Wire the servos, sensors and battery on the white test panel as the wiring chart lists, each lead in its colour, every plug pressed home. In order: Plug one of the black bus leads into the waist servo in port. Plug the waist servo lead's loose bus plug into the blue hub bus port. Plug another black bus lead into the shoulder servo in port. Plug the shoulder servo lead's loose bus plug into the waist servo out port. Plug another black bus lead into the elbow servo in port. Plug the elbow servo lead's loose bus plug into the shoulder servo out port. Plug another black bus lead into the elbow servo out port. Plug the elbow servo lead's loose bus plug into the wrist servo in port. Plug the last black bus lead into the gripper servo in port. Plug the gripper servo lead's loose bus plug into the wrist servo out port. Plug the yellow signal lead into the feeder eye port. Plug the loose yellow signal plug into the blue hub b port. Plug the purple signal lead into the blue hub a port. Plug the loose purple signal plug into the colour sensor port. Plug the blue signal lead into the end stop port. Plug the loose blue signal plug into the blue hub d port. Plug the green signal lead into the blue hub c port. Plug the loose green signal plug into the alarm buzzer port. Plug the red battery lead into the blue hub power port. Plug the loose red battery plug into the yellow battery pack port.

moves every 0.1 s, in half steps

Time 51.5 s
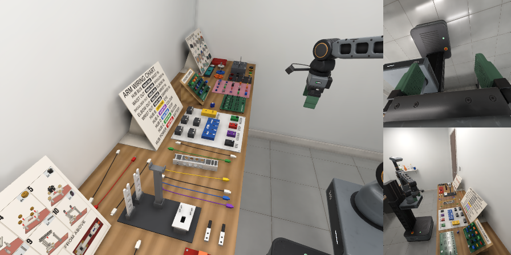C535 R615601449500600499534501594094e651533374

hold
R500494500
R500482500e500482500
R500466500e500464500
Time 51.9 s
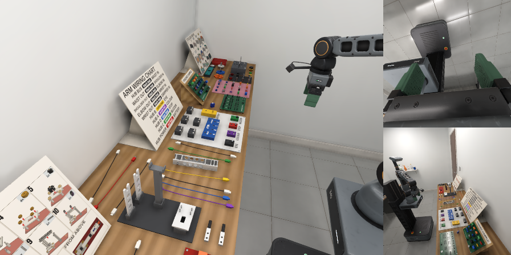C535 R615599449500600499534501594094e651532374

R500454500e500454500
R500446500e500456498
R500448500e500458498
R500456500e500458500
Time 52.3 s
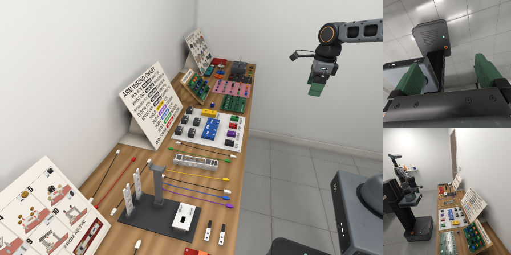C535 R615588449500600499534501594094e651522374

R500462500e500458500
R500464500e500458502
R500470500e498458502
R500484500e498474502
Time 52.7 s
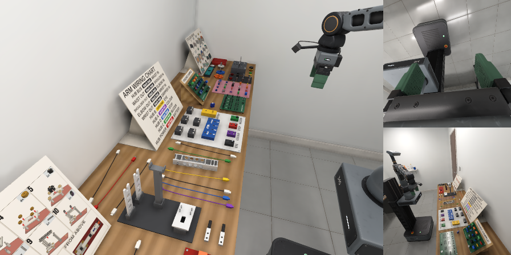C535 R615581449500600499534501594094e651513374

hold
hold
hold
hold
hold
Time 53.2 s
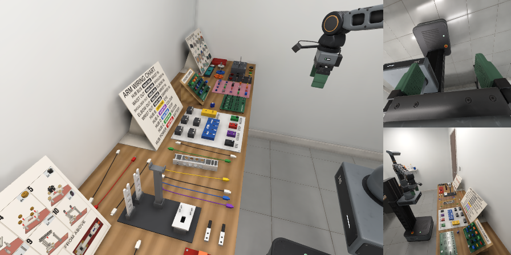C535 R615581449500600499534501594094e651512374

B505500500
B515500501
B528500501
B539500502
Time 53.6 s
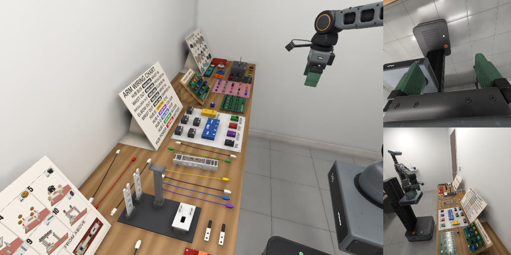C535 R607581451500600499534501594094e646512376

B549500502
B556500503
B562500503
B566500503
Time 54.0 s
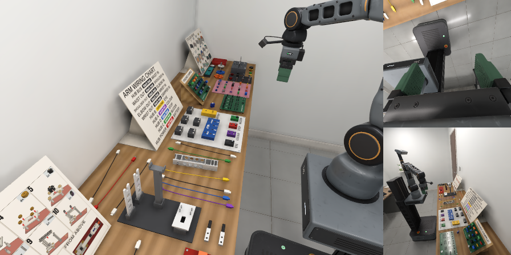C535 R584581459500600499533501594094e624512384

B567500503
B565500503
B561500503
B556500503
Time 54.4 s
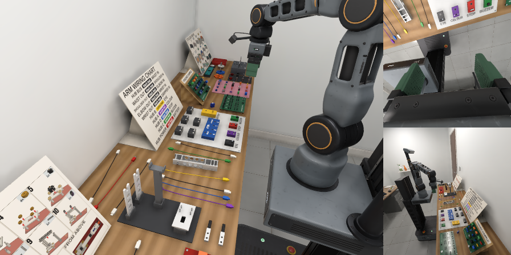C535 R557581468500600499533501594094e598512393

B548500503
B538500502
B526500501
B515500500
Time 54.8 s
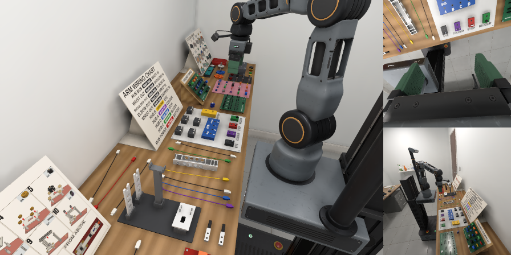C535 R543581473500600499532501595094e582512399

hold
hold
hold
R499524490497500492460 B500500500
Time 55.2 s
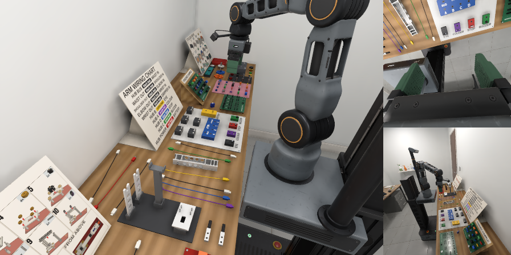C535 R543581473500600499532501595094e581512399

R498552478494500480460
R499584466489498471460
R498606458486498463500
R498618454486498459460
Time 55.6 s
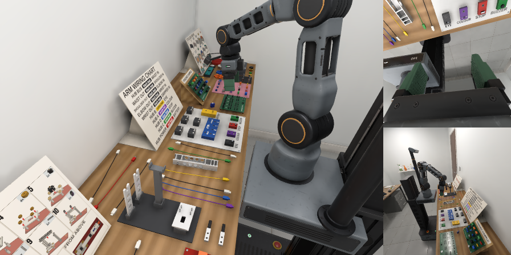C535 R542600465524597491531501595078e576514405

R498618454488498459460
R498616454488498461460
R496616454486500461464
R496616454486500461500
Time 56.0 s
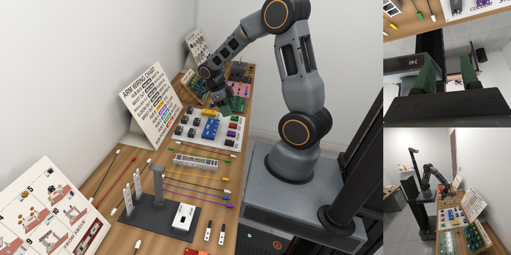C535 R542625455551584483531500595042e560521418

R496616456488498461500
R496616456488498463500
R498612460489498467500
R506590473492500479500
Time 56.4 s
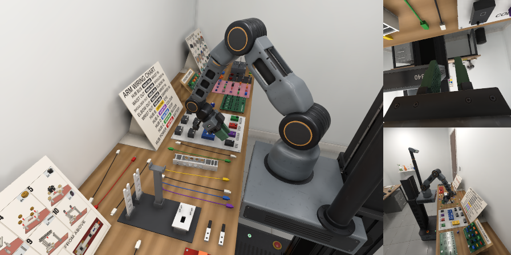C535 R542649446572566478529500596028e540540429

R511564487497500490500
R508532497
R502510500
hold
R500500500
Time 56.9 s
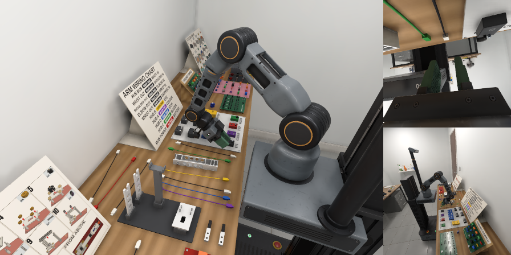C535 R543656445573564478530500596028e535547432

R502502500500500500490
R510512497
R522524494
R533536493
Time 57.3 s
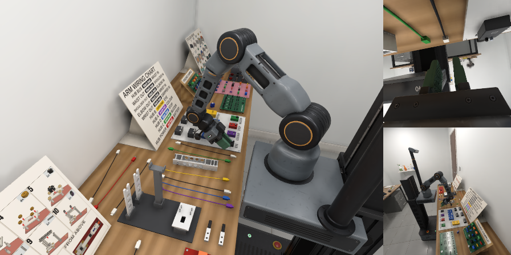C535 R545658444573564477530500596019e535548433

R537542490
R533540491
R522532494
R510524499
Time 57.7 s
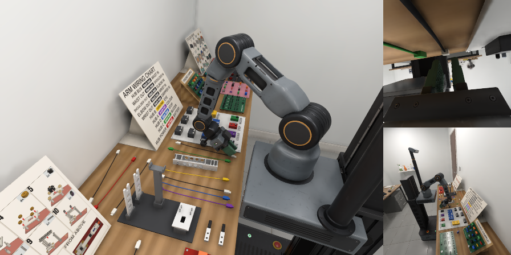C535 R552666443573564477530500595018e535553437

R502516500
R500510500
R500508500
hold
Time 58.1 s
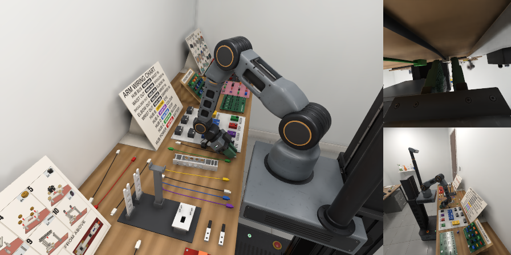C535 R552669443573564478530500596018e534555438

hold
R500500500500500500482
hold
hold
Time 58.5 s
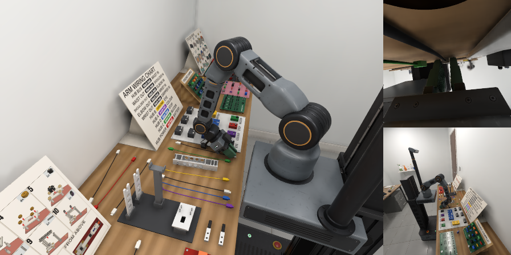C535 R552669443573564478530500596014e534555438

hold
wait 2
R500498500
R500494500
R500486500
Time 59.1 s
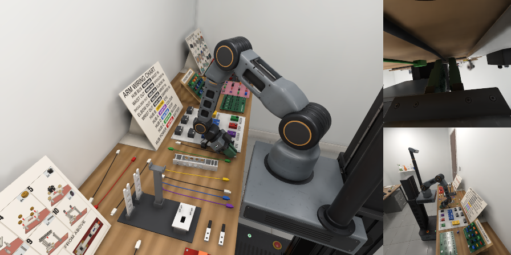C535 R552669443573564478530500596011e534555438

R500476500
R500470500
R500478500
hold
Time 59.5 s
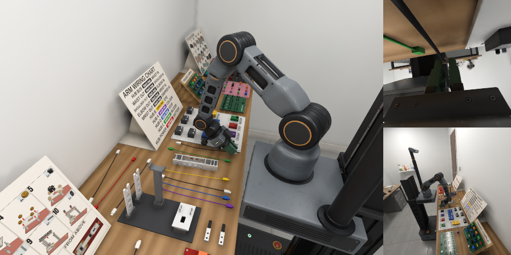C535 R552664443573564478530500596011e536551436

hold
hold
R490478503503500508507
R478452506504502516500
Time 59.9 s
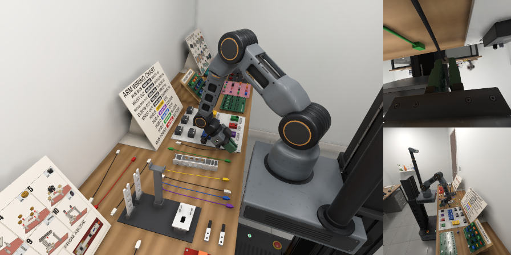C535 R551661443571567478530500596011e537549435

R463424510506502526500
R451406515509502531500
R439398518511502535500
R428402521513504535500
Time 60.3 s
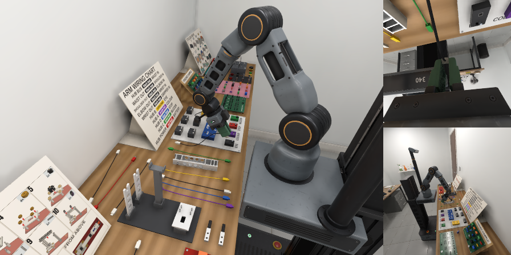C535 R540641446553583483531500595011e548531425

R412414524514506537500
R402426527514508537500
R394436530514508539500
R392442530514508539500
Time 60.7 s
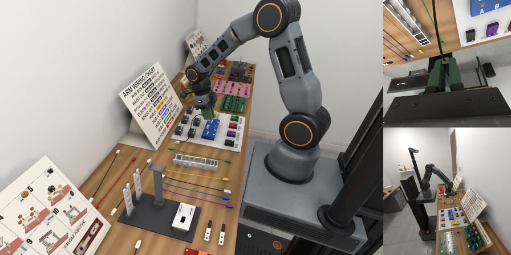C535 R519626452527596490536500593011e555523416

R394442530514510537500
R404438525516510537500
R433424514516510537500
R470412501515510533500
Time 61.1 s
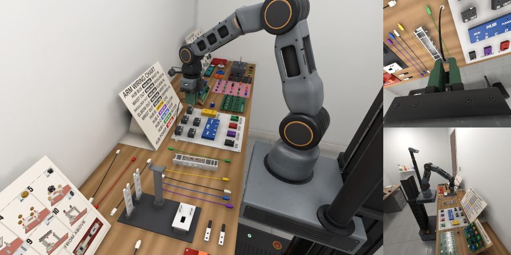C535 R501611456501600499543500590011e558520412

R520424482512510525500
R557448466510510517500
R576494457507510513500
R576534455507508511500
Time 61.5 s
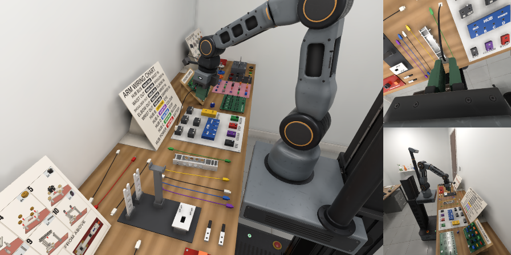C535 R511603450489599506549500587011e575513399

R561564462505506512500
R542572474505506510500
R527566491505506508500
R513556509505504506500
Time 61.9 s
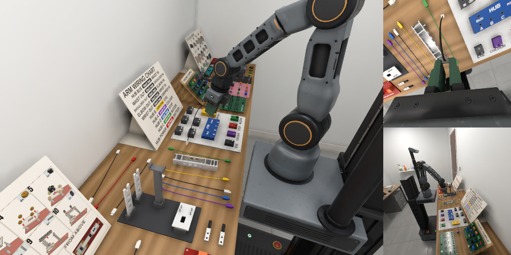C535 R522618445481598511553500585011e579512396

R482538540
R452528569
R440538584
R440558584
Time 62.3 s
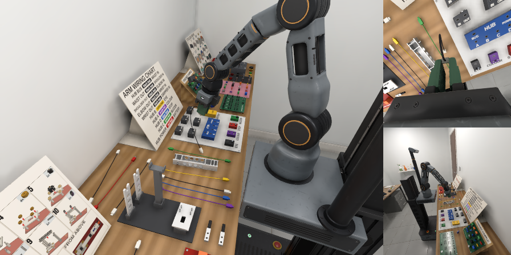C535 R512626459481597512553500585011e567516408

R447576575500494500500
R456588568500484500500
R470596561502468502500
R483598552502458502500
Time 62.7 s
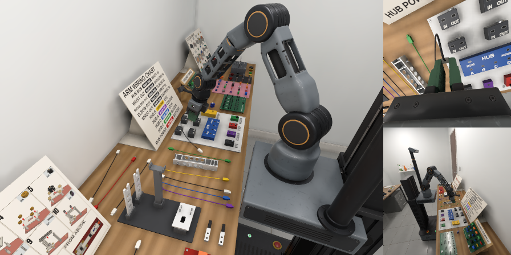C535 R504646473479597509539500592011e552529426

R495582533500464500500
R499558514500476500500
R500530504
hold
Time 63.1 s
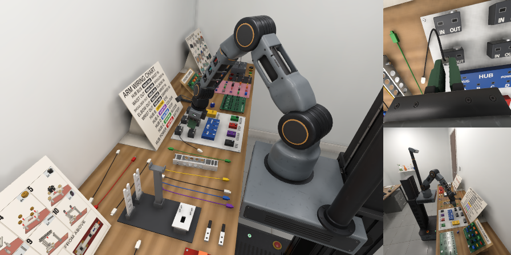C535 R504656476478597505525500597011e547538435

hold
hold
hold
R500510498
R500520498500498500500
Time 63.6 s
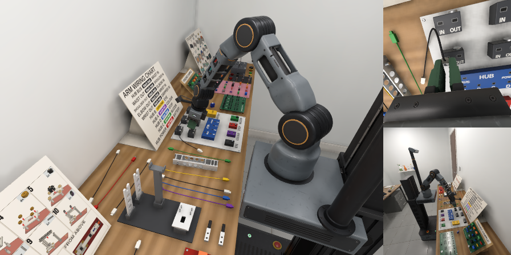C535 R504658476478597505525500597011e547539435

R500522498
R500516500
R500512500
R500510500
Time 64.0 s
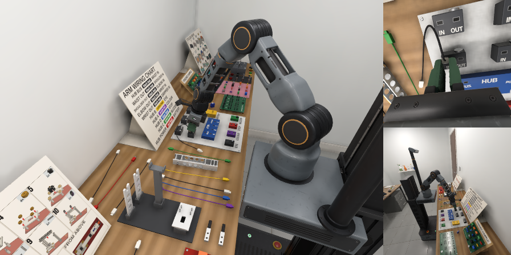C535 R504661476478597505524500597011e546541437

R500506500
R500504500
R502504500
R506504497
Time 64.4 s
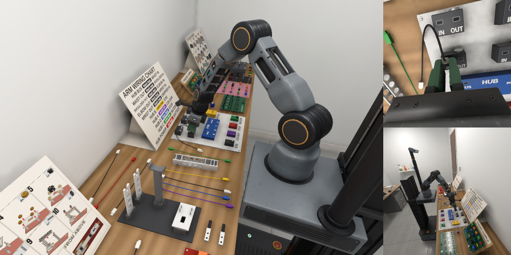C535 R504661476478597505524500597011e546542437

R510502497
R514500497
R516500495500500496500
R514502495500500496507
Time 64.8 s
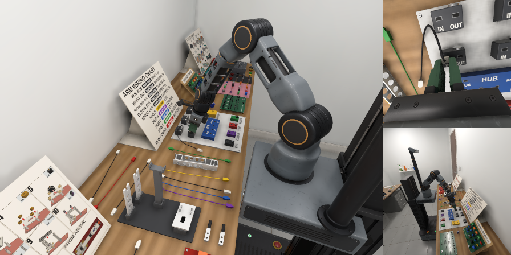C535 R505661475478597506524499597012e546541437

R514504495498500496500
R514504497
R510504497498500496500
R504504498
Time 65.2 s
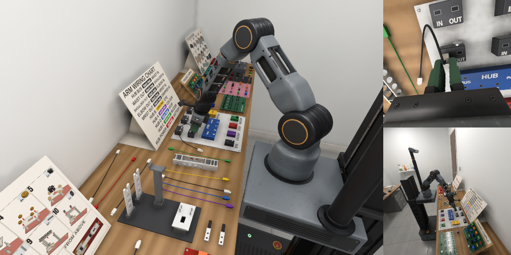C535 R507661475479598505524500597011e547540437

hold
hold
hold
hold
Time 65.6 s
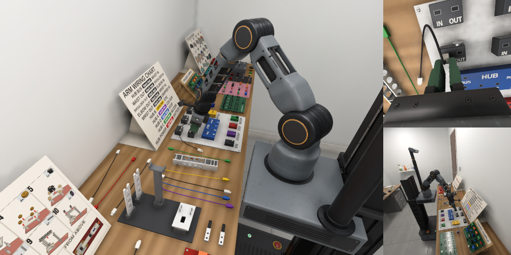C535 R507661475479598505524500597011e547540437

R500504500500500498490
R500510500
R502514500
R502514500
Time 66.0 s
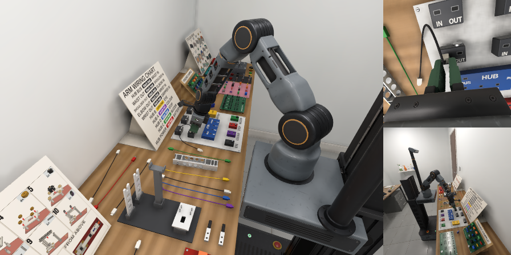C535 R507662475479598506524499597011e547541437

R502514498
R500514498
R500516498498500498500
hold
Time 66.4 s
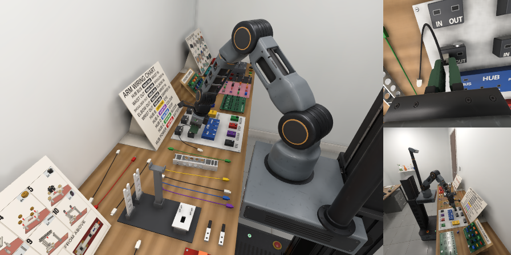C535 R507663475479598505524500597011e546541438

R502512500
R502514500
R502516500
hold
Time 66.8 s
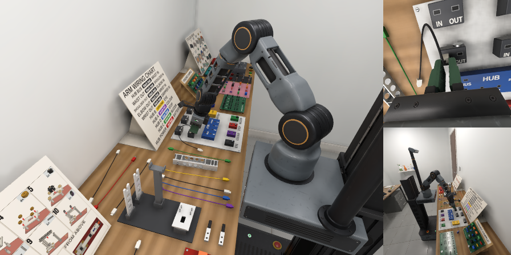C535 R507663475479598505524500597011e546542438

hold
hold
hold
hold
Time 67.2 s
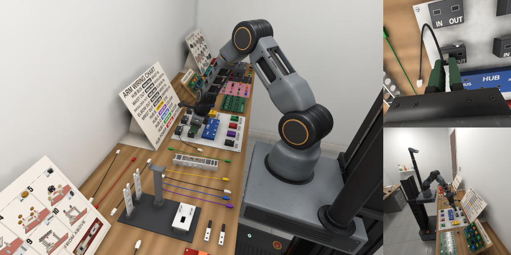C535 R507663475479598505524500597011e546542438

hold
hold
hold
hold
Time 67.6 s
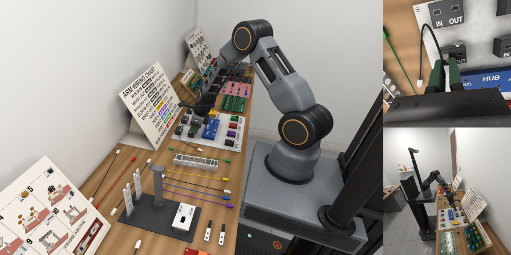C535 R507663475479598505524500597011e546542438

hold
hold
hold
hold
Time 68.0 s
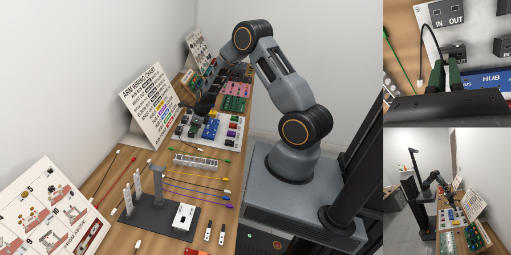C535 R507663475479598505524500597011e546542438

hold
hold
hold
hold
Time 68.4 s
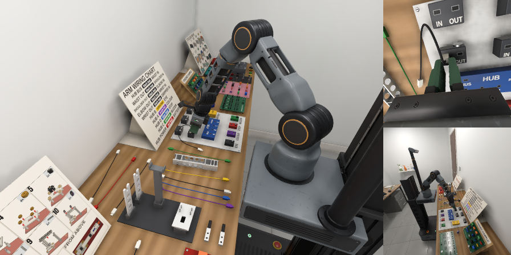C535 R507663475479598505524500597011e546542438

hold
hold
hold
hold
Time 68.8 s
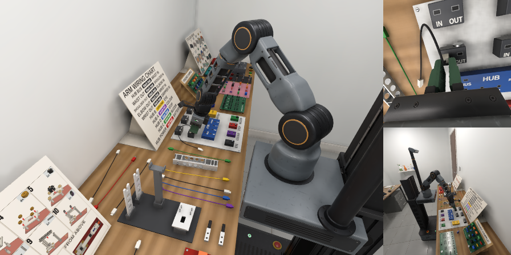C535 R507663475479598505524500597011e546542438

hold
hold
hold
hold
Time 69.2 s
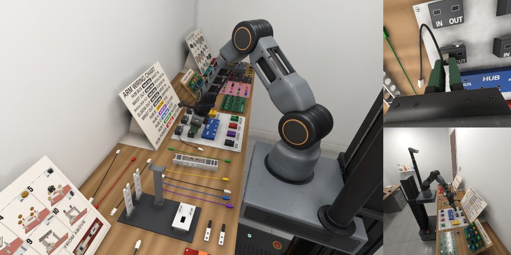C535 R507663475479598505524500597011e546542438

hold
hold
hold
hold
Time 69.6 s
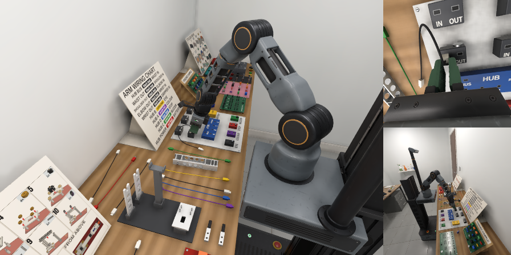C535 R507663475479598505524500597011e546542438

hold
hold
hold
hold
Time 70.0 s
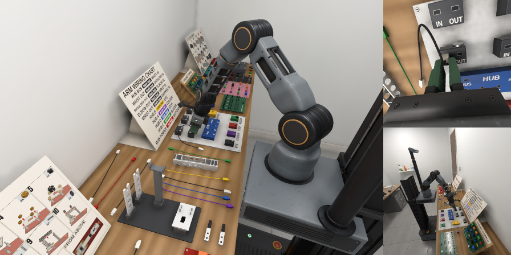C535 R507663475479598505524500597011e546542438

hold
hold
hold
hold
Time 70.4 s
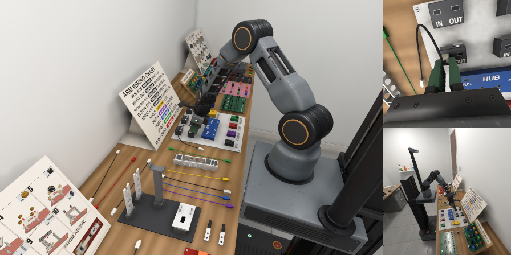C535 R507663475479598505524500597011e546542438

hold
hold
R502512500
R502508498500500496510
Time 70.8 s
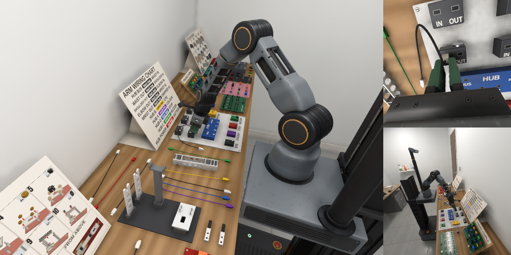C535 R507663475479598505524500597011e546542438

R502508498500500498504
hold
hold
hold
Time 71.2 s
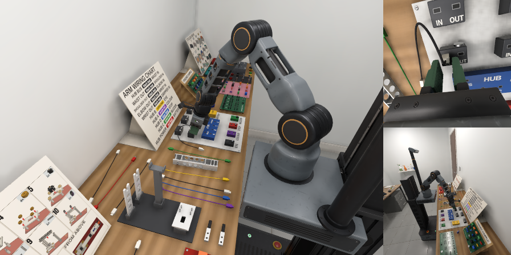C535 R507664475479598505524500597021e546542438

hold
R500498500
R502488500
R502476500
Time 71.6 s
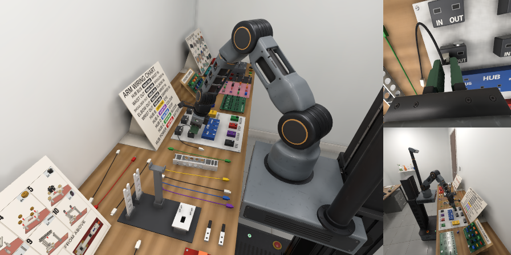C535 R507662475479598505524500597015e546541437

R502472500498502496500
R502470498497502492500
R499454494494504480500
R500440484491506467513
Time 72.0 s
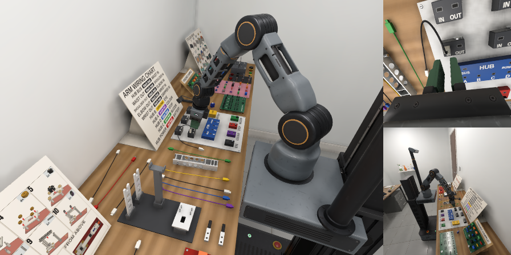C535 R507653474489599502526501596015e548537434

R502456474488508457500
R501484466485510451500
R500504462483512449500
R500508460483510449500
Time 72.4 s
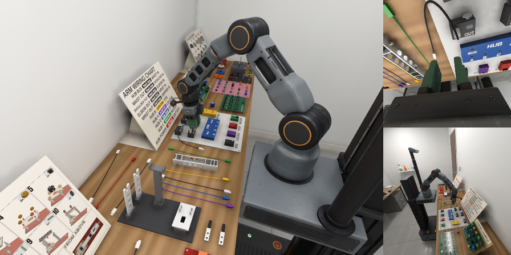C535 R508650466524597491534500594028e542539431

R500508458481510452500
R498508458481510452500
R498516460480510454500
R501526464480510456500
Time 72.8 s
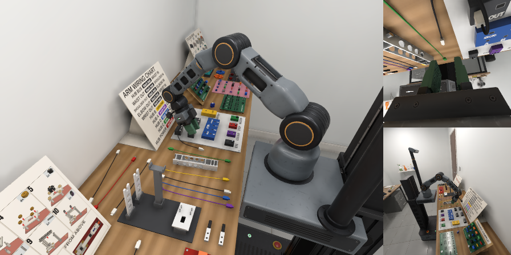C535 R508652458554581476540500592028e531551432

R506538475485508467500
R507542485490504483500
R505528493495502492500
hold
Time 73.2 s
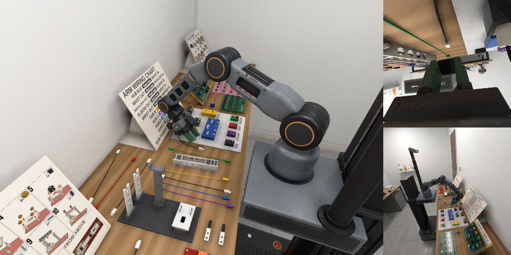C535 R509659455563571470543500590028e526563434

hold
hold
R510508497500500500488
R520518494
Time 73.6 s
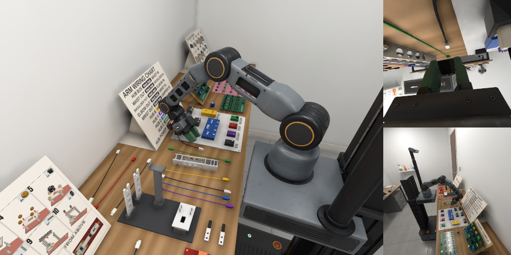C535 R510660454563571470543500590028e526563434

R529526489
R533530489
R527530489
R517526492
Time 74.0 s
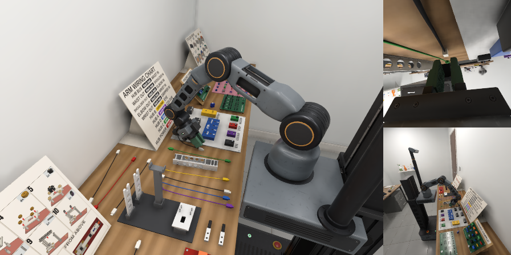C535 R516665452563571470543500590016e527563435

R508520497
R504516500
R500512500
R500508500
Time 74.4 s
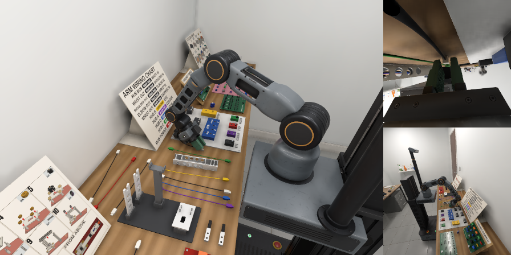C535 R517669452563571470543500590016e526566436

hold
hold
R500500500500500498484
hold
hold
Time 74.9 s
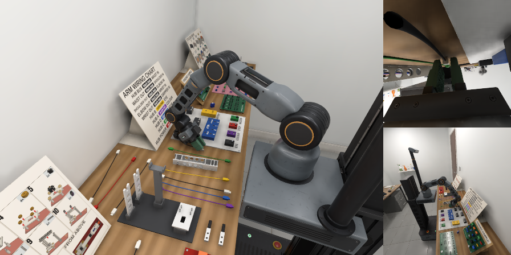C535 R517669452564571470543500590016e526566436

hold
hold
hold
R500498500
R500494500
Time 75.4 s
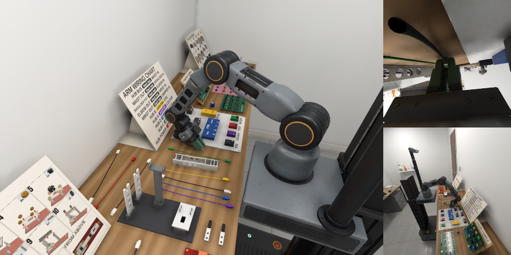C535 R517669452564571470543500590008e526566436

R500486500
R500476500
R500470500
R500478500
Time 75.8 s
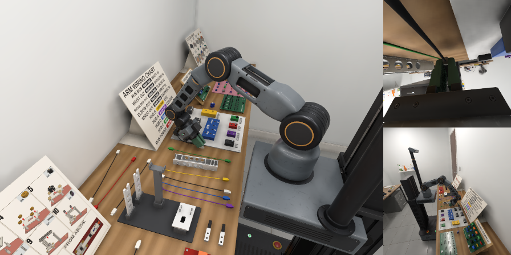C535 R517666452564571470543500590008e527563435

hold
hold
hold
R502478500503490508507
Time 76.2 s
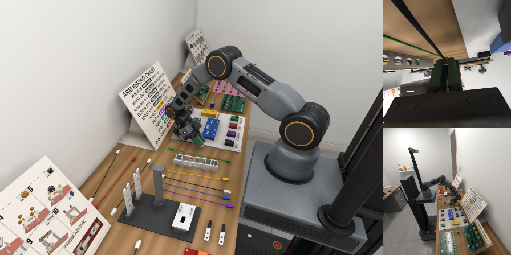C535 R517664452564571470542500591008e527562435

R504454502505478516500
R505446508508464523500
R507456513509456527500
R508468517507452531500
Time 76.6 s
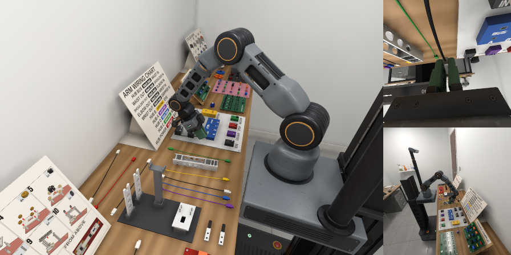C535 R518654454555583491516500599008e533547429

R508476521503450534500
R509484527501450534500
R507490531497450532500
R507494531495450533500
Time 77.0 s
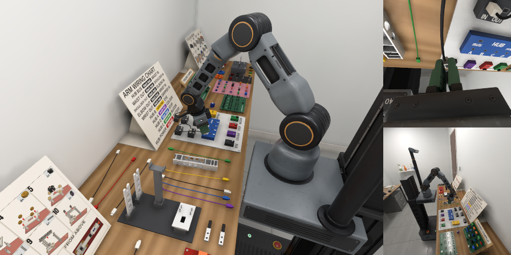C535 R520651460533594506479501598008e541535425

R507496533493452533500
R507496535489452531500
R505498536487452529500
R503500534485454528500
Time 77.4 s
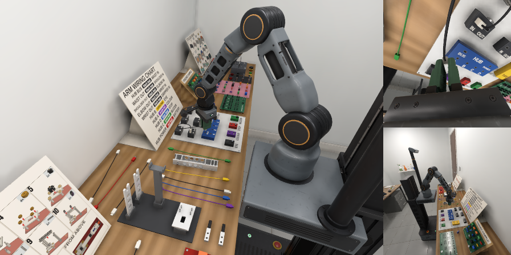C535 R521650467508600505447500585008e550531428

R505500532482456524500
R505500532480454522500
R503502532478452522500
R501504534476452520500
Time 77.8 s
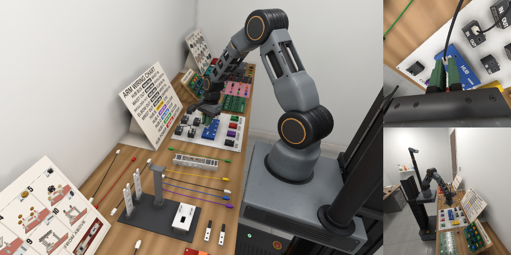C535 R521650474492599489422501562008e555533435

R501504534474450519500
R501510532471450517500
R499520528471452515500
R498534518477464510500
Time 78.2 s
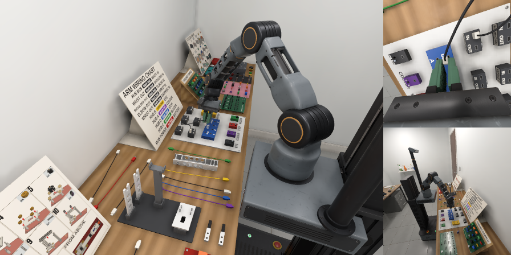C535 R521654481489593465405500532008e555543445

R499542508486476505500
R500528500494488503500
R500510500
hold
hold
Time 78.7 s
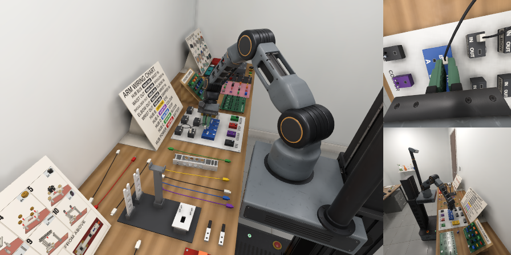C535 R521658481490591460403500525008e554550450

R500508496500500500490
R499516494
R500520496
R500518498
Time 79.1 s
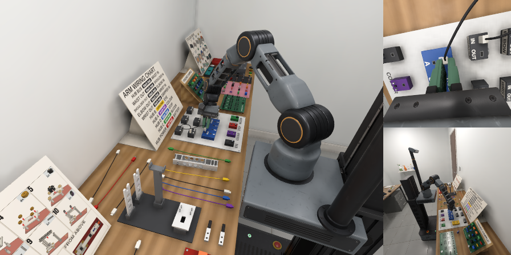C535 R521661480490591460403500524008e553552450

R500514500
R500510500
R500506500
R500504500
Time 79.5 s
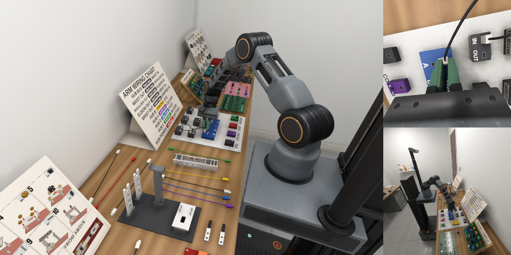C535 R521663480490591460403500525008e553553451

hold
R500504500
hold
hold
R500506500
hold
R500508502
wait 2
R500508504
hold
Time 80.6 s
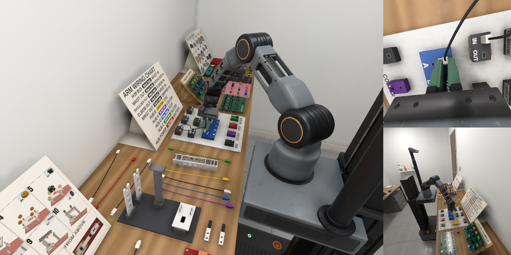C535 R521663480489591459403500524008e553554452

R501508506
hold
R501508508
hold
R503508508
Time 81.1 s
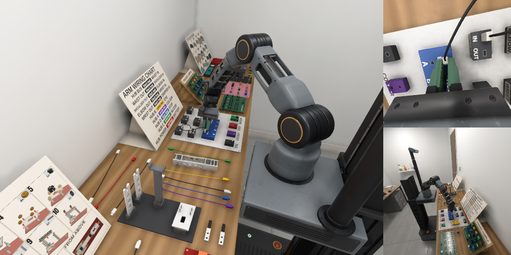C535 R521664481490591460403500525008e553554452

R500504504
R500506504
hold
hold
R500506504502500500507
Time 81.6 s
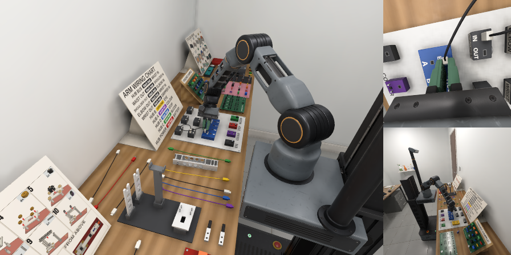C535 R521664481490591460403500525008e553554452

hold
R501506506
hold
R503508510
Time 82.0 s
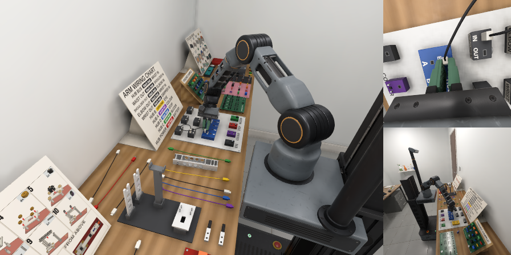C535 R521664481490591459403500524008e553555452

R503506512
R503506512504500500507
R503508512
R501508510
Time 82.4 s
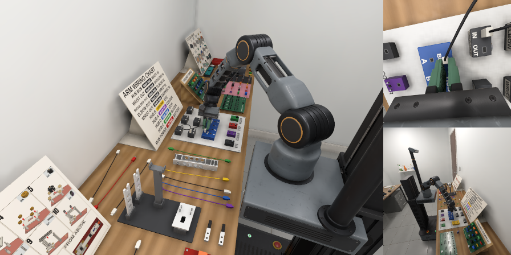C535 R522664483489591459403499524009e554555453

R501508508
hold
R500506500
hold
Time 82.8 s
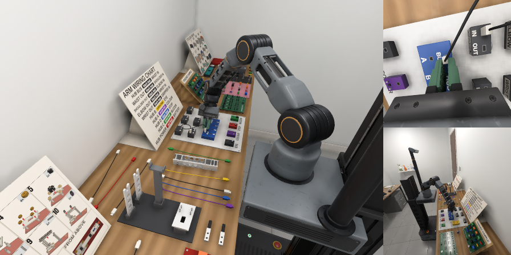C535 R522664483489591460403499524008e554555453

R500508498
R500508496
hold
hold
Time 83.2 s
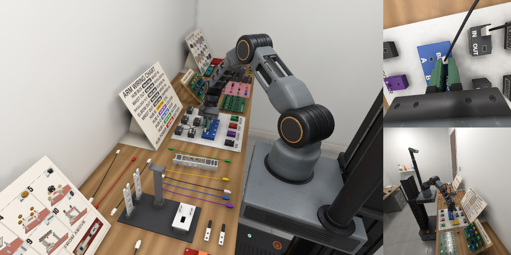C535 R522664483489591461403499525008e554555452

hold
R500510498500500498490
R500512498
R500514498
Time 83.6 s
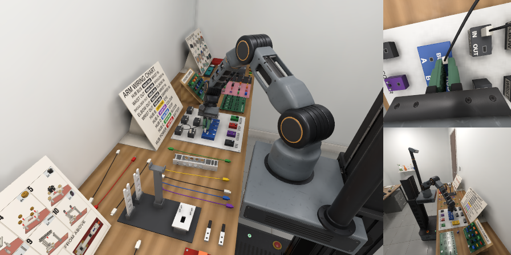C535 R522664483490591460403500524008e553555453

R500516500
hold
hold
hold
hold
R500518498
hold
R500516498
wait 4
R500514498
R500510500
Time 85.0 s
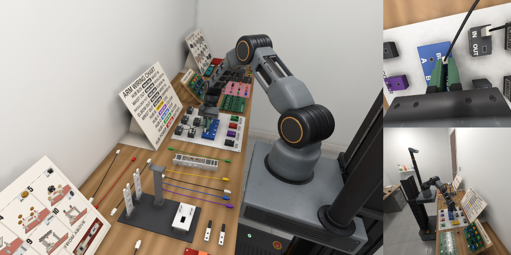C535 R522664483490591460403500524008e553555453

R500508500
R502508498
hold
R500506496
R498506498
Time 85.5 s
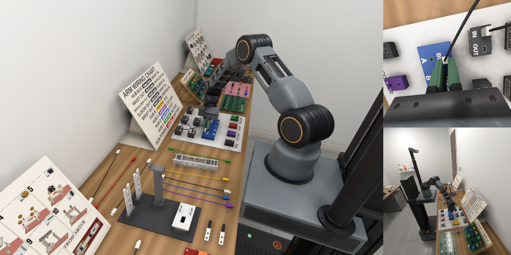C535 R522664483490591460403500525008e553555452

R498506498500500500500
hold
R498508500
R498506502
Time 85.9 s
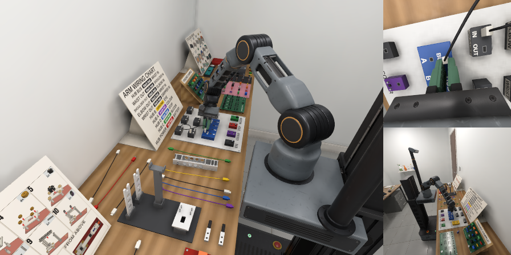C535 R522664483490591460403500524008e553555452

hold
R498506504
R500506504
hold
R502506504
hold
R504506502
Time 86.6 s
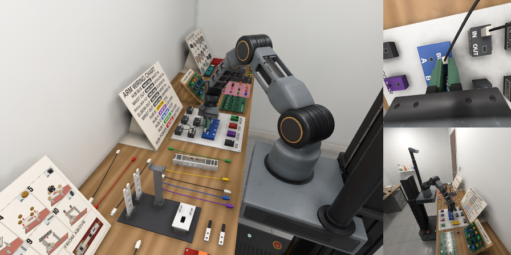C535 R522664483489591460403500524008e554555453

R504506500
hold
hold
R504506498
R502506496
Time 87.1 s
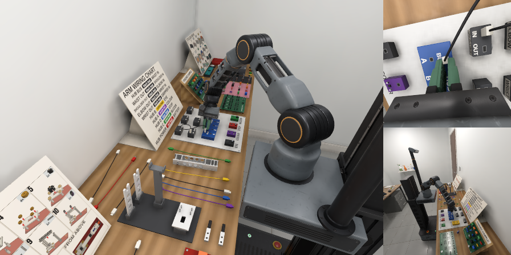C535 R522664483489591460403499525008e554555452

hold
R500506496
R498506496
hold
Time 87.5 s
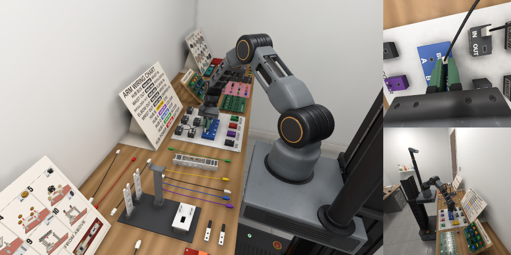C535 R522664483490591461403500525008e554555452

R496506496
R494506497
R492506499
R496506500
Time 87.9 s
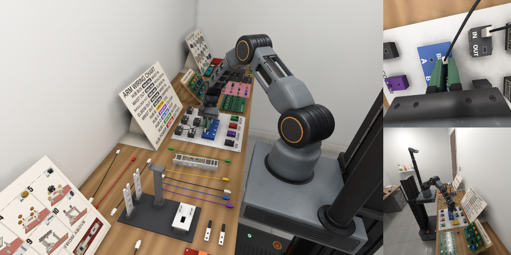C535 R522664483491591460403501524008e553555452

R500506500
R500506500502498502500
R500506500
R500506500500498500500
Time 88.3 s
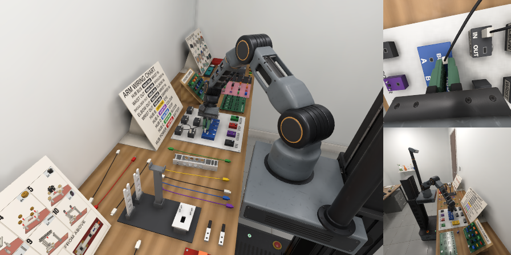C535 R522664483490591460403500523008e553555452

R498506500500498500500
R498506502
R499506506
hold
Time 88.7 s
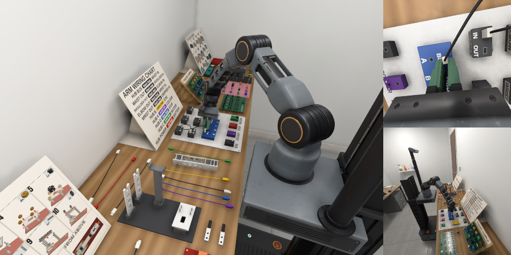C535 R522664483491591459402500522008e553556453

R499506508
R499506510
R501504512
R503504514
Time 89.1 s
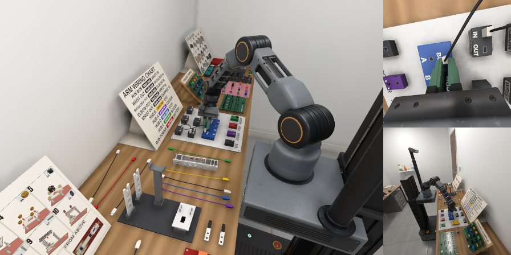C535 R522664483491591459402500522008e553556453

hold
R503504508
R504504504
R506506501
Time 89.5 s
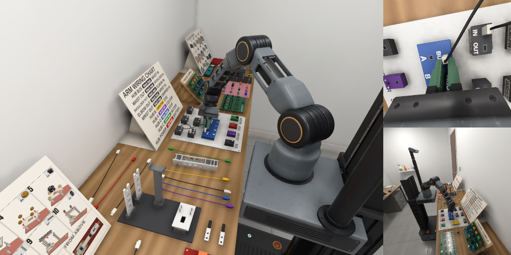C535 R522664484490591459403499522008e554556453

R508504501
R508504497
R508506495
R509506493
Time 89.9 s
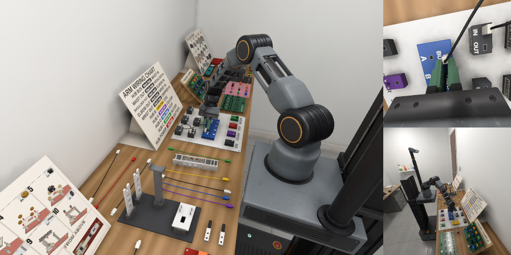C535 R522664484489591461403498523008e554555453

R509506489
R507506487
R505506487498500496500
R503508492498504496500
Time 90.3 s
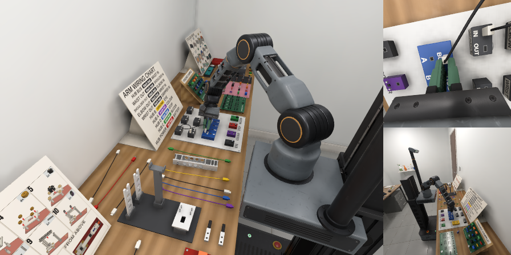C535 R522664483489591461403498524008e554554452

R500508496498506496500
R498508498498506498500
R496506500500506498500
R496506500
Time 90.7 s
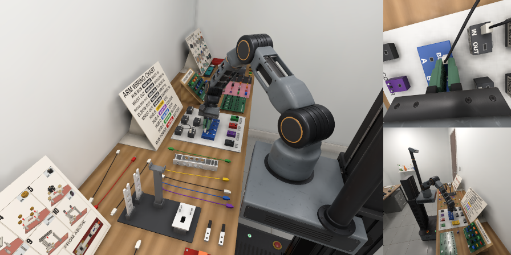C535 R522664483488591460404500528008e554555453

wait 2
R498506500
R496506498
R494506499
R494506497
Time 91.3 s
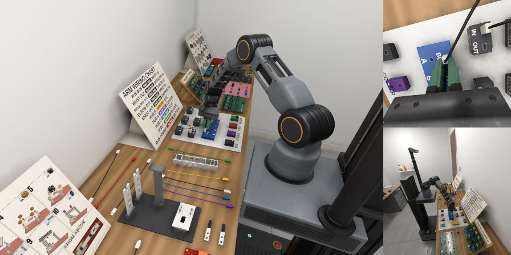C535 R522664483489591461404500528008e554555452

R492506497
R489506495
R487506495
R490506497
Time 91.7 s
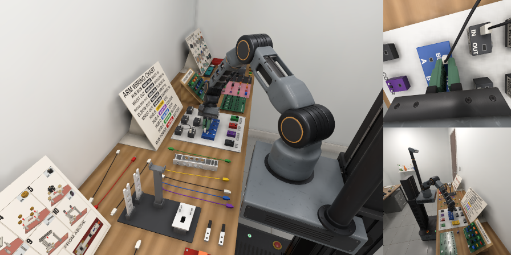C535 R522664483490591461404501528008e553555452

R496506498502500500500
R500506500502498500500
R504504502502496500500
R504500502500496502500
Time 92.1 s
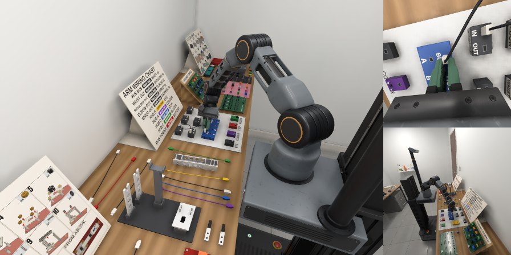C535 R522664483491592461403501526008e553555452

R506500501500496500500
R504502500
R504506500
R506506501500502500500
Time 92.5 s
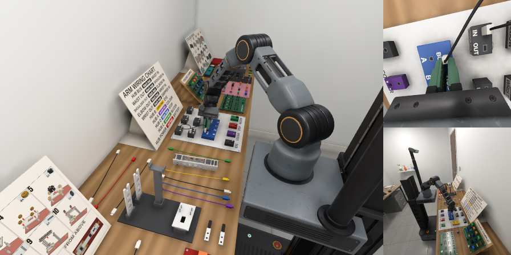C535 R522664483490592461403500525008e553555452

R512504501
R512506501502500498500
R502506500502500496500
R500508498502502496500
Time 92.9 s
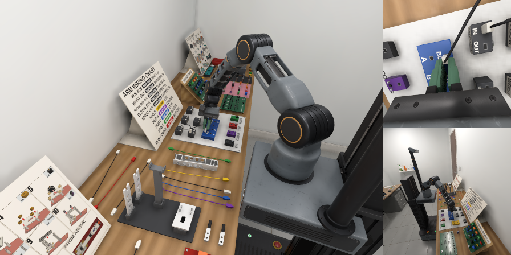C535 R522664483489592462404500527008e554555453

R500506498500506498500
R500506498500506498500
R500506498500504498500
hold
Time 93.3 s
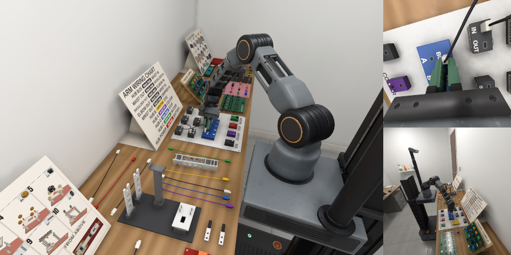C535 R522664483489592462405501530008e554555453

R502506498502502500500
R500506496
R498506496
hold
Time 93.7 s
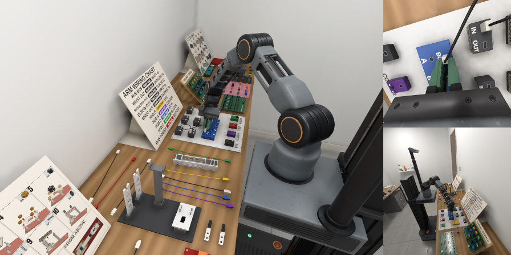C535 R522664483488592462405501531008e554554452

R500506496
R500506498
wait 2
R500506498
R498506498
R496506498
R494506499
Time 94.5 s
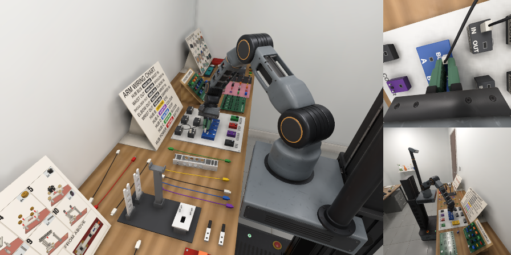C535 R522664483489592462405501531008e554554452

R492506499
R492506499
R490506501
R488506503
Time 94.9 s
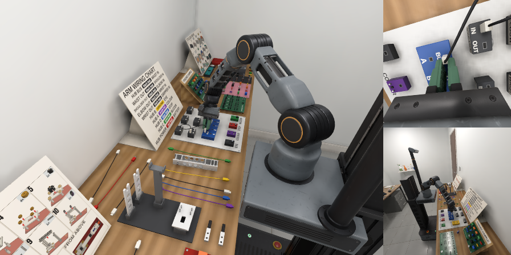C535 R522664483490592462405502530008e554555452

R488506505
R492506503502500502500
R498506500502498502500
R498506500502494502500
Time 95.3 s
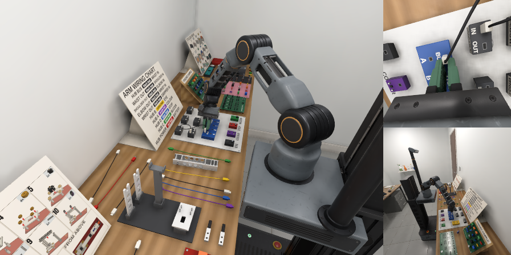C535 R522664483490592461404502528008e553555452

R500506498502494502500
R500504498502494502500
R500506498500496500500
hold
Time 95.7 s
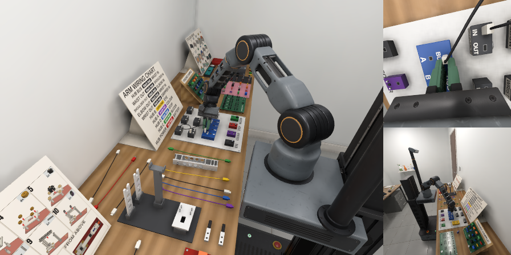C535 R522664483491592461403501524008e553555452

hold
hold
R500506500
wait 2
R502506502
R502506504502500500500
hold
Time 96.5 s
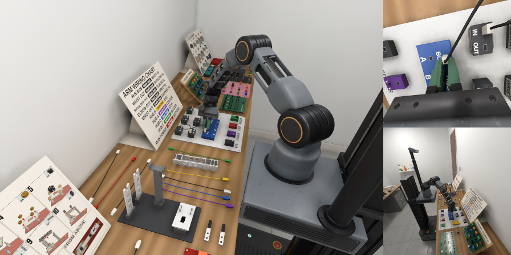C535 R522664483491591461403501524008e553556453

R503506506
R505506508
R507506509
hold
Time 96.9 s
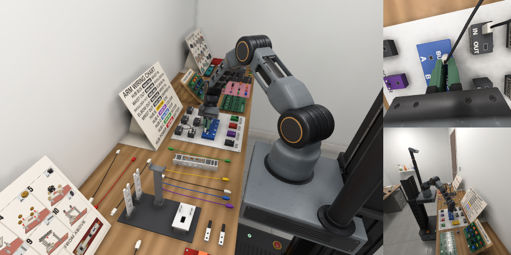C535 R522665484490591460403500524008e554556453

R502504502
R500504500
R500504500502502498500
R500506500502504500500
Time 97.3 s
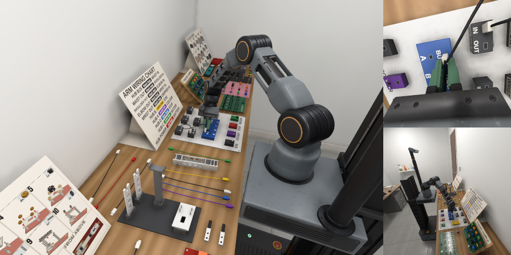C535 R522665484491592461403501525008e554556453

R500506500502504500500
R502508502
R504506502
R506506499
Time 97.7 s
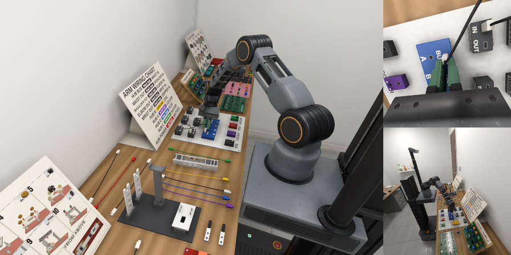C535 R522665484489592461404500527008e554555453

R506506499
R508506499
R510506497
R510506495
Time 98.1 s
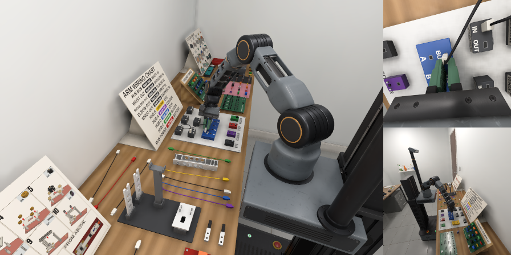C535 R522665484489592462404499527008e554555453

R509506493
R507506491
R505506493498502496500
R501508494498506496500
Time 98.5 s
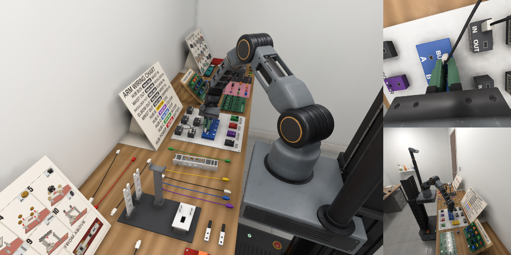C535 R523664484488592463404499529008e554554453

R500508496
R498506498
R496506500
hold
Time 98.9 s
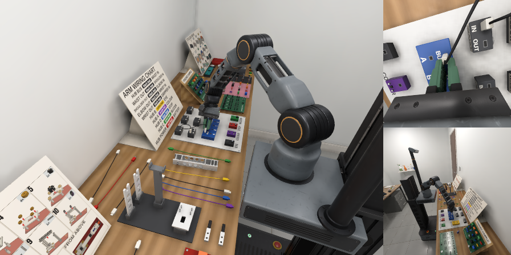C535 R522665484489592462405501530008e554555453

hold
R500506500
hold
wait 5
R496506498
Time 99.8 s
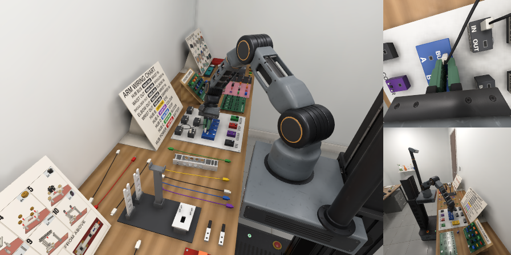C535 R522665484489592462405501530008e554555453

R496506500
hold
R494506501502504500500
R494506501502502500500
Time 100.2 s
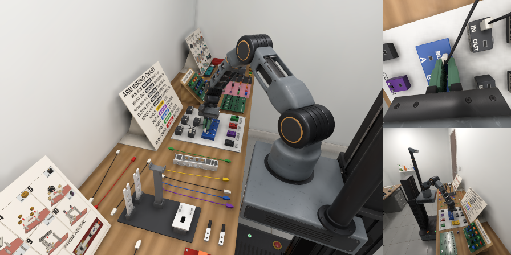C535 R522665484489592462405502531008e554555453

R494506501502496502500
R494506503500494502500
hold
R494506501
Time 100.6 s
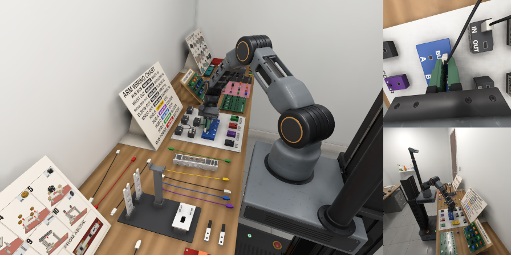C535 R522665484490591461404501527008e554556453

hold
R494506503
R496506502
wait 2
R496496500
R498488500504504500500
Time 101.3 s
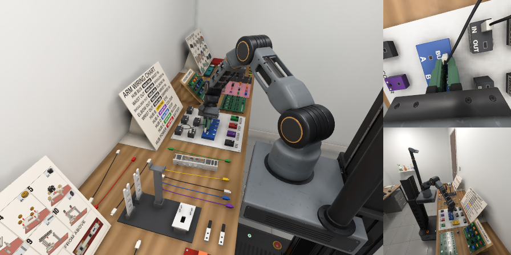C535 R522664484490591461404501527008e554555453

R498480500514506497500
R498476498522504494500
R498474498527500493500
R498478498525498492500
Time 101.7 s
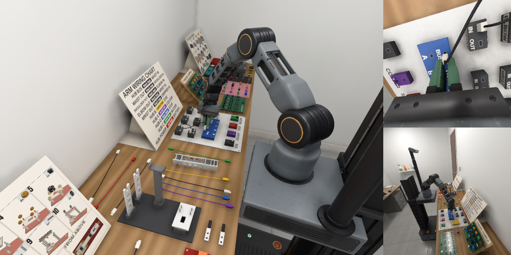C535 R522660484492596474405500530008e553548448

R500486500516500495500
hold
hold
hold
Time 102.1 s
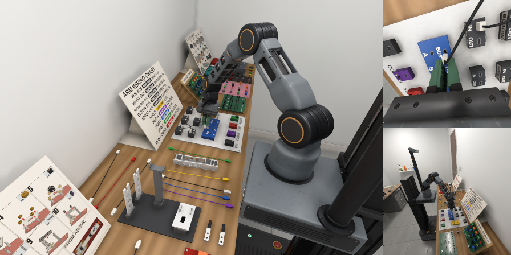C535 R522658484495598481405501530008e553545445

R502512496500494500507
R504522496500488500500
R502522496
R500516500
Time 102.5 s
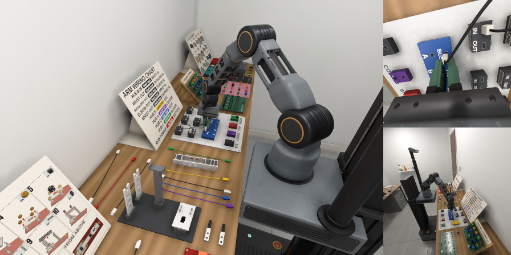C535 R522661483496598481403501525008e552546446

R500512500
R500510500
R500506500
R500506500
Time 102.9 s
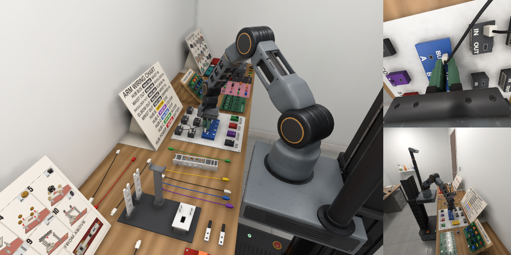C535 R522663483495598481403500525008e552548447

R502504504
R503504508498498500500
hold
R500502502500500500500
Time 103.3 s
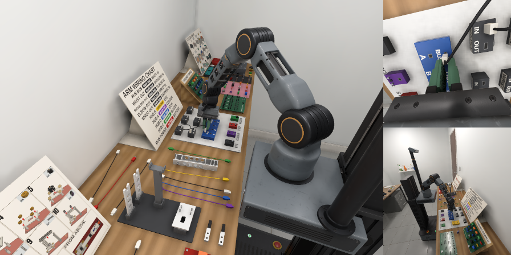C535 R522664484495598479403500524008e552549448

R500502500
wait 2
R500500500
R500498500
R500496498
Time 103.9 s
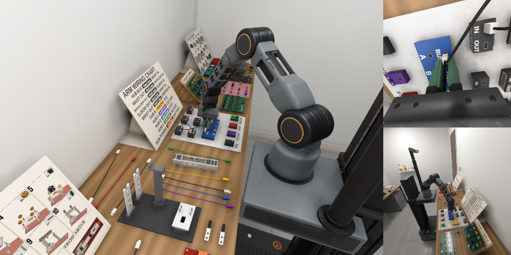C535 R522663484495598480403500525008e552548448

R500498496
R498502496
R500506498
hold
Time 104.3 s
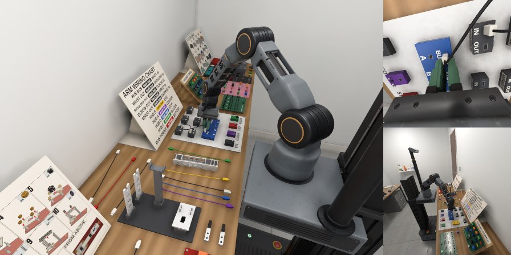C535 R522663483495598480403500524008e552548447

hold
hold
R500506500500500500490
R500510500
R500512500
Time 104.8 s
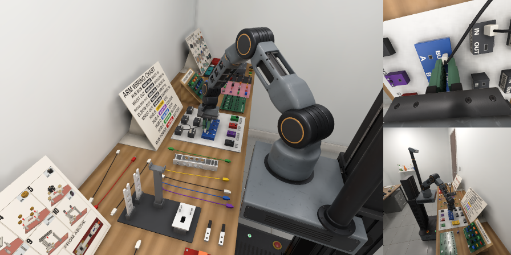C535 R522664483495598479403500524008e552549448

R500514500
R500514500
R500514500
R500514500
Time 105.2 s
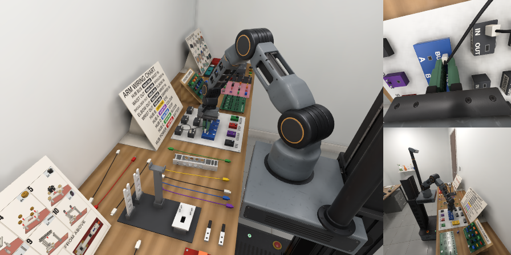C535 R522665483495598479403500524008e552550448

R500510500
R500512500
R500514500
R500516500
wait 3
R500512500
R500508500
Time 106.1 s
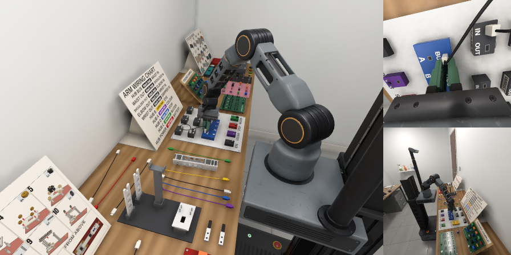C535 R522665483495598479403500524008e552550448

R500506500
R500506500502500500510
R500506500502500500504
hold
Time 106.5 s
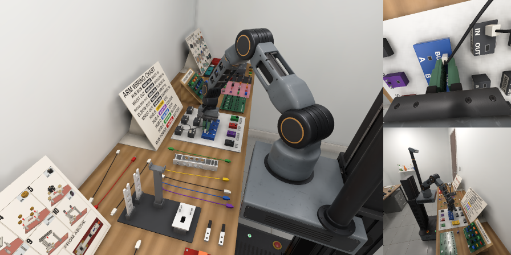C535 R522665483495598479403500524012e552550448

hold
R500500500
R500486502
R500472504
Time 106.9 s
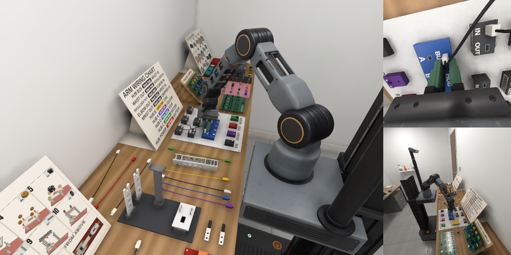C535 R522665483495598480403500524012e552549448

R500458502502500500500
R500444498
R491418491508500497500
R482396484514502497516
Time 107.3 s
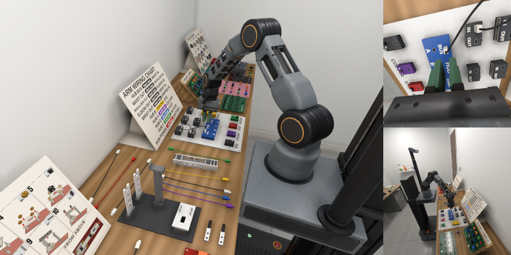C535 R521650483496599484403500525012e554541442

R471388473518502494500
R462396463520500494500
R447412453522500494500
R436426442522502494500
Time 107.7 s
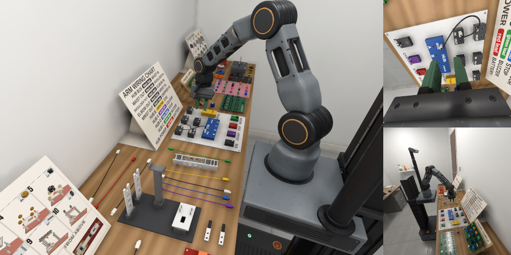C535 R514630476499600497403500525026e556527426

R425450431522502494500
R418472423522502494500
R414488420520502494500
R414494420520500494500
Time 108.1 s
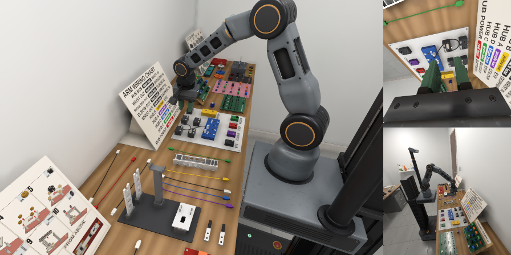C535 R497623460504599513404500527028e552523414

R414498420520500494500
R414498420520502494500
R414504420520502496500
R416512422522502496500
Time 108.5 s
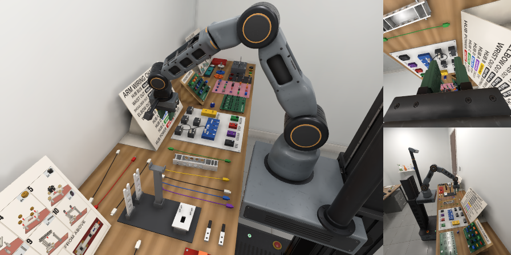C535 R477623440509595530404500527028e541527405

R421532427522502494500
R427554433522502494500
R440578443522500494500
R451594454522500494500
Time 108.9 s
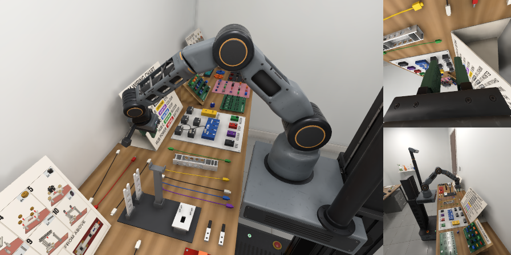C535 R463636427514588545404501528028e526539398

R463606465520500494500
R469608475518500496500
R485588489512500497500
R496562502
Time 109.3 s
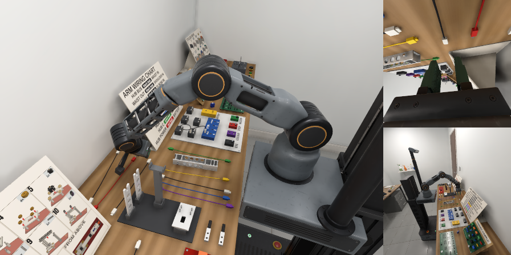C535 R457656422517582555404501529028e514558393

R503532506
R500512504500500502500
hold
hold
hold
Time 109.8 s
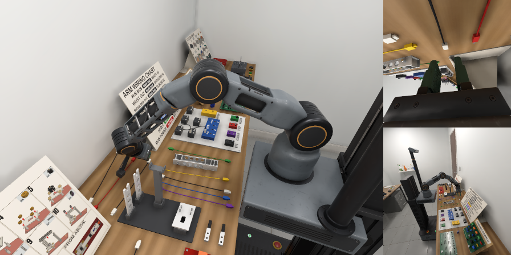C535 R458659423517582555404500529028e513561393

hold
R505510508500500500491
R508520517
R510532525
R513536529
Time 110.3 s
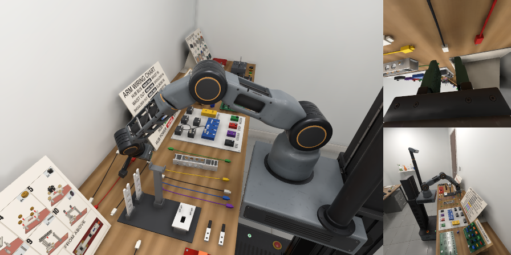C535 R459662426517582555404500529024e512562395

R510534525
R505528516
R503522506
R500516502
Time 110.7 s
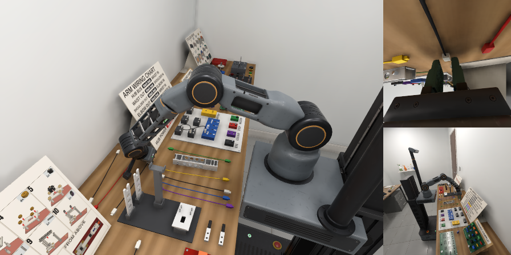C535 R460669430517582555404500529019e511566397

R500510502
R500508500
R500504500
hold
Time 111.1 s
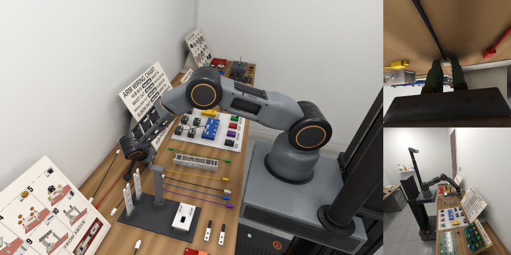C535 R460671430517582555404500529019e510568397

R500500500500500500481
hold
hold
hold
hold
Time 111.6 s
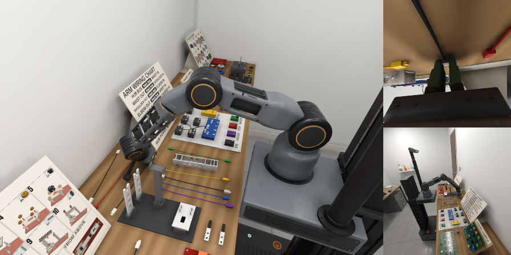C535 R460671430517582555404500529011e510568397

hold
R500498500
R500492500
R500486500
R500476500
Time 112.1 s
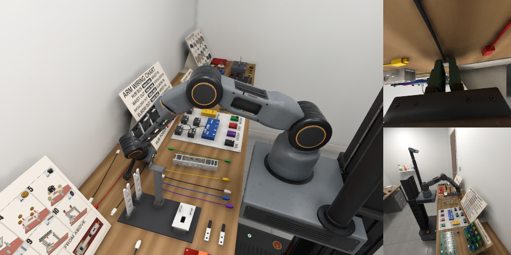C535 R460669430517582555404500529011e511566397

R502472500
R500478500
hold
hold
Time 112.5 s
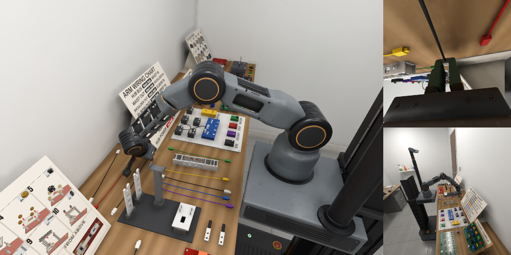C535 R460665430517582555404500529011e512563397

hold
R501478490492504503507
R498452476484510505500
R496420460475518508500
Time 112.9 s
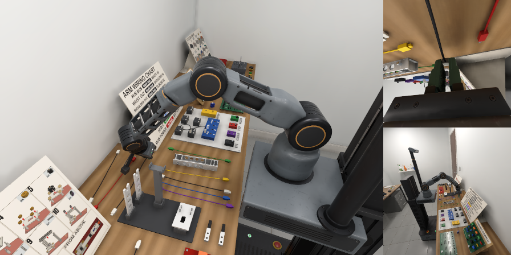C535 R460662428517584552405500531011e514559397

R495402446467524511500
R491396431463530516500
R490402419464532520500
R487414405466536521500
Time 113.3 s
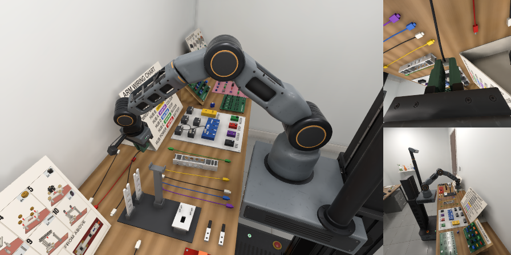C535 R459639413514596525414499551011e522544396

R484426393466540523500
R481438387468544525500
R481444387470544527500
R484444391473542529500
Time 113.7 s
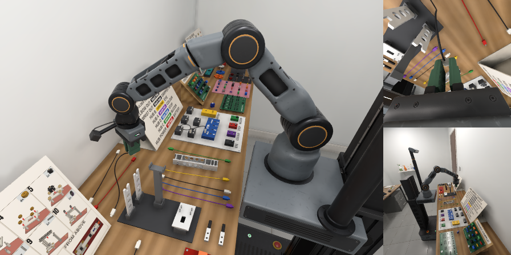C535 R455625391500600501433499574011e530534390

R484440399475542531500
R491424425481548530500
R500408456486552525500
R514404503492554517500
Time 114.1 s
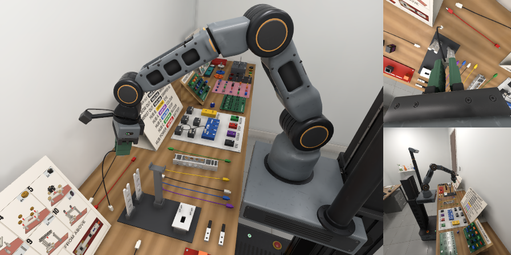C535 R453609374477597491463500593011e542525386

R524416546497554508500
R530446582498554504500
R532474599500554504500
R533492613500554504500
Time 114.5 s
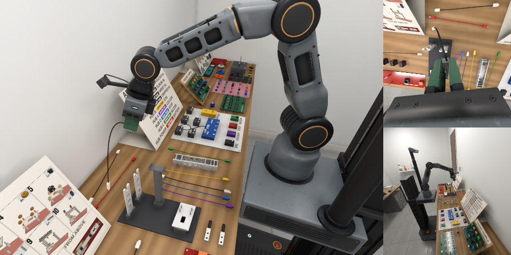C535 R459597389470595500502500600011e554518390

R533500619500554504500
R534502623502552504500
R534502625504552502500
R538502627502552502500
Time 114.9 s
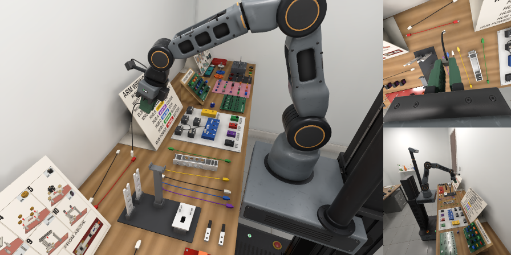C535 R466597415470595513540501592011e559517395

R542502629502552502500
R544502628504552504500
R546500628504554504500
R554502621504554502500
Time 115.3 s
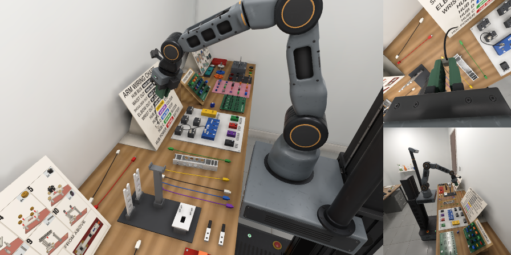C535 R475597442475594525572501570011e560516400

R561502615506554501500
R570502604506554501500
R578500597504554500500
R585500594504552500500
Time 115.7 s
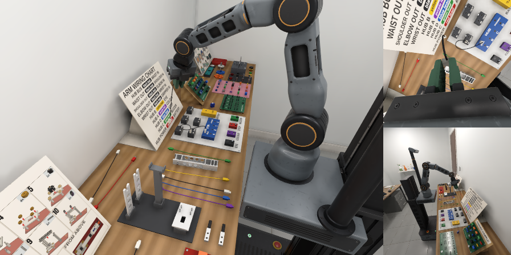C535 R490597464486593535593501536011e562517405

R593502596506552499500
R602502597506552499500
R606502598504552500500
R608502596504550498500
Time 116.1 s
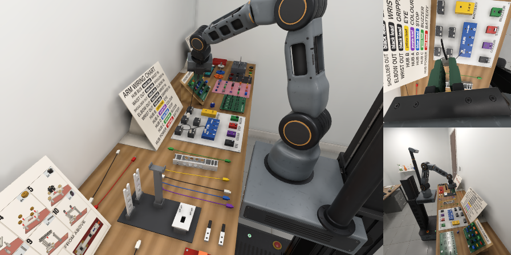C535 R510597485500591541600501499011e566517410

R605500592506550497500
R598500585506550497500
R590504580504548498500
R577520575504550498500
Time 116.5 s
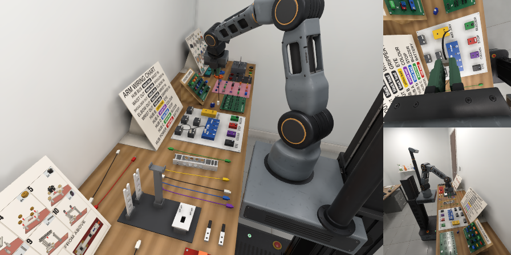C535 R529597501514590541595500467011e567519418

R565538570504550496500
R548562560504546496500
R533578549504540498500
R519582534504534498500
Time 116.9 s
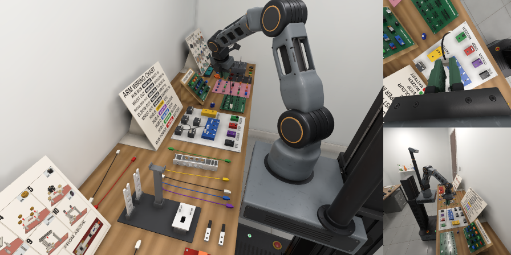C535 R541607515529589535577500437011e563527431

R504576518502528498500
R472550485500518498500
R441526451
R423520429
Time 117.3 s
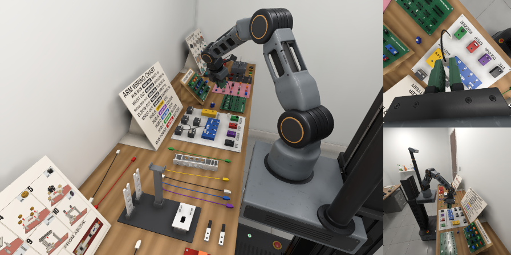C535 R539620515536588530565499424011e558533436

R415532426
R415550430500502502500
R422562435500510502500
R429564454500534500500
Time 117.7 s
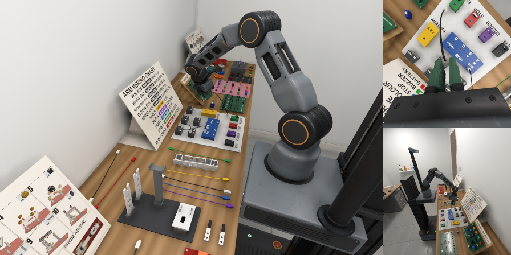C535 R520630498537588530563500422011e548536432

R438562478498558500500
R454560500498574502500
R469558513500578502500
R486562523500578500500
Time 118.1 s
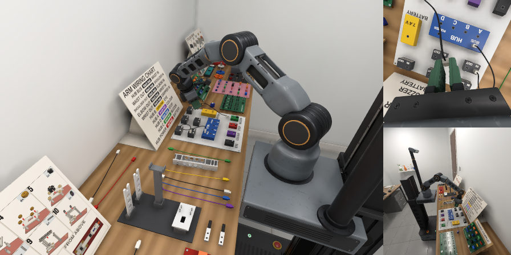C535 R510642496546588508518500402011e537554440

R495568529500574500500
R502564524500554500500
R503550514500532502500
R503528506502514502500
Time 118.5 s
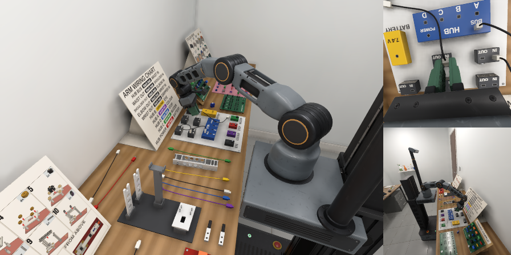C535 R509655501546588488477499403011e536573449

hold
hold
R498498500500500500500
hold
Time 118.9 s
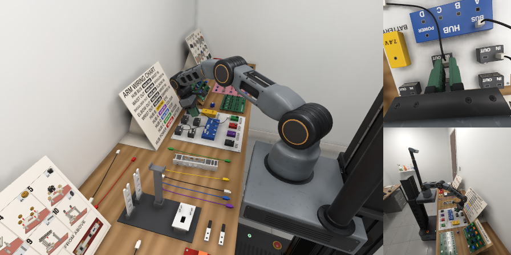C535 R509656501546588488475500403011e536574449

hold
hold
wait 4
R502510500
R504520500
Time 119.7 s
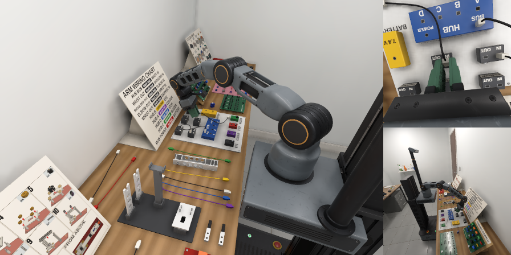C535 R509658501546588488475500403011e536575449

R504522500
R502518500
R500512500
R500510500
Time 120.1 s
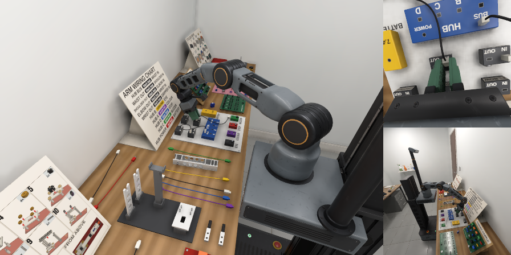C535 R510661501546588488475500403011e536577450

R500508500
hold
R498504500
R494502501500500502500
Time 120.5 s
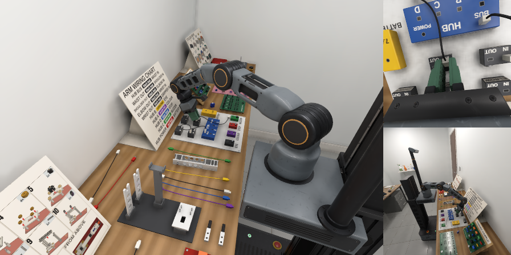C535 R510662501546588488475500403011e536578450

R490500501503498508500
R486498503504498518500
R486498503506500526500
R486498503507500527507
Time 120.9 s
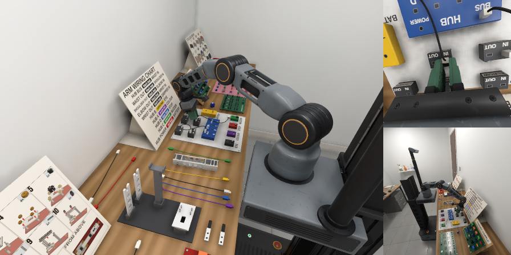C535 R508661501537592491476500403011e537573449

R486498503507500527500
R488498503506500526500
R494500503506500518500
hold
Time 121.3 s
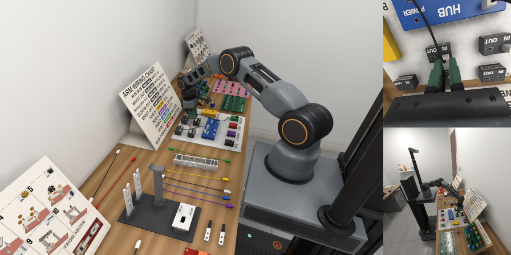C535 R506661502521598495476500403011e540565449

hold
hold
R500504500500500502490
R500510500
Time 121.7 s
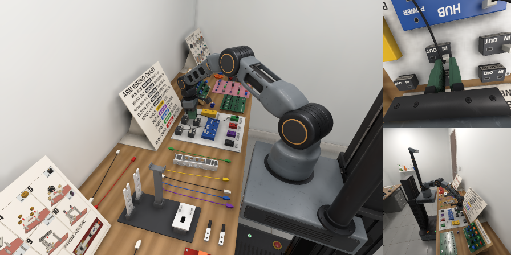C535 R506661502520598495476500403011e540565449

R500514500
R500516500
R500516500
R500516500
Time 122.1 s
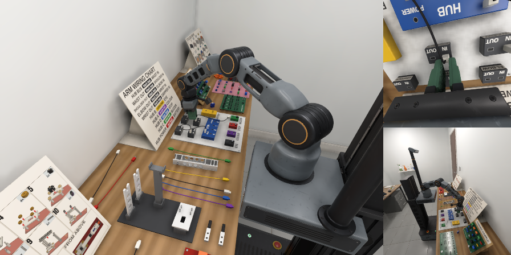C535 R506662502520598495476500403011e540566449

R500516500
R500514500
R500516500
R500518500
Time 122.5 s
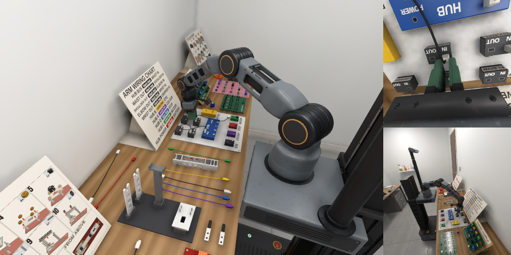C535 R506662502521598495476500403011e539566449

hold
R500520500
hold
hold
R500514500
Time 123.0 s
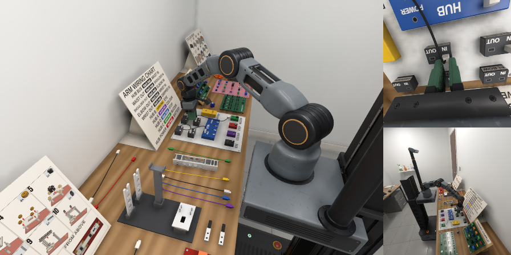C535 R506662502521598495476500403011e539567449

R500510500498500502510
R500510500500500502504
hold
hold
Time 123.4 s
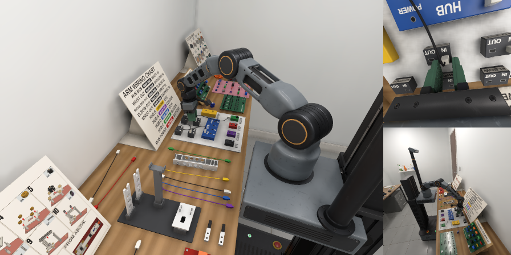C535 R506664502521598495476500403021e539567449

R500496500
R500484500500500500500
R498474502500500502500
R496458502501504510500
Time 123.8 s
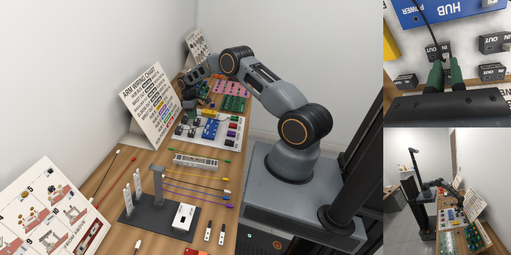C535 R505660502519598495475500403015e540565449

R500446502504510520500
R511442505503520530500
R521448508502530538513
R529468513500538540500
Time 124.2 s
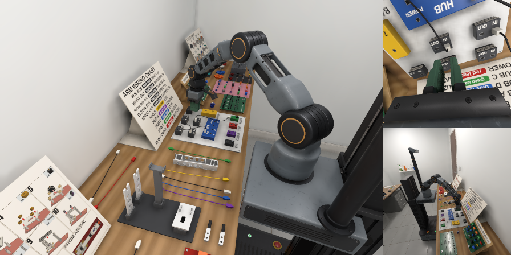C535 R507650503499600496463496407015e548552447

R536486515500542540500
R538496515503544536500
R540496514505546532500
R542498514507548527500
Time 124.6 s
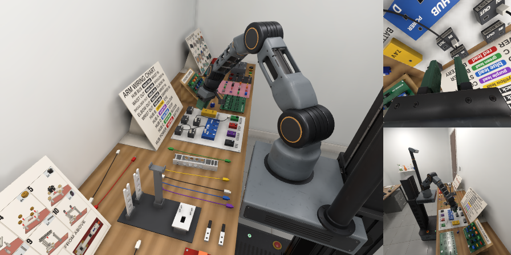C535 R516647507470595505435483426028e558544447

R546500514508550523500
R546500514510552519500
R546498514511552515500
R547500514513554509500
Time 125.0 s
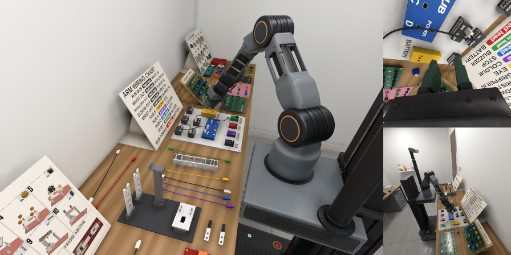C535 R526647510463589525414477454028e564539445

R547500512515554505500
R541500510512548499500
R537502509510542495500
R535502509508540495500
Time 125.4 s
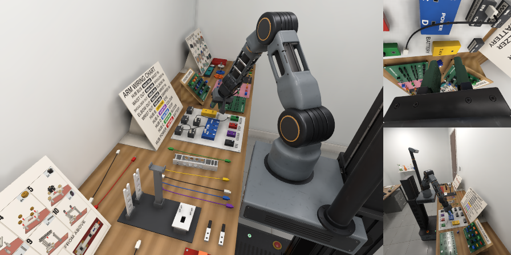C535 R535647512476587543403481485028e566536443

R541502508507544491500
R547502510509552489500
R549502509507554485500
R547504510500554484500
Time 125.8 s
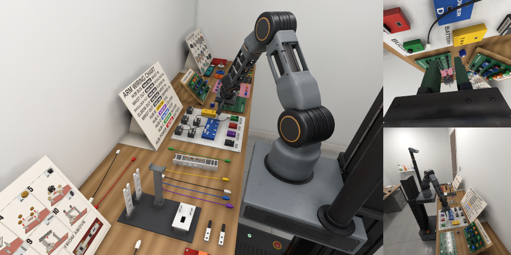C535 R545648514502585552403489521028e564536442

R545512510496554484500
R541524510495552486500
R527538509493538491500
R513540507493520495500
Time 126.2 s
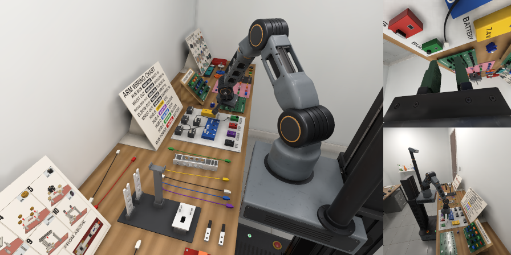C535 R552652516523586545413498549028e561541446

R504526504496508496500
hold
R500500500
hold
R500500500500496500484
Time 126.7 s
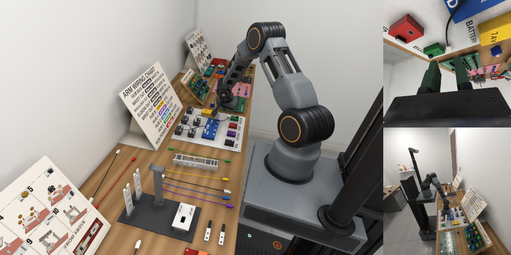C535 R553656516526587542415500552028e560544448

R498498502498486496500
R496496502497474492500
R494494503495460488500
R492492503493450487500
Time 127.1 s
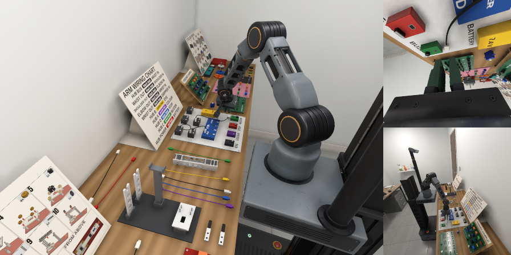C535 R552655517523586545407506536012e561543448

R490494503493444485500
R490498501495444484500
R490500499495444484500
R490500499495442484500
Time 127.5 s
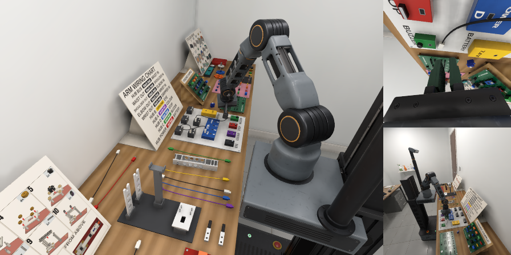C535 R550654517513587548402518495012e562542447

R490500499495442484500
R492500499495444484500
R492502497496444484500
R493502495498444484500
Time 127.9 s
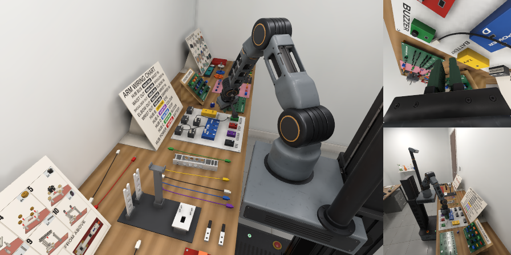C535 R548654517503587549415528455012e564541447

R493504493498444482500
R493502493498444482500
R493504493498444484500
R495504492499444486500
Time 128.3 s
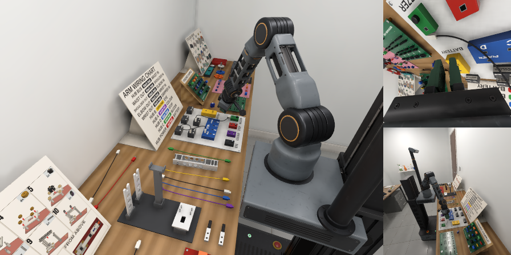C535 R546655515495588547441536428012e566540447

R495504492499444486500
R495502492500444484500
R497502492501446486500
R499504492503448488500
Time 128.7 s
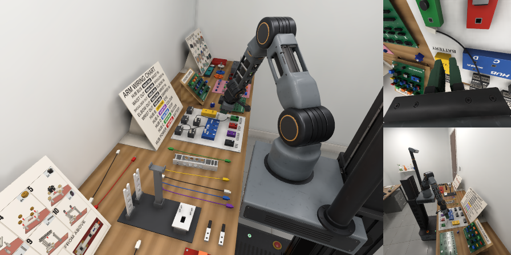C535 R545656513485589543484540410012e568540448

R501504492503448488500
R501504492505446487500
R501504492505444487500
R503504490505442487500
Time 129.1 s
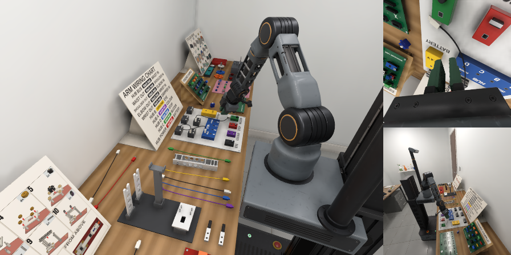C535 R546656512478590538519542411012e570540448

R503504490507442489500
R505504491507442489500
R505506493507442489500
R505506493507442489500
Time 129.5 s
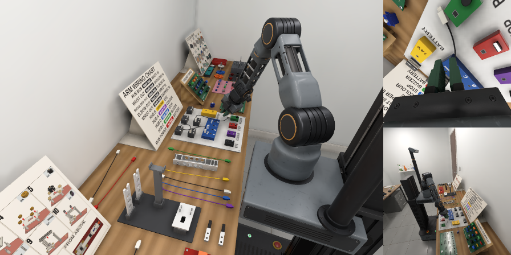C535 R547657510469590530561543434012e572541450

R507504493509442491500
R510504495509442491500
R510504497509444493500
R508504497511444493500
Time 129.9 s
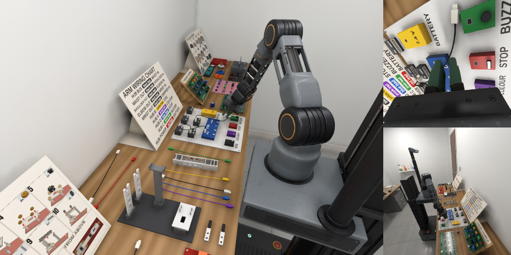C535 R548658509464590522585542469012e575542451

R508504497511442493500
R508504499511442493500
R510506501512444495500
R510506501512444497500
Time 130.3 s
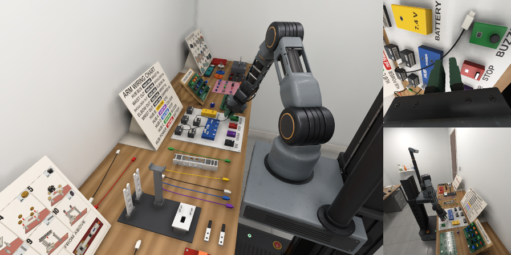C535 R550659509460591514591539511012e577544453

R510504501514442497500
R508504503514442497500
R508504503514444497500
R507504505514444497500
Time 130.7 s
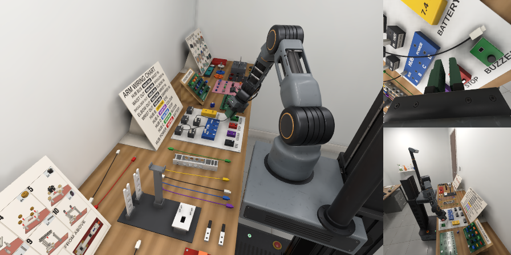C535 R552660509458590505579534552012e579547455

R507504507514444499500
R507504507514444499500
R507506507514442499500
R505504508514442499500
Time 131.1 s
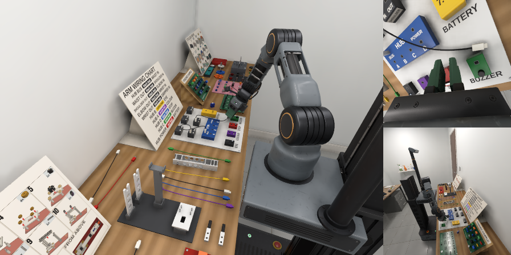C535 R553661511458591498554527579012e580551458

R503504508514444499500
R503504510514444501500
R501506510512442501500
R501506510512442501500
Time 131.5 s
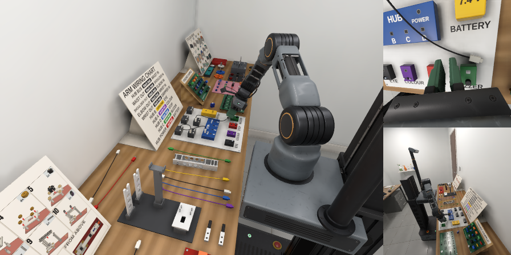C535 R554662512460591490516518597012e579555460

R499504508512442501500
R499504508512444501500
R499506510512444501500
R497508510510442501500
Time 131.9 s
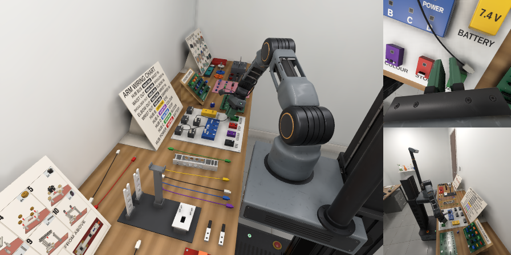C535 R554663515467592481469508595012e578559462

R497508508510442501500
R495510509508442501500
R495510509508442501500
R495512507506442499500
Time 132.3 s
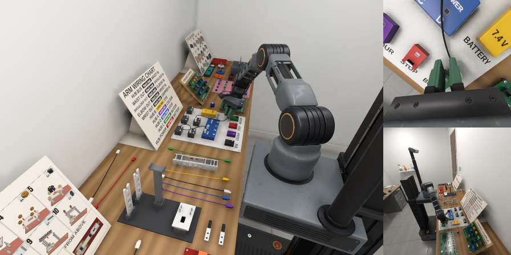C535 R553665516475593474431502573012e575565464

R494510505504452500500
R496508502502466502500
R498504502502482502500
R498504502
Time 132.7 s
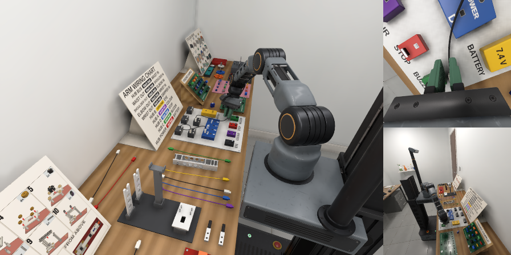C535 R552667517482594470415500552012e573569464

hold
hold
R498506504
R498510504
R498516502
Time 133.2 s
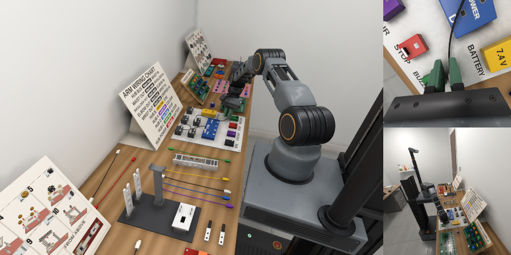C535 R552667517483594470414501552012e573569465

R498520502
R498524504
R498502502500500500497
hold
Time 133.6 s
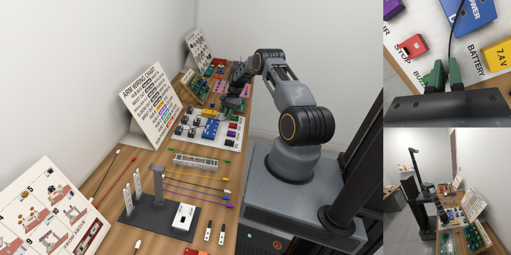C535 R552667517483594470414501551012e573569465

hold
hold
R502498500500500500497
hold
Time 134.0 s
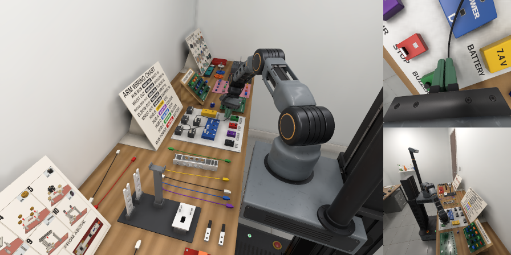C535 R552667517483594470414501551001e573569465

R500500500
R496500500
R492500501500500500511
R492500499
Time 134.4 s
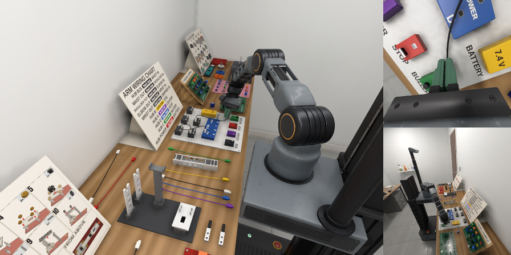C535 R551667517483594470414501551001e573570465

hold
hold
hold
R502500500
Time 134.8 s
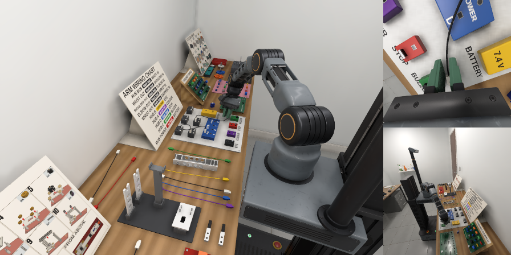C535 R551667517483594470414501551012e572569465

hold
R500502500
R500508500
R500512500
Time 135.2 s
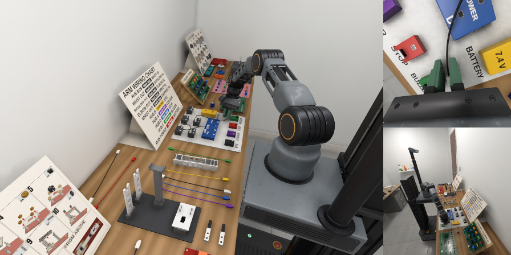C535 R551668517483594470414501551012e572570465

R500512500
R500508500
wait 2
R500500500500500500497
hold
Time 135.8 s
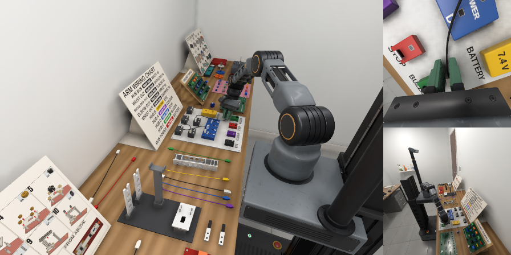C535 R551669517483594470414501551012e572571465

hold
hold
hold
R500500500500500500497
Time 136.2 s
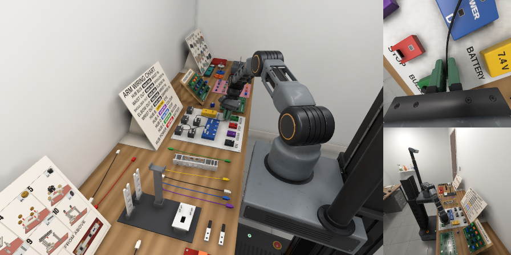C535 R551669517483594470414501551004e572571465

hold
hold
R498500500
R494500501500500500497
R490498503
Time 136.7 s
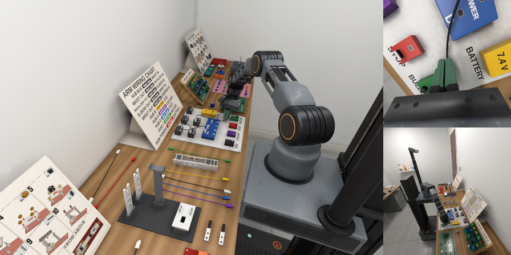C535 R551669517483594470414501551000e572571465

R490496503
R490498503
R488498503
R490500503
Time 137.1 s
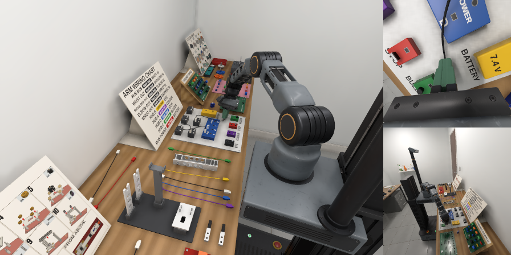C535 R549669518483594470414501551000e571572465

R496502502500500500517
R500504500
R500502500
hold
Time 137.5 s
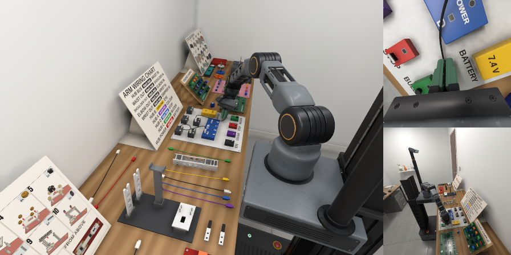C535 R548669518483594470414501551007e571573465

hold
hold
hold
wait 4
R502500500
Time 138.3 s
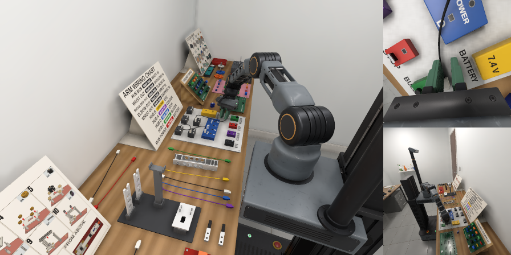C535 R548669518483594470414501551017e571573465

hold
hold
hold
R500494500
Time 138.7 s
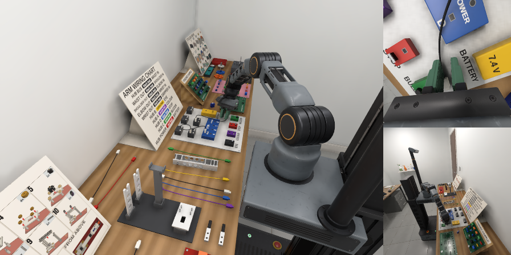C535 R548669518483594470414501551017e571573465

R502488498
R507488493
R513494491
R511500493
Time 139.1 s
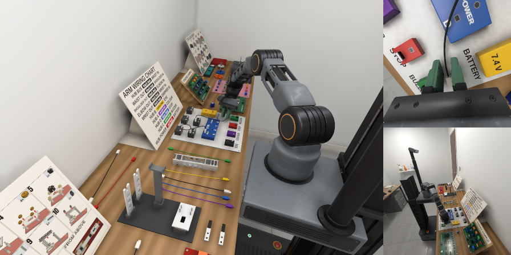C535 R550668517483594470414501551017e572570465

hold
hold
hold
R500500500504500500500
R500504500512500495500
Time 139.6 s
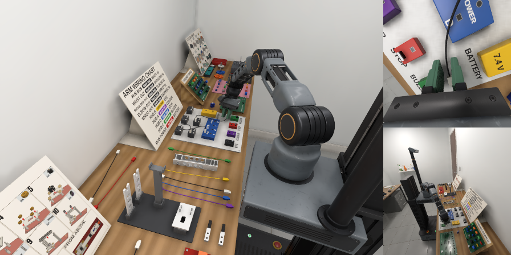C535 R550668517483594471414501551017e572569464

R500508500515502493500
R500508500517502490500
R500506502513500493500
R498508500
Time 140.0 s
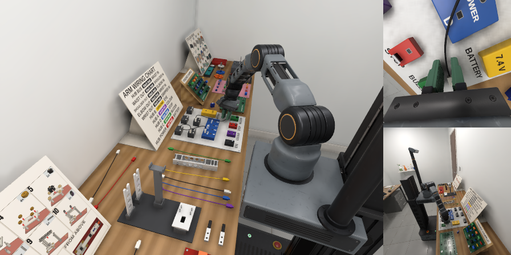C535 R550669517489598482415500552017e570565463

R500508500
R500504500
hold
R500500500500500500497
R500500500
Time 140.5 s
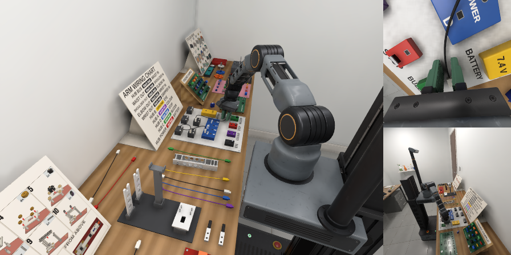C535 R550670517489598482414500552017e570566463

hold
hold
R500500500500500500497
hold
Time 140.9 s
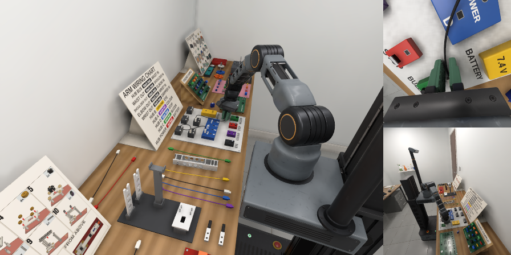C535 R550670517489598482414500552011e570565463

R500500500500500500497
hold
R500500500500500500497
hold
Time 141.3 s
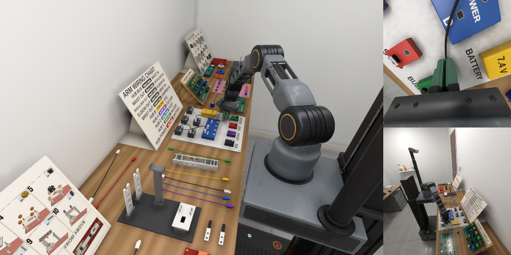C535 R550670517489598482415500552001e570566463

hold
R496498502
R492498505
R489498507
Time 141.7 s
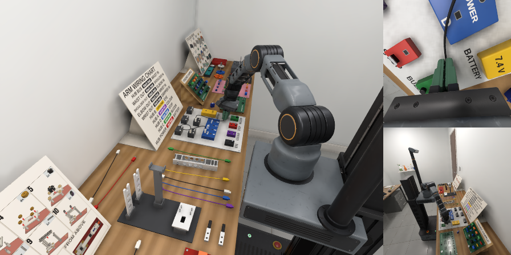C535 R550670517489598482414500552001e570566463

R490500505
R490500505
R491500507
R492500505
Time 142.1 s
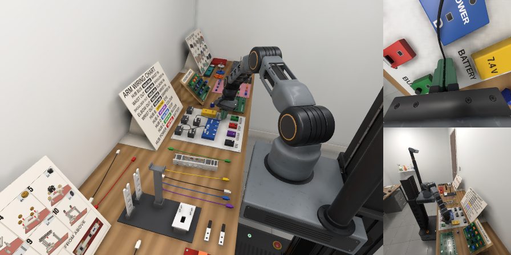C535 R548670519489598482415500552001e569567463

R496500502500500500516
hold
R500500500
hold
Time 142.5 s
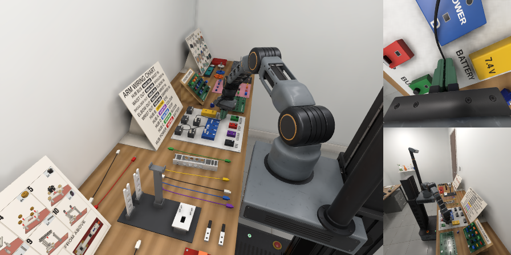C535 R547670519489598482415500552001e568568463

hold
hold
hold
hold
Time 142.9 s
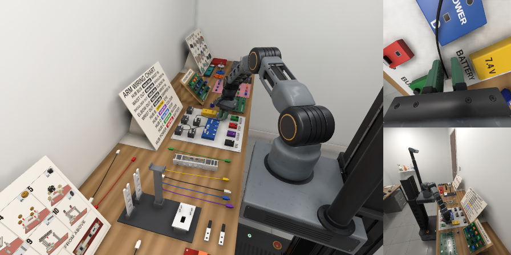C535 R547670519489598482415500552017e568568463

R500484500512498495500
R500464500523496488500
R500444500534494479500
R502440500542494474511
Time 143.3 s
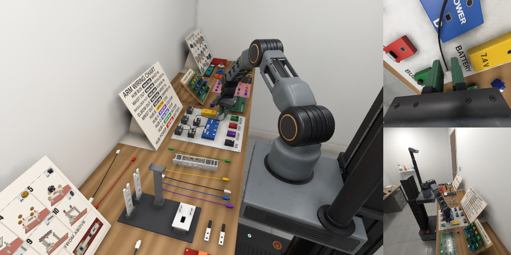C535 R547664519498600497413500550017e566558459

R502446498548492471500
R504460496548492473500
R504472498542492478500
R504482498537494482500
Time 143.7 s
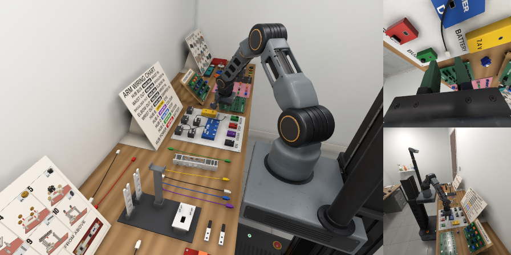C535 R548654518515594530410500544028e562545450

R504488498535494483500
R504492498533494483500
R504498500533496485500
R504508502533496485500
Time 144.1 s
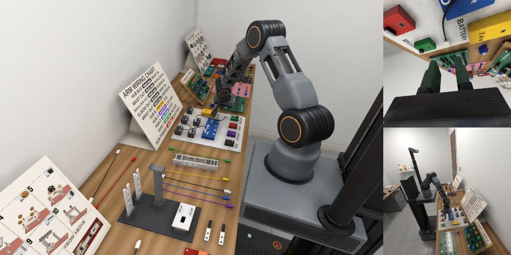C535 R549653518523584550409500541028e559543447

R503522506529496487500
R501528508521496492500
R501520506512498497500
hold
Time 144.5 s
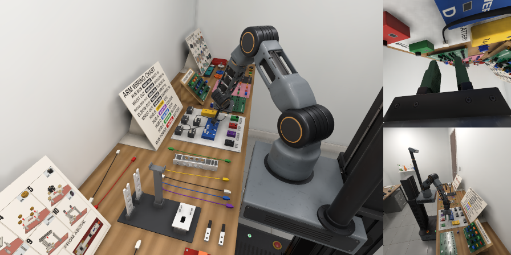C535 R549657519527571565408500538028e556548449

hold
R505508510500500500490
R510518521500502500500
R515528531
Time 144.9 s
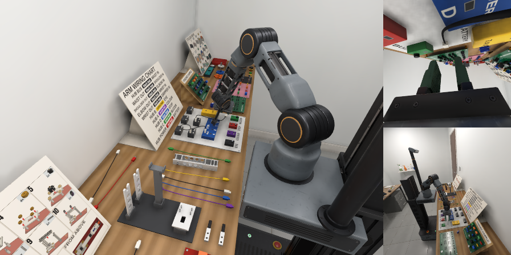C535 R550659521527571565408500539028e556550451

R513532535500502500500
R513532529500502500500
R508528519
R503520508
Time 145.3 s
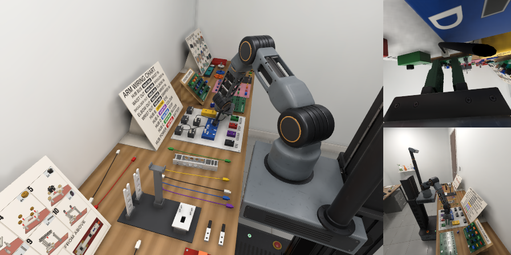C535 R553666527528571565408500540018e557557455

R500514502
R500510500
R500508500
hold
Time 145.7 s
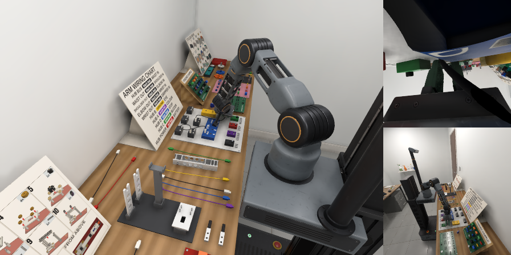C535 R553668527528571565408500540018e557559456

hold
R500500500500500500482
hold
hold
hold
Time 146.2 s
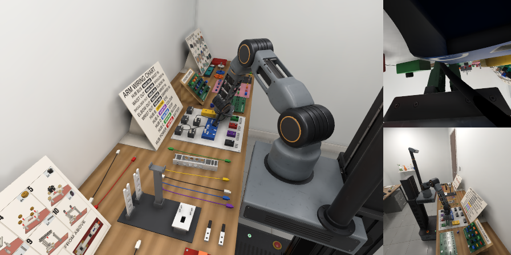C535 R553668527528571565408500540012e557559456

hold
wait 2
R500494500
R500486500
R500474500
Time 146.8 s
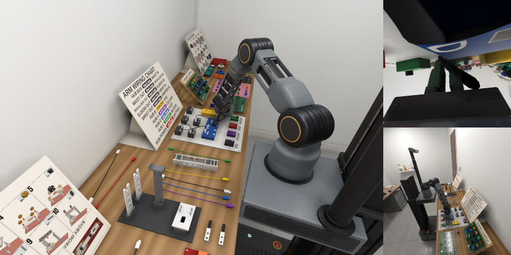C535 R553667527528571565408500540011e557558456

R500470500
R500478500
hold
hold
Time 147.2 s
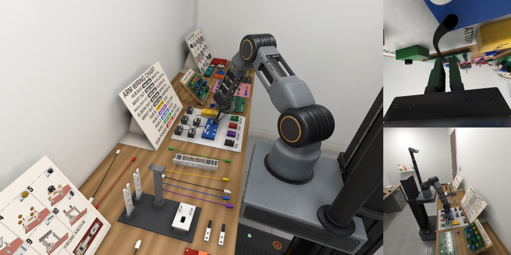C535 R553663527528571565408500540012e557555454

hold
R502474500498504500507
R500450498494510503500
R493438491487520507507
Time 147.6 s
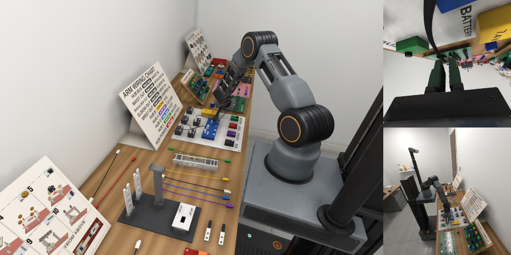C535 R553658527530572562410500543011e558551452

R484446483481530512500
R467462471475538516500
R454480458472544521500
R445492449472546525500
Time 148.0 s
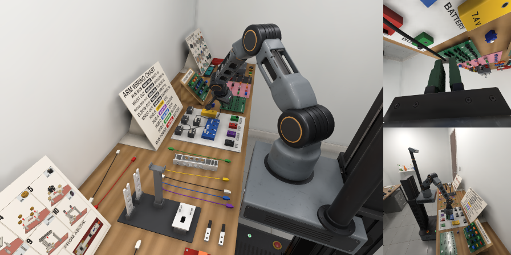C535 R547649521535584541424499565011e557546448

R441498445475546529500
R440500443477548530500
R438500442477548530500
R438500442481548532500
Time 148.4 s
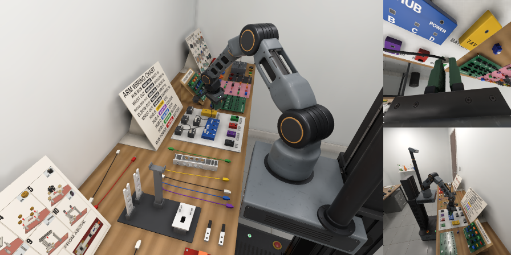C535 R535649509525596515451499587011e554545446

R438500440485548536500
R436500438487548537500
R436500440489546537500
R434502440493546537500
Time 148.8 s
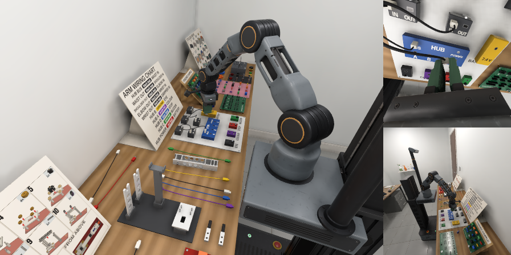C535 R521649497502600501483499599011e553541442

R434502440497548536500
R434508438500548538500
R436516444503544536500
R460532464504532524500
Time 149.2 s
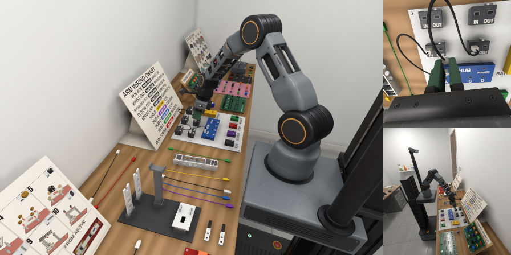C535 R509650485480598503514500599011e552537437

R482544484501516512500
R496534496501506506500
R500514500500502502500
hold
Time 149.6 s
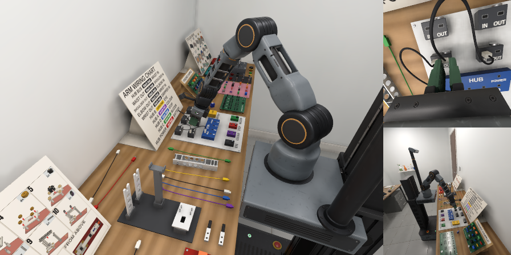C535 R505657482472596508525500597011e550540438

hold
R500510500
R498518498
R498520498
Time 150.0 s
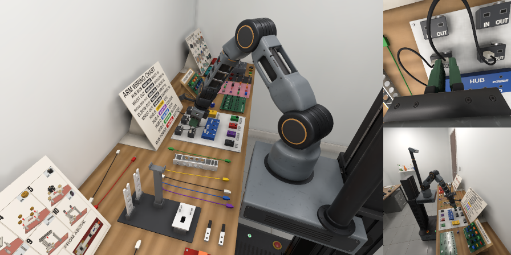C535 R505658482472596507525500597011e549541439

R498516500
R500512502
R500510500
R500508500
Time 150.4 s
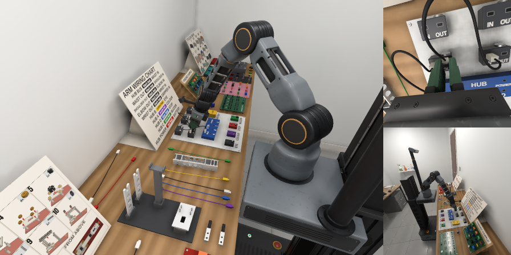C535 R505661482472596507525500597011e548543440

hold
R504504500
R506502497
R510502497500500498500
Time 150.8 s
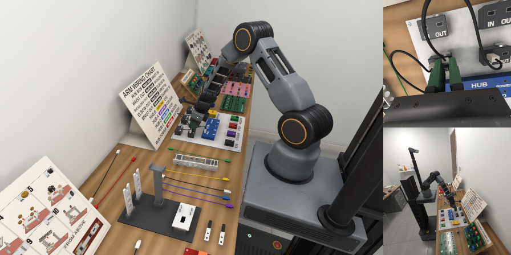C535 R505662482471596508525500597011e548543440

R514500497497500494500
R516500495497500490500
R516502495497500490507
R514502495497500490500
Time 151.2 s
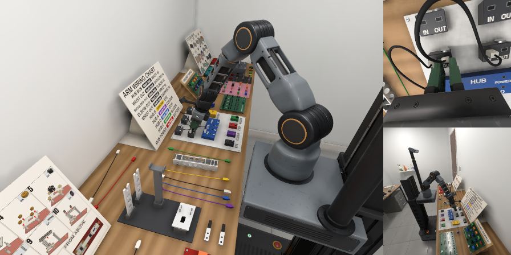C535 R507661481475597507525499597012e548542440

R514504497497500490500
R508504497497500492500
hold
R500502498
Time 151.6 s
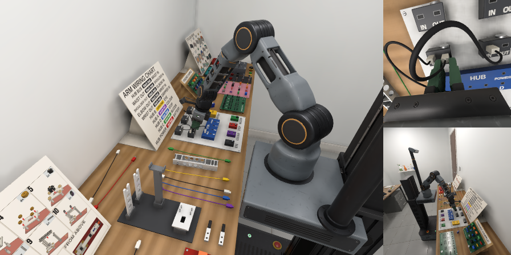C535 R509661481479598506525500597011e548542440

hold
hold
R500506498500500500490
R500510500
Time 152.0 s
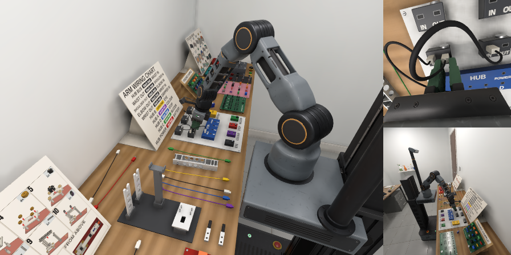C535 R508661481479598506525499597011e548542440

R500514500
R500514500
R502514498
R500514498
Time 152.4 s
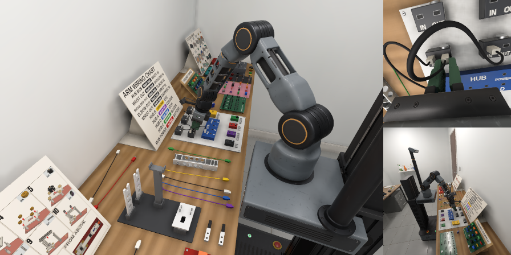C535 R508662481479598506525499597011e548543440

R500516498
hold
R502512500
R500514500
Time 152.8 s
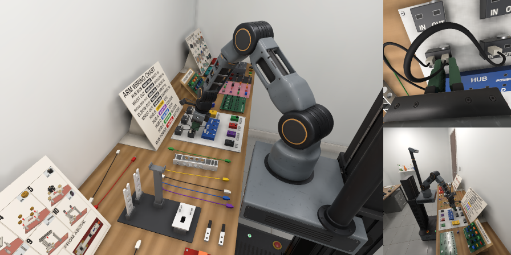C535 R508663481479598506525499597011e548543440

R500516500
hold
R500518500
hold
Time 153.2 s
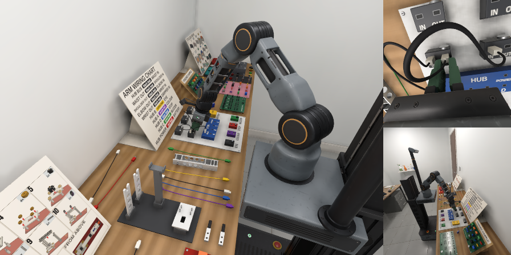C535 R508663481478597506525499597011e548543441

hold
R500512498
R500508498498500496510
R500506498498500496504
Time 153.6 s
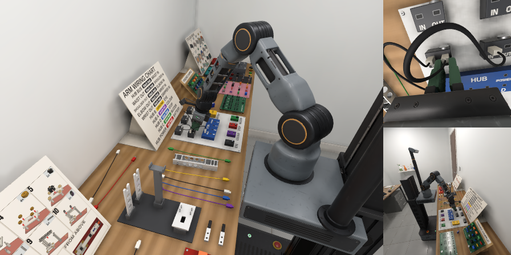C535 R508663481479598506525500597011e548543440

hold
hold
R500500502
R504486500
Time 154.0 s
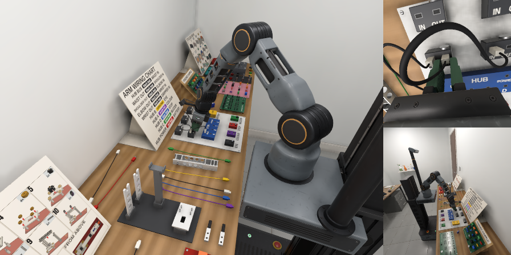C535 R509663481480598505525500597015e548544441

R504474500
R504460500
R502448498500500496500
R503420486497500486500
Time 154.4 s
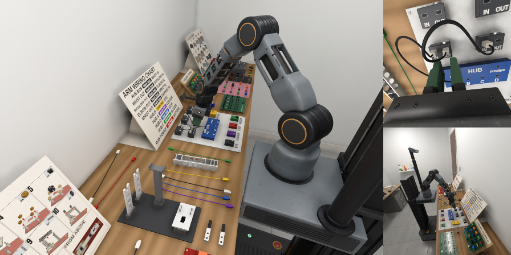C535 R509653481482598505525500597015e550538437

R507400465494500476513
R517416430491500469500
R525446399488500463500
R527474381488500459500
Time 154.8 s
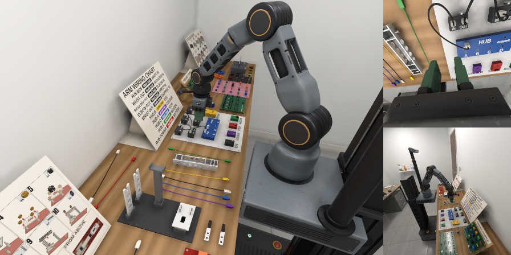C535 R512638467502600499525500597028e553528424

R528488375490500459500
R528494371490500461500
R528496371488502461500
R528496371488502461500
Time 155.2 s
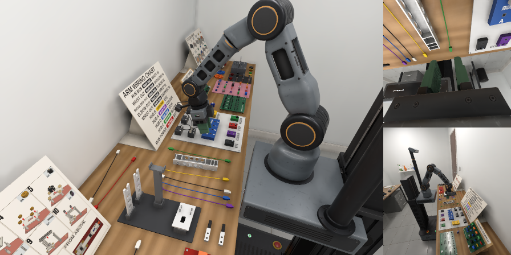C535 R519636438533594492525499597028e550524414

R528498371488500461500
R528500371486500459500
R526508373486502459500
R523532381486500457500
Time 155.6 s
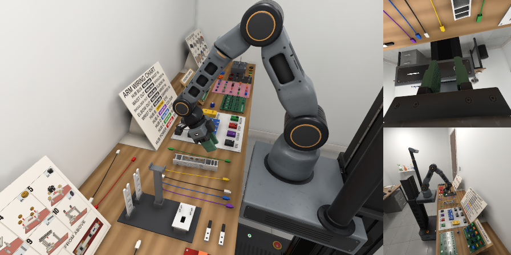C535 R524636414556582486525499597028e543526405

R520558394486500457500
R514586418488502459500
R513600443489502465500
R513590469492502479500
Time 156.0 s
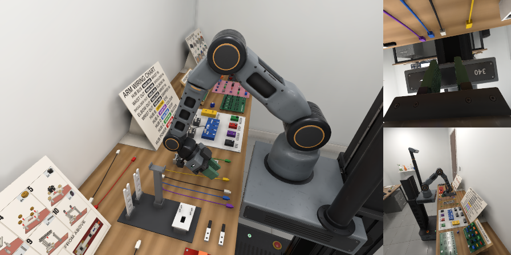C535 R528652397577561481525499597028e523543401

R513566485495500490500
R510536495
hold
hold
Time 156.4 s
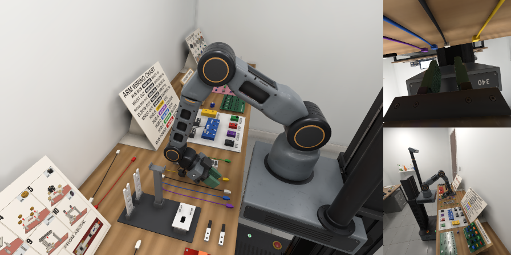C535 R530661395580557480525500597028e518552401

hold
R512506497500502500491
R526512494
R539516492
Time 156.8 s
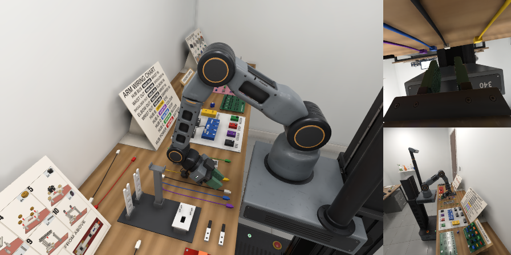C535 R533662394579557479526500597028e518552401

R543520492
R537522492
R524522494500498502500
R510518497
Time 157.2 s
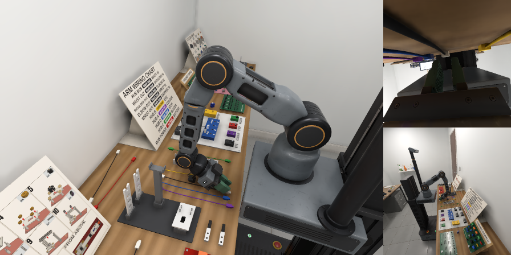C535 R540667393579558480525500597019e516554401

R504516500
R500512500
R500508500
hold
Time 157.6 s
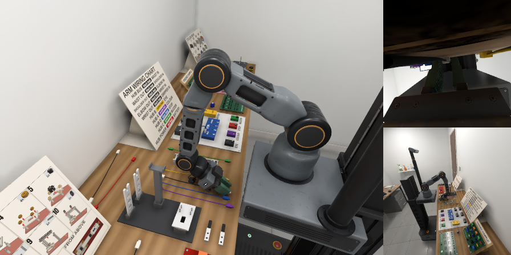C535 R540669393579558480525500597019e515556401

hold
R500500500500500500481
hold
hold
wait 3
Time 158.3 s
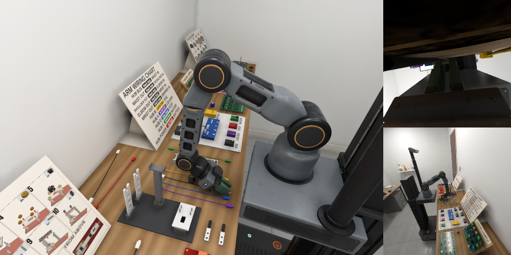C535 R540669393579558480525500597011e515556401

hold
R500494500
R500486500
R500476500
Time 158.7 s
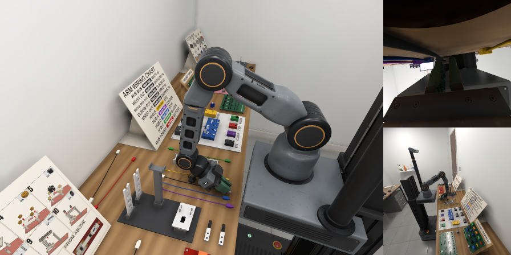C535 R540667393579558480525500597011e516555401

R500470500
R500478500
hold
hold
hold
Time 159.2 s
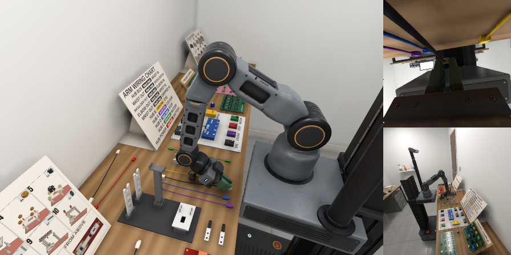C535 R540664393579558480525500597011e518551401

R490478503503502508507
R478452506505502516500
R465424509508502525500
R451406513509502531500
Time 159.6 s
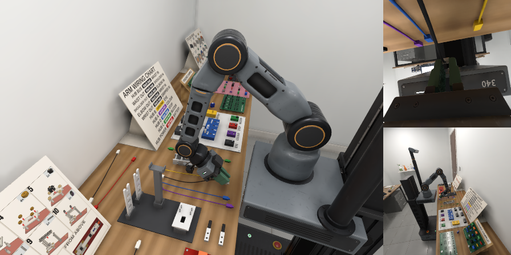C535 R536655394572567481526500597011e526540400

R438398520510502537500
R428402525512504539500
R413414532512506539500
R401424538512508541500
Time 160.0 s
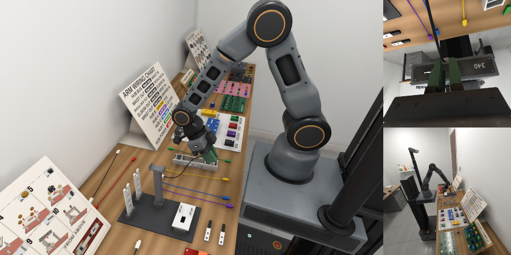C535 R523636398553584485528500596011e546523397

R394434544514508541500
R392440548516508541500
R396442546516510541500
R406438543516510541500
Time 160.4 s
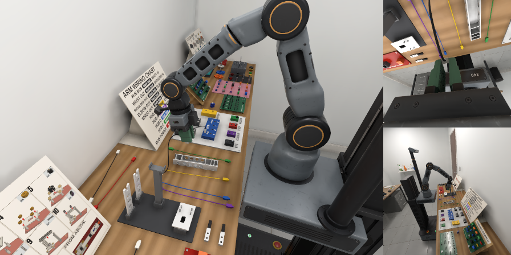C535 R498621408521597493535500594011e553519397

R433426538514510537500
R467416535513510531500
R508426541510510523500
R539446553507510515500
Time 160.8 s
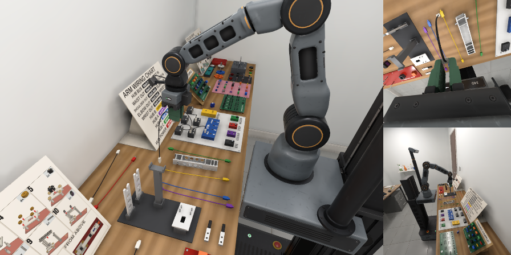C535 R490605416498600501542500591011e564515396

R559472573507510511500
R565494588507510511500
R559522593507510511500
R548544584507508509500
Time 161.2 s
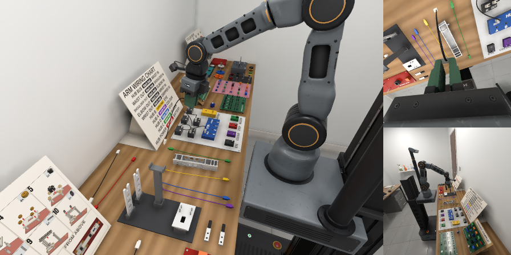C535 R502603434489599506549501587011e574513396

R534564561507508507500
R520572542507508507500
R508568541505506508500
R495556551505504506500
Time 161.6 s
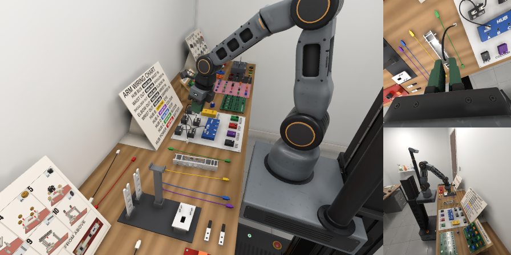C535 R507616445483598510553500585011e570514401

R472538565
R451526577
R440536584
R439556582500498500500
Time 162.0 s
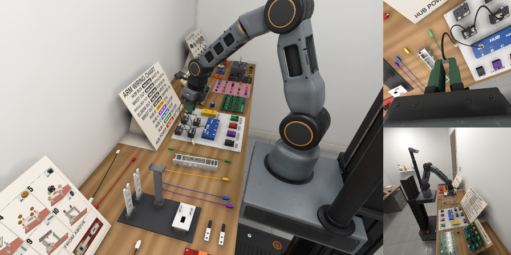C535 R498624460483598511554500584011e558520413

R445576578500494500500
R454588571500484500500
R470598561502468500500
R483602550502458502500
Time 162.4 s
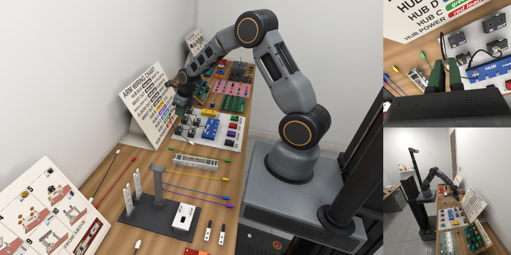C535 R489642475482598509543500590011e545535428

R493588531500464502500
R499564514500476500500
R500534504
hold
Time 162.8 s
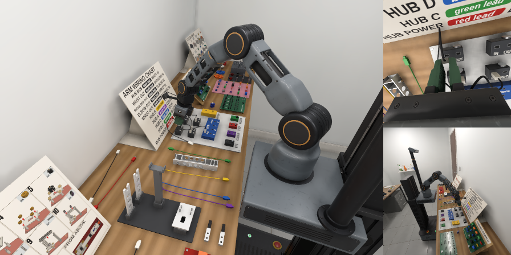C535 R488656480480598505526500597011e540545436

hold
hold
hold
hold
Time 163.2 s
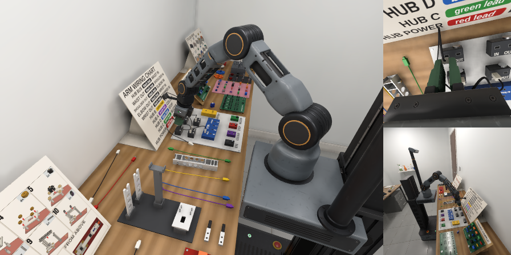C535 R488656480480598505526500597011e540545436

R500512498500498500500
R498524498
R498524498
R498518498
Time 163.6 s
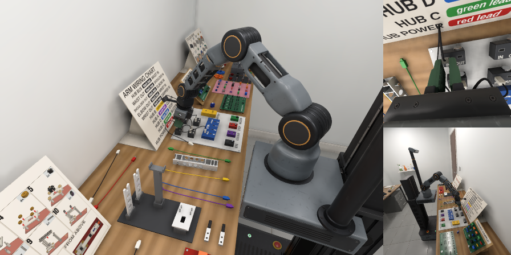C535 R488659480480598505525500597011e539547437

R500512500
R500510500
R500508500
R500506500
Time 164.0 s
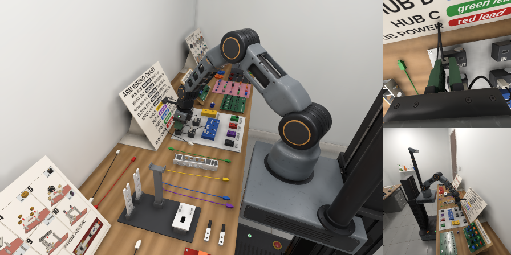C535 R488661479480598505525500597011e538549437

R504504500
R508504497
R512502497
R516502496
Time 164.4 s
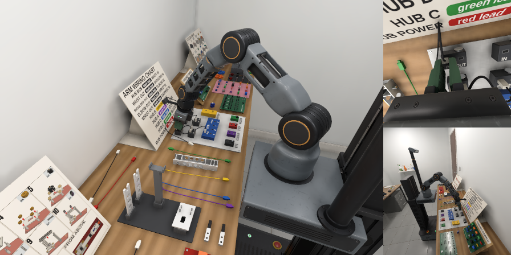C535 R488662479479598506525499597011e539548437

R518502494498500498507
R516504495
hold
hold
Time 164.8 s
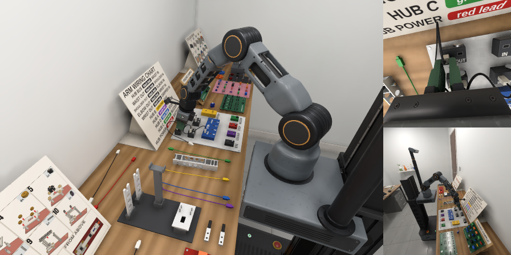C535 R490661479479598505525500597011e540547437

hold
hold
hold
R502506500500500498490
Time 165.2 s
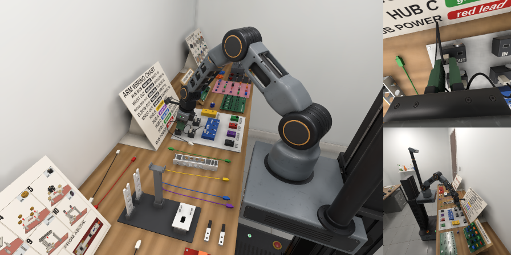C535 R490661479479598505525500597011e540547437

R502512500
R502516500
R502516498
R502514498
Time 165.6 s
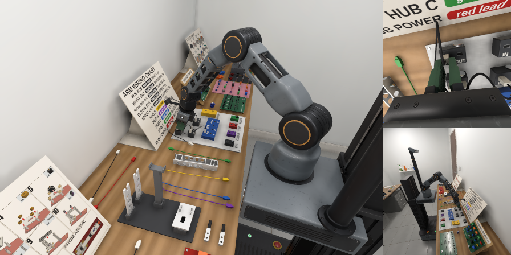C535 R490662479479598506525499597011e539548438

R502516498
R502518498
hold
R502514498
R502516498
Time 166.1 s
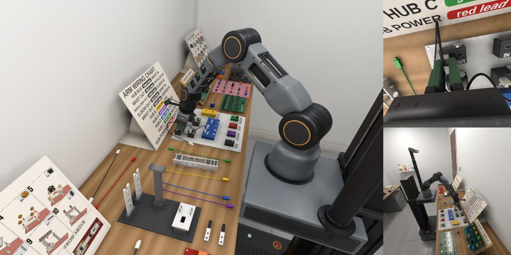C535 R490663479479598506525499597011e539548438

R502518498
hold
R502520498
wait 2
R502514498
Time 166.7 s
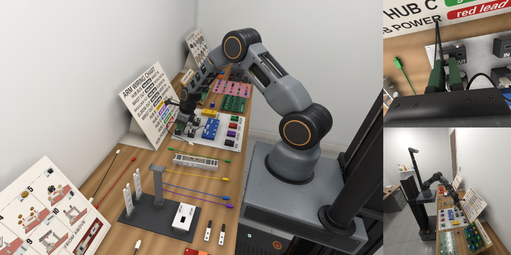C535 R490663479478597506525499597011e539548438

R502510498498500496510
R502508498498500496504
hold
R500504500
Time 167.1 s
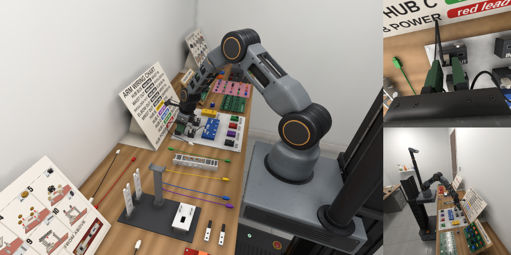C535 R491664479480598505525500597015e539549438

R502498500
R502488500
R502474500
R502460498499502494500
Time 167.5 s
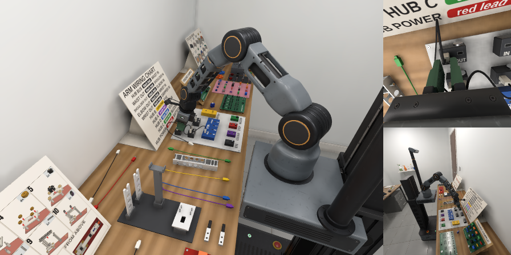C535 R491662479480598505525500597015e540547437

R502450496495506484500
R505446487489514471500
R510450479486520457513
R513470469483522449500
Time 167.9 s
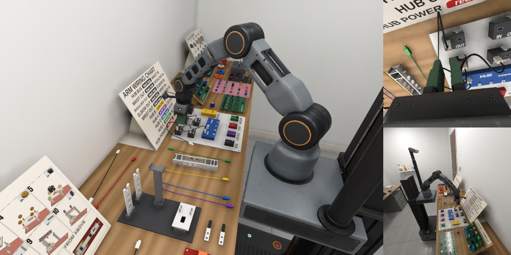C535 R492651476500600499533501594015e539544433

R515494462479524448500
R514512460475526448500
R515522462473524450500
R511536473478516464500
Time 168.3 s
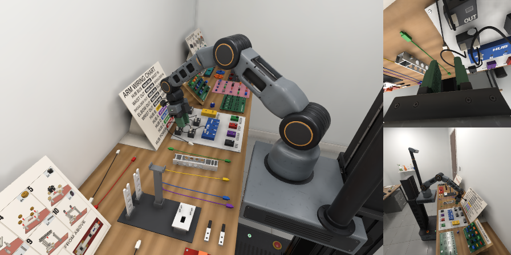C535 R495650469531594483548500588027e531555435

R509544485488510479500
R505532493495504490500
hold
hold
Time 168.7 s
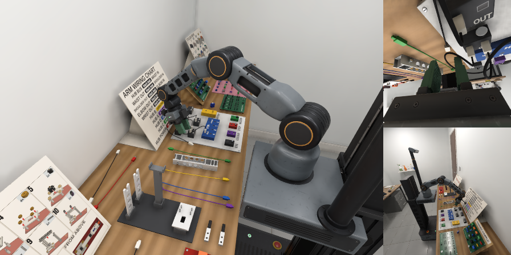C535 R497657466543587474553499585028e528563437

hold
R504496498507500509490
R508494495516498517500
R517504490525498526500
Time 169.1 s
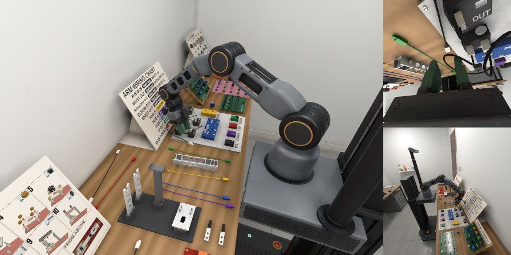C535 R497657466537590479553498585028e530557435

R521522486533496533500
R525534486536498537500
R523538486535498535500
R513540491527498526500
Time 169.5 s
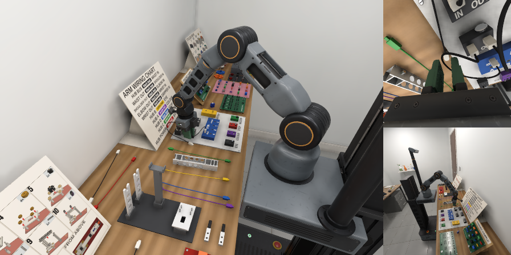C535 R502663463514599503553490584018e535545430

R504540496516498517500
R500526500507500507500
R502510500
hold
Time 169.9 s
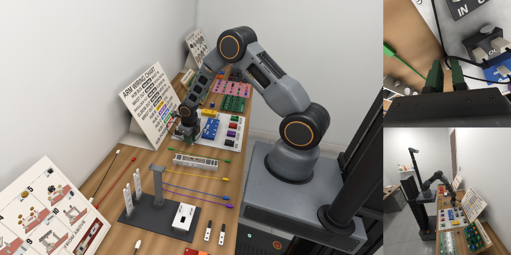C535 R503669463507599510553488584018e535546430

R500500500
hold
R500504500
R500510500
R500512500
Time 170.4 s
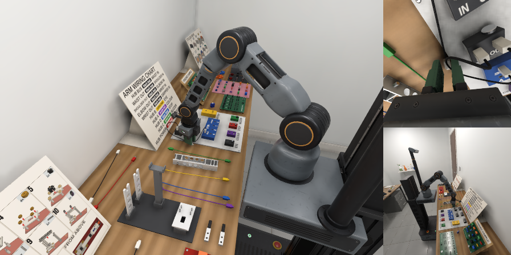C535 R503670462507599510553488584018e534547431

R500510500
R500508500
hold
hold
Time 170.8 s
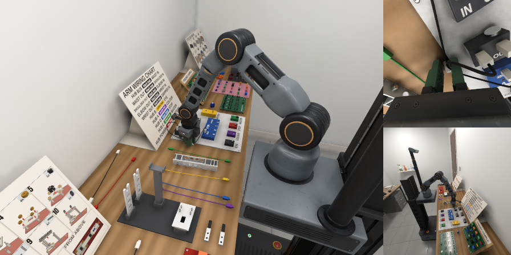C535 R503671462507599510553488584018e534548431

R500500500500500502497
R500502500500500502496
hold
hold
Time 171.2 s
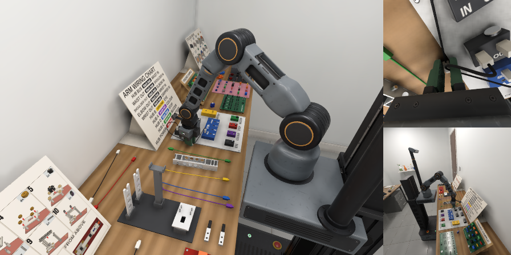C535 R503671462506599510553488584014e534548431

R500500500500500500497
hold
R498500500500500500497
R498502500
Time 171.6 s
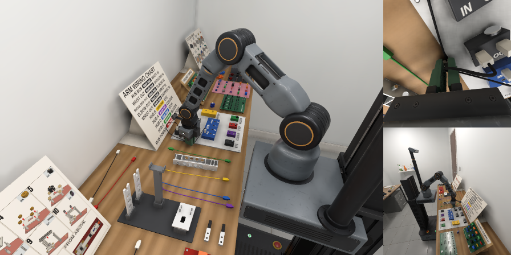C535 R503671462506599510553488584007e534548431

R500502502500500500497
R500502502
hold
R500502500
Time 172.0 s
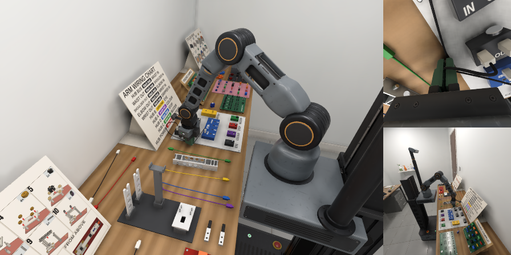C535 R503671462506599510553488584003e534548431

R498500496
R493498495
R493498491
R493500491
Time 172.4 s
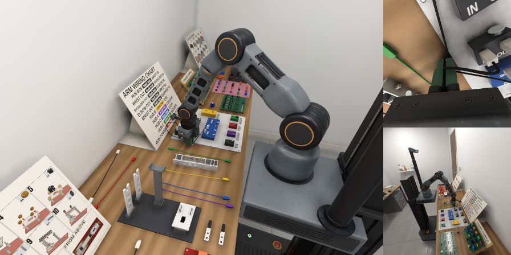C535 R502671461506599510553488584002e533547430

R493500489
R491500489
R493502491
hold
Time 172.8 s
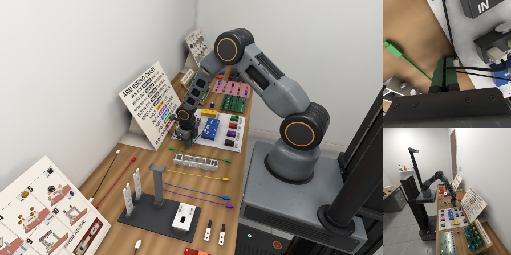C535 R501671459506599510553488584002e532547429

R498504498500500500515
hold
hold
R500502498
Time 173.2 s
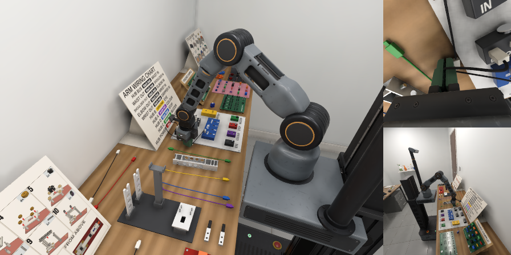C535 R501671459507599510553488584006e532548429

hold
hold
hold
hold
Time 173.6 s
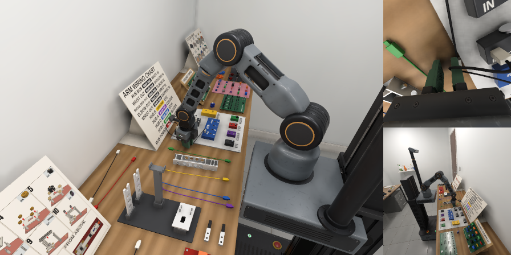C535 R501671458506599510553488584018e532548429

R500476500497502494500
R498452502493504485500
R492436503483504473500
R486434503476506462511
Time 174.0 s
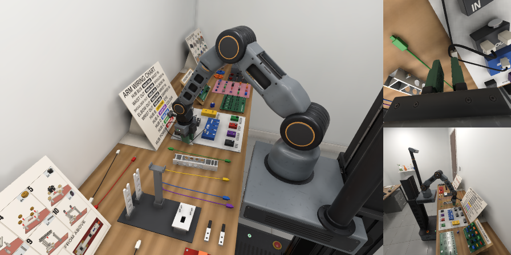C535 R500663459517598504554487583017e533545428

R478444504474506456500
R474462506472506454500
R474478506470506455500
R479492508470508459500
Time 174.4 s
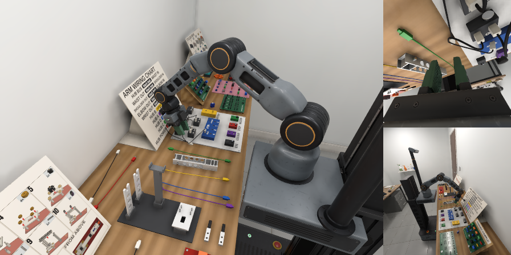C535 R495654460547587484553487584028e527557431

R492514505479506470500
R504532502488502481500
R506526499493500491500
hold
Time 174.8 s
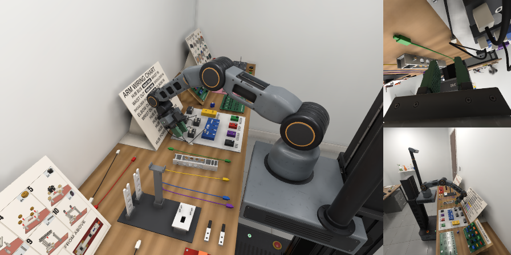C535 R494658461559576474553488584028e523572434

R500502500
hold
R500496500
R500474500502494502500
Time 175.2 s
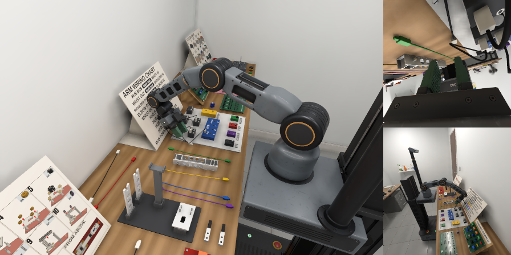C535 R494658461559576473553488584028e523572434

R502450502502486504500
R511430505503472508500
R519422512503458512500
R526426516503448514500
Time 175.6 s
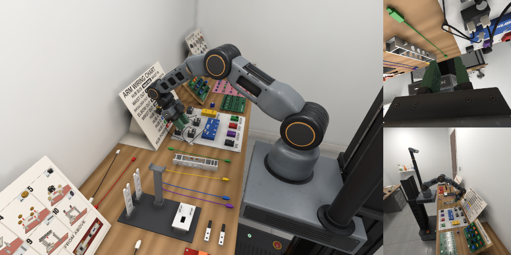C535 R496645462558580486537489592028e526557430

R528438515504444516491
R528448517502444516500
R528452521497444514500
R532460523495446515500
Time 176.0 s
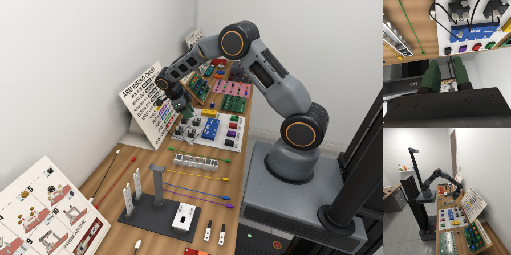C535 R502633466549587509498491600023e535540423

R537470527495446515500
R543480528493444515500
R543492530493444513500
R543508530491446511500
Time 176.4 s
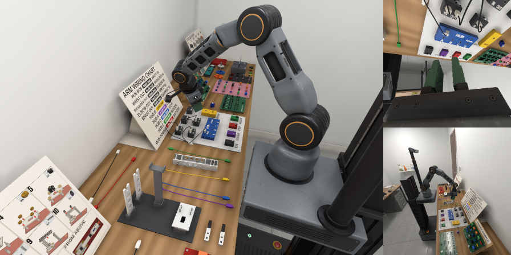C535 R511628472533592522459493591019e547529420

R539522528489446511500
R533534527487444509500
R526540524487444509500
R520548520487444507500
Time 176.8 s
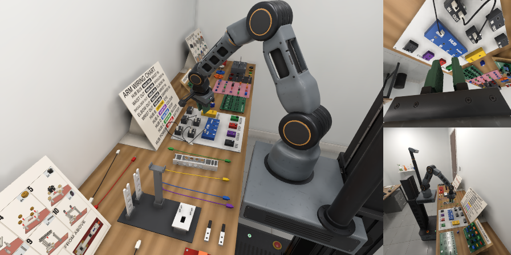C535 R518635478516596523426496568019e553527423

R518554516486444505500
R513564515484446504500
R511568515486448501500
R507566509490462501500
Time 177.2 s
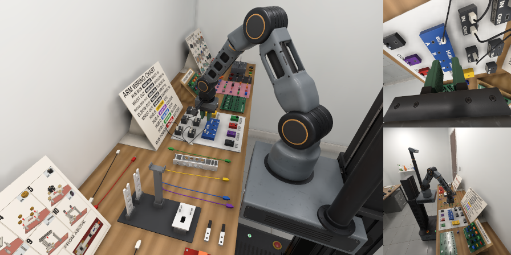C535 R521648481505598516406499534019e552532431

R502554504494480501500
R500532500498492500500
hold
hold
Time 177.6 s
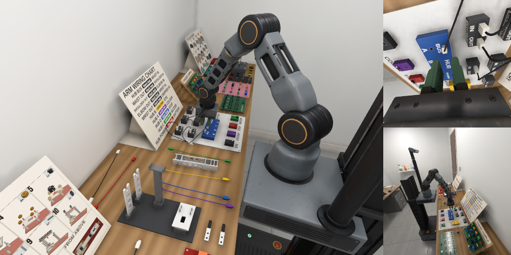C535 R521656482504599514403500525019e550537435

hold
R502514500
R504526498
R502530498
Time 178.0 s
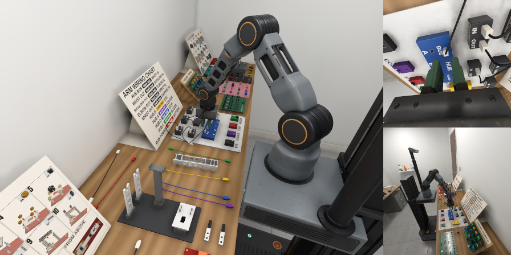C535 R522658481504599514403500525019e550538437

R500526500
R500522500
R500516500
R500510500
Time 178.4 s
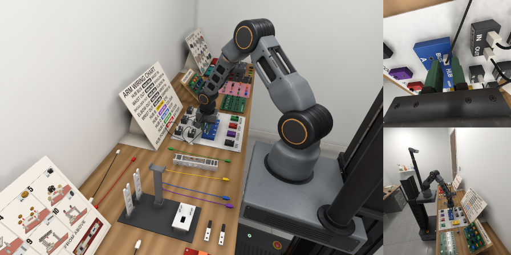C535 R522663481504599514403500525019e548541439

hold
hold
R500498500500500500481
hold
hold
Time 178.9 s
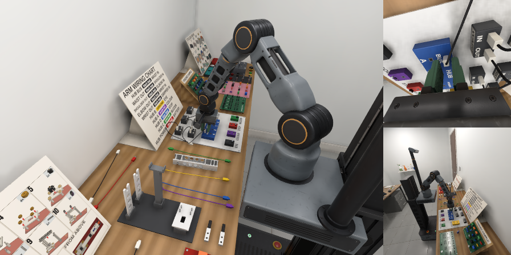C535 R522663481504599514403500525018e548541439

hold
hold
hold
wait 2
R502502502488500503500
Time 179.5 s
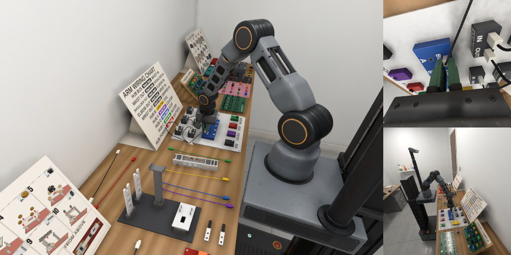C535 R522663481504599514403500525008e548541439

R502504504474500506500
R502504504469500509500
R502506504471498507500
R502506504471498507500
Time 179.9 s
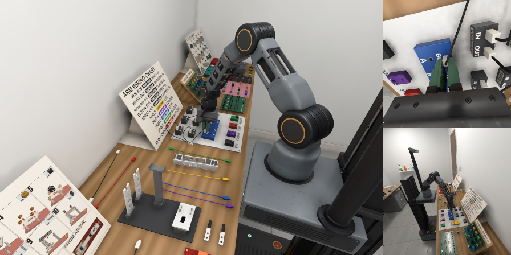C535 R522664482498600493403500525008e551545444

R502506502473500507500
R500506502482500506500
R500504500
hold
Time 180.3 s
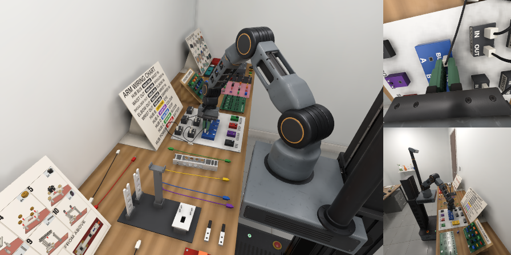C535 R522664483494598480403499524008e552548447

hold
R500506498
R500512498
R500514498
R500514500
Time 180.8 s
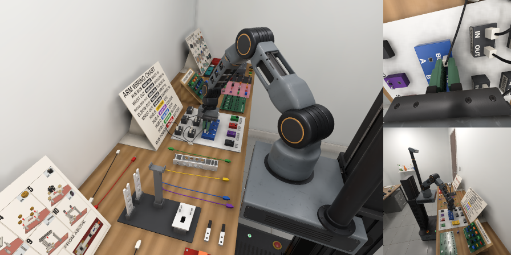C535 R522665482494598480403499524008e552549448

R500514500
hold
R500516500
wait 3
R500506498
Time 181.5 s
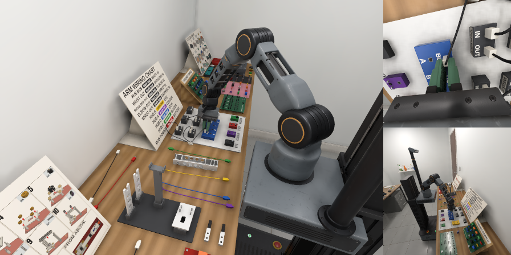C535 R522665483494598479403499524008e552549448

R500498498
R500496498
hold
hold
R500504498
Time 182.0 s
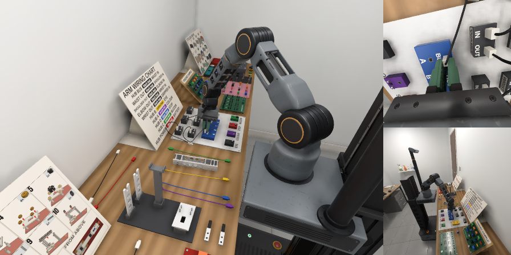C535 R522665482495598481403499525008e552548447

R500512498
R500514498
hold
hold
R500504498
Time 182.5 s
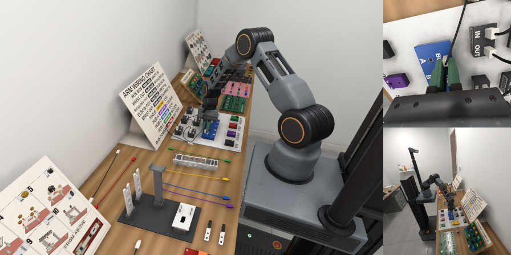C535 R522665482494598480403499524008e552549448

R500494498
hold
R500494498
hold
R500494498
hold
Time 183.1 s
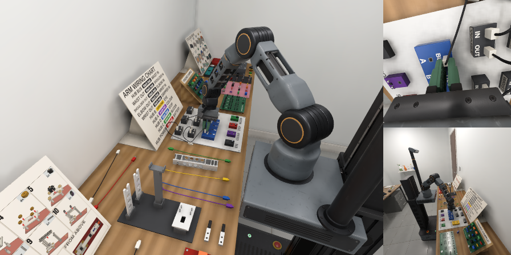C535 R522665482495598481403500525008e552548447

hold
R500500498
R500504498
R500502498
R500498500498500500510
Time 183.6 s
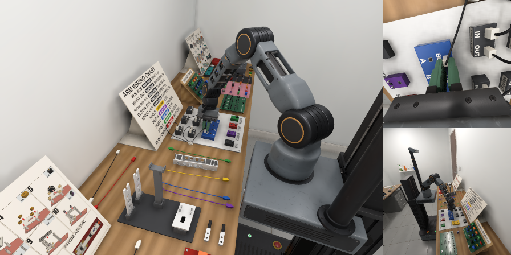C535 R522665482494598480403499524008e552548447

R500498500500500500504
hold
hold
R500496500
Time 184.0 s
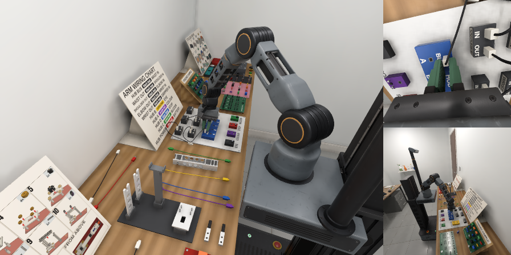C535 R522664482494598480403499524012e552548447

R502486504
R505474506500502500500
R510464503500510500500
R518464494502520498508
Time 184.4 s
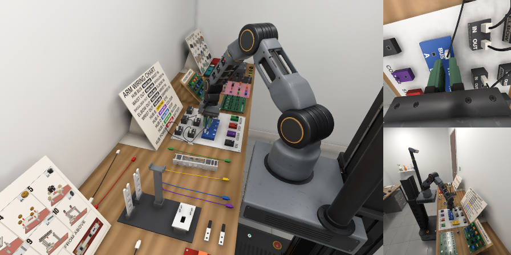C535 R523658483494598481404499529012e554545446

R522472482504538498500
R525482469504552498500
R522492462504558498500
R516500460506558497500
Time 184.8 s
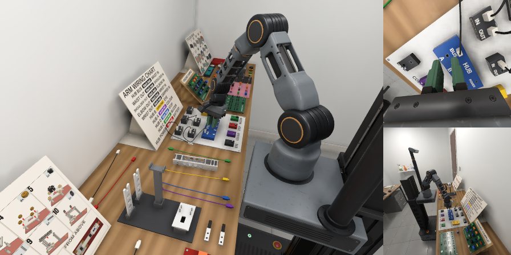C535 R528655477489599487422500562020e558537441

R506504459506558495500
R496504460504558496500
R490506459502558496500
R486506459501558494500
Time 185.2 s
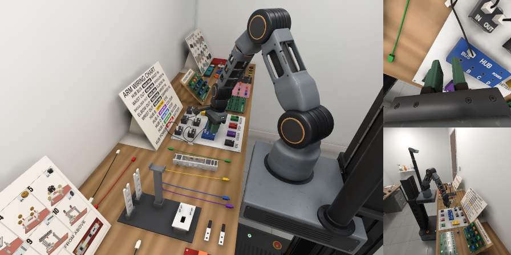C535 R528656468489599495455500589020e557533436

R482508460501558494500
R478508462501558494500
R477510466501558494500
R473510468499560494500
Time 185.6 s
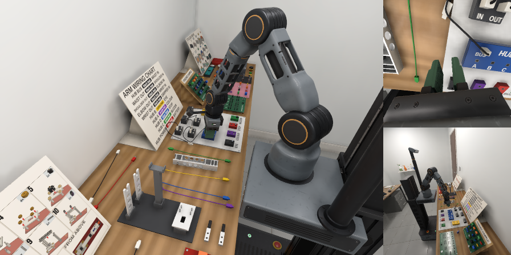C535 R523658460493600500496500600020e552532431

R469512473499560494500
R468516479497560494500
R466522485497560494500
R467526489497556494500
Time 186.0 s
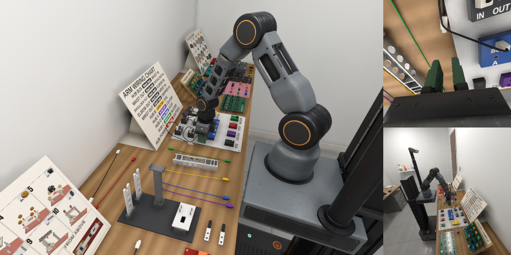C535 R516662456499600501539500592020e546535429

R475532494498542496500
R488536497498526498500
R496524498500512500500
hold
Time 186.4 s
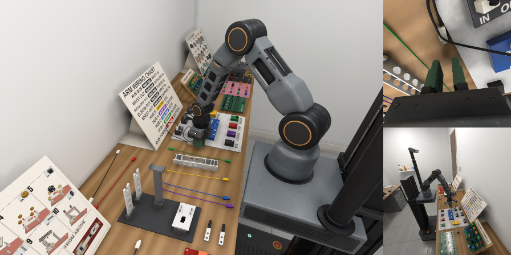C535 R514668455500600500554500584020e541540431

hold
hold
R495510511500496500500
R490518517500492500500
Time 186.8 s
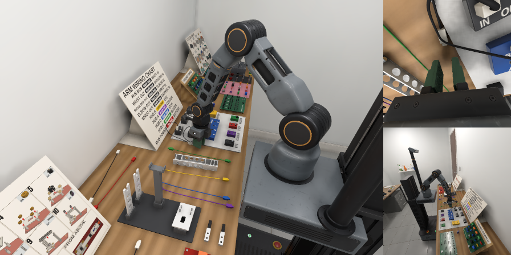C535 R513669456500600500552500585020e540541432

R486518517
R485512513
R483506512
R481502512
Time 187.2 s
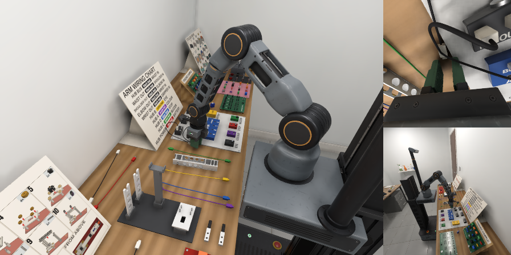C535 R510672459500600500551500586020e538545434

R481500510
R483500510
hold
hold
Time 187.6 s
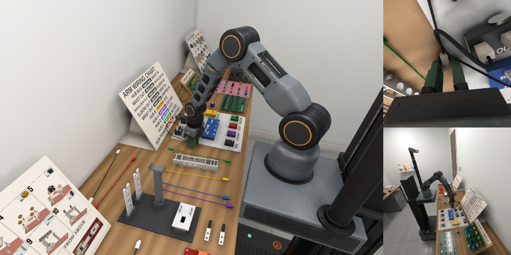C535 R507672461500600500551500586020e537546434

hold
R500500500500500500497
hold
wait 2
R500500500500500500497
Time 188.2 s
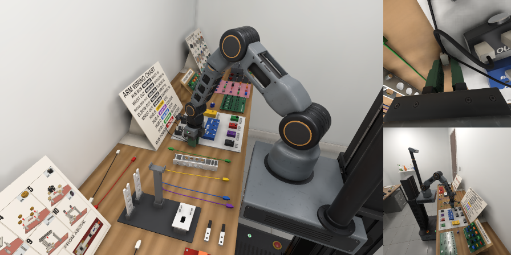C535 R507672461500600500551500586017e537546434

hold
R500500500500500500497
hold
R500500500500500500497
hold
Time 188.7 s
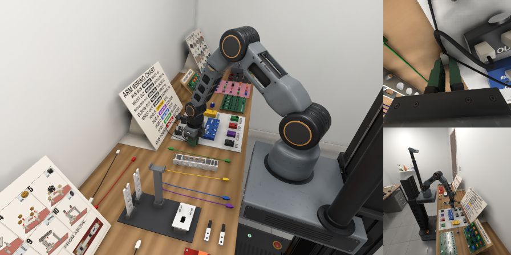C535 R507672461500600500551500586012e537546434

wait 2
R500498496
R497498490
R492498481
R490498475
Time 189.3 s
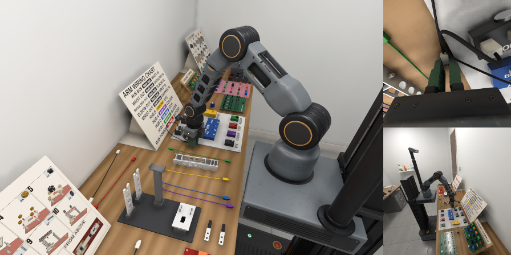C535 R506671458500600500551500586011e537546433

R489500473
R491500473
R494502478
R495502484498500500509
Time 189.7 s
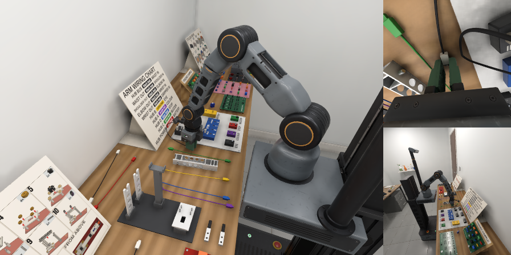C535 R505671453500600500551500586011e535545430

hold
hold
hold
hold
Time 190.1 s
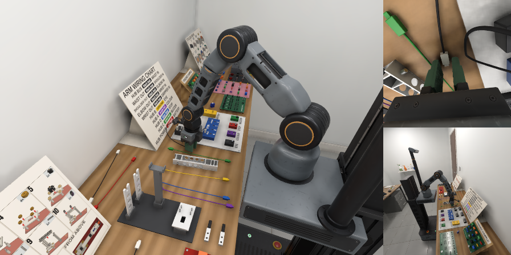C535 R504672452500600500551500586020e534545430

hold
hold
hold
hold
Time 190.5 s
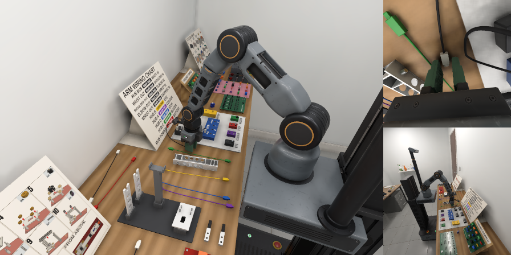C535 R504672452500600500551500586020e534545430

hold
hold
hold
hold
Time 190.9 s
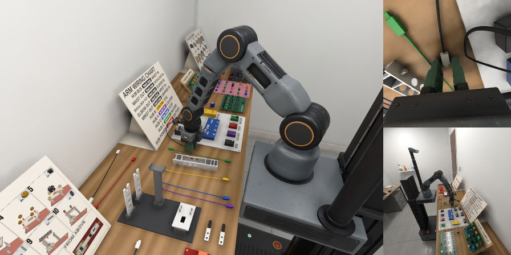C535 R504672452500600500551500586020e534545430

hold
R500476500497500494500
R498450500493500487500
R488434505486500475500
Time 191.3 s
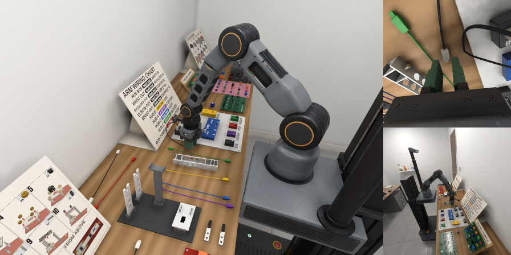C535 R504668452503600498551500586020e536543428

R479434512478500464508
R470448519474500456500
R464462522471500452500
R464478524471500451500
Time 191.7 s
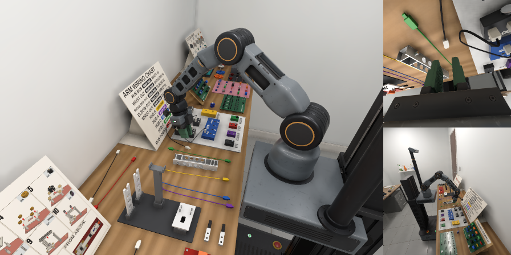C535 R499656455529594483551500586020e531549430

R468492521473500452500
R483516510481500466500
R498534500488500481500
R504528498
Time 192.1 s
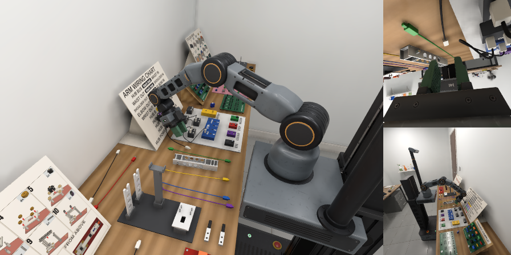C535 R494657458554578468551500586028e524569434

R502512500498500498500
hold
hold
R509510493498502500491
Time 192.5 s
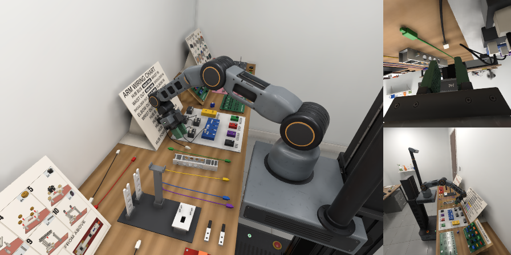C535 R494658458555577467551500586028e524571434

R517520488496502502500
R527528485496502502500
R529532483494502505500
R525530486
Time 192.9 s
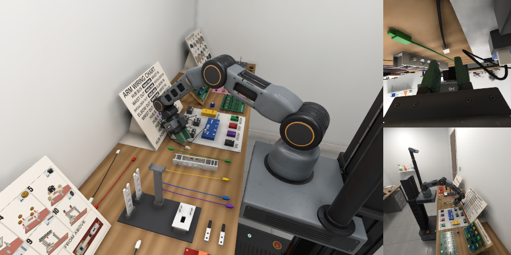C535 R499664455553577464552504585028e525569435

R515526491498502502500
R508520495
R502516498
R500512500
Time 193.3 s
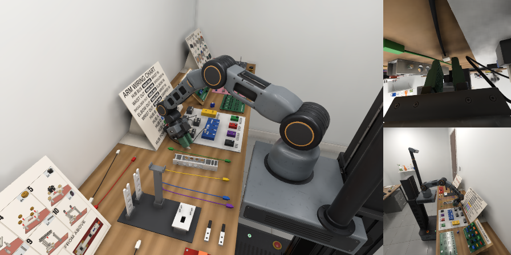C535 R501668454552577463553505585019e525571436

R500508498
R500504498
hold
R500500500500500500481
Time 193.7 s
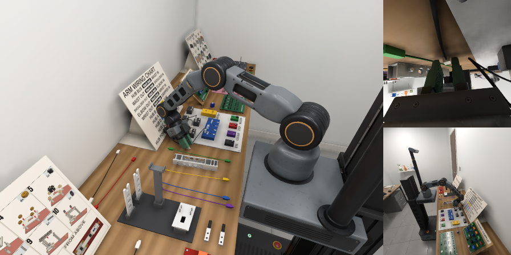C535 R501670453552577463553505585019e524572436

hold
hold
hold
hold
hold
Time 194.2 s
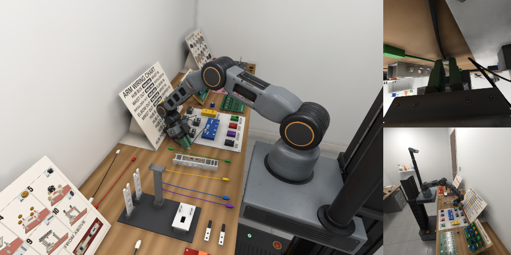C535 R501669453552577463553505585011e524571436

hold
R500494500
R500486500
R500476500
R500470500
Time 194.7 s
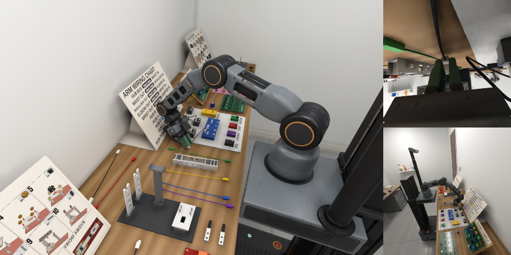C535 R501668453552577463553505585011e525569436

R500478502
R500492500
hold
hold
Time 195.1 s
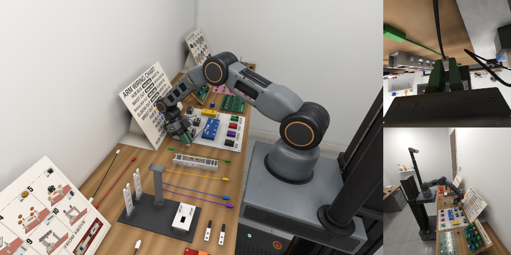C535 R501664454552577463553505585011e525567435

R500476500500500502507
R502448504503498506500
R506420518512494519500
R511406533519490530500
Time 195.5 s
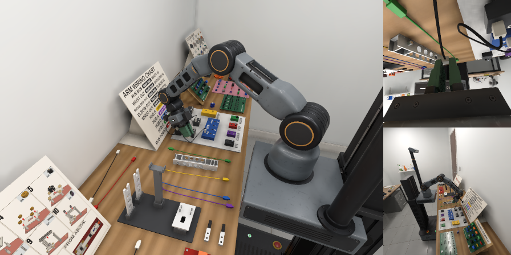C535 R502652456545584469550505587011e529557433

R515408553524488538500
R519426573524486544500
R521454592524486546500
R524476608524486546500
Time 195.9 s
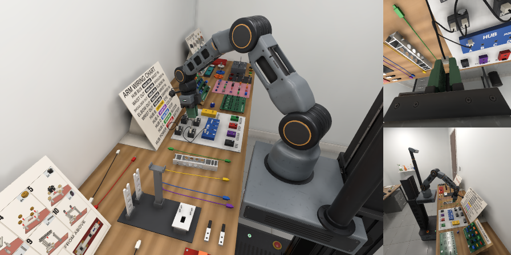C535 R506638473517598488539504592011e543538431

R525496616522488544500
R523506616520488544500
R521516615520488546500
R519528611520490546500
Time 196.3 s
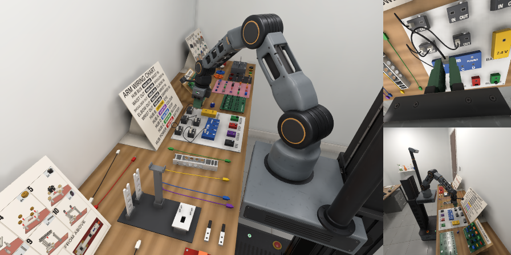C535 R510640497485599502530502595011e553537438

R514554587518490542500
R510576559514492537500
R505576532510496523500
R501560512505498512500
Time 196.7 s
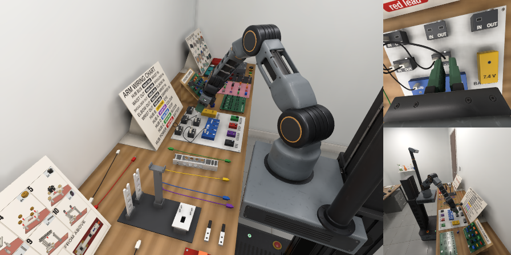C535 R512654508463593510525500597011e557546449

R498534500
hold
hold
hold
R496512496
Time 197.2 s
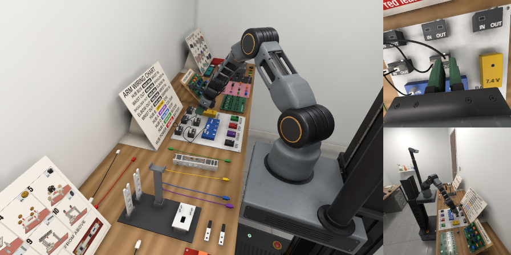C535 R512657508462592510525500597011e557549450

R493522495
R494522497
R498516498
R500512500
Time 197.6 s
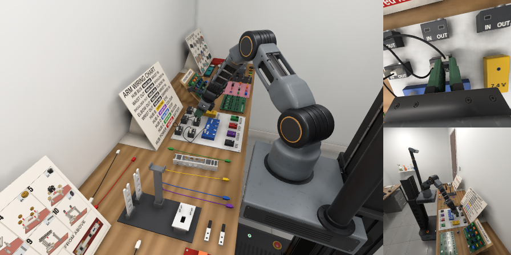C535 R511660508462592510525500597011e556552451

R500510500
R500506500
R500506500
R506506497
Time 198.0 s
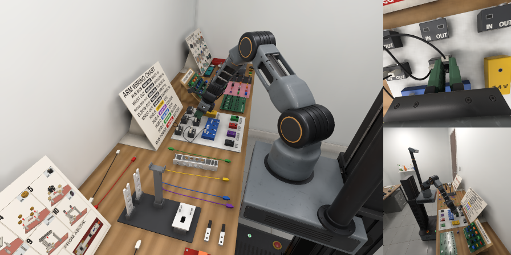C535 R511662508462592510525500597011e555552452

R510504497498500496500
R514502497497500488500
R516500495494500478500
R518502494494500474507
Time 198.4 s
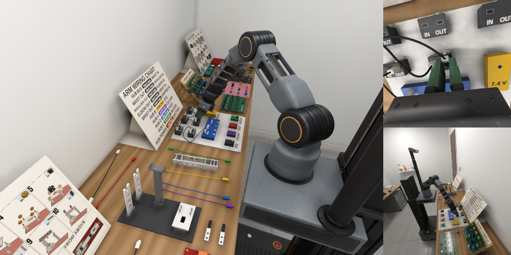C535 R513662507468595508525500597012e555552451

R516500496494500474500
hold
R502502500497500492500
hold
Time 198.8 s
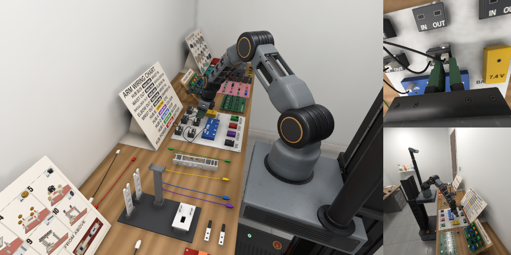C535 R515661507479598505524500597011e554552451

R500504500
hold
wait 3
R500506500500500500490
R500512500
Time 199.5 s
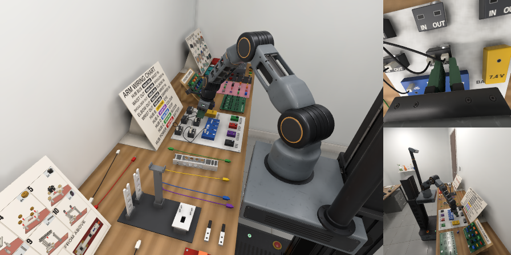C535 R515661507479598505524500597011e554552451

R500516500
R502516500
R502514498
R502516498
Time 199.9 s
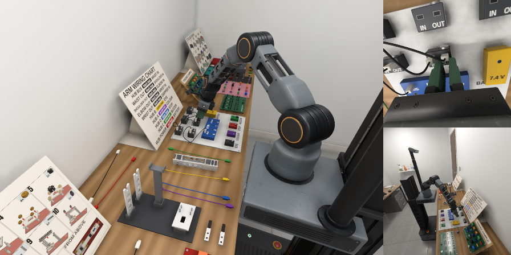C535 R515662507478597506524500597011e554553451

R500518498
hold
R500520498
hold
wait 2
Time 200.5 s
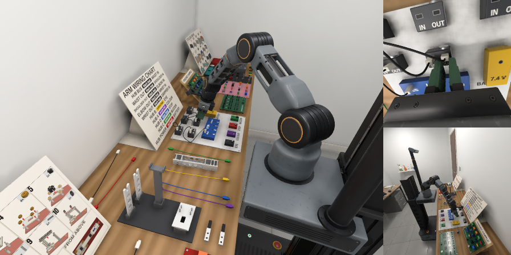C535 R515663507478597506524500597011e554553451

R500516500
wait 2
R500516498
R502518498
R502518496
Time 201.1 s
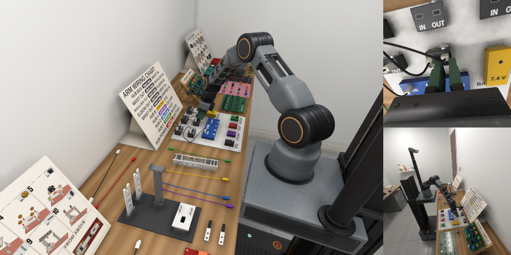C535 R515663507478597506524500597011e554553451

R502520496
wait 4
R502516496
R502512496497500494510
R502510496498500496504
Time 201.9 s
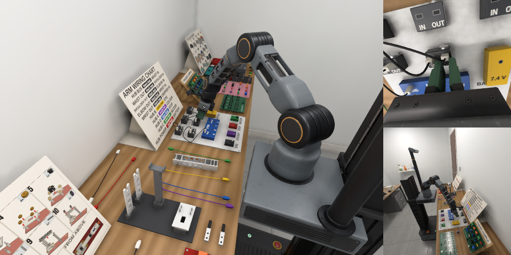C535 R515663507478597506525500597011e554553451

R502510496498500496500
R500506500
hold
hold
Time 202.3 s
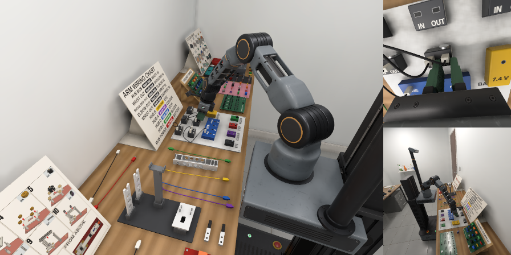C535 R515664506480598505525500597015e553554452

R500498500
R502488500
R502472500
R502456500
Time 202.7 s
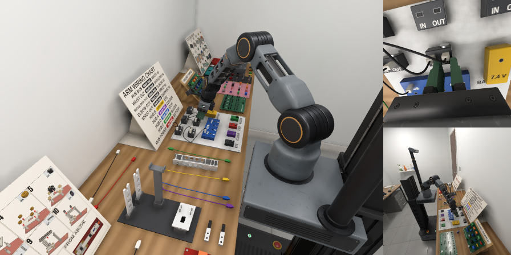C535 R515661506480598505525500597015e554552451

R502440498500496498500
R499412486499490494500
R493390473497484490513
R490380461497478488500
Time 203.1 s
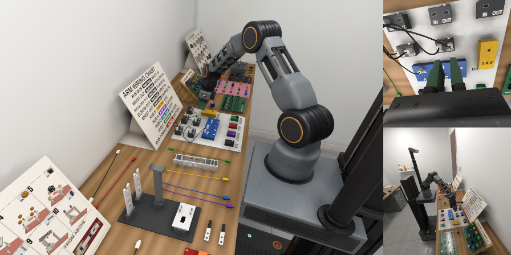C535 R515644503483598503518500598015e556541444

R487384453497476486500
R482394437498472484500
R478406422498470484500
R473432402498470482500
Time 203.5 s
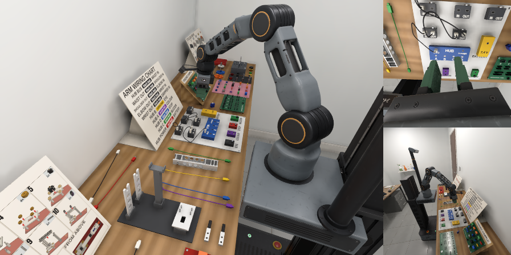C535 R511621491493600500498500600028e558529430

R470456390500472482500
R465480381500472484500
R464492377501472486500
R464498377503474486500
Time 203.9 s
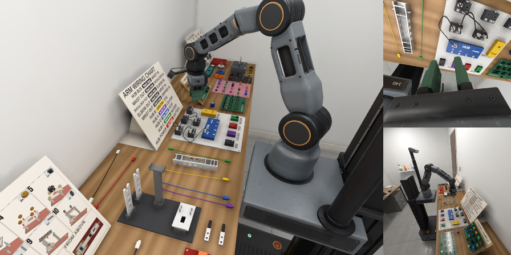C535 R505615466505600501478500598028e557522416

R464498377503474486500
R464500377503474486500
R464500377503474488500
R464500377505474487500
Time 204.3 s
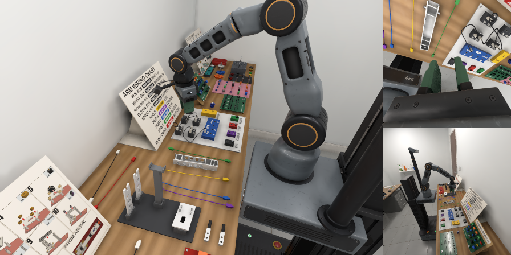C535 R497614441514599507460500592028e555519405

R464498377505474487500
R462498379505474487500
R462500379507474487500
R462500377507474487500
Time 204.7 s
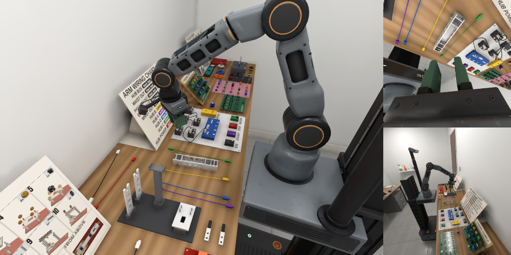C535 R490613415521597515443499582028e551520396

R462500377507476489500
R464498379507476489500
R464498379507474489500
R462500379509474491500
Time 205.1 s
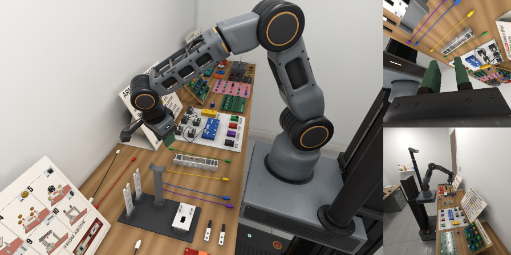C535 R483613389525593526429500570028e544524385

R462500379509476491500
R462502377509476491500
R462506379509474491500
R463522383511472491500
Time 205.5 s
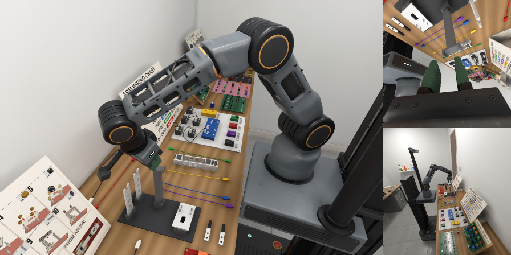C535 R475613364525589537417500556028e535533372

R466542391513472493500
R471570406513472493500
R475590422513472493500
R478606436514472495500
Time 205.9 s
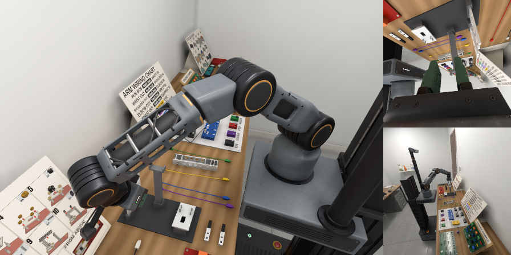C535 R469626343521583551407500538028e526550357

R481614446512474497500
R482620454512476497500
R484616461510478497500
R490596481506484499500
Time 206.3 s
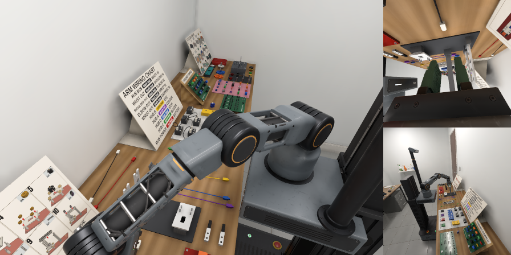C535 R466650333514577562402500521028e522575346

R498568500502492500500
R501538506
hold
R498502500500500502500
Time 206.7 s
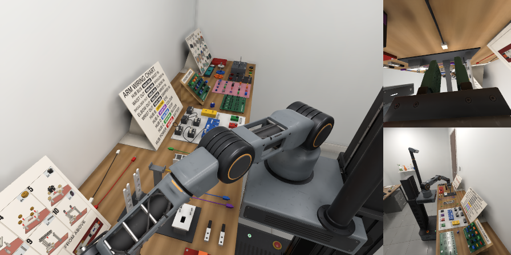C535 R465659333512577563402500518028e521582345

hold
hold
R503508510500500500491
R508518519
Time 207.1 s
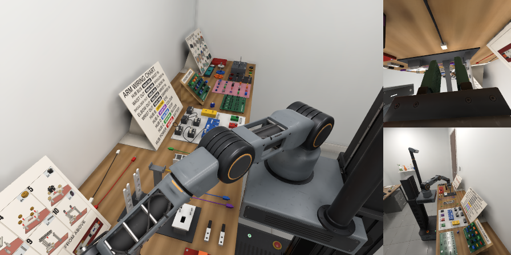C535 R465660333511577563402500518028e521581345

R511528527
R511532531
R509532527
R506526518
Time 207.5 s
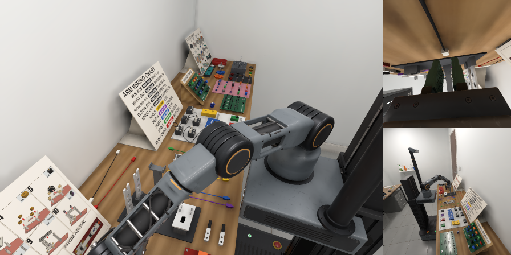C535 R467665339511577563402500518019e520580347

R503520508
R500516502
R500512500
R500508500
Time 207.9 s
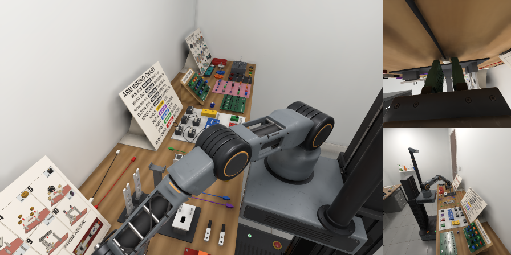C535 R468670340511577563402500518019e520582347

hold
hold
R500500500500500500481
hold
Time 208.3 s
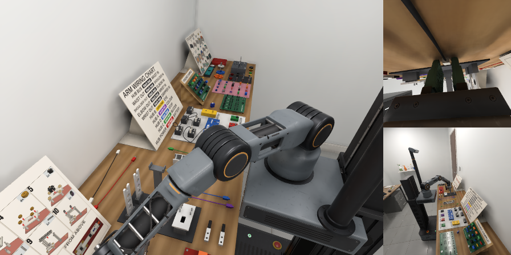C535 R468670340511577563402500518018e520582347

hold
hold
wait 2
R500498500
R500494500
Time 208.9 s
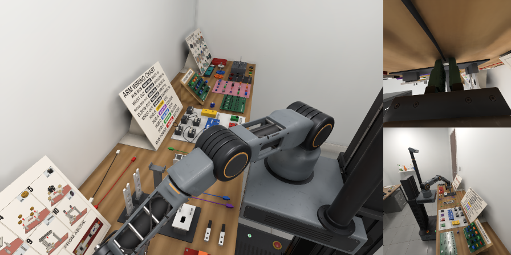C535 R468670340511577563402500518011e520582347

R500486500
R500476500
R500470500
R500478502
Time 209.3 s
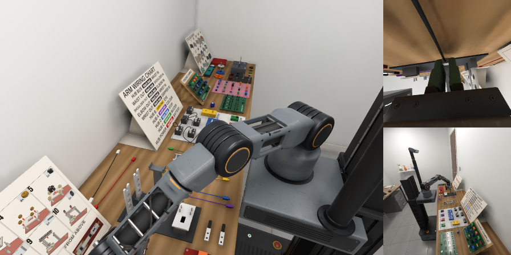C535 R468666340511577563402500518011e520579348

hold
hold
hold
R501478488492502501507
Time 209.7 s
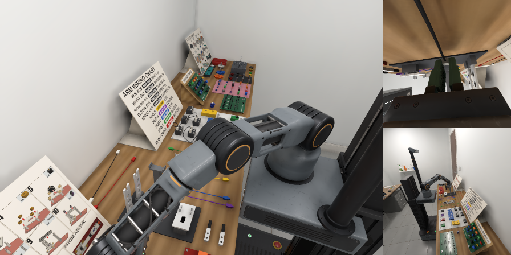C535 R468665340511577563402500518011e520578348

R500452476484506502500
R496420460474510506500
R495402448467514507500
R496394432463518510500
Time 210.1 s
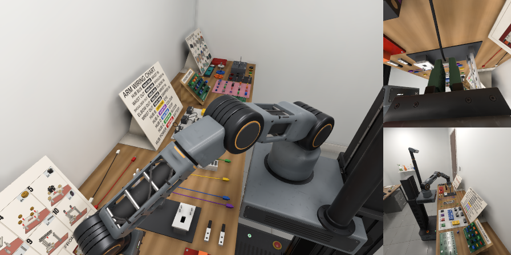C535 R467647331512588545403500526011e523565350

R494400418461520512500
R493414402461524514500
R492426392461528514500
R491436386463530516500
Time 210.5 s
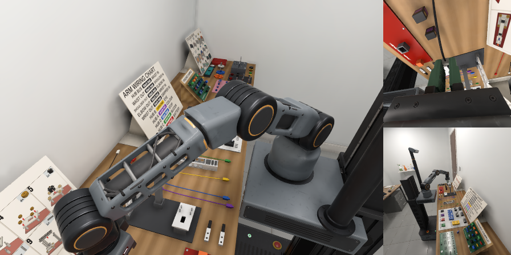C535 R466629310508598517410500544011e527556350

R491442386464530520500
R494442390464530522500
R497436400466530523500
R506424433474532521500
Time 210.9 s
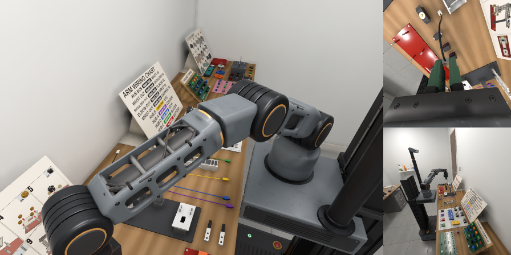C535 R465616288494600493422500562011e531554346

R517414472480536518500
R530424521487536511500
R542446558493534507500
R549474588496532502500
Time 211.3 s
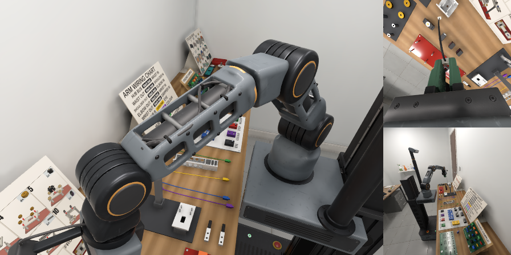C535 R472602294483598487441500580011e541537353

R556490605498530502500
R561500617500530502500
R564502623500530502500
R564502625500530502500
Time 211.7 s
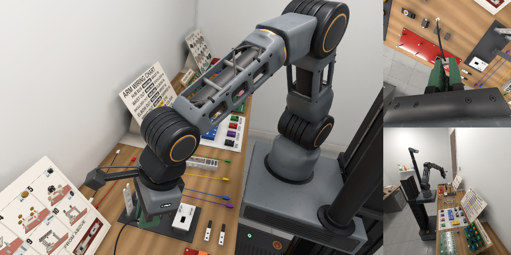C535 R484602318478597490460501592011e556521368

R560502627500532502500
R556502627500532502500
R552502626500532502500
R546502626502532502500
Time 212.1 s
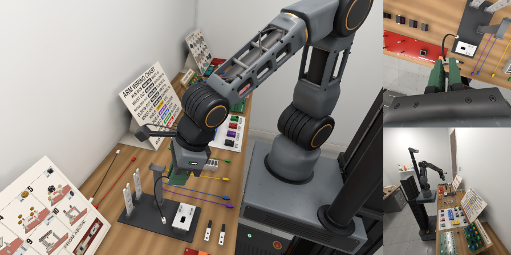C535 R495602342474596493479501598011e573513383

R540502627502532504500
R532502626502532504500
R526502624502534504500
R520502623502534502500
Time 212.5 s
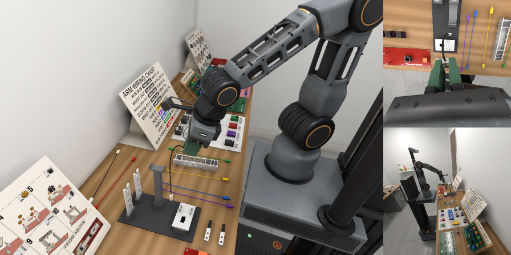C535 R502602371470595501506501600011e587512390

R514502623502534502500
R510502630504534504500
R507500636504532504500
R503500642504532504500
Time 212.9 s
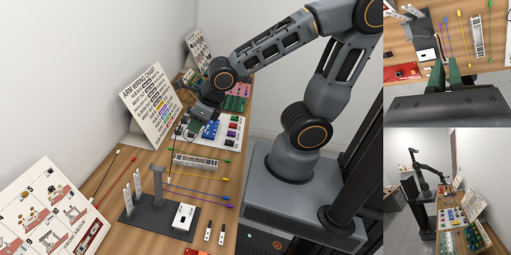C535 R504602399469595509530501595011e593512390

R500500647504534504500
R495500641504534502500
R492502631504532502500
R491514613504534504500
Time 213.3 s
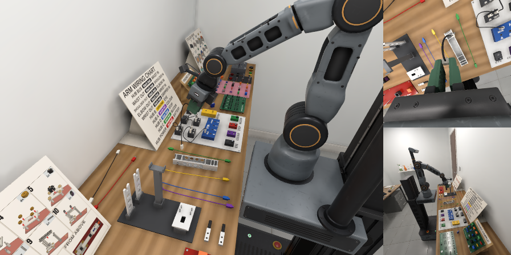C535 R503603427469594518552501586011e587512389

R491530595504534504500
R489552573504532502500
R489570555504528502500
R487572551504522502500
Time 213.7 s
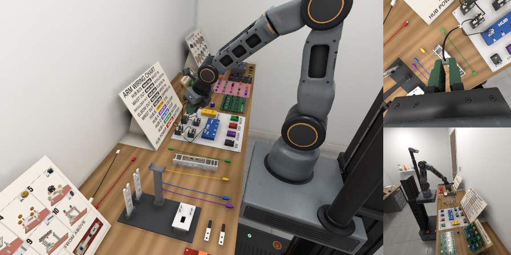C535 R501615441473593526570500572011e574513396

R481562558502516502500
R471542573
R462528588
R459534598
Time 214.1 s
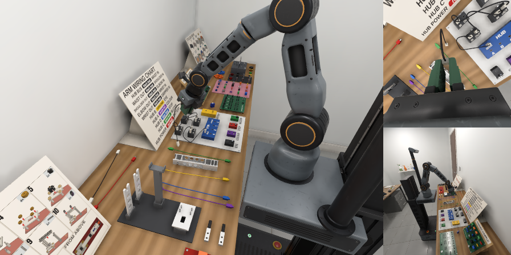C535 R496622454474592528573500568011e561517406

R457552600
R461570594502496500500
R470582583502490500500
R482576564502478500500
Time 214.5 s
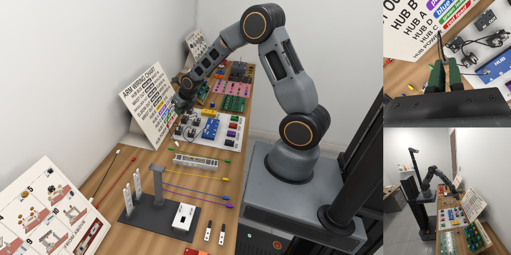C535 R488638475472592527570500572011e548529422

R491564549502470500500
R498552538500466500500
R501548532500462500500
R503542530500456500500
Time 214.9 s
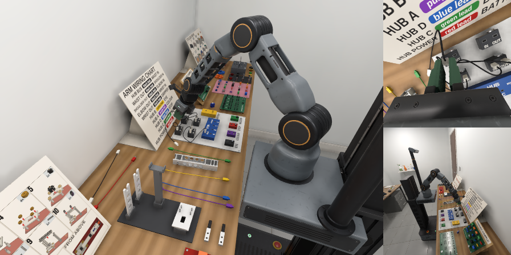C535 R487649483466592519549500587011e544538432

R506538526500452500500
R506536520500460500500
R503534512502472500500
R500522504502486500500
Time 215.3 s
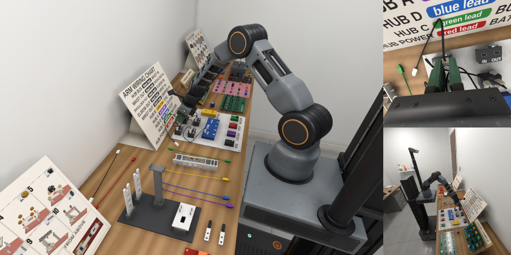C535 R488656486463592510527500596011e544545439

R500508500
hold
hold
hold
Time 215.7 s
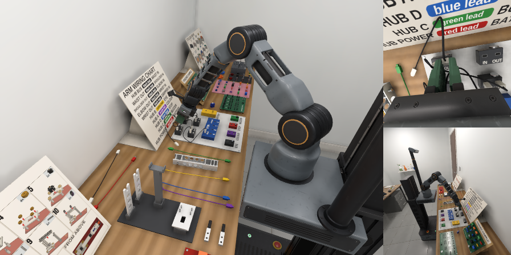C535 R488657486462592510525500597011e544546439

hold
hold
hold
hold
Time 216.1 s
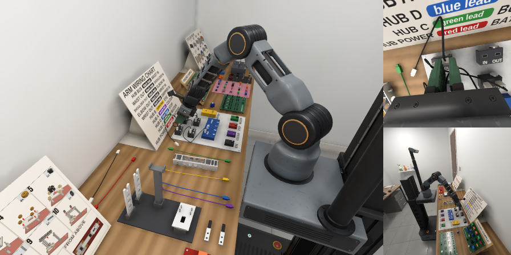C535 R488657486462592510525500597011e544546439

hold
hold
hold
R498510500
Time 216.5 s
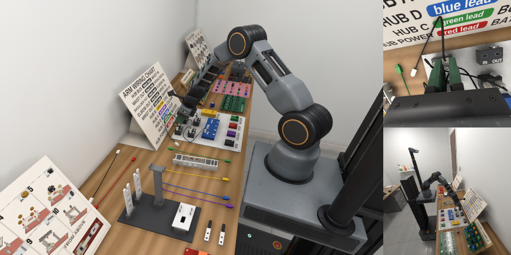C535 R488657486462592510525500597011e544546439

R496520500
R498522500
R500516500
R500510500
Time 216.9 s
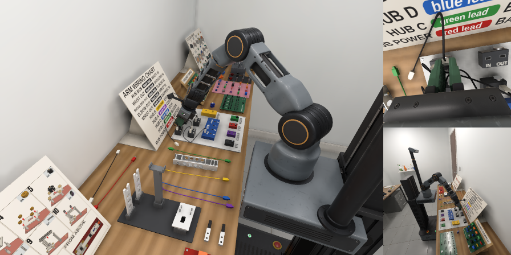C535 R488660486462592510525500597011e542548441

R500510500
R500508500
R500506500
R504504500
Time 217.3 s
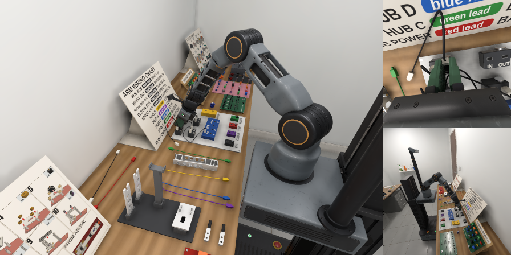C535 R488662486462592510525500597011e542549441

R506504499
R510502497497500494500
R512500497495500486500
R512500495494500482507
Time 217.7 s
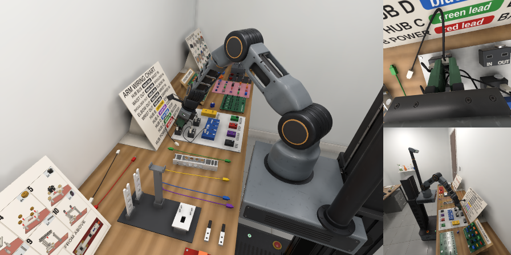C535 R489662486467594508525500597011e542549441

R516500495494500480500
R516500495494500480500
R516502496494500480500
R510504497497500486500
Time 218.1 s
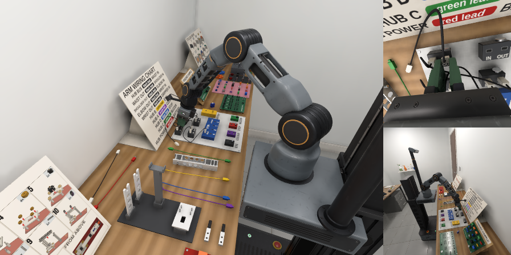C535 R491661486477597506525500597012e541549440

hold
hold
R502504500500500498490
R502508500
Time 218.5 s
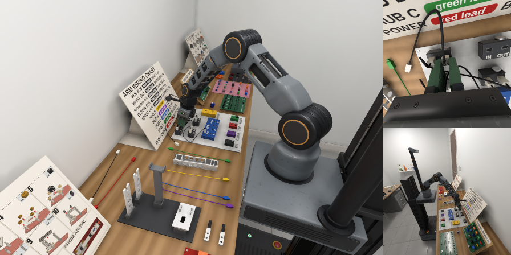C535 R491661486479598506525500597011e541549440

R502512500
R502516500
hold
R502518500
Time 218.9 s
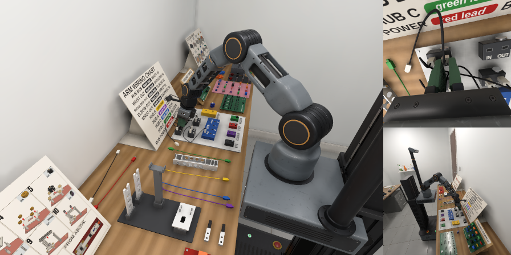C535 R491661486479597506525500597011e541550440

hold
hold
R502516500
R502516500
R502518500
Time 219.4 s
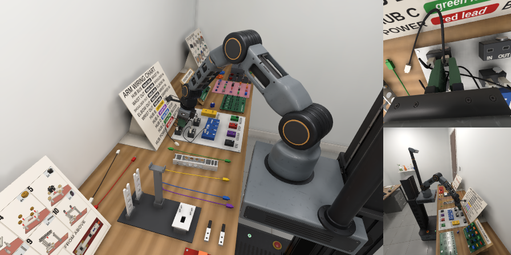C535 R491662485479597506525500597011e540550440

hold
R502518500
R502514500
hold
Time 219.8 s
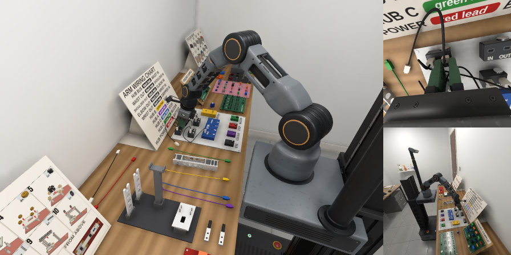C535 R491663485479598506525500597011e540550441

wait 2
R502518498
hold
R502520498498500496500
hold
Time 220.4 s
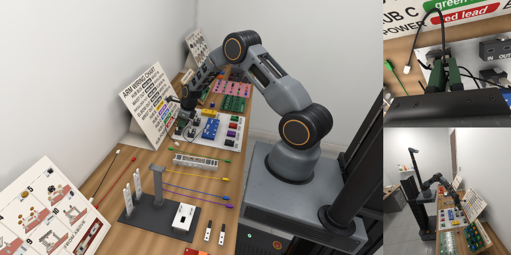C535 R491663485478597506525499597011e540550441

hold
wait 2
R502514498
R502510498498500496510
R502510498498500496504
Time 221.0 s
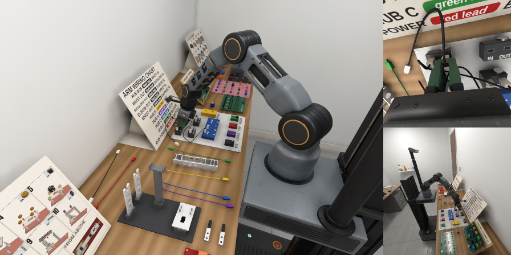C535 R491663485479598506525500597011e540550441

hold
hold
hold
hold
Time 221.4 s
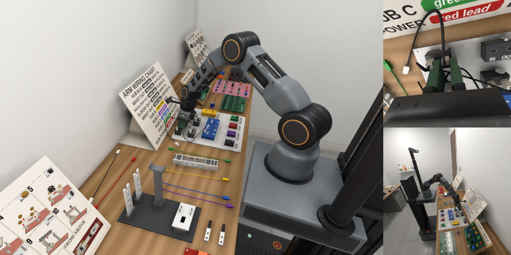C535 R492664485480598505525500597015e540551441

R500496498
R502486500
R504474500
R504458500498502498500
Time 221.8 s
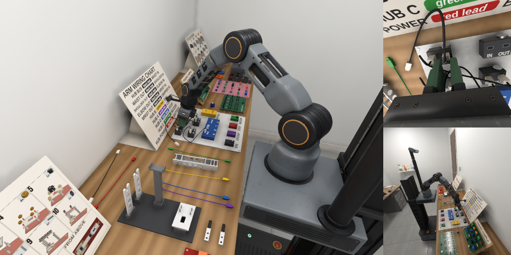C535 R492660485480598505525500597015e541549440

R500444498495504492500
R497424488486510483500
R496414476477516474513
R492428461471520467500
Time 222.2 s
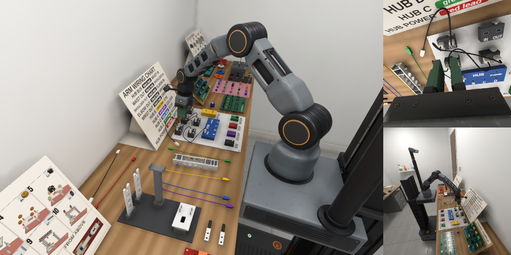C535 R492644482494600494534507594015e542543436

R487458447466522463500
R483498443463526465500
R485530449461528468500
R488558457461528470500
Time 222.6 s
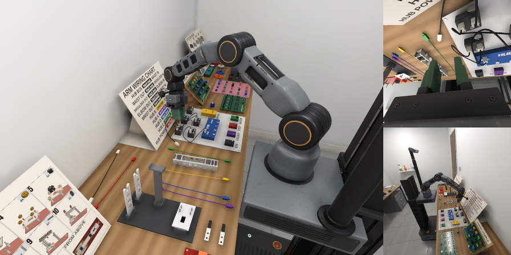C535 R489645471515593468554520582028e536551437

R489572465463526473500
R491570473476518482500
R494556482487510491500
R497530490
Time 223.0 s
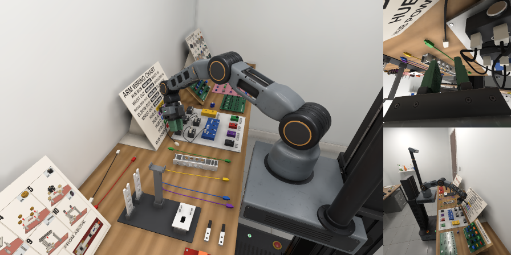C535 R487658465521585451565525571028e530569441

hold
hold
hold
R500506496504504496491
R499512492509506491500
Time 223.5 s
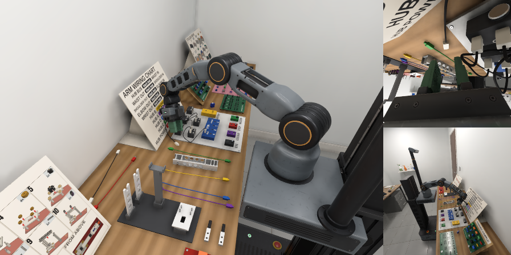C535 R487658465521585452566523571028e530570441

R501520486513510487500
R501522486515512485500
R501526486512514483500
R499526486512514483500
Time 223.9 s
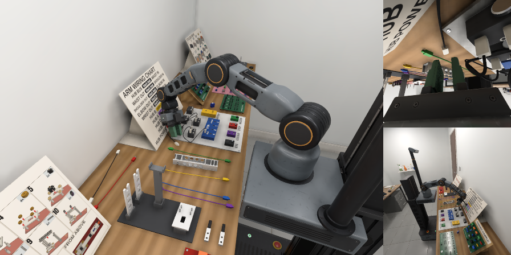C535 R487663462527587458574509567019e527570439

R501526486509510487500
R505526487505506491500
R503522494504502496500
R500516498
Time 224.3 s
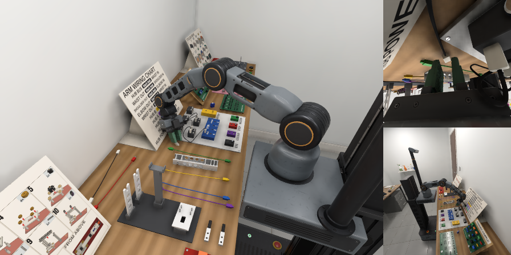C535 R488668460531587461578500563019e525573438

R500510500500500500500
R500508500
hold
R500502500
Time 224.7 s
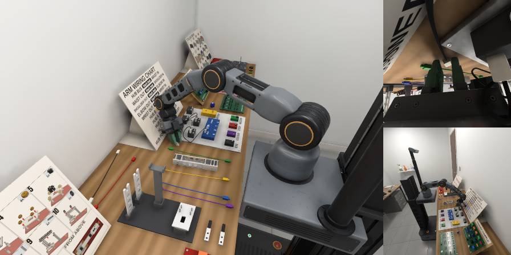C535 R487670460531587461578500563019e525575438

R500500500500500500481
hold
hold
hold
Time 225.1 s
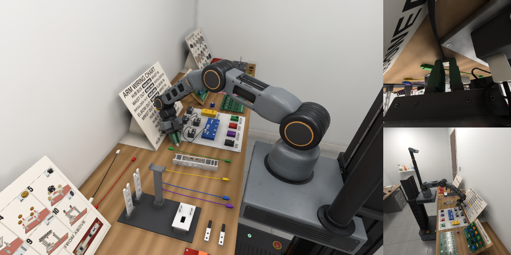C535 R487670460531587461578500563011e525575438

hold
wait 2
R500494500
R500486500
R500476500
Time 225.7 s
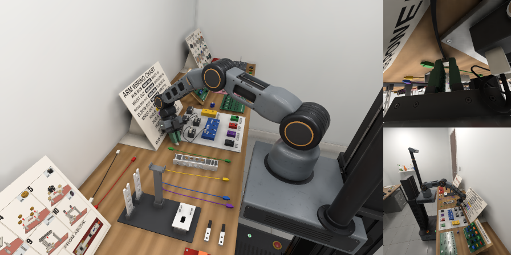C535 R487668460531587461578500563011e525574438

R502470500
R500478500
hold
R500500500
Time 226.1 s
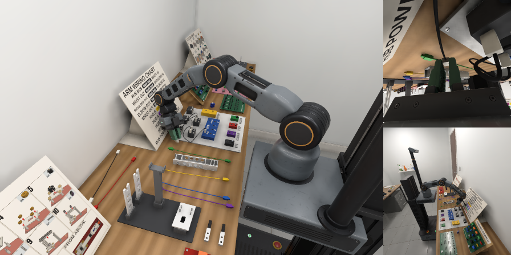C535 R487665460531587461578500563011e526570437

hold
R502496500500500500507
R500474500502498502500
R500446504507496505500
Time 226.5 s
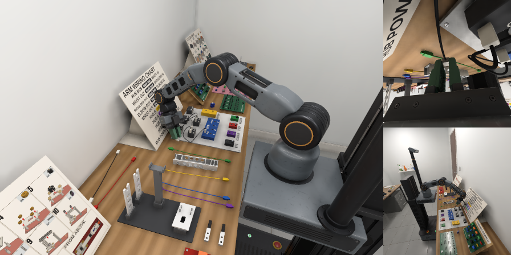C535 R487661460531587462577500564011e526568437

R504416520517486514500
R509396535526478524500
R511388551531472531500
R512396559531470535500
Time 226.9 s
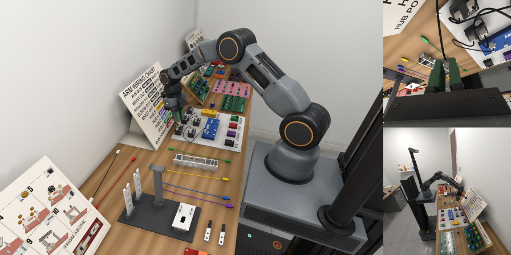C535 R489640468517597484565501576011e534547432

R509416575532468537500
R511440591530468539500
R512478607526468540500
R511512613524470542500
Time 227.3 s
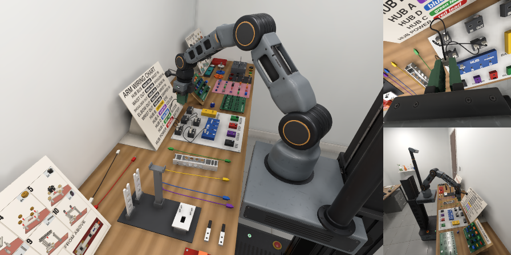C535 R491630488489599505546501589011e546536431

R507550600520472542500
R505574576518474540500
R505588556515478535500
R504590540511482529500
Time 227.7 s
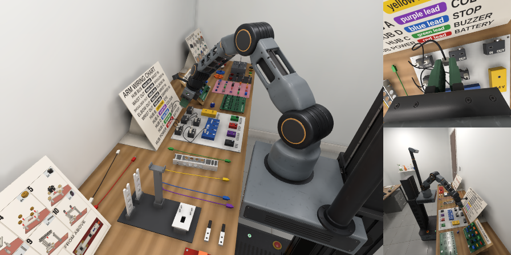C535 R492645504461591512529500596011e549544442

R502580522506488520500
R501564508503494510500
R498536500
hold
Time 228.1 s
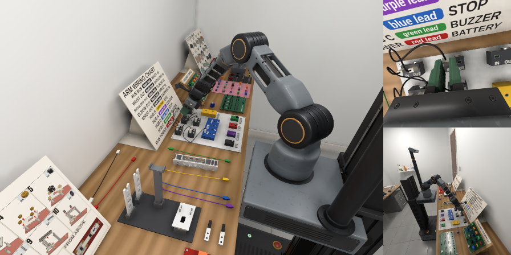C535 R493656506455588512525500597011e549553448

R500502498
hold
hold
R498512500
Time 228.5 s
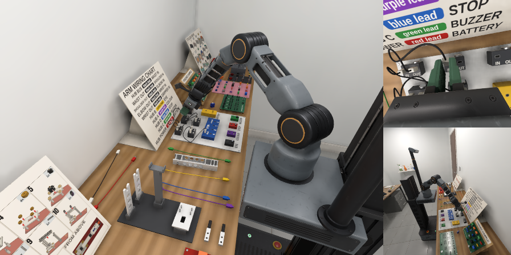C535 R493656506455588512525500597011e549553448

R498522498
R498524498
R498516500
R500512500
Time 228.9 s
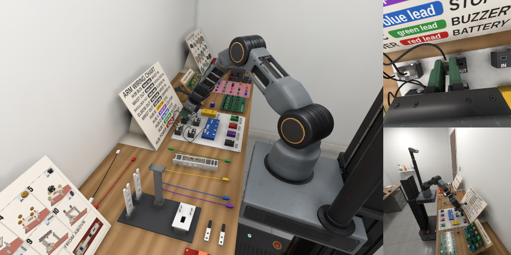C535 R492661505455588511525500597011e548556450

R500510500
R500506500
R502508500
R506508499
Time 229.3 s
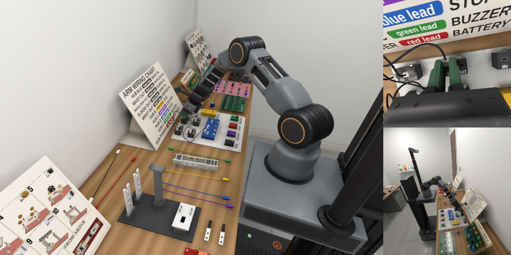C535 R492661505454588512525500597011e547556450

R510508497
R514506497497500490500
R516504495494500480500
R514504495494500474507
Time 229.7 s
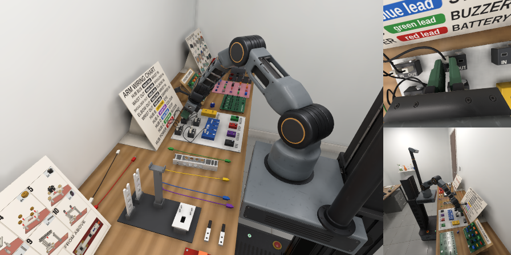C535 R494661505459591510524500597011e547556449

R512504497493500473500
R512502497491500473500
R512502497491500473500
R508502499496500482500
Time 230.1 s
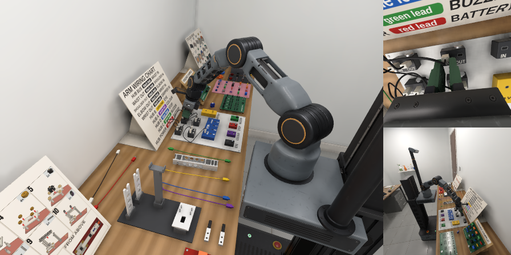C535 R496661505478597505524500597012e545557449

R504504500
hold
hold
R500508500500502498490
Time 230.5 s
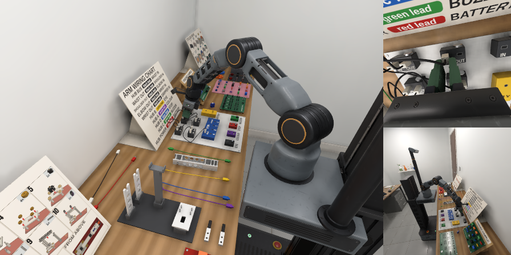C535 R496661505479598505524500597011e545557449

R500512500
R500516500
R502518500
R502520500
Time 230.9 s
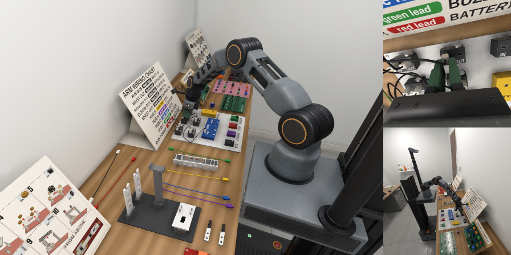C535 R496661505478597506525499597011e545557449

hold
R502522500498500496500
hold
hold
R500520498
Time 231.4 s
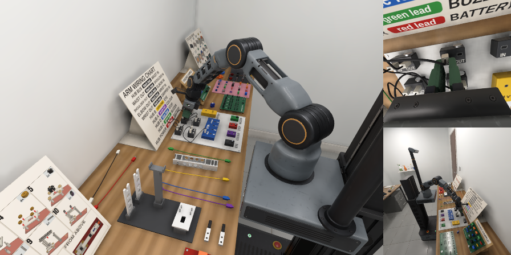C535 R496661505478597506524500597011e545558449

hold
R500522498
hold
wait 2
R502518498
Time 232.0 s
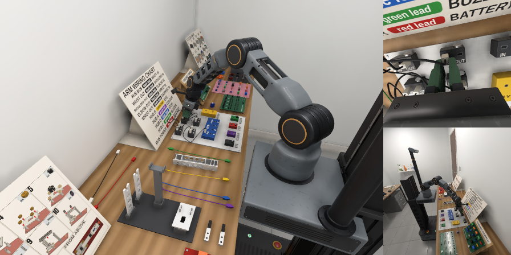C535 R496661505478597506525500597011e545558449

R502514498
R502512498
R502510496
hold
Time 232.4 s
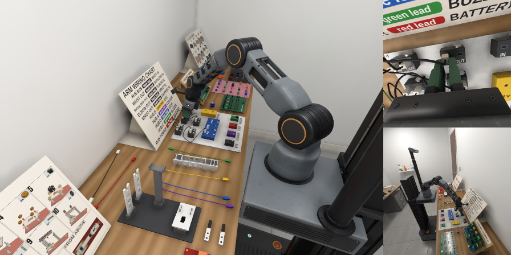C535 R496661505479598506525499597011e545557449

R502508496
R502508498
hold
R502510498
R504510498
R506510497
R506508495
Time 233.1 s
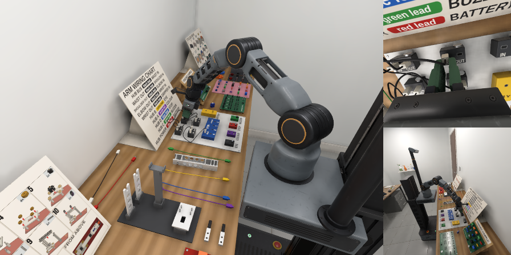C535 R496661505478597506525500597011e545557449

R503510494
R502508496
R500510496
hold
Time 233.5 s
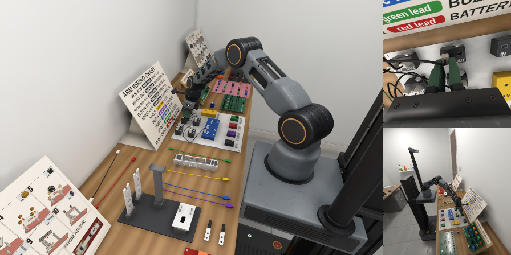C535 R496661504479598506525499597011e545557448

R498510498
R496510498
R496508500
R496508502
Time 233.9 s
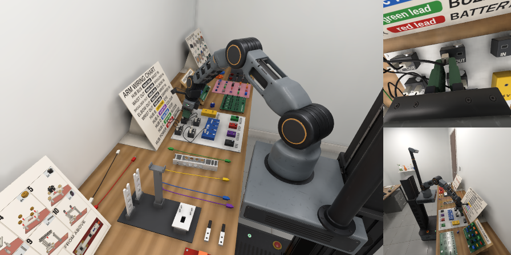C535 R496661504480598505525500597011e545558449

hold
R498508504
R500508504
R501508506
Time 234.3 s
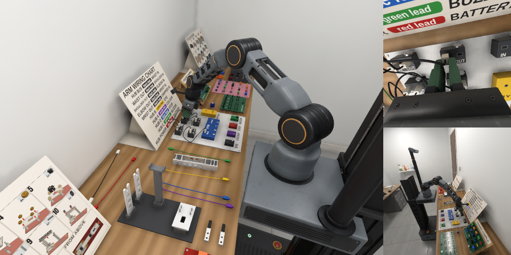C535 R496661505479598505524501597011e545558449

R502508504
R504508504
R506508501
hold
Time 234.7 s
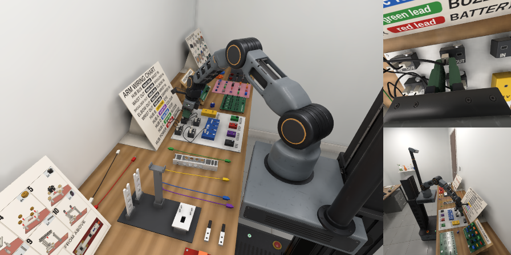C535 R496661505479598505524500597011e545558449

R506506497
R508508497
R506508495
R503508494
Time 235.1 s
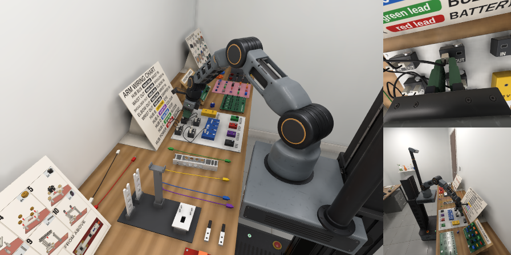C535 R497661505479598506525500597011e545557449

hold
R502508498
hold
R502510500498502498500
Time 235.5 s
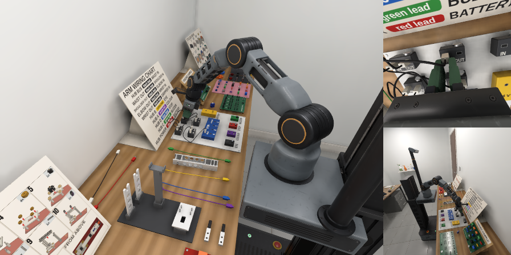C535 R497661505479598506525500597011e545557449

hold
R502510498
R500508496
R496508496
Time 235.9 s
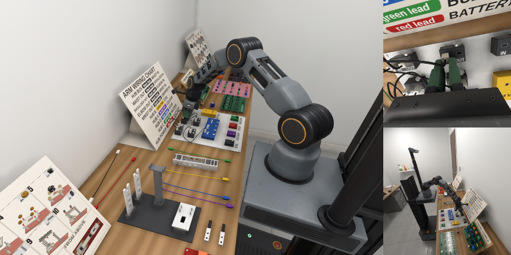C535 R497661504479598506526500597011e545557449

R493508495
R493510495
R491508495
R490510497
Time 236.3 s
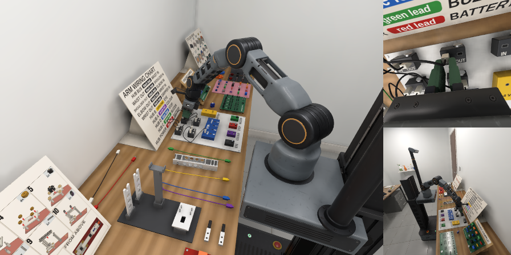C535 R496661504479598506526500597011e544557448

R490508497
R494510497
R498508498
R498508500
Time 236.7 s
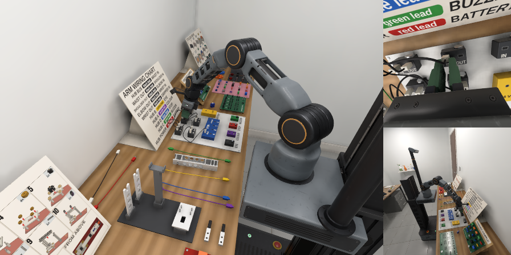C535 R495661504479598506526500597011e544558448

R500508502
R502508502
R504508504
R505508506
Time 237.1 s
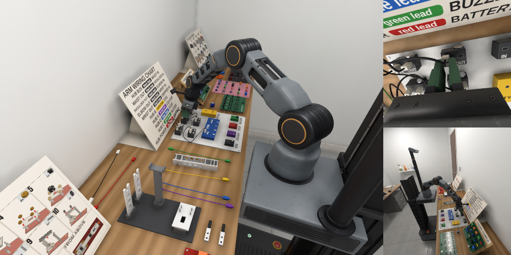C535 R495661505479598505525501597011e544558449

R507508507
R507508505
R504508500
hold
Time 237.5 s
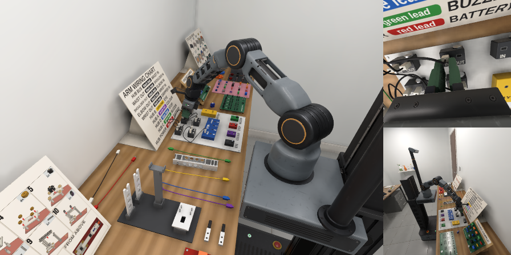C535 R496661505479598505525500597011e544558449

R504506498
R504508498
R504508498500498496500
R506508499
R508508499
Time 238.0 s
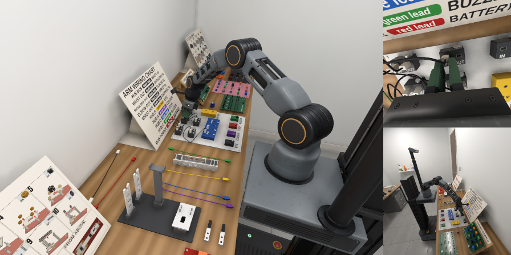C535 R496661505479598506525500597011e544558449

R512508499
R512508501
R504508500
R500508498
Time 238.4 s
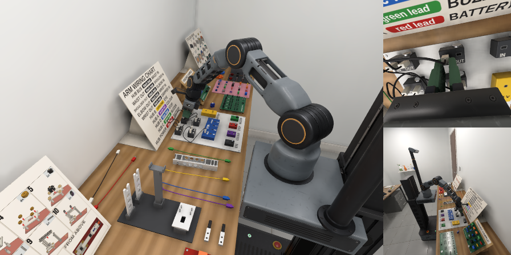C535 R496661505479598505524500597011e545558449

hold
hold
hold
R504508500
R506508497
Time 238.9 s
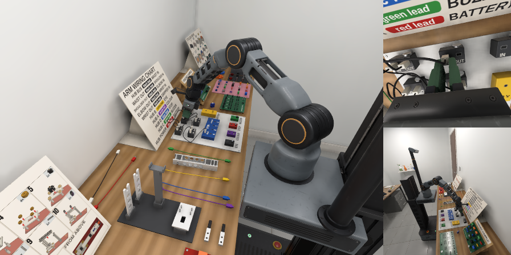C535 R496661505479598506524500597011e545558449

R508508497
hold
R508508495
R509508493
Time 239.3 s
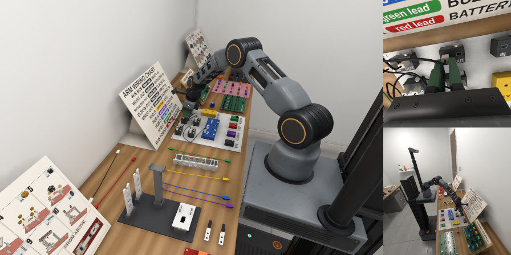C535 R497661505479598506525499597011e545557449

hold
R505508493
R503508492
R501508492
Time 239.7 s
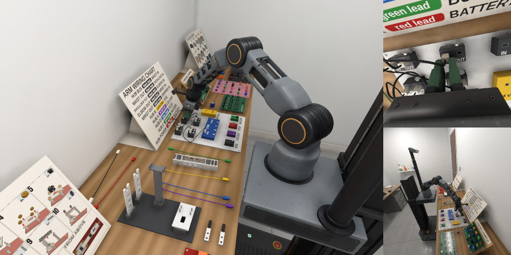C535 R497661504479598506525499597011e545557448

R502508496498500498500
R502510498498502498500
hold
R502510500498502498500
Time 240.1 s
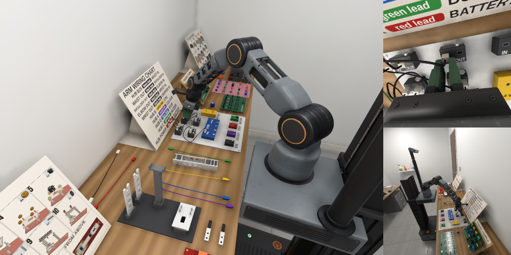C535 R497661504479598506526499597011e545557448

R502510498498502498500
hold
R502512498500502496500
R502514498
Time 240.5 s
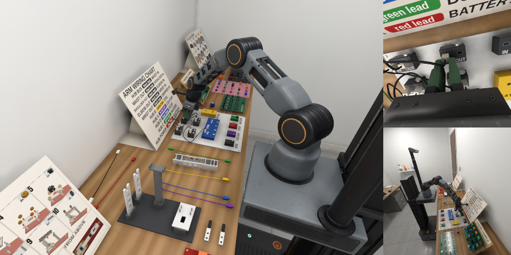C535 R497662504479598507527499596011e545557448

R502516498
R502518498
R502518498498500496500
R502518498
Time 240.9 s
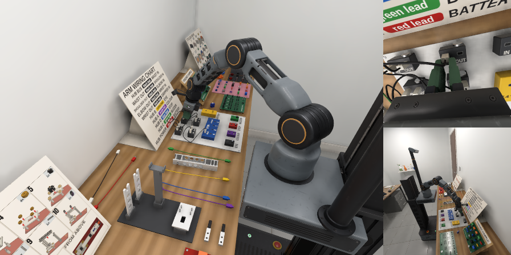C535 R497663504480598506527499596011e545558449

R502516498
R502518498
R502520498
hold
R502522498497502494500
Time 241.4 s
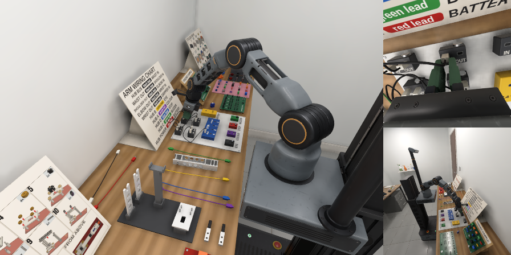C535 R497663504479598506527499596011e545558449

R502522496
R498502502500500500500
hold
hold
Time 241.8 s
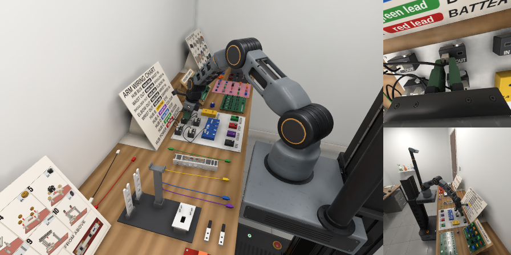C535 R497663504479598506527500596011e545558449

hold
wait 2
R500508500
R500514500
R500516500
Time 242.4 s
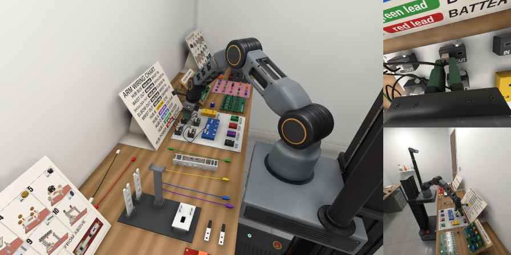C535 R497663504479598507527499596011e545558449

R500518500
R500520500
hold
hold
R500516500
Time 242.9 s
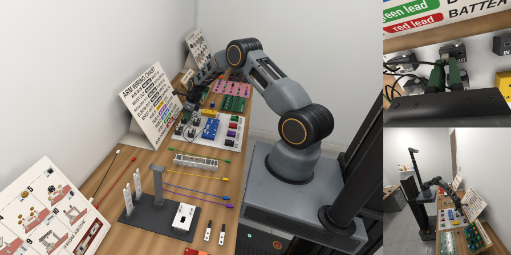C535 R497663504478597507527499596011e545558449

R500510498498500498510
R500510498500500498504
hold
hold
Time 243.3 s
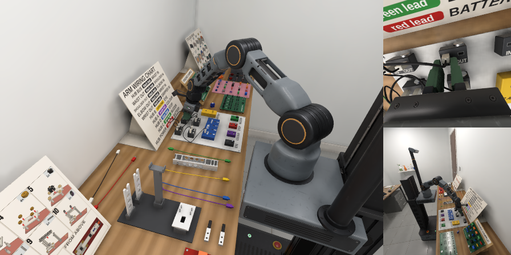C535 R497664504479598507527499596015e545558449

R498500502
R502486500
R504472500
R504460500
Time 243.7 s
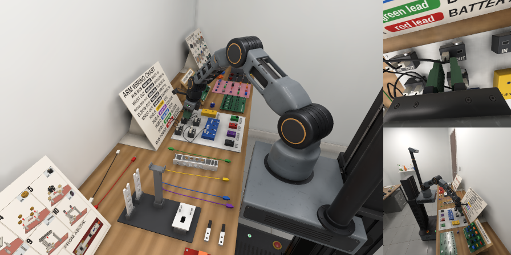C535 R497661504479598507527499596015e545556448

R502448498
R500426498
R500404500500500500513
R500394500
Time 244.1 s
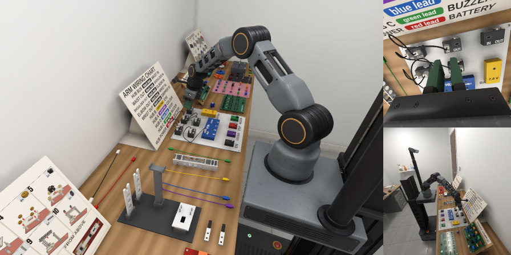C535 R497646504479597507527499596015e548547444

R502394498
R500394500
R500398500
R500418500
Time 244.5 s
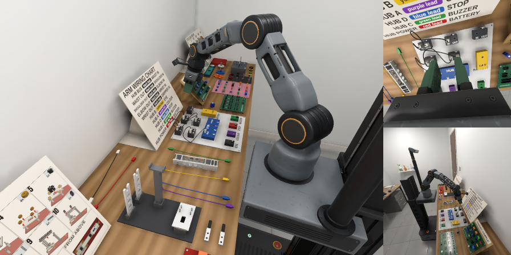C535 R498621504479597507527499596028e552537438

R500444500
R500472500
hold
hold
hold
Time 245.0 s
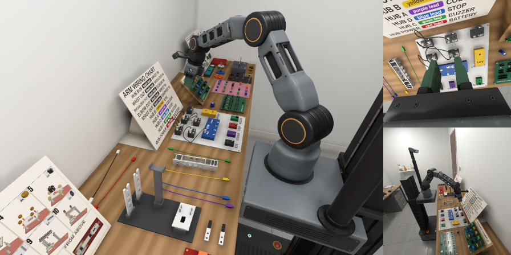C535 R498616504479598507527499596028e554535436

hold
B501500497
R500500500 B506500487
B512500472
B518499456
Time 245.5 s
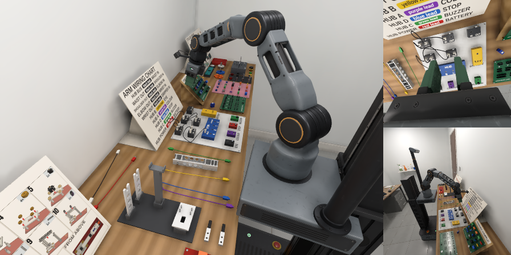C535 R499615506479597507529499596028e553535438

R502502502 B523499444
B527498436
R500500502 B530498431
B532498426
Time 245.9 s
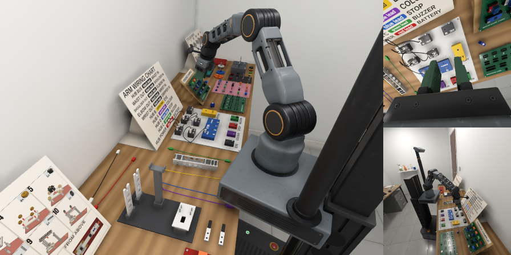C535 R512616526481598511545499589028e554535450

B532498426
B531498428
B528498434
B524498444
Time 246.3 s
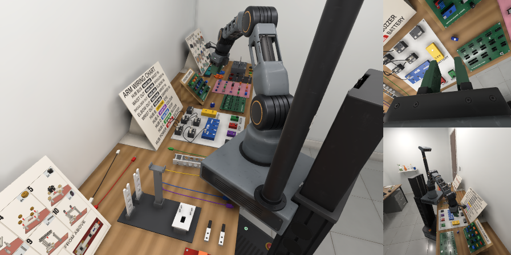C535 R535616549484598515565499576028e557535464

B519499456
B514499470
R498500498 B508500483
hold
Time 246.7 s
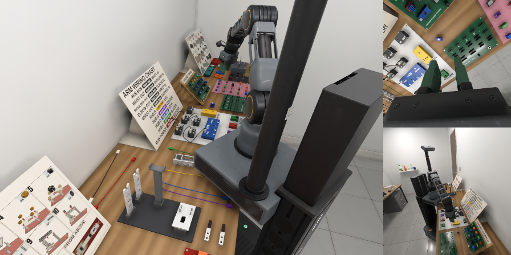C535 R546616557485598516572499569028e559535470

R498498498
hold
hold
hold
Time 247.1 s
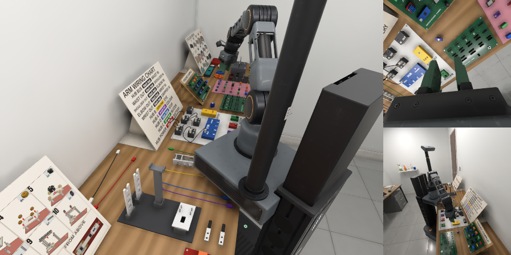C535 R545616557485598516572499569028e559535470

hold
R486502479498502498500
R468504457496506496500
R447508431491510493500
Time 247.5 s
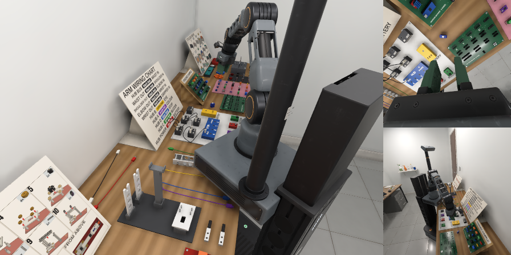C535 R541616551488598515574499567028e558533468

R433512412489512491500
R426516401487514489500
R426514399487514489500
R426514401485514491500
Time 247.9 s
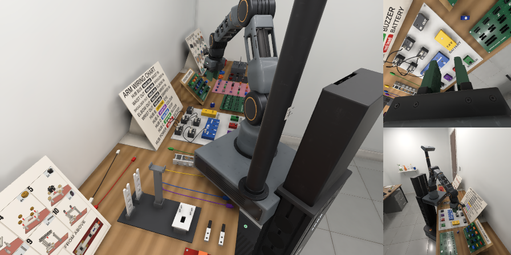C535 R526619530497600507581499559028e551526458

R424516401485514493500
R424516399485514491500
R424514399485514491500
R424514399485514493500
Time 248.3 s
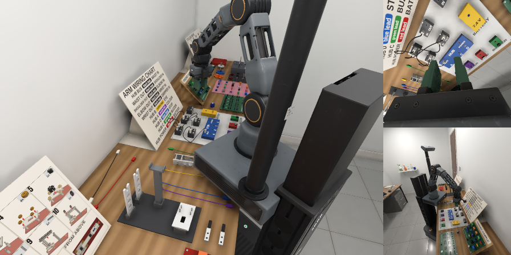C535 R512622511502600498586499552028e544523451

R424516399485514493500
R424516401483514494500
R424516401483514494500
R422516401484514496500
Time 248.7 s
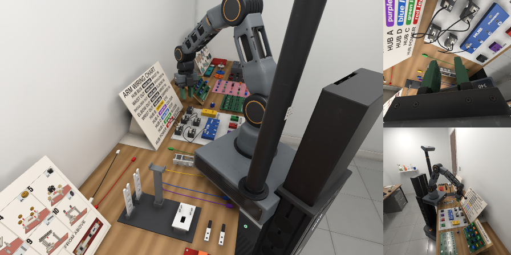C535 R495626487508599486591499542028e537523446

R422516399484514496500
R422514399484514496500
R422514399484514496500
R422516399482514496500
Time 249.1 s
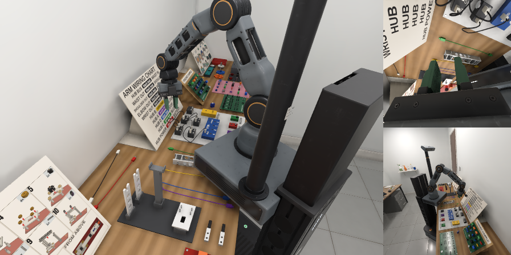C535 R479629466510596475595499532028e528525441

R420516399482514498500
R420516399482514498500
R422514399482514498500
R420514399482514498500
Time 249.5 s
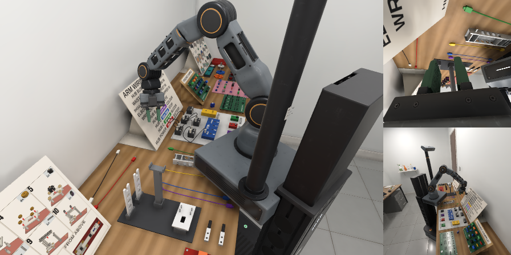C535 R463632444510592462597499523028e518530437

R420514399482514498500
R420516399482514500500
R420516399482516500500
R420514399482516500500
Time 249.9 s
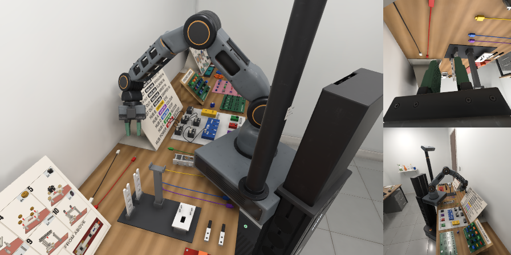C535 R446635423507587450599499512028e508537431

R420514397482514500500
R420516399482514502500
R420518399482516502500
R420524401482516502500
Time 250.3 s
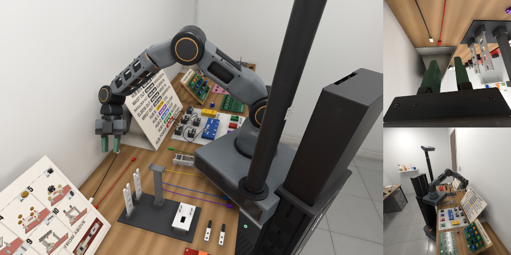C535 R430639401502580440600499502028e498547424

R423538407480516502500
R438566423480516502500
R455588444484514504500
R475584466490510503500
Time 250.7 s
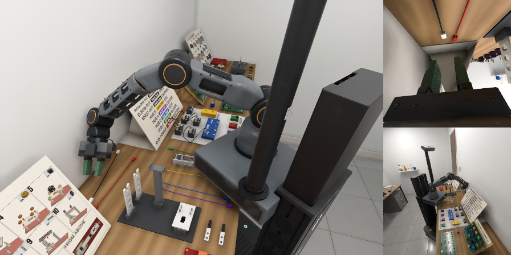C535 R419654386495573431600499492028e489563419

R488562481494504503500
R495534494
R498512500
hold
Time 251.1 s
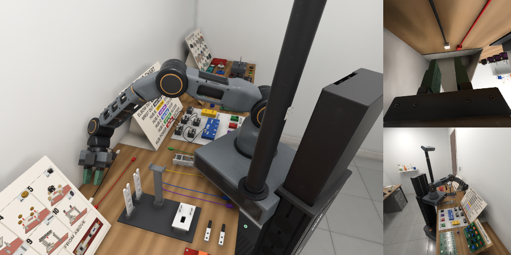C535 R418660385494571430600500492028e487570418

hold
R499506490500500500491
R498516478
R499524466
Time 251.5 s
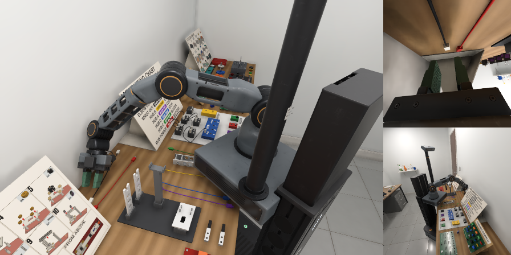C535 R418662382494571430600500492028e487571417

R498528462
R499528470
R498524480
R499518490
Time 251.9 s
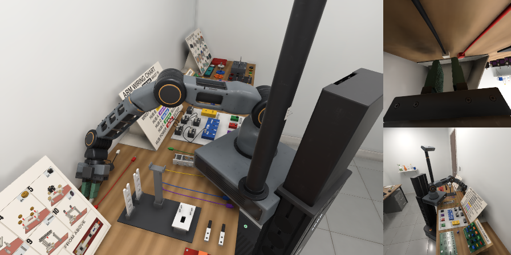C535 R418668376494571430600500492019e486576413

R500516498
R500510502
R500508502
hold
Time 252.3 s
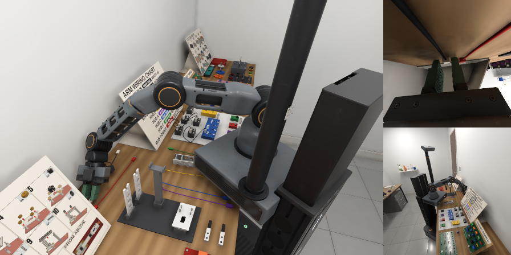C535 R418670376494571430600500492019e485578413

hold
R500500500500502500481
hold
hold
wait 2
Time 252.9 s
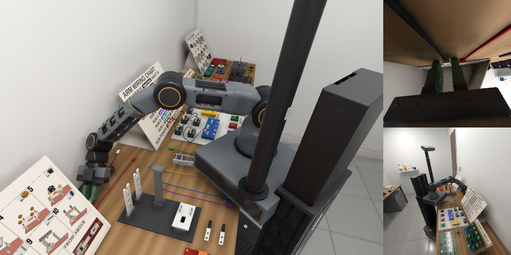C535 R418670376494571430600500491019e485578413

hold
hold
hold
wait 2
R500498500
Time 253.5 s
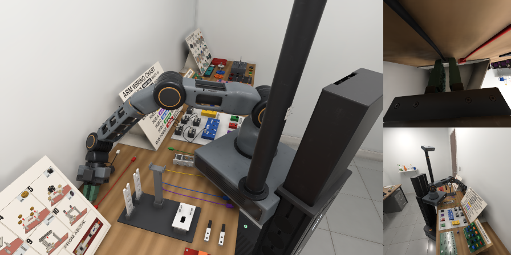C535 R418670376494571430600500491011e485578413

R500492500
R500486500
R500476500
R500470500
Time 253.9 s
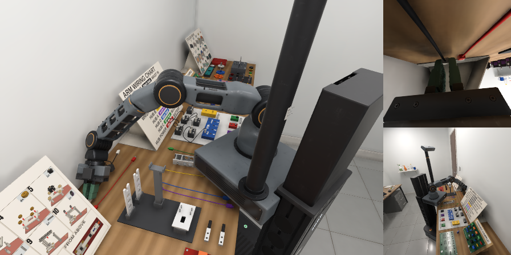C535 R418667376493571430600500491011e486576413

R502478500
hold
hold
hold
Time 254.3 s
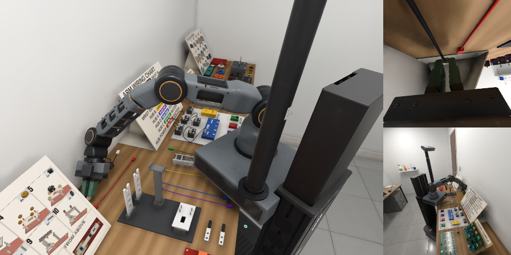C535 R418664376494571430600500491011e486574413

R495484509501504494507
R494464519501508488500
R499432534502504498500
R511406547505500512500
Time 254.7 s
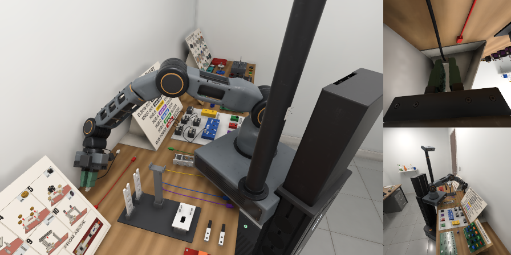C535 R417654381493572431599498487011e487568415

R518394563506496520500
R519396575506496522500
R520408588508496521500
R522418600512496523500
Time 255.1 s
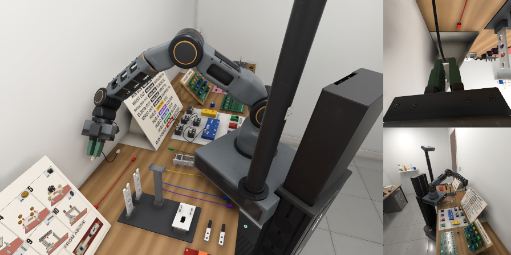C535 R421634398482574435598514490011e497548422

R523428612512496525500
R523436618514496525500
R521442617517496527500
R520440609519496526500
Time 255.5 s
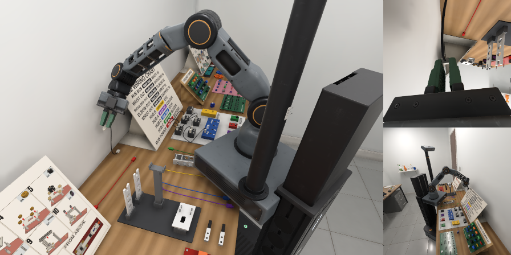C535 R426620422469576442594534495011e508536430

R519432595523494528500
R519420575525490530500
R518402542527486532500
R520390516529482533500
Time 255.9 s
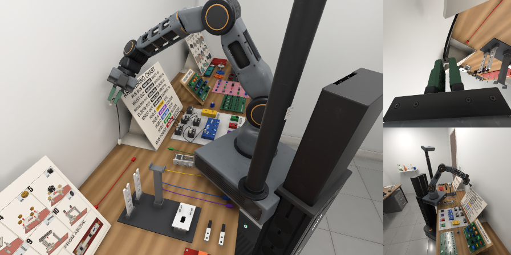C535 R429601435456577453584554510011e521526432

R520384502531480533500
R524382502531480533500
R527380513533478533500
R535380527535480533500
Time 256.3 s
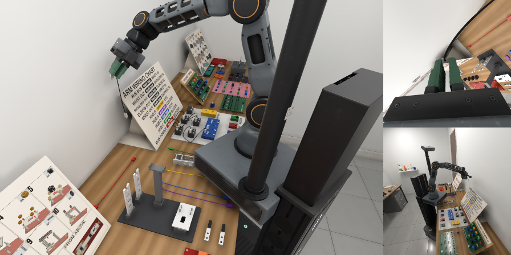C535 R435576437443574464564567536011e537517425

R540380540537480533500
R545382546539482532500
R553392549543486530500
R561406550542490524500
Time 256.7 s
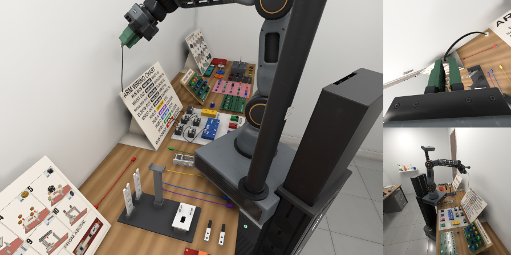C535 R445552447430568477543565563011e553512420

R571436553540496516500
R576468559535502509500
R582492563530508501500
R587502568528512497500
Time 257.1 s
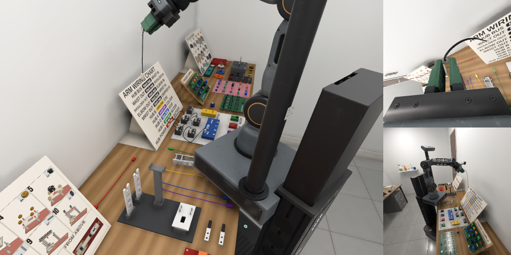C535 R459545458426567493540552576011e566512412

R591506574528514495500
R596506579527514493500
R600506585527516491500
R604504585527516489500
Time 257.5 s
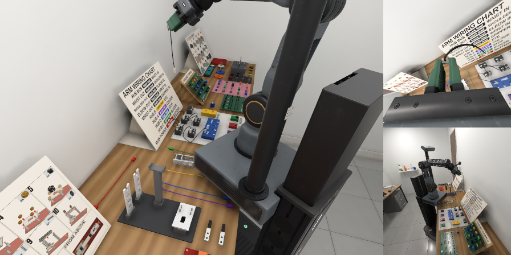C535 R482546477429568517550532581011e572513404

R604504585525516488500
R602504583523516488500
R600504583523516486500
R598504579520516482500
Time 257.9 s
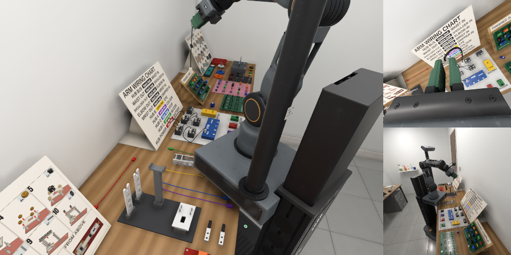C535 R504546494438570536560513579011e571514399

R596504577518514480500
R591508574518512480500
R589526570514508479500
R582548563506502475500
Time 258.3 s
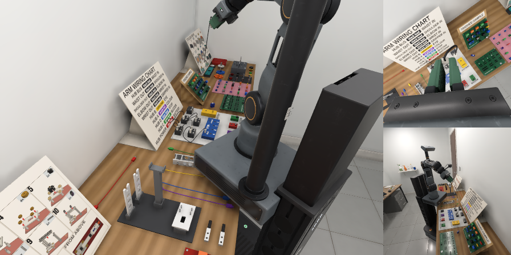C535 R523549509451573547565495576011e566513401

R570582556495492472500
R555608547489486473500
R544622538484480475500
R535626533480478478500
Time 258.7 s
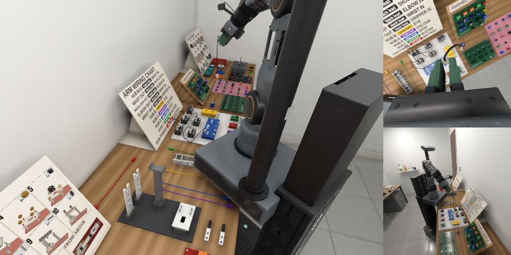C535 R534571518460585536554490584011e563512415

R529626529480476480500
R523624526480476482500
R516616519483476486500
R509608513485476487500
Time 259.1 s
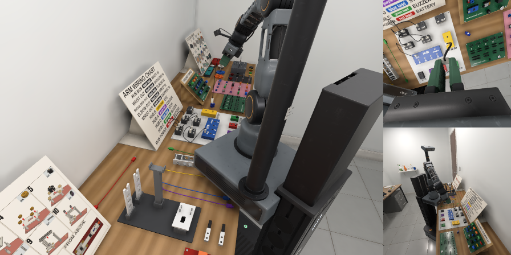C535 R539597523466593517537497593011e562514435

R503594510487478489500
R491582507487482491500
R465558509495488494500
R439538514502494498500
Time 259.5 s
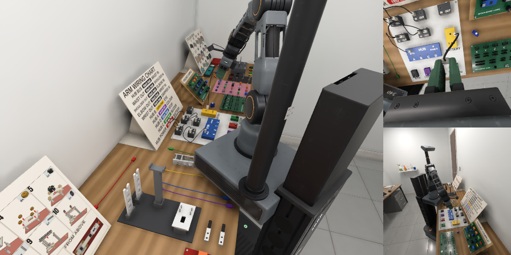C535 R534613525470595507525501597011e559520449

R415530516
R399536518
R397554518
R405572517
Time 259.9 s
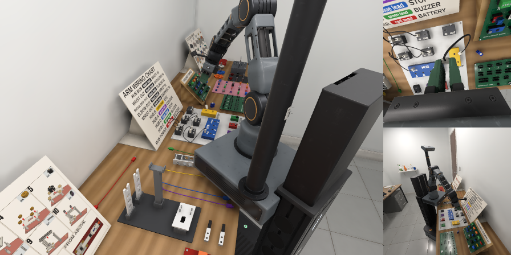C535 R514622528471595507525500597011e551525457

R419588516502500502500
R433600512
R453608509
R472612505
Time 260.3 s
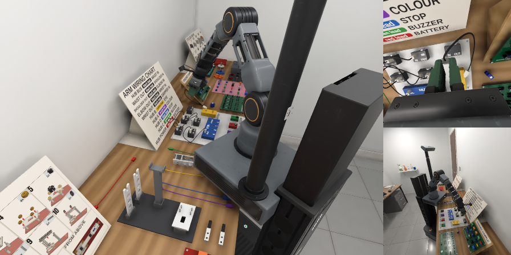C535 R501644530471595508525500597011e541537468

R488594503
R498566502
R502532500
R502510500500500500500
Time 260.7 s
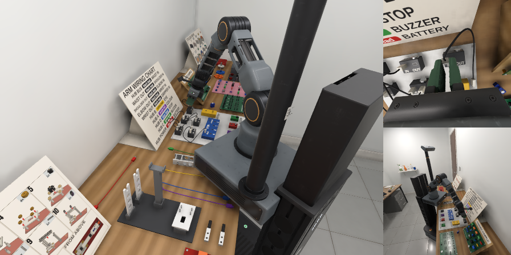C535 R500656531470595508525499597011e538545474

hold
hold
hold
R500502500
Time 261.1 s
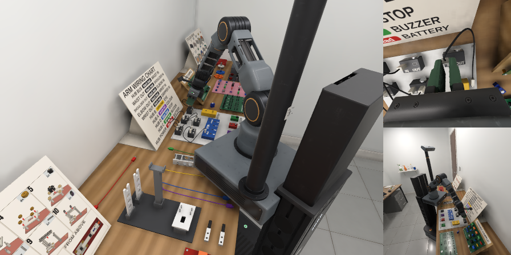C535 R500656531470595508525500597011e538545474

R500512500
R500522502
R500522502
R500516502
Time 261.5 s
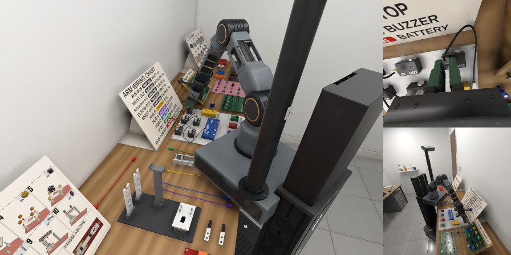C535 R500660531470595508525500597011e537548476

R500510500
R500510500
R500508500
R500506500
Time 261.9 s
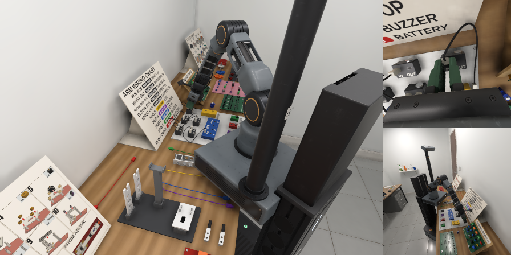C535 R500662531470595508525500597011e537549476

R504504498
R508502497500500498500
R514500495497500494500
R518500494495500488500
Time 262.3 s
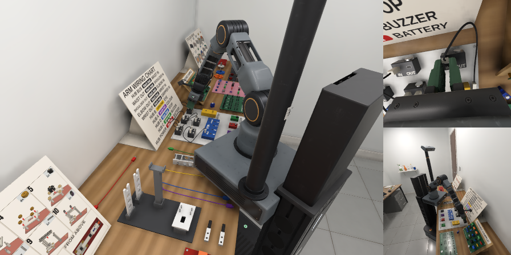C535 R501661531472596508525499597012e537549476

R518500494495500486507
R516502495497500486500
R510504497497500490500
R504504498497500494500
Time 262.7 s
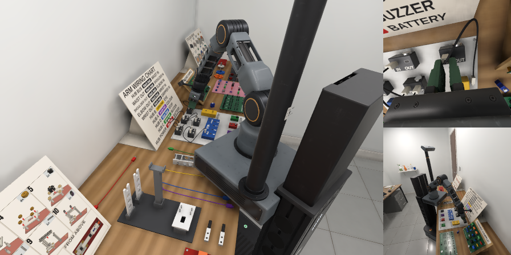C535 R503661530479598506525500597012e537548476

hold
hold
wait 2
R500506498500500498490
R500510498
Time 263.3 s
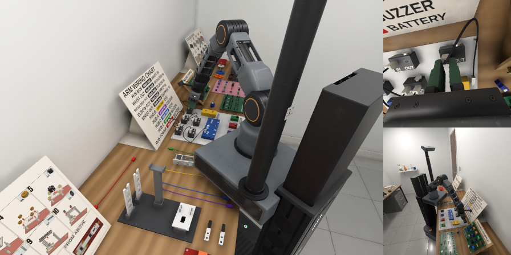C535 R503661530479598506525499597011e537548476

R500514500
R500516500
R500518498
hold
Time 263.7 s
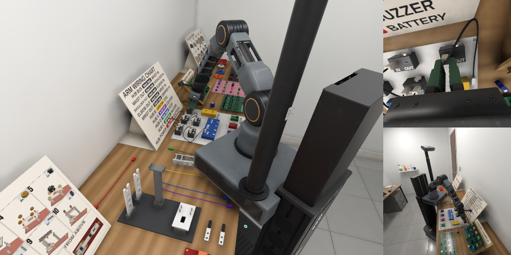C535 R503661530479598506525499597011e537549476

R500518498498500498500
hold
hold
R500520500
hold
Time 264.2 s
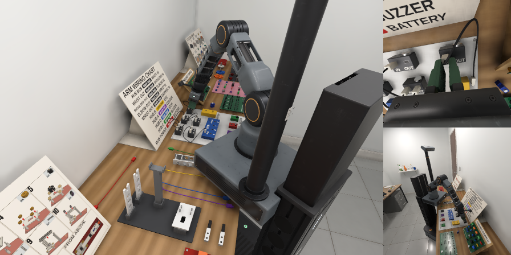C535 R503661530478597506524499597011e537549476

hold
R500518498
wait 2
R502508498
R502494498
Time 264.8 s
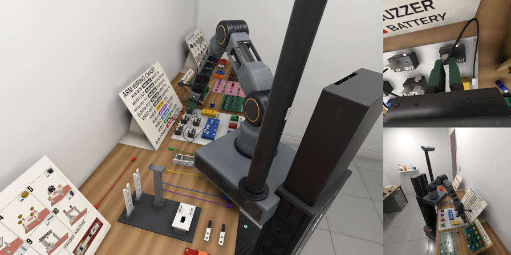C535 R503662530479598506525500597011e537549476

R500478498
R500466498500500496500
R498476498
hold
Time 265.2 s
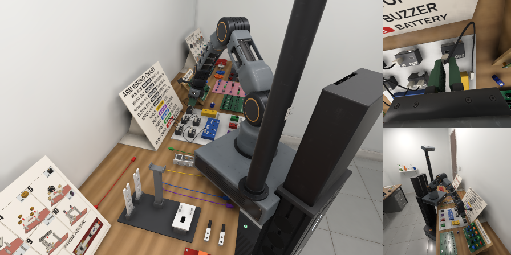C535 R503657530481598505525500597011e537546474

R500500500
hold
R500502500500500500507
R498508502
R498514504
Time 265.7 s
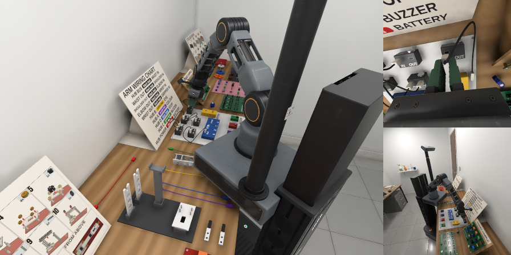C535 R503657530481598505525500597011e537546474

R498516504
R500514502
R500512500
R500510500
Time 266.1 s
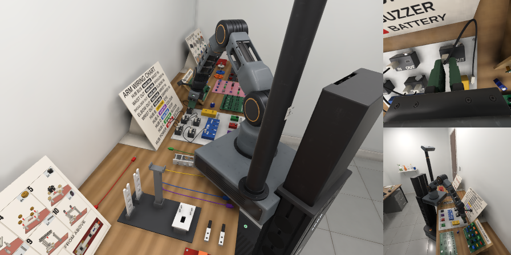C535 R503661530481598505525500597011e536548475

R500508500
R500506500
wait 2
R500504500500500500490
R500510500
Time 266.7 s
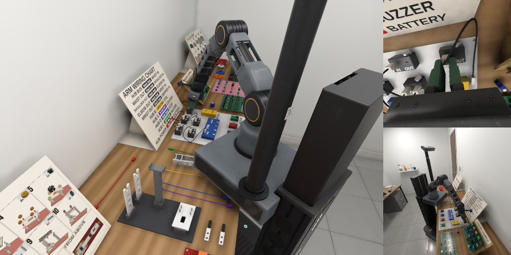C535 R503661530481598505524499597011e536549476

R500514500
R500516500498500500500
R500518500
hold
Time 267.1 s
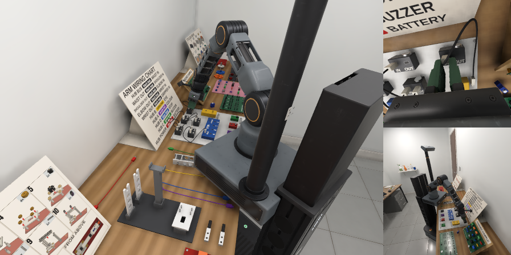C535 R503661530479598505524500597011e536549476

hold
R502518498
hold
hold
R500520498
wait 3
R502518500
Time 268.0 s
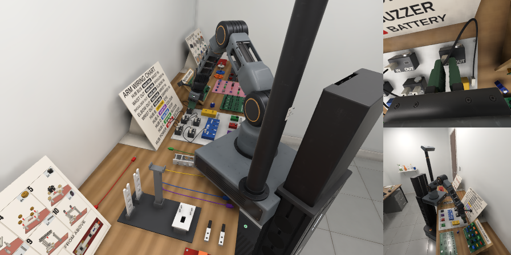C535 R503662530479598506524500597011e536549476

R500516498
R500512500
R502510500
R502508498
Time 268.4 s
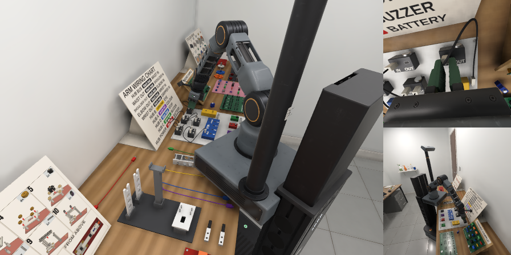C535 R503662530480598505524500597011e536549476

hold
R502508496
hold
R500508498
hold
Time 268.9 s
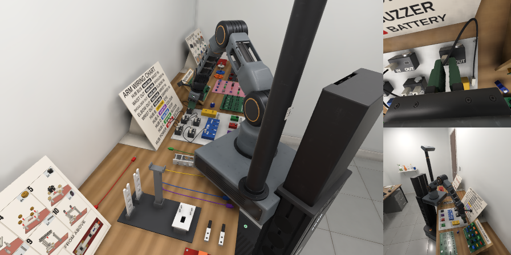C535 R503662530480598505524500597011e536549476

R498508500
R500508502
hold
R502508502
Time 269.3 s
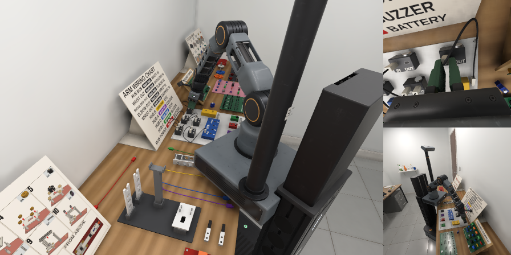C535 R503662530480598505524500597011e536549476

R502506504
R504506504
R506508503
R506508501
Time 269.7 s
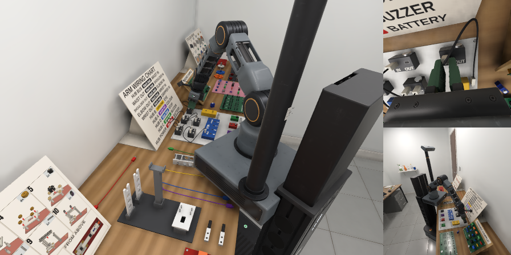C535 R503662530479598504524501597011e537549476

R506506501
R508506499
hold
R508508497
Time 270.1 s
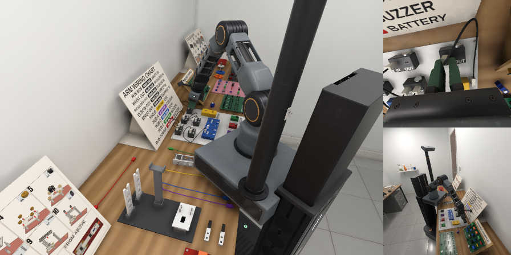C535 R503662530479598505524500597011e537549476

R506508495
hold
R504508496
R501508494
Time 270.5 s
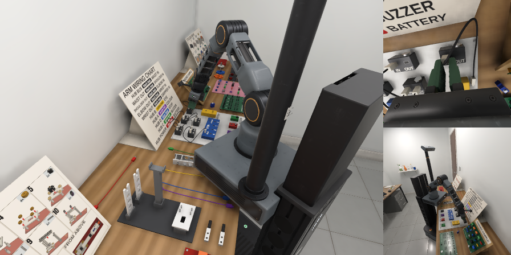C535 R503662530479598506524500597011e537549476

R500508496
hold
R498508496
R496508496
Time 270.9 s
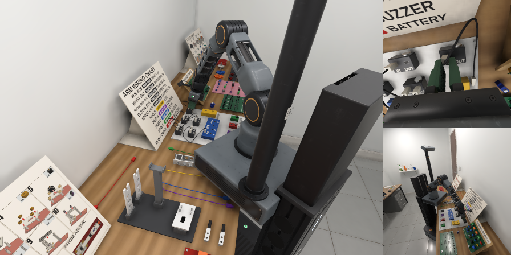C535 R503662530480598506525500597011e536549476

R494508499
R494508501
R492508503
hold
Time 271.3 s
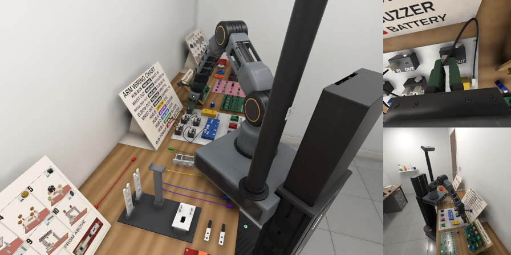C535 R503662530481598505524500597011e536549476

R494506505
R497506506
R498506502
R498506500
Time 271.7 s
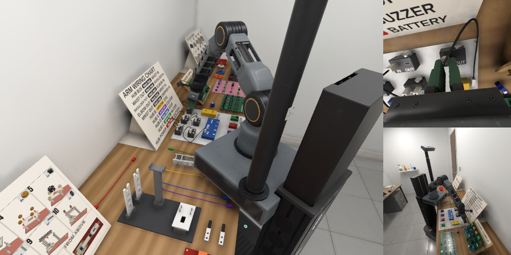C535 R502662530480598504524501597011e536550476

R500506500
hold
hold
hold
R502506502
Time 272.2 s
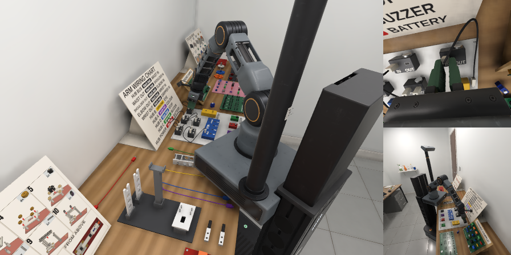C535 R502662530480598505524500597011e536549476

R504508504
R509508505
R511506505
R513506505
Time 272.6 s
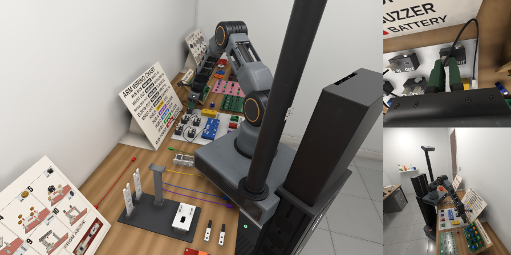C535 R503662530479598504524501597011e536550476

R513506505
R510506503
R506506501502500496500
R504508500502498496500
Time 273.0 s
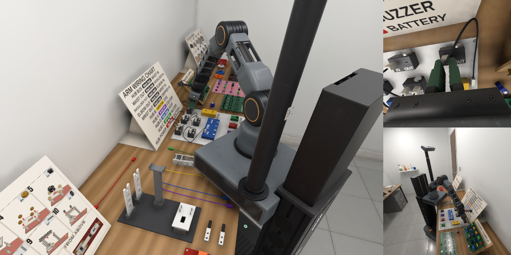C535 R503662530479598504523501597011e537549476

R502506498
R500506496500498498500
R498508496
R498508496
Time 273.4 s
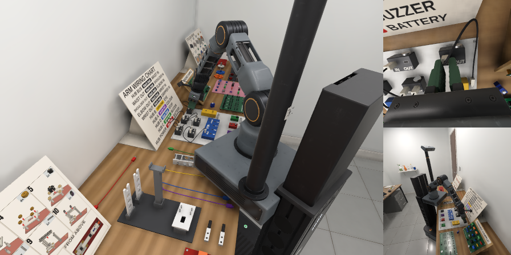C535 R503662530479598505522500597011e536549476

R496506496
hold
R498508496
R497508494
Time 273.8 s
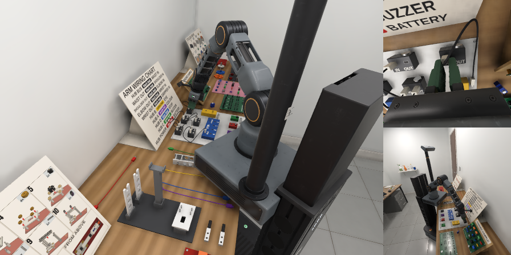C535 R503662530480598505522499597011e536549476

R497508492
hold
R498506496498502498500
hold
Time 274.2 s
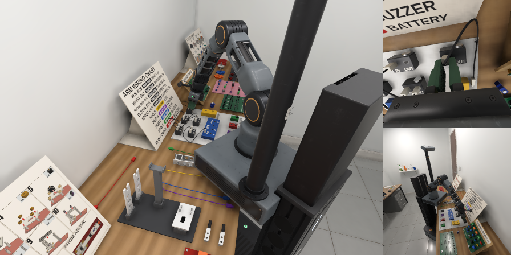C535 R503662530480598506523499597011e536549476

R498508498498504500500
hold
R500510498498504500500
R500508496
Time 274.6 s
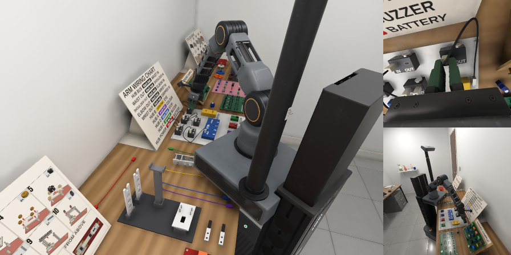C535 R503662530480598506526499597011e536549476

R497508494
hold
R497506492
R497508490
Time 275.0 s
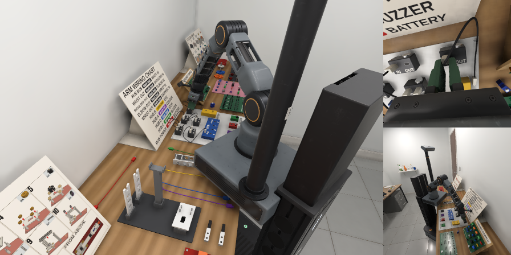C535 R503662530480598506526499596011e536549476

R495508490
R493508489
R493508489
R491508489
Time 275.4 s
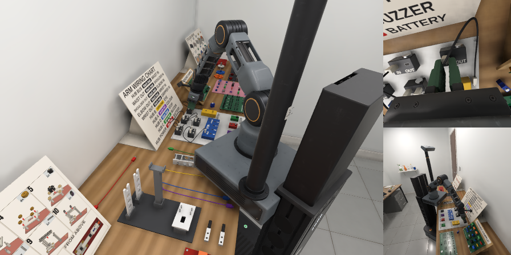C535 R503662530481598507527498596011e536549475

R493510493498500498500
R498510496498500496500
R500510498500500496500
R502508500498504498500
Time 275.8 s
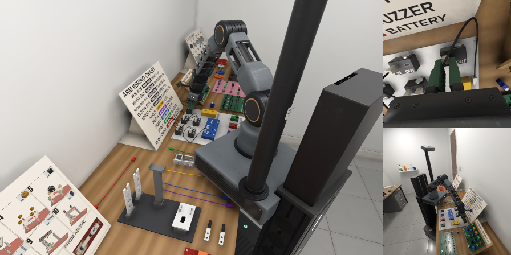C535 R503662530483598508527497596011e535549475

R504504502498504500500
R506504503498504500500
hold
R504506502
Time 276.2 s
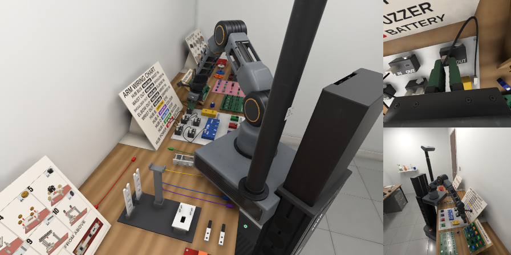C535 R503662530482598507529498596011e535549475

R506506503
R513506505
hold
R510508501
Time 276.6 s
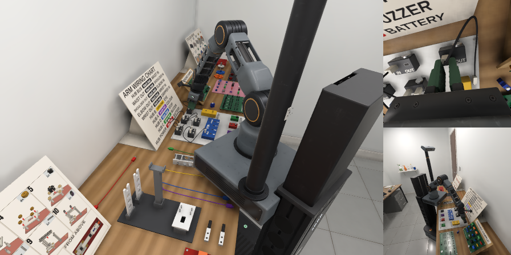C535 R503662530481598507529499596011e536549476

R506506501
R504504500500500496500
R500502498500498496500
R498500496
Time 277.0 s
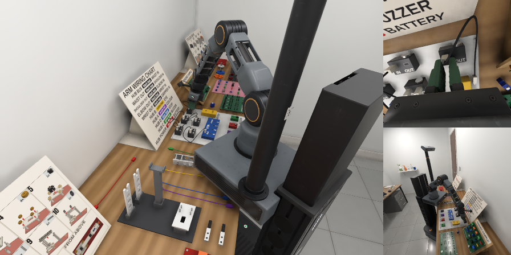C535 R503662530482598507528498596011e536549476

R498502496500498498500
R496504496
R496506496
hold
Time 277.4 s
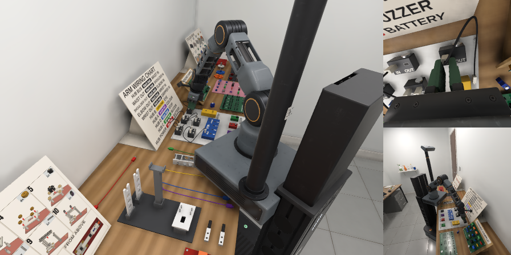C535 R503662530483598507528497596011e535549475

R496508498498502500500
R496508496
R493508495
R492508497
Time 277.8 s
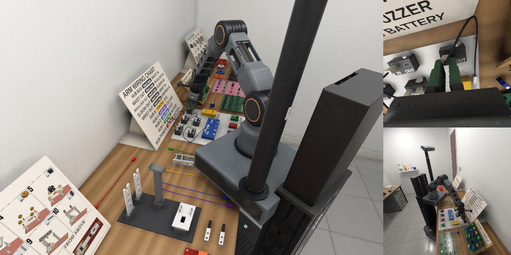C535 R503662530483598508529497596011e535549475

R490508497
hold
R489506495
R494504497498500502500
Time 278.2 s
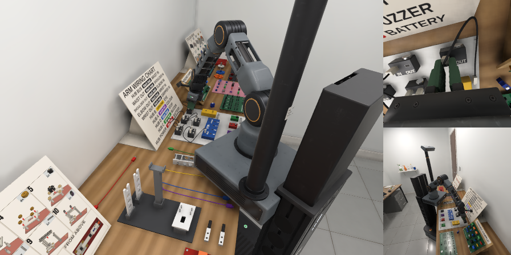C535 R502662530484598508529497596011e535549475

R496502498498502502500
R500500498
R502500500500504502500
R504502502
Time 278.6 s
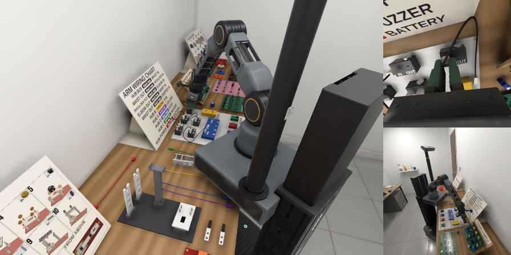C535 R502662530483598508530498595011e535549475

R504506502
R504508502
R500510500
hold
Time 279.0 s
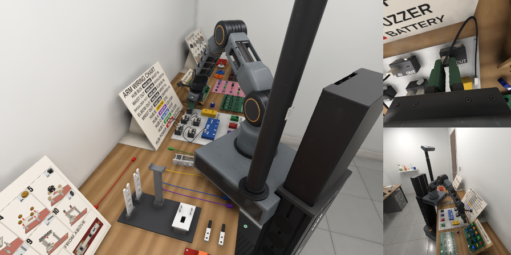C535 R502662530482598508531498595011e535549475

hold
R500508500498500498500
hold
R502506500500498498500
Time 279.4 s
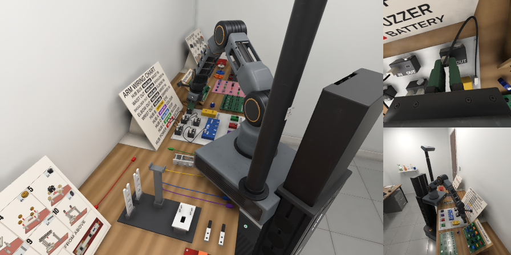C535 R502662530482598507530498595011e535549475

hold
R502508498
hold
R500506500
R500506502
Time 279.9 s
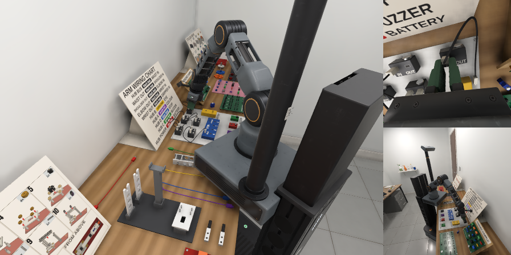C535 R502662530482598508530497595011e535549475

R498508502
R498508504
R497506506
hold
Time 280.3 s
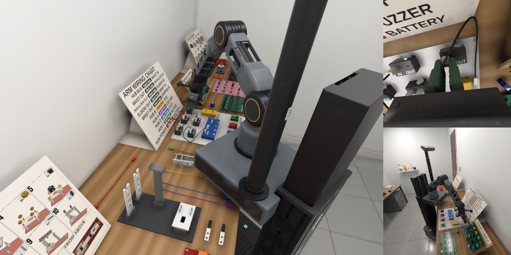C535 R502662530483598507529498596011e535549476

R497506508
R495506511
R497506512
R499506514
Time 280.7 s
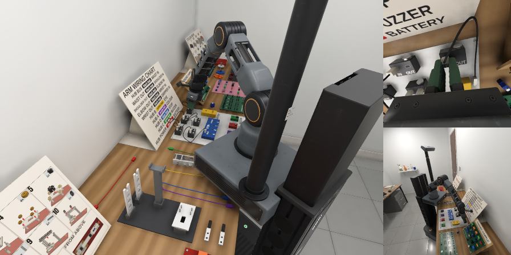C535 R502662530483598506529499596011e535550476

R501504514
R501502510504498500500
R501498506504496500500
R500498502504496500500
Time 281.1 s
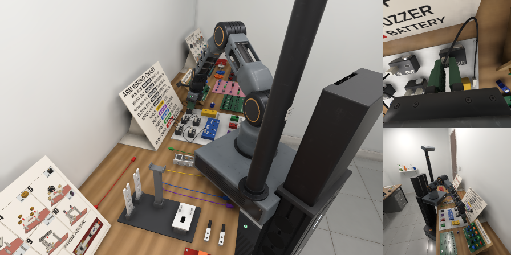C535 R502662530483598506527499596011e535550476

R502500498502496500500
R502502498502496500500
R502506498
R502508498
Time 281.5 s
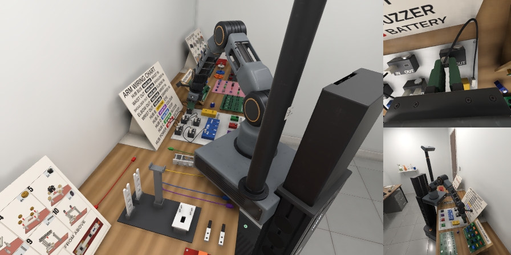C535 R502662530482598507525498597011e535549476

hold
hold
R500508498
hold
R500508498498502498500
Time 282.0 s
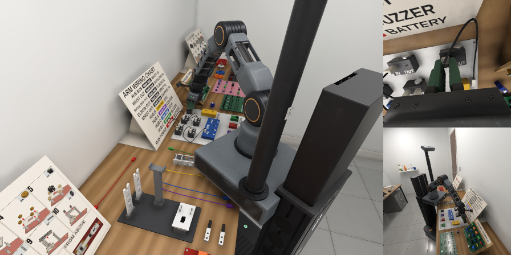C535 R502662530482598507525497597011e535549476

R502508498
R502508500
R504508500
R506506499
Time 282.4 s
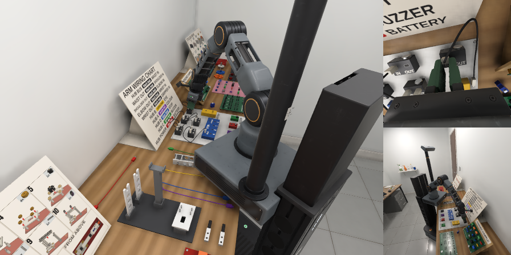C535 R502662530482598507525498597011e535550476

R508506499
R510508499
R512508497
R514506497
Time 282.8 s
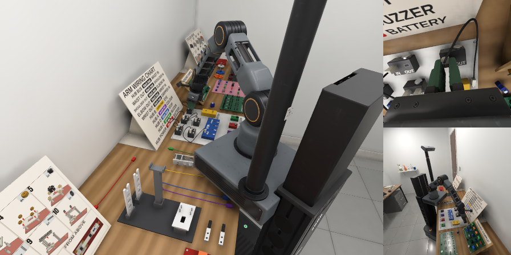C535 R502662530481598507525498597011e536549476

R514508495
R510508495
R504508498
R500508498
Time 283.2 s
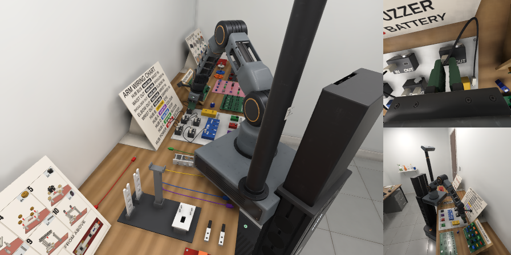C535 R503662530481598507525498597011e536549476

R498508498
R498508498
R498508498
R496506498
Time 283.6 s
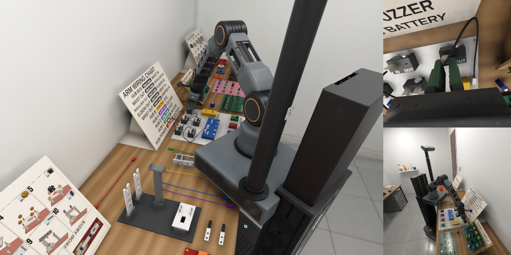C535 R503662530482598507526498597011e536549476

R498506496
R497508494
R493508495
hold
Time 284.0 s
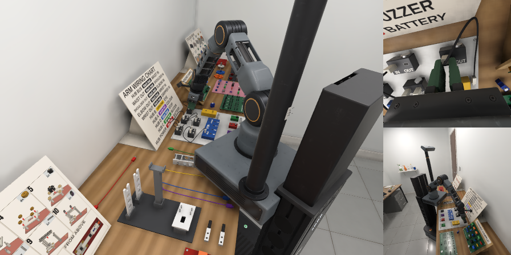C535 R503662530483598507526497597011e535549475

R491506495
hold
hold
hold
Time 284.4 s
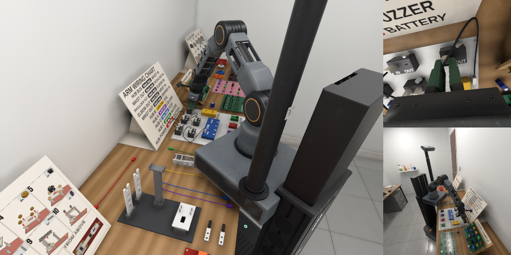C535 R503662530483598508526497597011e535549475

R493510495
R493516495
R493520495
R495522494
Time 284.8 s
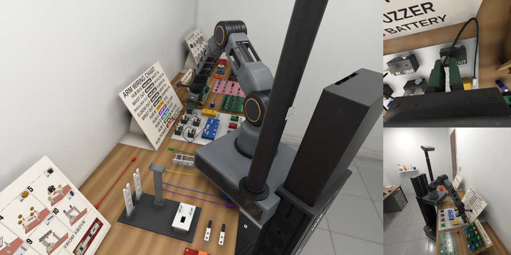C535 R502663530482598508526497597011e535549476

R497524494
R499524494
R499524494
R499526494
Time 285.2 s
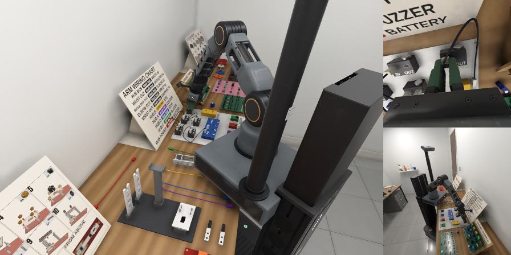C535 R502663530481598508525497597011e535550476

hold
hold
hold
hold
hold
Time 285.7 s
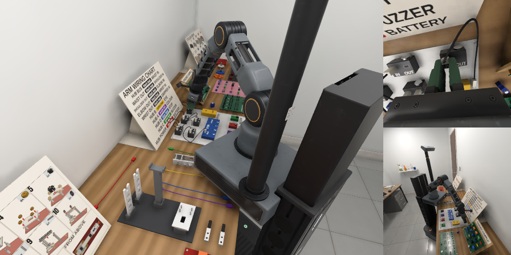C535 R502663530481598508525497597011e535550476

R501526494
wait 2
R501512494
R501498494
R503480494
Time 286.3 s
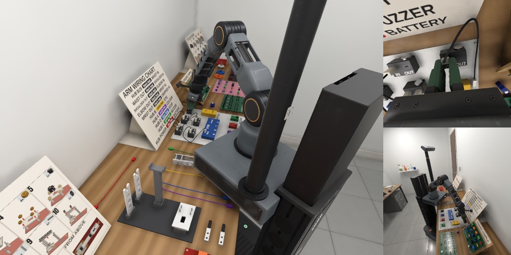C535 R502663530482598508525497597011e535549476

R507464493498502500500
R508472495
hold
hold
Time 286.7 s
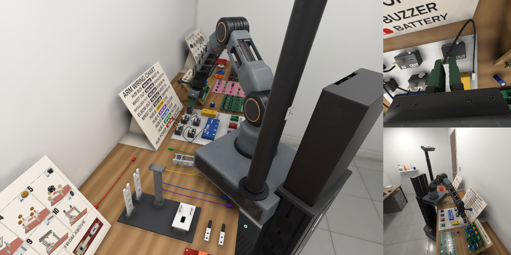C535 R503658529482598507526498596011e536546474

hold
R494508505500498500507
R489516509
R491518507500498500500
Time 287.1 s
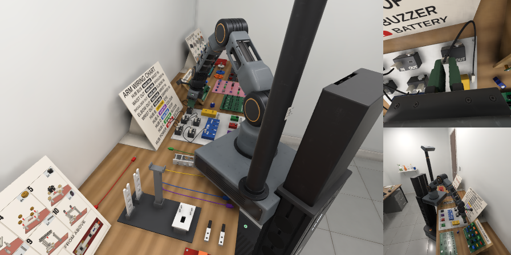C535 R502659530482598506525498597011e536548475

R496514502
R502512500
R500510500
R500508500
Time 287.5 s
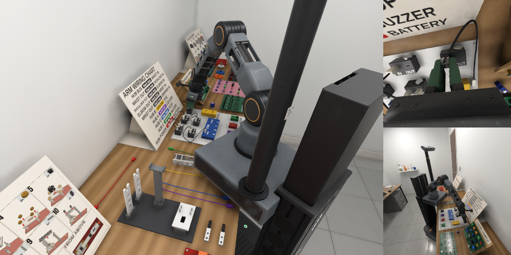C535 R501662530482598506525498597011e535549476

R500504500
R504506500
R508506499
R510504497
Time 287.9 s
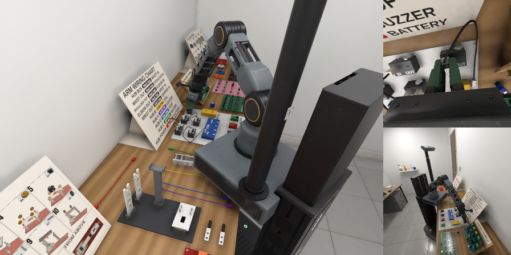C535 R502662530481598507525498597012e535549476

R512504497498500500507
R514504495
R514504495
hold
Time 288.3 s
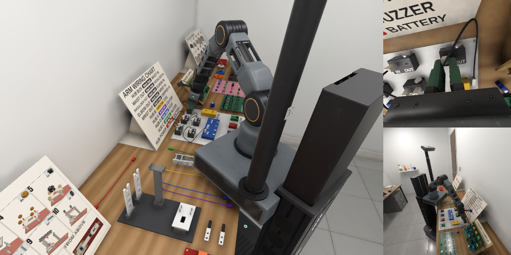C535 R503662530480598507525499597012e536549476

hold
hold
R502504498500500498500
hold
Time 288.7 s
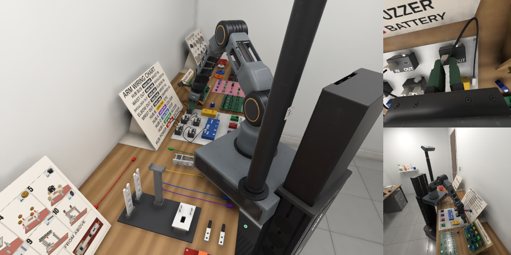C535 R503662530480598507525499597011e536549476

hold
R502504498498500498500
R502504498496500500500
hold
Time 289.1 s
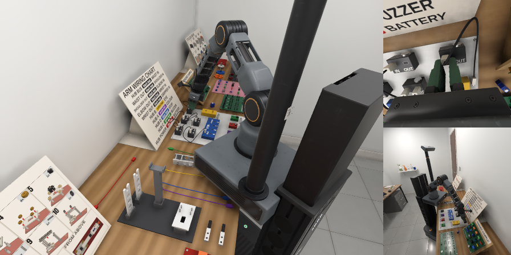C535 R503662530480598506525499597011e536549476

R500502498
hold
hold
R500506498500498498490
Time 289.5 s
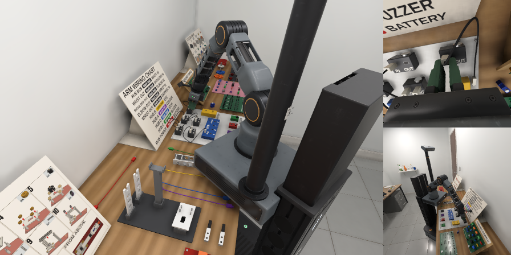C535 R503662530480598505525500597011e536549476

R500510498
R500514498498500500500
R500516498
hold
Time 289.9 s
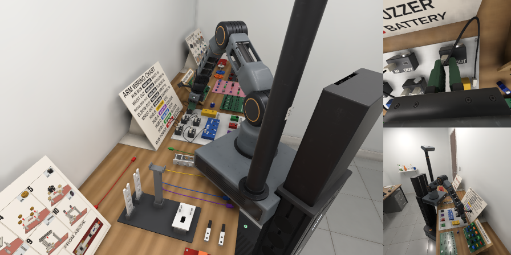C535 R503663530480598505525500597011e536550476

R500514498
R500516498
R502518498
hold
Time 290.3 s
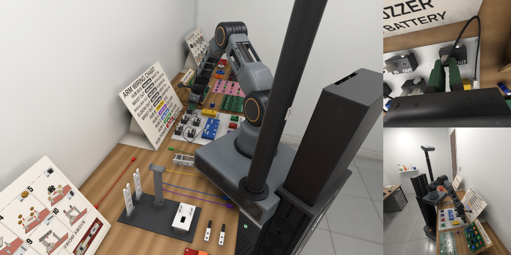C535 R503664530479598505525500597011e536550477

R502514498
R502516498
R502518498
hold
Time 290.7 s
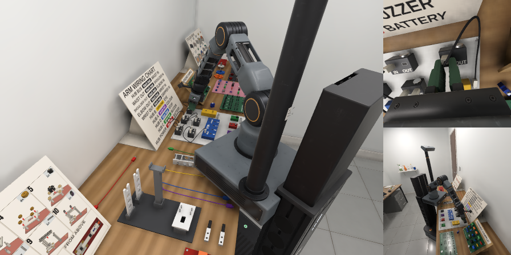C535 R503664530479598506525500597011e536550477

hold
R500514498
R500510498
hold
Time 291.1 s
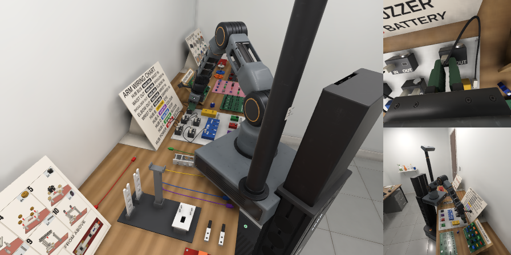C535 R503664530479598505525500597011e536550477

R502510498500500496510
R502510498500500498504
hold
R502510498498500498500
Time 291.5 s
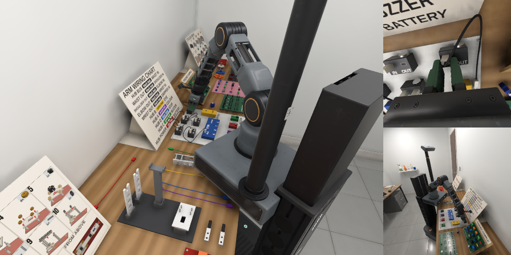C535 R504665530480598505525500597015e536551477

R498500502
R500486500
R506476497
R514472497
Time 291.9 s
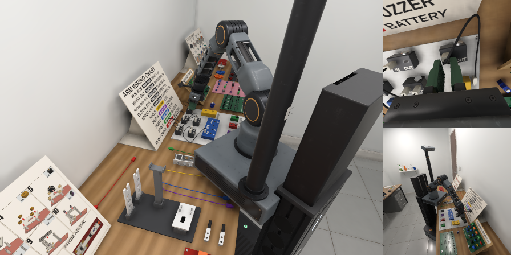C535 R504663529480598505525500597015e537549476

R520474502502502504503
R528486523505508510500
R532498545505512516500
R533510555506512518500
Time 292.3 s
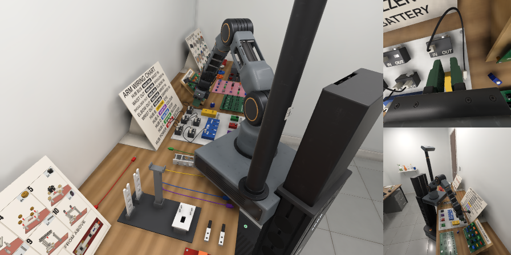C535 R510660536473596509531499595018e541547477

R529516555508512517500
R518522537507508513500
R508526517
R502518504502502502500
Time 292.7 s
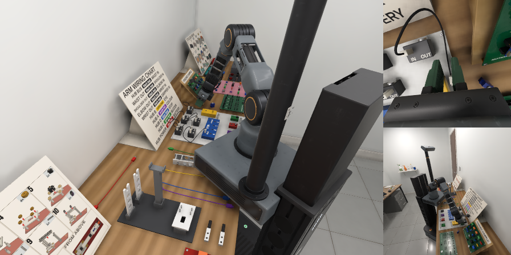C535 R513664542466593514535499594018e545553481

R500506500
hold
hold
hold
hold
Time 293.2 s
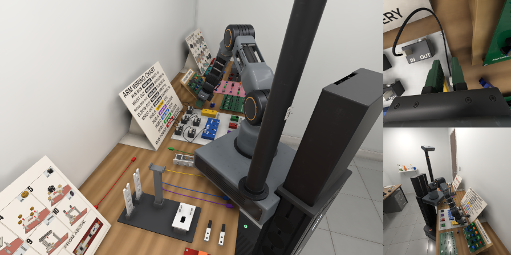C535 R513664542466593515536498593018e545553482

R500512500498498500500
R502522500498496500500
R502524502
R500518502
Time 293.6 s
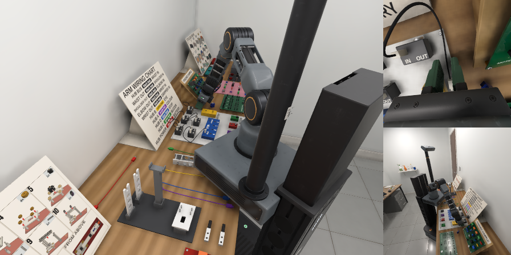C535 R514668542466593513534499594018e545556483

R500510500
hold
hold
R500500500500498500482
hold
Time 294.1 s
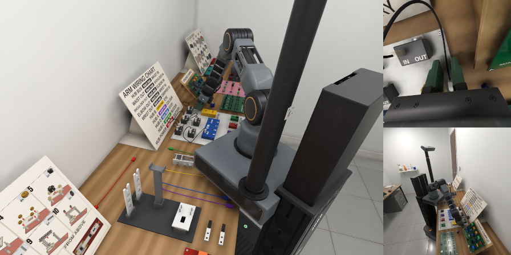C535 R514669542466593513533499594018e545557483

hold
hold
hold
hold
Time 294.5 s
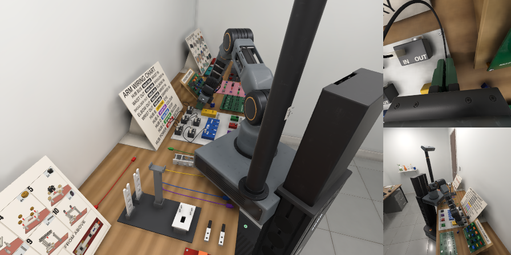C535 R514669542466593513533499594001e545557484

hold
hold
hold
hold
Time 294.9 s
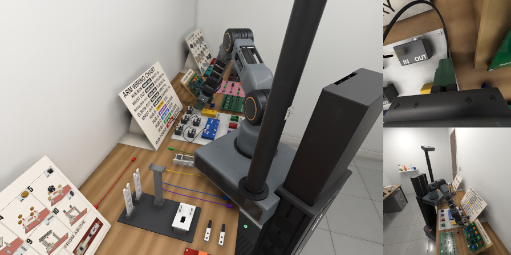C535 R514669542466593513533499594000e545557483

hold
hold
hold
hold
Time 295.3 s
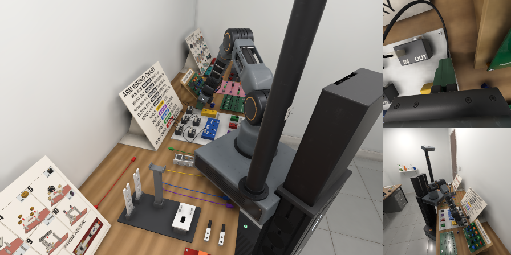C535 R514669542466593513533499594000e545557484

hold
R500488502
R502476504
R502468502
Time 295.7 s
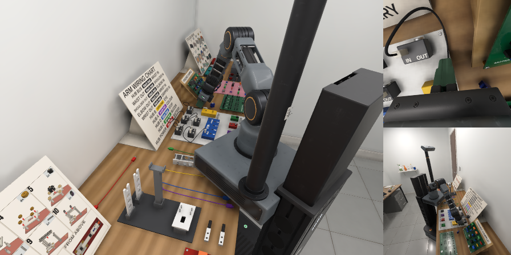C535 R514666543466593513533499594000e546555483

R504466498
R509474485
R514484475
R517494466
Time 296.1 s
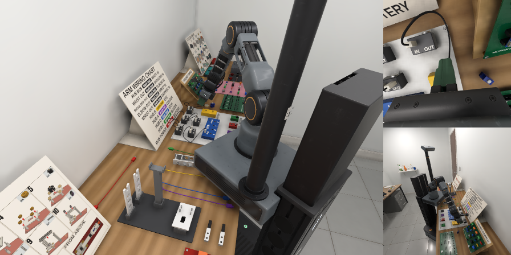C535 R516661539466593513533499594000e547550480

R518502462
R519508466
R516508476
R509508487
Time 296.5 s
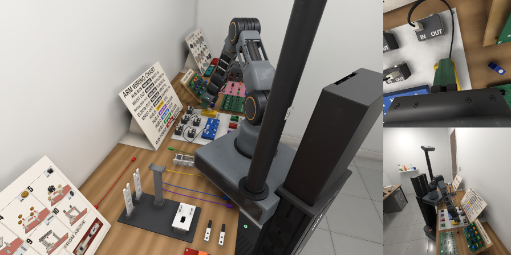C535 R520662533466593513533499594000e548546478

R504506496
hold
R500502500
hold
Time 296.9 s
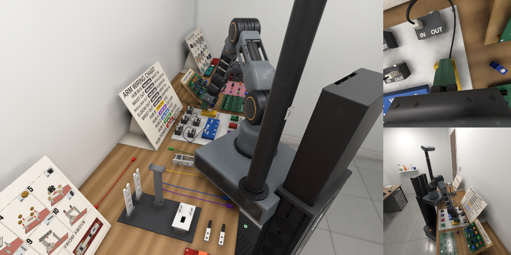C535 R520663533466593513533499594000e549547478

hold
hold
R500500500500500502520
hold
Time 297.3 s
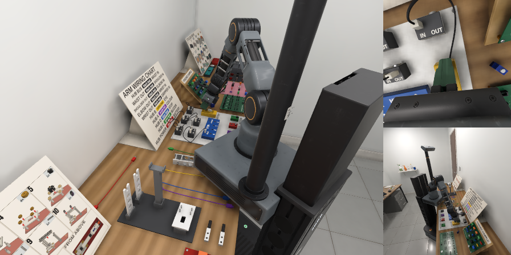C535 R520663533465593513533499594000e549547479

hold
hold
hold
hold
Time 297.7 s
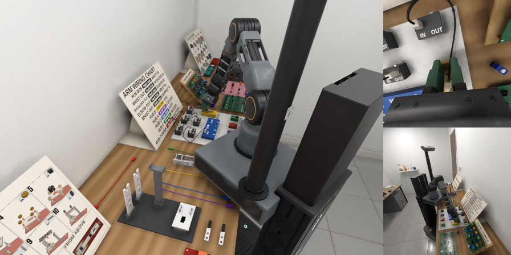C535 R520663533465593513533499594020e549547479

hold
hold
hold
hold
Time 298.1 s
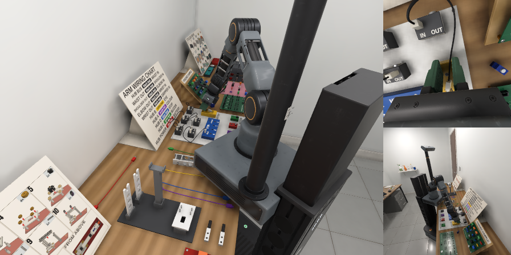C535 R520663533465593513533499594020e549547479

R500492500497502494500
R500484498495502486500
R500472498492504477500
R500464498489504467508
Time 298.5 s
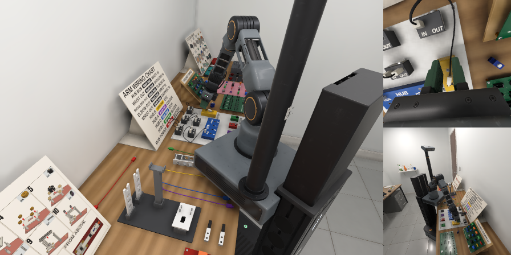C535 R520659532477597509535499594020e547545477

R500456500486506459500
R502452498483506451500
R504454500481508446500
R504464498480508442500
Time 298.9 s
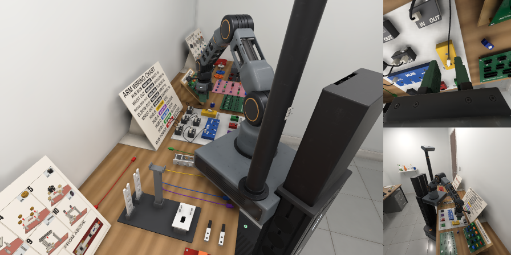C535 R520649532513599497539497592028e540544474

R504474498478508442500
R504480496476506442500
R504494496477506444500
R504508496477506446500
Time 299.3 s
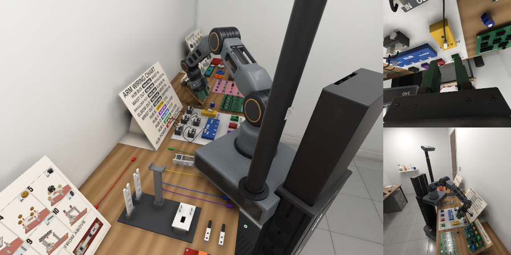C535 R521646531551584482541495591028e531555477

R506522495480506456500
R506530495483504469500
R504522496491502485500
hold
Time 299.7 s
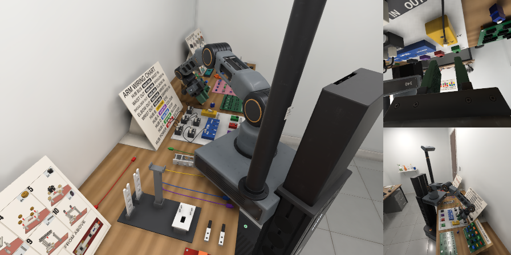C535 R522651531565571473543495590028e526571481

hold
hold
hold
hold
R512510497498498500490
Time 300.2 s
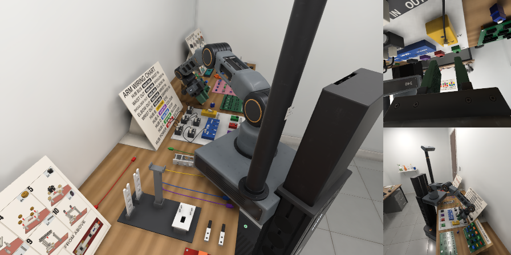C535 R522651531565571473542496590028e526571481

R522520494498498502500
R531528489496500504500
R535532487496500504500
R531532489496500502500
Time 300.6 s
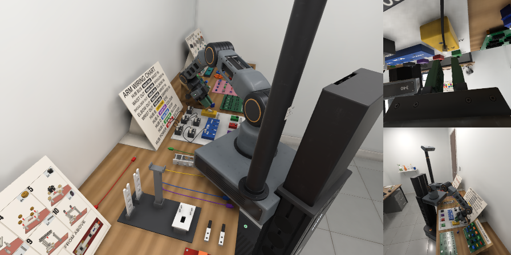C535 R529657528564572471542499591018e528570482

R520528494
R510520497
R504516498
R500512500
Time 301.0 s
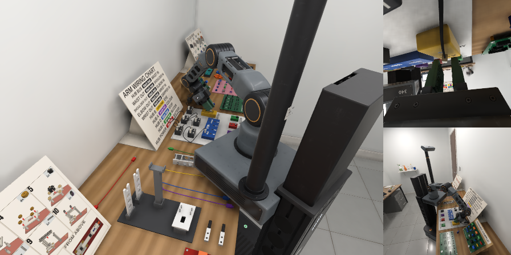C535 R531661528563572471542500591018e529572483

R498508500
hold
R500500500
R500500500500500500482
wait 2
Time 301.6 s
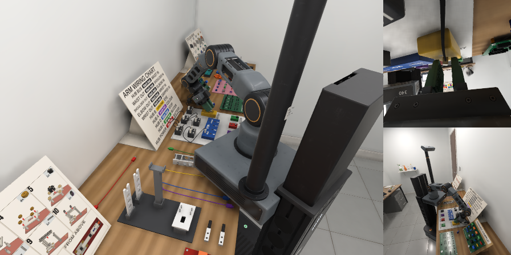C535 R530662528563572471542499591018e529573483

hold
hold
hold
hold
R500494502
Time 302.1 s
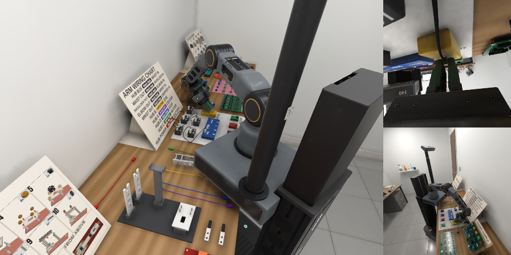C535 R530662528563572471542499591008e529573483

R500486500
R500476500
R500470500
R500480500
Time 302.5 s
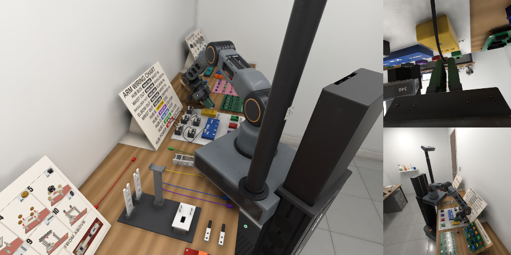C535 R530657528563572471542499591008e529569483

R500492500
hold
hold
R502476500503492506507
R500454498505480514500
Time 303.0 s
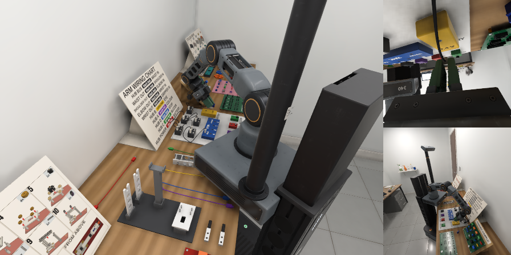C535 R531655528563573473540500592008e530566482

R489454493508468521500
R479472488507458527500
R471486489505452532500
R469494487503450534500
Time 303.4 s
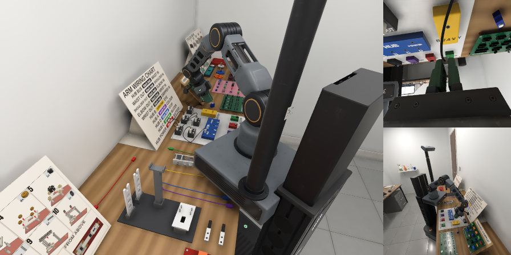C535 R528649526555583490517500599008e531549474

R466500485501452534500
R464502485497452534500
R465502487493452535500
R465500487491452535500
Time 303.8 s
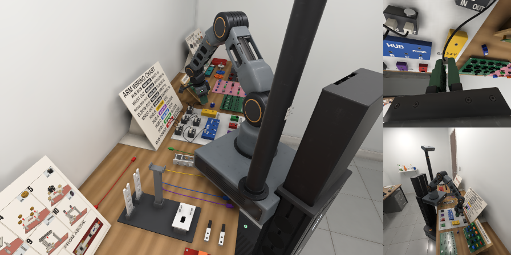C535 R520649523533594506481500598008e534540468

R465500487489452533500
R463502487487450531500
R461502488483450530500
R460502486481452528500
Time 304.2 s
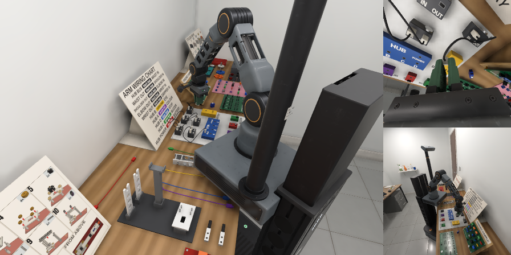C535 R511649520504600503444500583008e537537466

R460502486476452526500
R458502486474450525500
R456502484472450521500
R456504482472450519500
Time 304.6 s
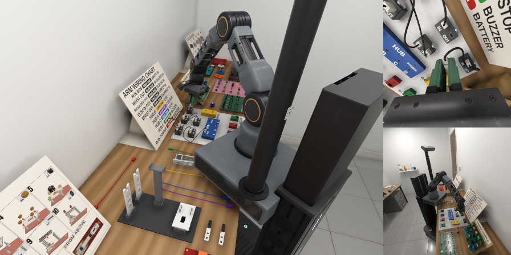C535 R504649517490599486421501561008e536541470

R458510482469452517500
R462520483469454515500
R475534488477466510500
R487542493486480505500
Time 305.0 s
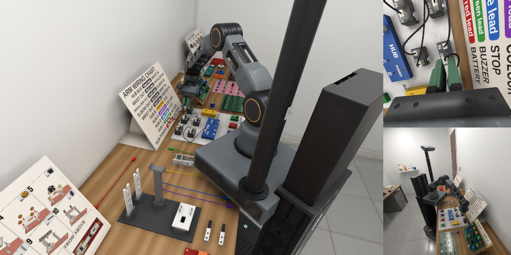C535 R495653514488591460404500529008e531553476

R498528498
R500510500500498500500
hold
hold
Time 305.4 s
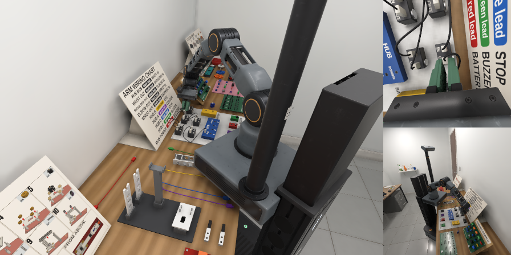C535 R495657513489590458403500525008e530556478

R500508498500500500490
R502516496500498500500
R502518496
R500516500
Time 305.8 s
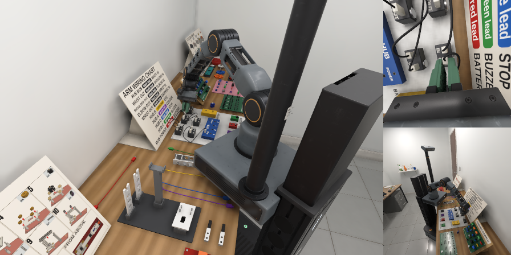C535 R495660513490590458403500524008e530557478

R500514500
R500510500
R500506500
R500504500
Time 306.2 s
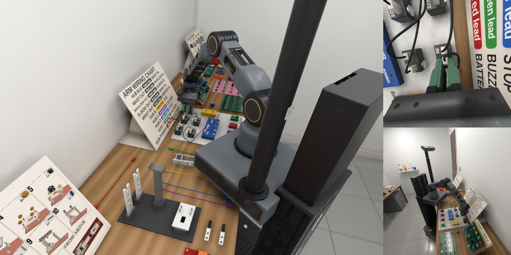C535 R495662513490590458403500524008e530559479

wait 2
R500504500
R500506500
hold
R500508502
R500510502
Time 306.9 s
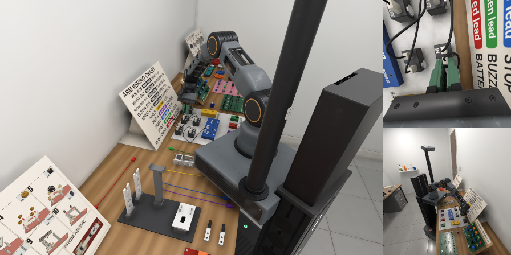C535 R495662513490590458403500524008e530559479

hold
R500508502
hold
R500508504
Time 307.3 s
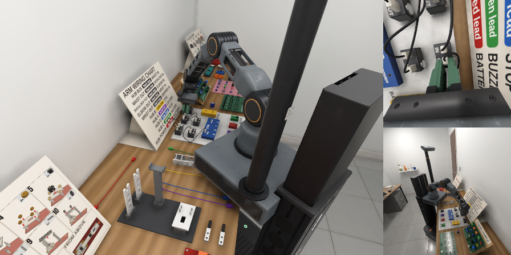C535 R495663513490590457403500524008e530560479

hold
R500508504
hold
R501508506
hold
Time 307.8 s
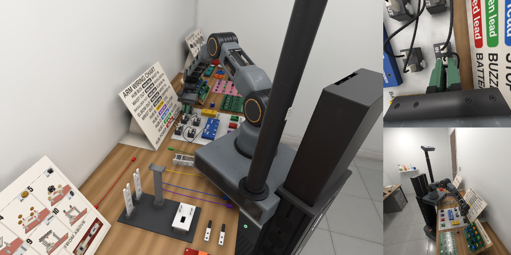C535 R495663513490589457403500524008e530561479

R501510508
hold
hold
R501508508504502500507
hold
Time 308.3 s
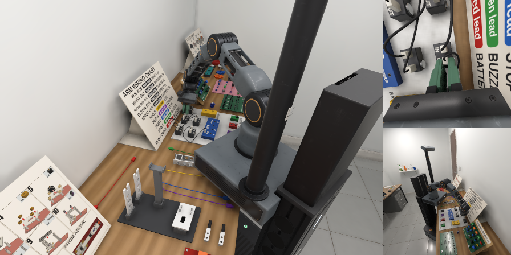C535 R495663513489589456403500524008e530561480

hold
R501506510504500500500
R501506512
R503506512504500500507
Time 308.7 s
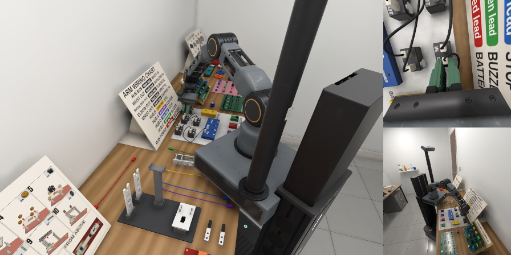C535 R495663514489589456403500524009e530561480

R503506512
R503508512
hold
hold
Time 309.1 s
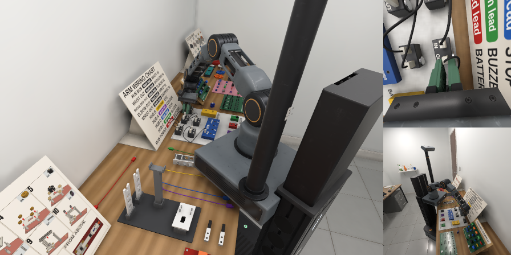C535 R495663515489589457403500524009e530562480

R500506504
R500506502
R500508498
R498508496
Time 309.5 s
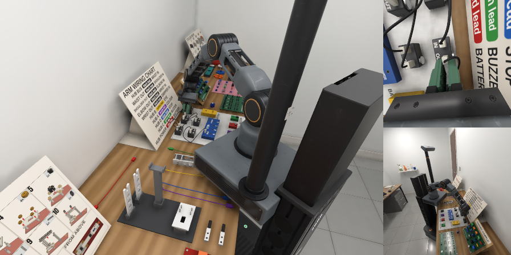C535 R496663515489590457403500524008e530561480

hold
hold
R498508496500500500490
R498510496
R498514496
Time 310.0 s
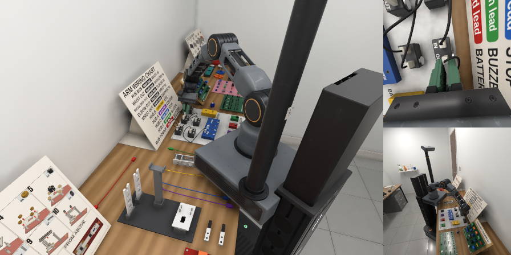C535 R495663515490590457403500524008e530561480

R498516496
hold
R498516496
R498514496
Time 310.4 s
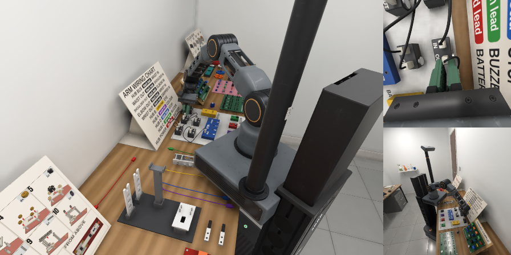C535 R495664515490590457403500524008e530562480

R498514496
R498516496
hold
R500518496
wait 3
R498512496
R498508496
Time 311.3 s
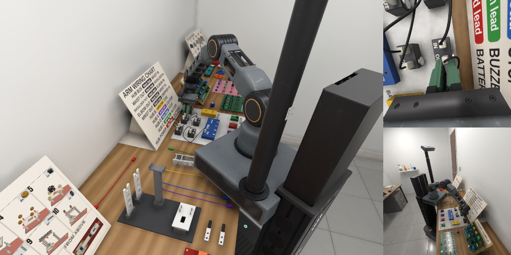C535 R496664515489590457403500524008e530562480

hold
R498508496502502500510
R498508496500502500504
hold
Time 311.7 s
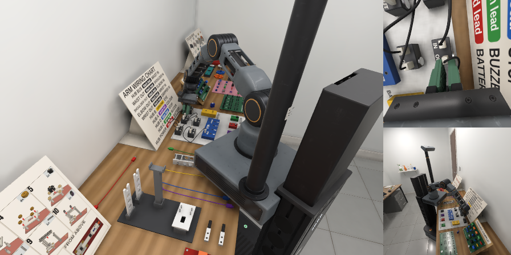C535 R495664515489590457403500525013e530562480

hold
R502498500
hold
R500498502
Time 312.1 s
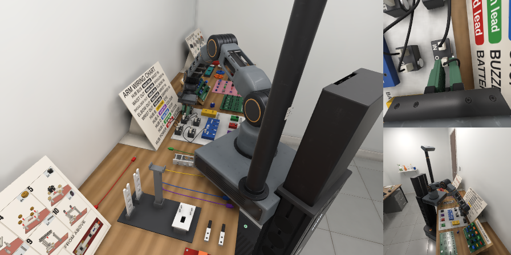C535 R495665514489590457403500525012e530562480

R500488502
R500474504
R502460502
R502448500
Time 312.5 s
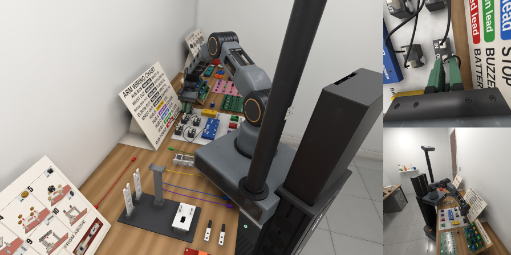C535 R495660515489590458403500525012e531559479

R500426500
R498404500500500500516
R500394498
R500394498
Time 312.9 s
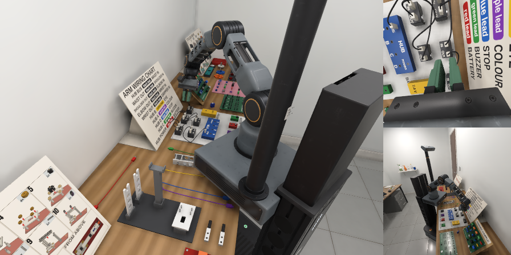C535 R495641515489590458403500525012e533548474

R500394500
R500398500
R500418500
R500444500
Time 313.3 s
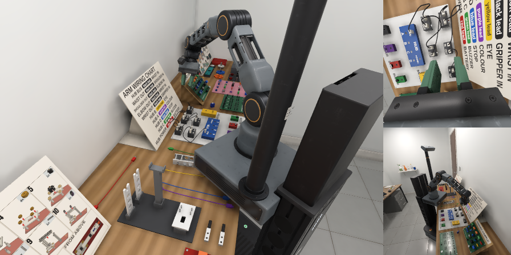C535 R495622515489590458403500525028e536539468

R500472500
hold
hold
hold
R500500500
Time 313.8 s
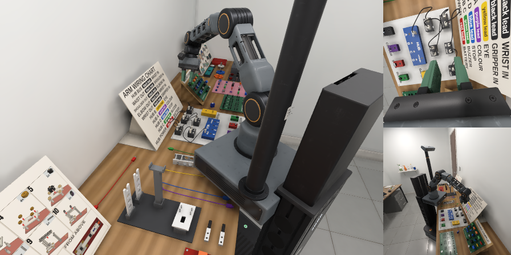C535 R495617515489590458403500525028e537538467

B499500501
B492500506
B479500515
B464499526
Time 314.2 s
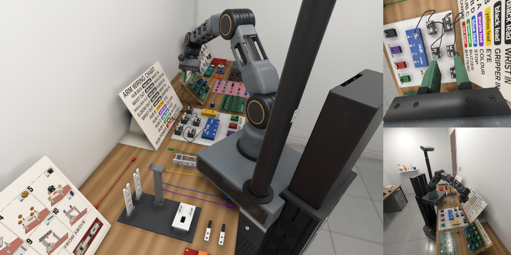C535 R496617511490590457403500524028e538538463

B452498535
R500498496 B444498540
B441498540
B442498540
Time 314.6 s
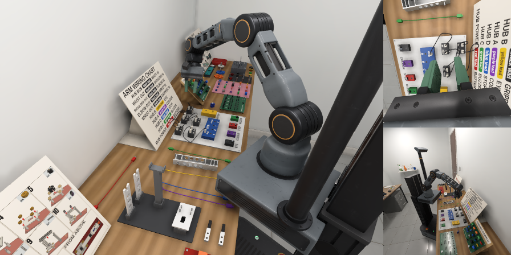C535 R501616482495590457401500512028e547538443

B447498536
B457498529
B471499519
B486499508
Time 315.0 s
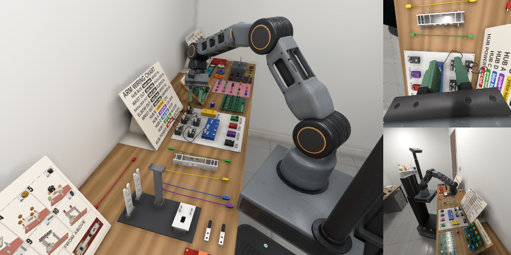C535 R506616464498590456400500504028e556537427

R498504504
hold
R500500502
hold
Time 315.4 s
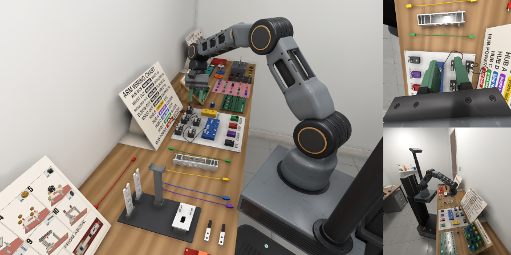C535 R506617464498590456400500504028e557538426

hold
hold
hold
R507506489506510499500 B500500500
R512514477514522501500
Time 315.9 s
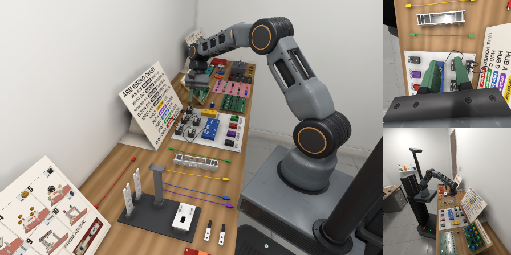C535 R506617465498590457400500505028e558536425

R520520462522536500500
R526528453526546498500
R529532447530552495500
R529534445529552493500
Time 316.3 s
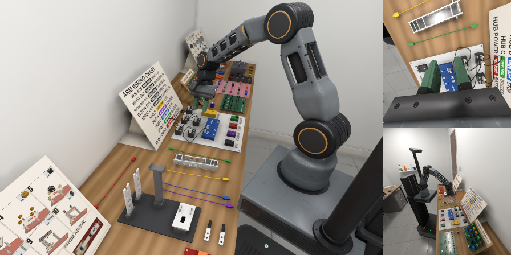C535 R512623455489597477407498537028e564525414

R529534443529550491500
R529534443527550487500
R525530445525550486500
R523530448523548484500
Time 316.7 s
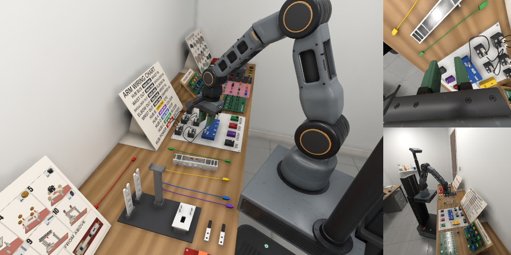C535 R518630443493600501426494567028e567520403

R521528450520544482500
R521528448518544482500
R523530446516546480500
R525534441516550476500
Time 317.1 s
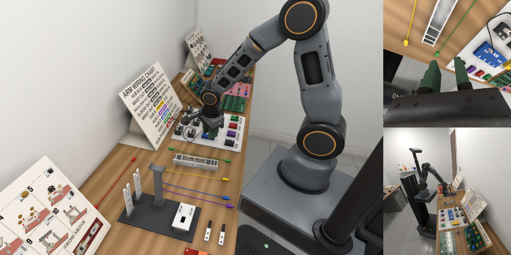C535 R523636431510598515451491587028e564520398

R522536440513552473500
R520536438511552471500
R520534438509552471500
R522536438507552469500
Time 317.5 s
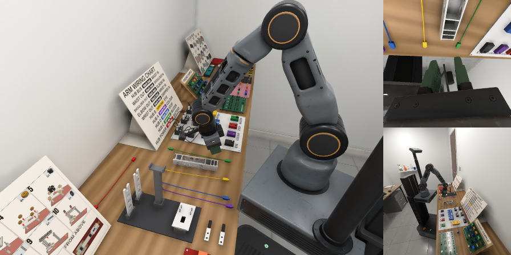C535 R528644418536592516484489598028e552525396

R520542440503552470500
R521550446499548472500
R519552466498534480500
R513550487499518488500
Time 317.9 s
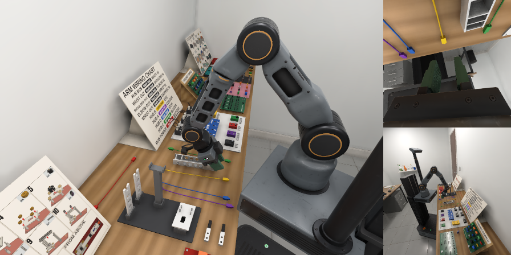C535 R532652408556583504512487598028e540535397

R506532497
R502512500498502500500
hold
hold
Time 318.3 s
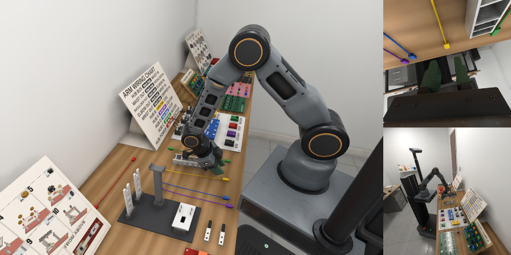C535 R533658407558581500517488598028e537539398

R508510501500500500491
R520522500500498500500
R530534501
R532538501
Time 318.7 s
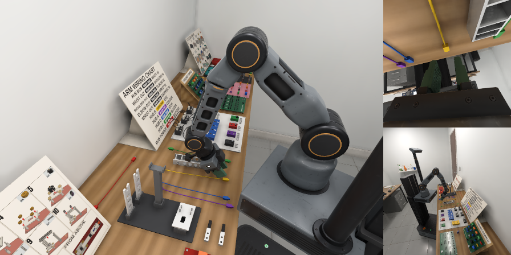C535 R537662407558581500516488598025e535541399

R526536500
R518528500
R510520501
R504516502
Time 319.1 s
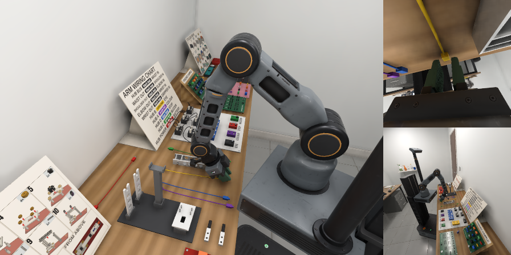C535 R541668407558581500516488598019e533545401

R500512502
R500508502
R500504500
hold
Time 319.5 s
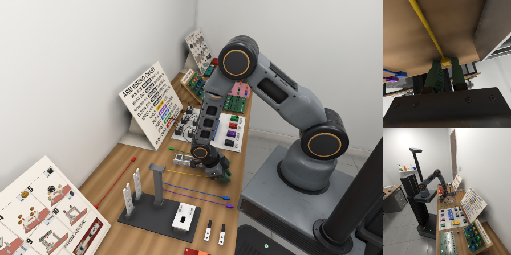C535 R541670408558581501516488598019e532547402

R500500500500500500482
hold
hold
hold
hold
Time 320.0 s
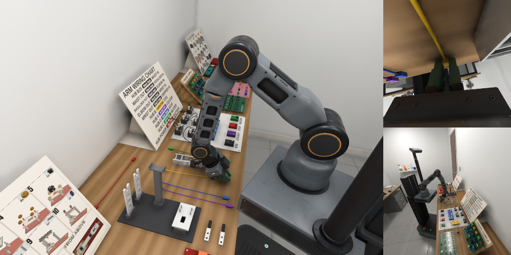C535 R541670408558581501516488598011e532547402

hold
R500500500
R500494500
R500486500
R500476500
R500470500
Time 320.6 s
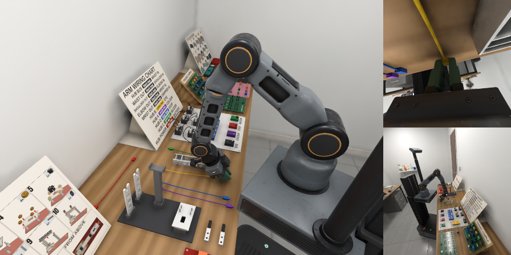C535 R541667408558581501516488598011e533544401

R500480500
R500492500
hold
hold
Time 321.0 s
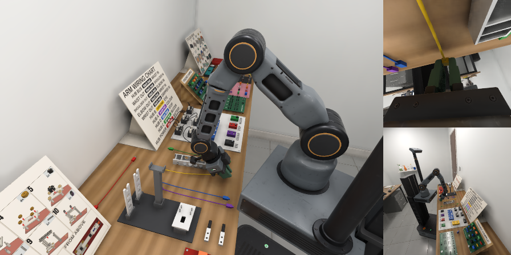C535 R541665408558581500516488598011e535542400

R490478503501498508507
R476452504502498516500
R463424508504498526500
R449406511505498532500
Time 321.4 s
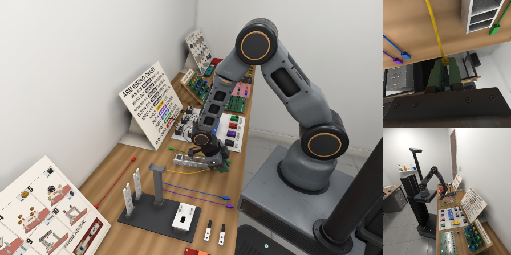C535 R536655409549587503516488598011e543533398

R433400514503496536500
R420404520502494538500
R404416527502488538500
R395426532502484540500
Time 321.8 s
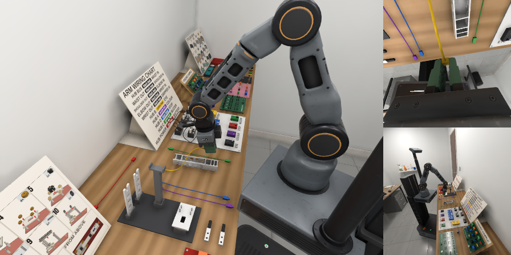C535 R520635412523597506514491599011e559521393

R387436537500482540500
R387440539498482540500
R391442536498480538500
R405440533496480539500
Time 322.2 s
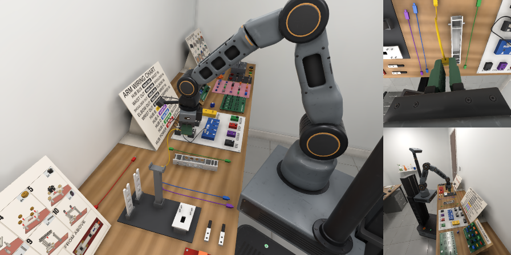C535 R499624419497600506504494600011e562519393

R433432533495480535500
R463426538495480531500
R502430542496480520500
R531440549497480514500
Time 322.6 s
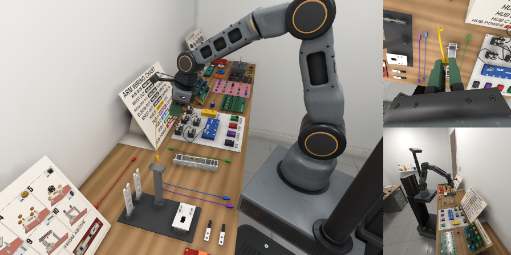C535 R487609426474596500490497599011e567517394

R548462562497480510500
R557484575497480510500
R561502575495480511500
R561514567495480511500
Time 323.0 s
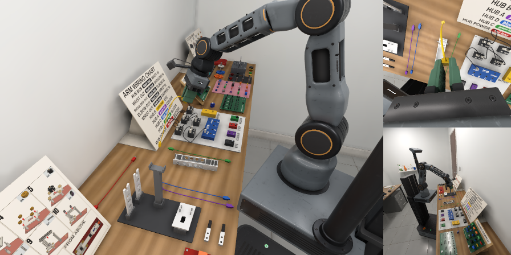C535 R497602440466594493476499597011e574516398

R547536556497480508500
R532560545497480508500
R525572536497484506500
R531572529497486506500
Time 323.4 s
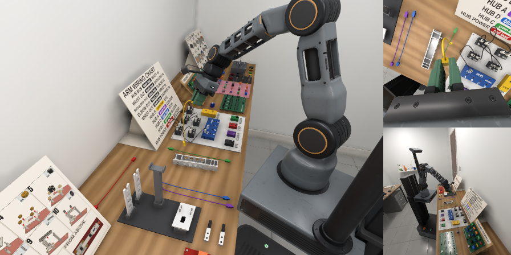C535 R507613452461590483461500592011e572519407

R553552527498490504500
R573532531
R590520538500498500500
R597522543
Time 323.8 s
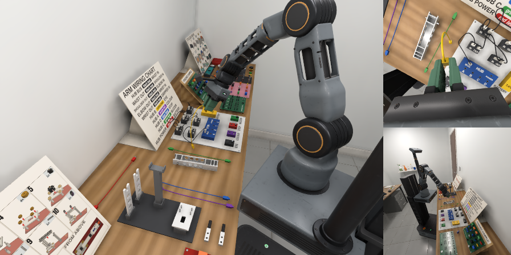C535 R521622459459589481457500590011e575521414

R597534547
R595548545500504498500
R587558530500526498500
R573562511502550500500
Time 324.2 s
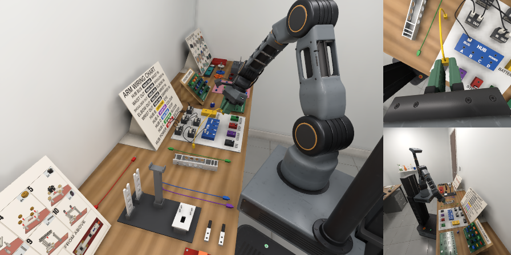C535 R539629468459589481460500592011e580524421

R550574493502566500500
R527586483500570500500
R510590481500562500500
R502584482500548498500
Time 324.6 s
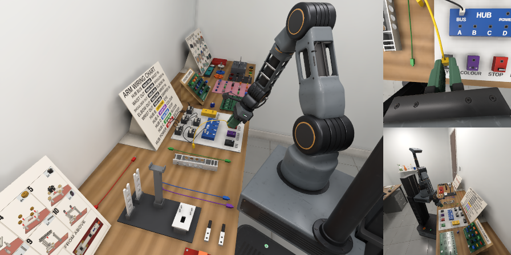C535 R548648466454589505510500599011e581528427

R501568486500530498500
R501550492500516498500
R500526498
hold
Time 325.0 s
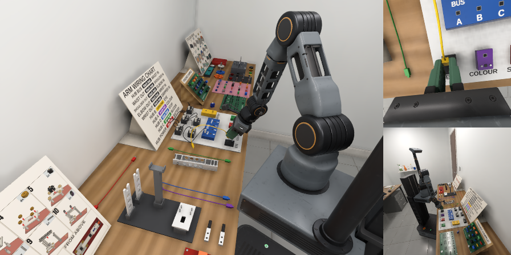C535 R548659464457590511525500597011e578534433

hold
R500500500
hold
hold
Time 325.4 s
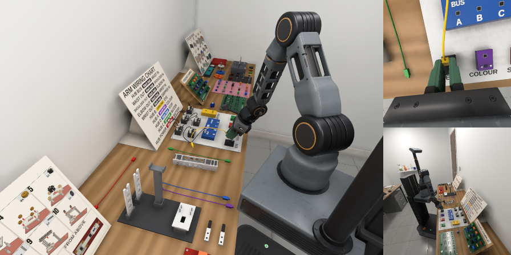C535 R548659464457590511525500597011e578534433

hold
hold
hold
hold
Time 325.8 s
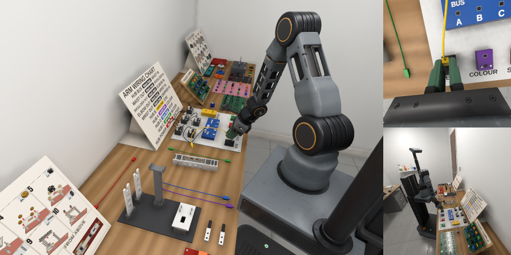C535 R548659464457590511525500597011e578534433

hold
hold
hold
hold
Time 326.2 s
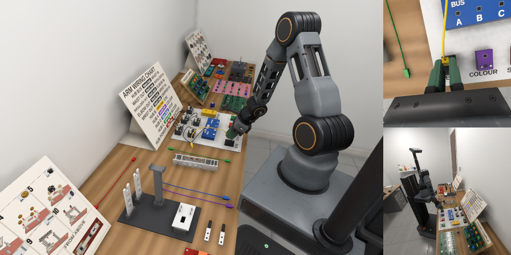C535 R548659464457590511525500597011e578534433

R498510502
R496518504
R498520504
R500516502
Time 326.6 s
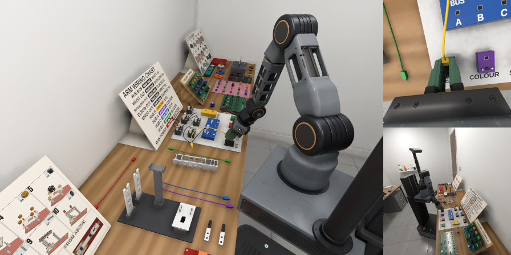C535 R548662464457590511525500597011e577536435

R500512502
R500510500
R500508500
hold
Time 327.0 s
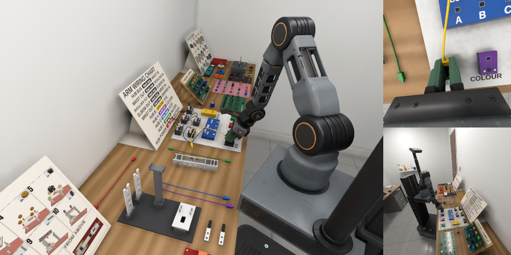C535 R548665465457590511525500597011e577538437

R504504500
R508502499
R512500497497502492500
R514498497494502482500
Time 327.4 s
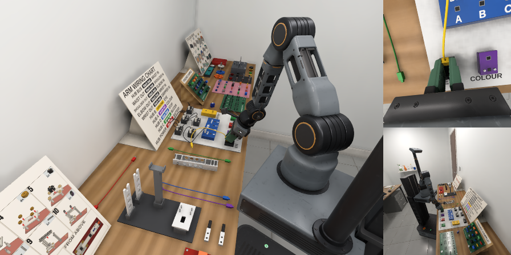C535 R548665465456589511525500597011e577538437

R516498495494500476507
R518498494494500474500
R518500494494500474500
R514500497494500474500
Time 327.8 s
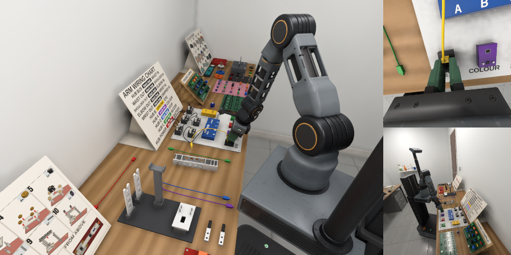C535 R551663464472596507525501597012e575535434

R508500497496500482500
R502502500
hold
hold
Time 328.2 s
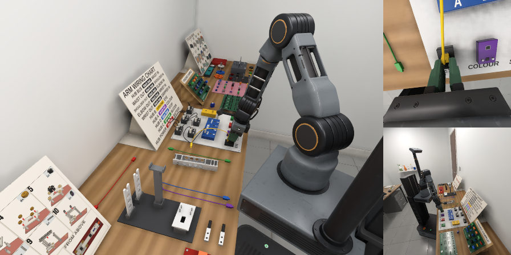C535 R552663464479598505525500597011e574535433

hold
hold
R500502500500500500490
R500508500
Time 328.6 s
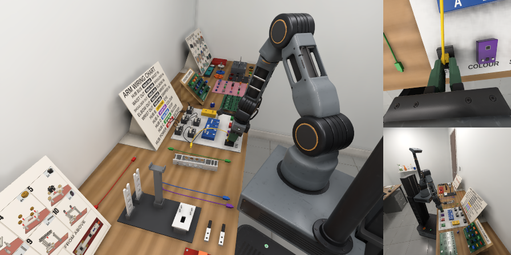C535 R552663464479598505525500597011e574535433

R500510500
R500512500
hold
R500512500
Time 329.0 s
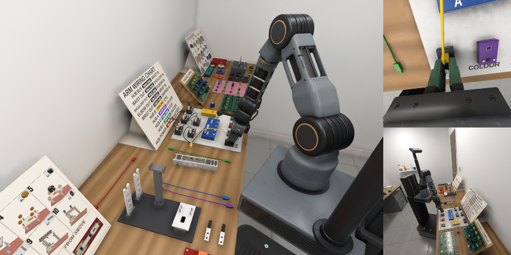C535 R552664464479598505525500597011e573536434

hold
R500512500
R500514500
hold
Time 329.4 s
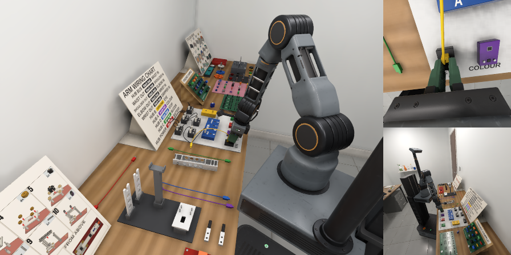C535 R552665464479598505525500597011e573536434

R500510500
R500512500
hold
hold
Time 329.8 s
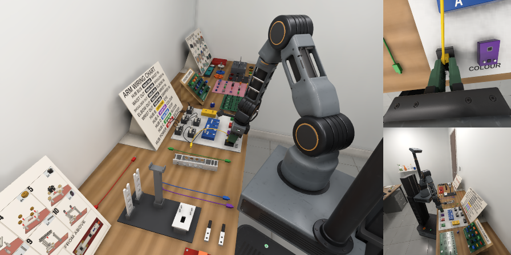C535 R552665464478598505524500597011e573536434

R500508500
R500506500500500496510
R500504500500500498504
hold
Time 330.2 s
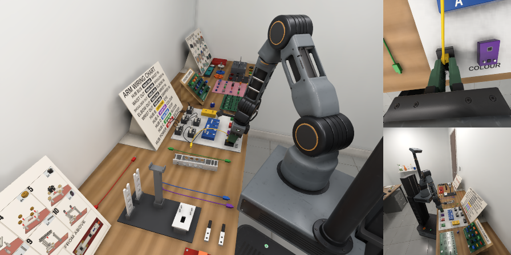C535 R551665464479598505524500597011e573536434

hold
R500500500
R502488500
R504476500
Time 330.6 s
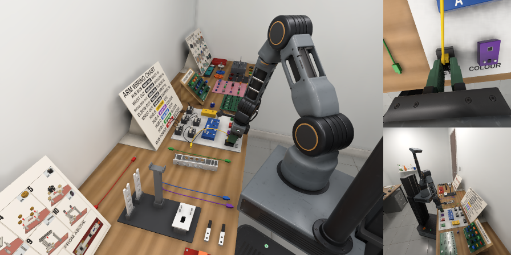C535 R552665464479598505524500597015e573536434

R504476500500502498500
R502480498498504498500
R500468498498508496500
R498452498495512494513
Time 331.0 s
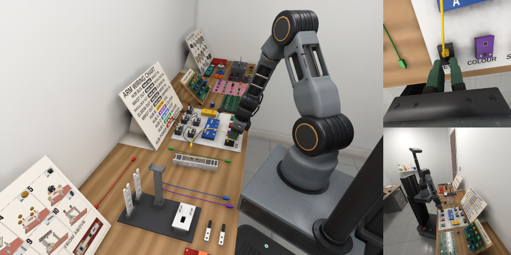C535 R552659463481598505528501596015e575532429

R488450497493518493500
R476464496491526491500
R461480496489536487500
R449492495485544485500
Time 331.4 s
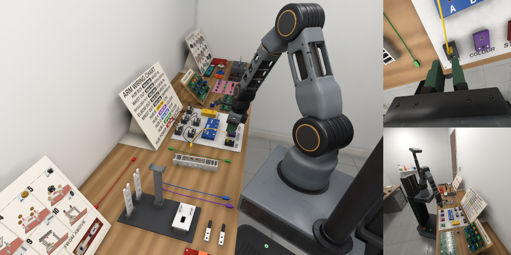C535 R547651462489599502545504589024e573527423

R441498494481548486500
R437498494477550486500
R435498494475552488500
R435500494475552490500
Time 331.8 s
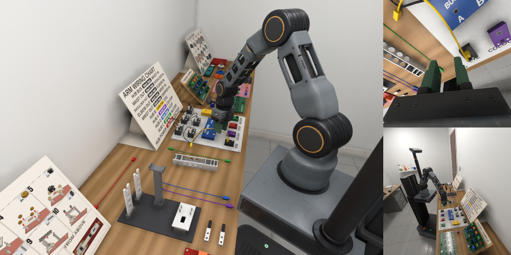C535 R534650461498599488574510567028e564532425

R437500496475552494500
R435498496476552496500
R436498498476550498500
R436500498474550500500
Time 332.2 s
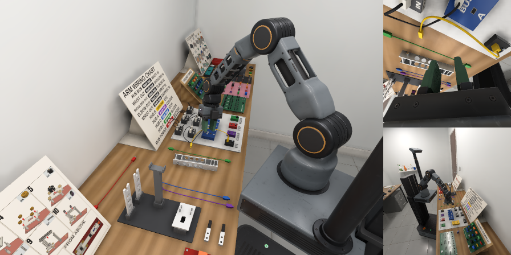C535 R521650460495596472593515532028e558539429

R436506500474552502500
R440514502476548504500
R456530504484534505500
R476540506492520505500
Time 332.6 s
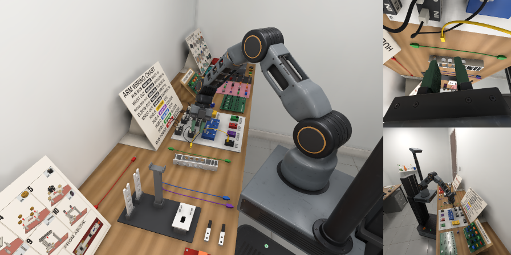C535 R508653460482590460598519498028e554547433

R490530505
hold
R500500502500500500500
hold
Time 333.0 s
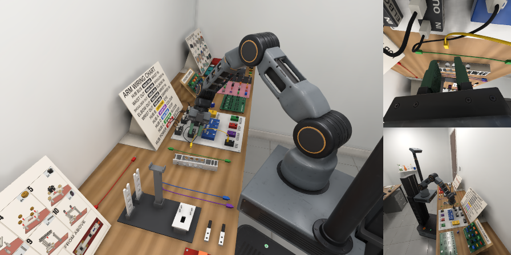C535 R507657461480589460598520494028e553550435

hold
R499512492498500500489
R496524484496498500500
R492536479496498500500
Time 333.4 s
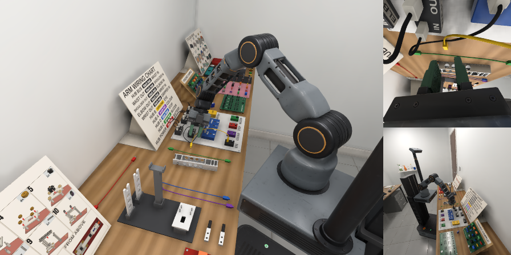C535 R507659459480589458598519494028e552552435

R490540479496498502500
R492538483496498502500
R493530491498498500500
R496522498
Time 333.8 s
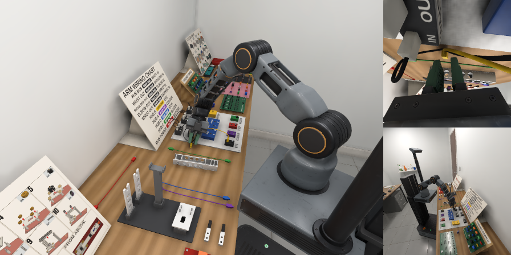C535 R505667456480587456598520495017e549557436

R496514502
R498510504
R498506504
R500504502
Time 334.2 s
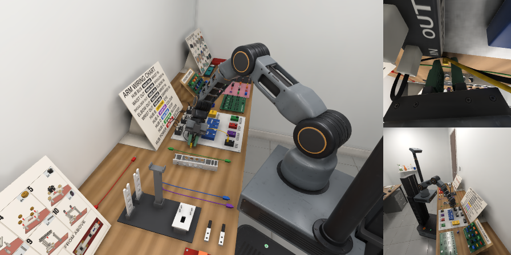C535 R505669456480588456598520495017e549559437

hold
R500500500500500500483
R500500500
hold
hold
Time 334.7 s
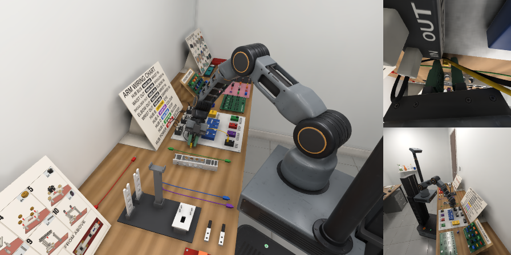C535 R505670456480588456598520495014e549559437

hold
hold
hold
R500494500
R500486500
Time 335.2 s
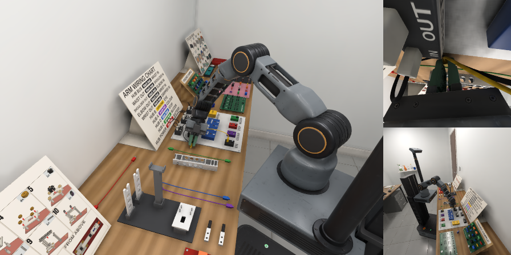C535 R505670456480588456598520495008e549559437

R500476500
R500470500
R500478500
hold
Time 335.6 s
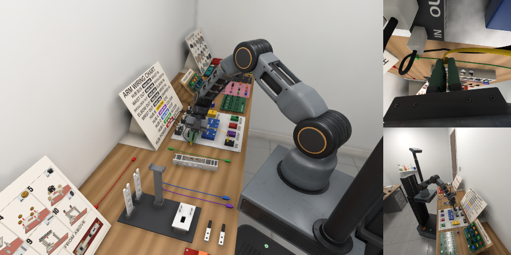C535 R505665456480588456598520495008e550555436

hold
R500500500
R500496500500500500507
R500476500502500500500
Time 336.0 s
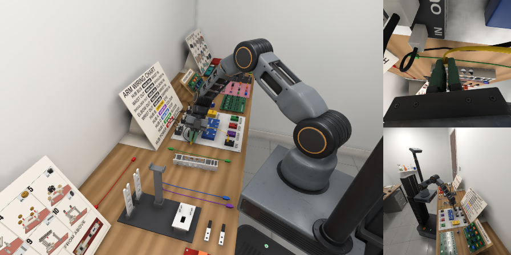C535 R505663456480588456598520495008e550555436

R502450502506502499500
R511420509518504496500
R520400518527508493500
R527392528535510491500
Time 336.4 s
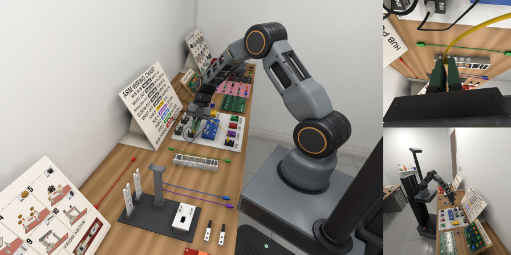C535 R507646459481594471598518494008e555542429

R533396535539510488500
R545410550543512486500
R558432565547516484500
R565482576546518482500
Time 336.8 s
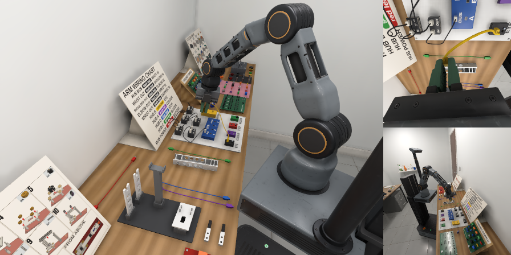C535 R518629471489599504599511488008e564527418

R566532578544518480500
R554572563538516480500
R539588547535514483500
R525594532529512487500
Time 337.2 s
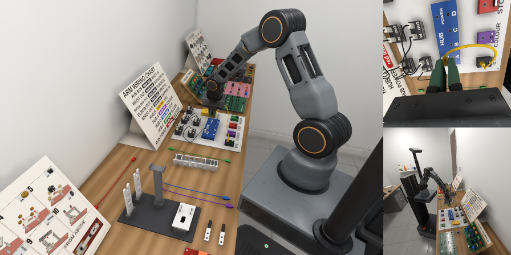C535 R528644483504595530598502479008e562531422

R516590525523510490500
R509576513515506493500
R503558506
R500534500
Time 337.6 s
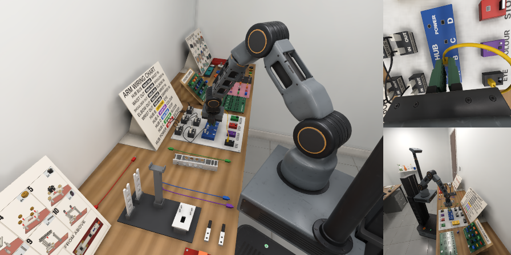C535 R530658486509592538597500475008e556541429

R502514500
R502502500502500500500
hold
hold
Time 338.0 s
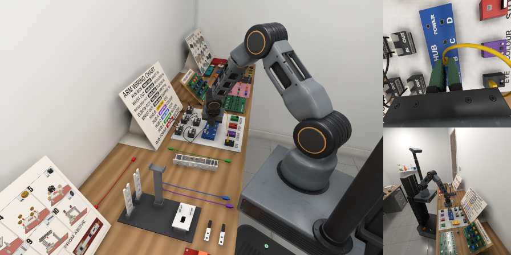C535 R530659486510592539597500475008e555542429

R500512502
R502522504
R502522504
R500514502
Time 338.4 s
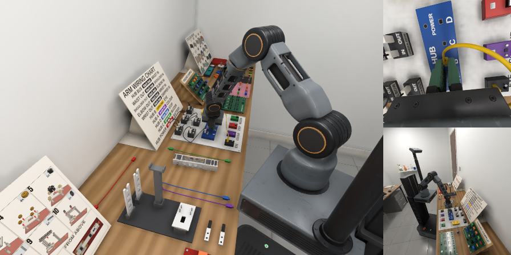C535 R530662486510592539597500475008e554544431

R500512500
R500510500
R500506500
R498506498
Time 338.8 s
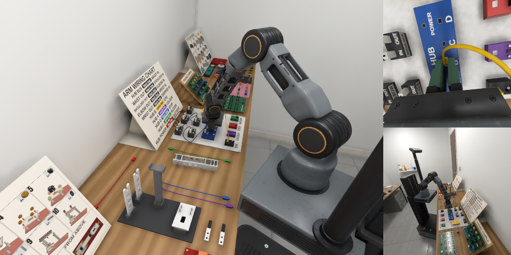C535 R530664486510592539597500475008e554546432

R497504494498500500500
R497502490494500501500
R497502486486500503500
R496500482478500506500
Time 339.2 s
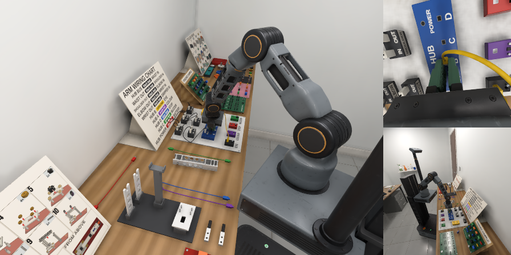C535 R530664485509593534597500475009e554545432

R496500482473500507507
R496500482473500507500
R497502488482498506500
R499504494492498503500
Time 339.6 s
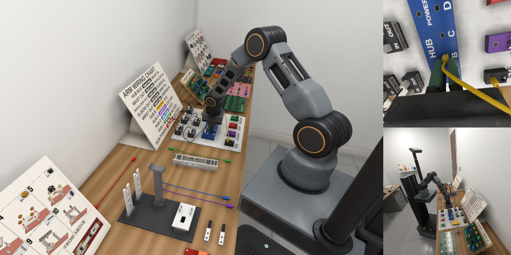C535 R529663483505598522597500475009e556545433

R500504496496500500500
hold
hold
hold
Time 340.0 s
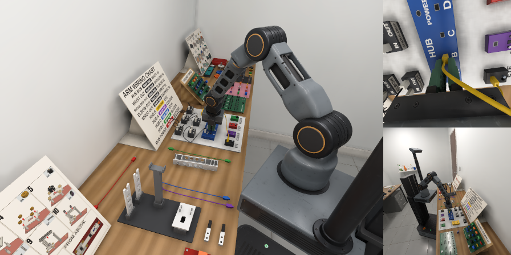C535 R529663483505598521597500475008e556545433

hold
R500508496498500500490
R502512496
R502514498
R502514498
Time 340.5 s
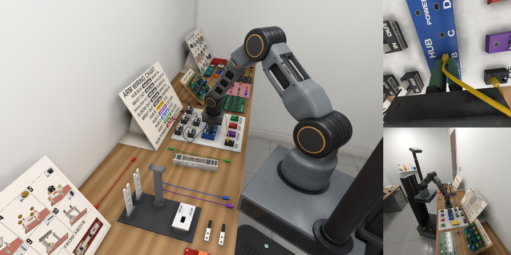C535 R529664483505598521597500475008e556545433

hold
R500514498
hold
R500516498
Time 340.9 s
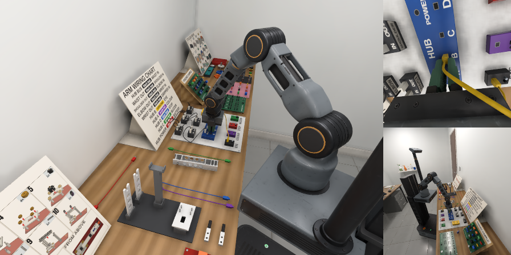C535 R529664483505598521597500475008e556546433

hold
R502514498
hold
R500516498
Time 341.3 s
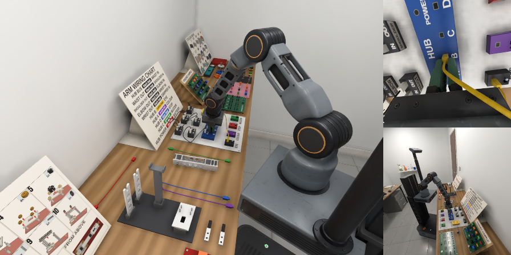C535 R530665483505597522597500475008e556546434

hold
hold
R500512498
R502508498496500500510
R502508498496500500504
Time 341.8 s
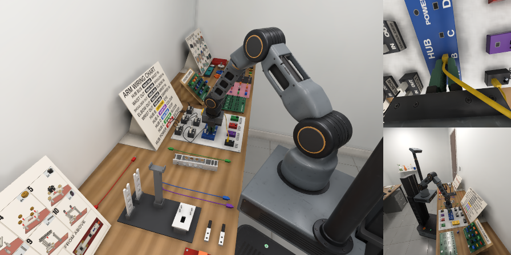C535 R530665483505598521597500475008e556546434

hold
hold
hold
hold
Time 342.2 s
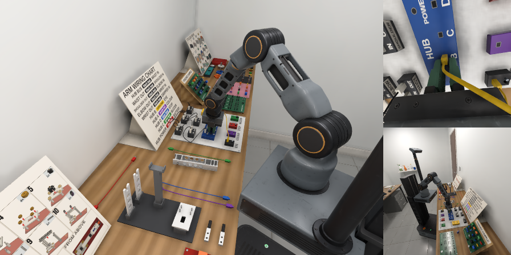C535 R530666483505598520597500475012e556546434

R500496500
R498486498
R498474496
R500460496500498500500
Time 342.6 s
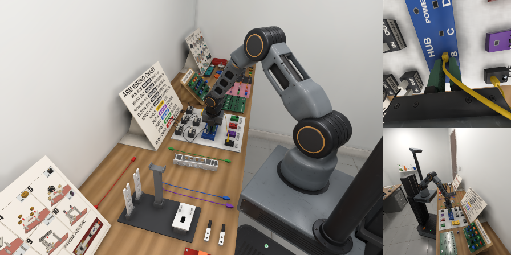C535 R529664483505598520597500475012e556545433

R502446496496494500500
R503416486490486503500
R505390471484476504516
R506382453478468502500
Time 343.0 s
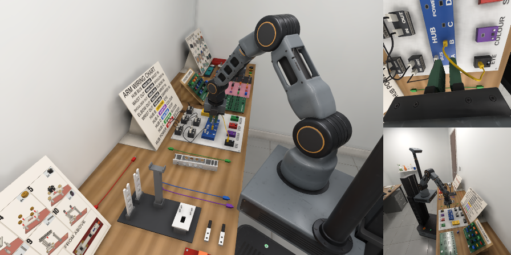C535 R530646479502599514599500485012e563533425

R506390437472462501500
R506410413468456499500
R506434389466452497500
R504462373467454493500
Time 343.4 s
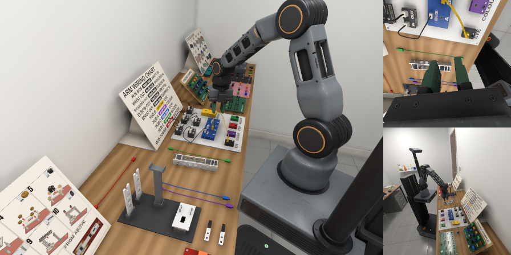C535 R531626462501600494599500516028e570522413

R503482365469456491500
R503494363471456489500
R503496365471456487500
R503496365470458485500
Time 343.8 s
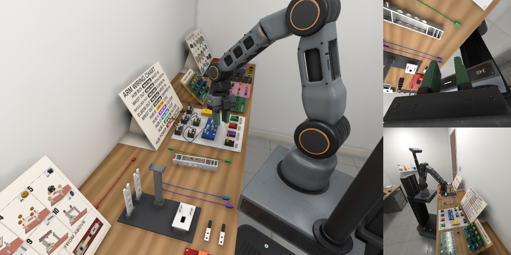C535 R532623434514596475588499547028e571518403

R503498365472458485500
R503500365474456482500
R502504369476456478500
R500522375478454476500
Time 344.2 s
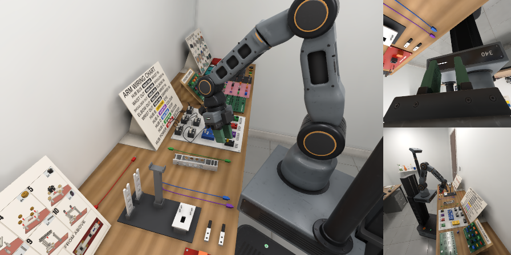C535 R533623406535587466570500572028e567518395

R499546386479454474500
R499574406481454472500
R497598426483456471500
R498612442487460473500
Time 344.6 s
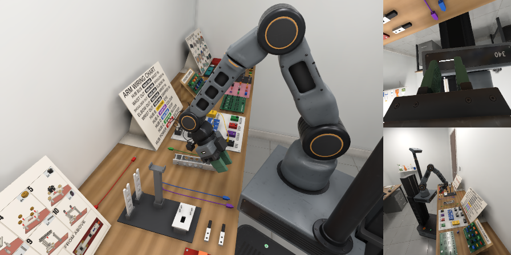C535 R532637385562573472542499591028e546528391

R502614454490464477500
R507594471495476486500
R511568487497490494500
R510536497
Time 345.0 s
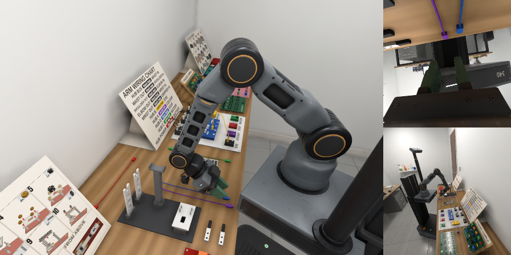C535 R533655378574564481525500597028e529546386

hold
hold
hold
R508510499500500500491
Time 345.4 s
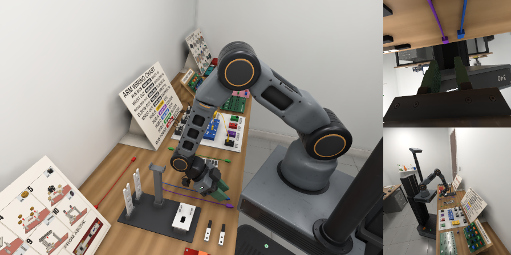C535 R534658378574564481525500597028e528547386

R516520496
R524528496
R526532494
R522530494
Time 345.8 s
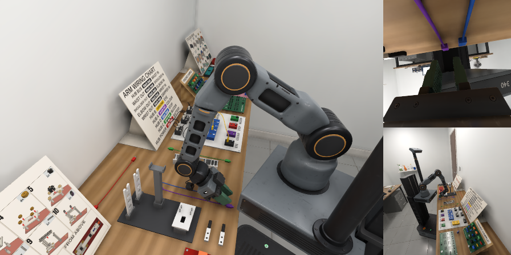C535 R538663378574564481525500597024e526550386

R514524497
R508520499
R502516500
R500512500
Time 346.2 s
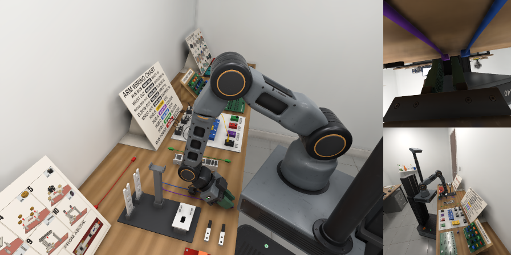C535 R541668377574564481525500597019e524553386

R500508500
hold
hold
R500500500500500500481
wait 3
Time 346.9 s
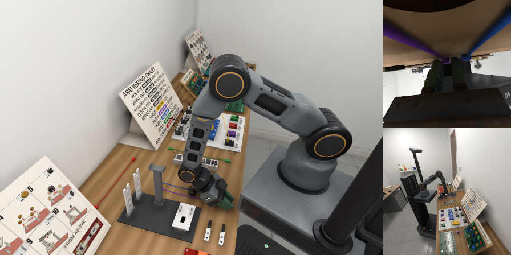C535 R541669377574564481525500597019e524554386

hold
hold
hold
hold
R500498500
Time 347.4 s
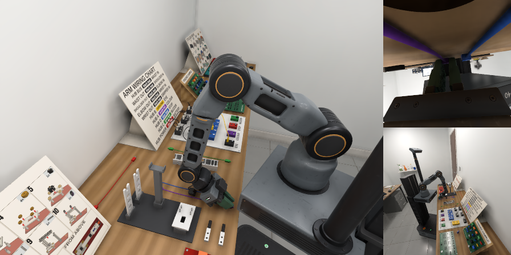C535 R541669377574564481525500597011e524554386

R500494500
R500486500
R500476500
R500470500
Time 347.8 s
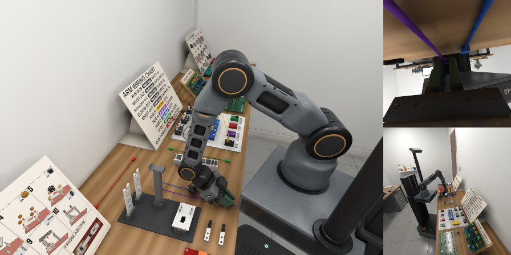C535 R541666377574564481525500597011e525552386

R500480500
R500492502
hold
R500500500
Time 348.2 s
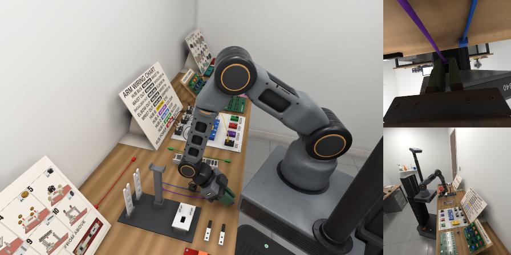C535 R541664377574564481525500597011e527550386

R500496500500500502507
R490478503503500508500
R478454506504498516500
R465426511506496526500
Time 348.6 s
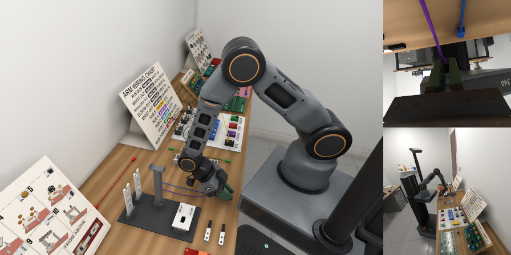C535 R537657378569571483524500597011e530544385

R451406515509494533500
R438398520510492537500
R426402525508490539500
R411414535508486539500
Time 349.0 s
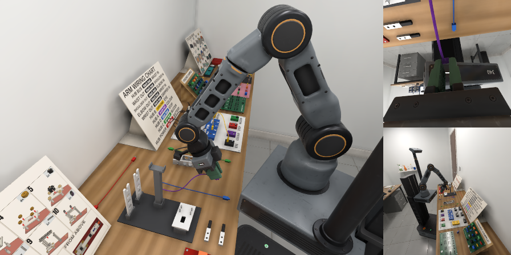C535 R523636382547588491518500598011e549526384

R399424542508484541500
R390436545506482542500
R388442547504480542500
R392442548502478542500
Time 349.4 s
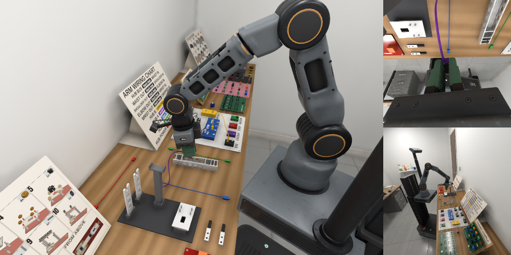C535 R500623392519598499504501600011e557521385

R400438550502478542500
R424432549502478538500
R453426553499478532500
R486430562498478522500
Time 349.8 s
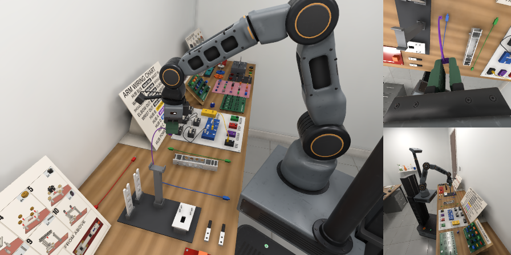C535 R486608403494600499487500599011e562519387

R511442573499480514500
R519464591499482510500
R518482607499482510500
R512494623497482508500
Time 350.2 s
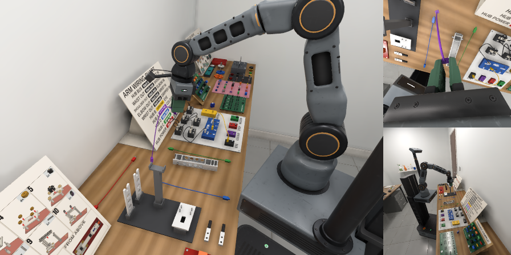C535 R490601423486599496474500596011e568517392

R507502632497482508500
R502512628499480508500
R501522620499480510500
R499540599497482508500
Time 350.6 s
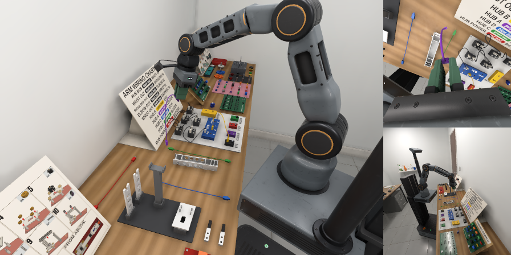C535 R490604449480598491460500592011e563522404

R499558578497482508500
R502570560499484508500
R509568549499488506500
R527552548498492504500
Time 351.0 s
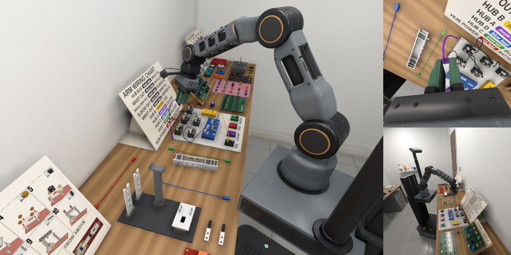C535 R491616461477596487451500587011e558529415

R547534550498494502500
R571522553
R588522556
R594534557
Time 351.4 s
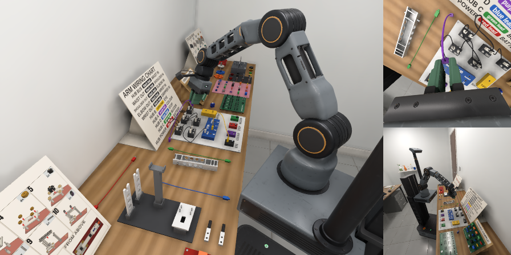C535 R507623474476596485449500586011e562531422

R592550556502502500500
R587566546502516500500
R581572532500532498500
R563570510500554498500
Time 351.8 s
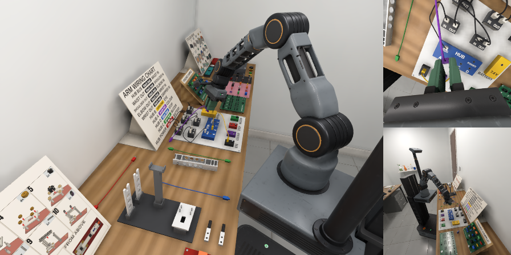C535 R525637483474596489464500593011e568534429

R546568494500570500500
R524572480502576500500
R510578475500572500500
R500570478500554500500
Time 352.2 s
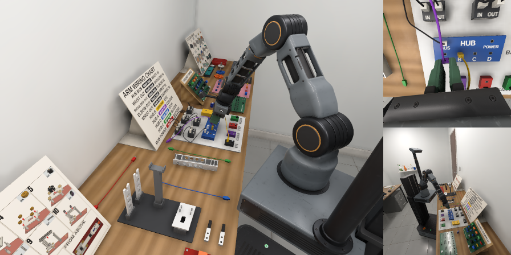C535 R529653479472596504516500599011e568536431

R499554486500532500500
R499530494
hold
R500500500500500500500
hold
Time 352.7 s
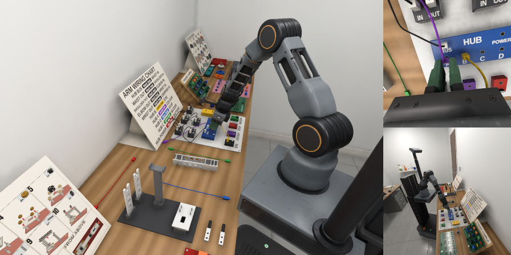C535 R529658478473596507525500597011e566539433

R500502500
R496510498
R494518497
R496518498
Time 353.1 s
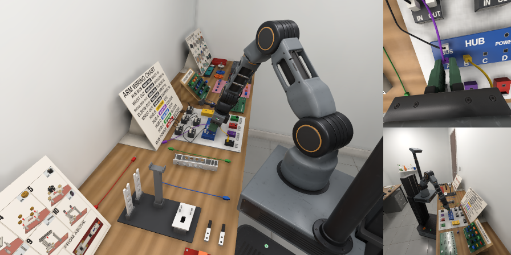C535 R529661477473596507525500597011e565540434

R498516500
R500512500
R498510500
R500506500
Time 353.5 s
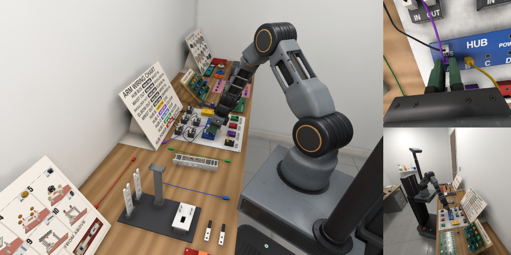C535 R529663477473596507525500597011e564542435

R500504500
R504504500
R510502497
R514500497500500496500
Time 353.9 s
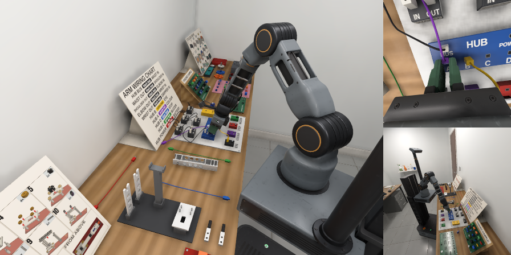C535 R529663477472596507525500597012e564542436

R516500495497500490500
R518502494497500488507
R516502495497500488500
hold
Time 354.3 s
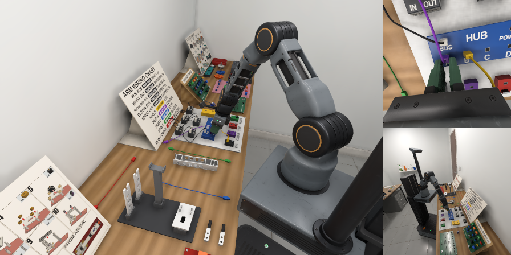C535 R531663477479598506525500597012e564541435

R504504498
hold
hold
hold
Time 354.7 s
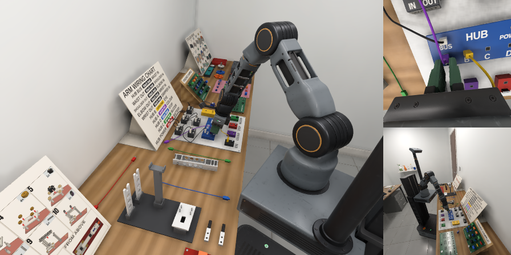C535 R532663476479598506525500597011e564541435

hold
hold
R502506500498500498490
R502510500
R502512500
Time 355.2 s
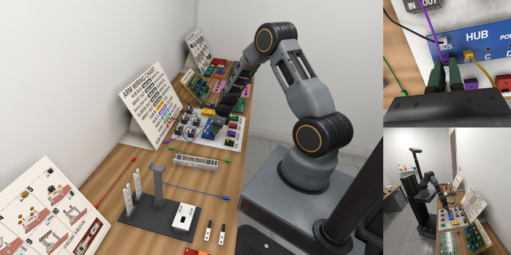C535 R532663477479598505525500597011e564542435

R502514500
R502514500
R502514500
R502514500
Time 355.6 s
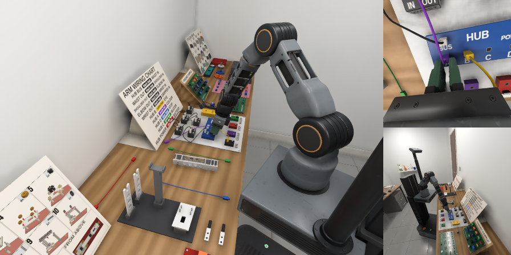C535 R532664477479598505525500597011e564542436

R502516500
hold
R502514500
hold
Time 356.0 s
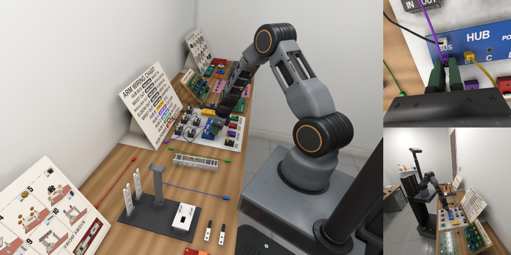C535 R532664477479598505525500597011e564543436

R502516500
hold
hold
R502512500
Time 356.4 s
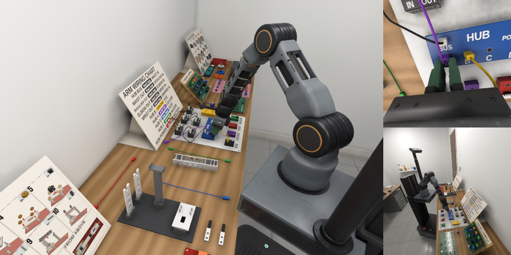C535 R532664477478598505524500597011e564543436

R502508500500500496510
R502508500500500498504
hold
hold
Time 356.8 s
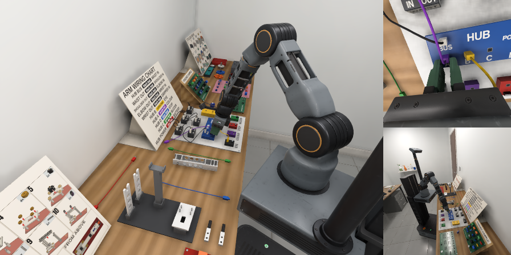C535 R532665476479598505524500597015e564543436

hold
hold
R500496500
R502486500
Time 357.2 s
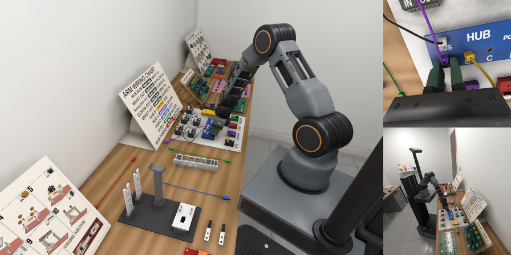C535 R532665477479598505524500597015e564543436

R504474500500502498500
R502464498500504498500
R498456498498508498500
R493434495495522494500
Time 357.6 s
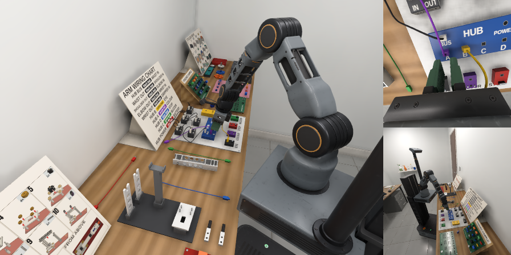C535 R532656476481598505529501596015e565538432

R487414489491536489513
R477412486489548487500
R468424485485554485500
R464432485483556488500
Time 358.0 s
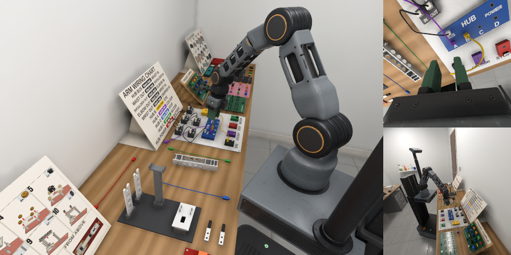C535 R527639473492600501561504579028e566530423

R462436485483558490500
R458440484481558492500
R454448484479558494500
R448458483480558496500
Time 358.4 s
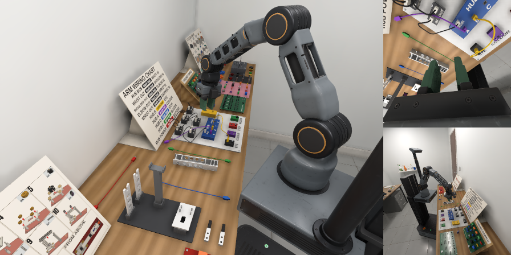C535 R518626470496599490589508546028e564529420

R442468481480556498500
R434482482478556500500
R432496482478556502500
R436514484480556506500
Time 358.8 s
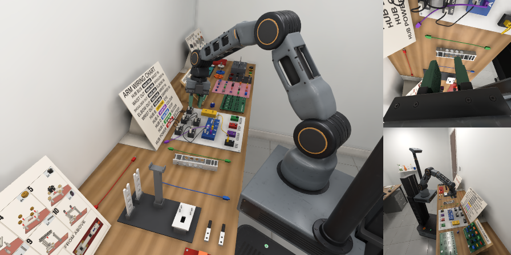C535 R504624466490597477599512505028e559532421

R443526487481558508500
R449538491481558510500
R453544492483556510500
R459552494483556512500
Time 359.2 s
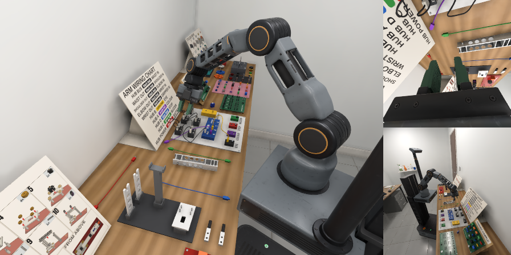C535 R493632464473592472591515462028e555538425

R463556495485556513500
R466560499487558515500
R466562499490558517500
R468568499490558519500
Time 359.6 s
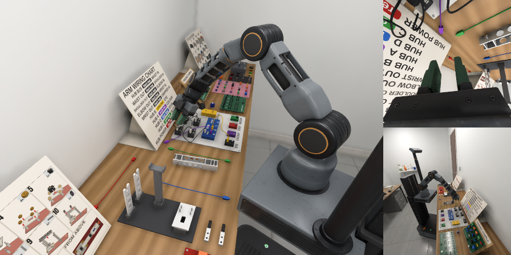C535 R485644463453586479566518427028e552543427

R470574503492554517500
R478570506495538511500
R484558505499520506500
R492534505
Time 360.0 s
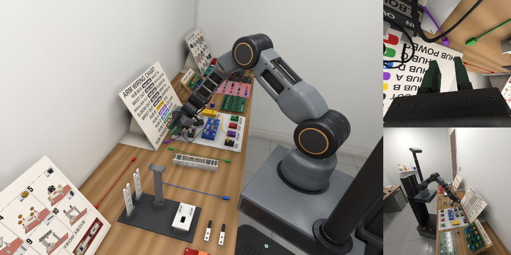C535 R481658463443581488545518413028e547550430

hold
R502500500502502500500
R502500500
R500500500500500500500
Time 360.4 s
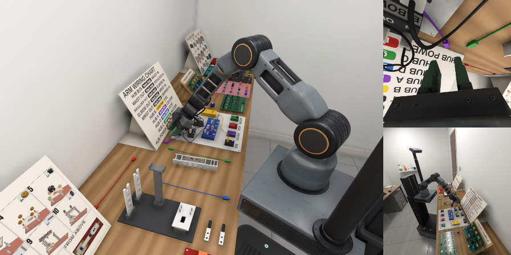C535 R481658464443581489544519412028e547551431

hold
hold
R492510499500500500493
R484520496
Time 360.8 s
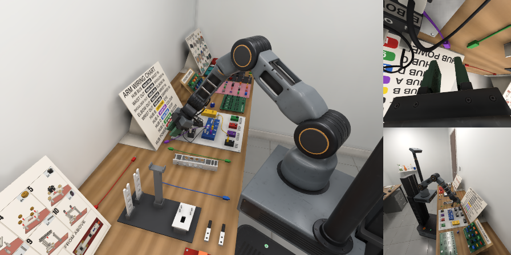C535 R480660464443581489544519412028e546552431

R475530494500502500500
R473534494
R478532496
R484526498
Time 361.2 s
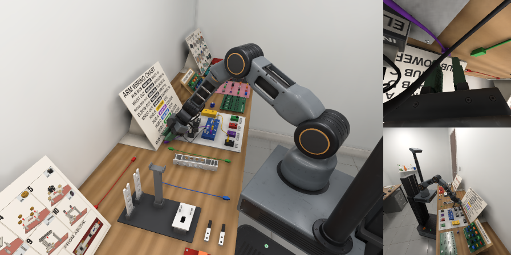C535 R475666462443581489544519412021e542558431

R492520499
R498516502
R498510504
R500506502
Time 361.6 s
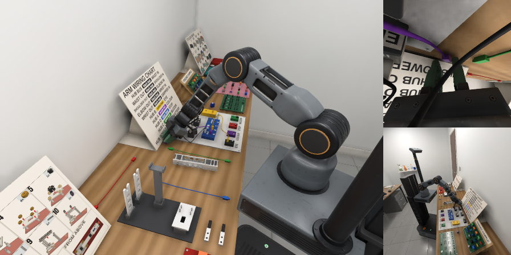C535 R474669463443581489544519412021e541562432

R500504500
hold
hold
R500500500500500500479
hold
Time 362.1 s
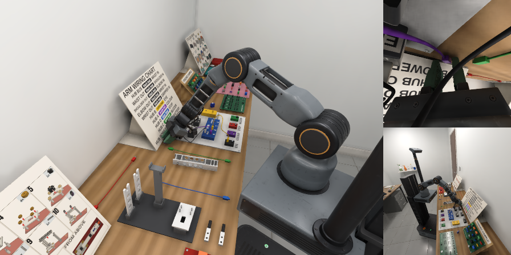C535 R474670463443581489544519412021e541562432

hold
hold
hold
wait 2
R500494500
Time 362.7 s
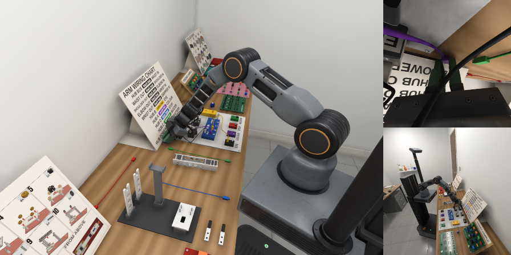C535 R474670463443581489544519412011e541562432

R500486500
R500476500
R500470500
R500478500
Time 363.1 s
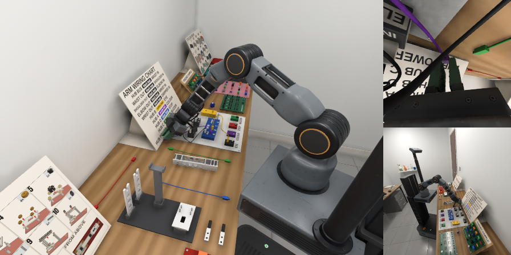C535 R474664463443581489544519412011e542559431

hold
hold
R502474500506496499507
R504448498514490499500
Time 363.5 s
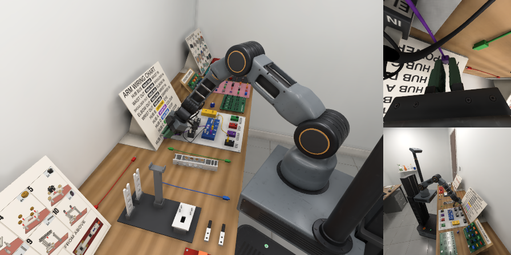C535 R474661463443582491545522414011e543556430

R512434497526478494500
R520436498535468487500
R526440500541464484500
R528446499541464484500
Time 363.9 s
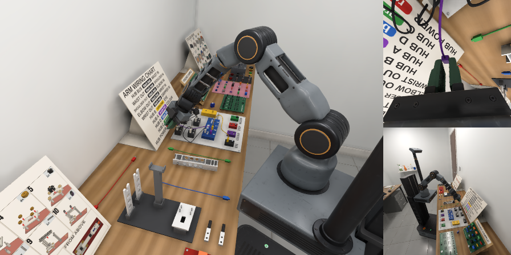C535 R478647462451587500565537434011e547544424

R530450501541464484500
R532452503541464484500
R534454503543464484500
R539458504543464484500
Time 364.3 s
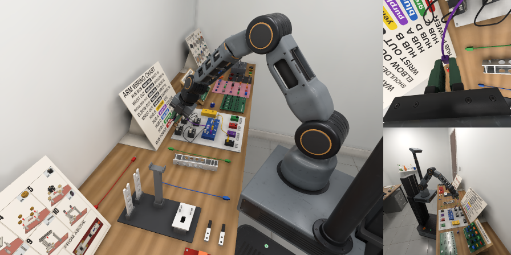C535 R485637463459590516583544467011e552534417

R545464508540464482500
R553470511538462482500
R560478514537462482500
R568484518536462480500
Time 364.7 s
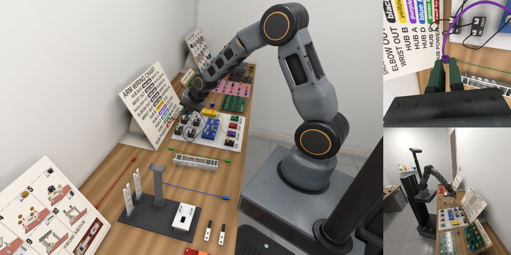C535 R495632465463588529592539499011e559527412

R578490521536460480500
R587496524534460479500
R597500527532458479500
R601502531528458479500
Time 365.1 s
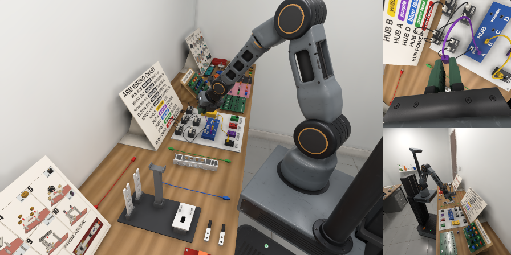C535 R516631470465584541590519540011e567522410

R595504529522460482500
R585504526517464484500
R581508524515464487500
R585520526513458485500
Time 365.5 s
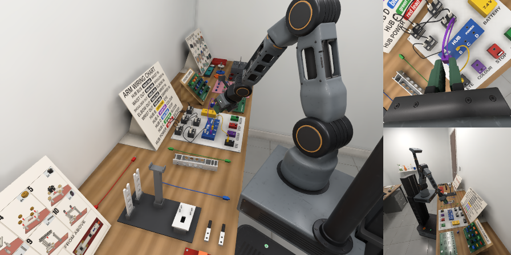C535 R532632475462583542578505562011e576521412

R585538526508450483500
R575556525502446484500
R560570520496446484500
R548582518493446487500
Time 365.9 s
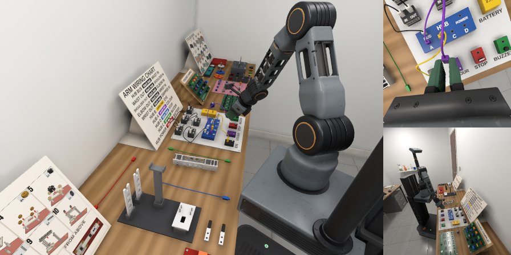C535 R549645481457587526545496589011e581526425

R535586513491450489500
R521576508491466491500
R508556503493484495500
R502530500
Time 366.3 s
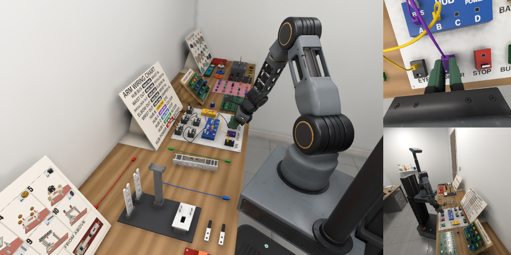C535 R553659482458590511525500597011e582538438

hold
R500500500500500500500
hold
hold
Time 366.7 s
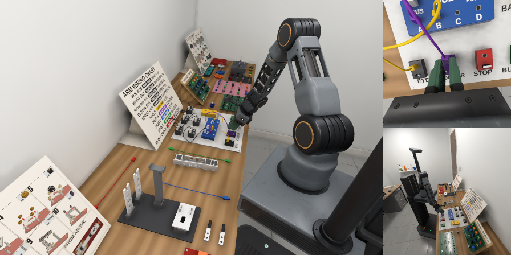C535 R553660483458590511525500597011e582539439

R498508500
R496518502
R498520502
R500516502
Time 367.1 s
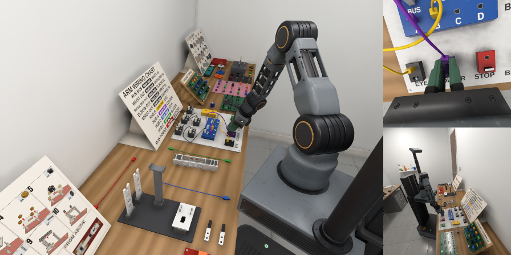C535 R552663483458590511525500597011e582541441

R500512500
R500510500
R500508500
hold
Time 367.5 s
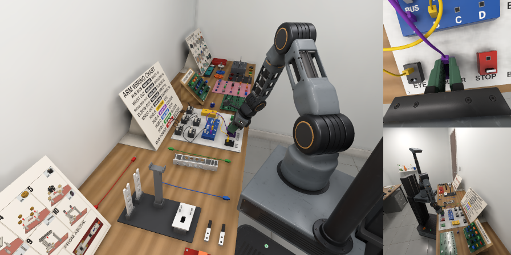C535 R552664483457590511525500597011e581542442

R504506498
R508506497498500498500
R512504495495498490500
R514502495494498482500
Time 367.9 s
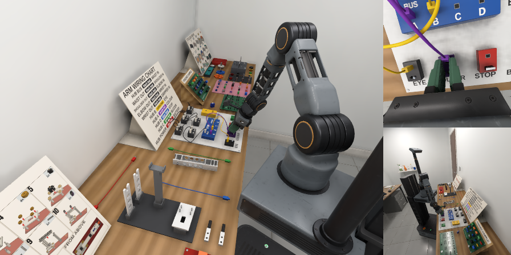C535 R554664483460591510524500597012e582542442

R514502495494500478507
R512500495494500476500
R512500495494500474500
R510498495494500476500
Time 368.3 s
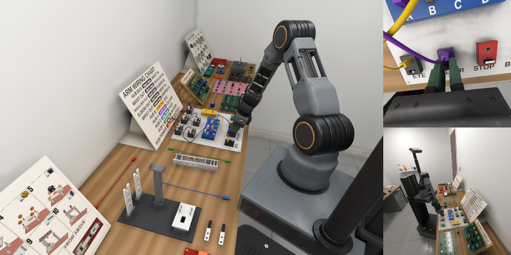C535 R556664482476597506524500597012e579540440

R506500497496500484500
hold
hold
hold
R500504502500502500490
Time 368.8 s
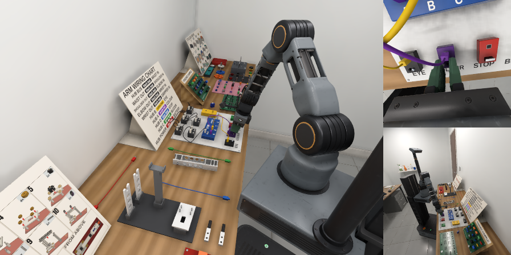C535 R557664482480598505524500597011e578540439

R500508502
R500512502500500500500
R500512502
R498512502
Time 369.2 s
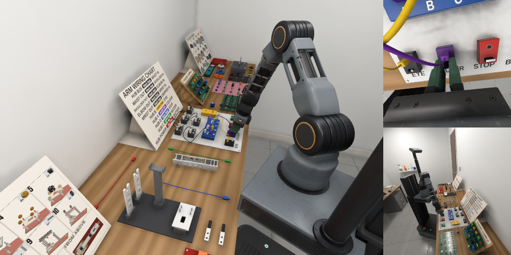C535 R557664482479598505524500597011e578541440

R498512502
R498514502
hold
R498514502
R498512502
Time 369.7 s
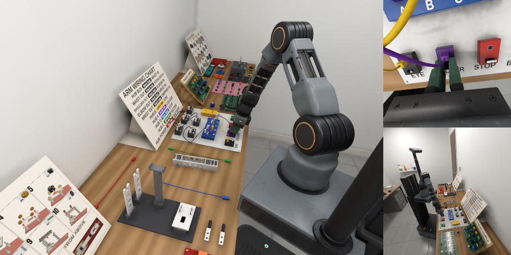C535 R557665482479598505524500597011e578541440

R498512502
R498514502
hold
hold
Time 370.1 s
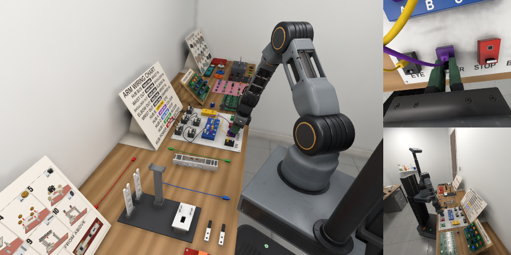C535 R557665482479598505524500597011e578542441

R498510502
R498506502500500498510
R498506502500500498504
hold
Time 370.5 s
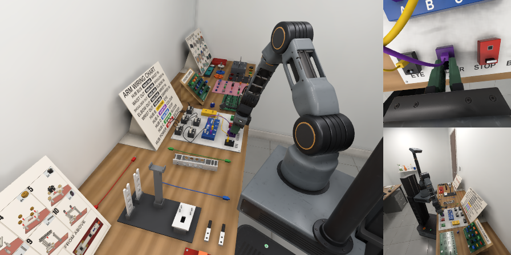C535 R557665482479598505524500597011e578541440

hold
R498504500
hold
R502496500
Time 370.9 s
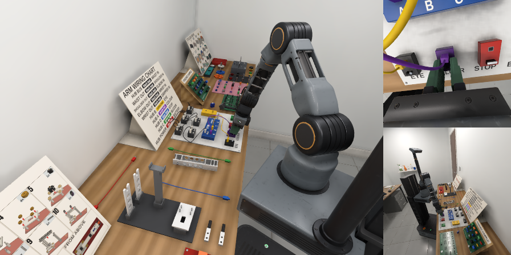C535 R556666482480598505524500597015e578542441

R502488500
R504474500
R504456498508502503500
R500444496515506505500
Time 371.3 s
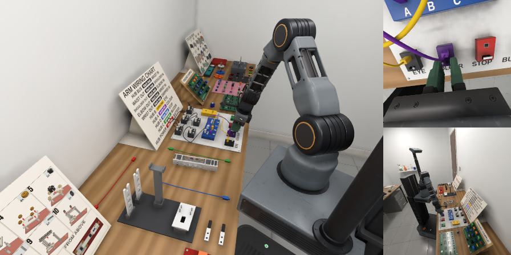C535 R557661482479598507525498597015e579538437

R492430477522510504500
R482426454528514501513
R475450428526512494500
R471478410519508486500
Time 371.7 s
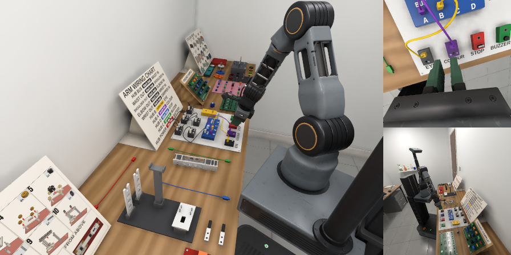C535 R554647473480594526533481593015e578525422

R471494410514502483500
R474498414512496479500
R474498418510492475500
R469498409509488469500
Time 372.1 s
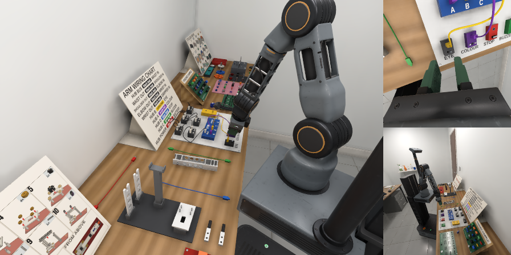C535 R548646454495593536527467590028e572521410

R466496397511486465500
R463496389508484459500
R463496389506482455500
R461496389502486456500
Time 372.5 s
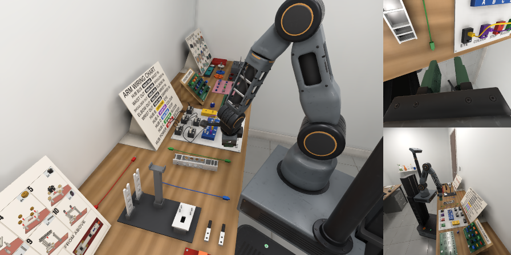C535 R541644432517589543504455589028e561521397

R461496387498492456500
R459496385490502459500
R459498387482512460500
R462506399474522462500
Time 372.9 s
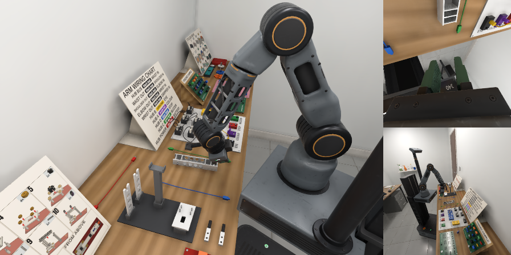C535 R534643407544581539491461592028e549526385

R466514413469528465500
R469526433465534467500
R475536452465536469500
R483548469465538471500
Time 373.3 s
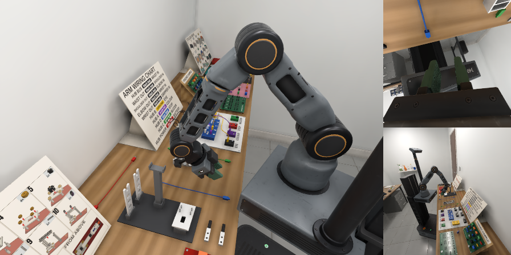C535 R528648391569572508505484599028e536537385

R490558479467538473500
R499560488476530478500
R506554495486518483500
R506534501
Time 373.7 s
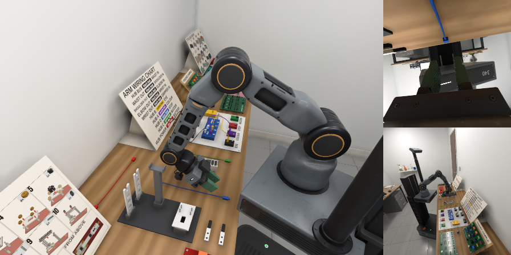C535 R528659388579558481523499597028e525553392

R502514502498502498500
hold
hold
hold
hold
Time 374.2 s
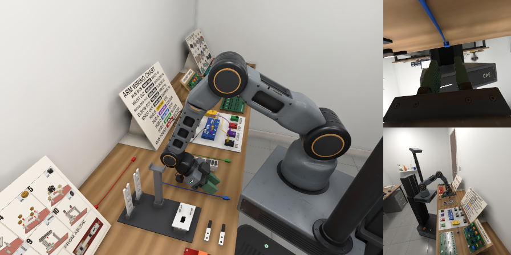C535 R528661388580557480524500597028e524555392

R512506499502500502491
R526512496502500504500
R539518490500500504500
R545522490501500506500
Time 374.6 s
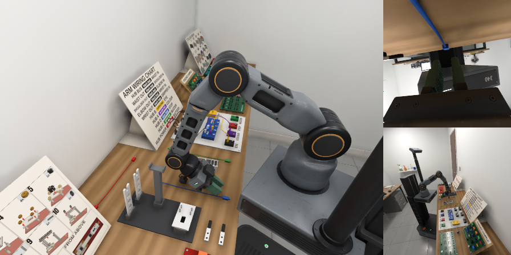C535 R533663387578559480524500597019e525554392

R537524492
R524522496
R512518497
R504516500
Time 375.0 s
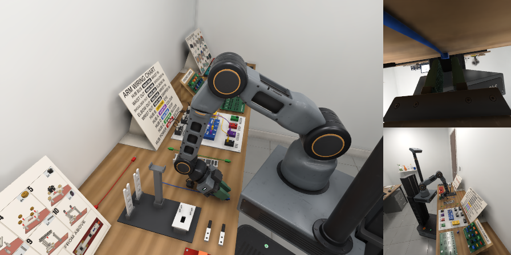C535 R539668385577560481524500597019e524556392

R500512500
R498508500
hold
hold
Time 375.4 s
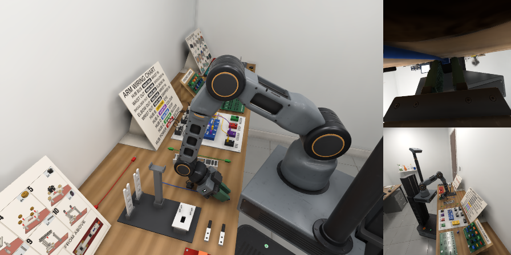C535 R538669385577560481524500597019e523557392

R500500500500500502481
hold
hold
hold
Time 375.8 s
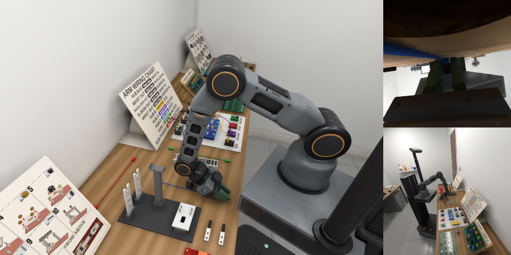C535 R538669385577561481524500597012e523557392

hold
hold
hold
R500494500
R500486500
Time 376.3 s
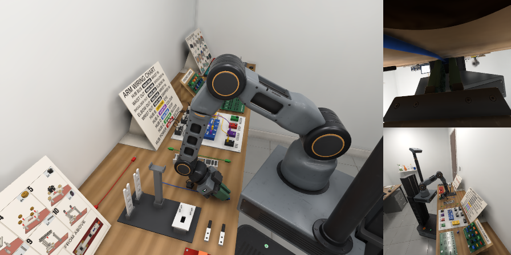C535 R538669385577561481524500597011e523556392

R500476500
R500470500
R502480500
R502492500
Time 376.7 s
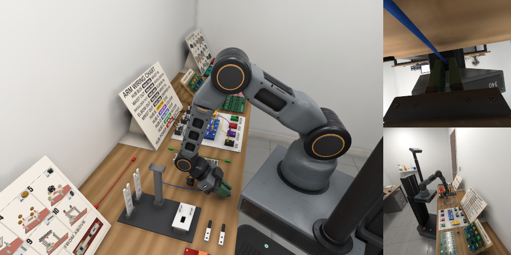C535 R539664385577561481524500597011e526552392

hold
hold
R488478503503502506507
R476452506504502516500
R463424510506502526500
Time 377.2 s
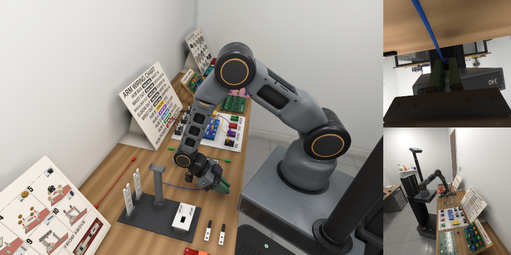C535 R536659386573565481525500597011e529547391

R449404511509504533500
R433398514512506537500
R421402516512506537500
R405414519512508537500
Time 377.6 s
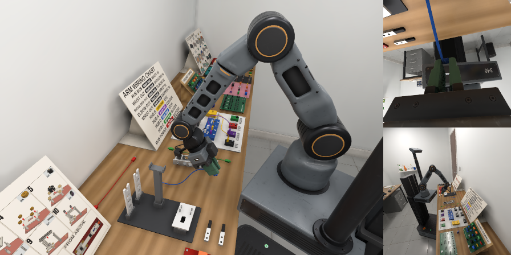C535 R525641388556581484528500596011e546528389

R394426522514508539500
R386436525514510541500
R386440525514510541500
R392440526516510541500
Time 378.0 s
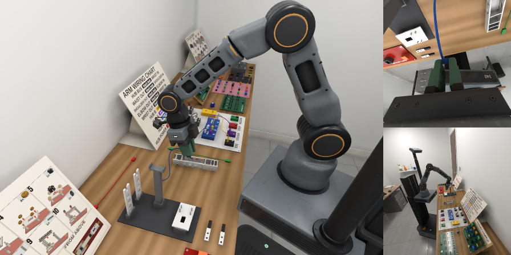C535 R502626393529595489534500594011e553524388

R404436527516510539500
R432420527513510533500
R464402527510510525500
R499388528507510515500
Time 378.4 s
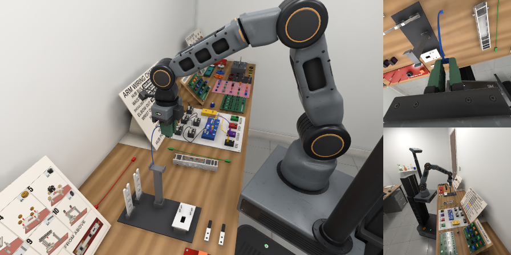C535 R484607399502600499542500591011e559520387

R523386530505510508500
R538390537502510504500
R545396548502510504500
R548418564502510504500
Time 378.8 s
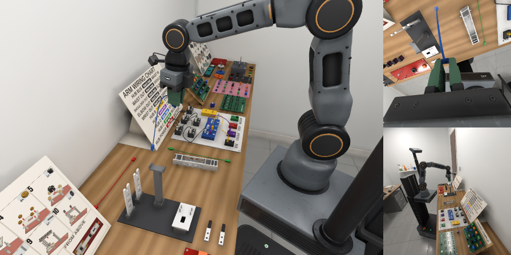C535 R489586406497600501548500588011e573515386

R552446577502512502500
R554474587502512502500
R557492595504510502500
R563500596504508502500
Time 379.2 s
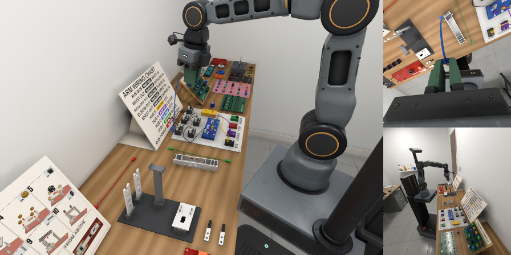C535 R500576422494600503555501584011e581513387

R568502598502510502500
R572504600502510502500
R572504602504510502500
R564504606504510502500
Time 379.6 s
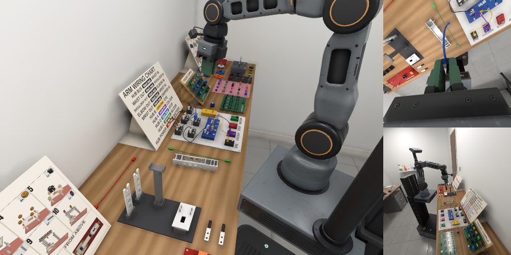C535 R516576446492600506561501579011e585513389

R555502613504510502500
R542502621504508502500
R532502624504508502500
R524504624504510504500
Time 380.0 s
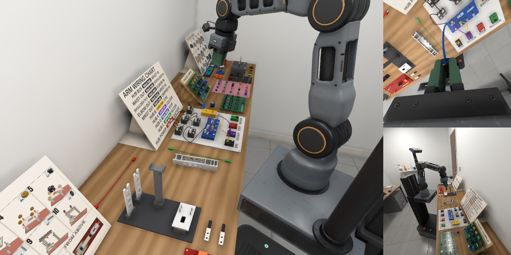C535 R526576471491599508566500575011e581515399

R520504625504510504500
R516504623504510502500
R513506617504510502500
R513516611504510504500
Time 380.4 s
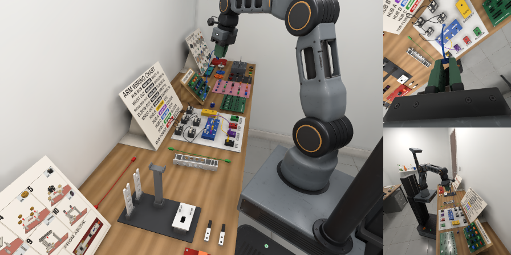C535 R529576496489599511572500570011e575522416

R512530603504510504500
R509562590504510504500
R505590576504510504500
R507606558504510504500
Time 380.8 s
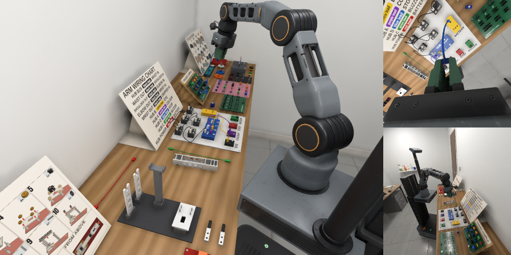C535 R531587515488598514577500564011e572533430

R508608543504510502500
R509600527504508502500
R511588513502506502500
R523564486502504502500
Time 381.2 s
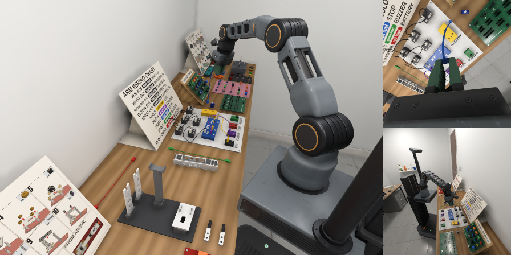C535 R533608522487598517581500559011e572539436

R532542459
R546526431
R556524414
R564532412498492500500
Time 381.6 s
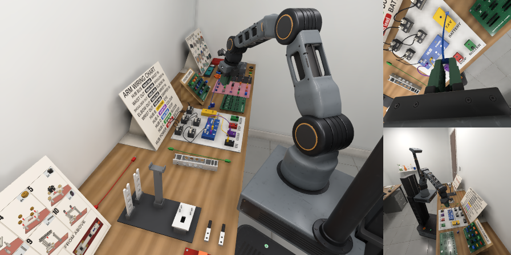C535 R543615509487597519581500559011e577529428

R563546422498478498500
R556556451498456498500
R544562480500438498500
R530584501500440500500
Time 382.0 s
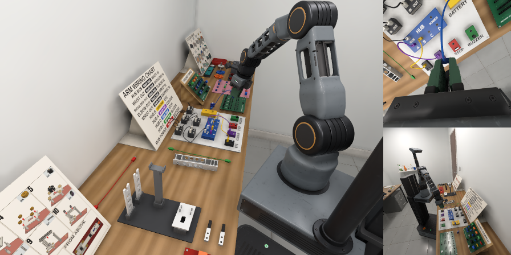C535 R554624498483597515566500575011e582526425

R517608510500450500500
R509620515500458500500
R507616515500462498500
R505592512500472500500
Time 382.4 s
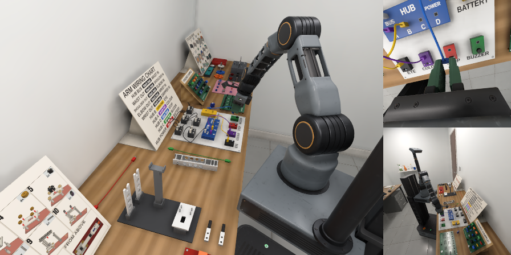C535 R558650500479598507531500595011e581539439

R501564508502486500500
R500532502502494500500
hold
R500498500500500500500
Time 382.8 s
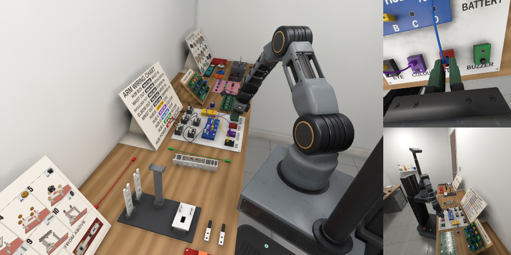C535 R558659501478597506525500597011e581545444

hold
hold
hold
hold
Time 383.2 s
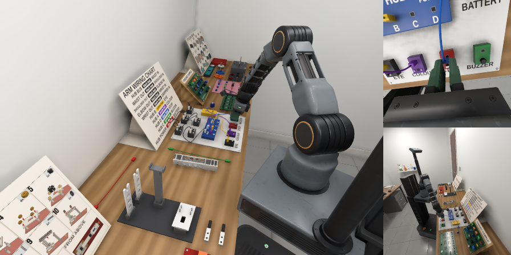C535 R558658501478597506525500597011e581545444

hold
hold
hold
hold
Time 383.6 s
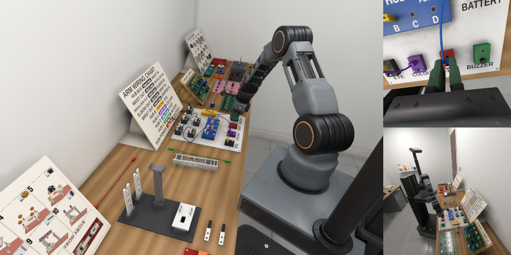C535 R558658501478597506525500597011e581545444

R498512500
R498524500
R498524502
R500518500
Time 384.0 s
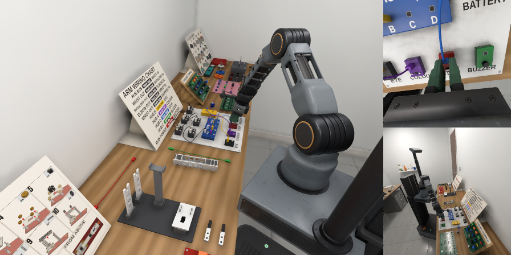C535 R557662501479598506525500597011e580548445

R500512500
R500510500
R500508500
hold
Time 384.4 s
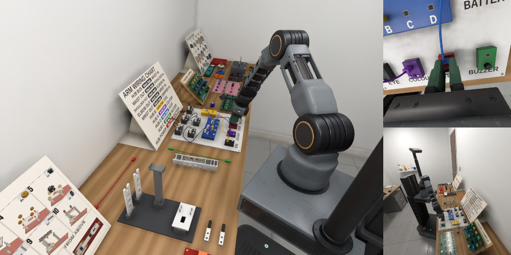C535 R557664501478597505525500597011e580549446

R504504500
R508504499
R512502497
R516502496500500496500
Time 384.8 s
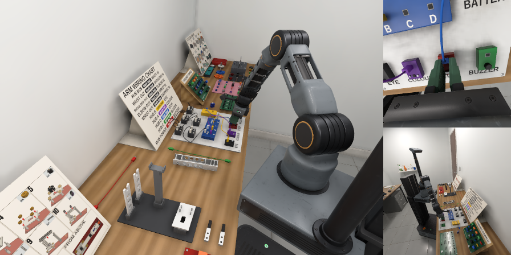C535 R558664501478597506525500597012e580549446

R518502496500500496507
R516504495498500496500
hold
R504504498
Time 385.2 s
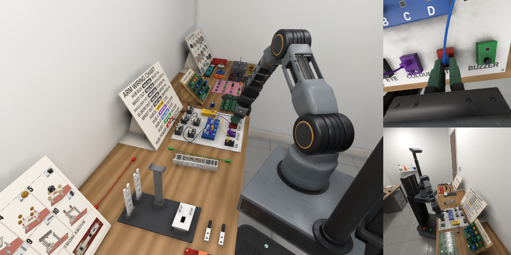C535 R560664501479598505525500597012e581548446

hold
hold
R502504500
hold
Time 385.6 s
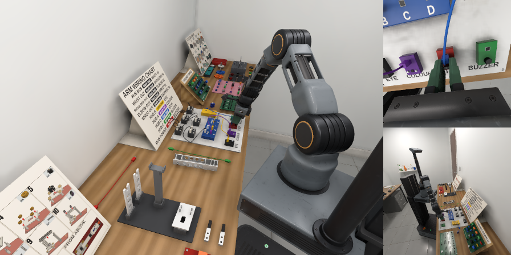C535 R560664501479598505525500597011e581548446

hold
R502504500500500498490
R502510500
R502514500
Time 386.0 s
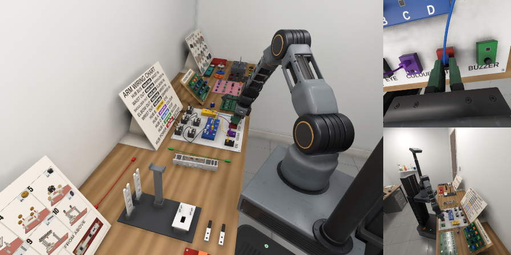C535 R560664501479598505524500597011e581548446

R502514500
R502514500
R502514500
R502516500
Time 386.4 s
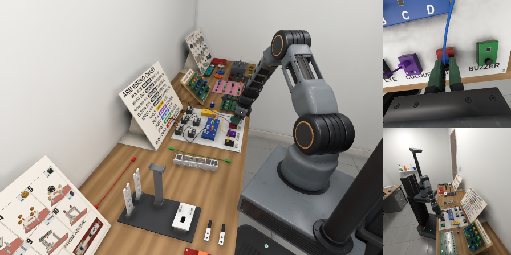C535 R560665501479598505525500597011e581549447

hold
R502514500
R502514500
hold
R502516500
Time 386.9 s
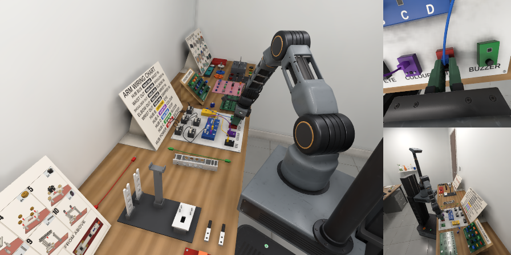C535 R560665501479598505524500597011e581549447

R502518500
hold
hold
R502512500
R502508500500500496510
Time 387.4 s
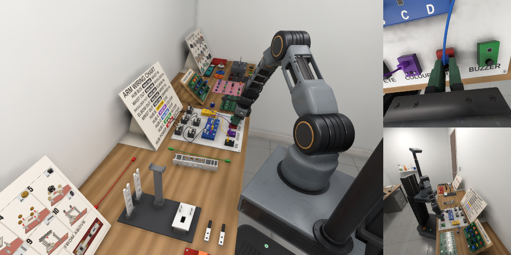C535 R560665501479598505524500597011e581549447

R502506500500500496504
hold
hold
hold
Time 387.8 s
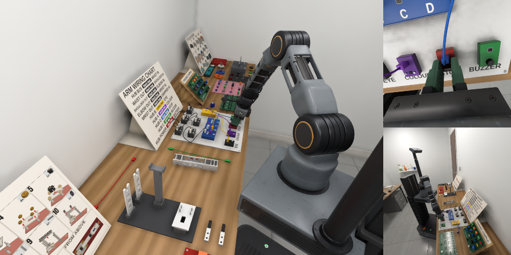C535 R561666500480598505524500597021e581549447

hold
R500498500
R500488500
R502474500
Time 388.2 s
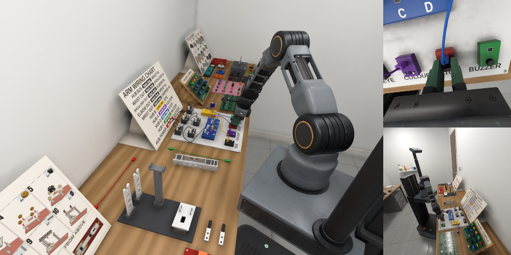C535 R561666501480598505524500597016e581549447

R504452500500494498500
R502440502497484494500
R493446515495470488500
R484452526494458482513
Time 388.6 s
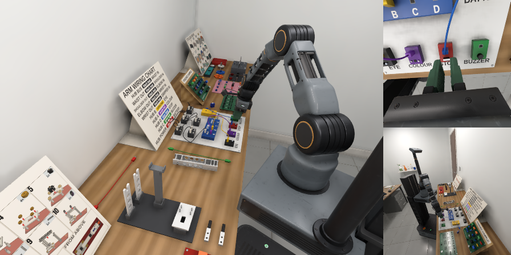C535 R560655502484599502513500599015e581544443

R477472534496452478500
R472490541498450476500
R468500545500448476500
R466498543502448478500
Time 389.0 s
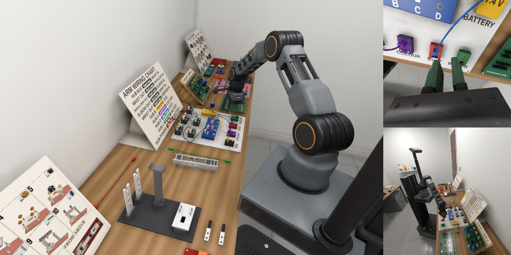C535 R555651510501600497476503597023e575551446

R466498543506448477500
R466500543508448479500
R464500542510448479500
R464498542512450479500
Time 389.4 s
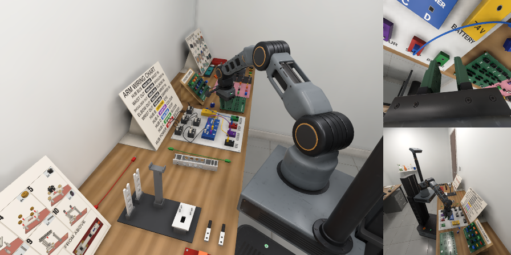C535 R547651519516598505442506581028e567559448

R464498542514450481500
R464500542514448483500
R462500540517448484500
R461498538519450486500
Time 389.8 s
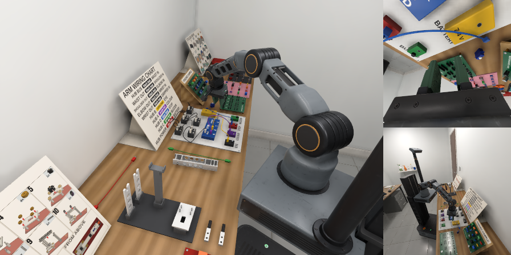C535 R541651527524595521419508558028e561565448

R461498538521448488500
R461498538521448490500
R461500536521448492500
R461500534524448494500
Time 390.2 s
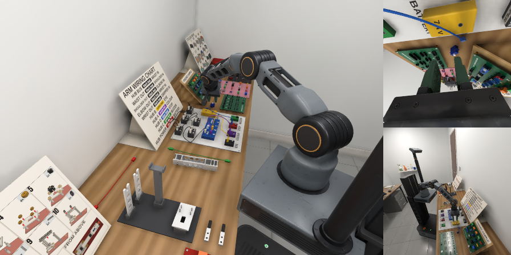C535 R532650535520588543404509525028e558567447

R463504532524450496500
R466512527522452498500
R479528516516464500500
R494538503510478503500
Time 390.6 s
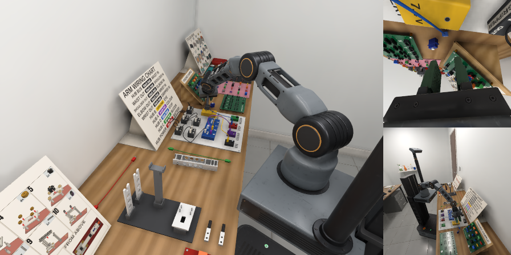C535 R524653541502579561401511489028e558568447

R502528498506490501500
hold
hold
hold
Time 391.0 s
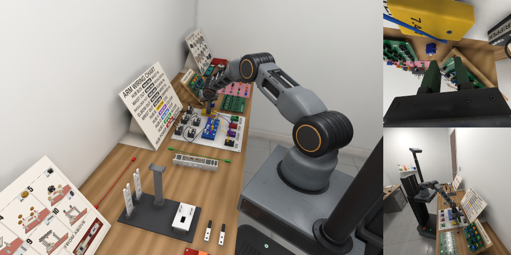C535 R525657541499577563402511485028e558569448

R501510510498500500490
R500520522
R501530532
R501534536
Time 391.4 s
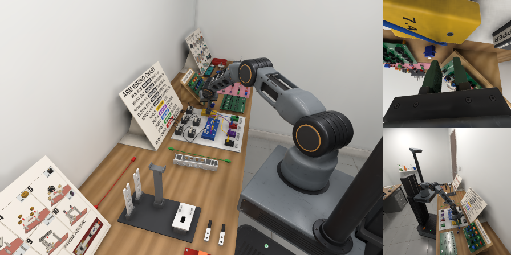C535 R525661545499578563402511485020e559576450

R502534526
R503530512
R502520502500500502500
R502514496
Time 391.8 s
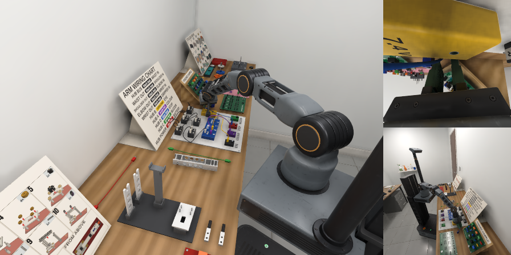C535 R525667548499578562402510485018e559585451

R502508496
R502506496
hold
hold
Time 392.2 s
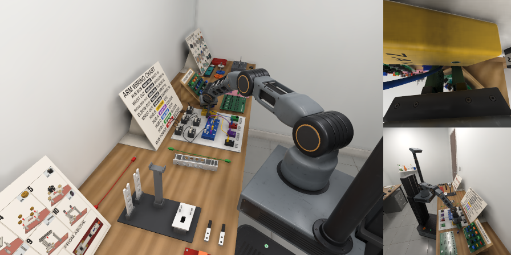C535 R526668547498578562402510485018e559585451

hold
R500500500500500500482
hold
hold
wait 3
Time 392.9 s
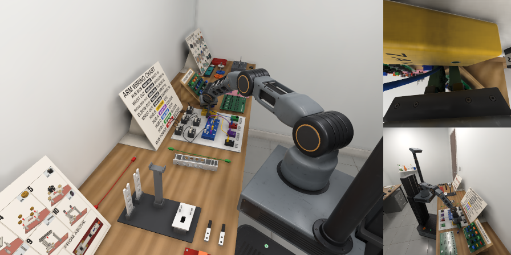C535 R526668547498578562402510485011e559585451

R500496500
R500490500
R500480500
R500472500
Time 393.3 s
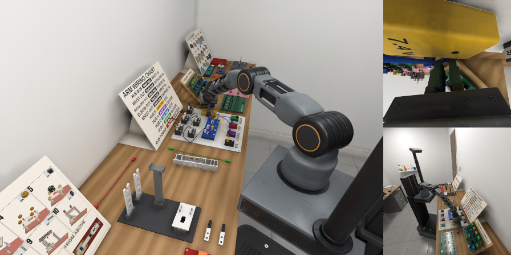C535 R525665547498578563402510485011e559583451

R500474498
R500486498
hold
hold
hold
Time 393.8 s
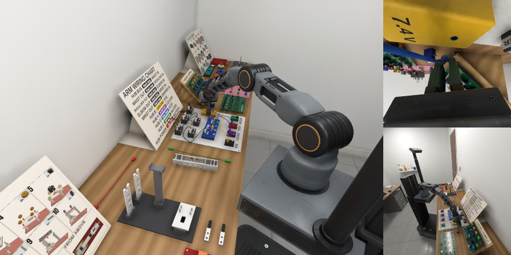C535 R525663547498578562402510485011e559580451

R502476502496508498507
R502452502492518499500
R506442495486532501500
R509454485480544502500
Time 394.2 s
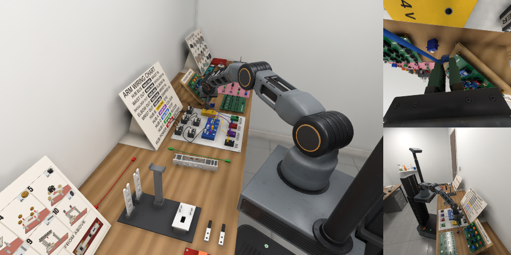C535 R526655547506581558400510497011e559578450

R510470477476550504500
R511484469476552504500
R515494464478552506500
R517498462479552510500
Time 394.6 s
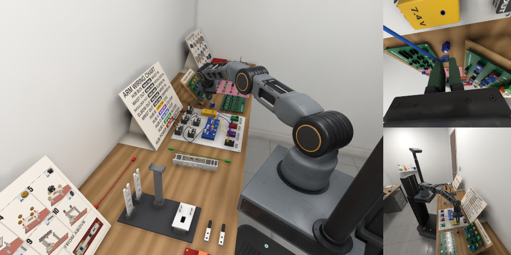C535 R529650541521590538406509532011e557583450

R516498460479554512500
R516500458481552514500
R514502456483552516500
R516500456486552517500
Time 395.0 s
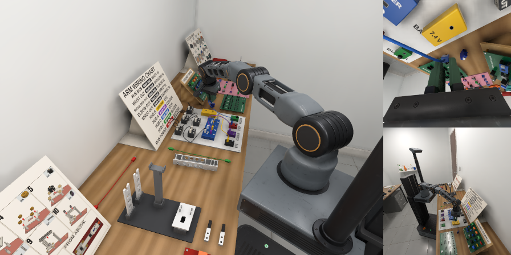C535 R531650534523595520421507560011e559582451

R516502454486552517500
R514500454488552519500
R512500453490550521500
R512500453492550521500
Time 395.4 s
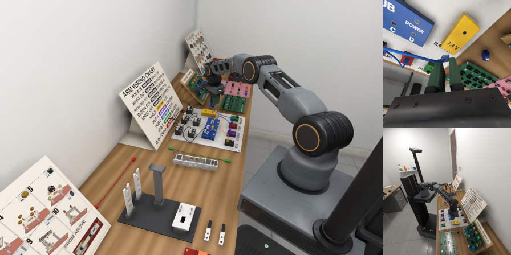C535 R534650523512599502452504588011e562570450

R512502453494550523500
R510502455496550522500
R508500453498552522500
R508500453500552522500
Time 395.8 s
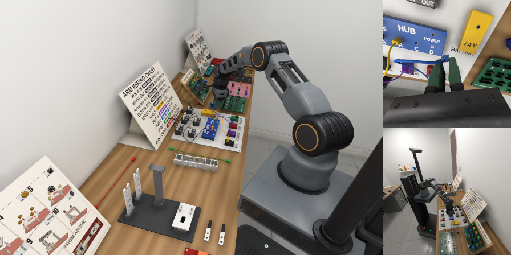C535 R537651513495600498488502599011e567557447

R508508453502550522500
R506520457504548522500
R504534474504536516500
R501540488503520508500
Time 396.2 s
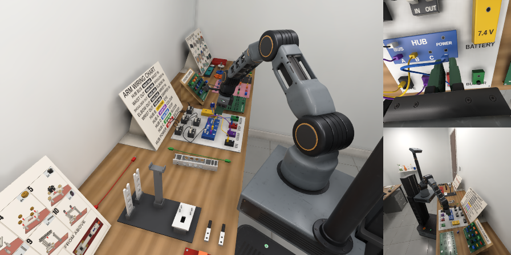C535 R538654505481598504522500598011e570549443

R500530496500508504500
hold
hold
hold
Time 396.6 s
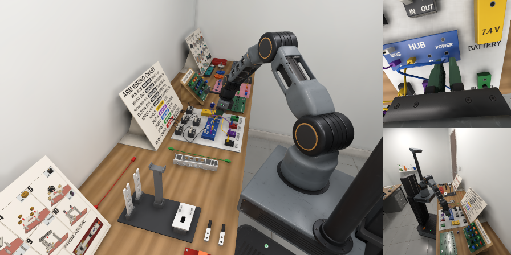C535 R538658504480598505525500597011e570550444

R498510500
R498520500
R498522500
R498516500
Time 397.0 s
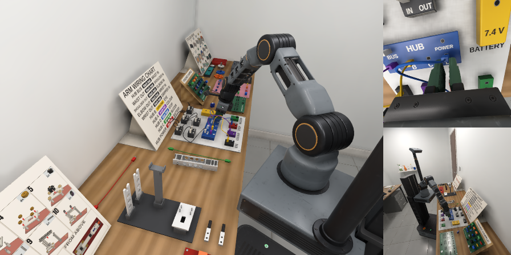C535 R538661504480598505525500597011e570552445

R500510500
R500510500
hold
R500504500
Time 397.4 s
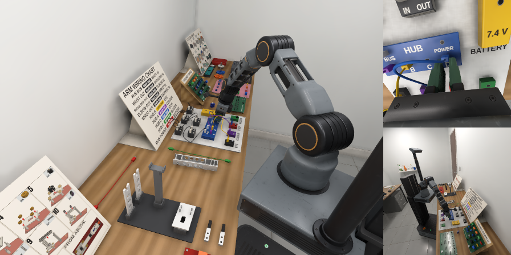C535 R538663504479598505525500597011e569554446

R504504500
R506504499
R510504497
R510504497
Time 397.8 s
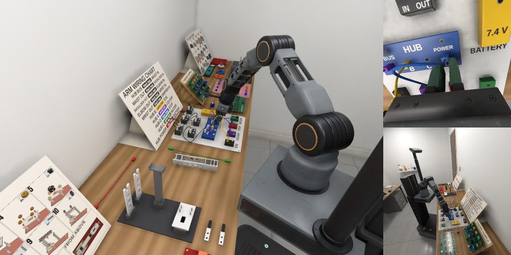C535 R538663504479598505525500597011e570553446

hold
hold
R500502500500500498507
hold
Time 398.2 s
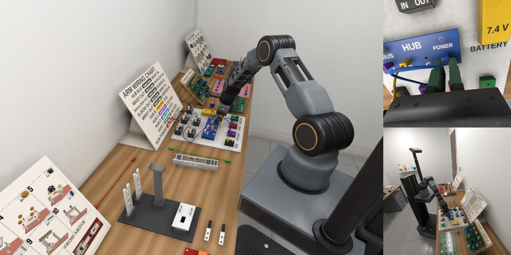C535 R539663504479598505525500597011e570553446

hold
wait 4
R500506500500500500490
R500512500
R500514500
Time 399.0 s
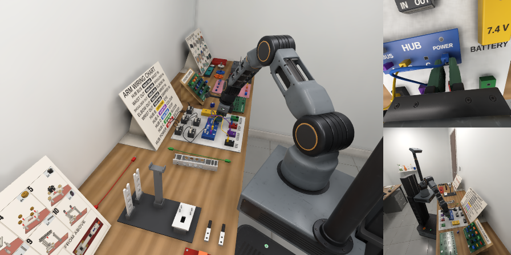C535 R539664504479598505525500597011e570553446

R500516500
hold
R500516500
hold
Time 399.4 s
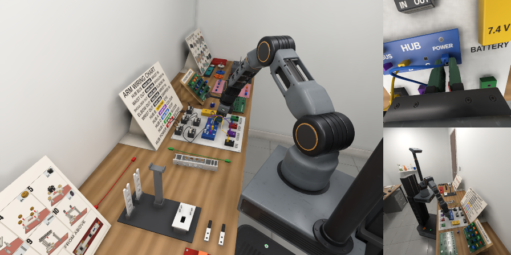C535 R539664504479598506525500597011e570554447

R500516500
R500514500
R500516500
R500518500
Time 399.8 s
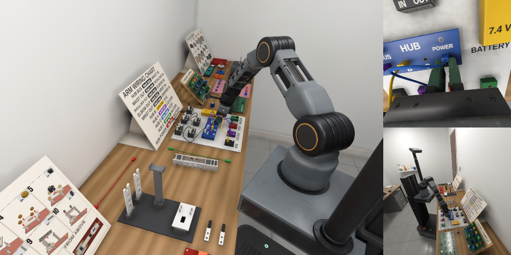C535 R539665504478597506525500597011e570554447

hold
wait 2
R500514500
R500510500498500496510
R500508500498500496504
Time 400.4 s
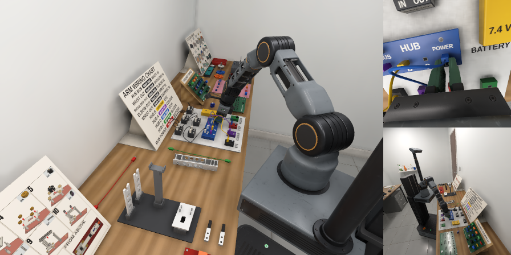C535 R539665504479598505524500597011e570554447

hold
hold
hold
R502488500
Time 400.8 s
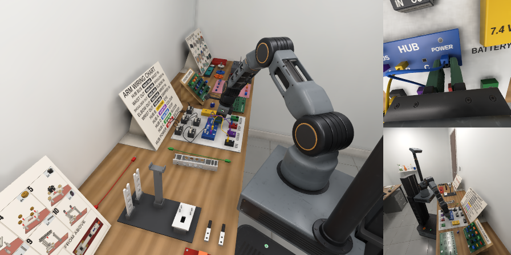C535 R539666504480598505525500597015e570555447

R504472498
R502456498500506498500
R500442496500514496500
R493424489499528492500
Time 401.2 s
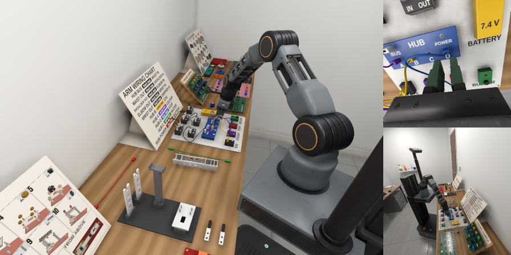C535 R539657504481598506529500596015e571549444

R486414479497544488513
R479418474495554484500
R477428470492558483500
R475436468491560485500
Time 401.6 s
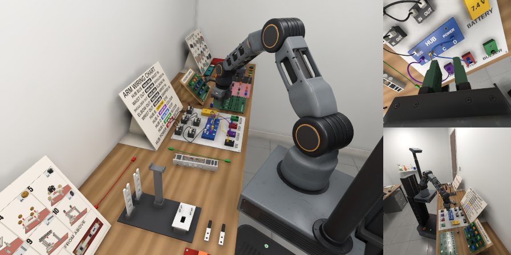C535 R535639498496600507565498576028e568538434

R471440467491560487500
R467448465489560487500
R464456461485560487500
R460466458485558489500
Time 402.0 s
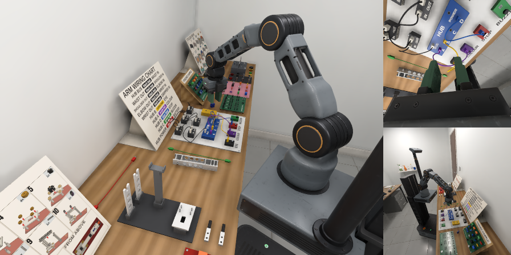C535 R528628490507600497591495541028e565535429

R455472454485558491500
R453480450483560494500
R451486450482560496500
R447492449482558498500
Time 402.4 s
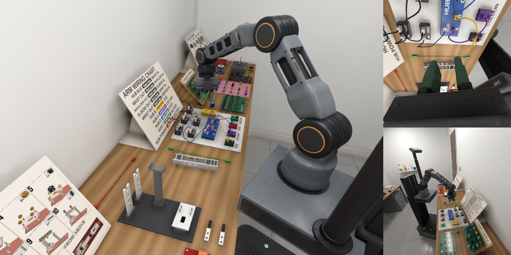C535 R518624479507598482600493499028e560536427

R445496447482558500500
R445500447482558502500
R449502451482558504500
R451508454483560508500
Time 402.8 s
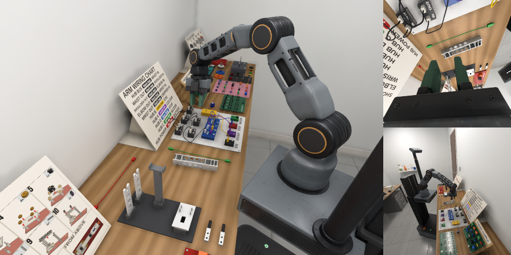C535 R508624469498595470593491464028e557537426

R454512458483560508500
R456520462485558509500
R461528466485558511500
R465536471487558513500
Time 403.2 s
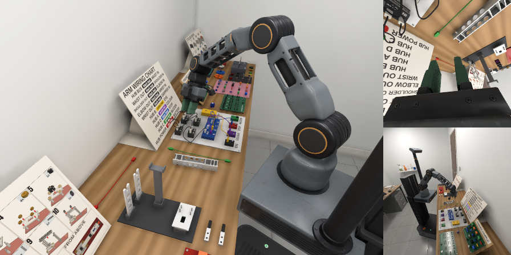C535 R497629460475590465566489425028e557536424

R469542475487558515500
R474550478490560517500
R476556482492560517500
R479560486494558517500
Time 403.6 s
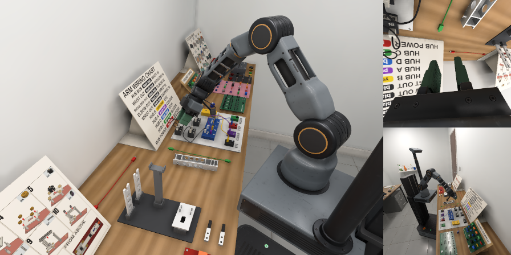C535 R492639455451583474529488405028e556536424

R481564486496556518500
R485566487498552516500
R489566489499546514500
R489564491501532508500
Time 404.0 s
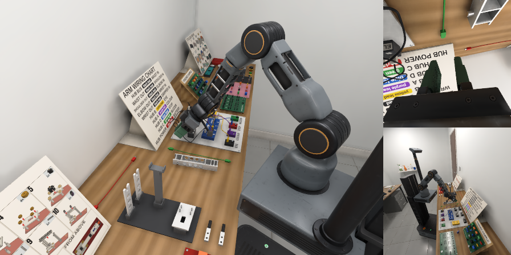C535 R488653453436577493495487401028e552541425

R491556495502518504500
R496532498
R500510500
R500500500
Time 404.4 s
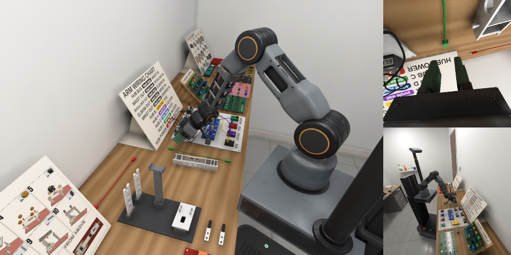C535 R487659452435576497490487401028e548545426

hold
R498502500500500500493
R490508499
R482518498500498500500
R474528498
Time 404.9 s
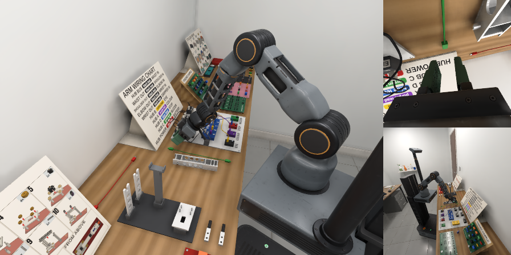C535 R485661452435576496491487401024e546547427

R472534499500498500500
R476530498
R484524498500498500500
R492518499
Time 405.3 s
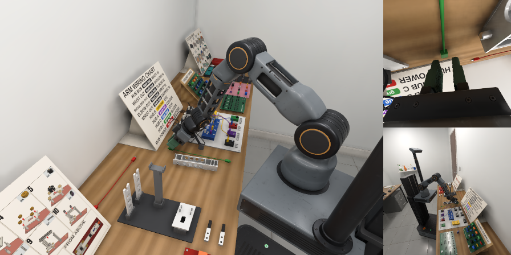C535 R480667451435576495492487401021e542553428

R498516500
R498510500
R500508500
hold
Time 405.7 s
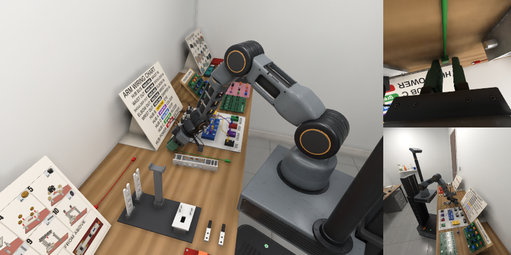C535 R480670451435576495493487401021e541556428

hold
hold
R500500500500500500479
hold
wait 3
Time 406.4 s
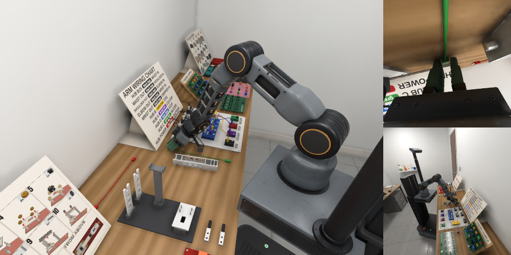C535 R480670451435576495493487401015e541556428

hold
hold
hold
R500496500
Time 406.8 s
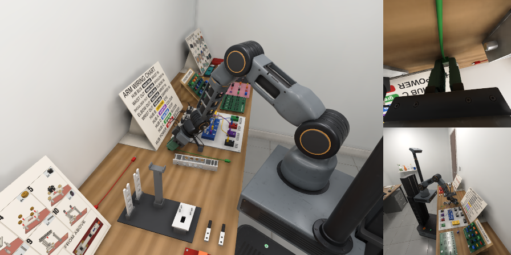C535 R480670451435576495493487401011e541556428

R500490500
R500482500
R500472500
R500474500
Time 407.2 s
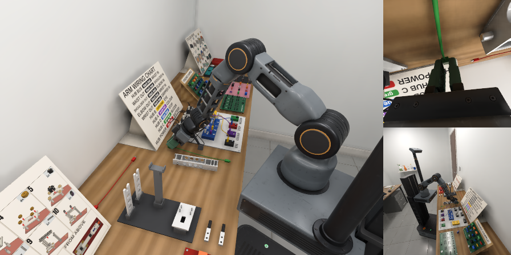C535 R480666451435576495493488401011e542553427

R500486500
hold
hold
R510478495499496494507
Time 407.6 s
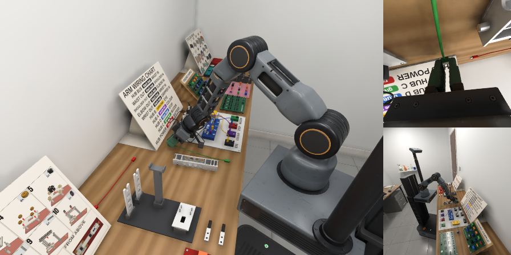C535 R480665451435576495493487401011e543552427

R521456490501492486500
R533434485500488478500
R540424478499484472500
R550416475501480468500
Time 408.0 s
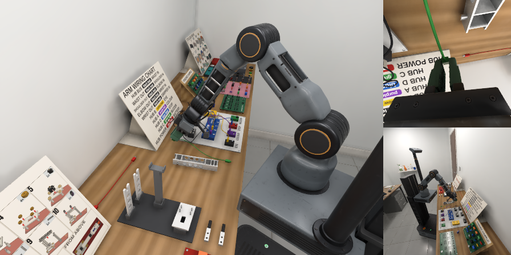C535 R486652448447584490499488401011e549540421

R561414470505474463500
R579418462508466461500
R596422453510456459500
R610432447512448459500
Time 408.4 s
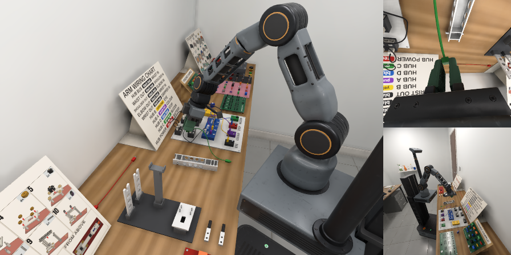C535 R502634441474595486521491403011e560525410

R615442445516444460500
R617450447521442464500
R618450449523442466500
R610446457525442469500
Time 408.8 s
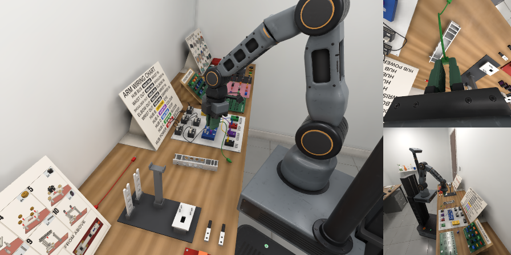C535 R526623430503600496557495418011e575515395

R597438467526442473500
R573418483522438482500
R550398499517434488500
R532386517511436493500
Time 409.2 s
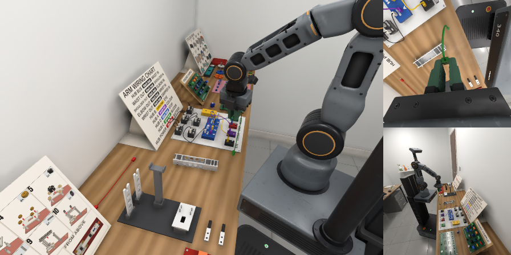C535 R542606426512598517587498450011e597512379

R521384534508436495500
R523390552508434495500
R530404565508432497500
R540430581506434499500
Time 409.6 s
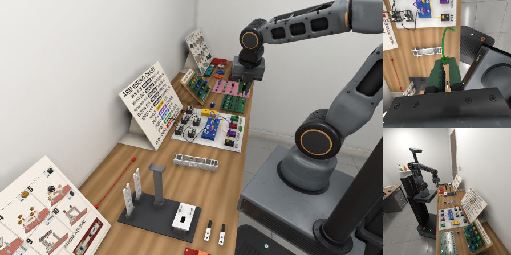C535 R547583436503596526600498496011e608514368

R543458594506438499500
R540480607506440499500
R535494615506442499500
R530498622506444501500
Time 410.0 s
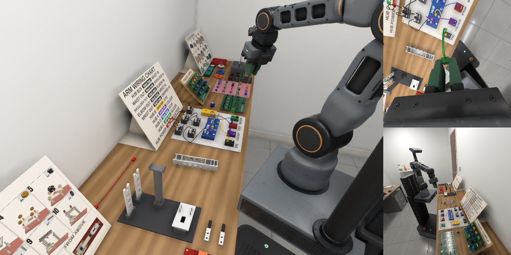C535 R555577454491596528594499534011e599513370

R524500626506444501500
R520500627506446503500
R518502625504446504500
R516506621504446504500
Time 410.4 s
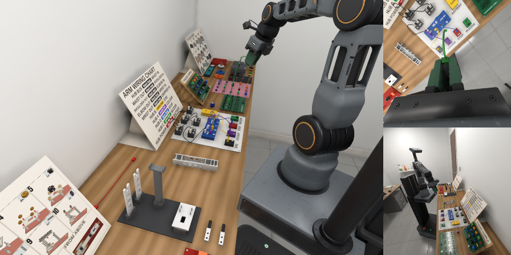C535 R560577484477594524570499571011e591512391

R513514615504444504500
R510534608505440506500
R507558600503438506500
R507584590501438506500
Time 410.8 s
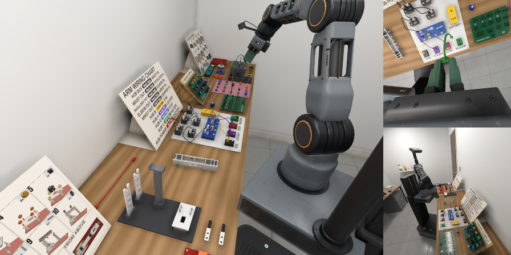C535 R562584506466593513534500594011e589521417

R503602578501440506500
R504608566501444506500
R505604558501446506500
R502596546501452506500
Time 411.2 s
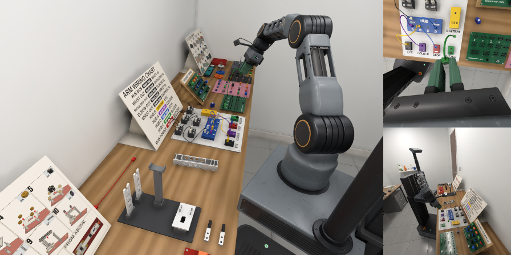C535 R563605521460592497493500600011e590539440

R497584528500460504500
R478564502500470502500
R456546480500478502500
R434534456
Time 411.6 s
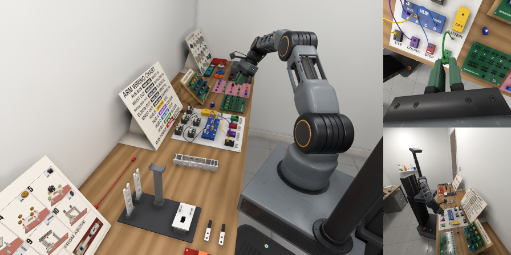C535 R559620523460591487470500595011e587550448

R420534439
R417550434
R422570437500504500500
R434584440500522500500
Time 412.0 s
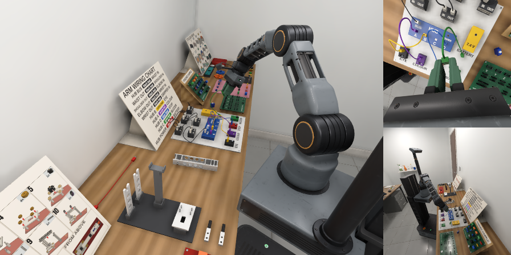C535 R542631509460591487470500595011e580544443

R448592439500544502500
R465596445500562502500
R480596456500570500500
R493582471500556500500
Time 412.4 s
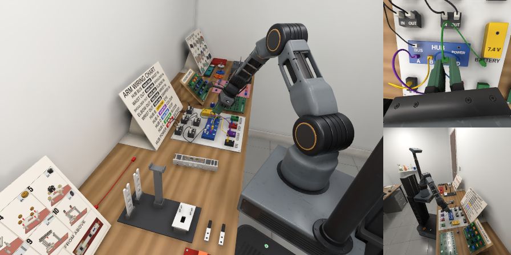C535 R534651498458590504510500600011e574543441

R500560484500532500500
R502532496500514500500
R500512498
hold
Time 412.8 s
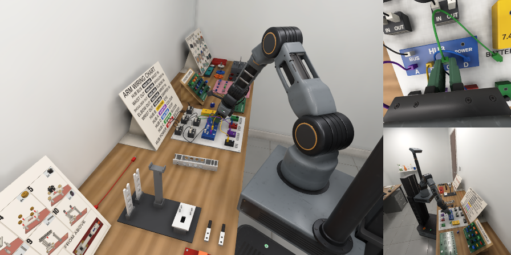C535 R534659496459591511525500597011e572546442

hold
hold
hold
R500498502
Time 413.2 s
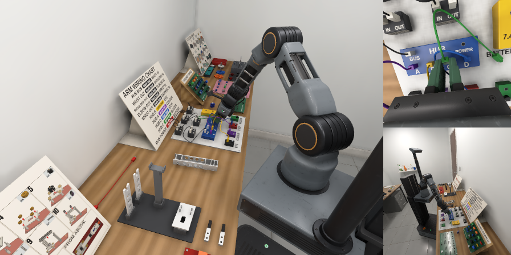C535 R534659495459591510525500597011e572546442

R498498502
hold
hold
hold
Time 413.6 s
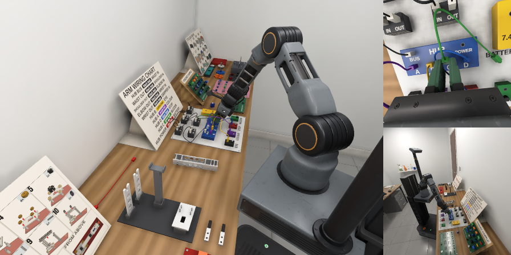C535 R533659496459591510525500597011e572546442

hold
hold
hold
hold
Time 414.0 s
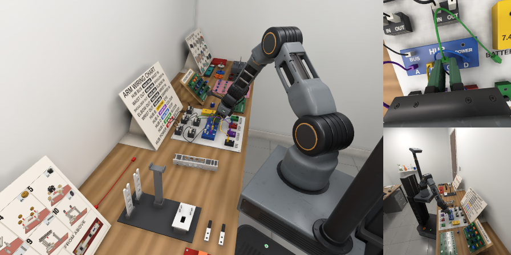C535 R533659496459591510525500597011e572546442

hold
hold
hold
hold
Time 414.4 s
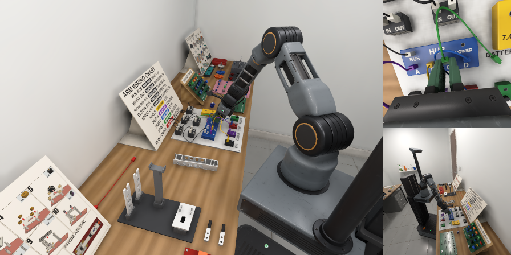C535 R533659496459591510525500597011e572546442

hold
hold
R500502500
R502510500
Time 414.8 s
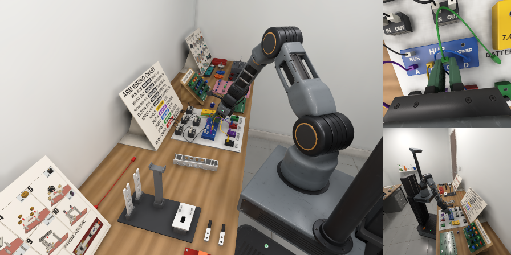C535 R533659496459591510525500597011e572546442

R502520502
R502522502
R500516500
R500512500
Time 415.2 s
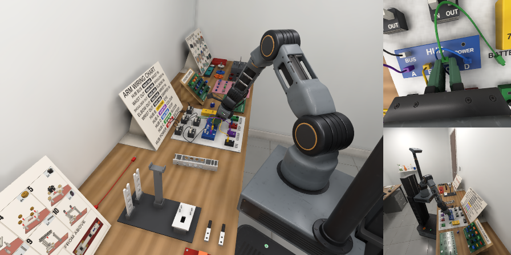C535 R534663496459591510525500597011e572548444

R500510500
R500508500
R500504500
R504504500500500498500
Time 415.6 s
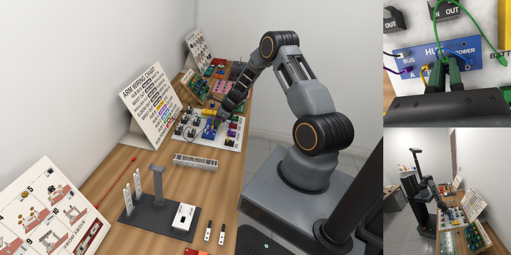C535 R534664496459590511525500597011e571549444

R508502497500500496500
R514500497497500486500
R516498495494500474500
R516498496491500471507
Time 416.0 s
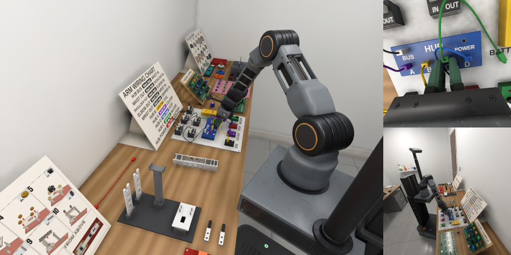C535 R535664495466594508524500597012e571549443

R514500497491500471500
R512500497496502480500
R504502500499502490500
hold
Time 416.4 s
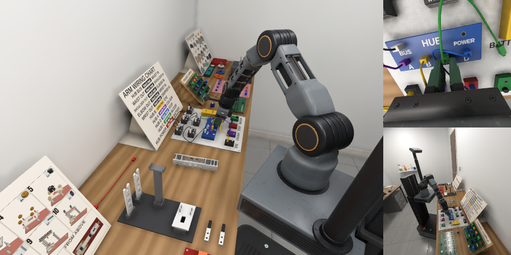C535 R537663495479598506525500597012e569548442

hold
hold
hold
R502506500500500500490
R502510502
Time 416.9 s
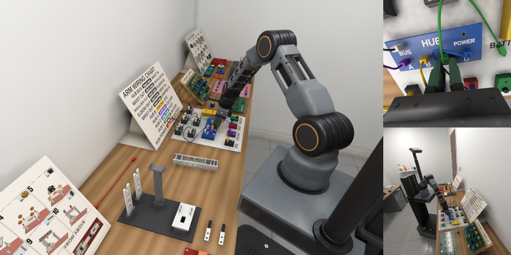C535 R537664495479598505525500597011e568549443

R502512502
R500514502
R500516502
hold
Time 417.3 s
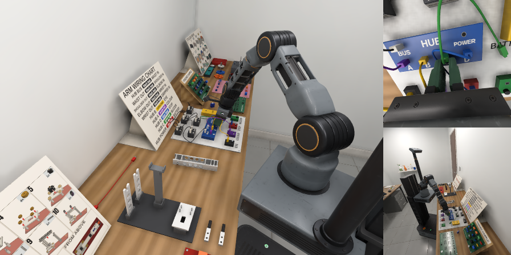C535 R537664495479598505525500597011e568549443

R500514502
R500516502
hold
R500514502
R500516502
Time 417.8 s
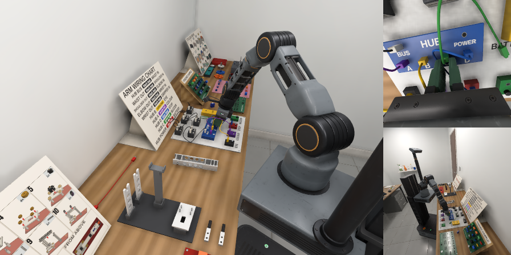C535 R537665495479598505525500597011e568550443

hold
hold
hold
R500512502
R500508502500500496510
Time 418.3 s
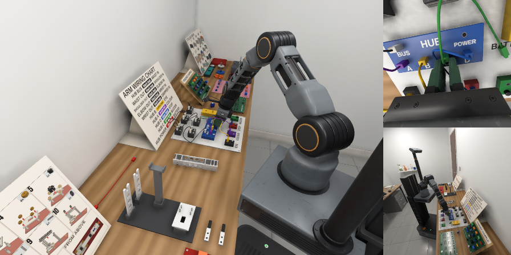C535 R537665495479598505525500597011e568550443

R502508502500500498504
hold
hold
R500496498
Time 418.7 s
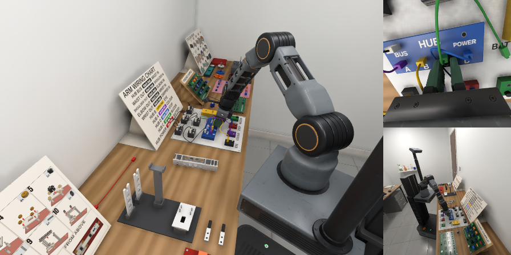C535 R537666495479598505525500597015e568550444

R500486500
R502474500
R502456500
R504440498
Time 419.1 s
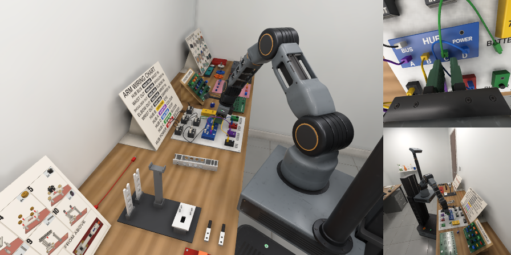C535 R537661495479598505525500597015e569547441

R516416495
R529396491500500498513
R549390487
R567406482
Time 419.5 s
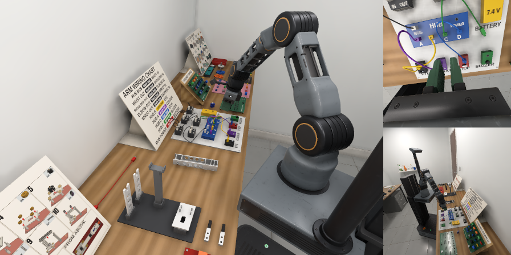C535 R545638493480598506525499597015e575533432

R588446476
R602492472
R594546475
R575580481
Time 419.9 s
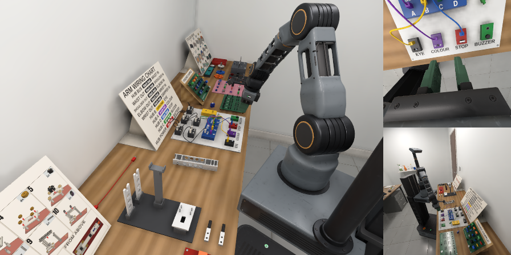C535 R563637488480598505525500597028e585527427

R555574487
R539544490
R522516494
R508506497
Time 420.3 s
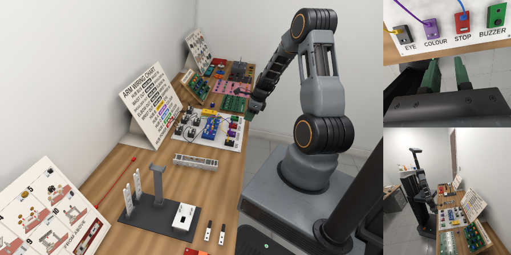C535 R571647486480598505524500597028e588531432

hold
hold
hold
hold
B502500496
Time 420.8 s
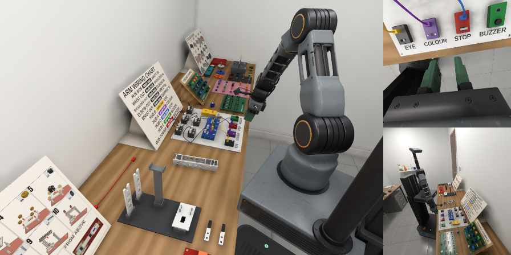C535 R571648486480598505525500597028e588531432

B508500486
B516500471
R500500502 B523499455
B530498442
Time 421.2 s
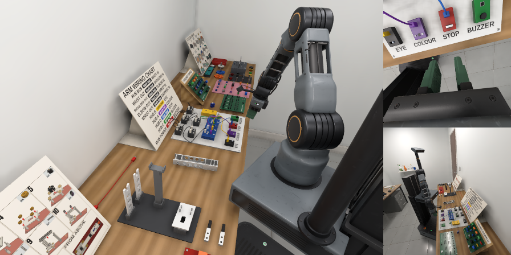C535 R577647494481598507534500594028e588531437

B535498433
R500502502 B538498430
B540497427
R502500500 B539497428
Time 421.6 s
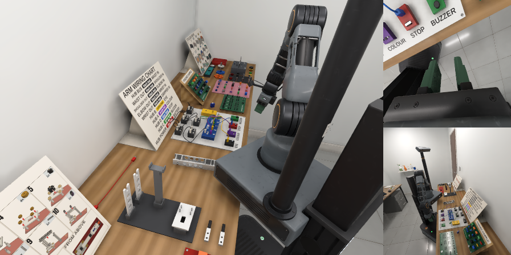C535 R592648508483598511553500585028e590531450

B536498434
B531498445
B525499455
B518499468
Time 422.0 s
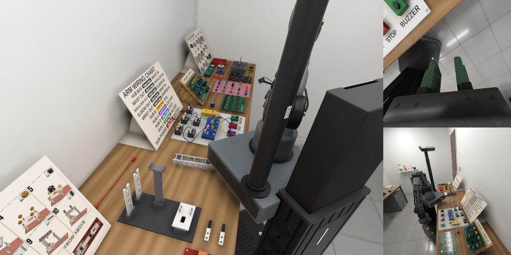C535 R604648516484598513565500576028e594531460

R498500500 B509500484
hold
R498498498
hold
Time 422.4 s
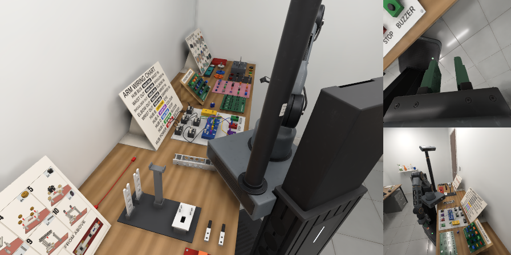C535 R606647518485598514567500574028e595531462

hold
hold
R500496500
R500474500500500498500
R494454499497498494500
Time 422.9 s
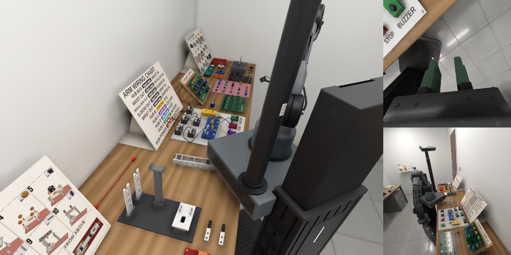C535 R605647518485598514567500574028e594530461

R464452499492494483500
R430466499487490471500
R401490499484488463500
R391508498484486461500
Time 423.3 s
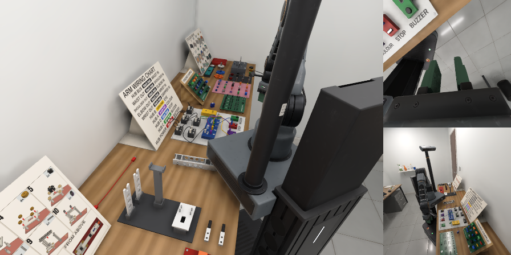C535 R593638517503600506561494579028e583525458

R388518501484484459500
R386520501486484459500
R385520499488482459500
R387518499490482459500
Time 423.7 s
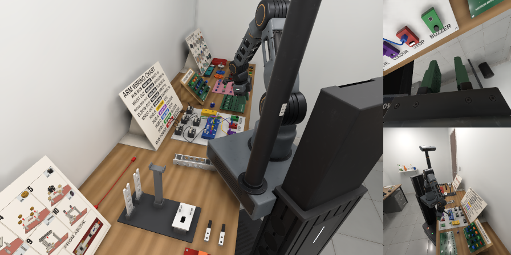C535 R568642517533594498547485587028e565530464

R388518501490482459500
R388520501490480459500
R390528500490480461500
R400534501492480463500
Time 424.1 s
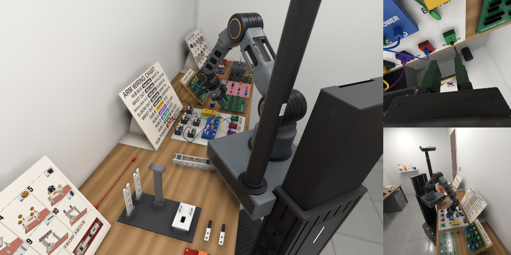C535 R545647517560580498529480594028e544543469

R442542505496486474500
R486546505497494488500
R509532505
hold
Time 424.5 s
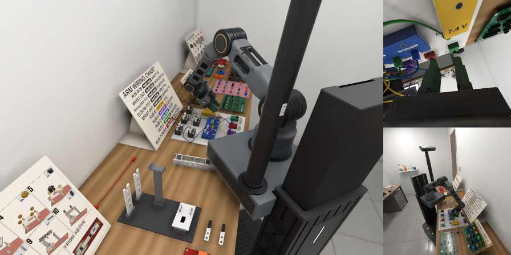C535 R538655518570571501520479596028e536555472

R500500500
hold
R502502500500498500492
R508510501500498502500
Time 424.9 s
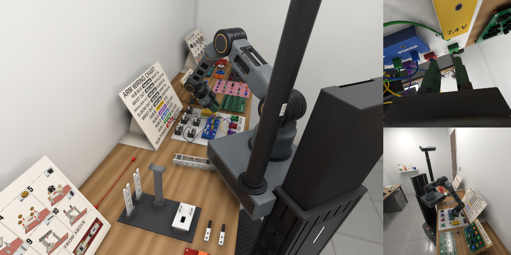C535 R538655518570571501520479596028e536555472

R516522502500498504500
R526534504501498506500
R530540503503498506500
R524536502503498506500
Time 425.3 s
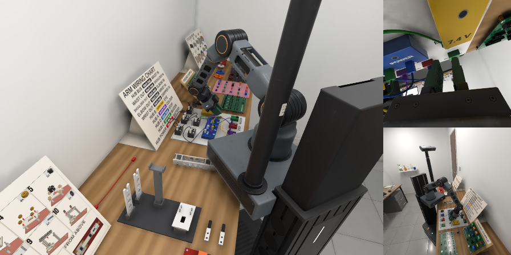C535 R543661518567574503519479596020e538557474

R516530502
R508522503
R502516504
R500510502
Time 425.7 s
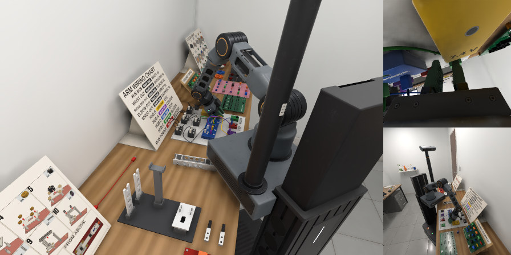C535 R545667519566575503519479596020e538559476

R500508502
hold
hold
R500498500500500500480
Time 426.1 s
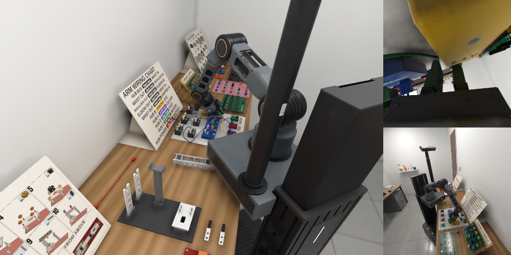C535 R545668519566575503519479596020e538560476

hold
hold
hold
hold
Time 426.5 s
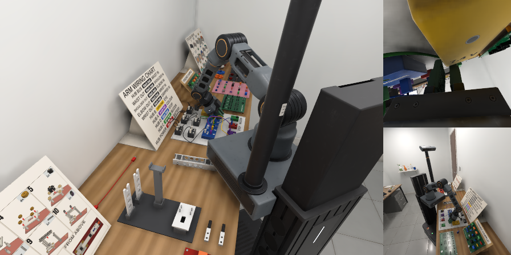C535 R545667519566575503519479596009e538560476

hold
hold
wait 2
R500494500
R500488500
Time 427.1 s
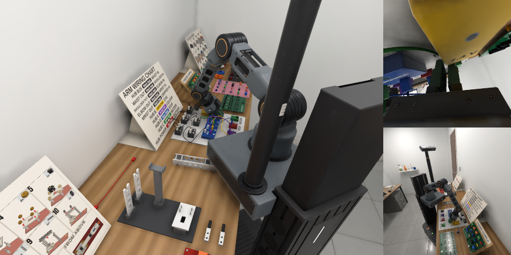C535 R545667519566575503519479596008e538560476

R500476500
R502470500
R500478500
hold
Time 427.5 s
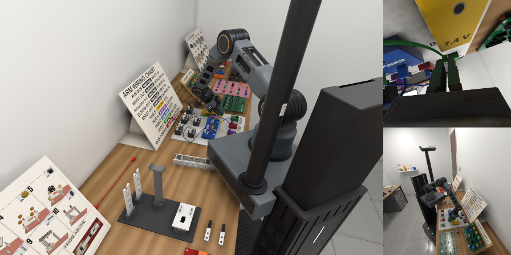C535 R545662519566575503519479596008e539556475

hold
hold
R502474500500494504507
R504446502501488510500
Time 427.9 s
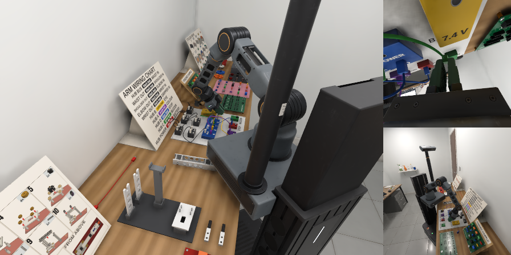C535 R545660519566575504517479596008e540554474

R510426501502474520500
R514422503501460528500
R516426504497452532500
R516432504493450533500
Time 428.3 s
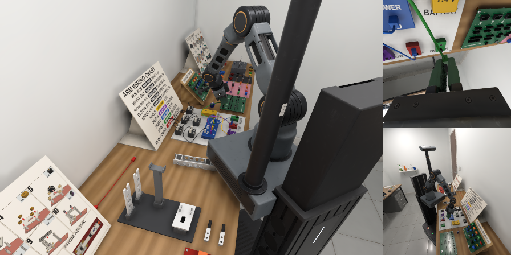C535 R548643520543588520492481598008e550535464

R516436504491452533500
R516440504489454531500
R516448504486456525500
R516456504484458522500
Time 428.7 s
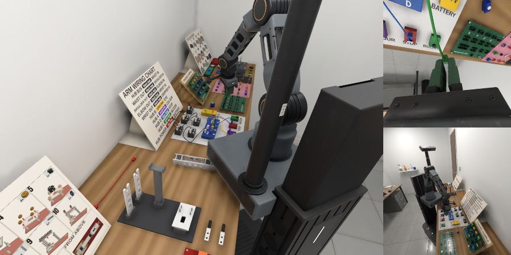C535 R551631521516596522464485592008e562523453

R520466504484460522500
R524476502482460520500
R528500499480456520500
R528524499476454518500
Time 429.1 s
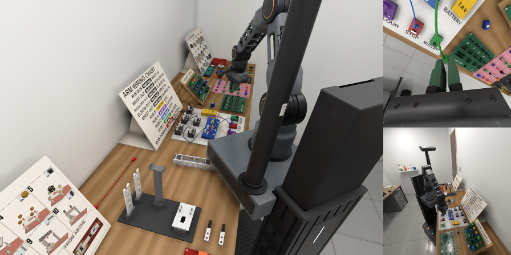C535 R557628521496599510439490579008e569522452

R526546502474452519500
R520560502471448517500
R514568501469448513500
R510570501469448511500
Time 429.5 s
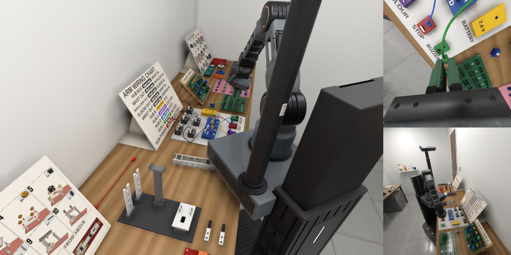C535 R560641521486598485415496553008e572531466

R508574499471448509500
R506578499472452505500
R504572500480466502500
R502560500488482501500
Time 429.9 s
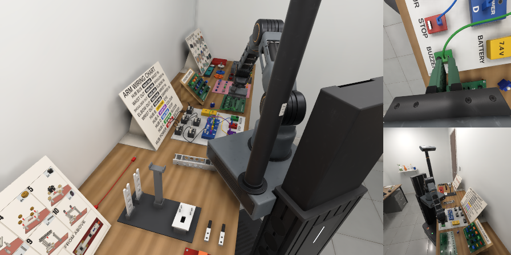C535 R562656521490593464404500526008e572547480

R500534500
R500512500
hold
hold
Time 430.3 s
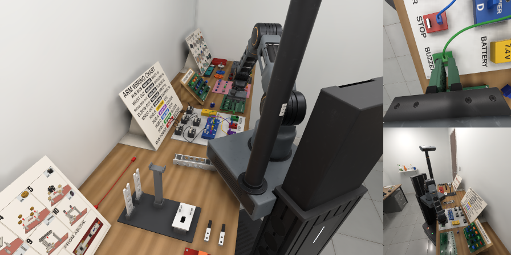C535 R562659521490592463403500525008e571551482

R500510498500498500500
R500520496
R498522498
R498516500
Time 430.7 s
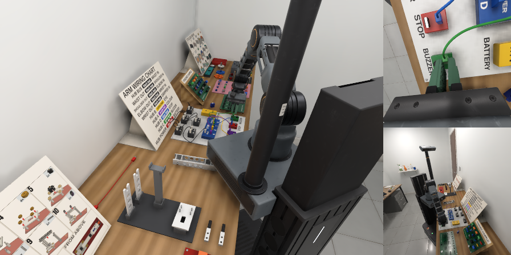C535 R561663521490592463403500524008e571553483

R500512500
R500510500
R500506500
R500506502
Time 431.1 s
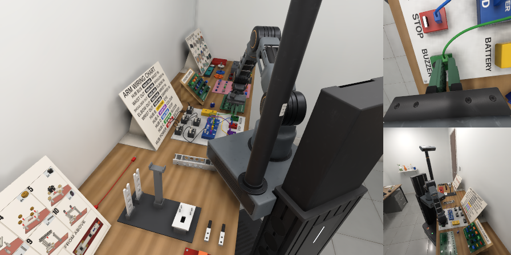C535 R561664521490592462403500524008e571554484

R500506504
R503506508
R503504512508500497500
R503502514514500497500
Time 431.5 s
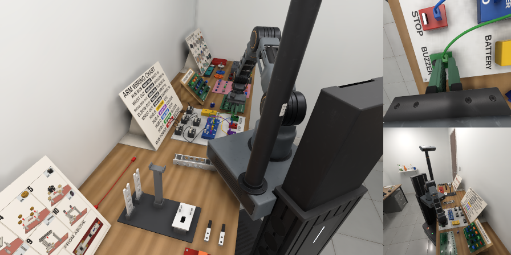C535 R562664522491593464403500524009e571554484

R503502512518500496507
R503500512520500494500
R503500512520500494500
R501498510518500496500
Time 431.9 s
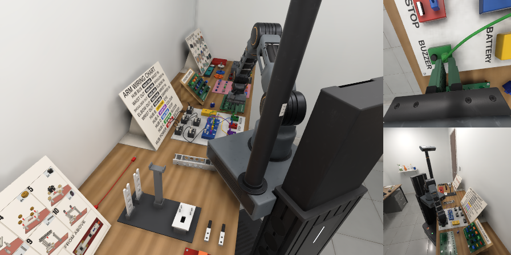C535 R562664524494597476403500524009e571550482

R500498504512500497500
R500500502
hold
hold
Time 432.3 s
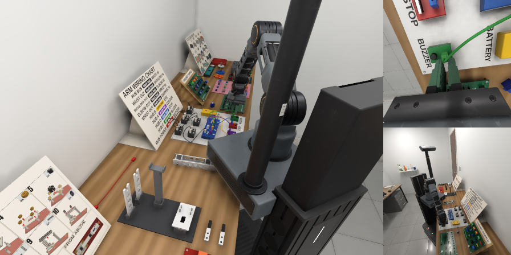C535 R562664524495598480403500524008e570549481

R500504500500500500490
R500510500
R500512500
R500512500
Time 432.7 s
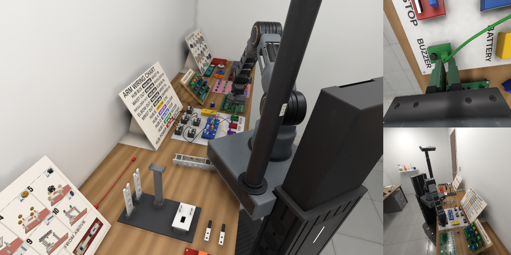C535 R562664524495598479403500524008e570549481

R500514500
hold
R500514500
hold
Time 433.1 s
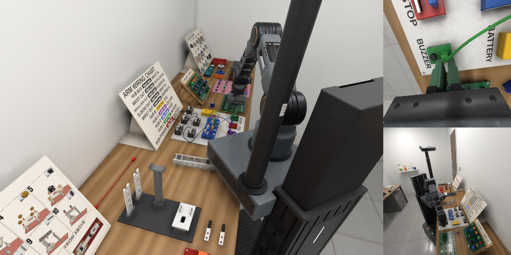C535 R562665524495598479403500524008e570550482

R500514500
R500512498
R500514498
R500516498
hold
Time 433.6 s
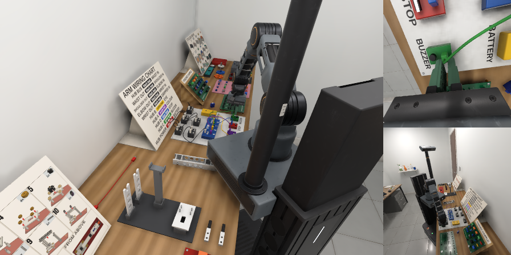C535 R563666525495598479403500524008e570551482

R498516498
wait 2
R498510498
R498508498502502500510
R498506498502502500504
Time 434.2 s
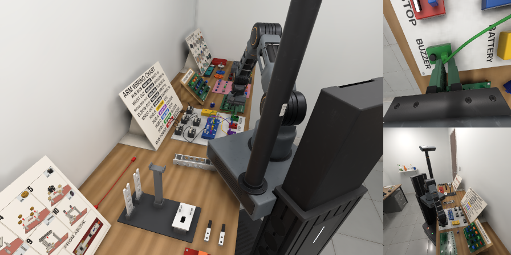C535 R563665525495598479403500525008e570550482

hold
hold
R500498500
R502486502
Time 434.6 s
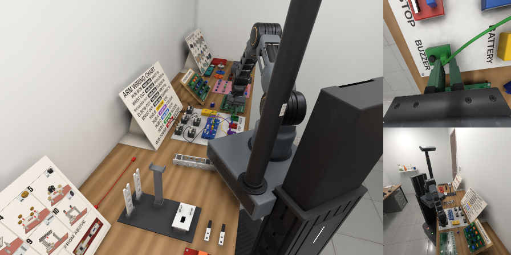C535 R562666524495598480403500525012e570550482

R502474504
R502456502502502500500
R500440498502506500500
R493412489506520497500
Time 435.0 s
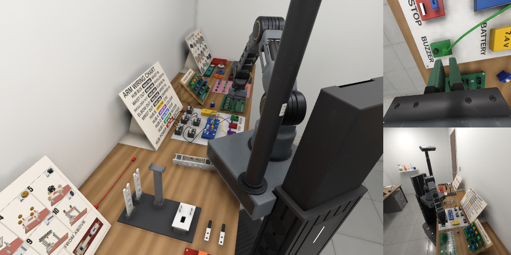C535 R562655524494598482404500528012e571544478

R484392477510532495516
R470388461515544493500
R461398447515550493500
R445424431515554491500
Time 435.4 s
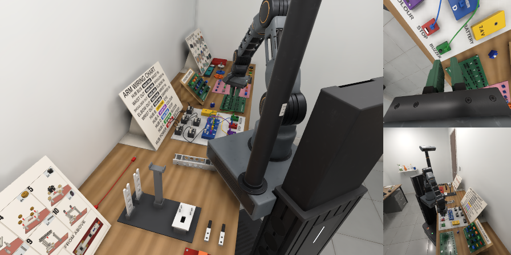C535 R557635517495600493416500554015e569526460

R432450418515554487500
R423474411513552487500
R421488409511550487500
R421498409509548487500
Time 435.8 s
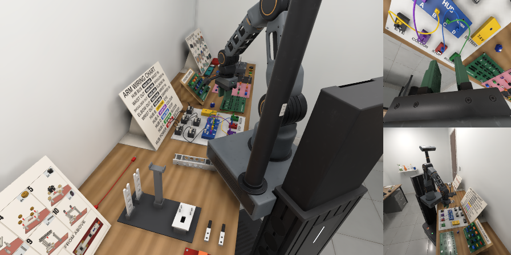C535 R542627499505600503442500582028e564518442

R421500411507546487500
R419498409505548485500
R417498405504550484500
R415498406502550484500
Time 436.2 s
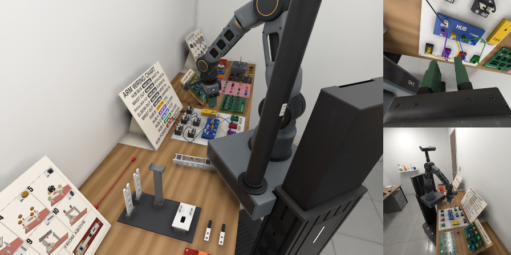C535 R523626477519598505479499598028e558516434

R415500406500548484500
R413500406498548482500
R411500404498550482500
R409498404496550482500
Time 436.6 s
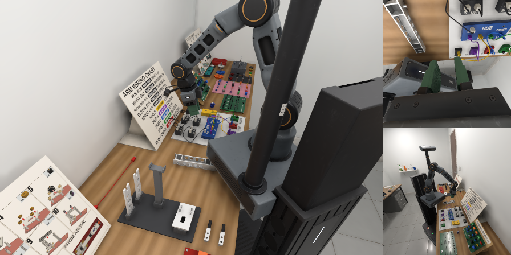C535 R505626457532595496514499599028e546520431

R411498404495550484500
R409498404491550485500
R407500404491550485500
R405500405489550485500
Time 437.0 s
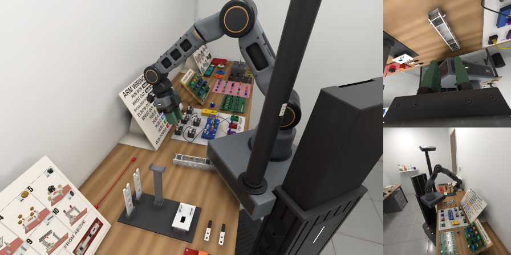C535 R486625436539590479549499587028e532526428

R405500405487550485500
R405498405485550487500
R403498405485552487500
R403498405483552490500
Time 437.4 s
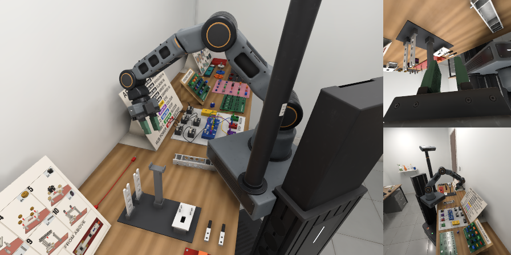C535 R468625418537584460574499567028e520536425

R401500405483552490500
R401502405481554492500
R401508407479554494500
R407526414478556496500
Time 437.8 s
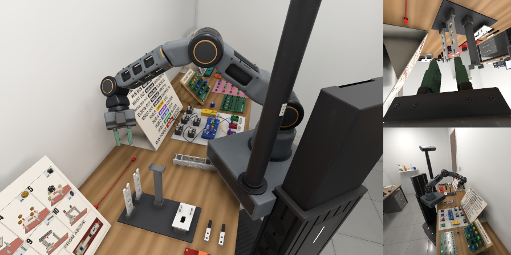C535 R446626396521574436595499530028e511547422

R414548424478558498500
R426576439478558500500
R437598450478556502500
R450614459478554504500
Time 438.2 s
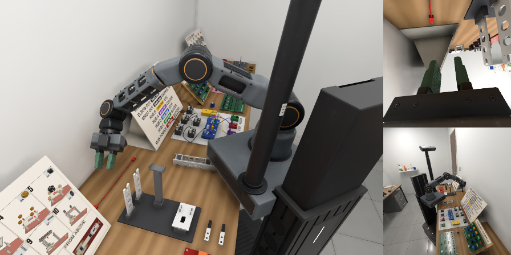C535 R431643383493563423600499490028e504559419

R459614468482548504500
R474596476488532503500
R487570485494516505500
R493536493
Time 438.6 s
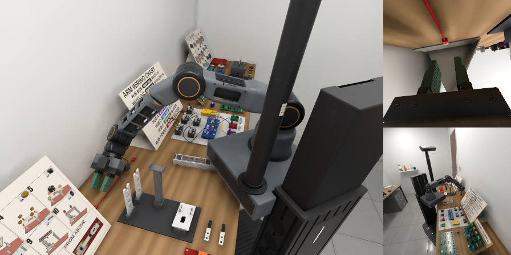C535 R427660378477557421596500471028e500571417

R498514500500502502500
R498502502
hold
R500500498500500500491
R497506488502500500500
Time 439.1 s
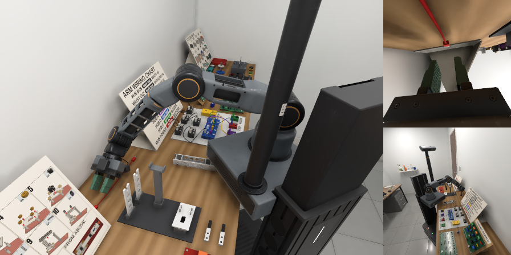C535 R427661378476557422596500471028e499573416

R494512476504500500500
R491518465506500497500
R490522461506500497500
R491524469
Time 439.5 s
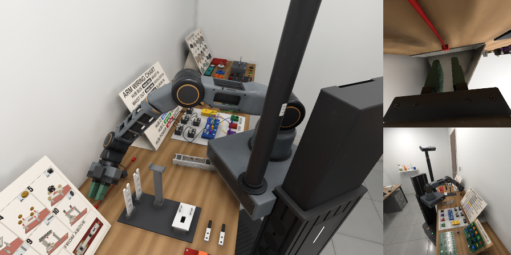C535 R425664371477560424596500471019e499576412

R494524478
R497520490
R500516498
R500510502
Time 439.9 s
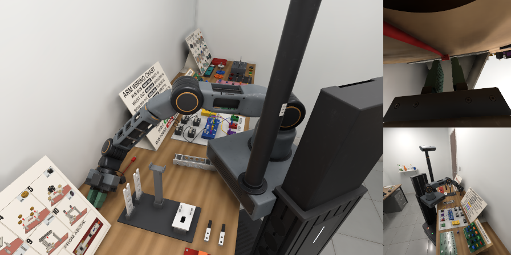C535 R424669368477561424596500471019e498581410

R500506502
R500504500
hold
hold
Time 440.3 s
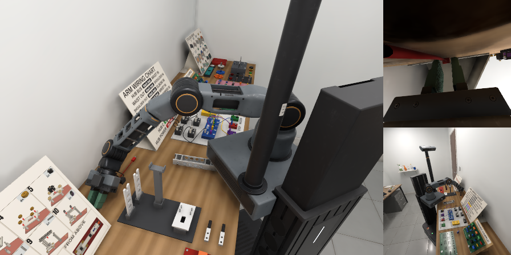C535 R424670368477561424596500471019e498582411

R500498500502500500481
hold
R500500500500500500500
hold
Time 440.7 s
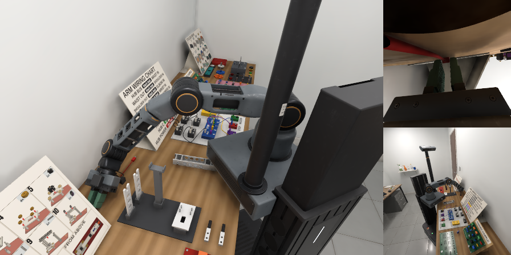C535 R424670368477561424596500471014e498581410

hold
hold
R500500500
R500494500
R500486500
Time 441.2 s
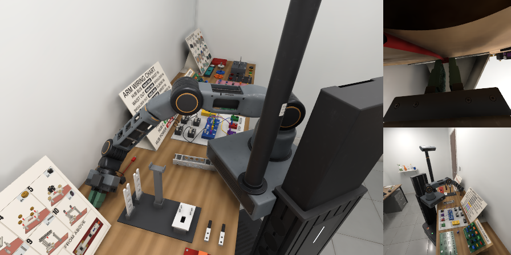C535 R424669368477561424596500471011e498581410

R502476500
R502470500
R500476500
hold
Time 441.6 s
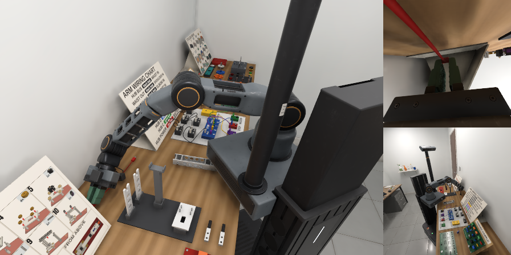C535 R424664368477561424596500471011e499577410

hold
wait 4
R500500498
hold
hold
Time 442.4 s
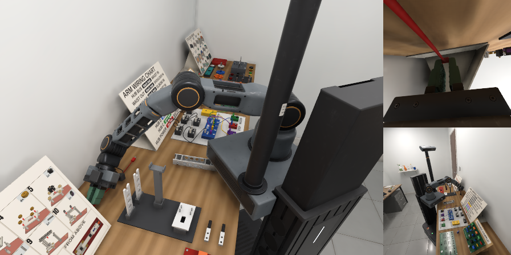C535 R424664368477561424596500471011e499577410

hold
R505478512508496497507
R512452521518490496500
R519422534527484493500
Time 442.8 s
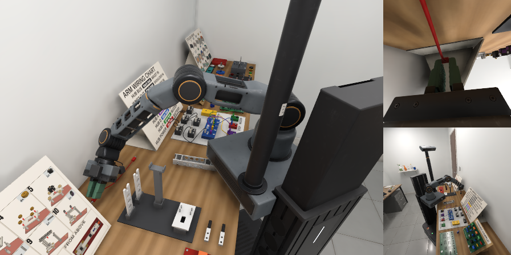C535 R426658371481567429597501475011e500571411

R524404546535480491500
R530398561541476492500
R537402575544472494500
R543414590546466496500
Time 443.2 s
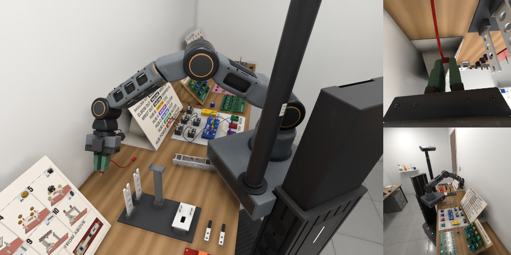C535 R432637385496586449600501494011e507553412

R548426602546462498500
R553438610546460500500
R555444613547458504500
R555446613545458508500
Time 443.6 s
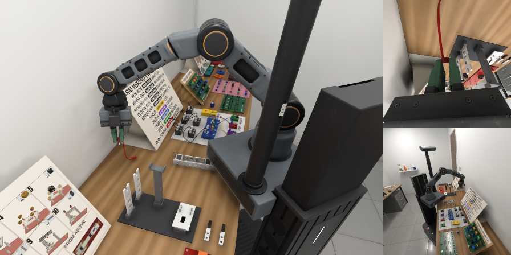C535 R443624407504598480597501524011e516540416

R550442608541458510500
R547432592535458511500
R541420572529458511500
R537406549521458508500
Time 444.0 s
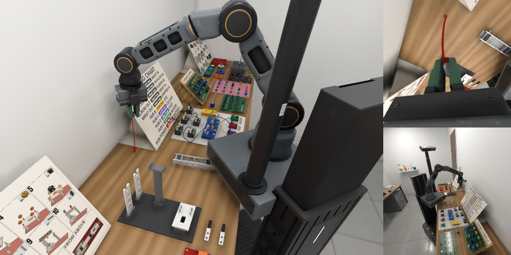C535 R452609425497600503585501552011e530527418

R533396533513458505500
R535390529508458503500
R537390533504458504500
R545392546502458502500
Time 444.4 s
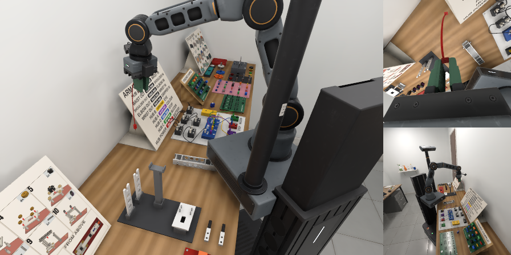C535 R459586432492599506565501576011e544519418

R550400564504458502500
R560420581504458502500
R567440590502458502500
R569466590502460504500
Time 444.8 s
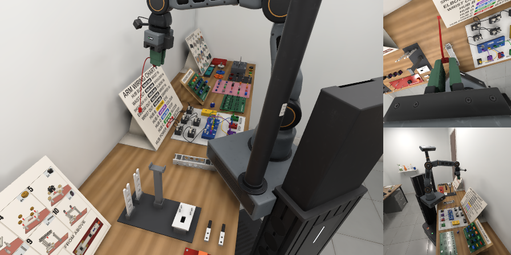C535 R472570449488599504539501592011e557514420

R569486588502462504500
R568498586502462502500
R569502588502462502500
R569502590502464502500
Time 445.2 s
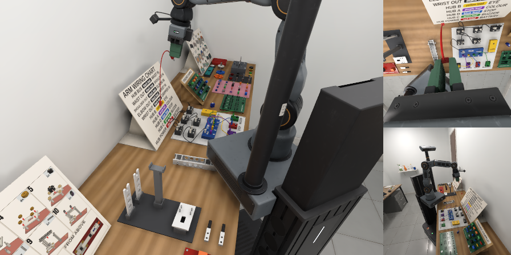C535 R486569468484599502512500599011e565513421

R571502596502464502500
R574502601500464504500
R574502603500464504500
R572502604500462502500
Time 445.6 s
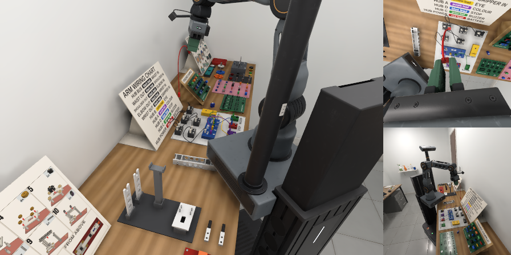C535 R501569489481598497485500599011e566513425

R570502604500462502500
R568502604500462502500
R568502604500462502500
R566502604498462502500
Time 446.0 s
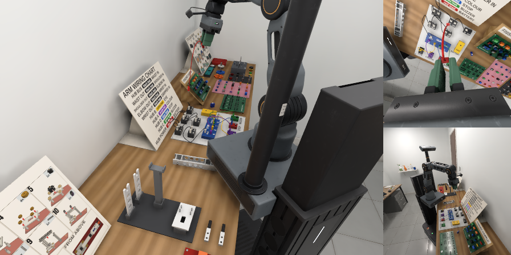C535 R514569508481598492461500592011e564516437

R560504603498462502500
R556510599498460504500
R551522594498456504500
R542552580498454502500
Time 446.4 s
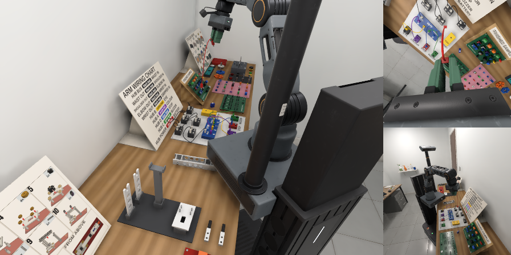C535 R527572531482597483432500573011e562525456

R533580569496452502500
R521602554496454502500
R514614545496458502500
R509610535498462502500
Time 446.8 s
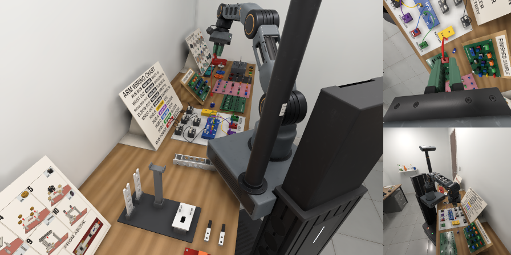C535 R532594542487596475412500547011e561538471

R505602530498466502500
R502590520498468500500
R496580504498472500500
R493554469500482500500
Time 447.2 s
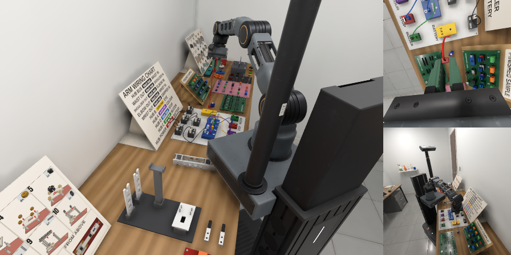C535 R532612544492595471404500527011e559549479

R489530431500492500500
R485524405
R482538397
R479558404
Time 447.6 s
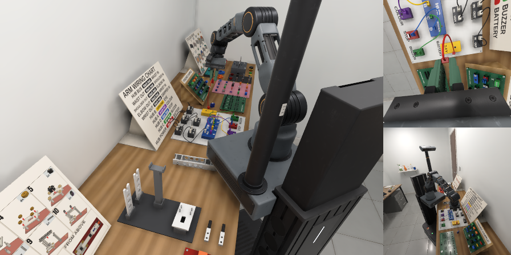C535 R529618527493596471403500525011e558536468

R476574412
R473590426
R476600442
R484604463
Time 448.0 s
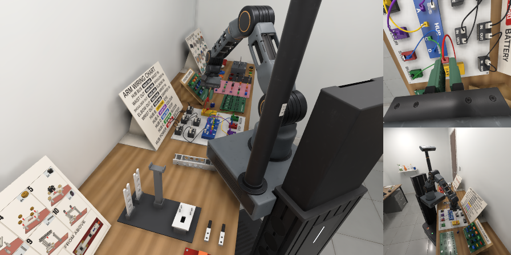C535 R524639510493595471403501525011e554535466

R494598482
R505582493
R516562495
R522540494
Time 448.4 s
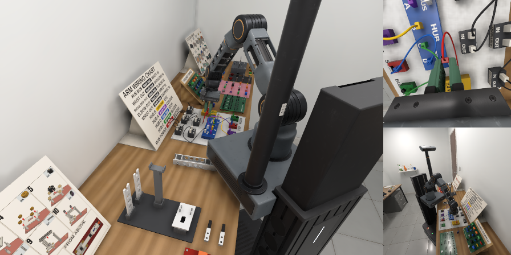C535 R525654508493595471403500525011e551543472

R524524494
R516510496500498500500
hold
hold
hold
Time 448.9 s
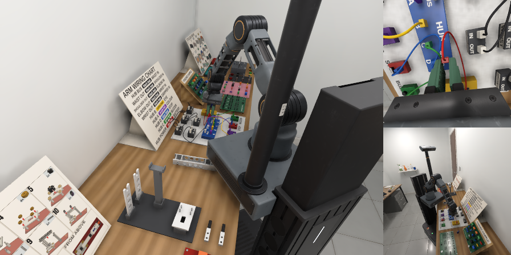C535 R528658508493595471403500525011e552544473

R502510500
R502520500
R502522500
R502516500
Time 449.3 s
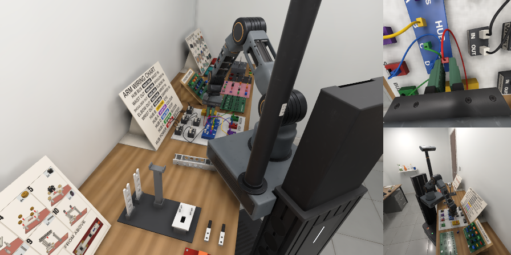C535 R528661507493595471403500525011e552546474

R500512500
R500510500
R500508500
R500506500
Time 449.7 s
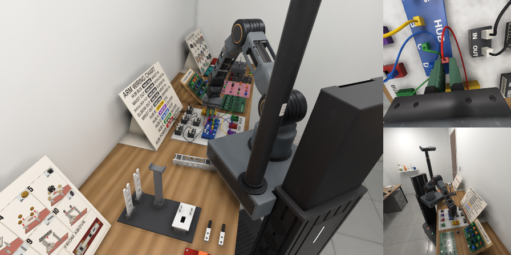C535 R528663508493595471403500525011e552547475

R500504504
R503502508502500500500
R503500512508500499500
R504498516512500499500
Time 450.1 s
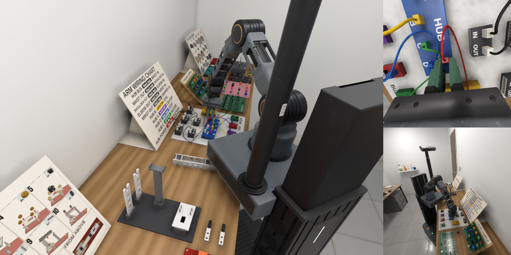C535 R528663508493596472403500525012e552547475

R504500518514500497507
R504500516514500497500
hold
R500502502
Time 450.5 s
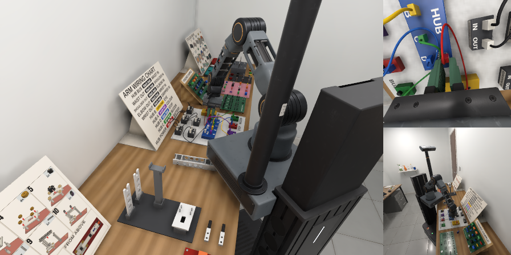C535 R529663510494598479403500525012e552545474

hold
hold
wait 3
R500504500502500500490
R500508500
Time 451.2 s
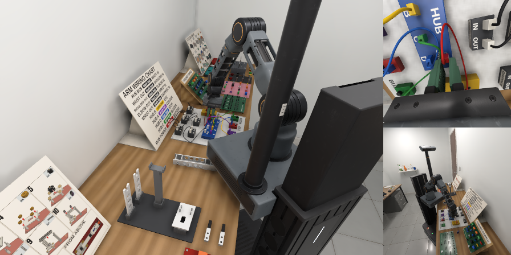C535 R529663511494598480403500525011e552545474

R500512502
R500512502
R500512500
R500512500
R500514500
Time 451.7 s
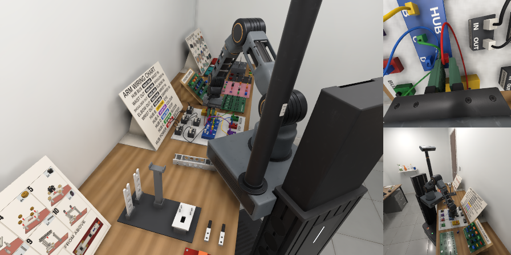C535 R529664511494598479403499525011e552546475

hold
R500514500
R500510500
R500512500
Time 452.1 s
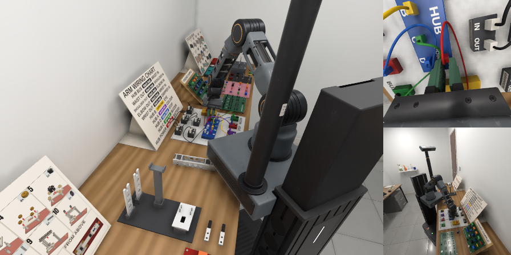C535 R529665511494598480403499525011e551547475

hold
R500514500
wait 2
R500510500
R500506500502500498510
R500504500502500498504
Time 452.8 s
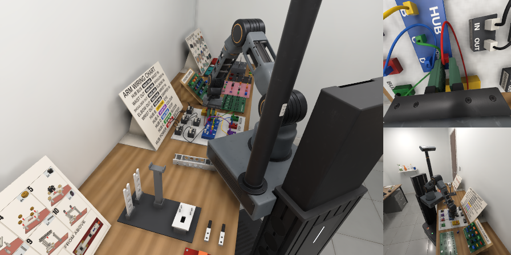C535 R529665511495598480403500525011e551547475

hold
hold
R500500500
R500488502
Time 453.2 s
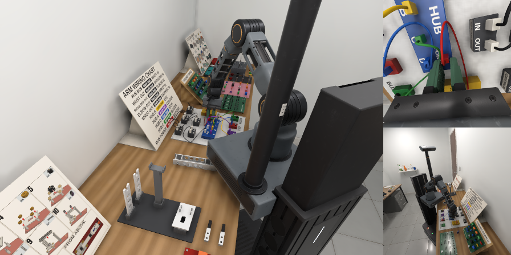C535 R529665511495598480403500525015e551547475

R500474504
R502456504506500499500
R500440502514498497500
R498422502529496493500
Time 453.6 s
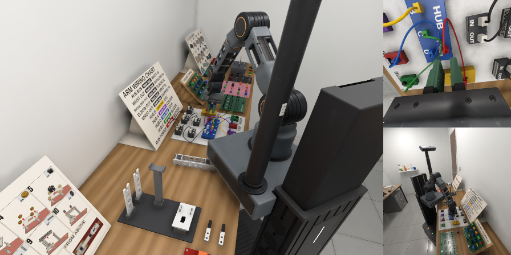C535 R529654511497599487403500524015e553540470

R497412508543494490513
R499416512553494487500
R498430516555494487500
R494454521549494489500
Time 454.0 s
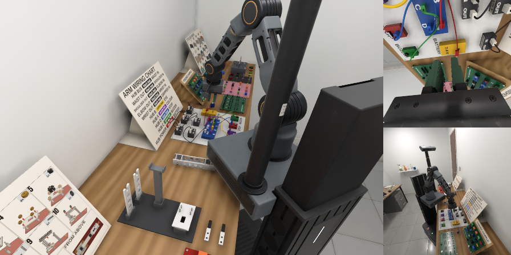C535 R529639514504598521402500520017e554526454

R492478525543494492500
R494500521535496493500
R495512515530496495500
R497520508528496495500
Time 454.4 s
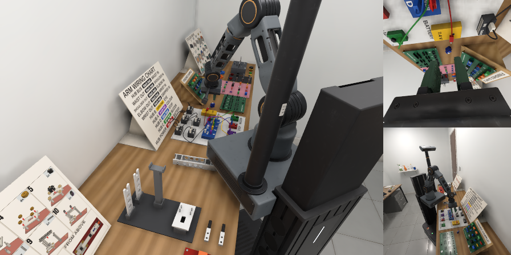C535 R527638518508588546401500516028e552525452

R499524508528496495500
R497532510532496495500
R497542510532496495500
R495548513526496498500
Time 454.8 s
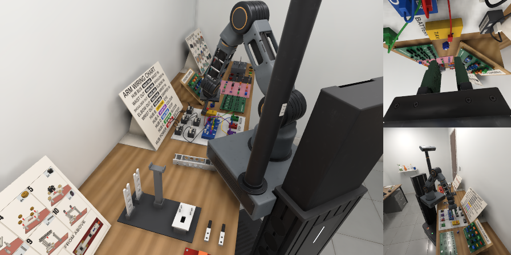C535 R527646520509574566401501513028e546531456

R497548510516498500500
R499530506508500501500
R500510502
hold
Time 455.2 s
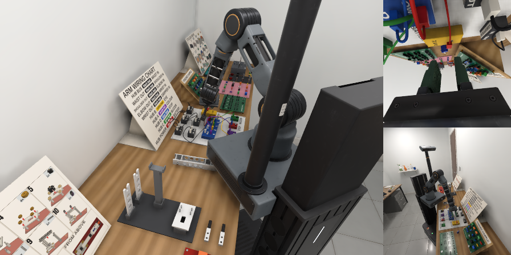C535 R527651521508571570401500512028e542537461

hold
R501508514504508500490
R501518528508516499500
R498526542510522497500
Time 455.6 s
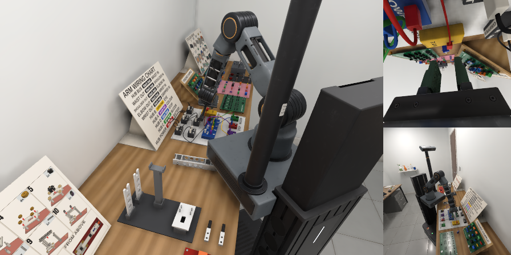C535 R527654525514568572402500520028e540540463

R498528546510526497500
R500530540508522497500
R503528530506514497500
R504520516
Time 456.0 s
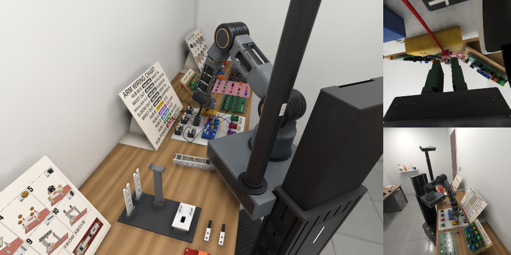C535 R527660533526564572406500533018e536549468

R501514506
R500510502
R500508502
R500504502
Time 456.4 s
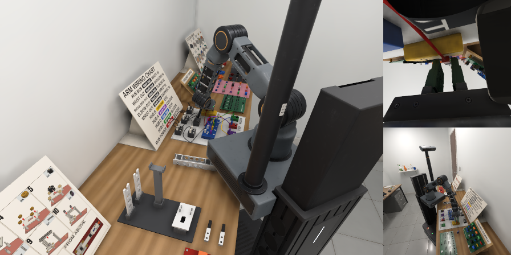C535 R527662533526564573406500533018e535552469

hold
hold
R500500500500500500482
hold
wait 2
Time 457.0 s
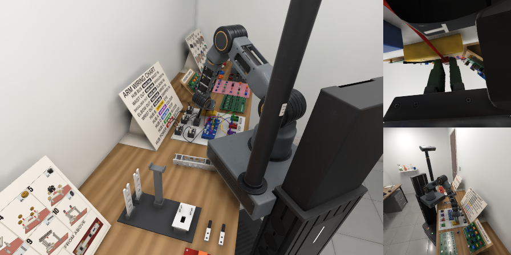C535 R527662533526564573406500533012e535552470

hold
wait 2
R500494500
R500486500
R500474500
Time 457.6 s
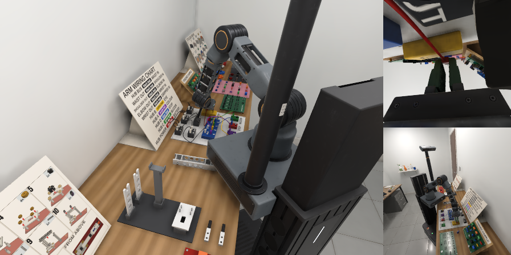C535 R527661533525564573406500533011e536551469

R502470498
R502480498
R500492500
hold
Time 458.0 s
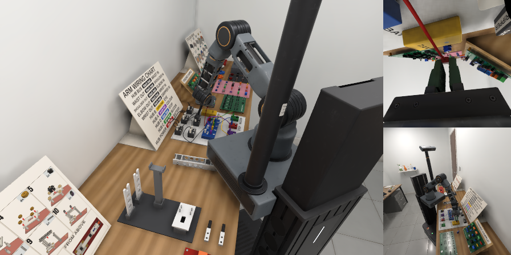C535 R527656533525564573406500533011e537548467

hold
R502492502492506503507
R504482502481512508500
R504474504471516513500
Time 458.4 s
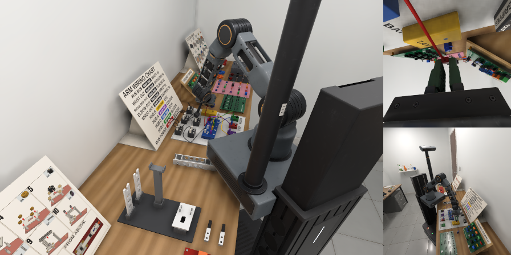C535 R527655533527569567407500537011e539545467

R504472502467518515500
R502476502465520517500
R500484500466520519500
R500490500466522521500
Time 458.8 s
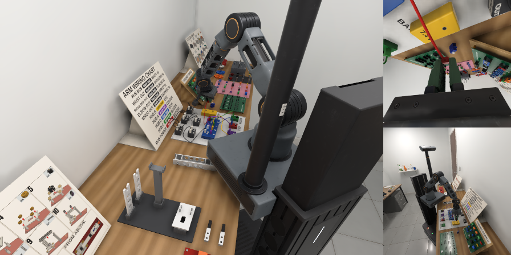C535 R528650534526584548412500548011e544540466

R498494496464522522500
R498496496462522526500
R497500494463524530500
R497502492463526532500
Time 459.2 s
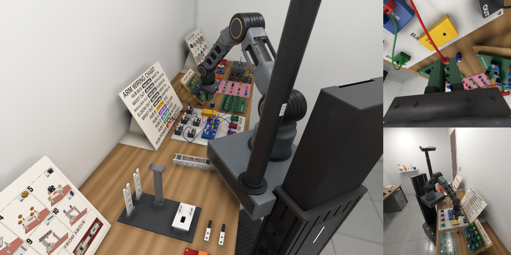C535 R527649533514598517423500564011e549541469

R495502492463526534500
R493504493465524535500
R493508493467524537500
R493516493470526539500
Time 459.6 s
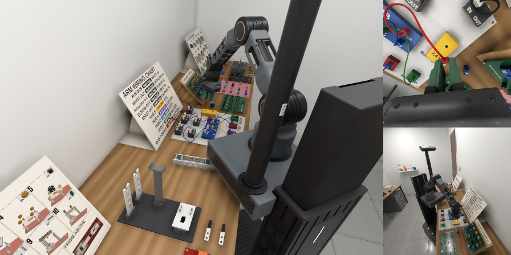C535 R526649532489599491436500577011e554545475

R495526492474524539500
R499534494479520530500
R500534496486514521500
R500522498493508513500
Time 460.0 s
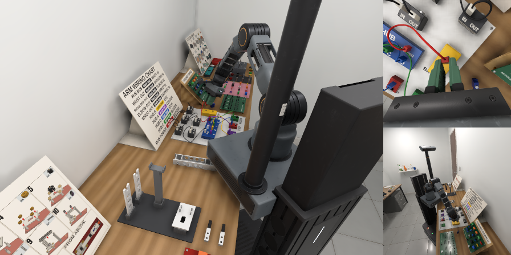C535 R525656531465591479448500585011e559552481

hold
R500502500
hold
hold
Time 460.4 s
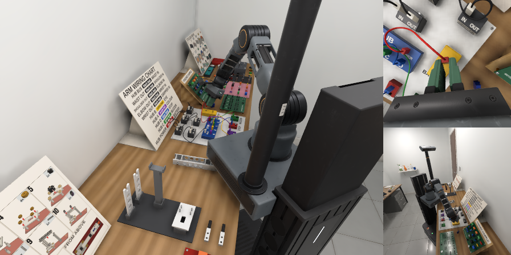C535 R525657531463590479449499586011e560553481

R498510498
R494522497
R494524497
R498516500500498500500
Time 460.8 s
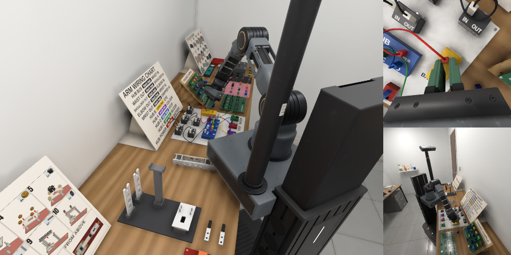C535 R524660530463590479449500586011e559555482

R502510500
R502510500
R500508500
R500506502
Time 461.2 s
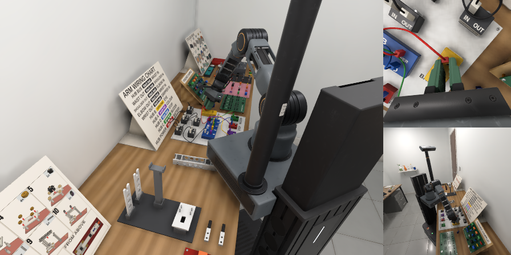C535 R525662530463590478448500586011e559556483

R504506502
R507506505
R511504507503502492500
R513504507509502485500
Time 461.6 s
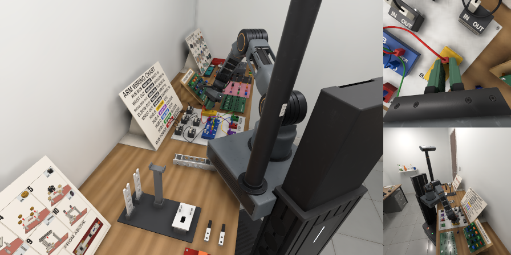C535 R525662531464591478449500586012e559556483

R511502507512500481507
R511500507512500479500
R511500507512500479500
R511498505512500481500
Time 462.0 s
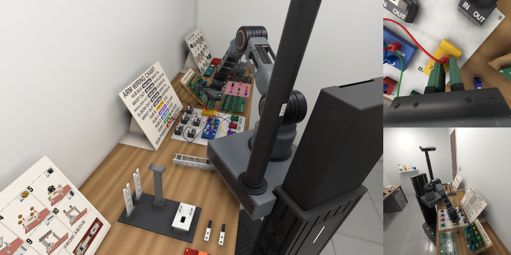C535 R527661532476596486449500586012e557553481

R506500503509500487500
R502500502503500494500
hold
hold
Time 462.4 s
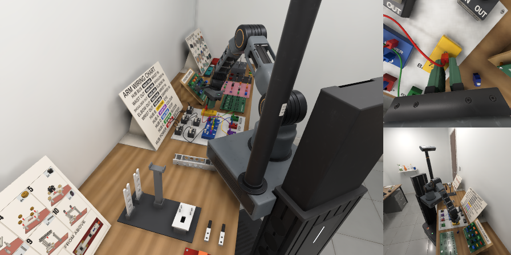C535 R528661532482598490449500586011e556552480

R500502500500500500490
R500506500
R500512500
R500514500
R500514500
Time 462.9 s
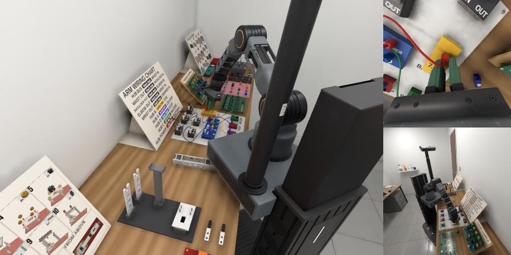C535 R528662532482598489449500586011e556553480

R500514500
R500514500
R500516500
hold
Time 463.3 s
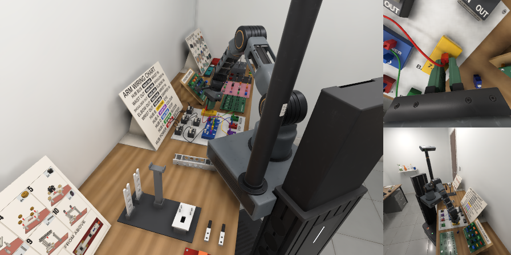C535 R528663532481598489448500586011e556553481

R500516500
R500514500
R500512500
R500514500
hold
R500516500
hold
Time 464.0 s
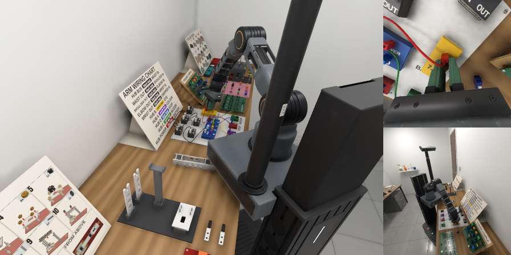C535 R528664532481598489448500586011e556554481

hold
R500510500
R500506500
hold
R500506500500500498510
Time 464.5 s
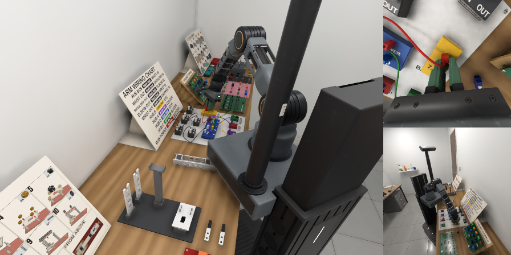C535 R528664532482598489449500586011e556554481

R500506500500500498504
hold
hold
hold
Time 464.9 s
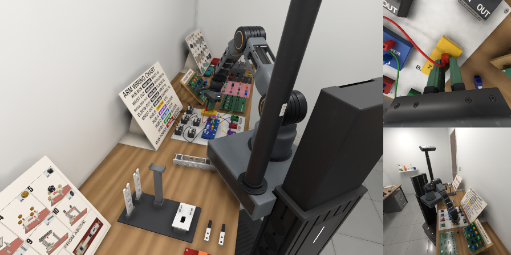C535 R528664532482598489449500586018e555554481

hold
R500498500
R502488500
R504474502
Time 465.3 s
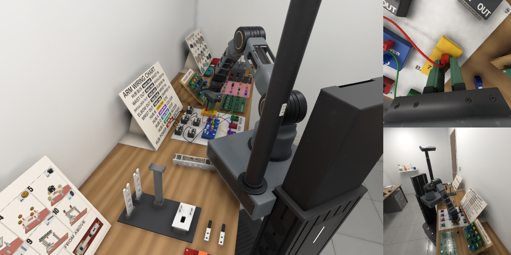C535 R528664532482598489449500586015e555554481

R502456502
R500442500500498500500
R500416500502496500500
R498392498502494498513
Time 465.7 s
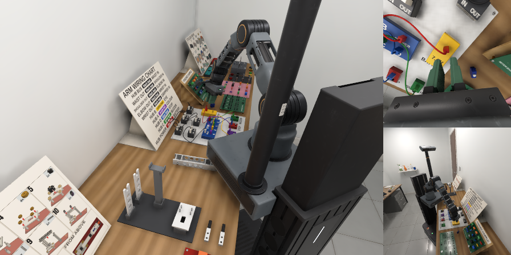C535 R528651532483598490447500585015e557546476

R483384492502490498500
R464394481500484496500
R437420468502480496500
R413446456504476496500
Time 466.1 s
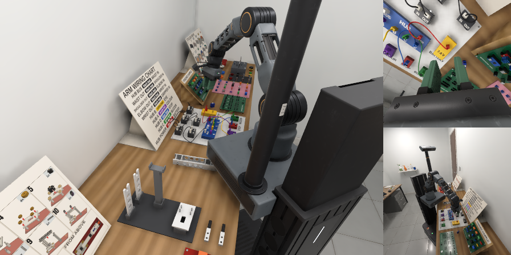C535 R521629529486598490439500579028e556535466

R400472445503474494500
R396486442503476494500
R399496435504476496500
R407498428504474498500
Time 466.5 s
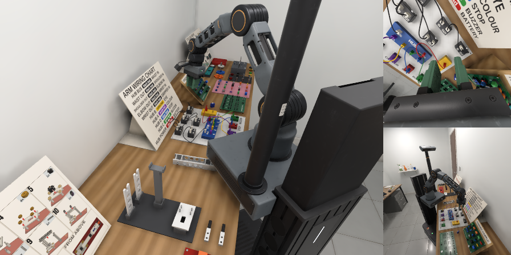C535 R502625518492599491427500568028e546533459

R421500413506474497500
R438500401506474497500
R456498392506474497500
R469498386504474498500
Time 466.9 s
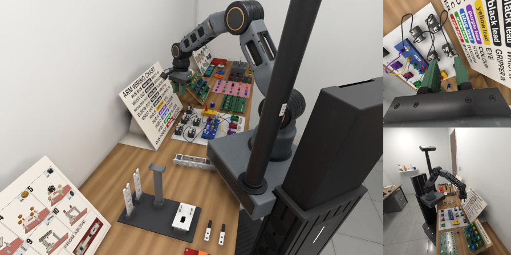C535 R486625496496600494414500551028e540529449

R477498382504476498500
R481498381506476497500
R481500381506476497500
R481500387504476498500
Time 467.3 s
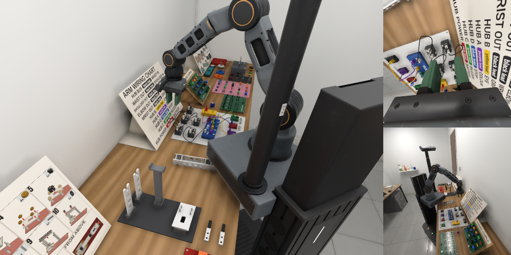C535 R482624470499600498406500534028e541523436

R484498411504482498500
R488498439502488498500
R495498468500494500500
hold
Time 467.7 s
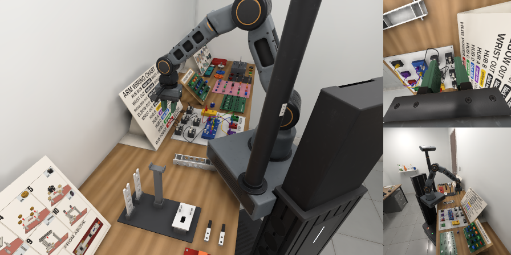C535 R479624456500600500403500525028e541522430

R500500500
hold
hold
hold
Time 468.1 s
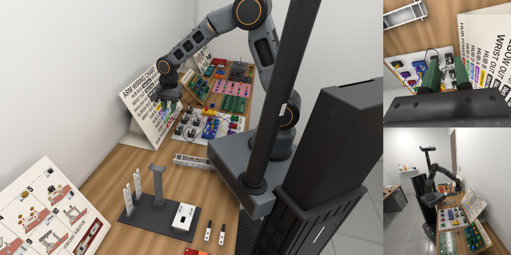C535 R479624456500600500403500525028e541521430

hold
hold
hold
hold
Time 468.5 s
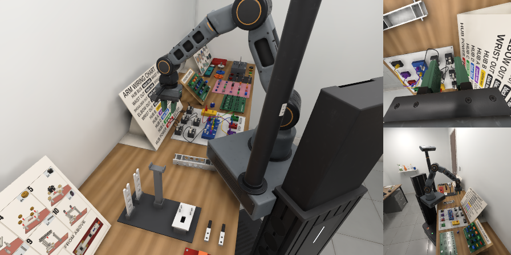C535 R479624456500600500403500525028e541522430

hold
hold
hold
hold
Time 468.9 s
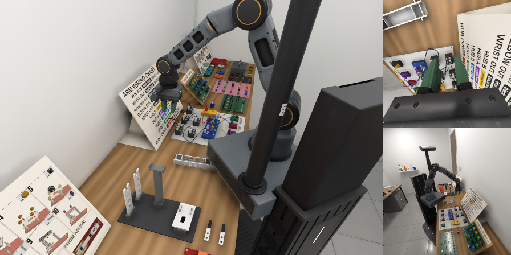C535 R479624456500600500403500525028e541522430

done
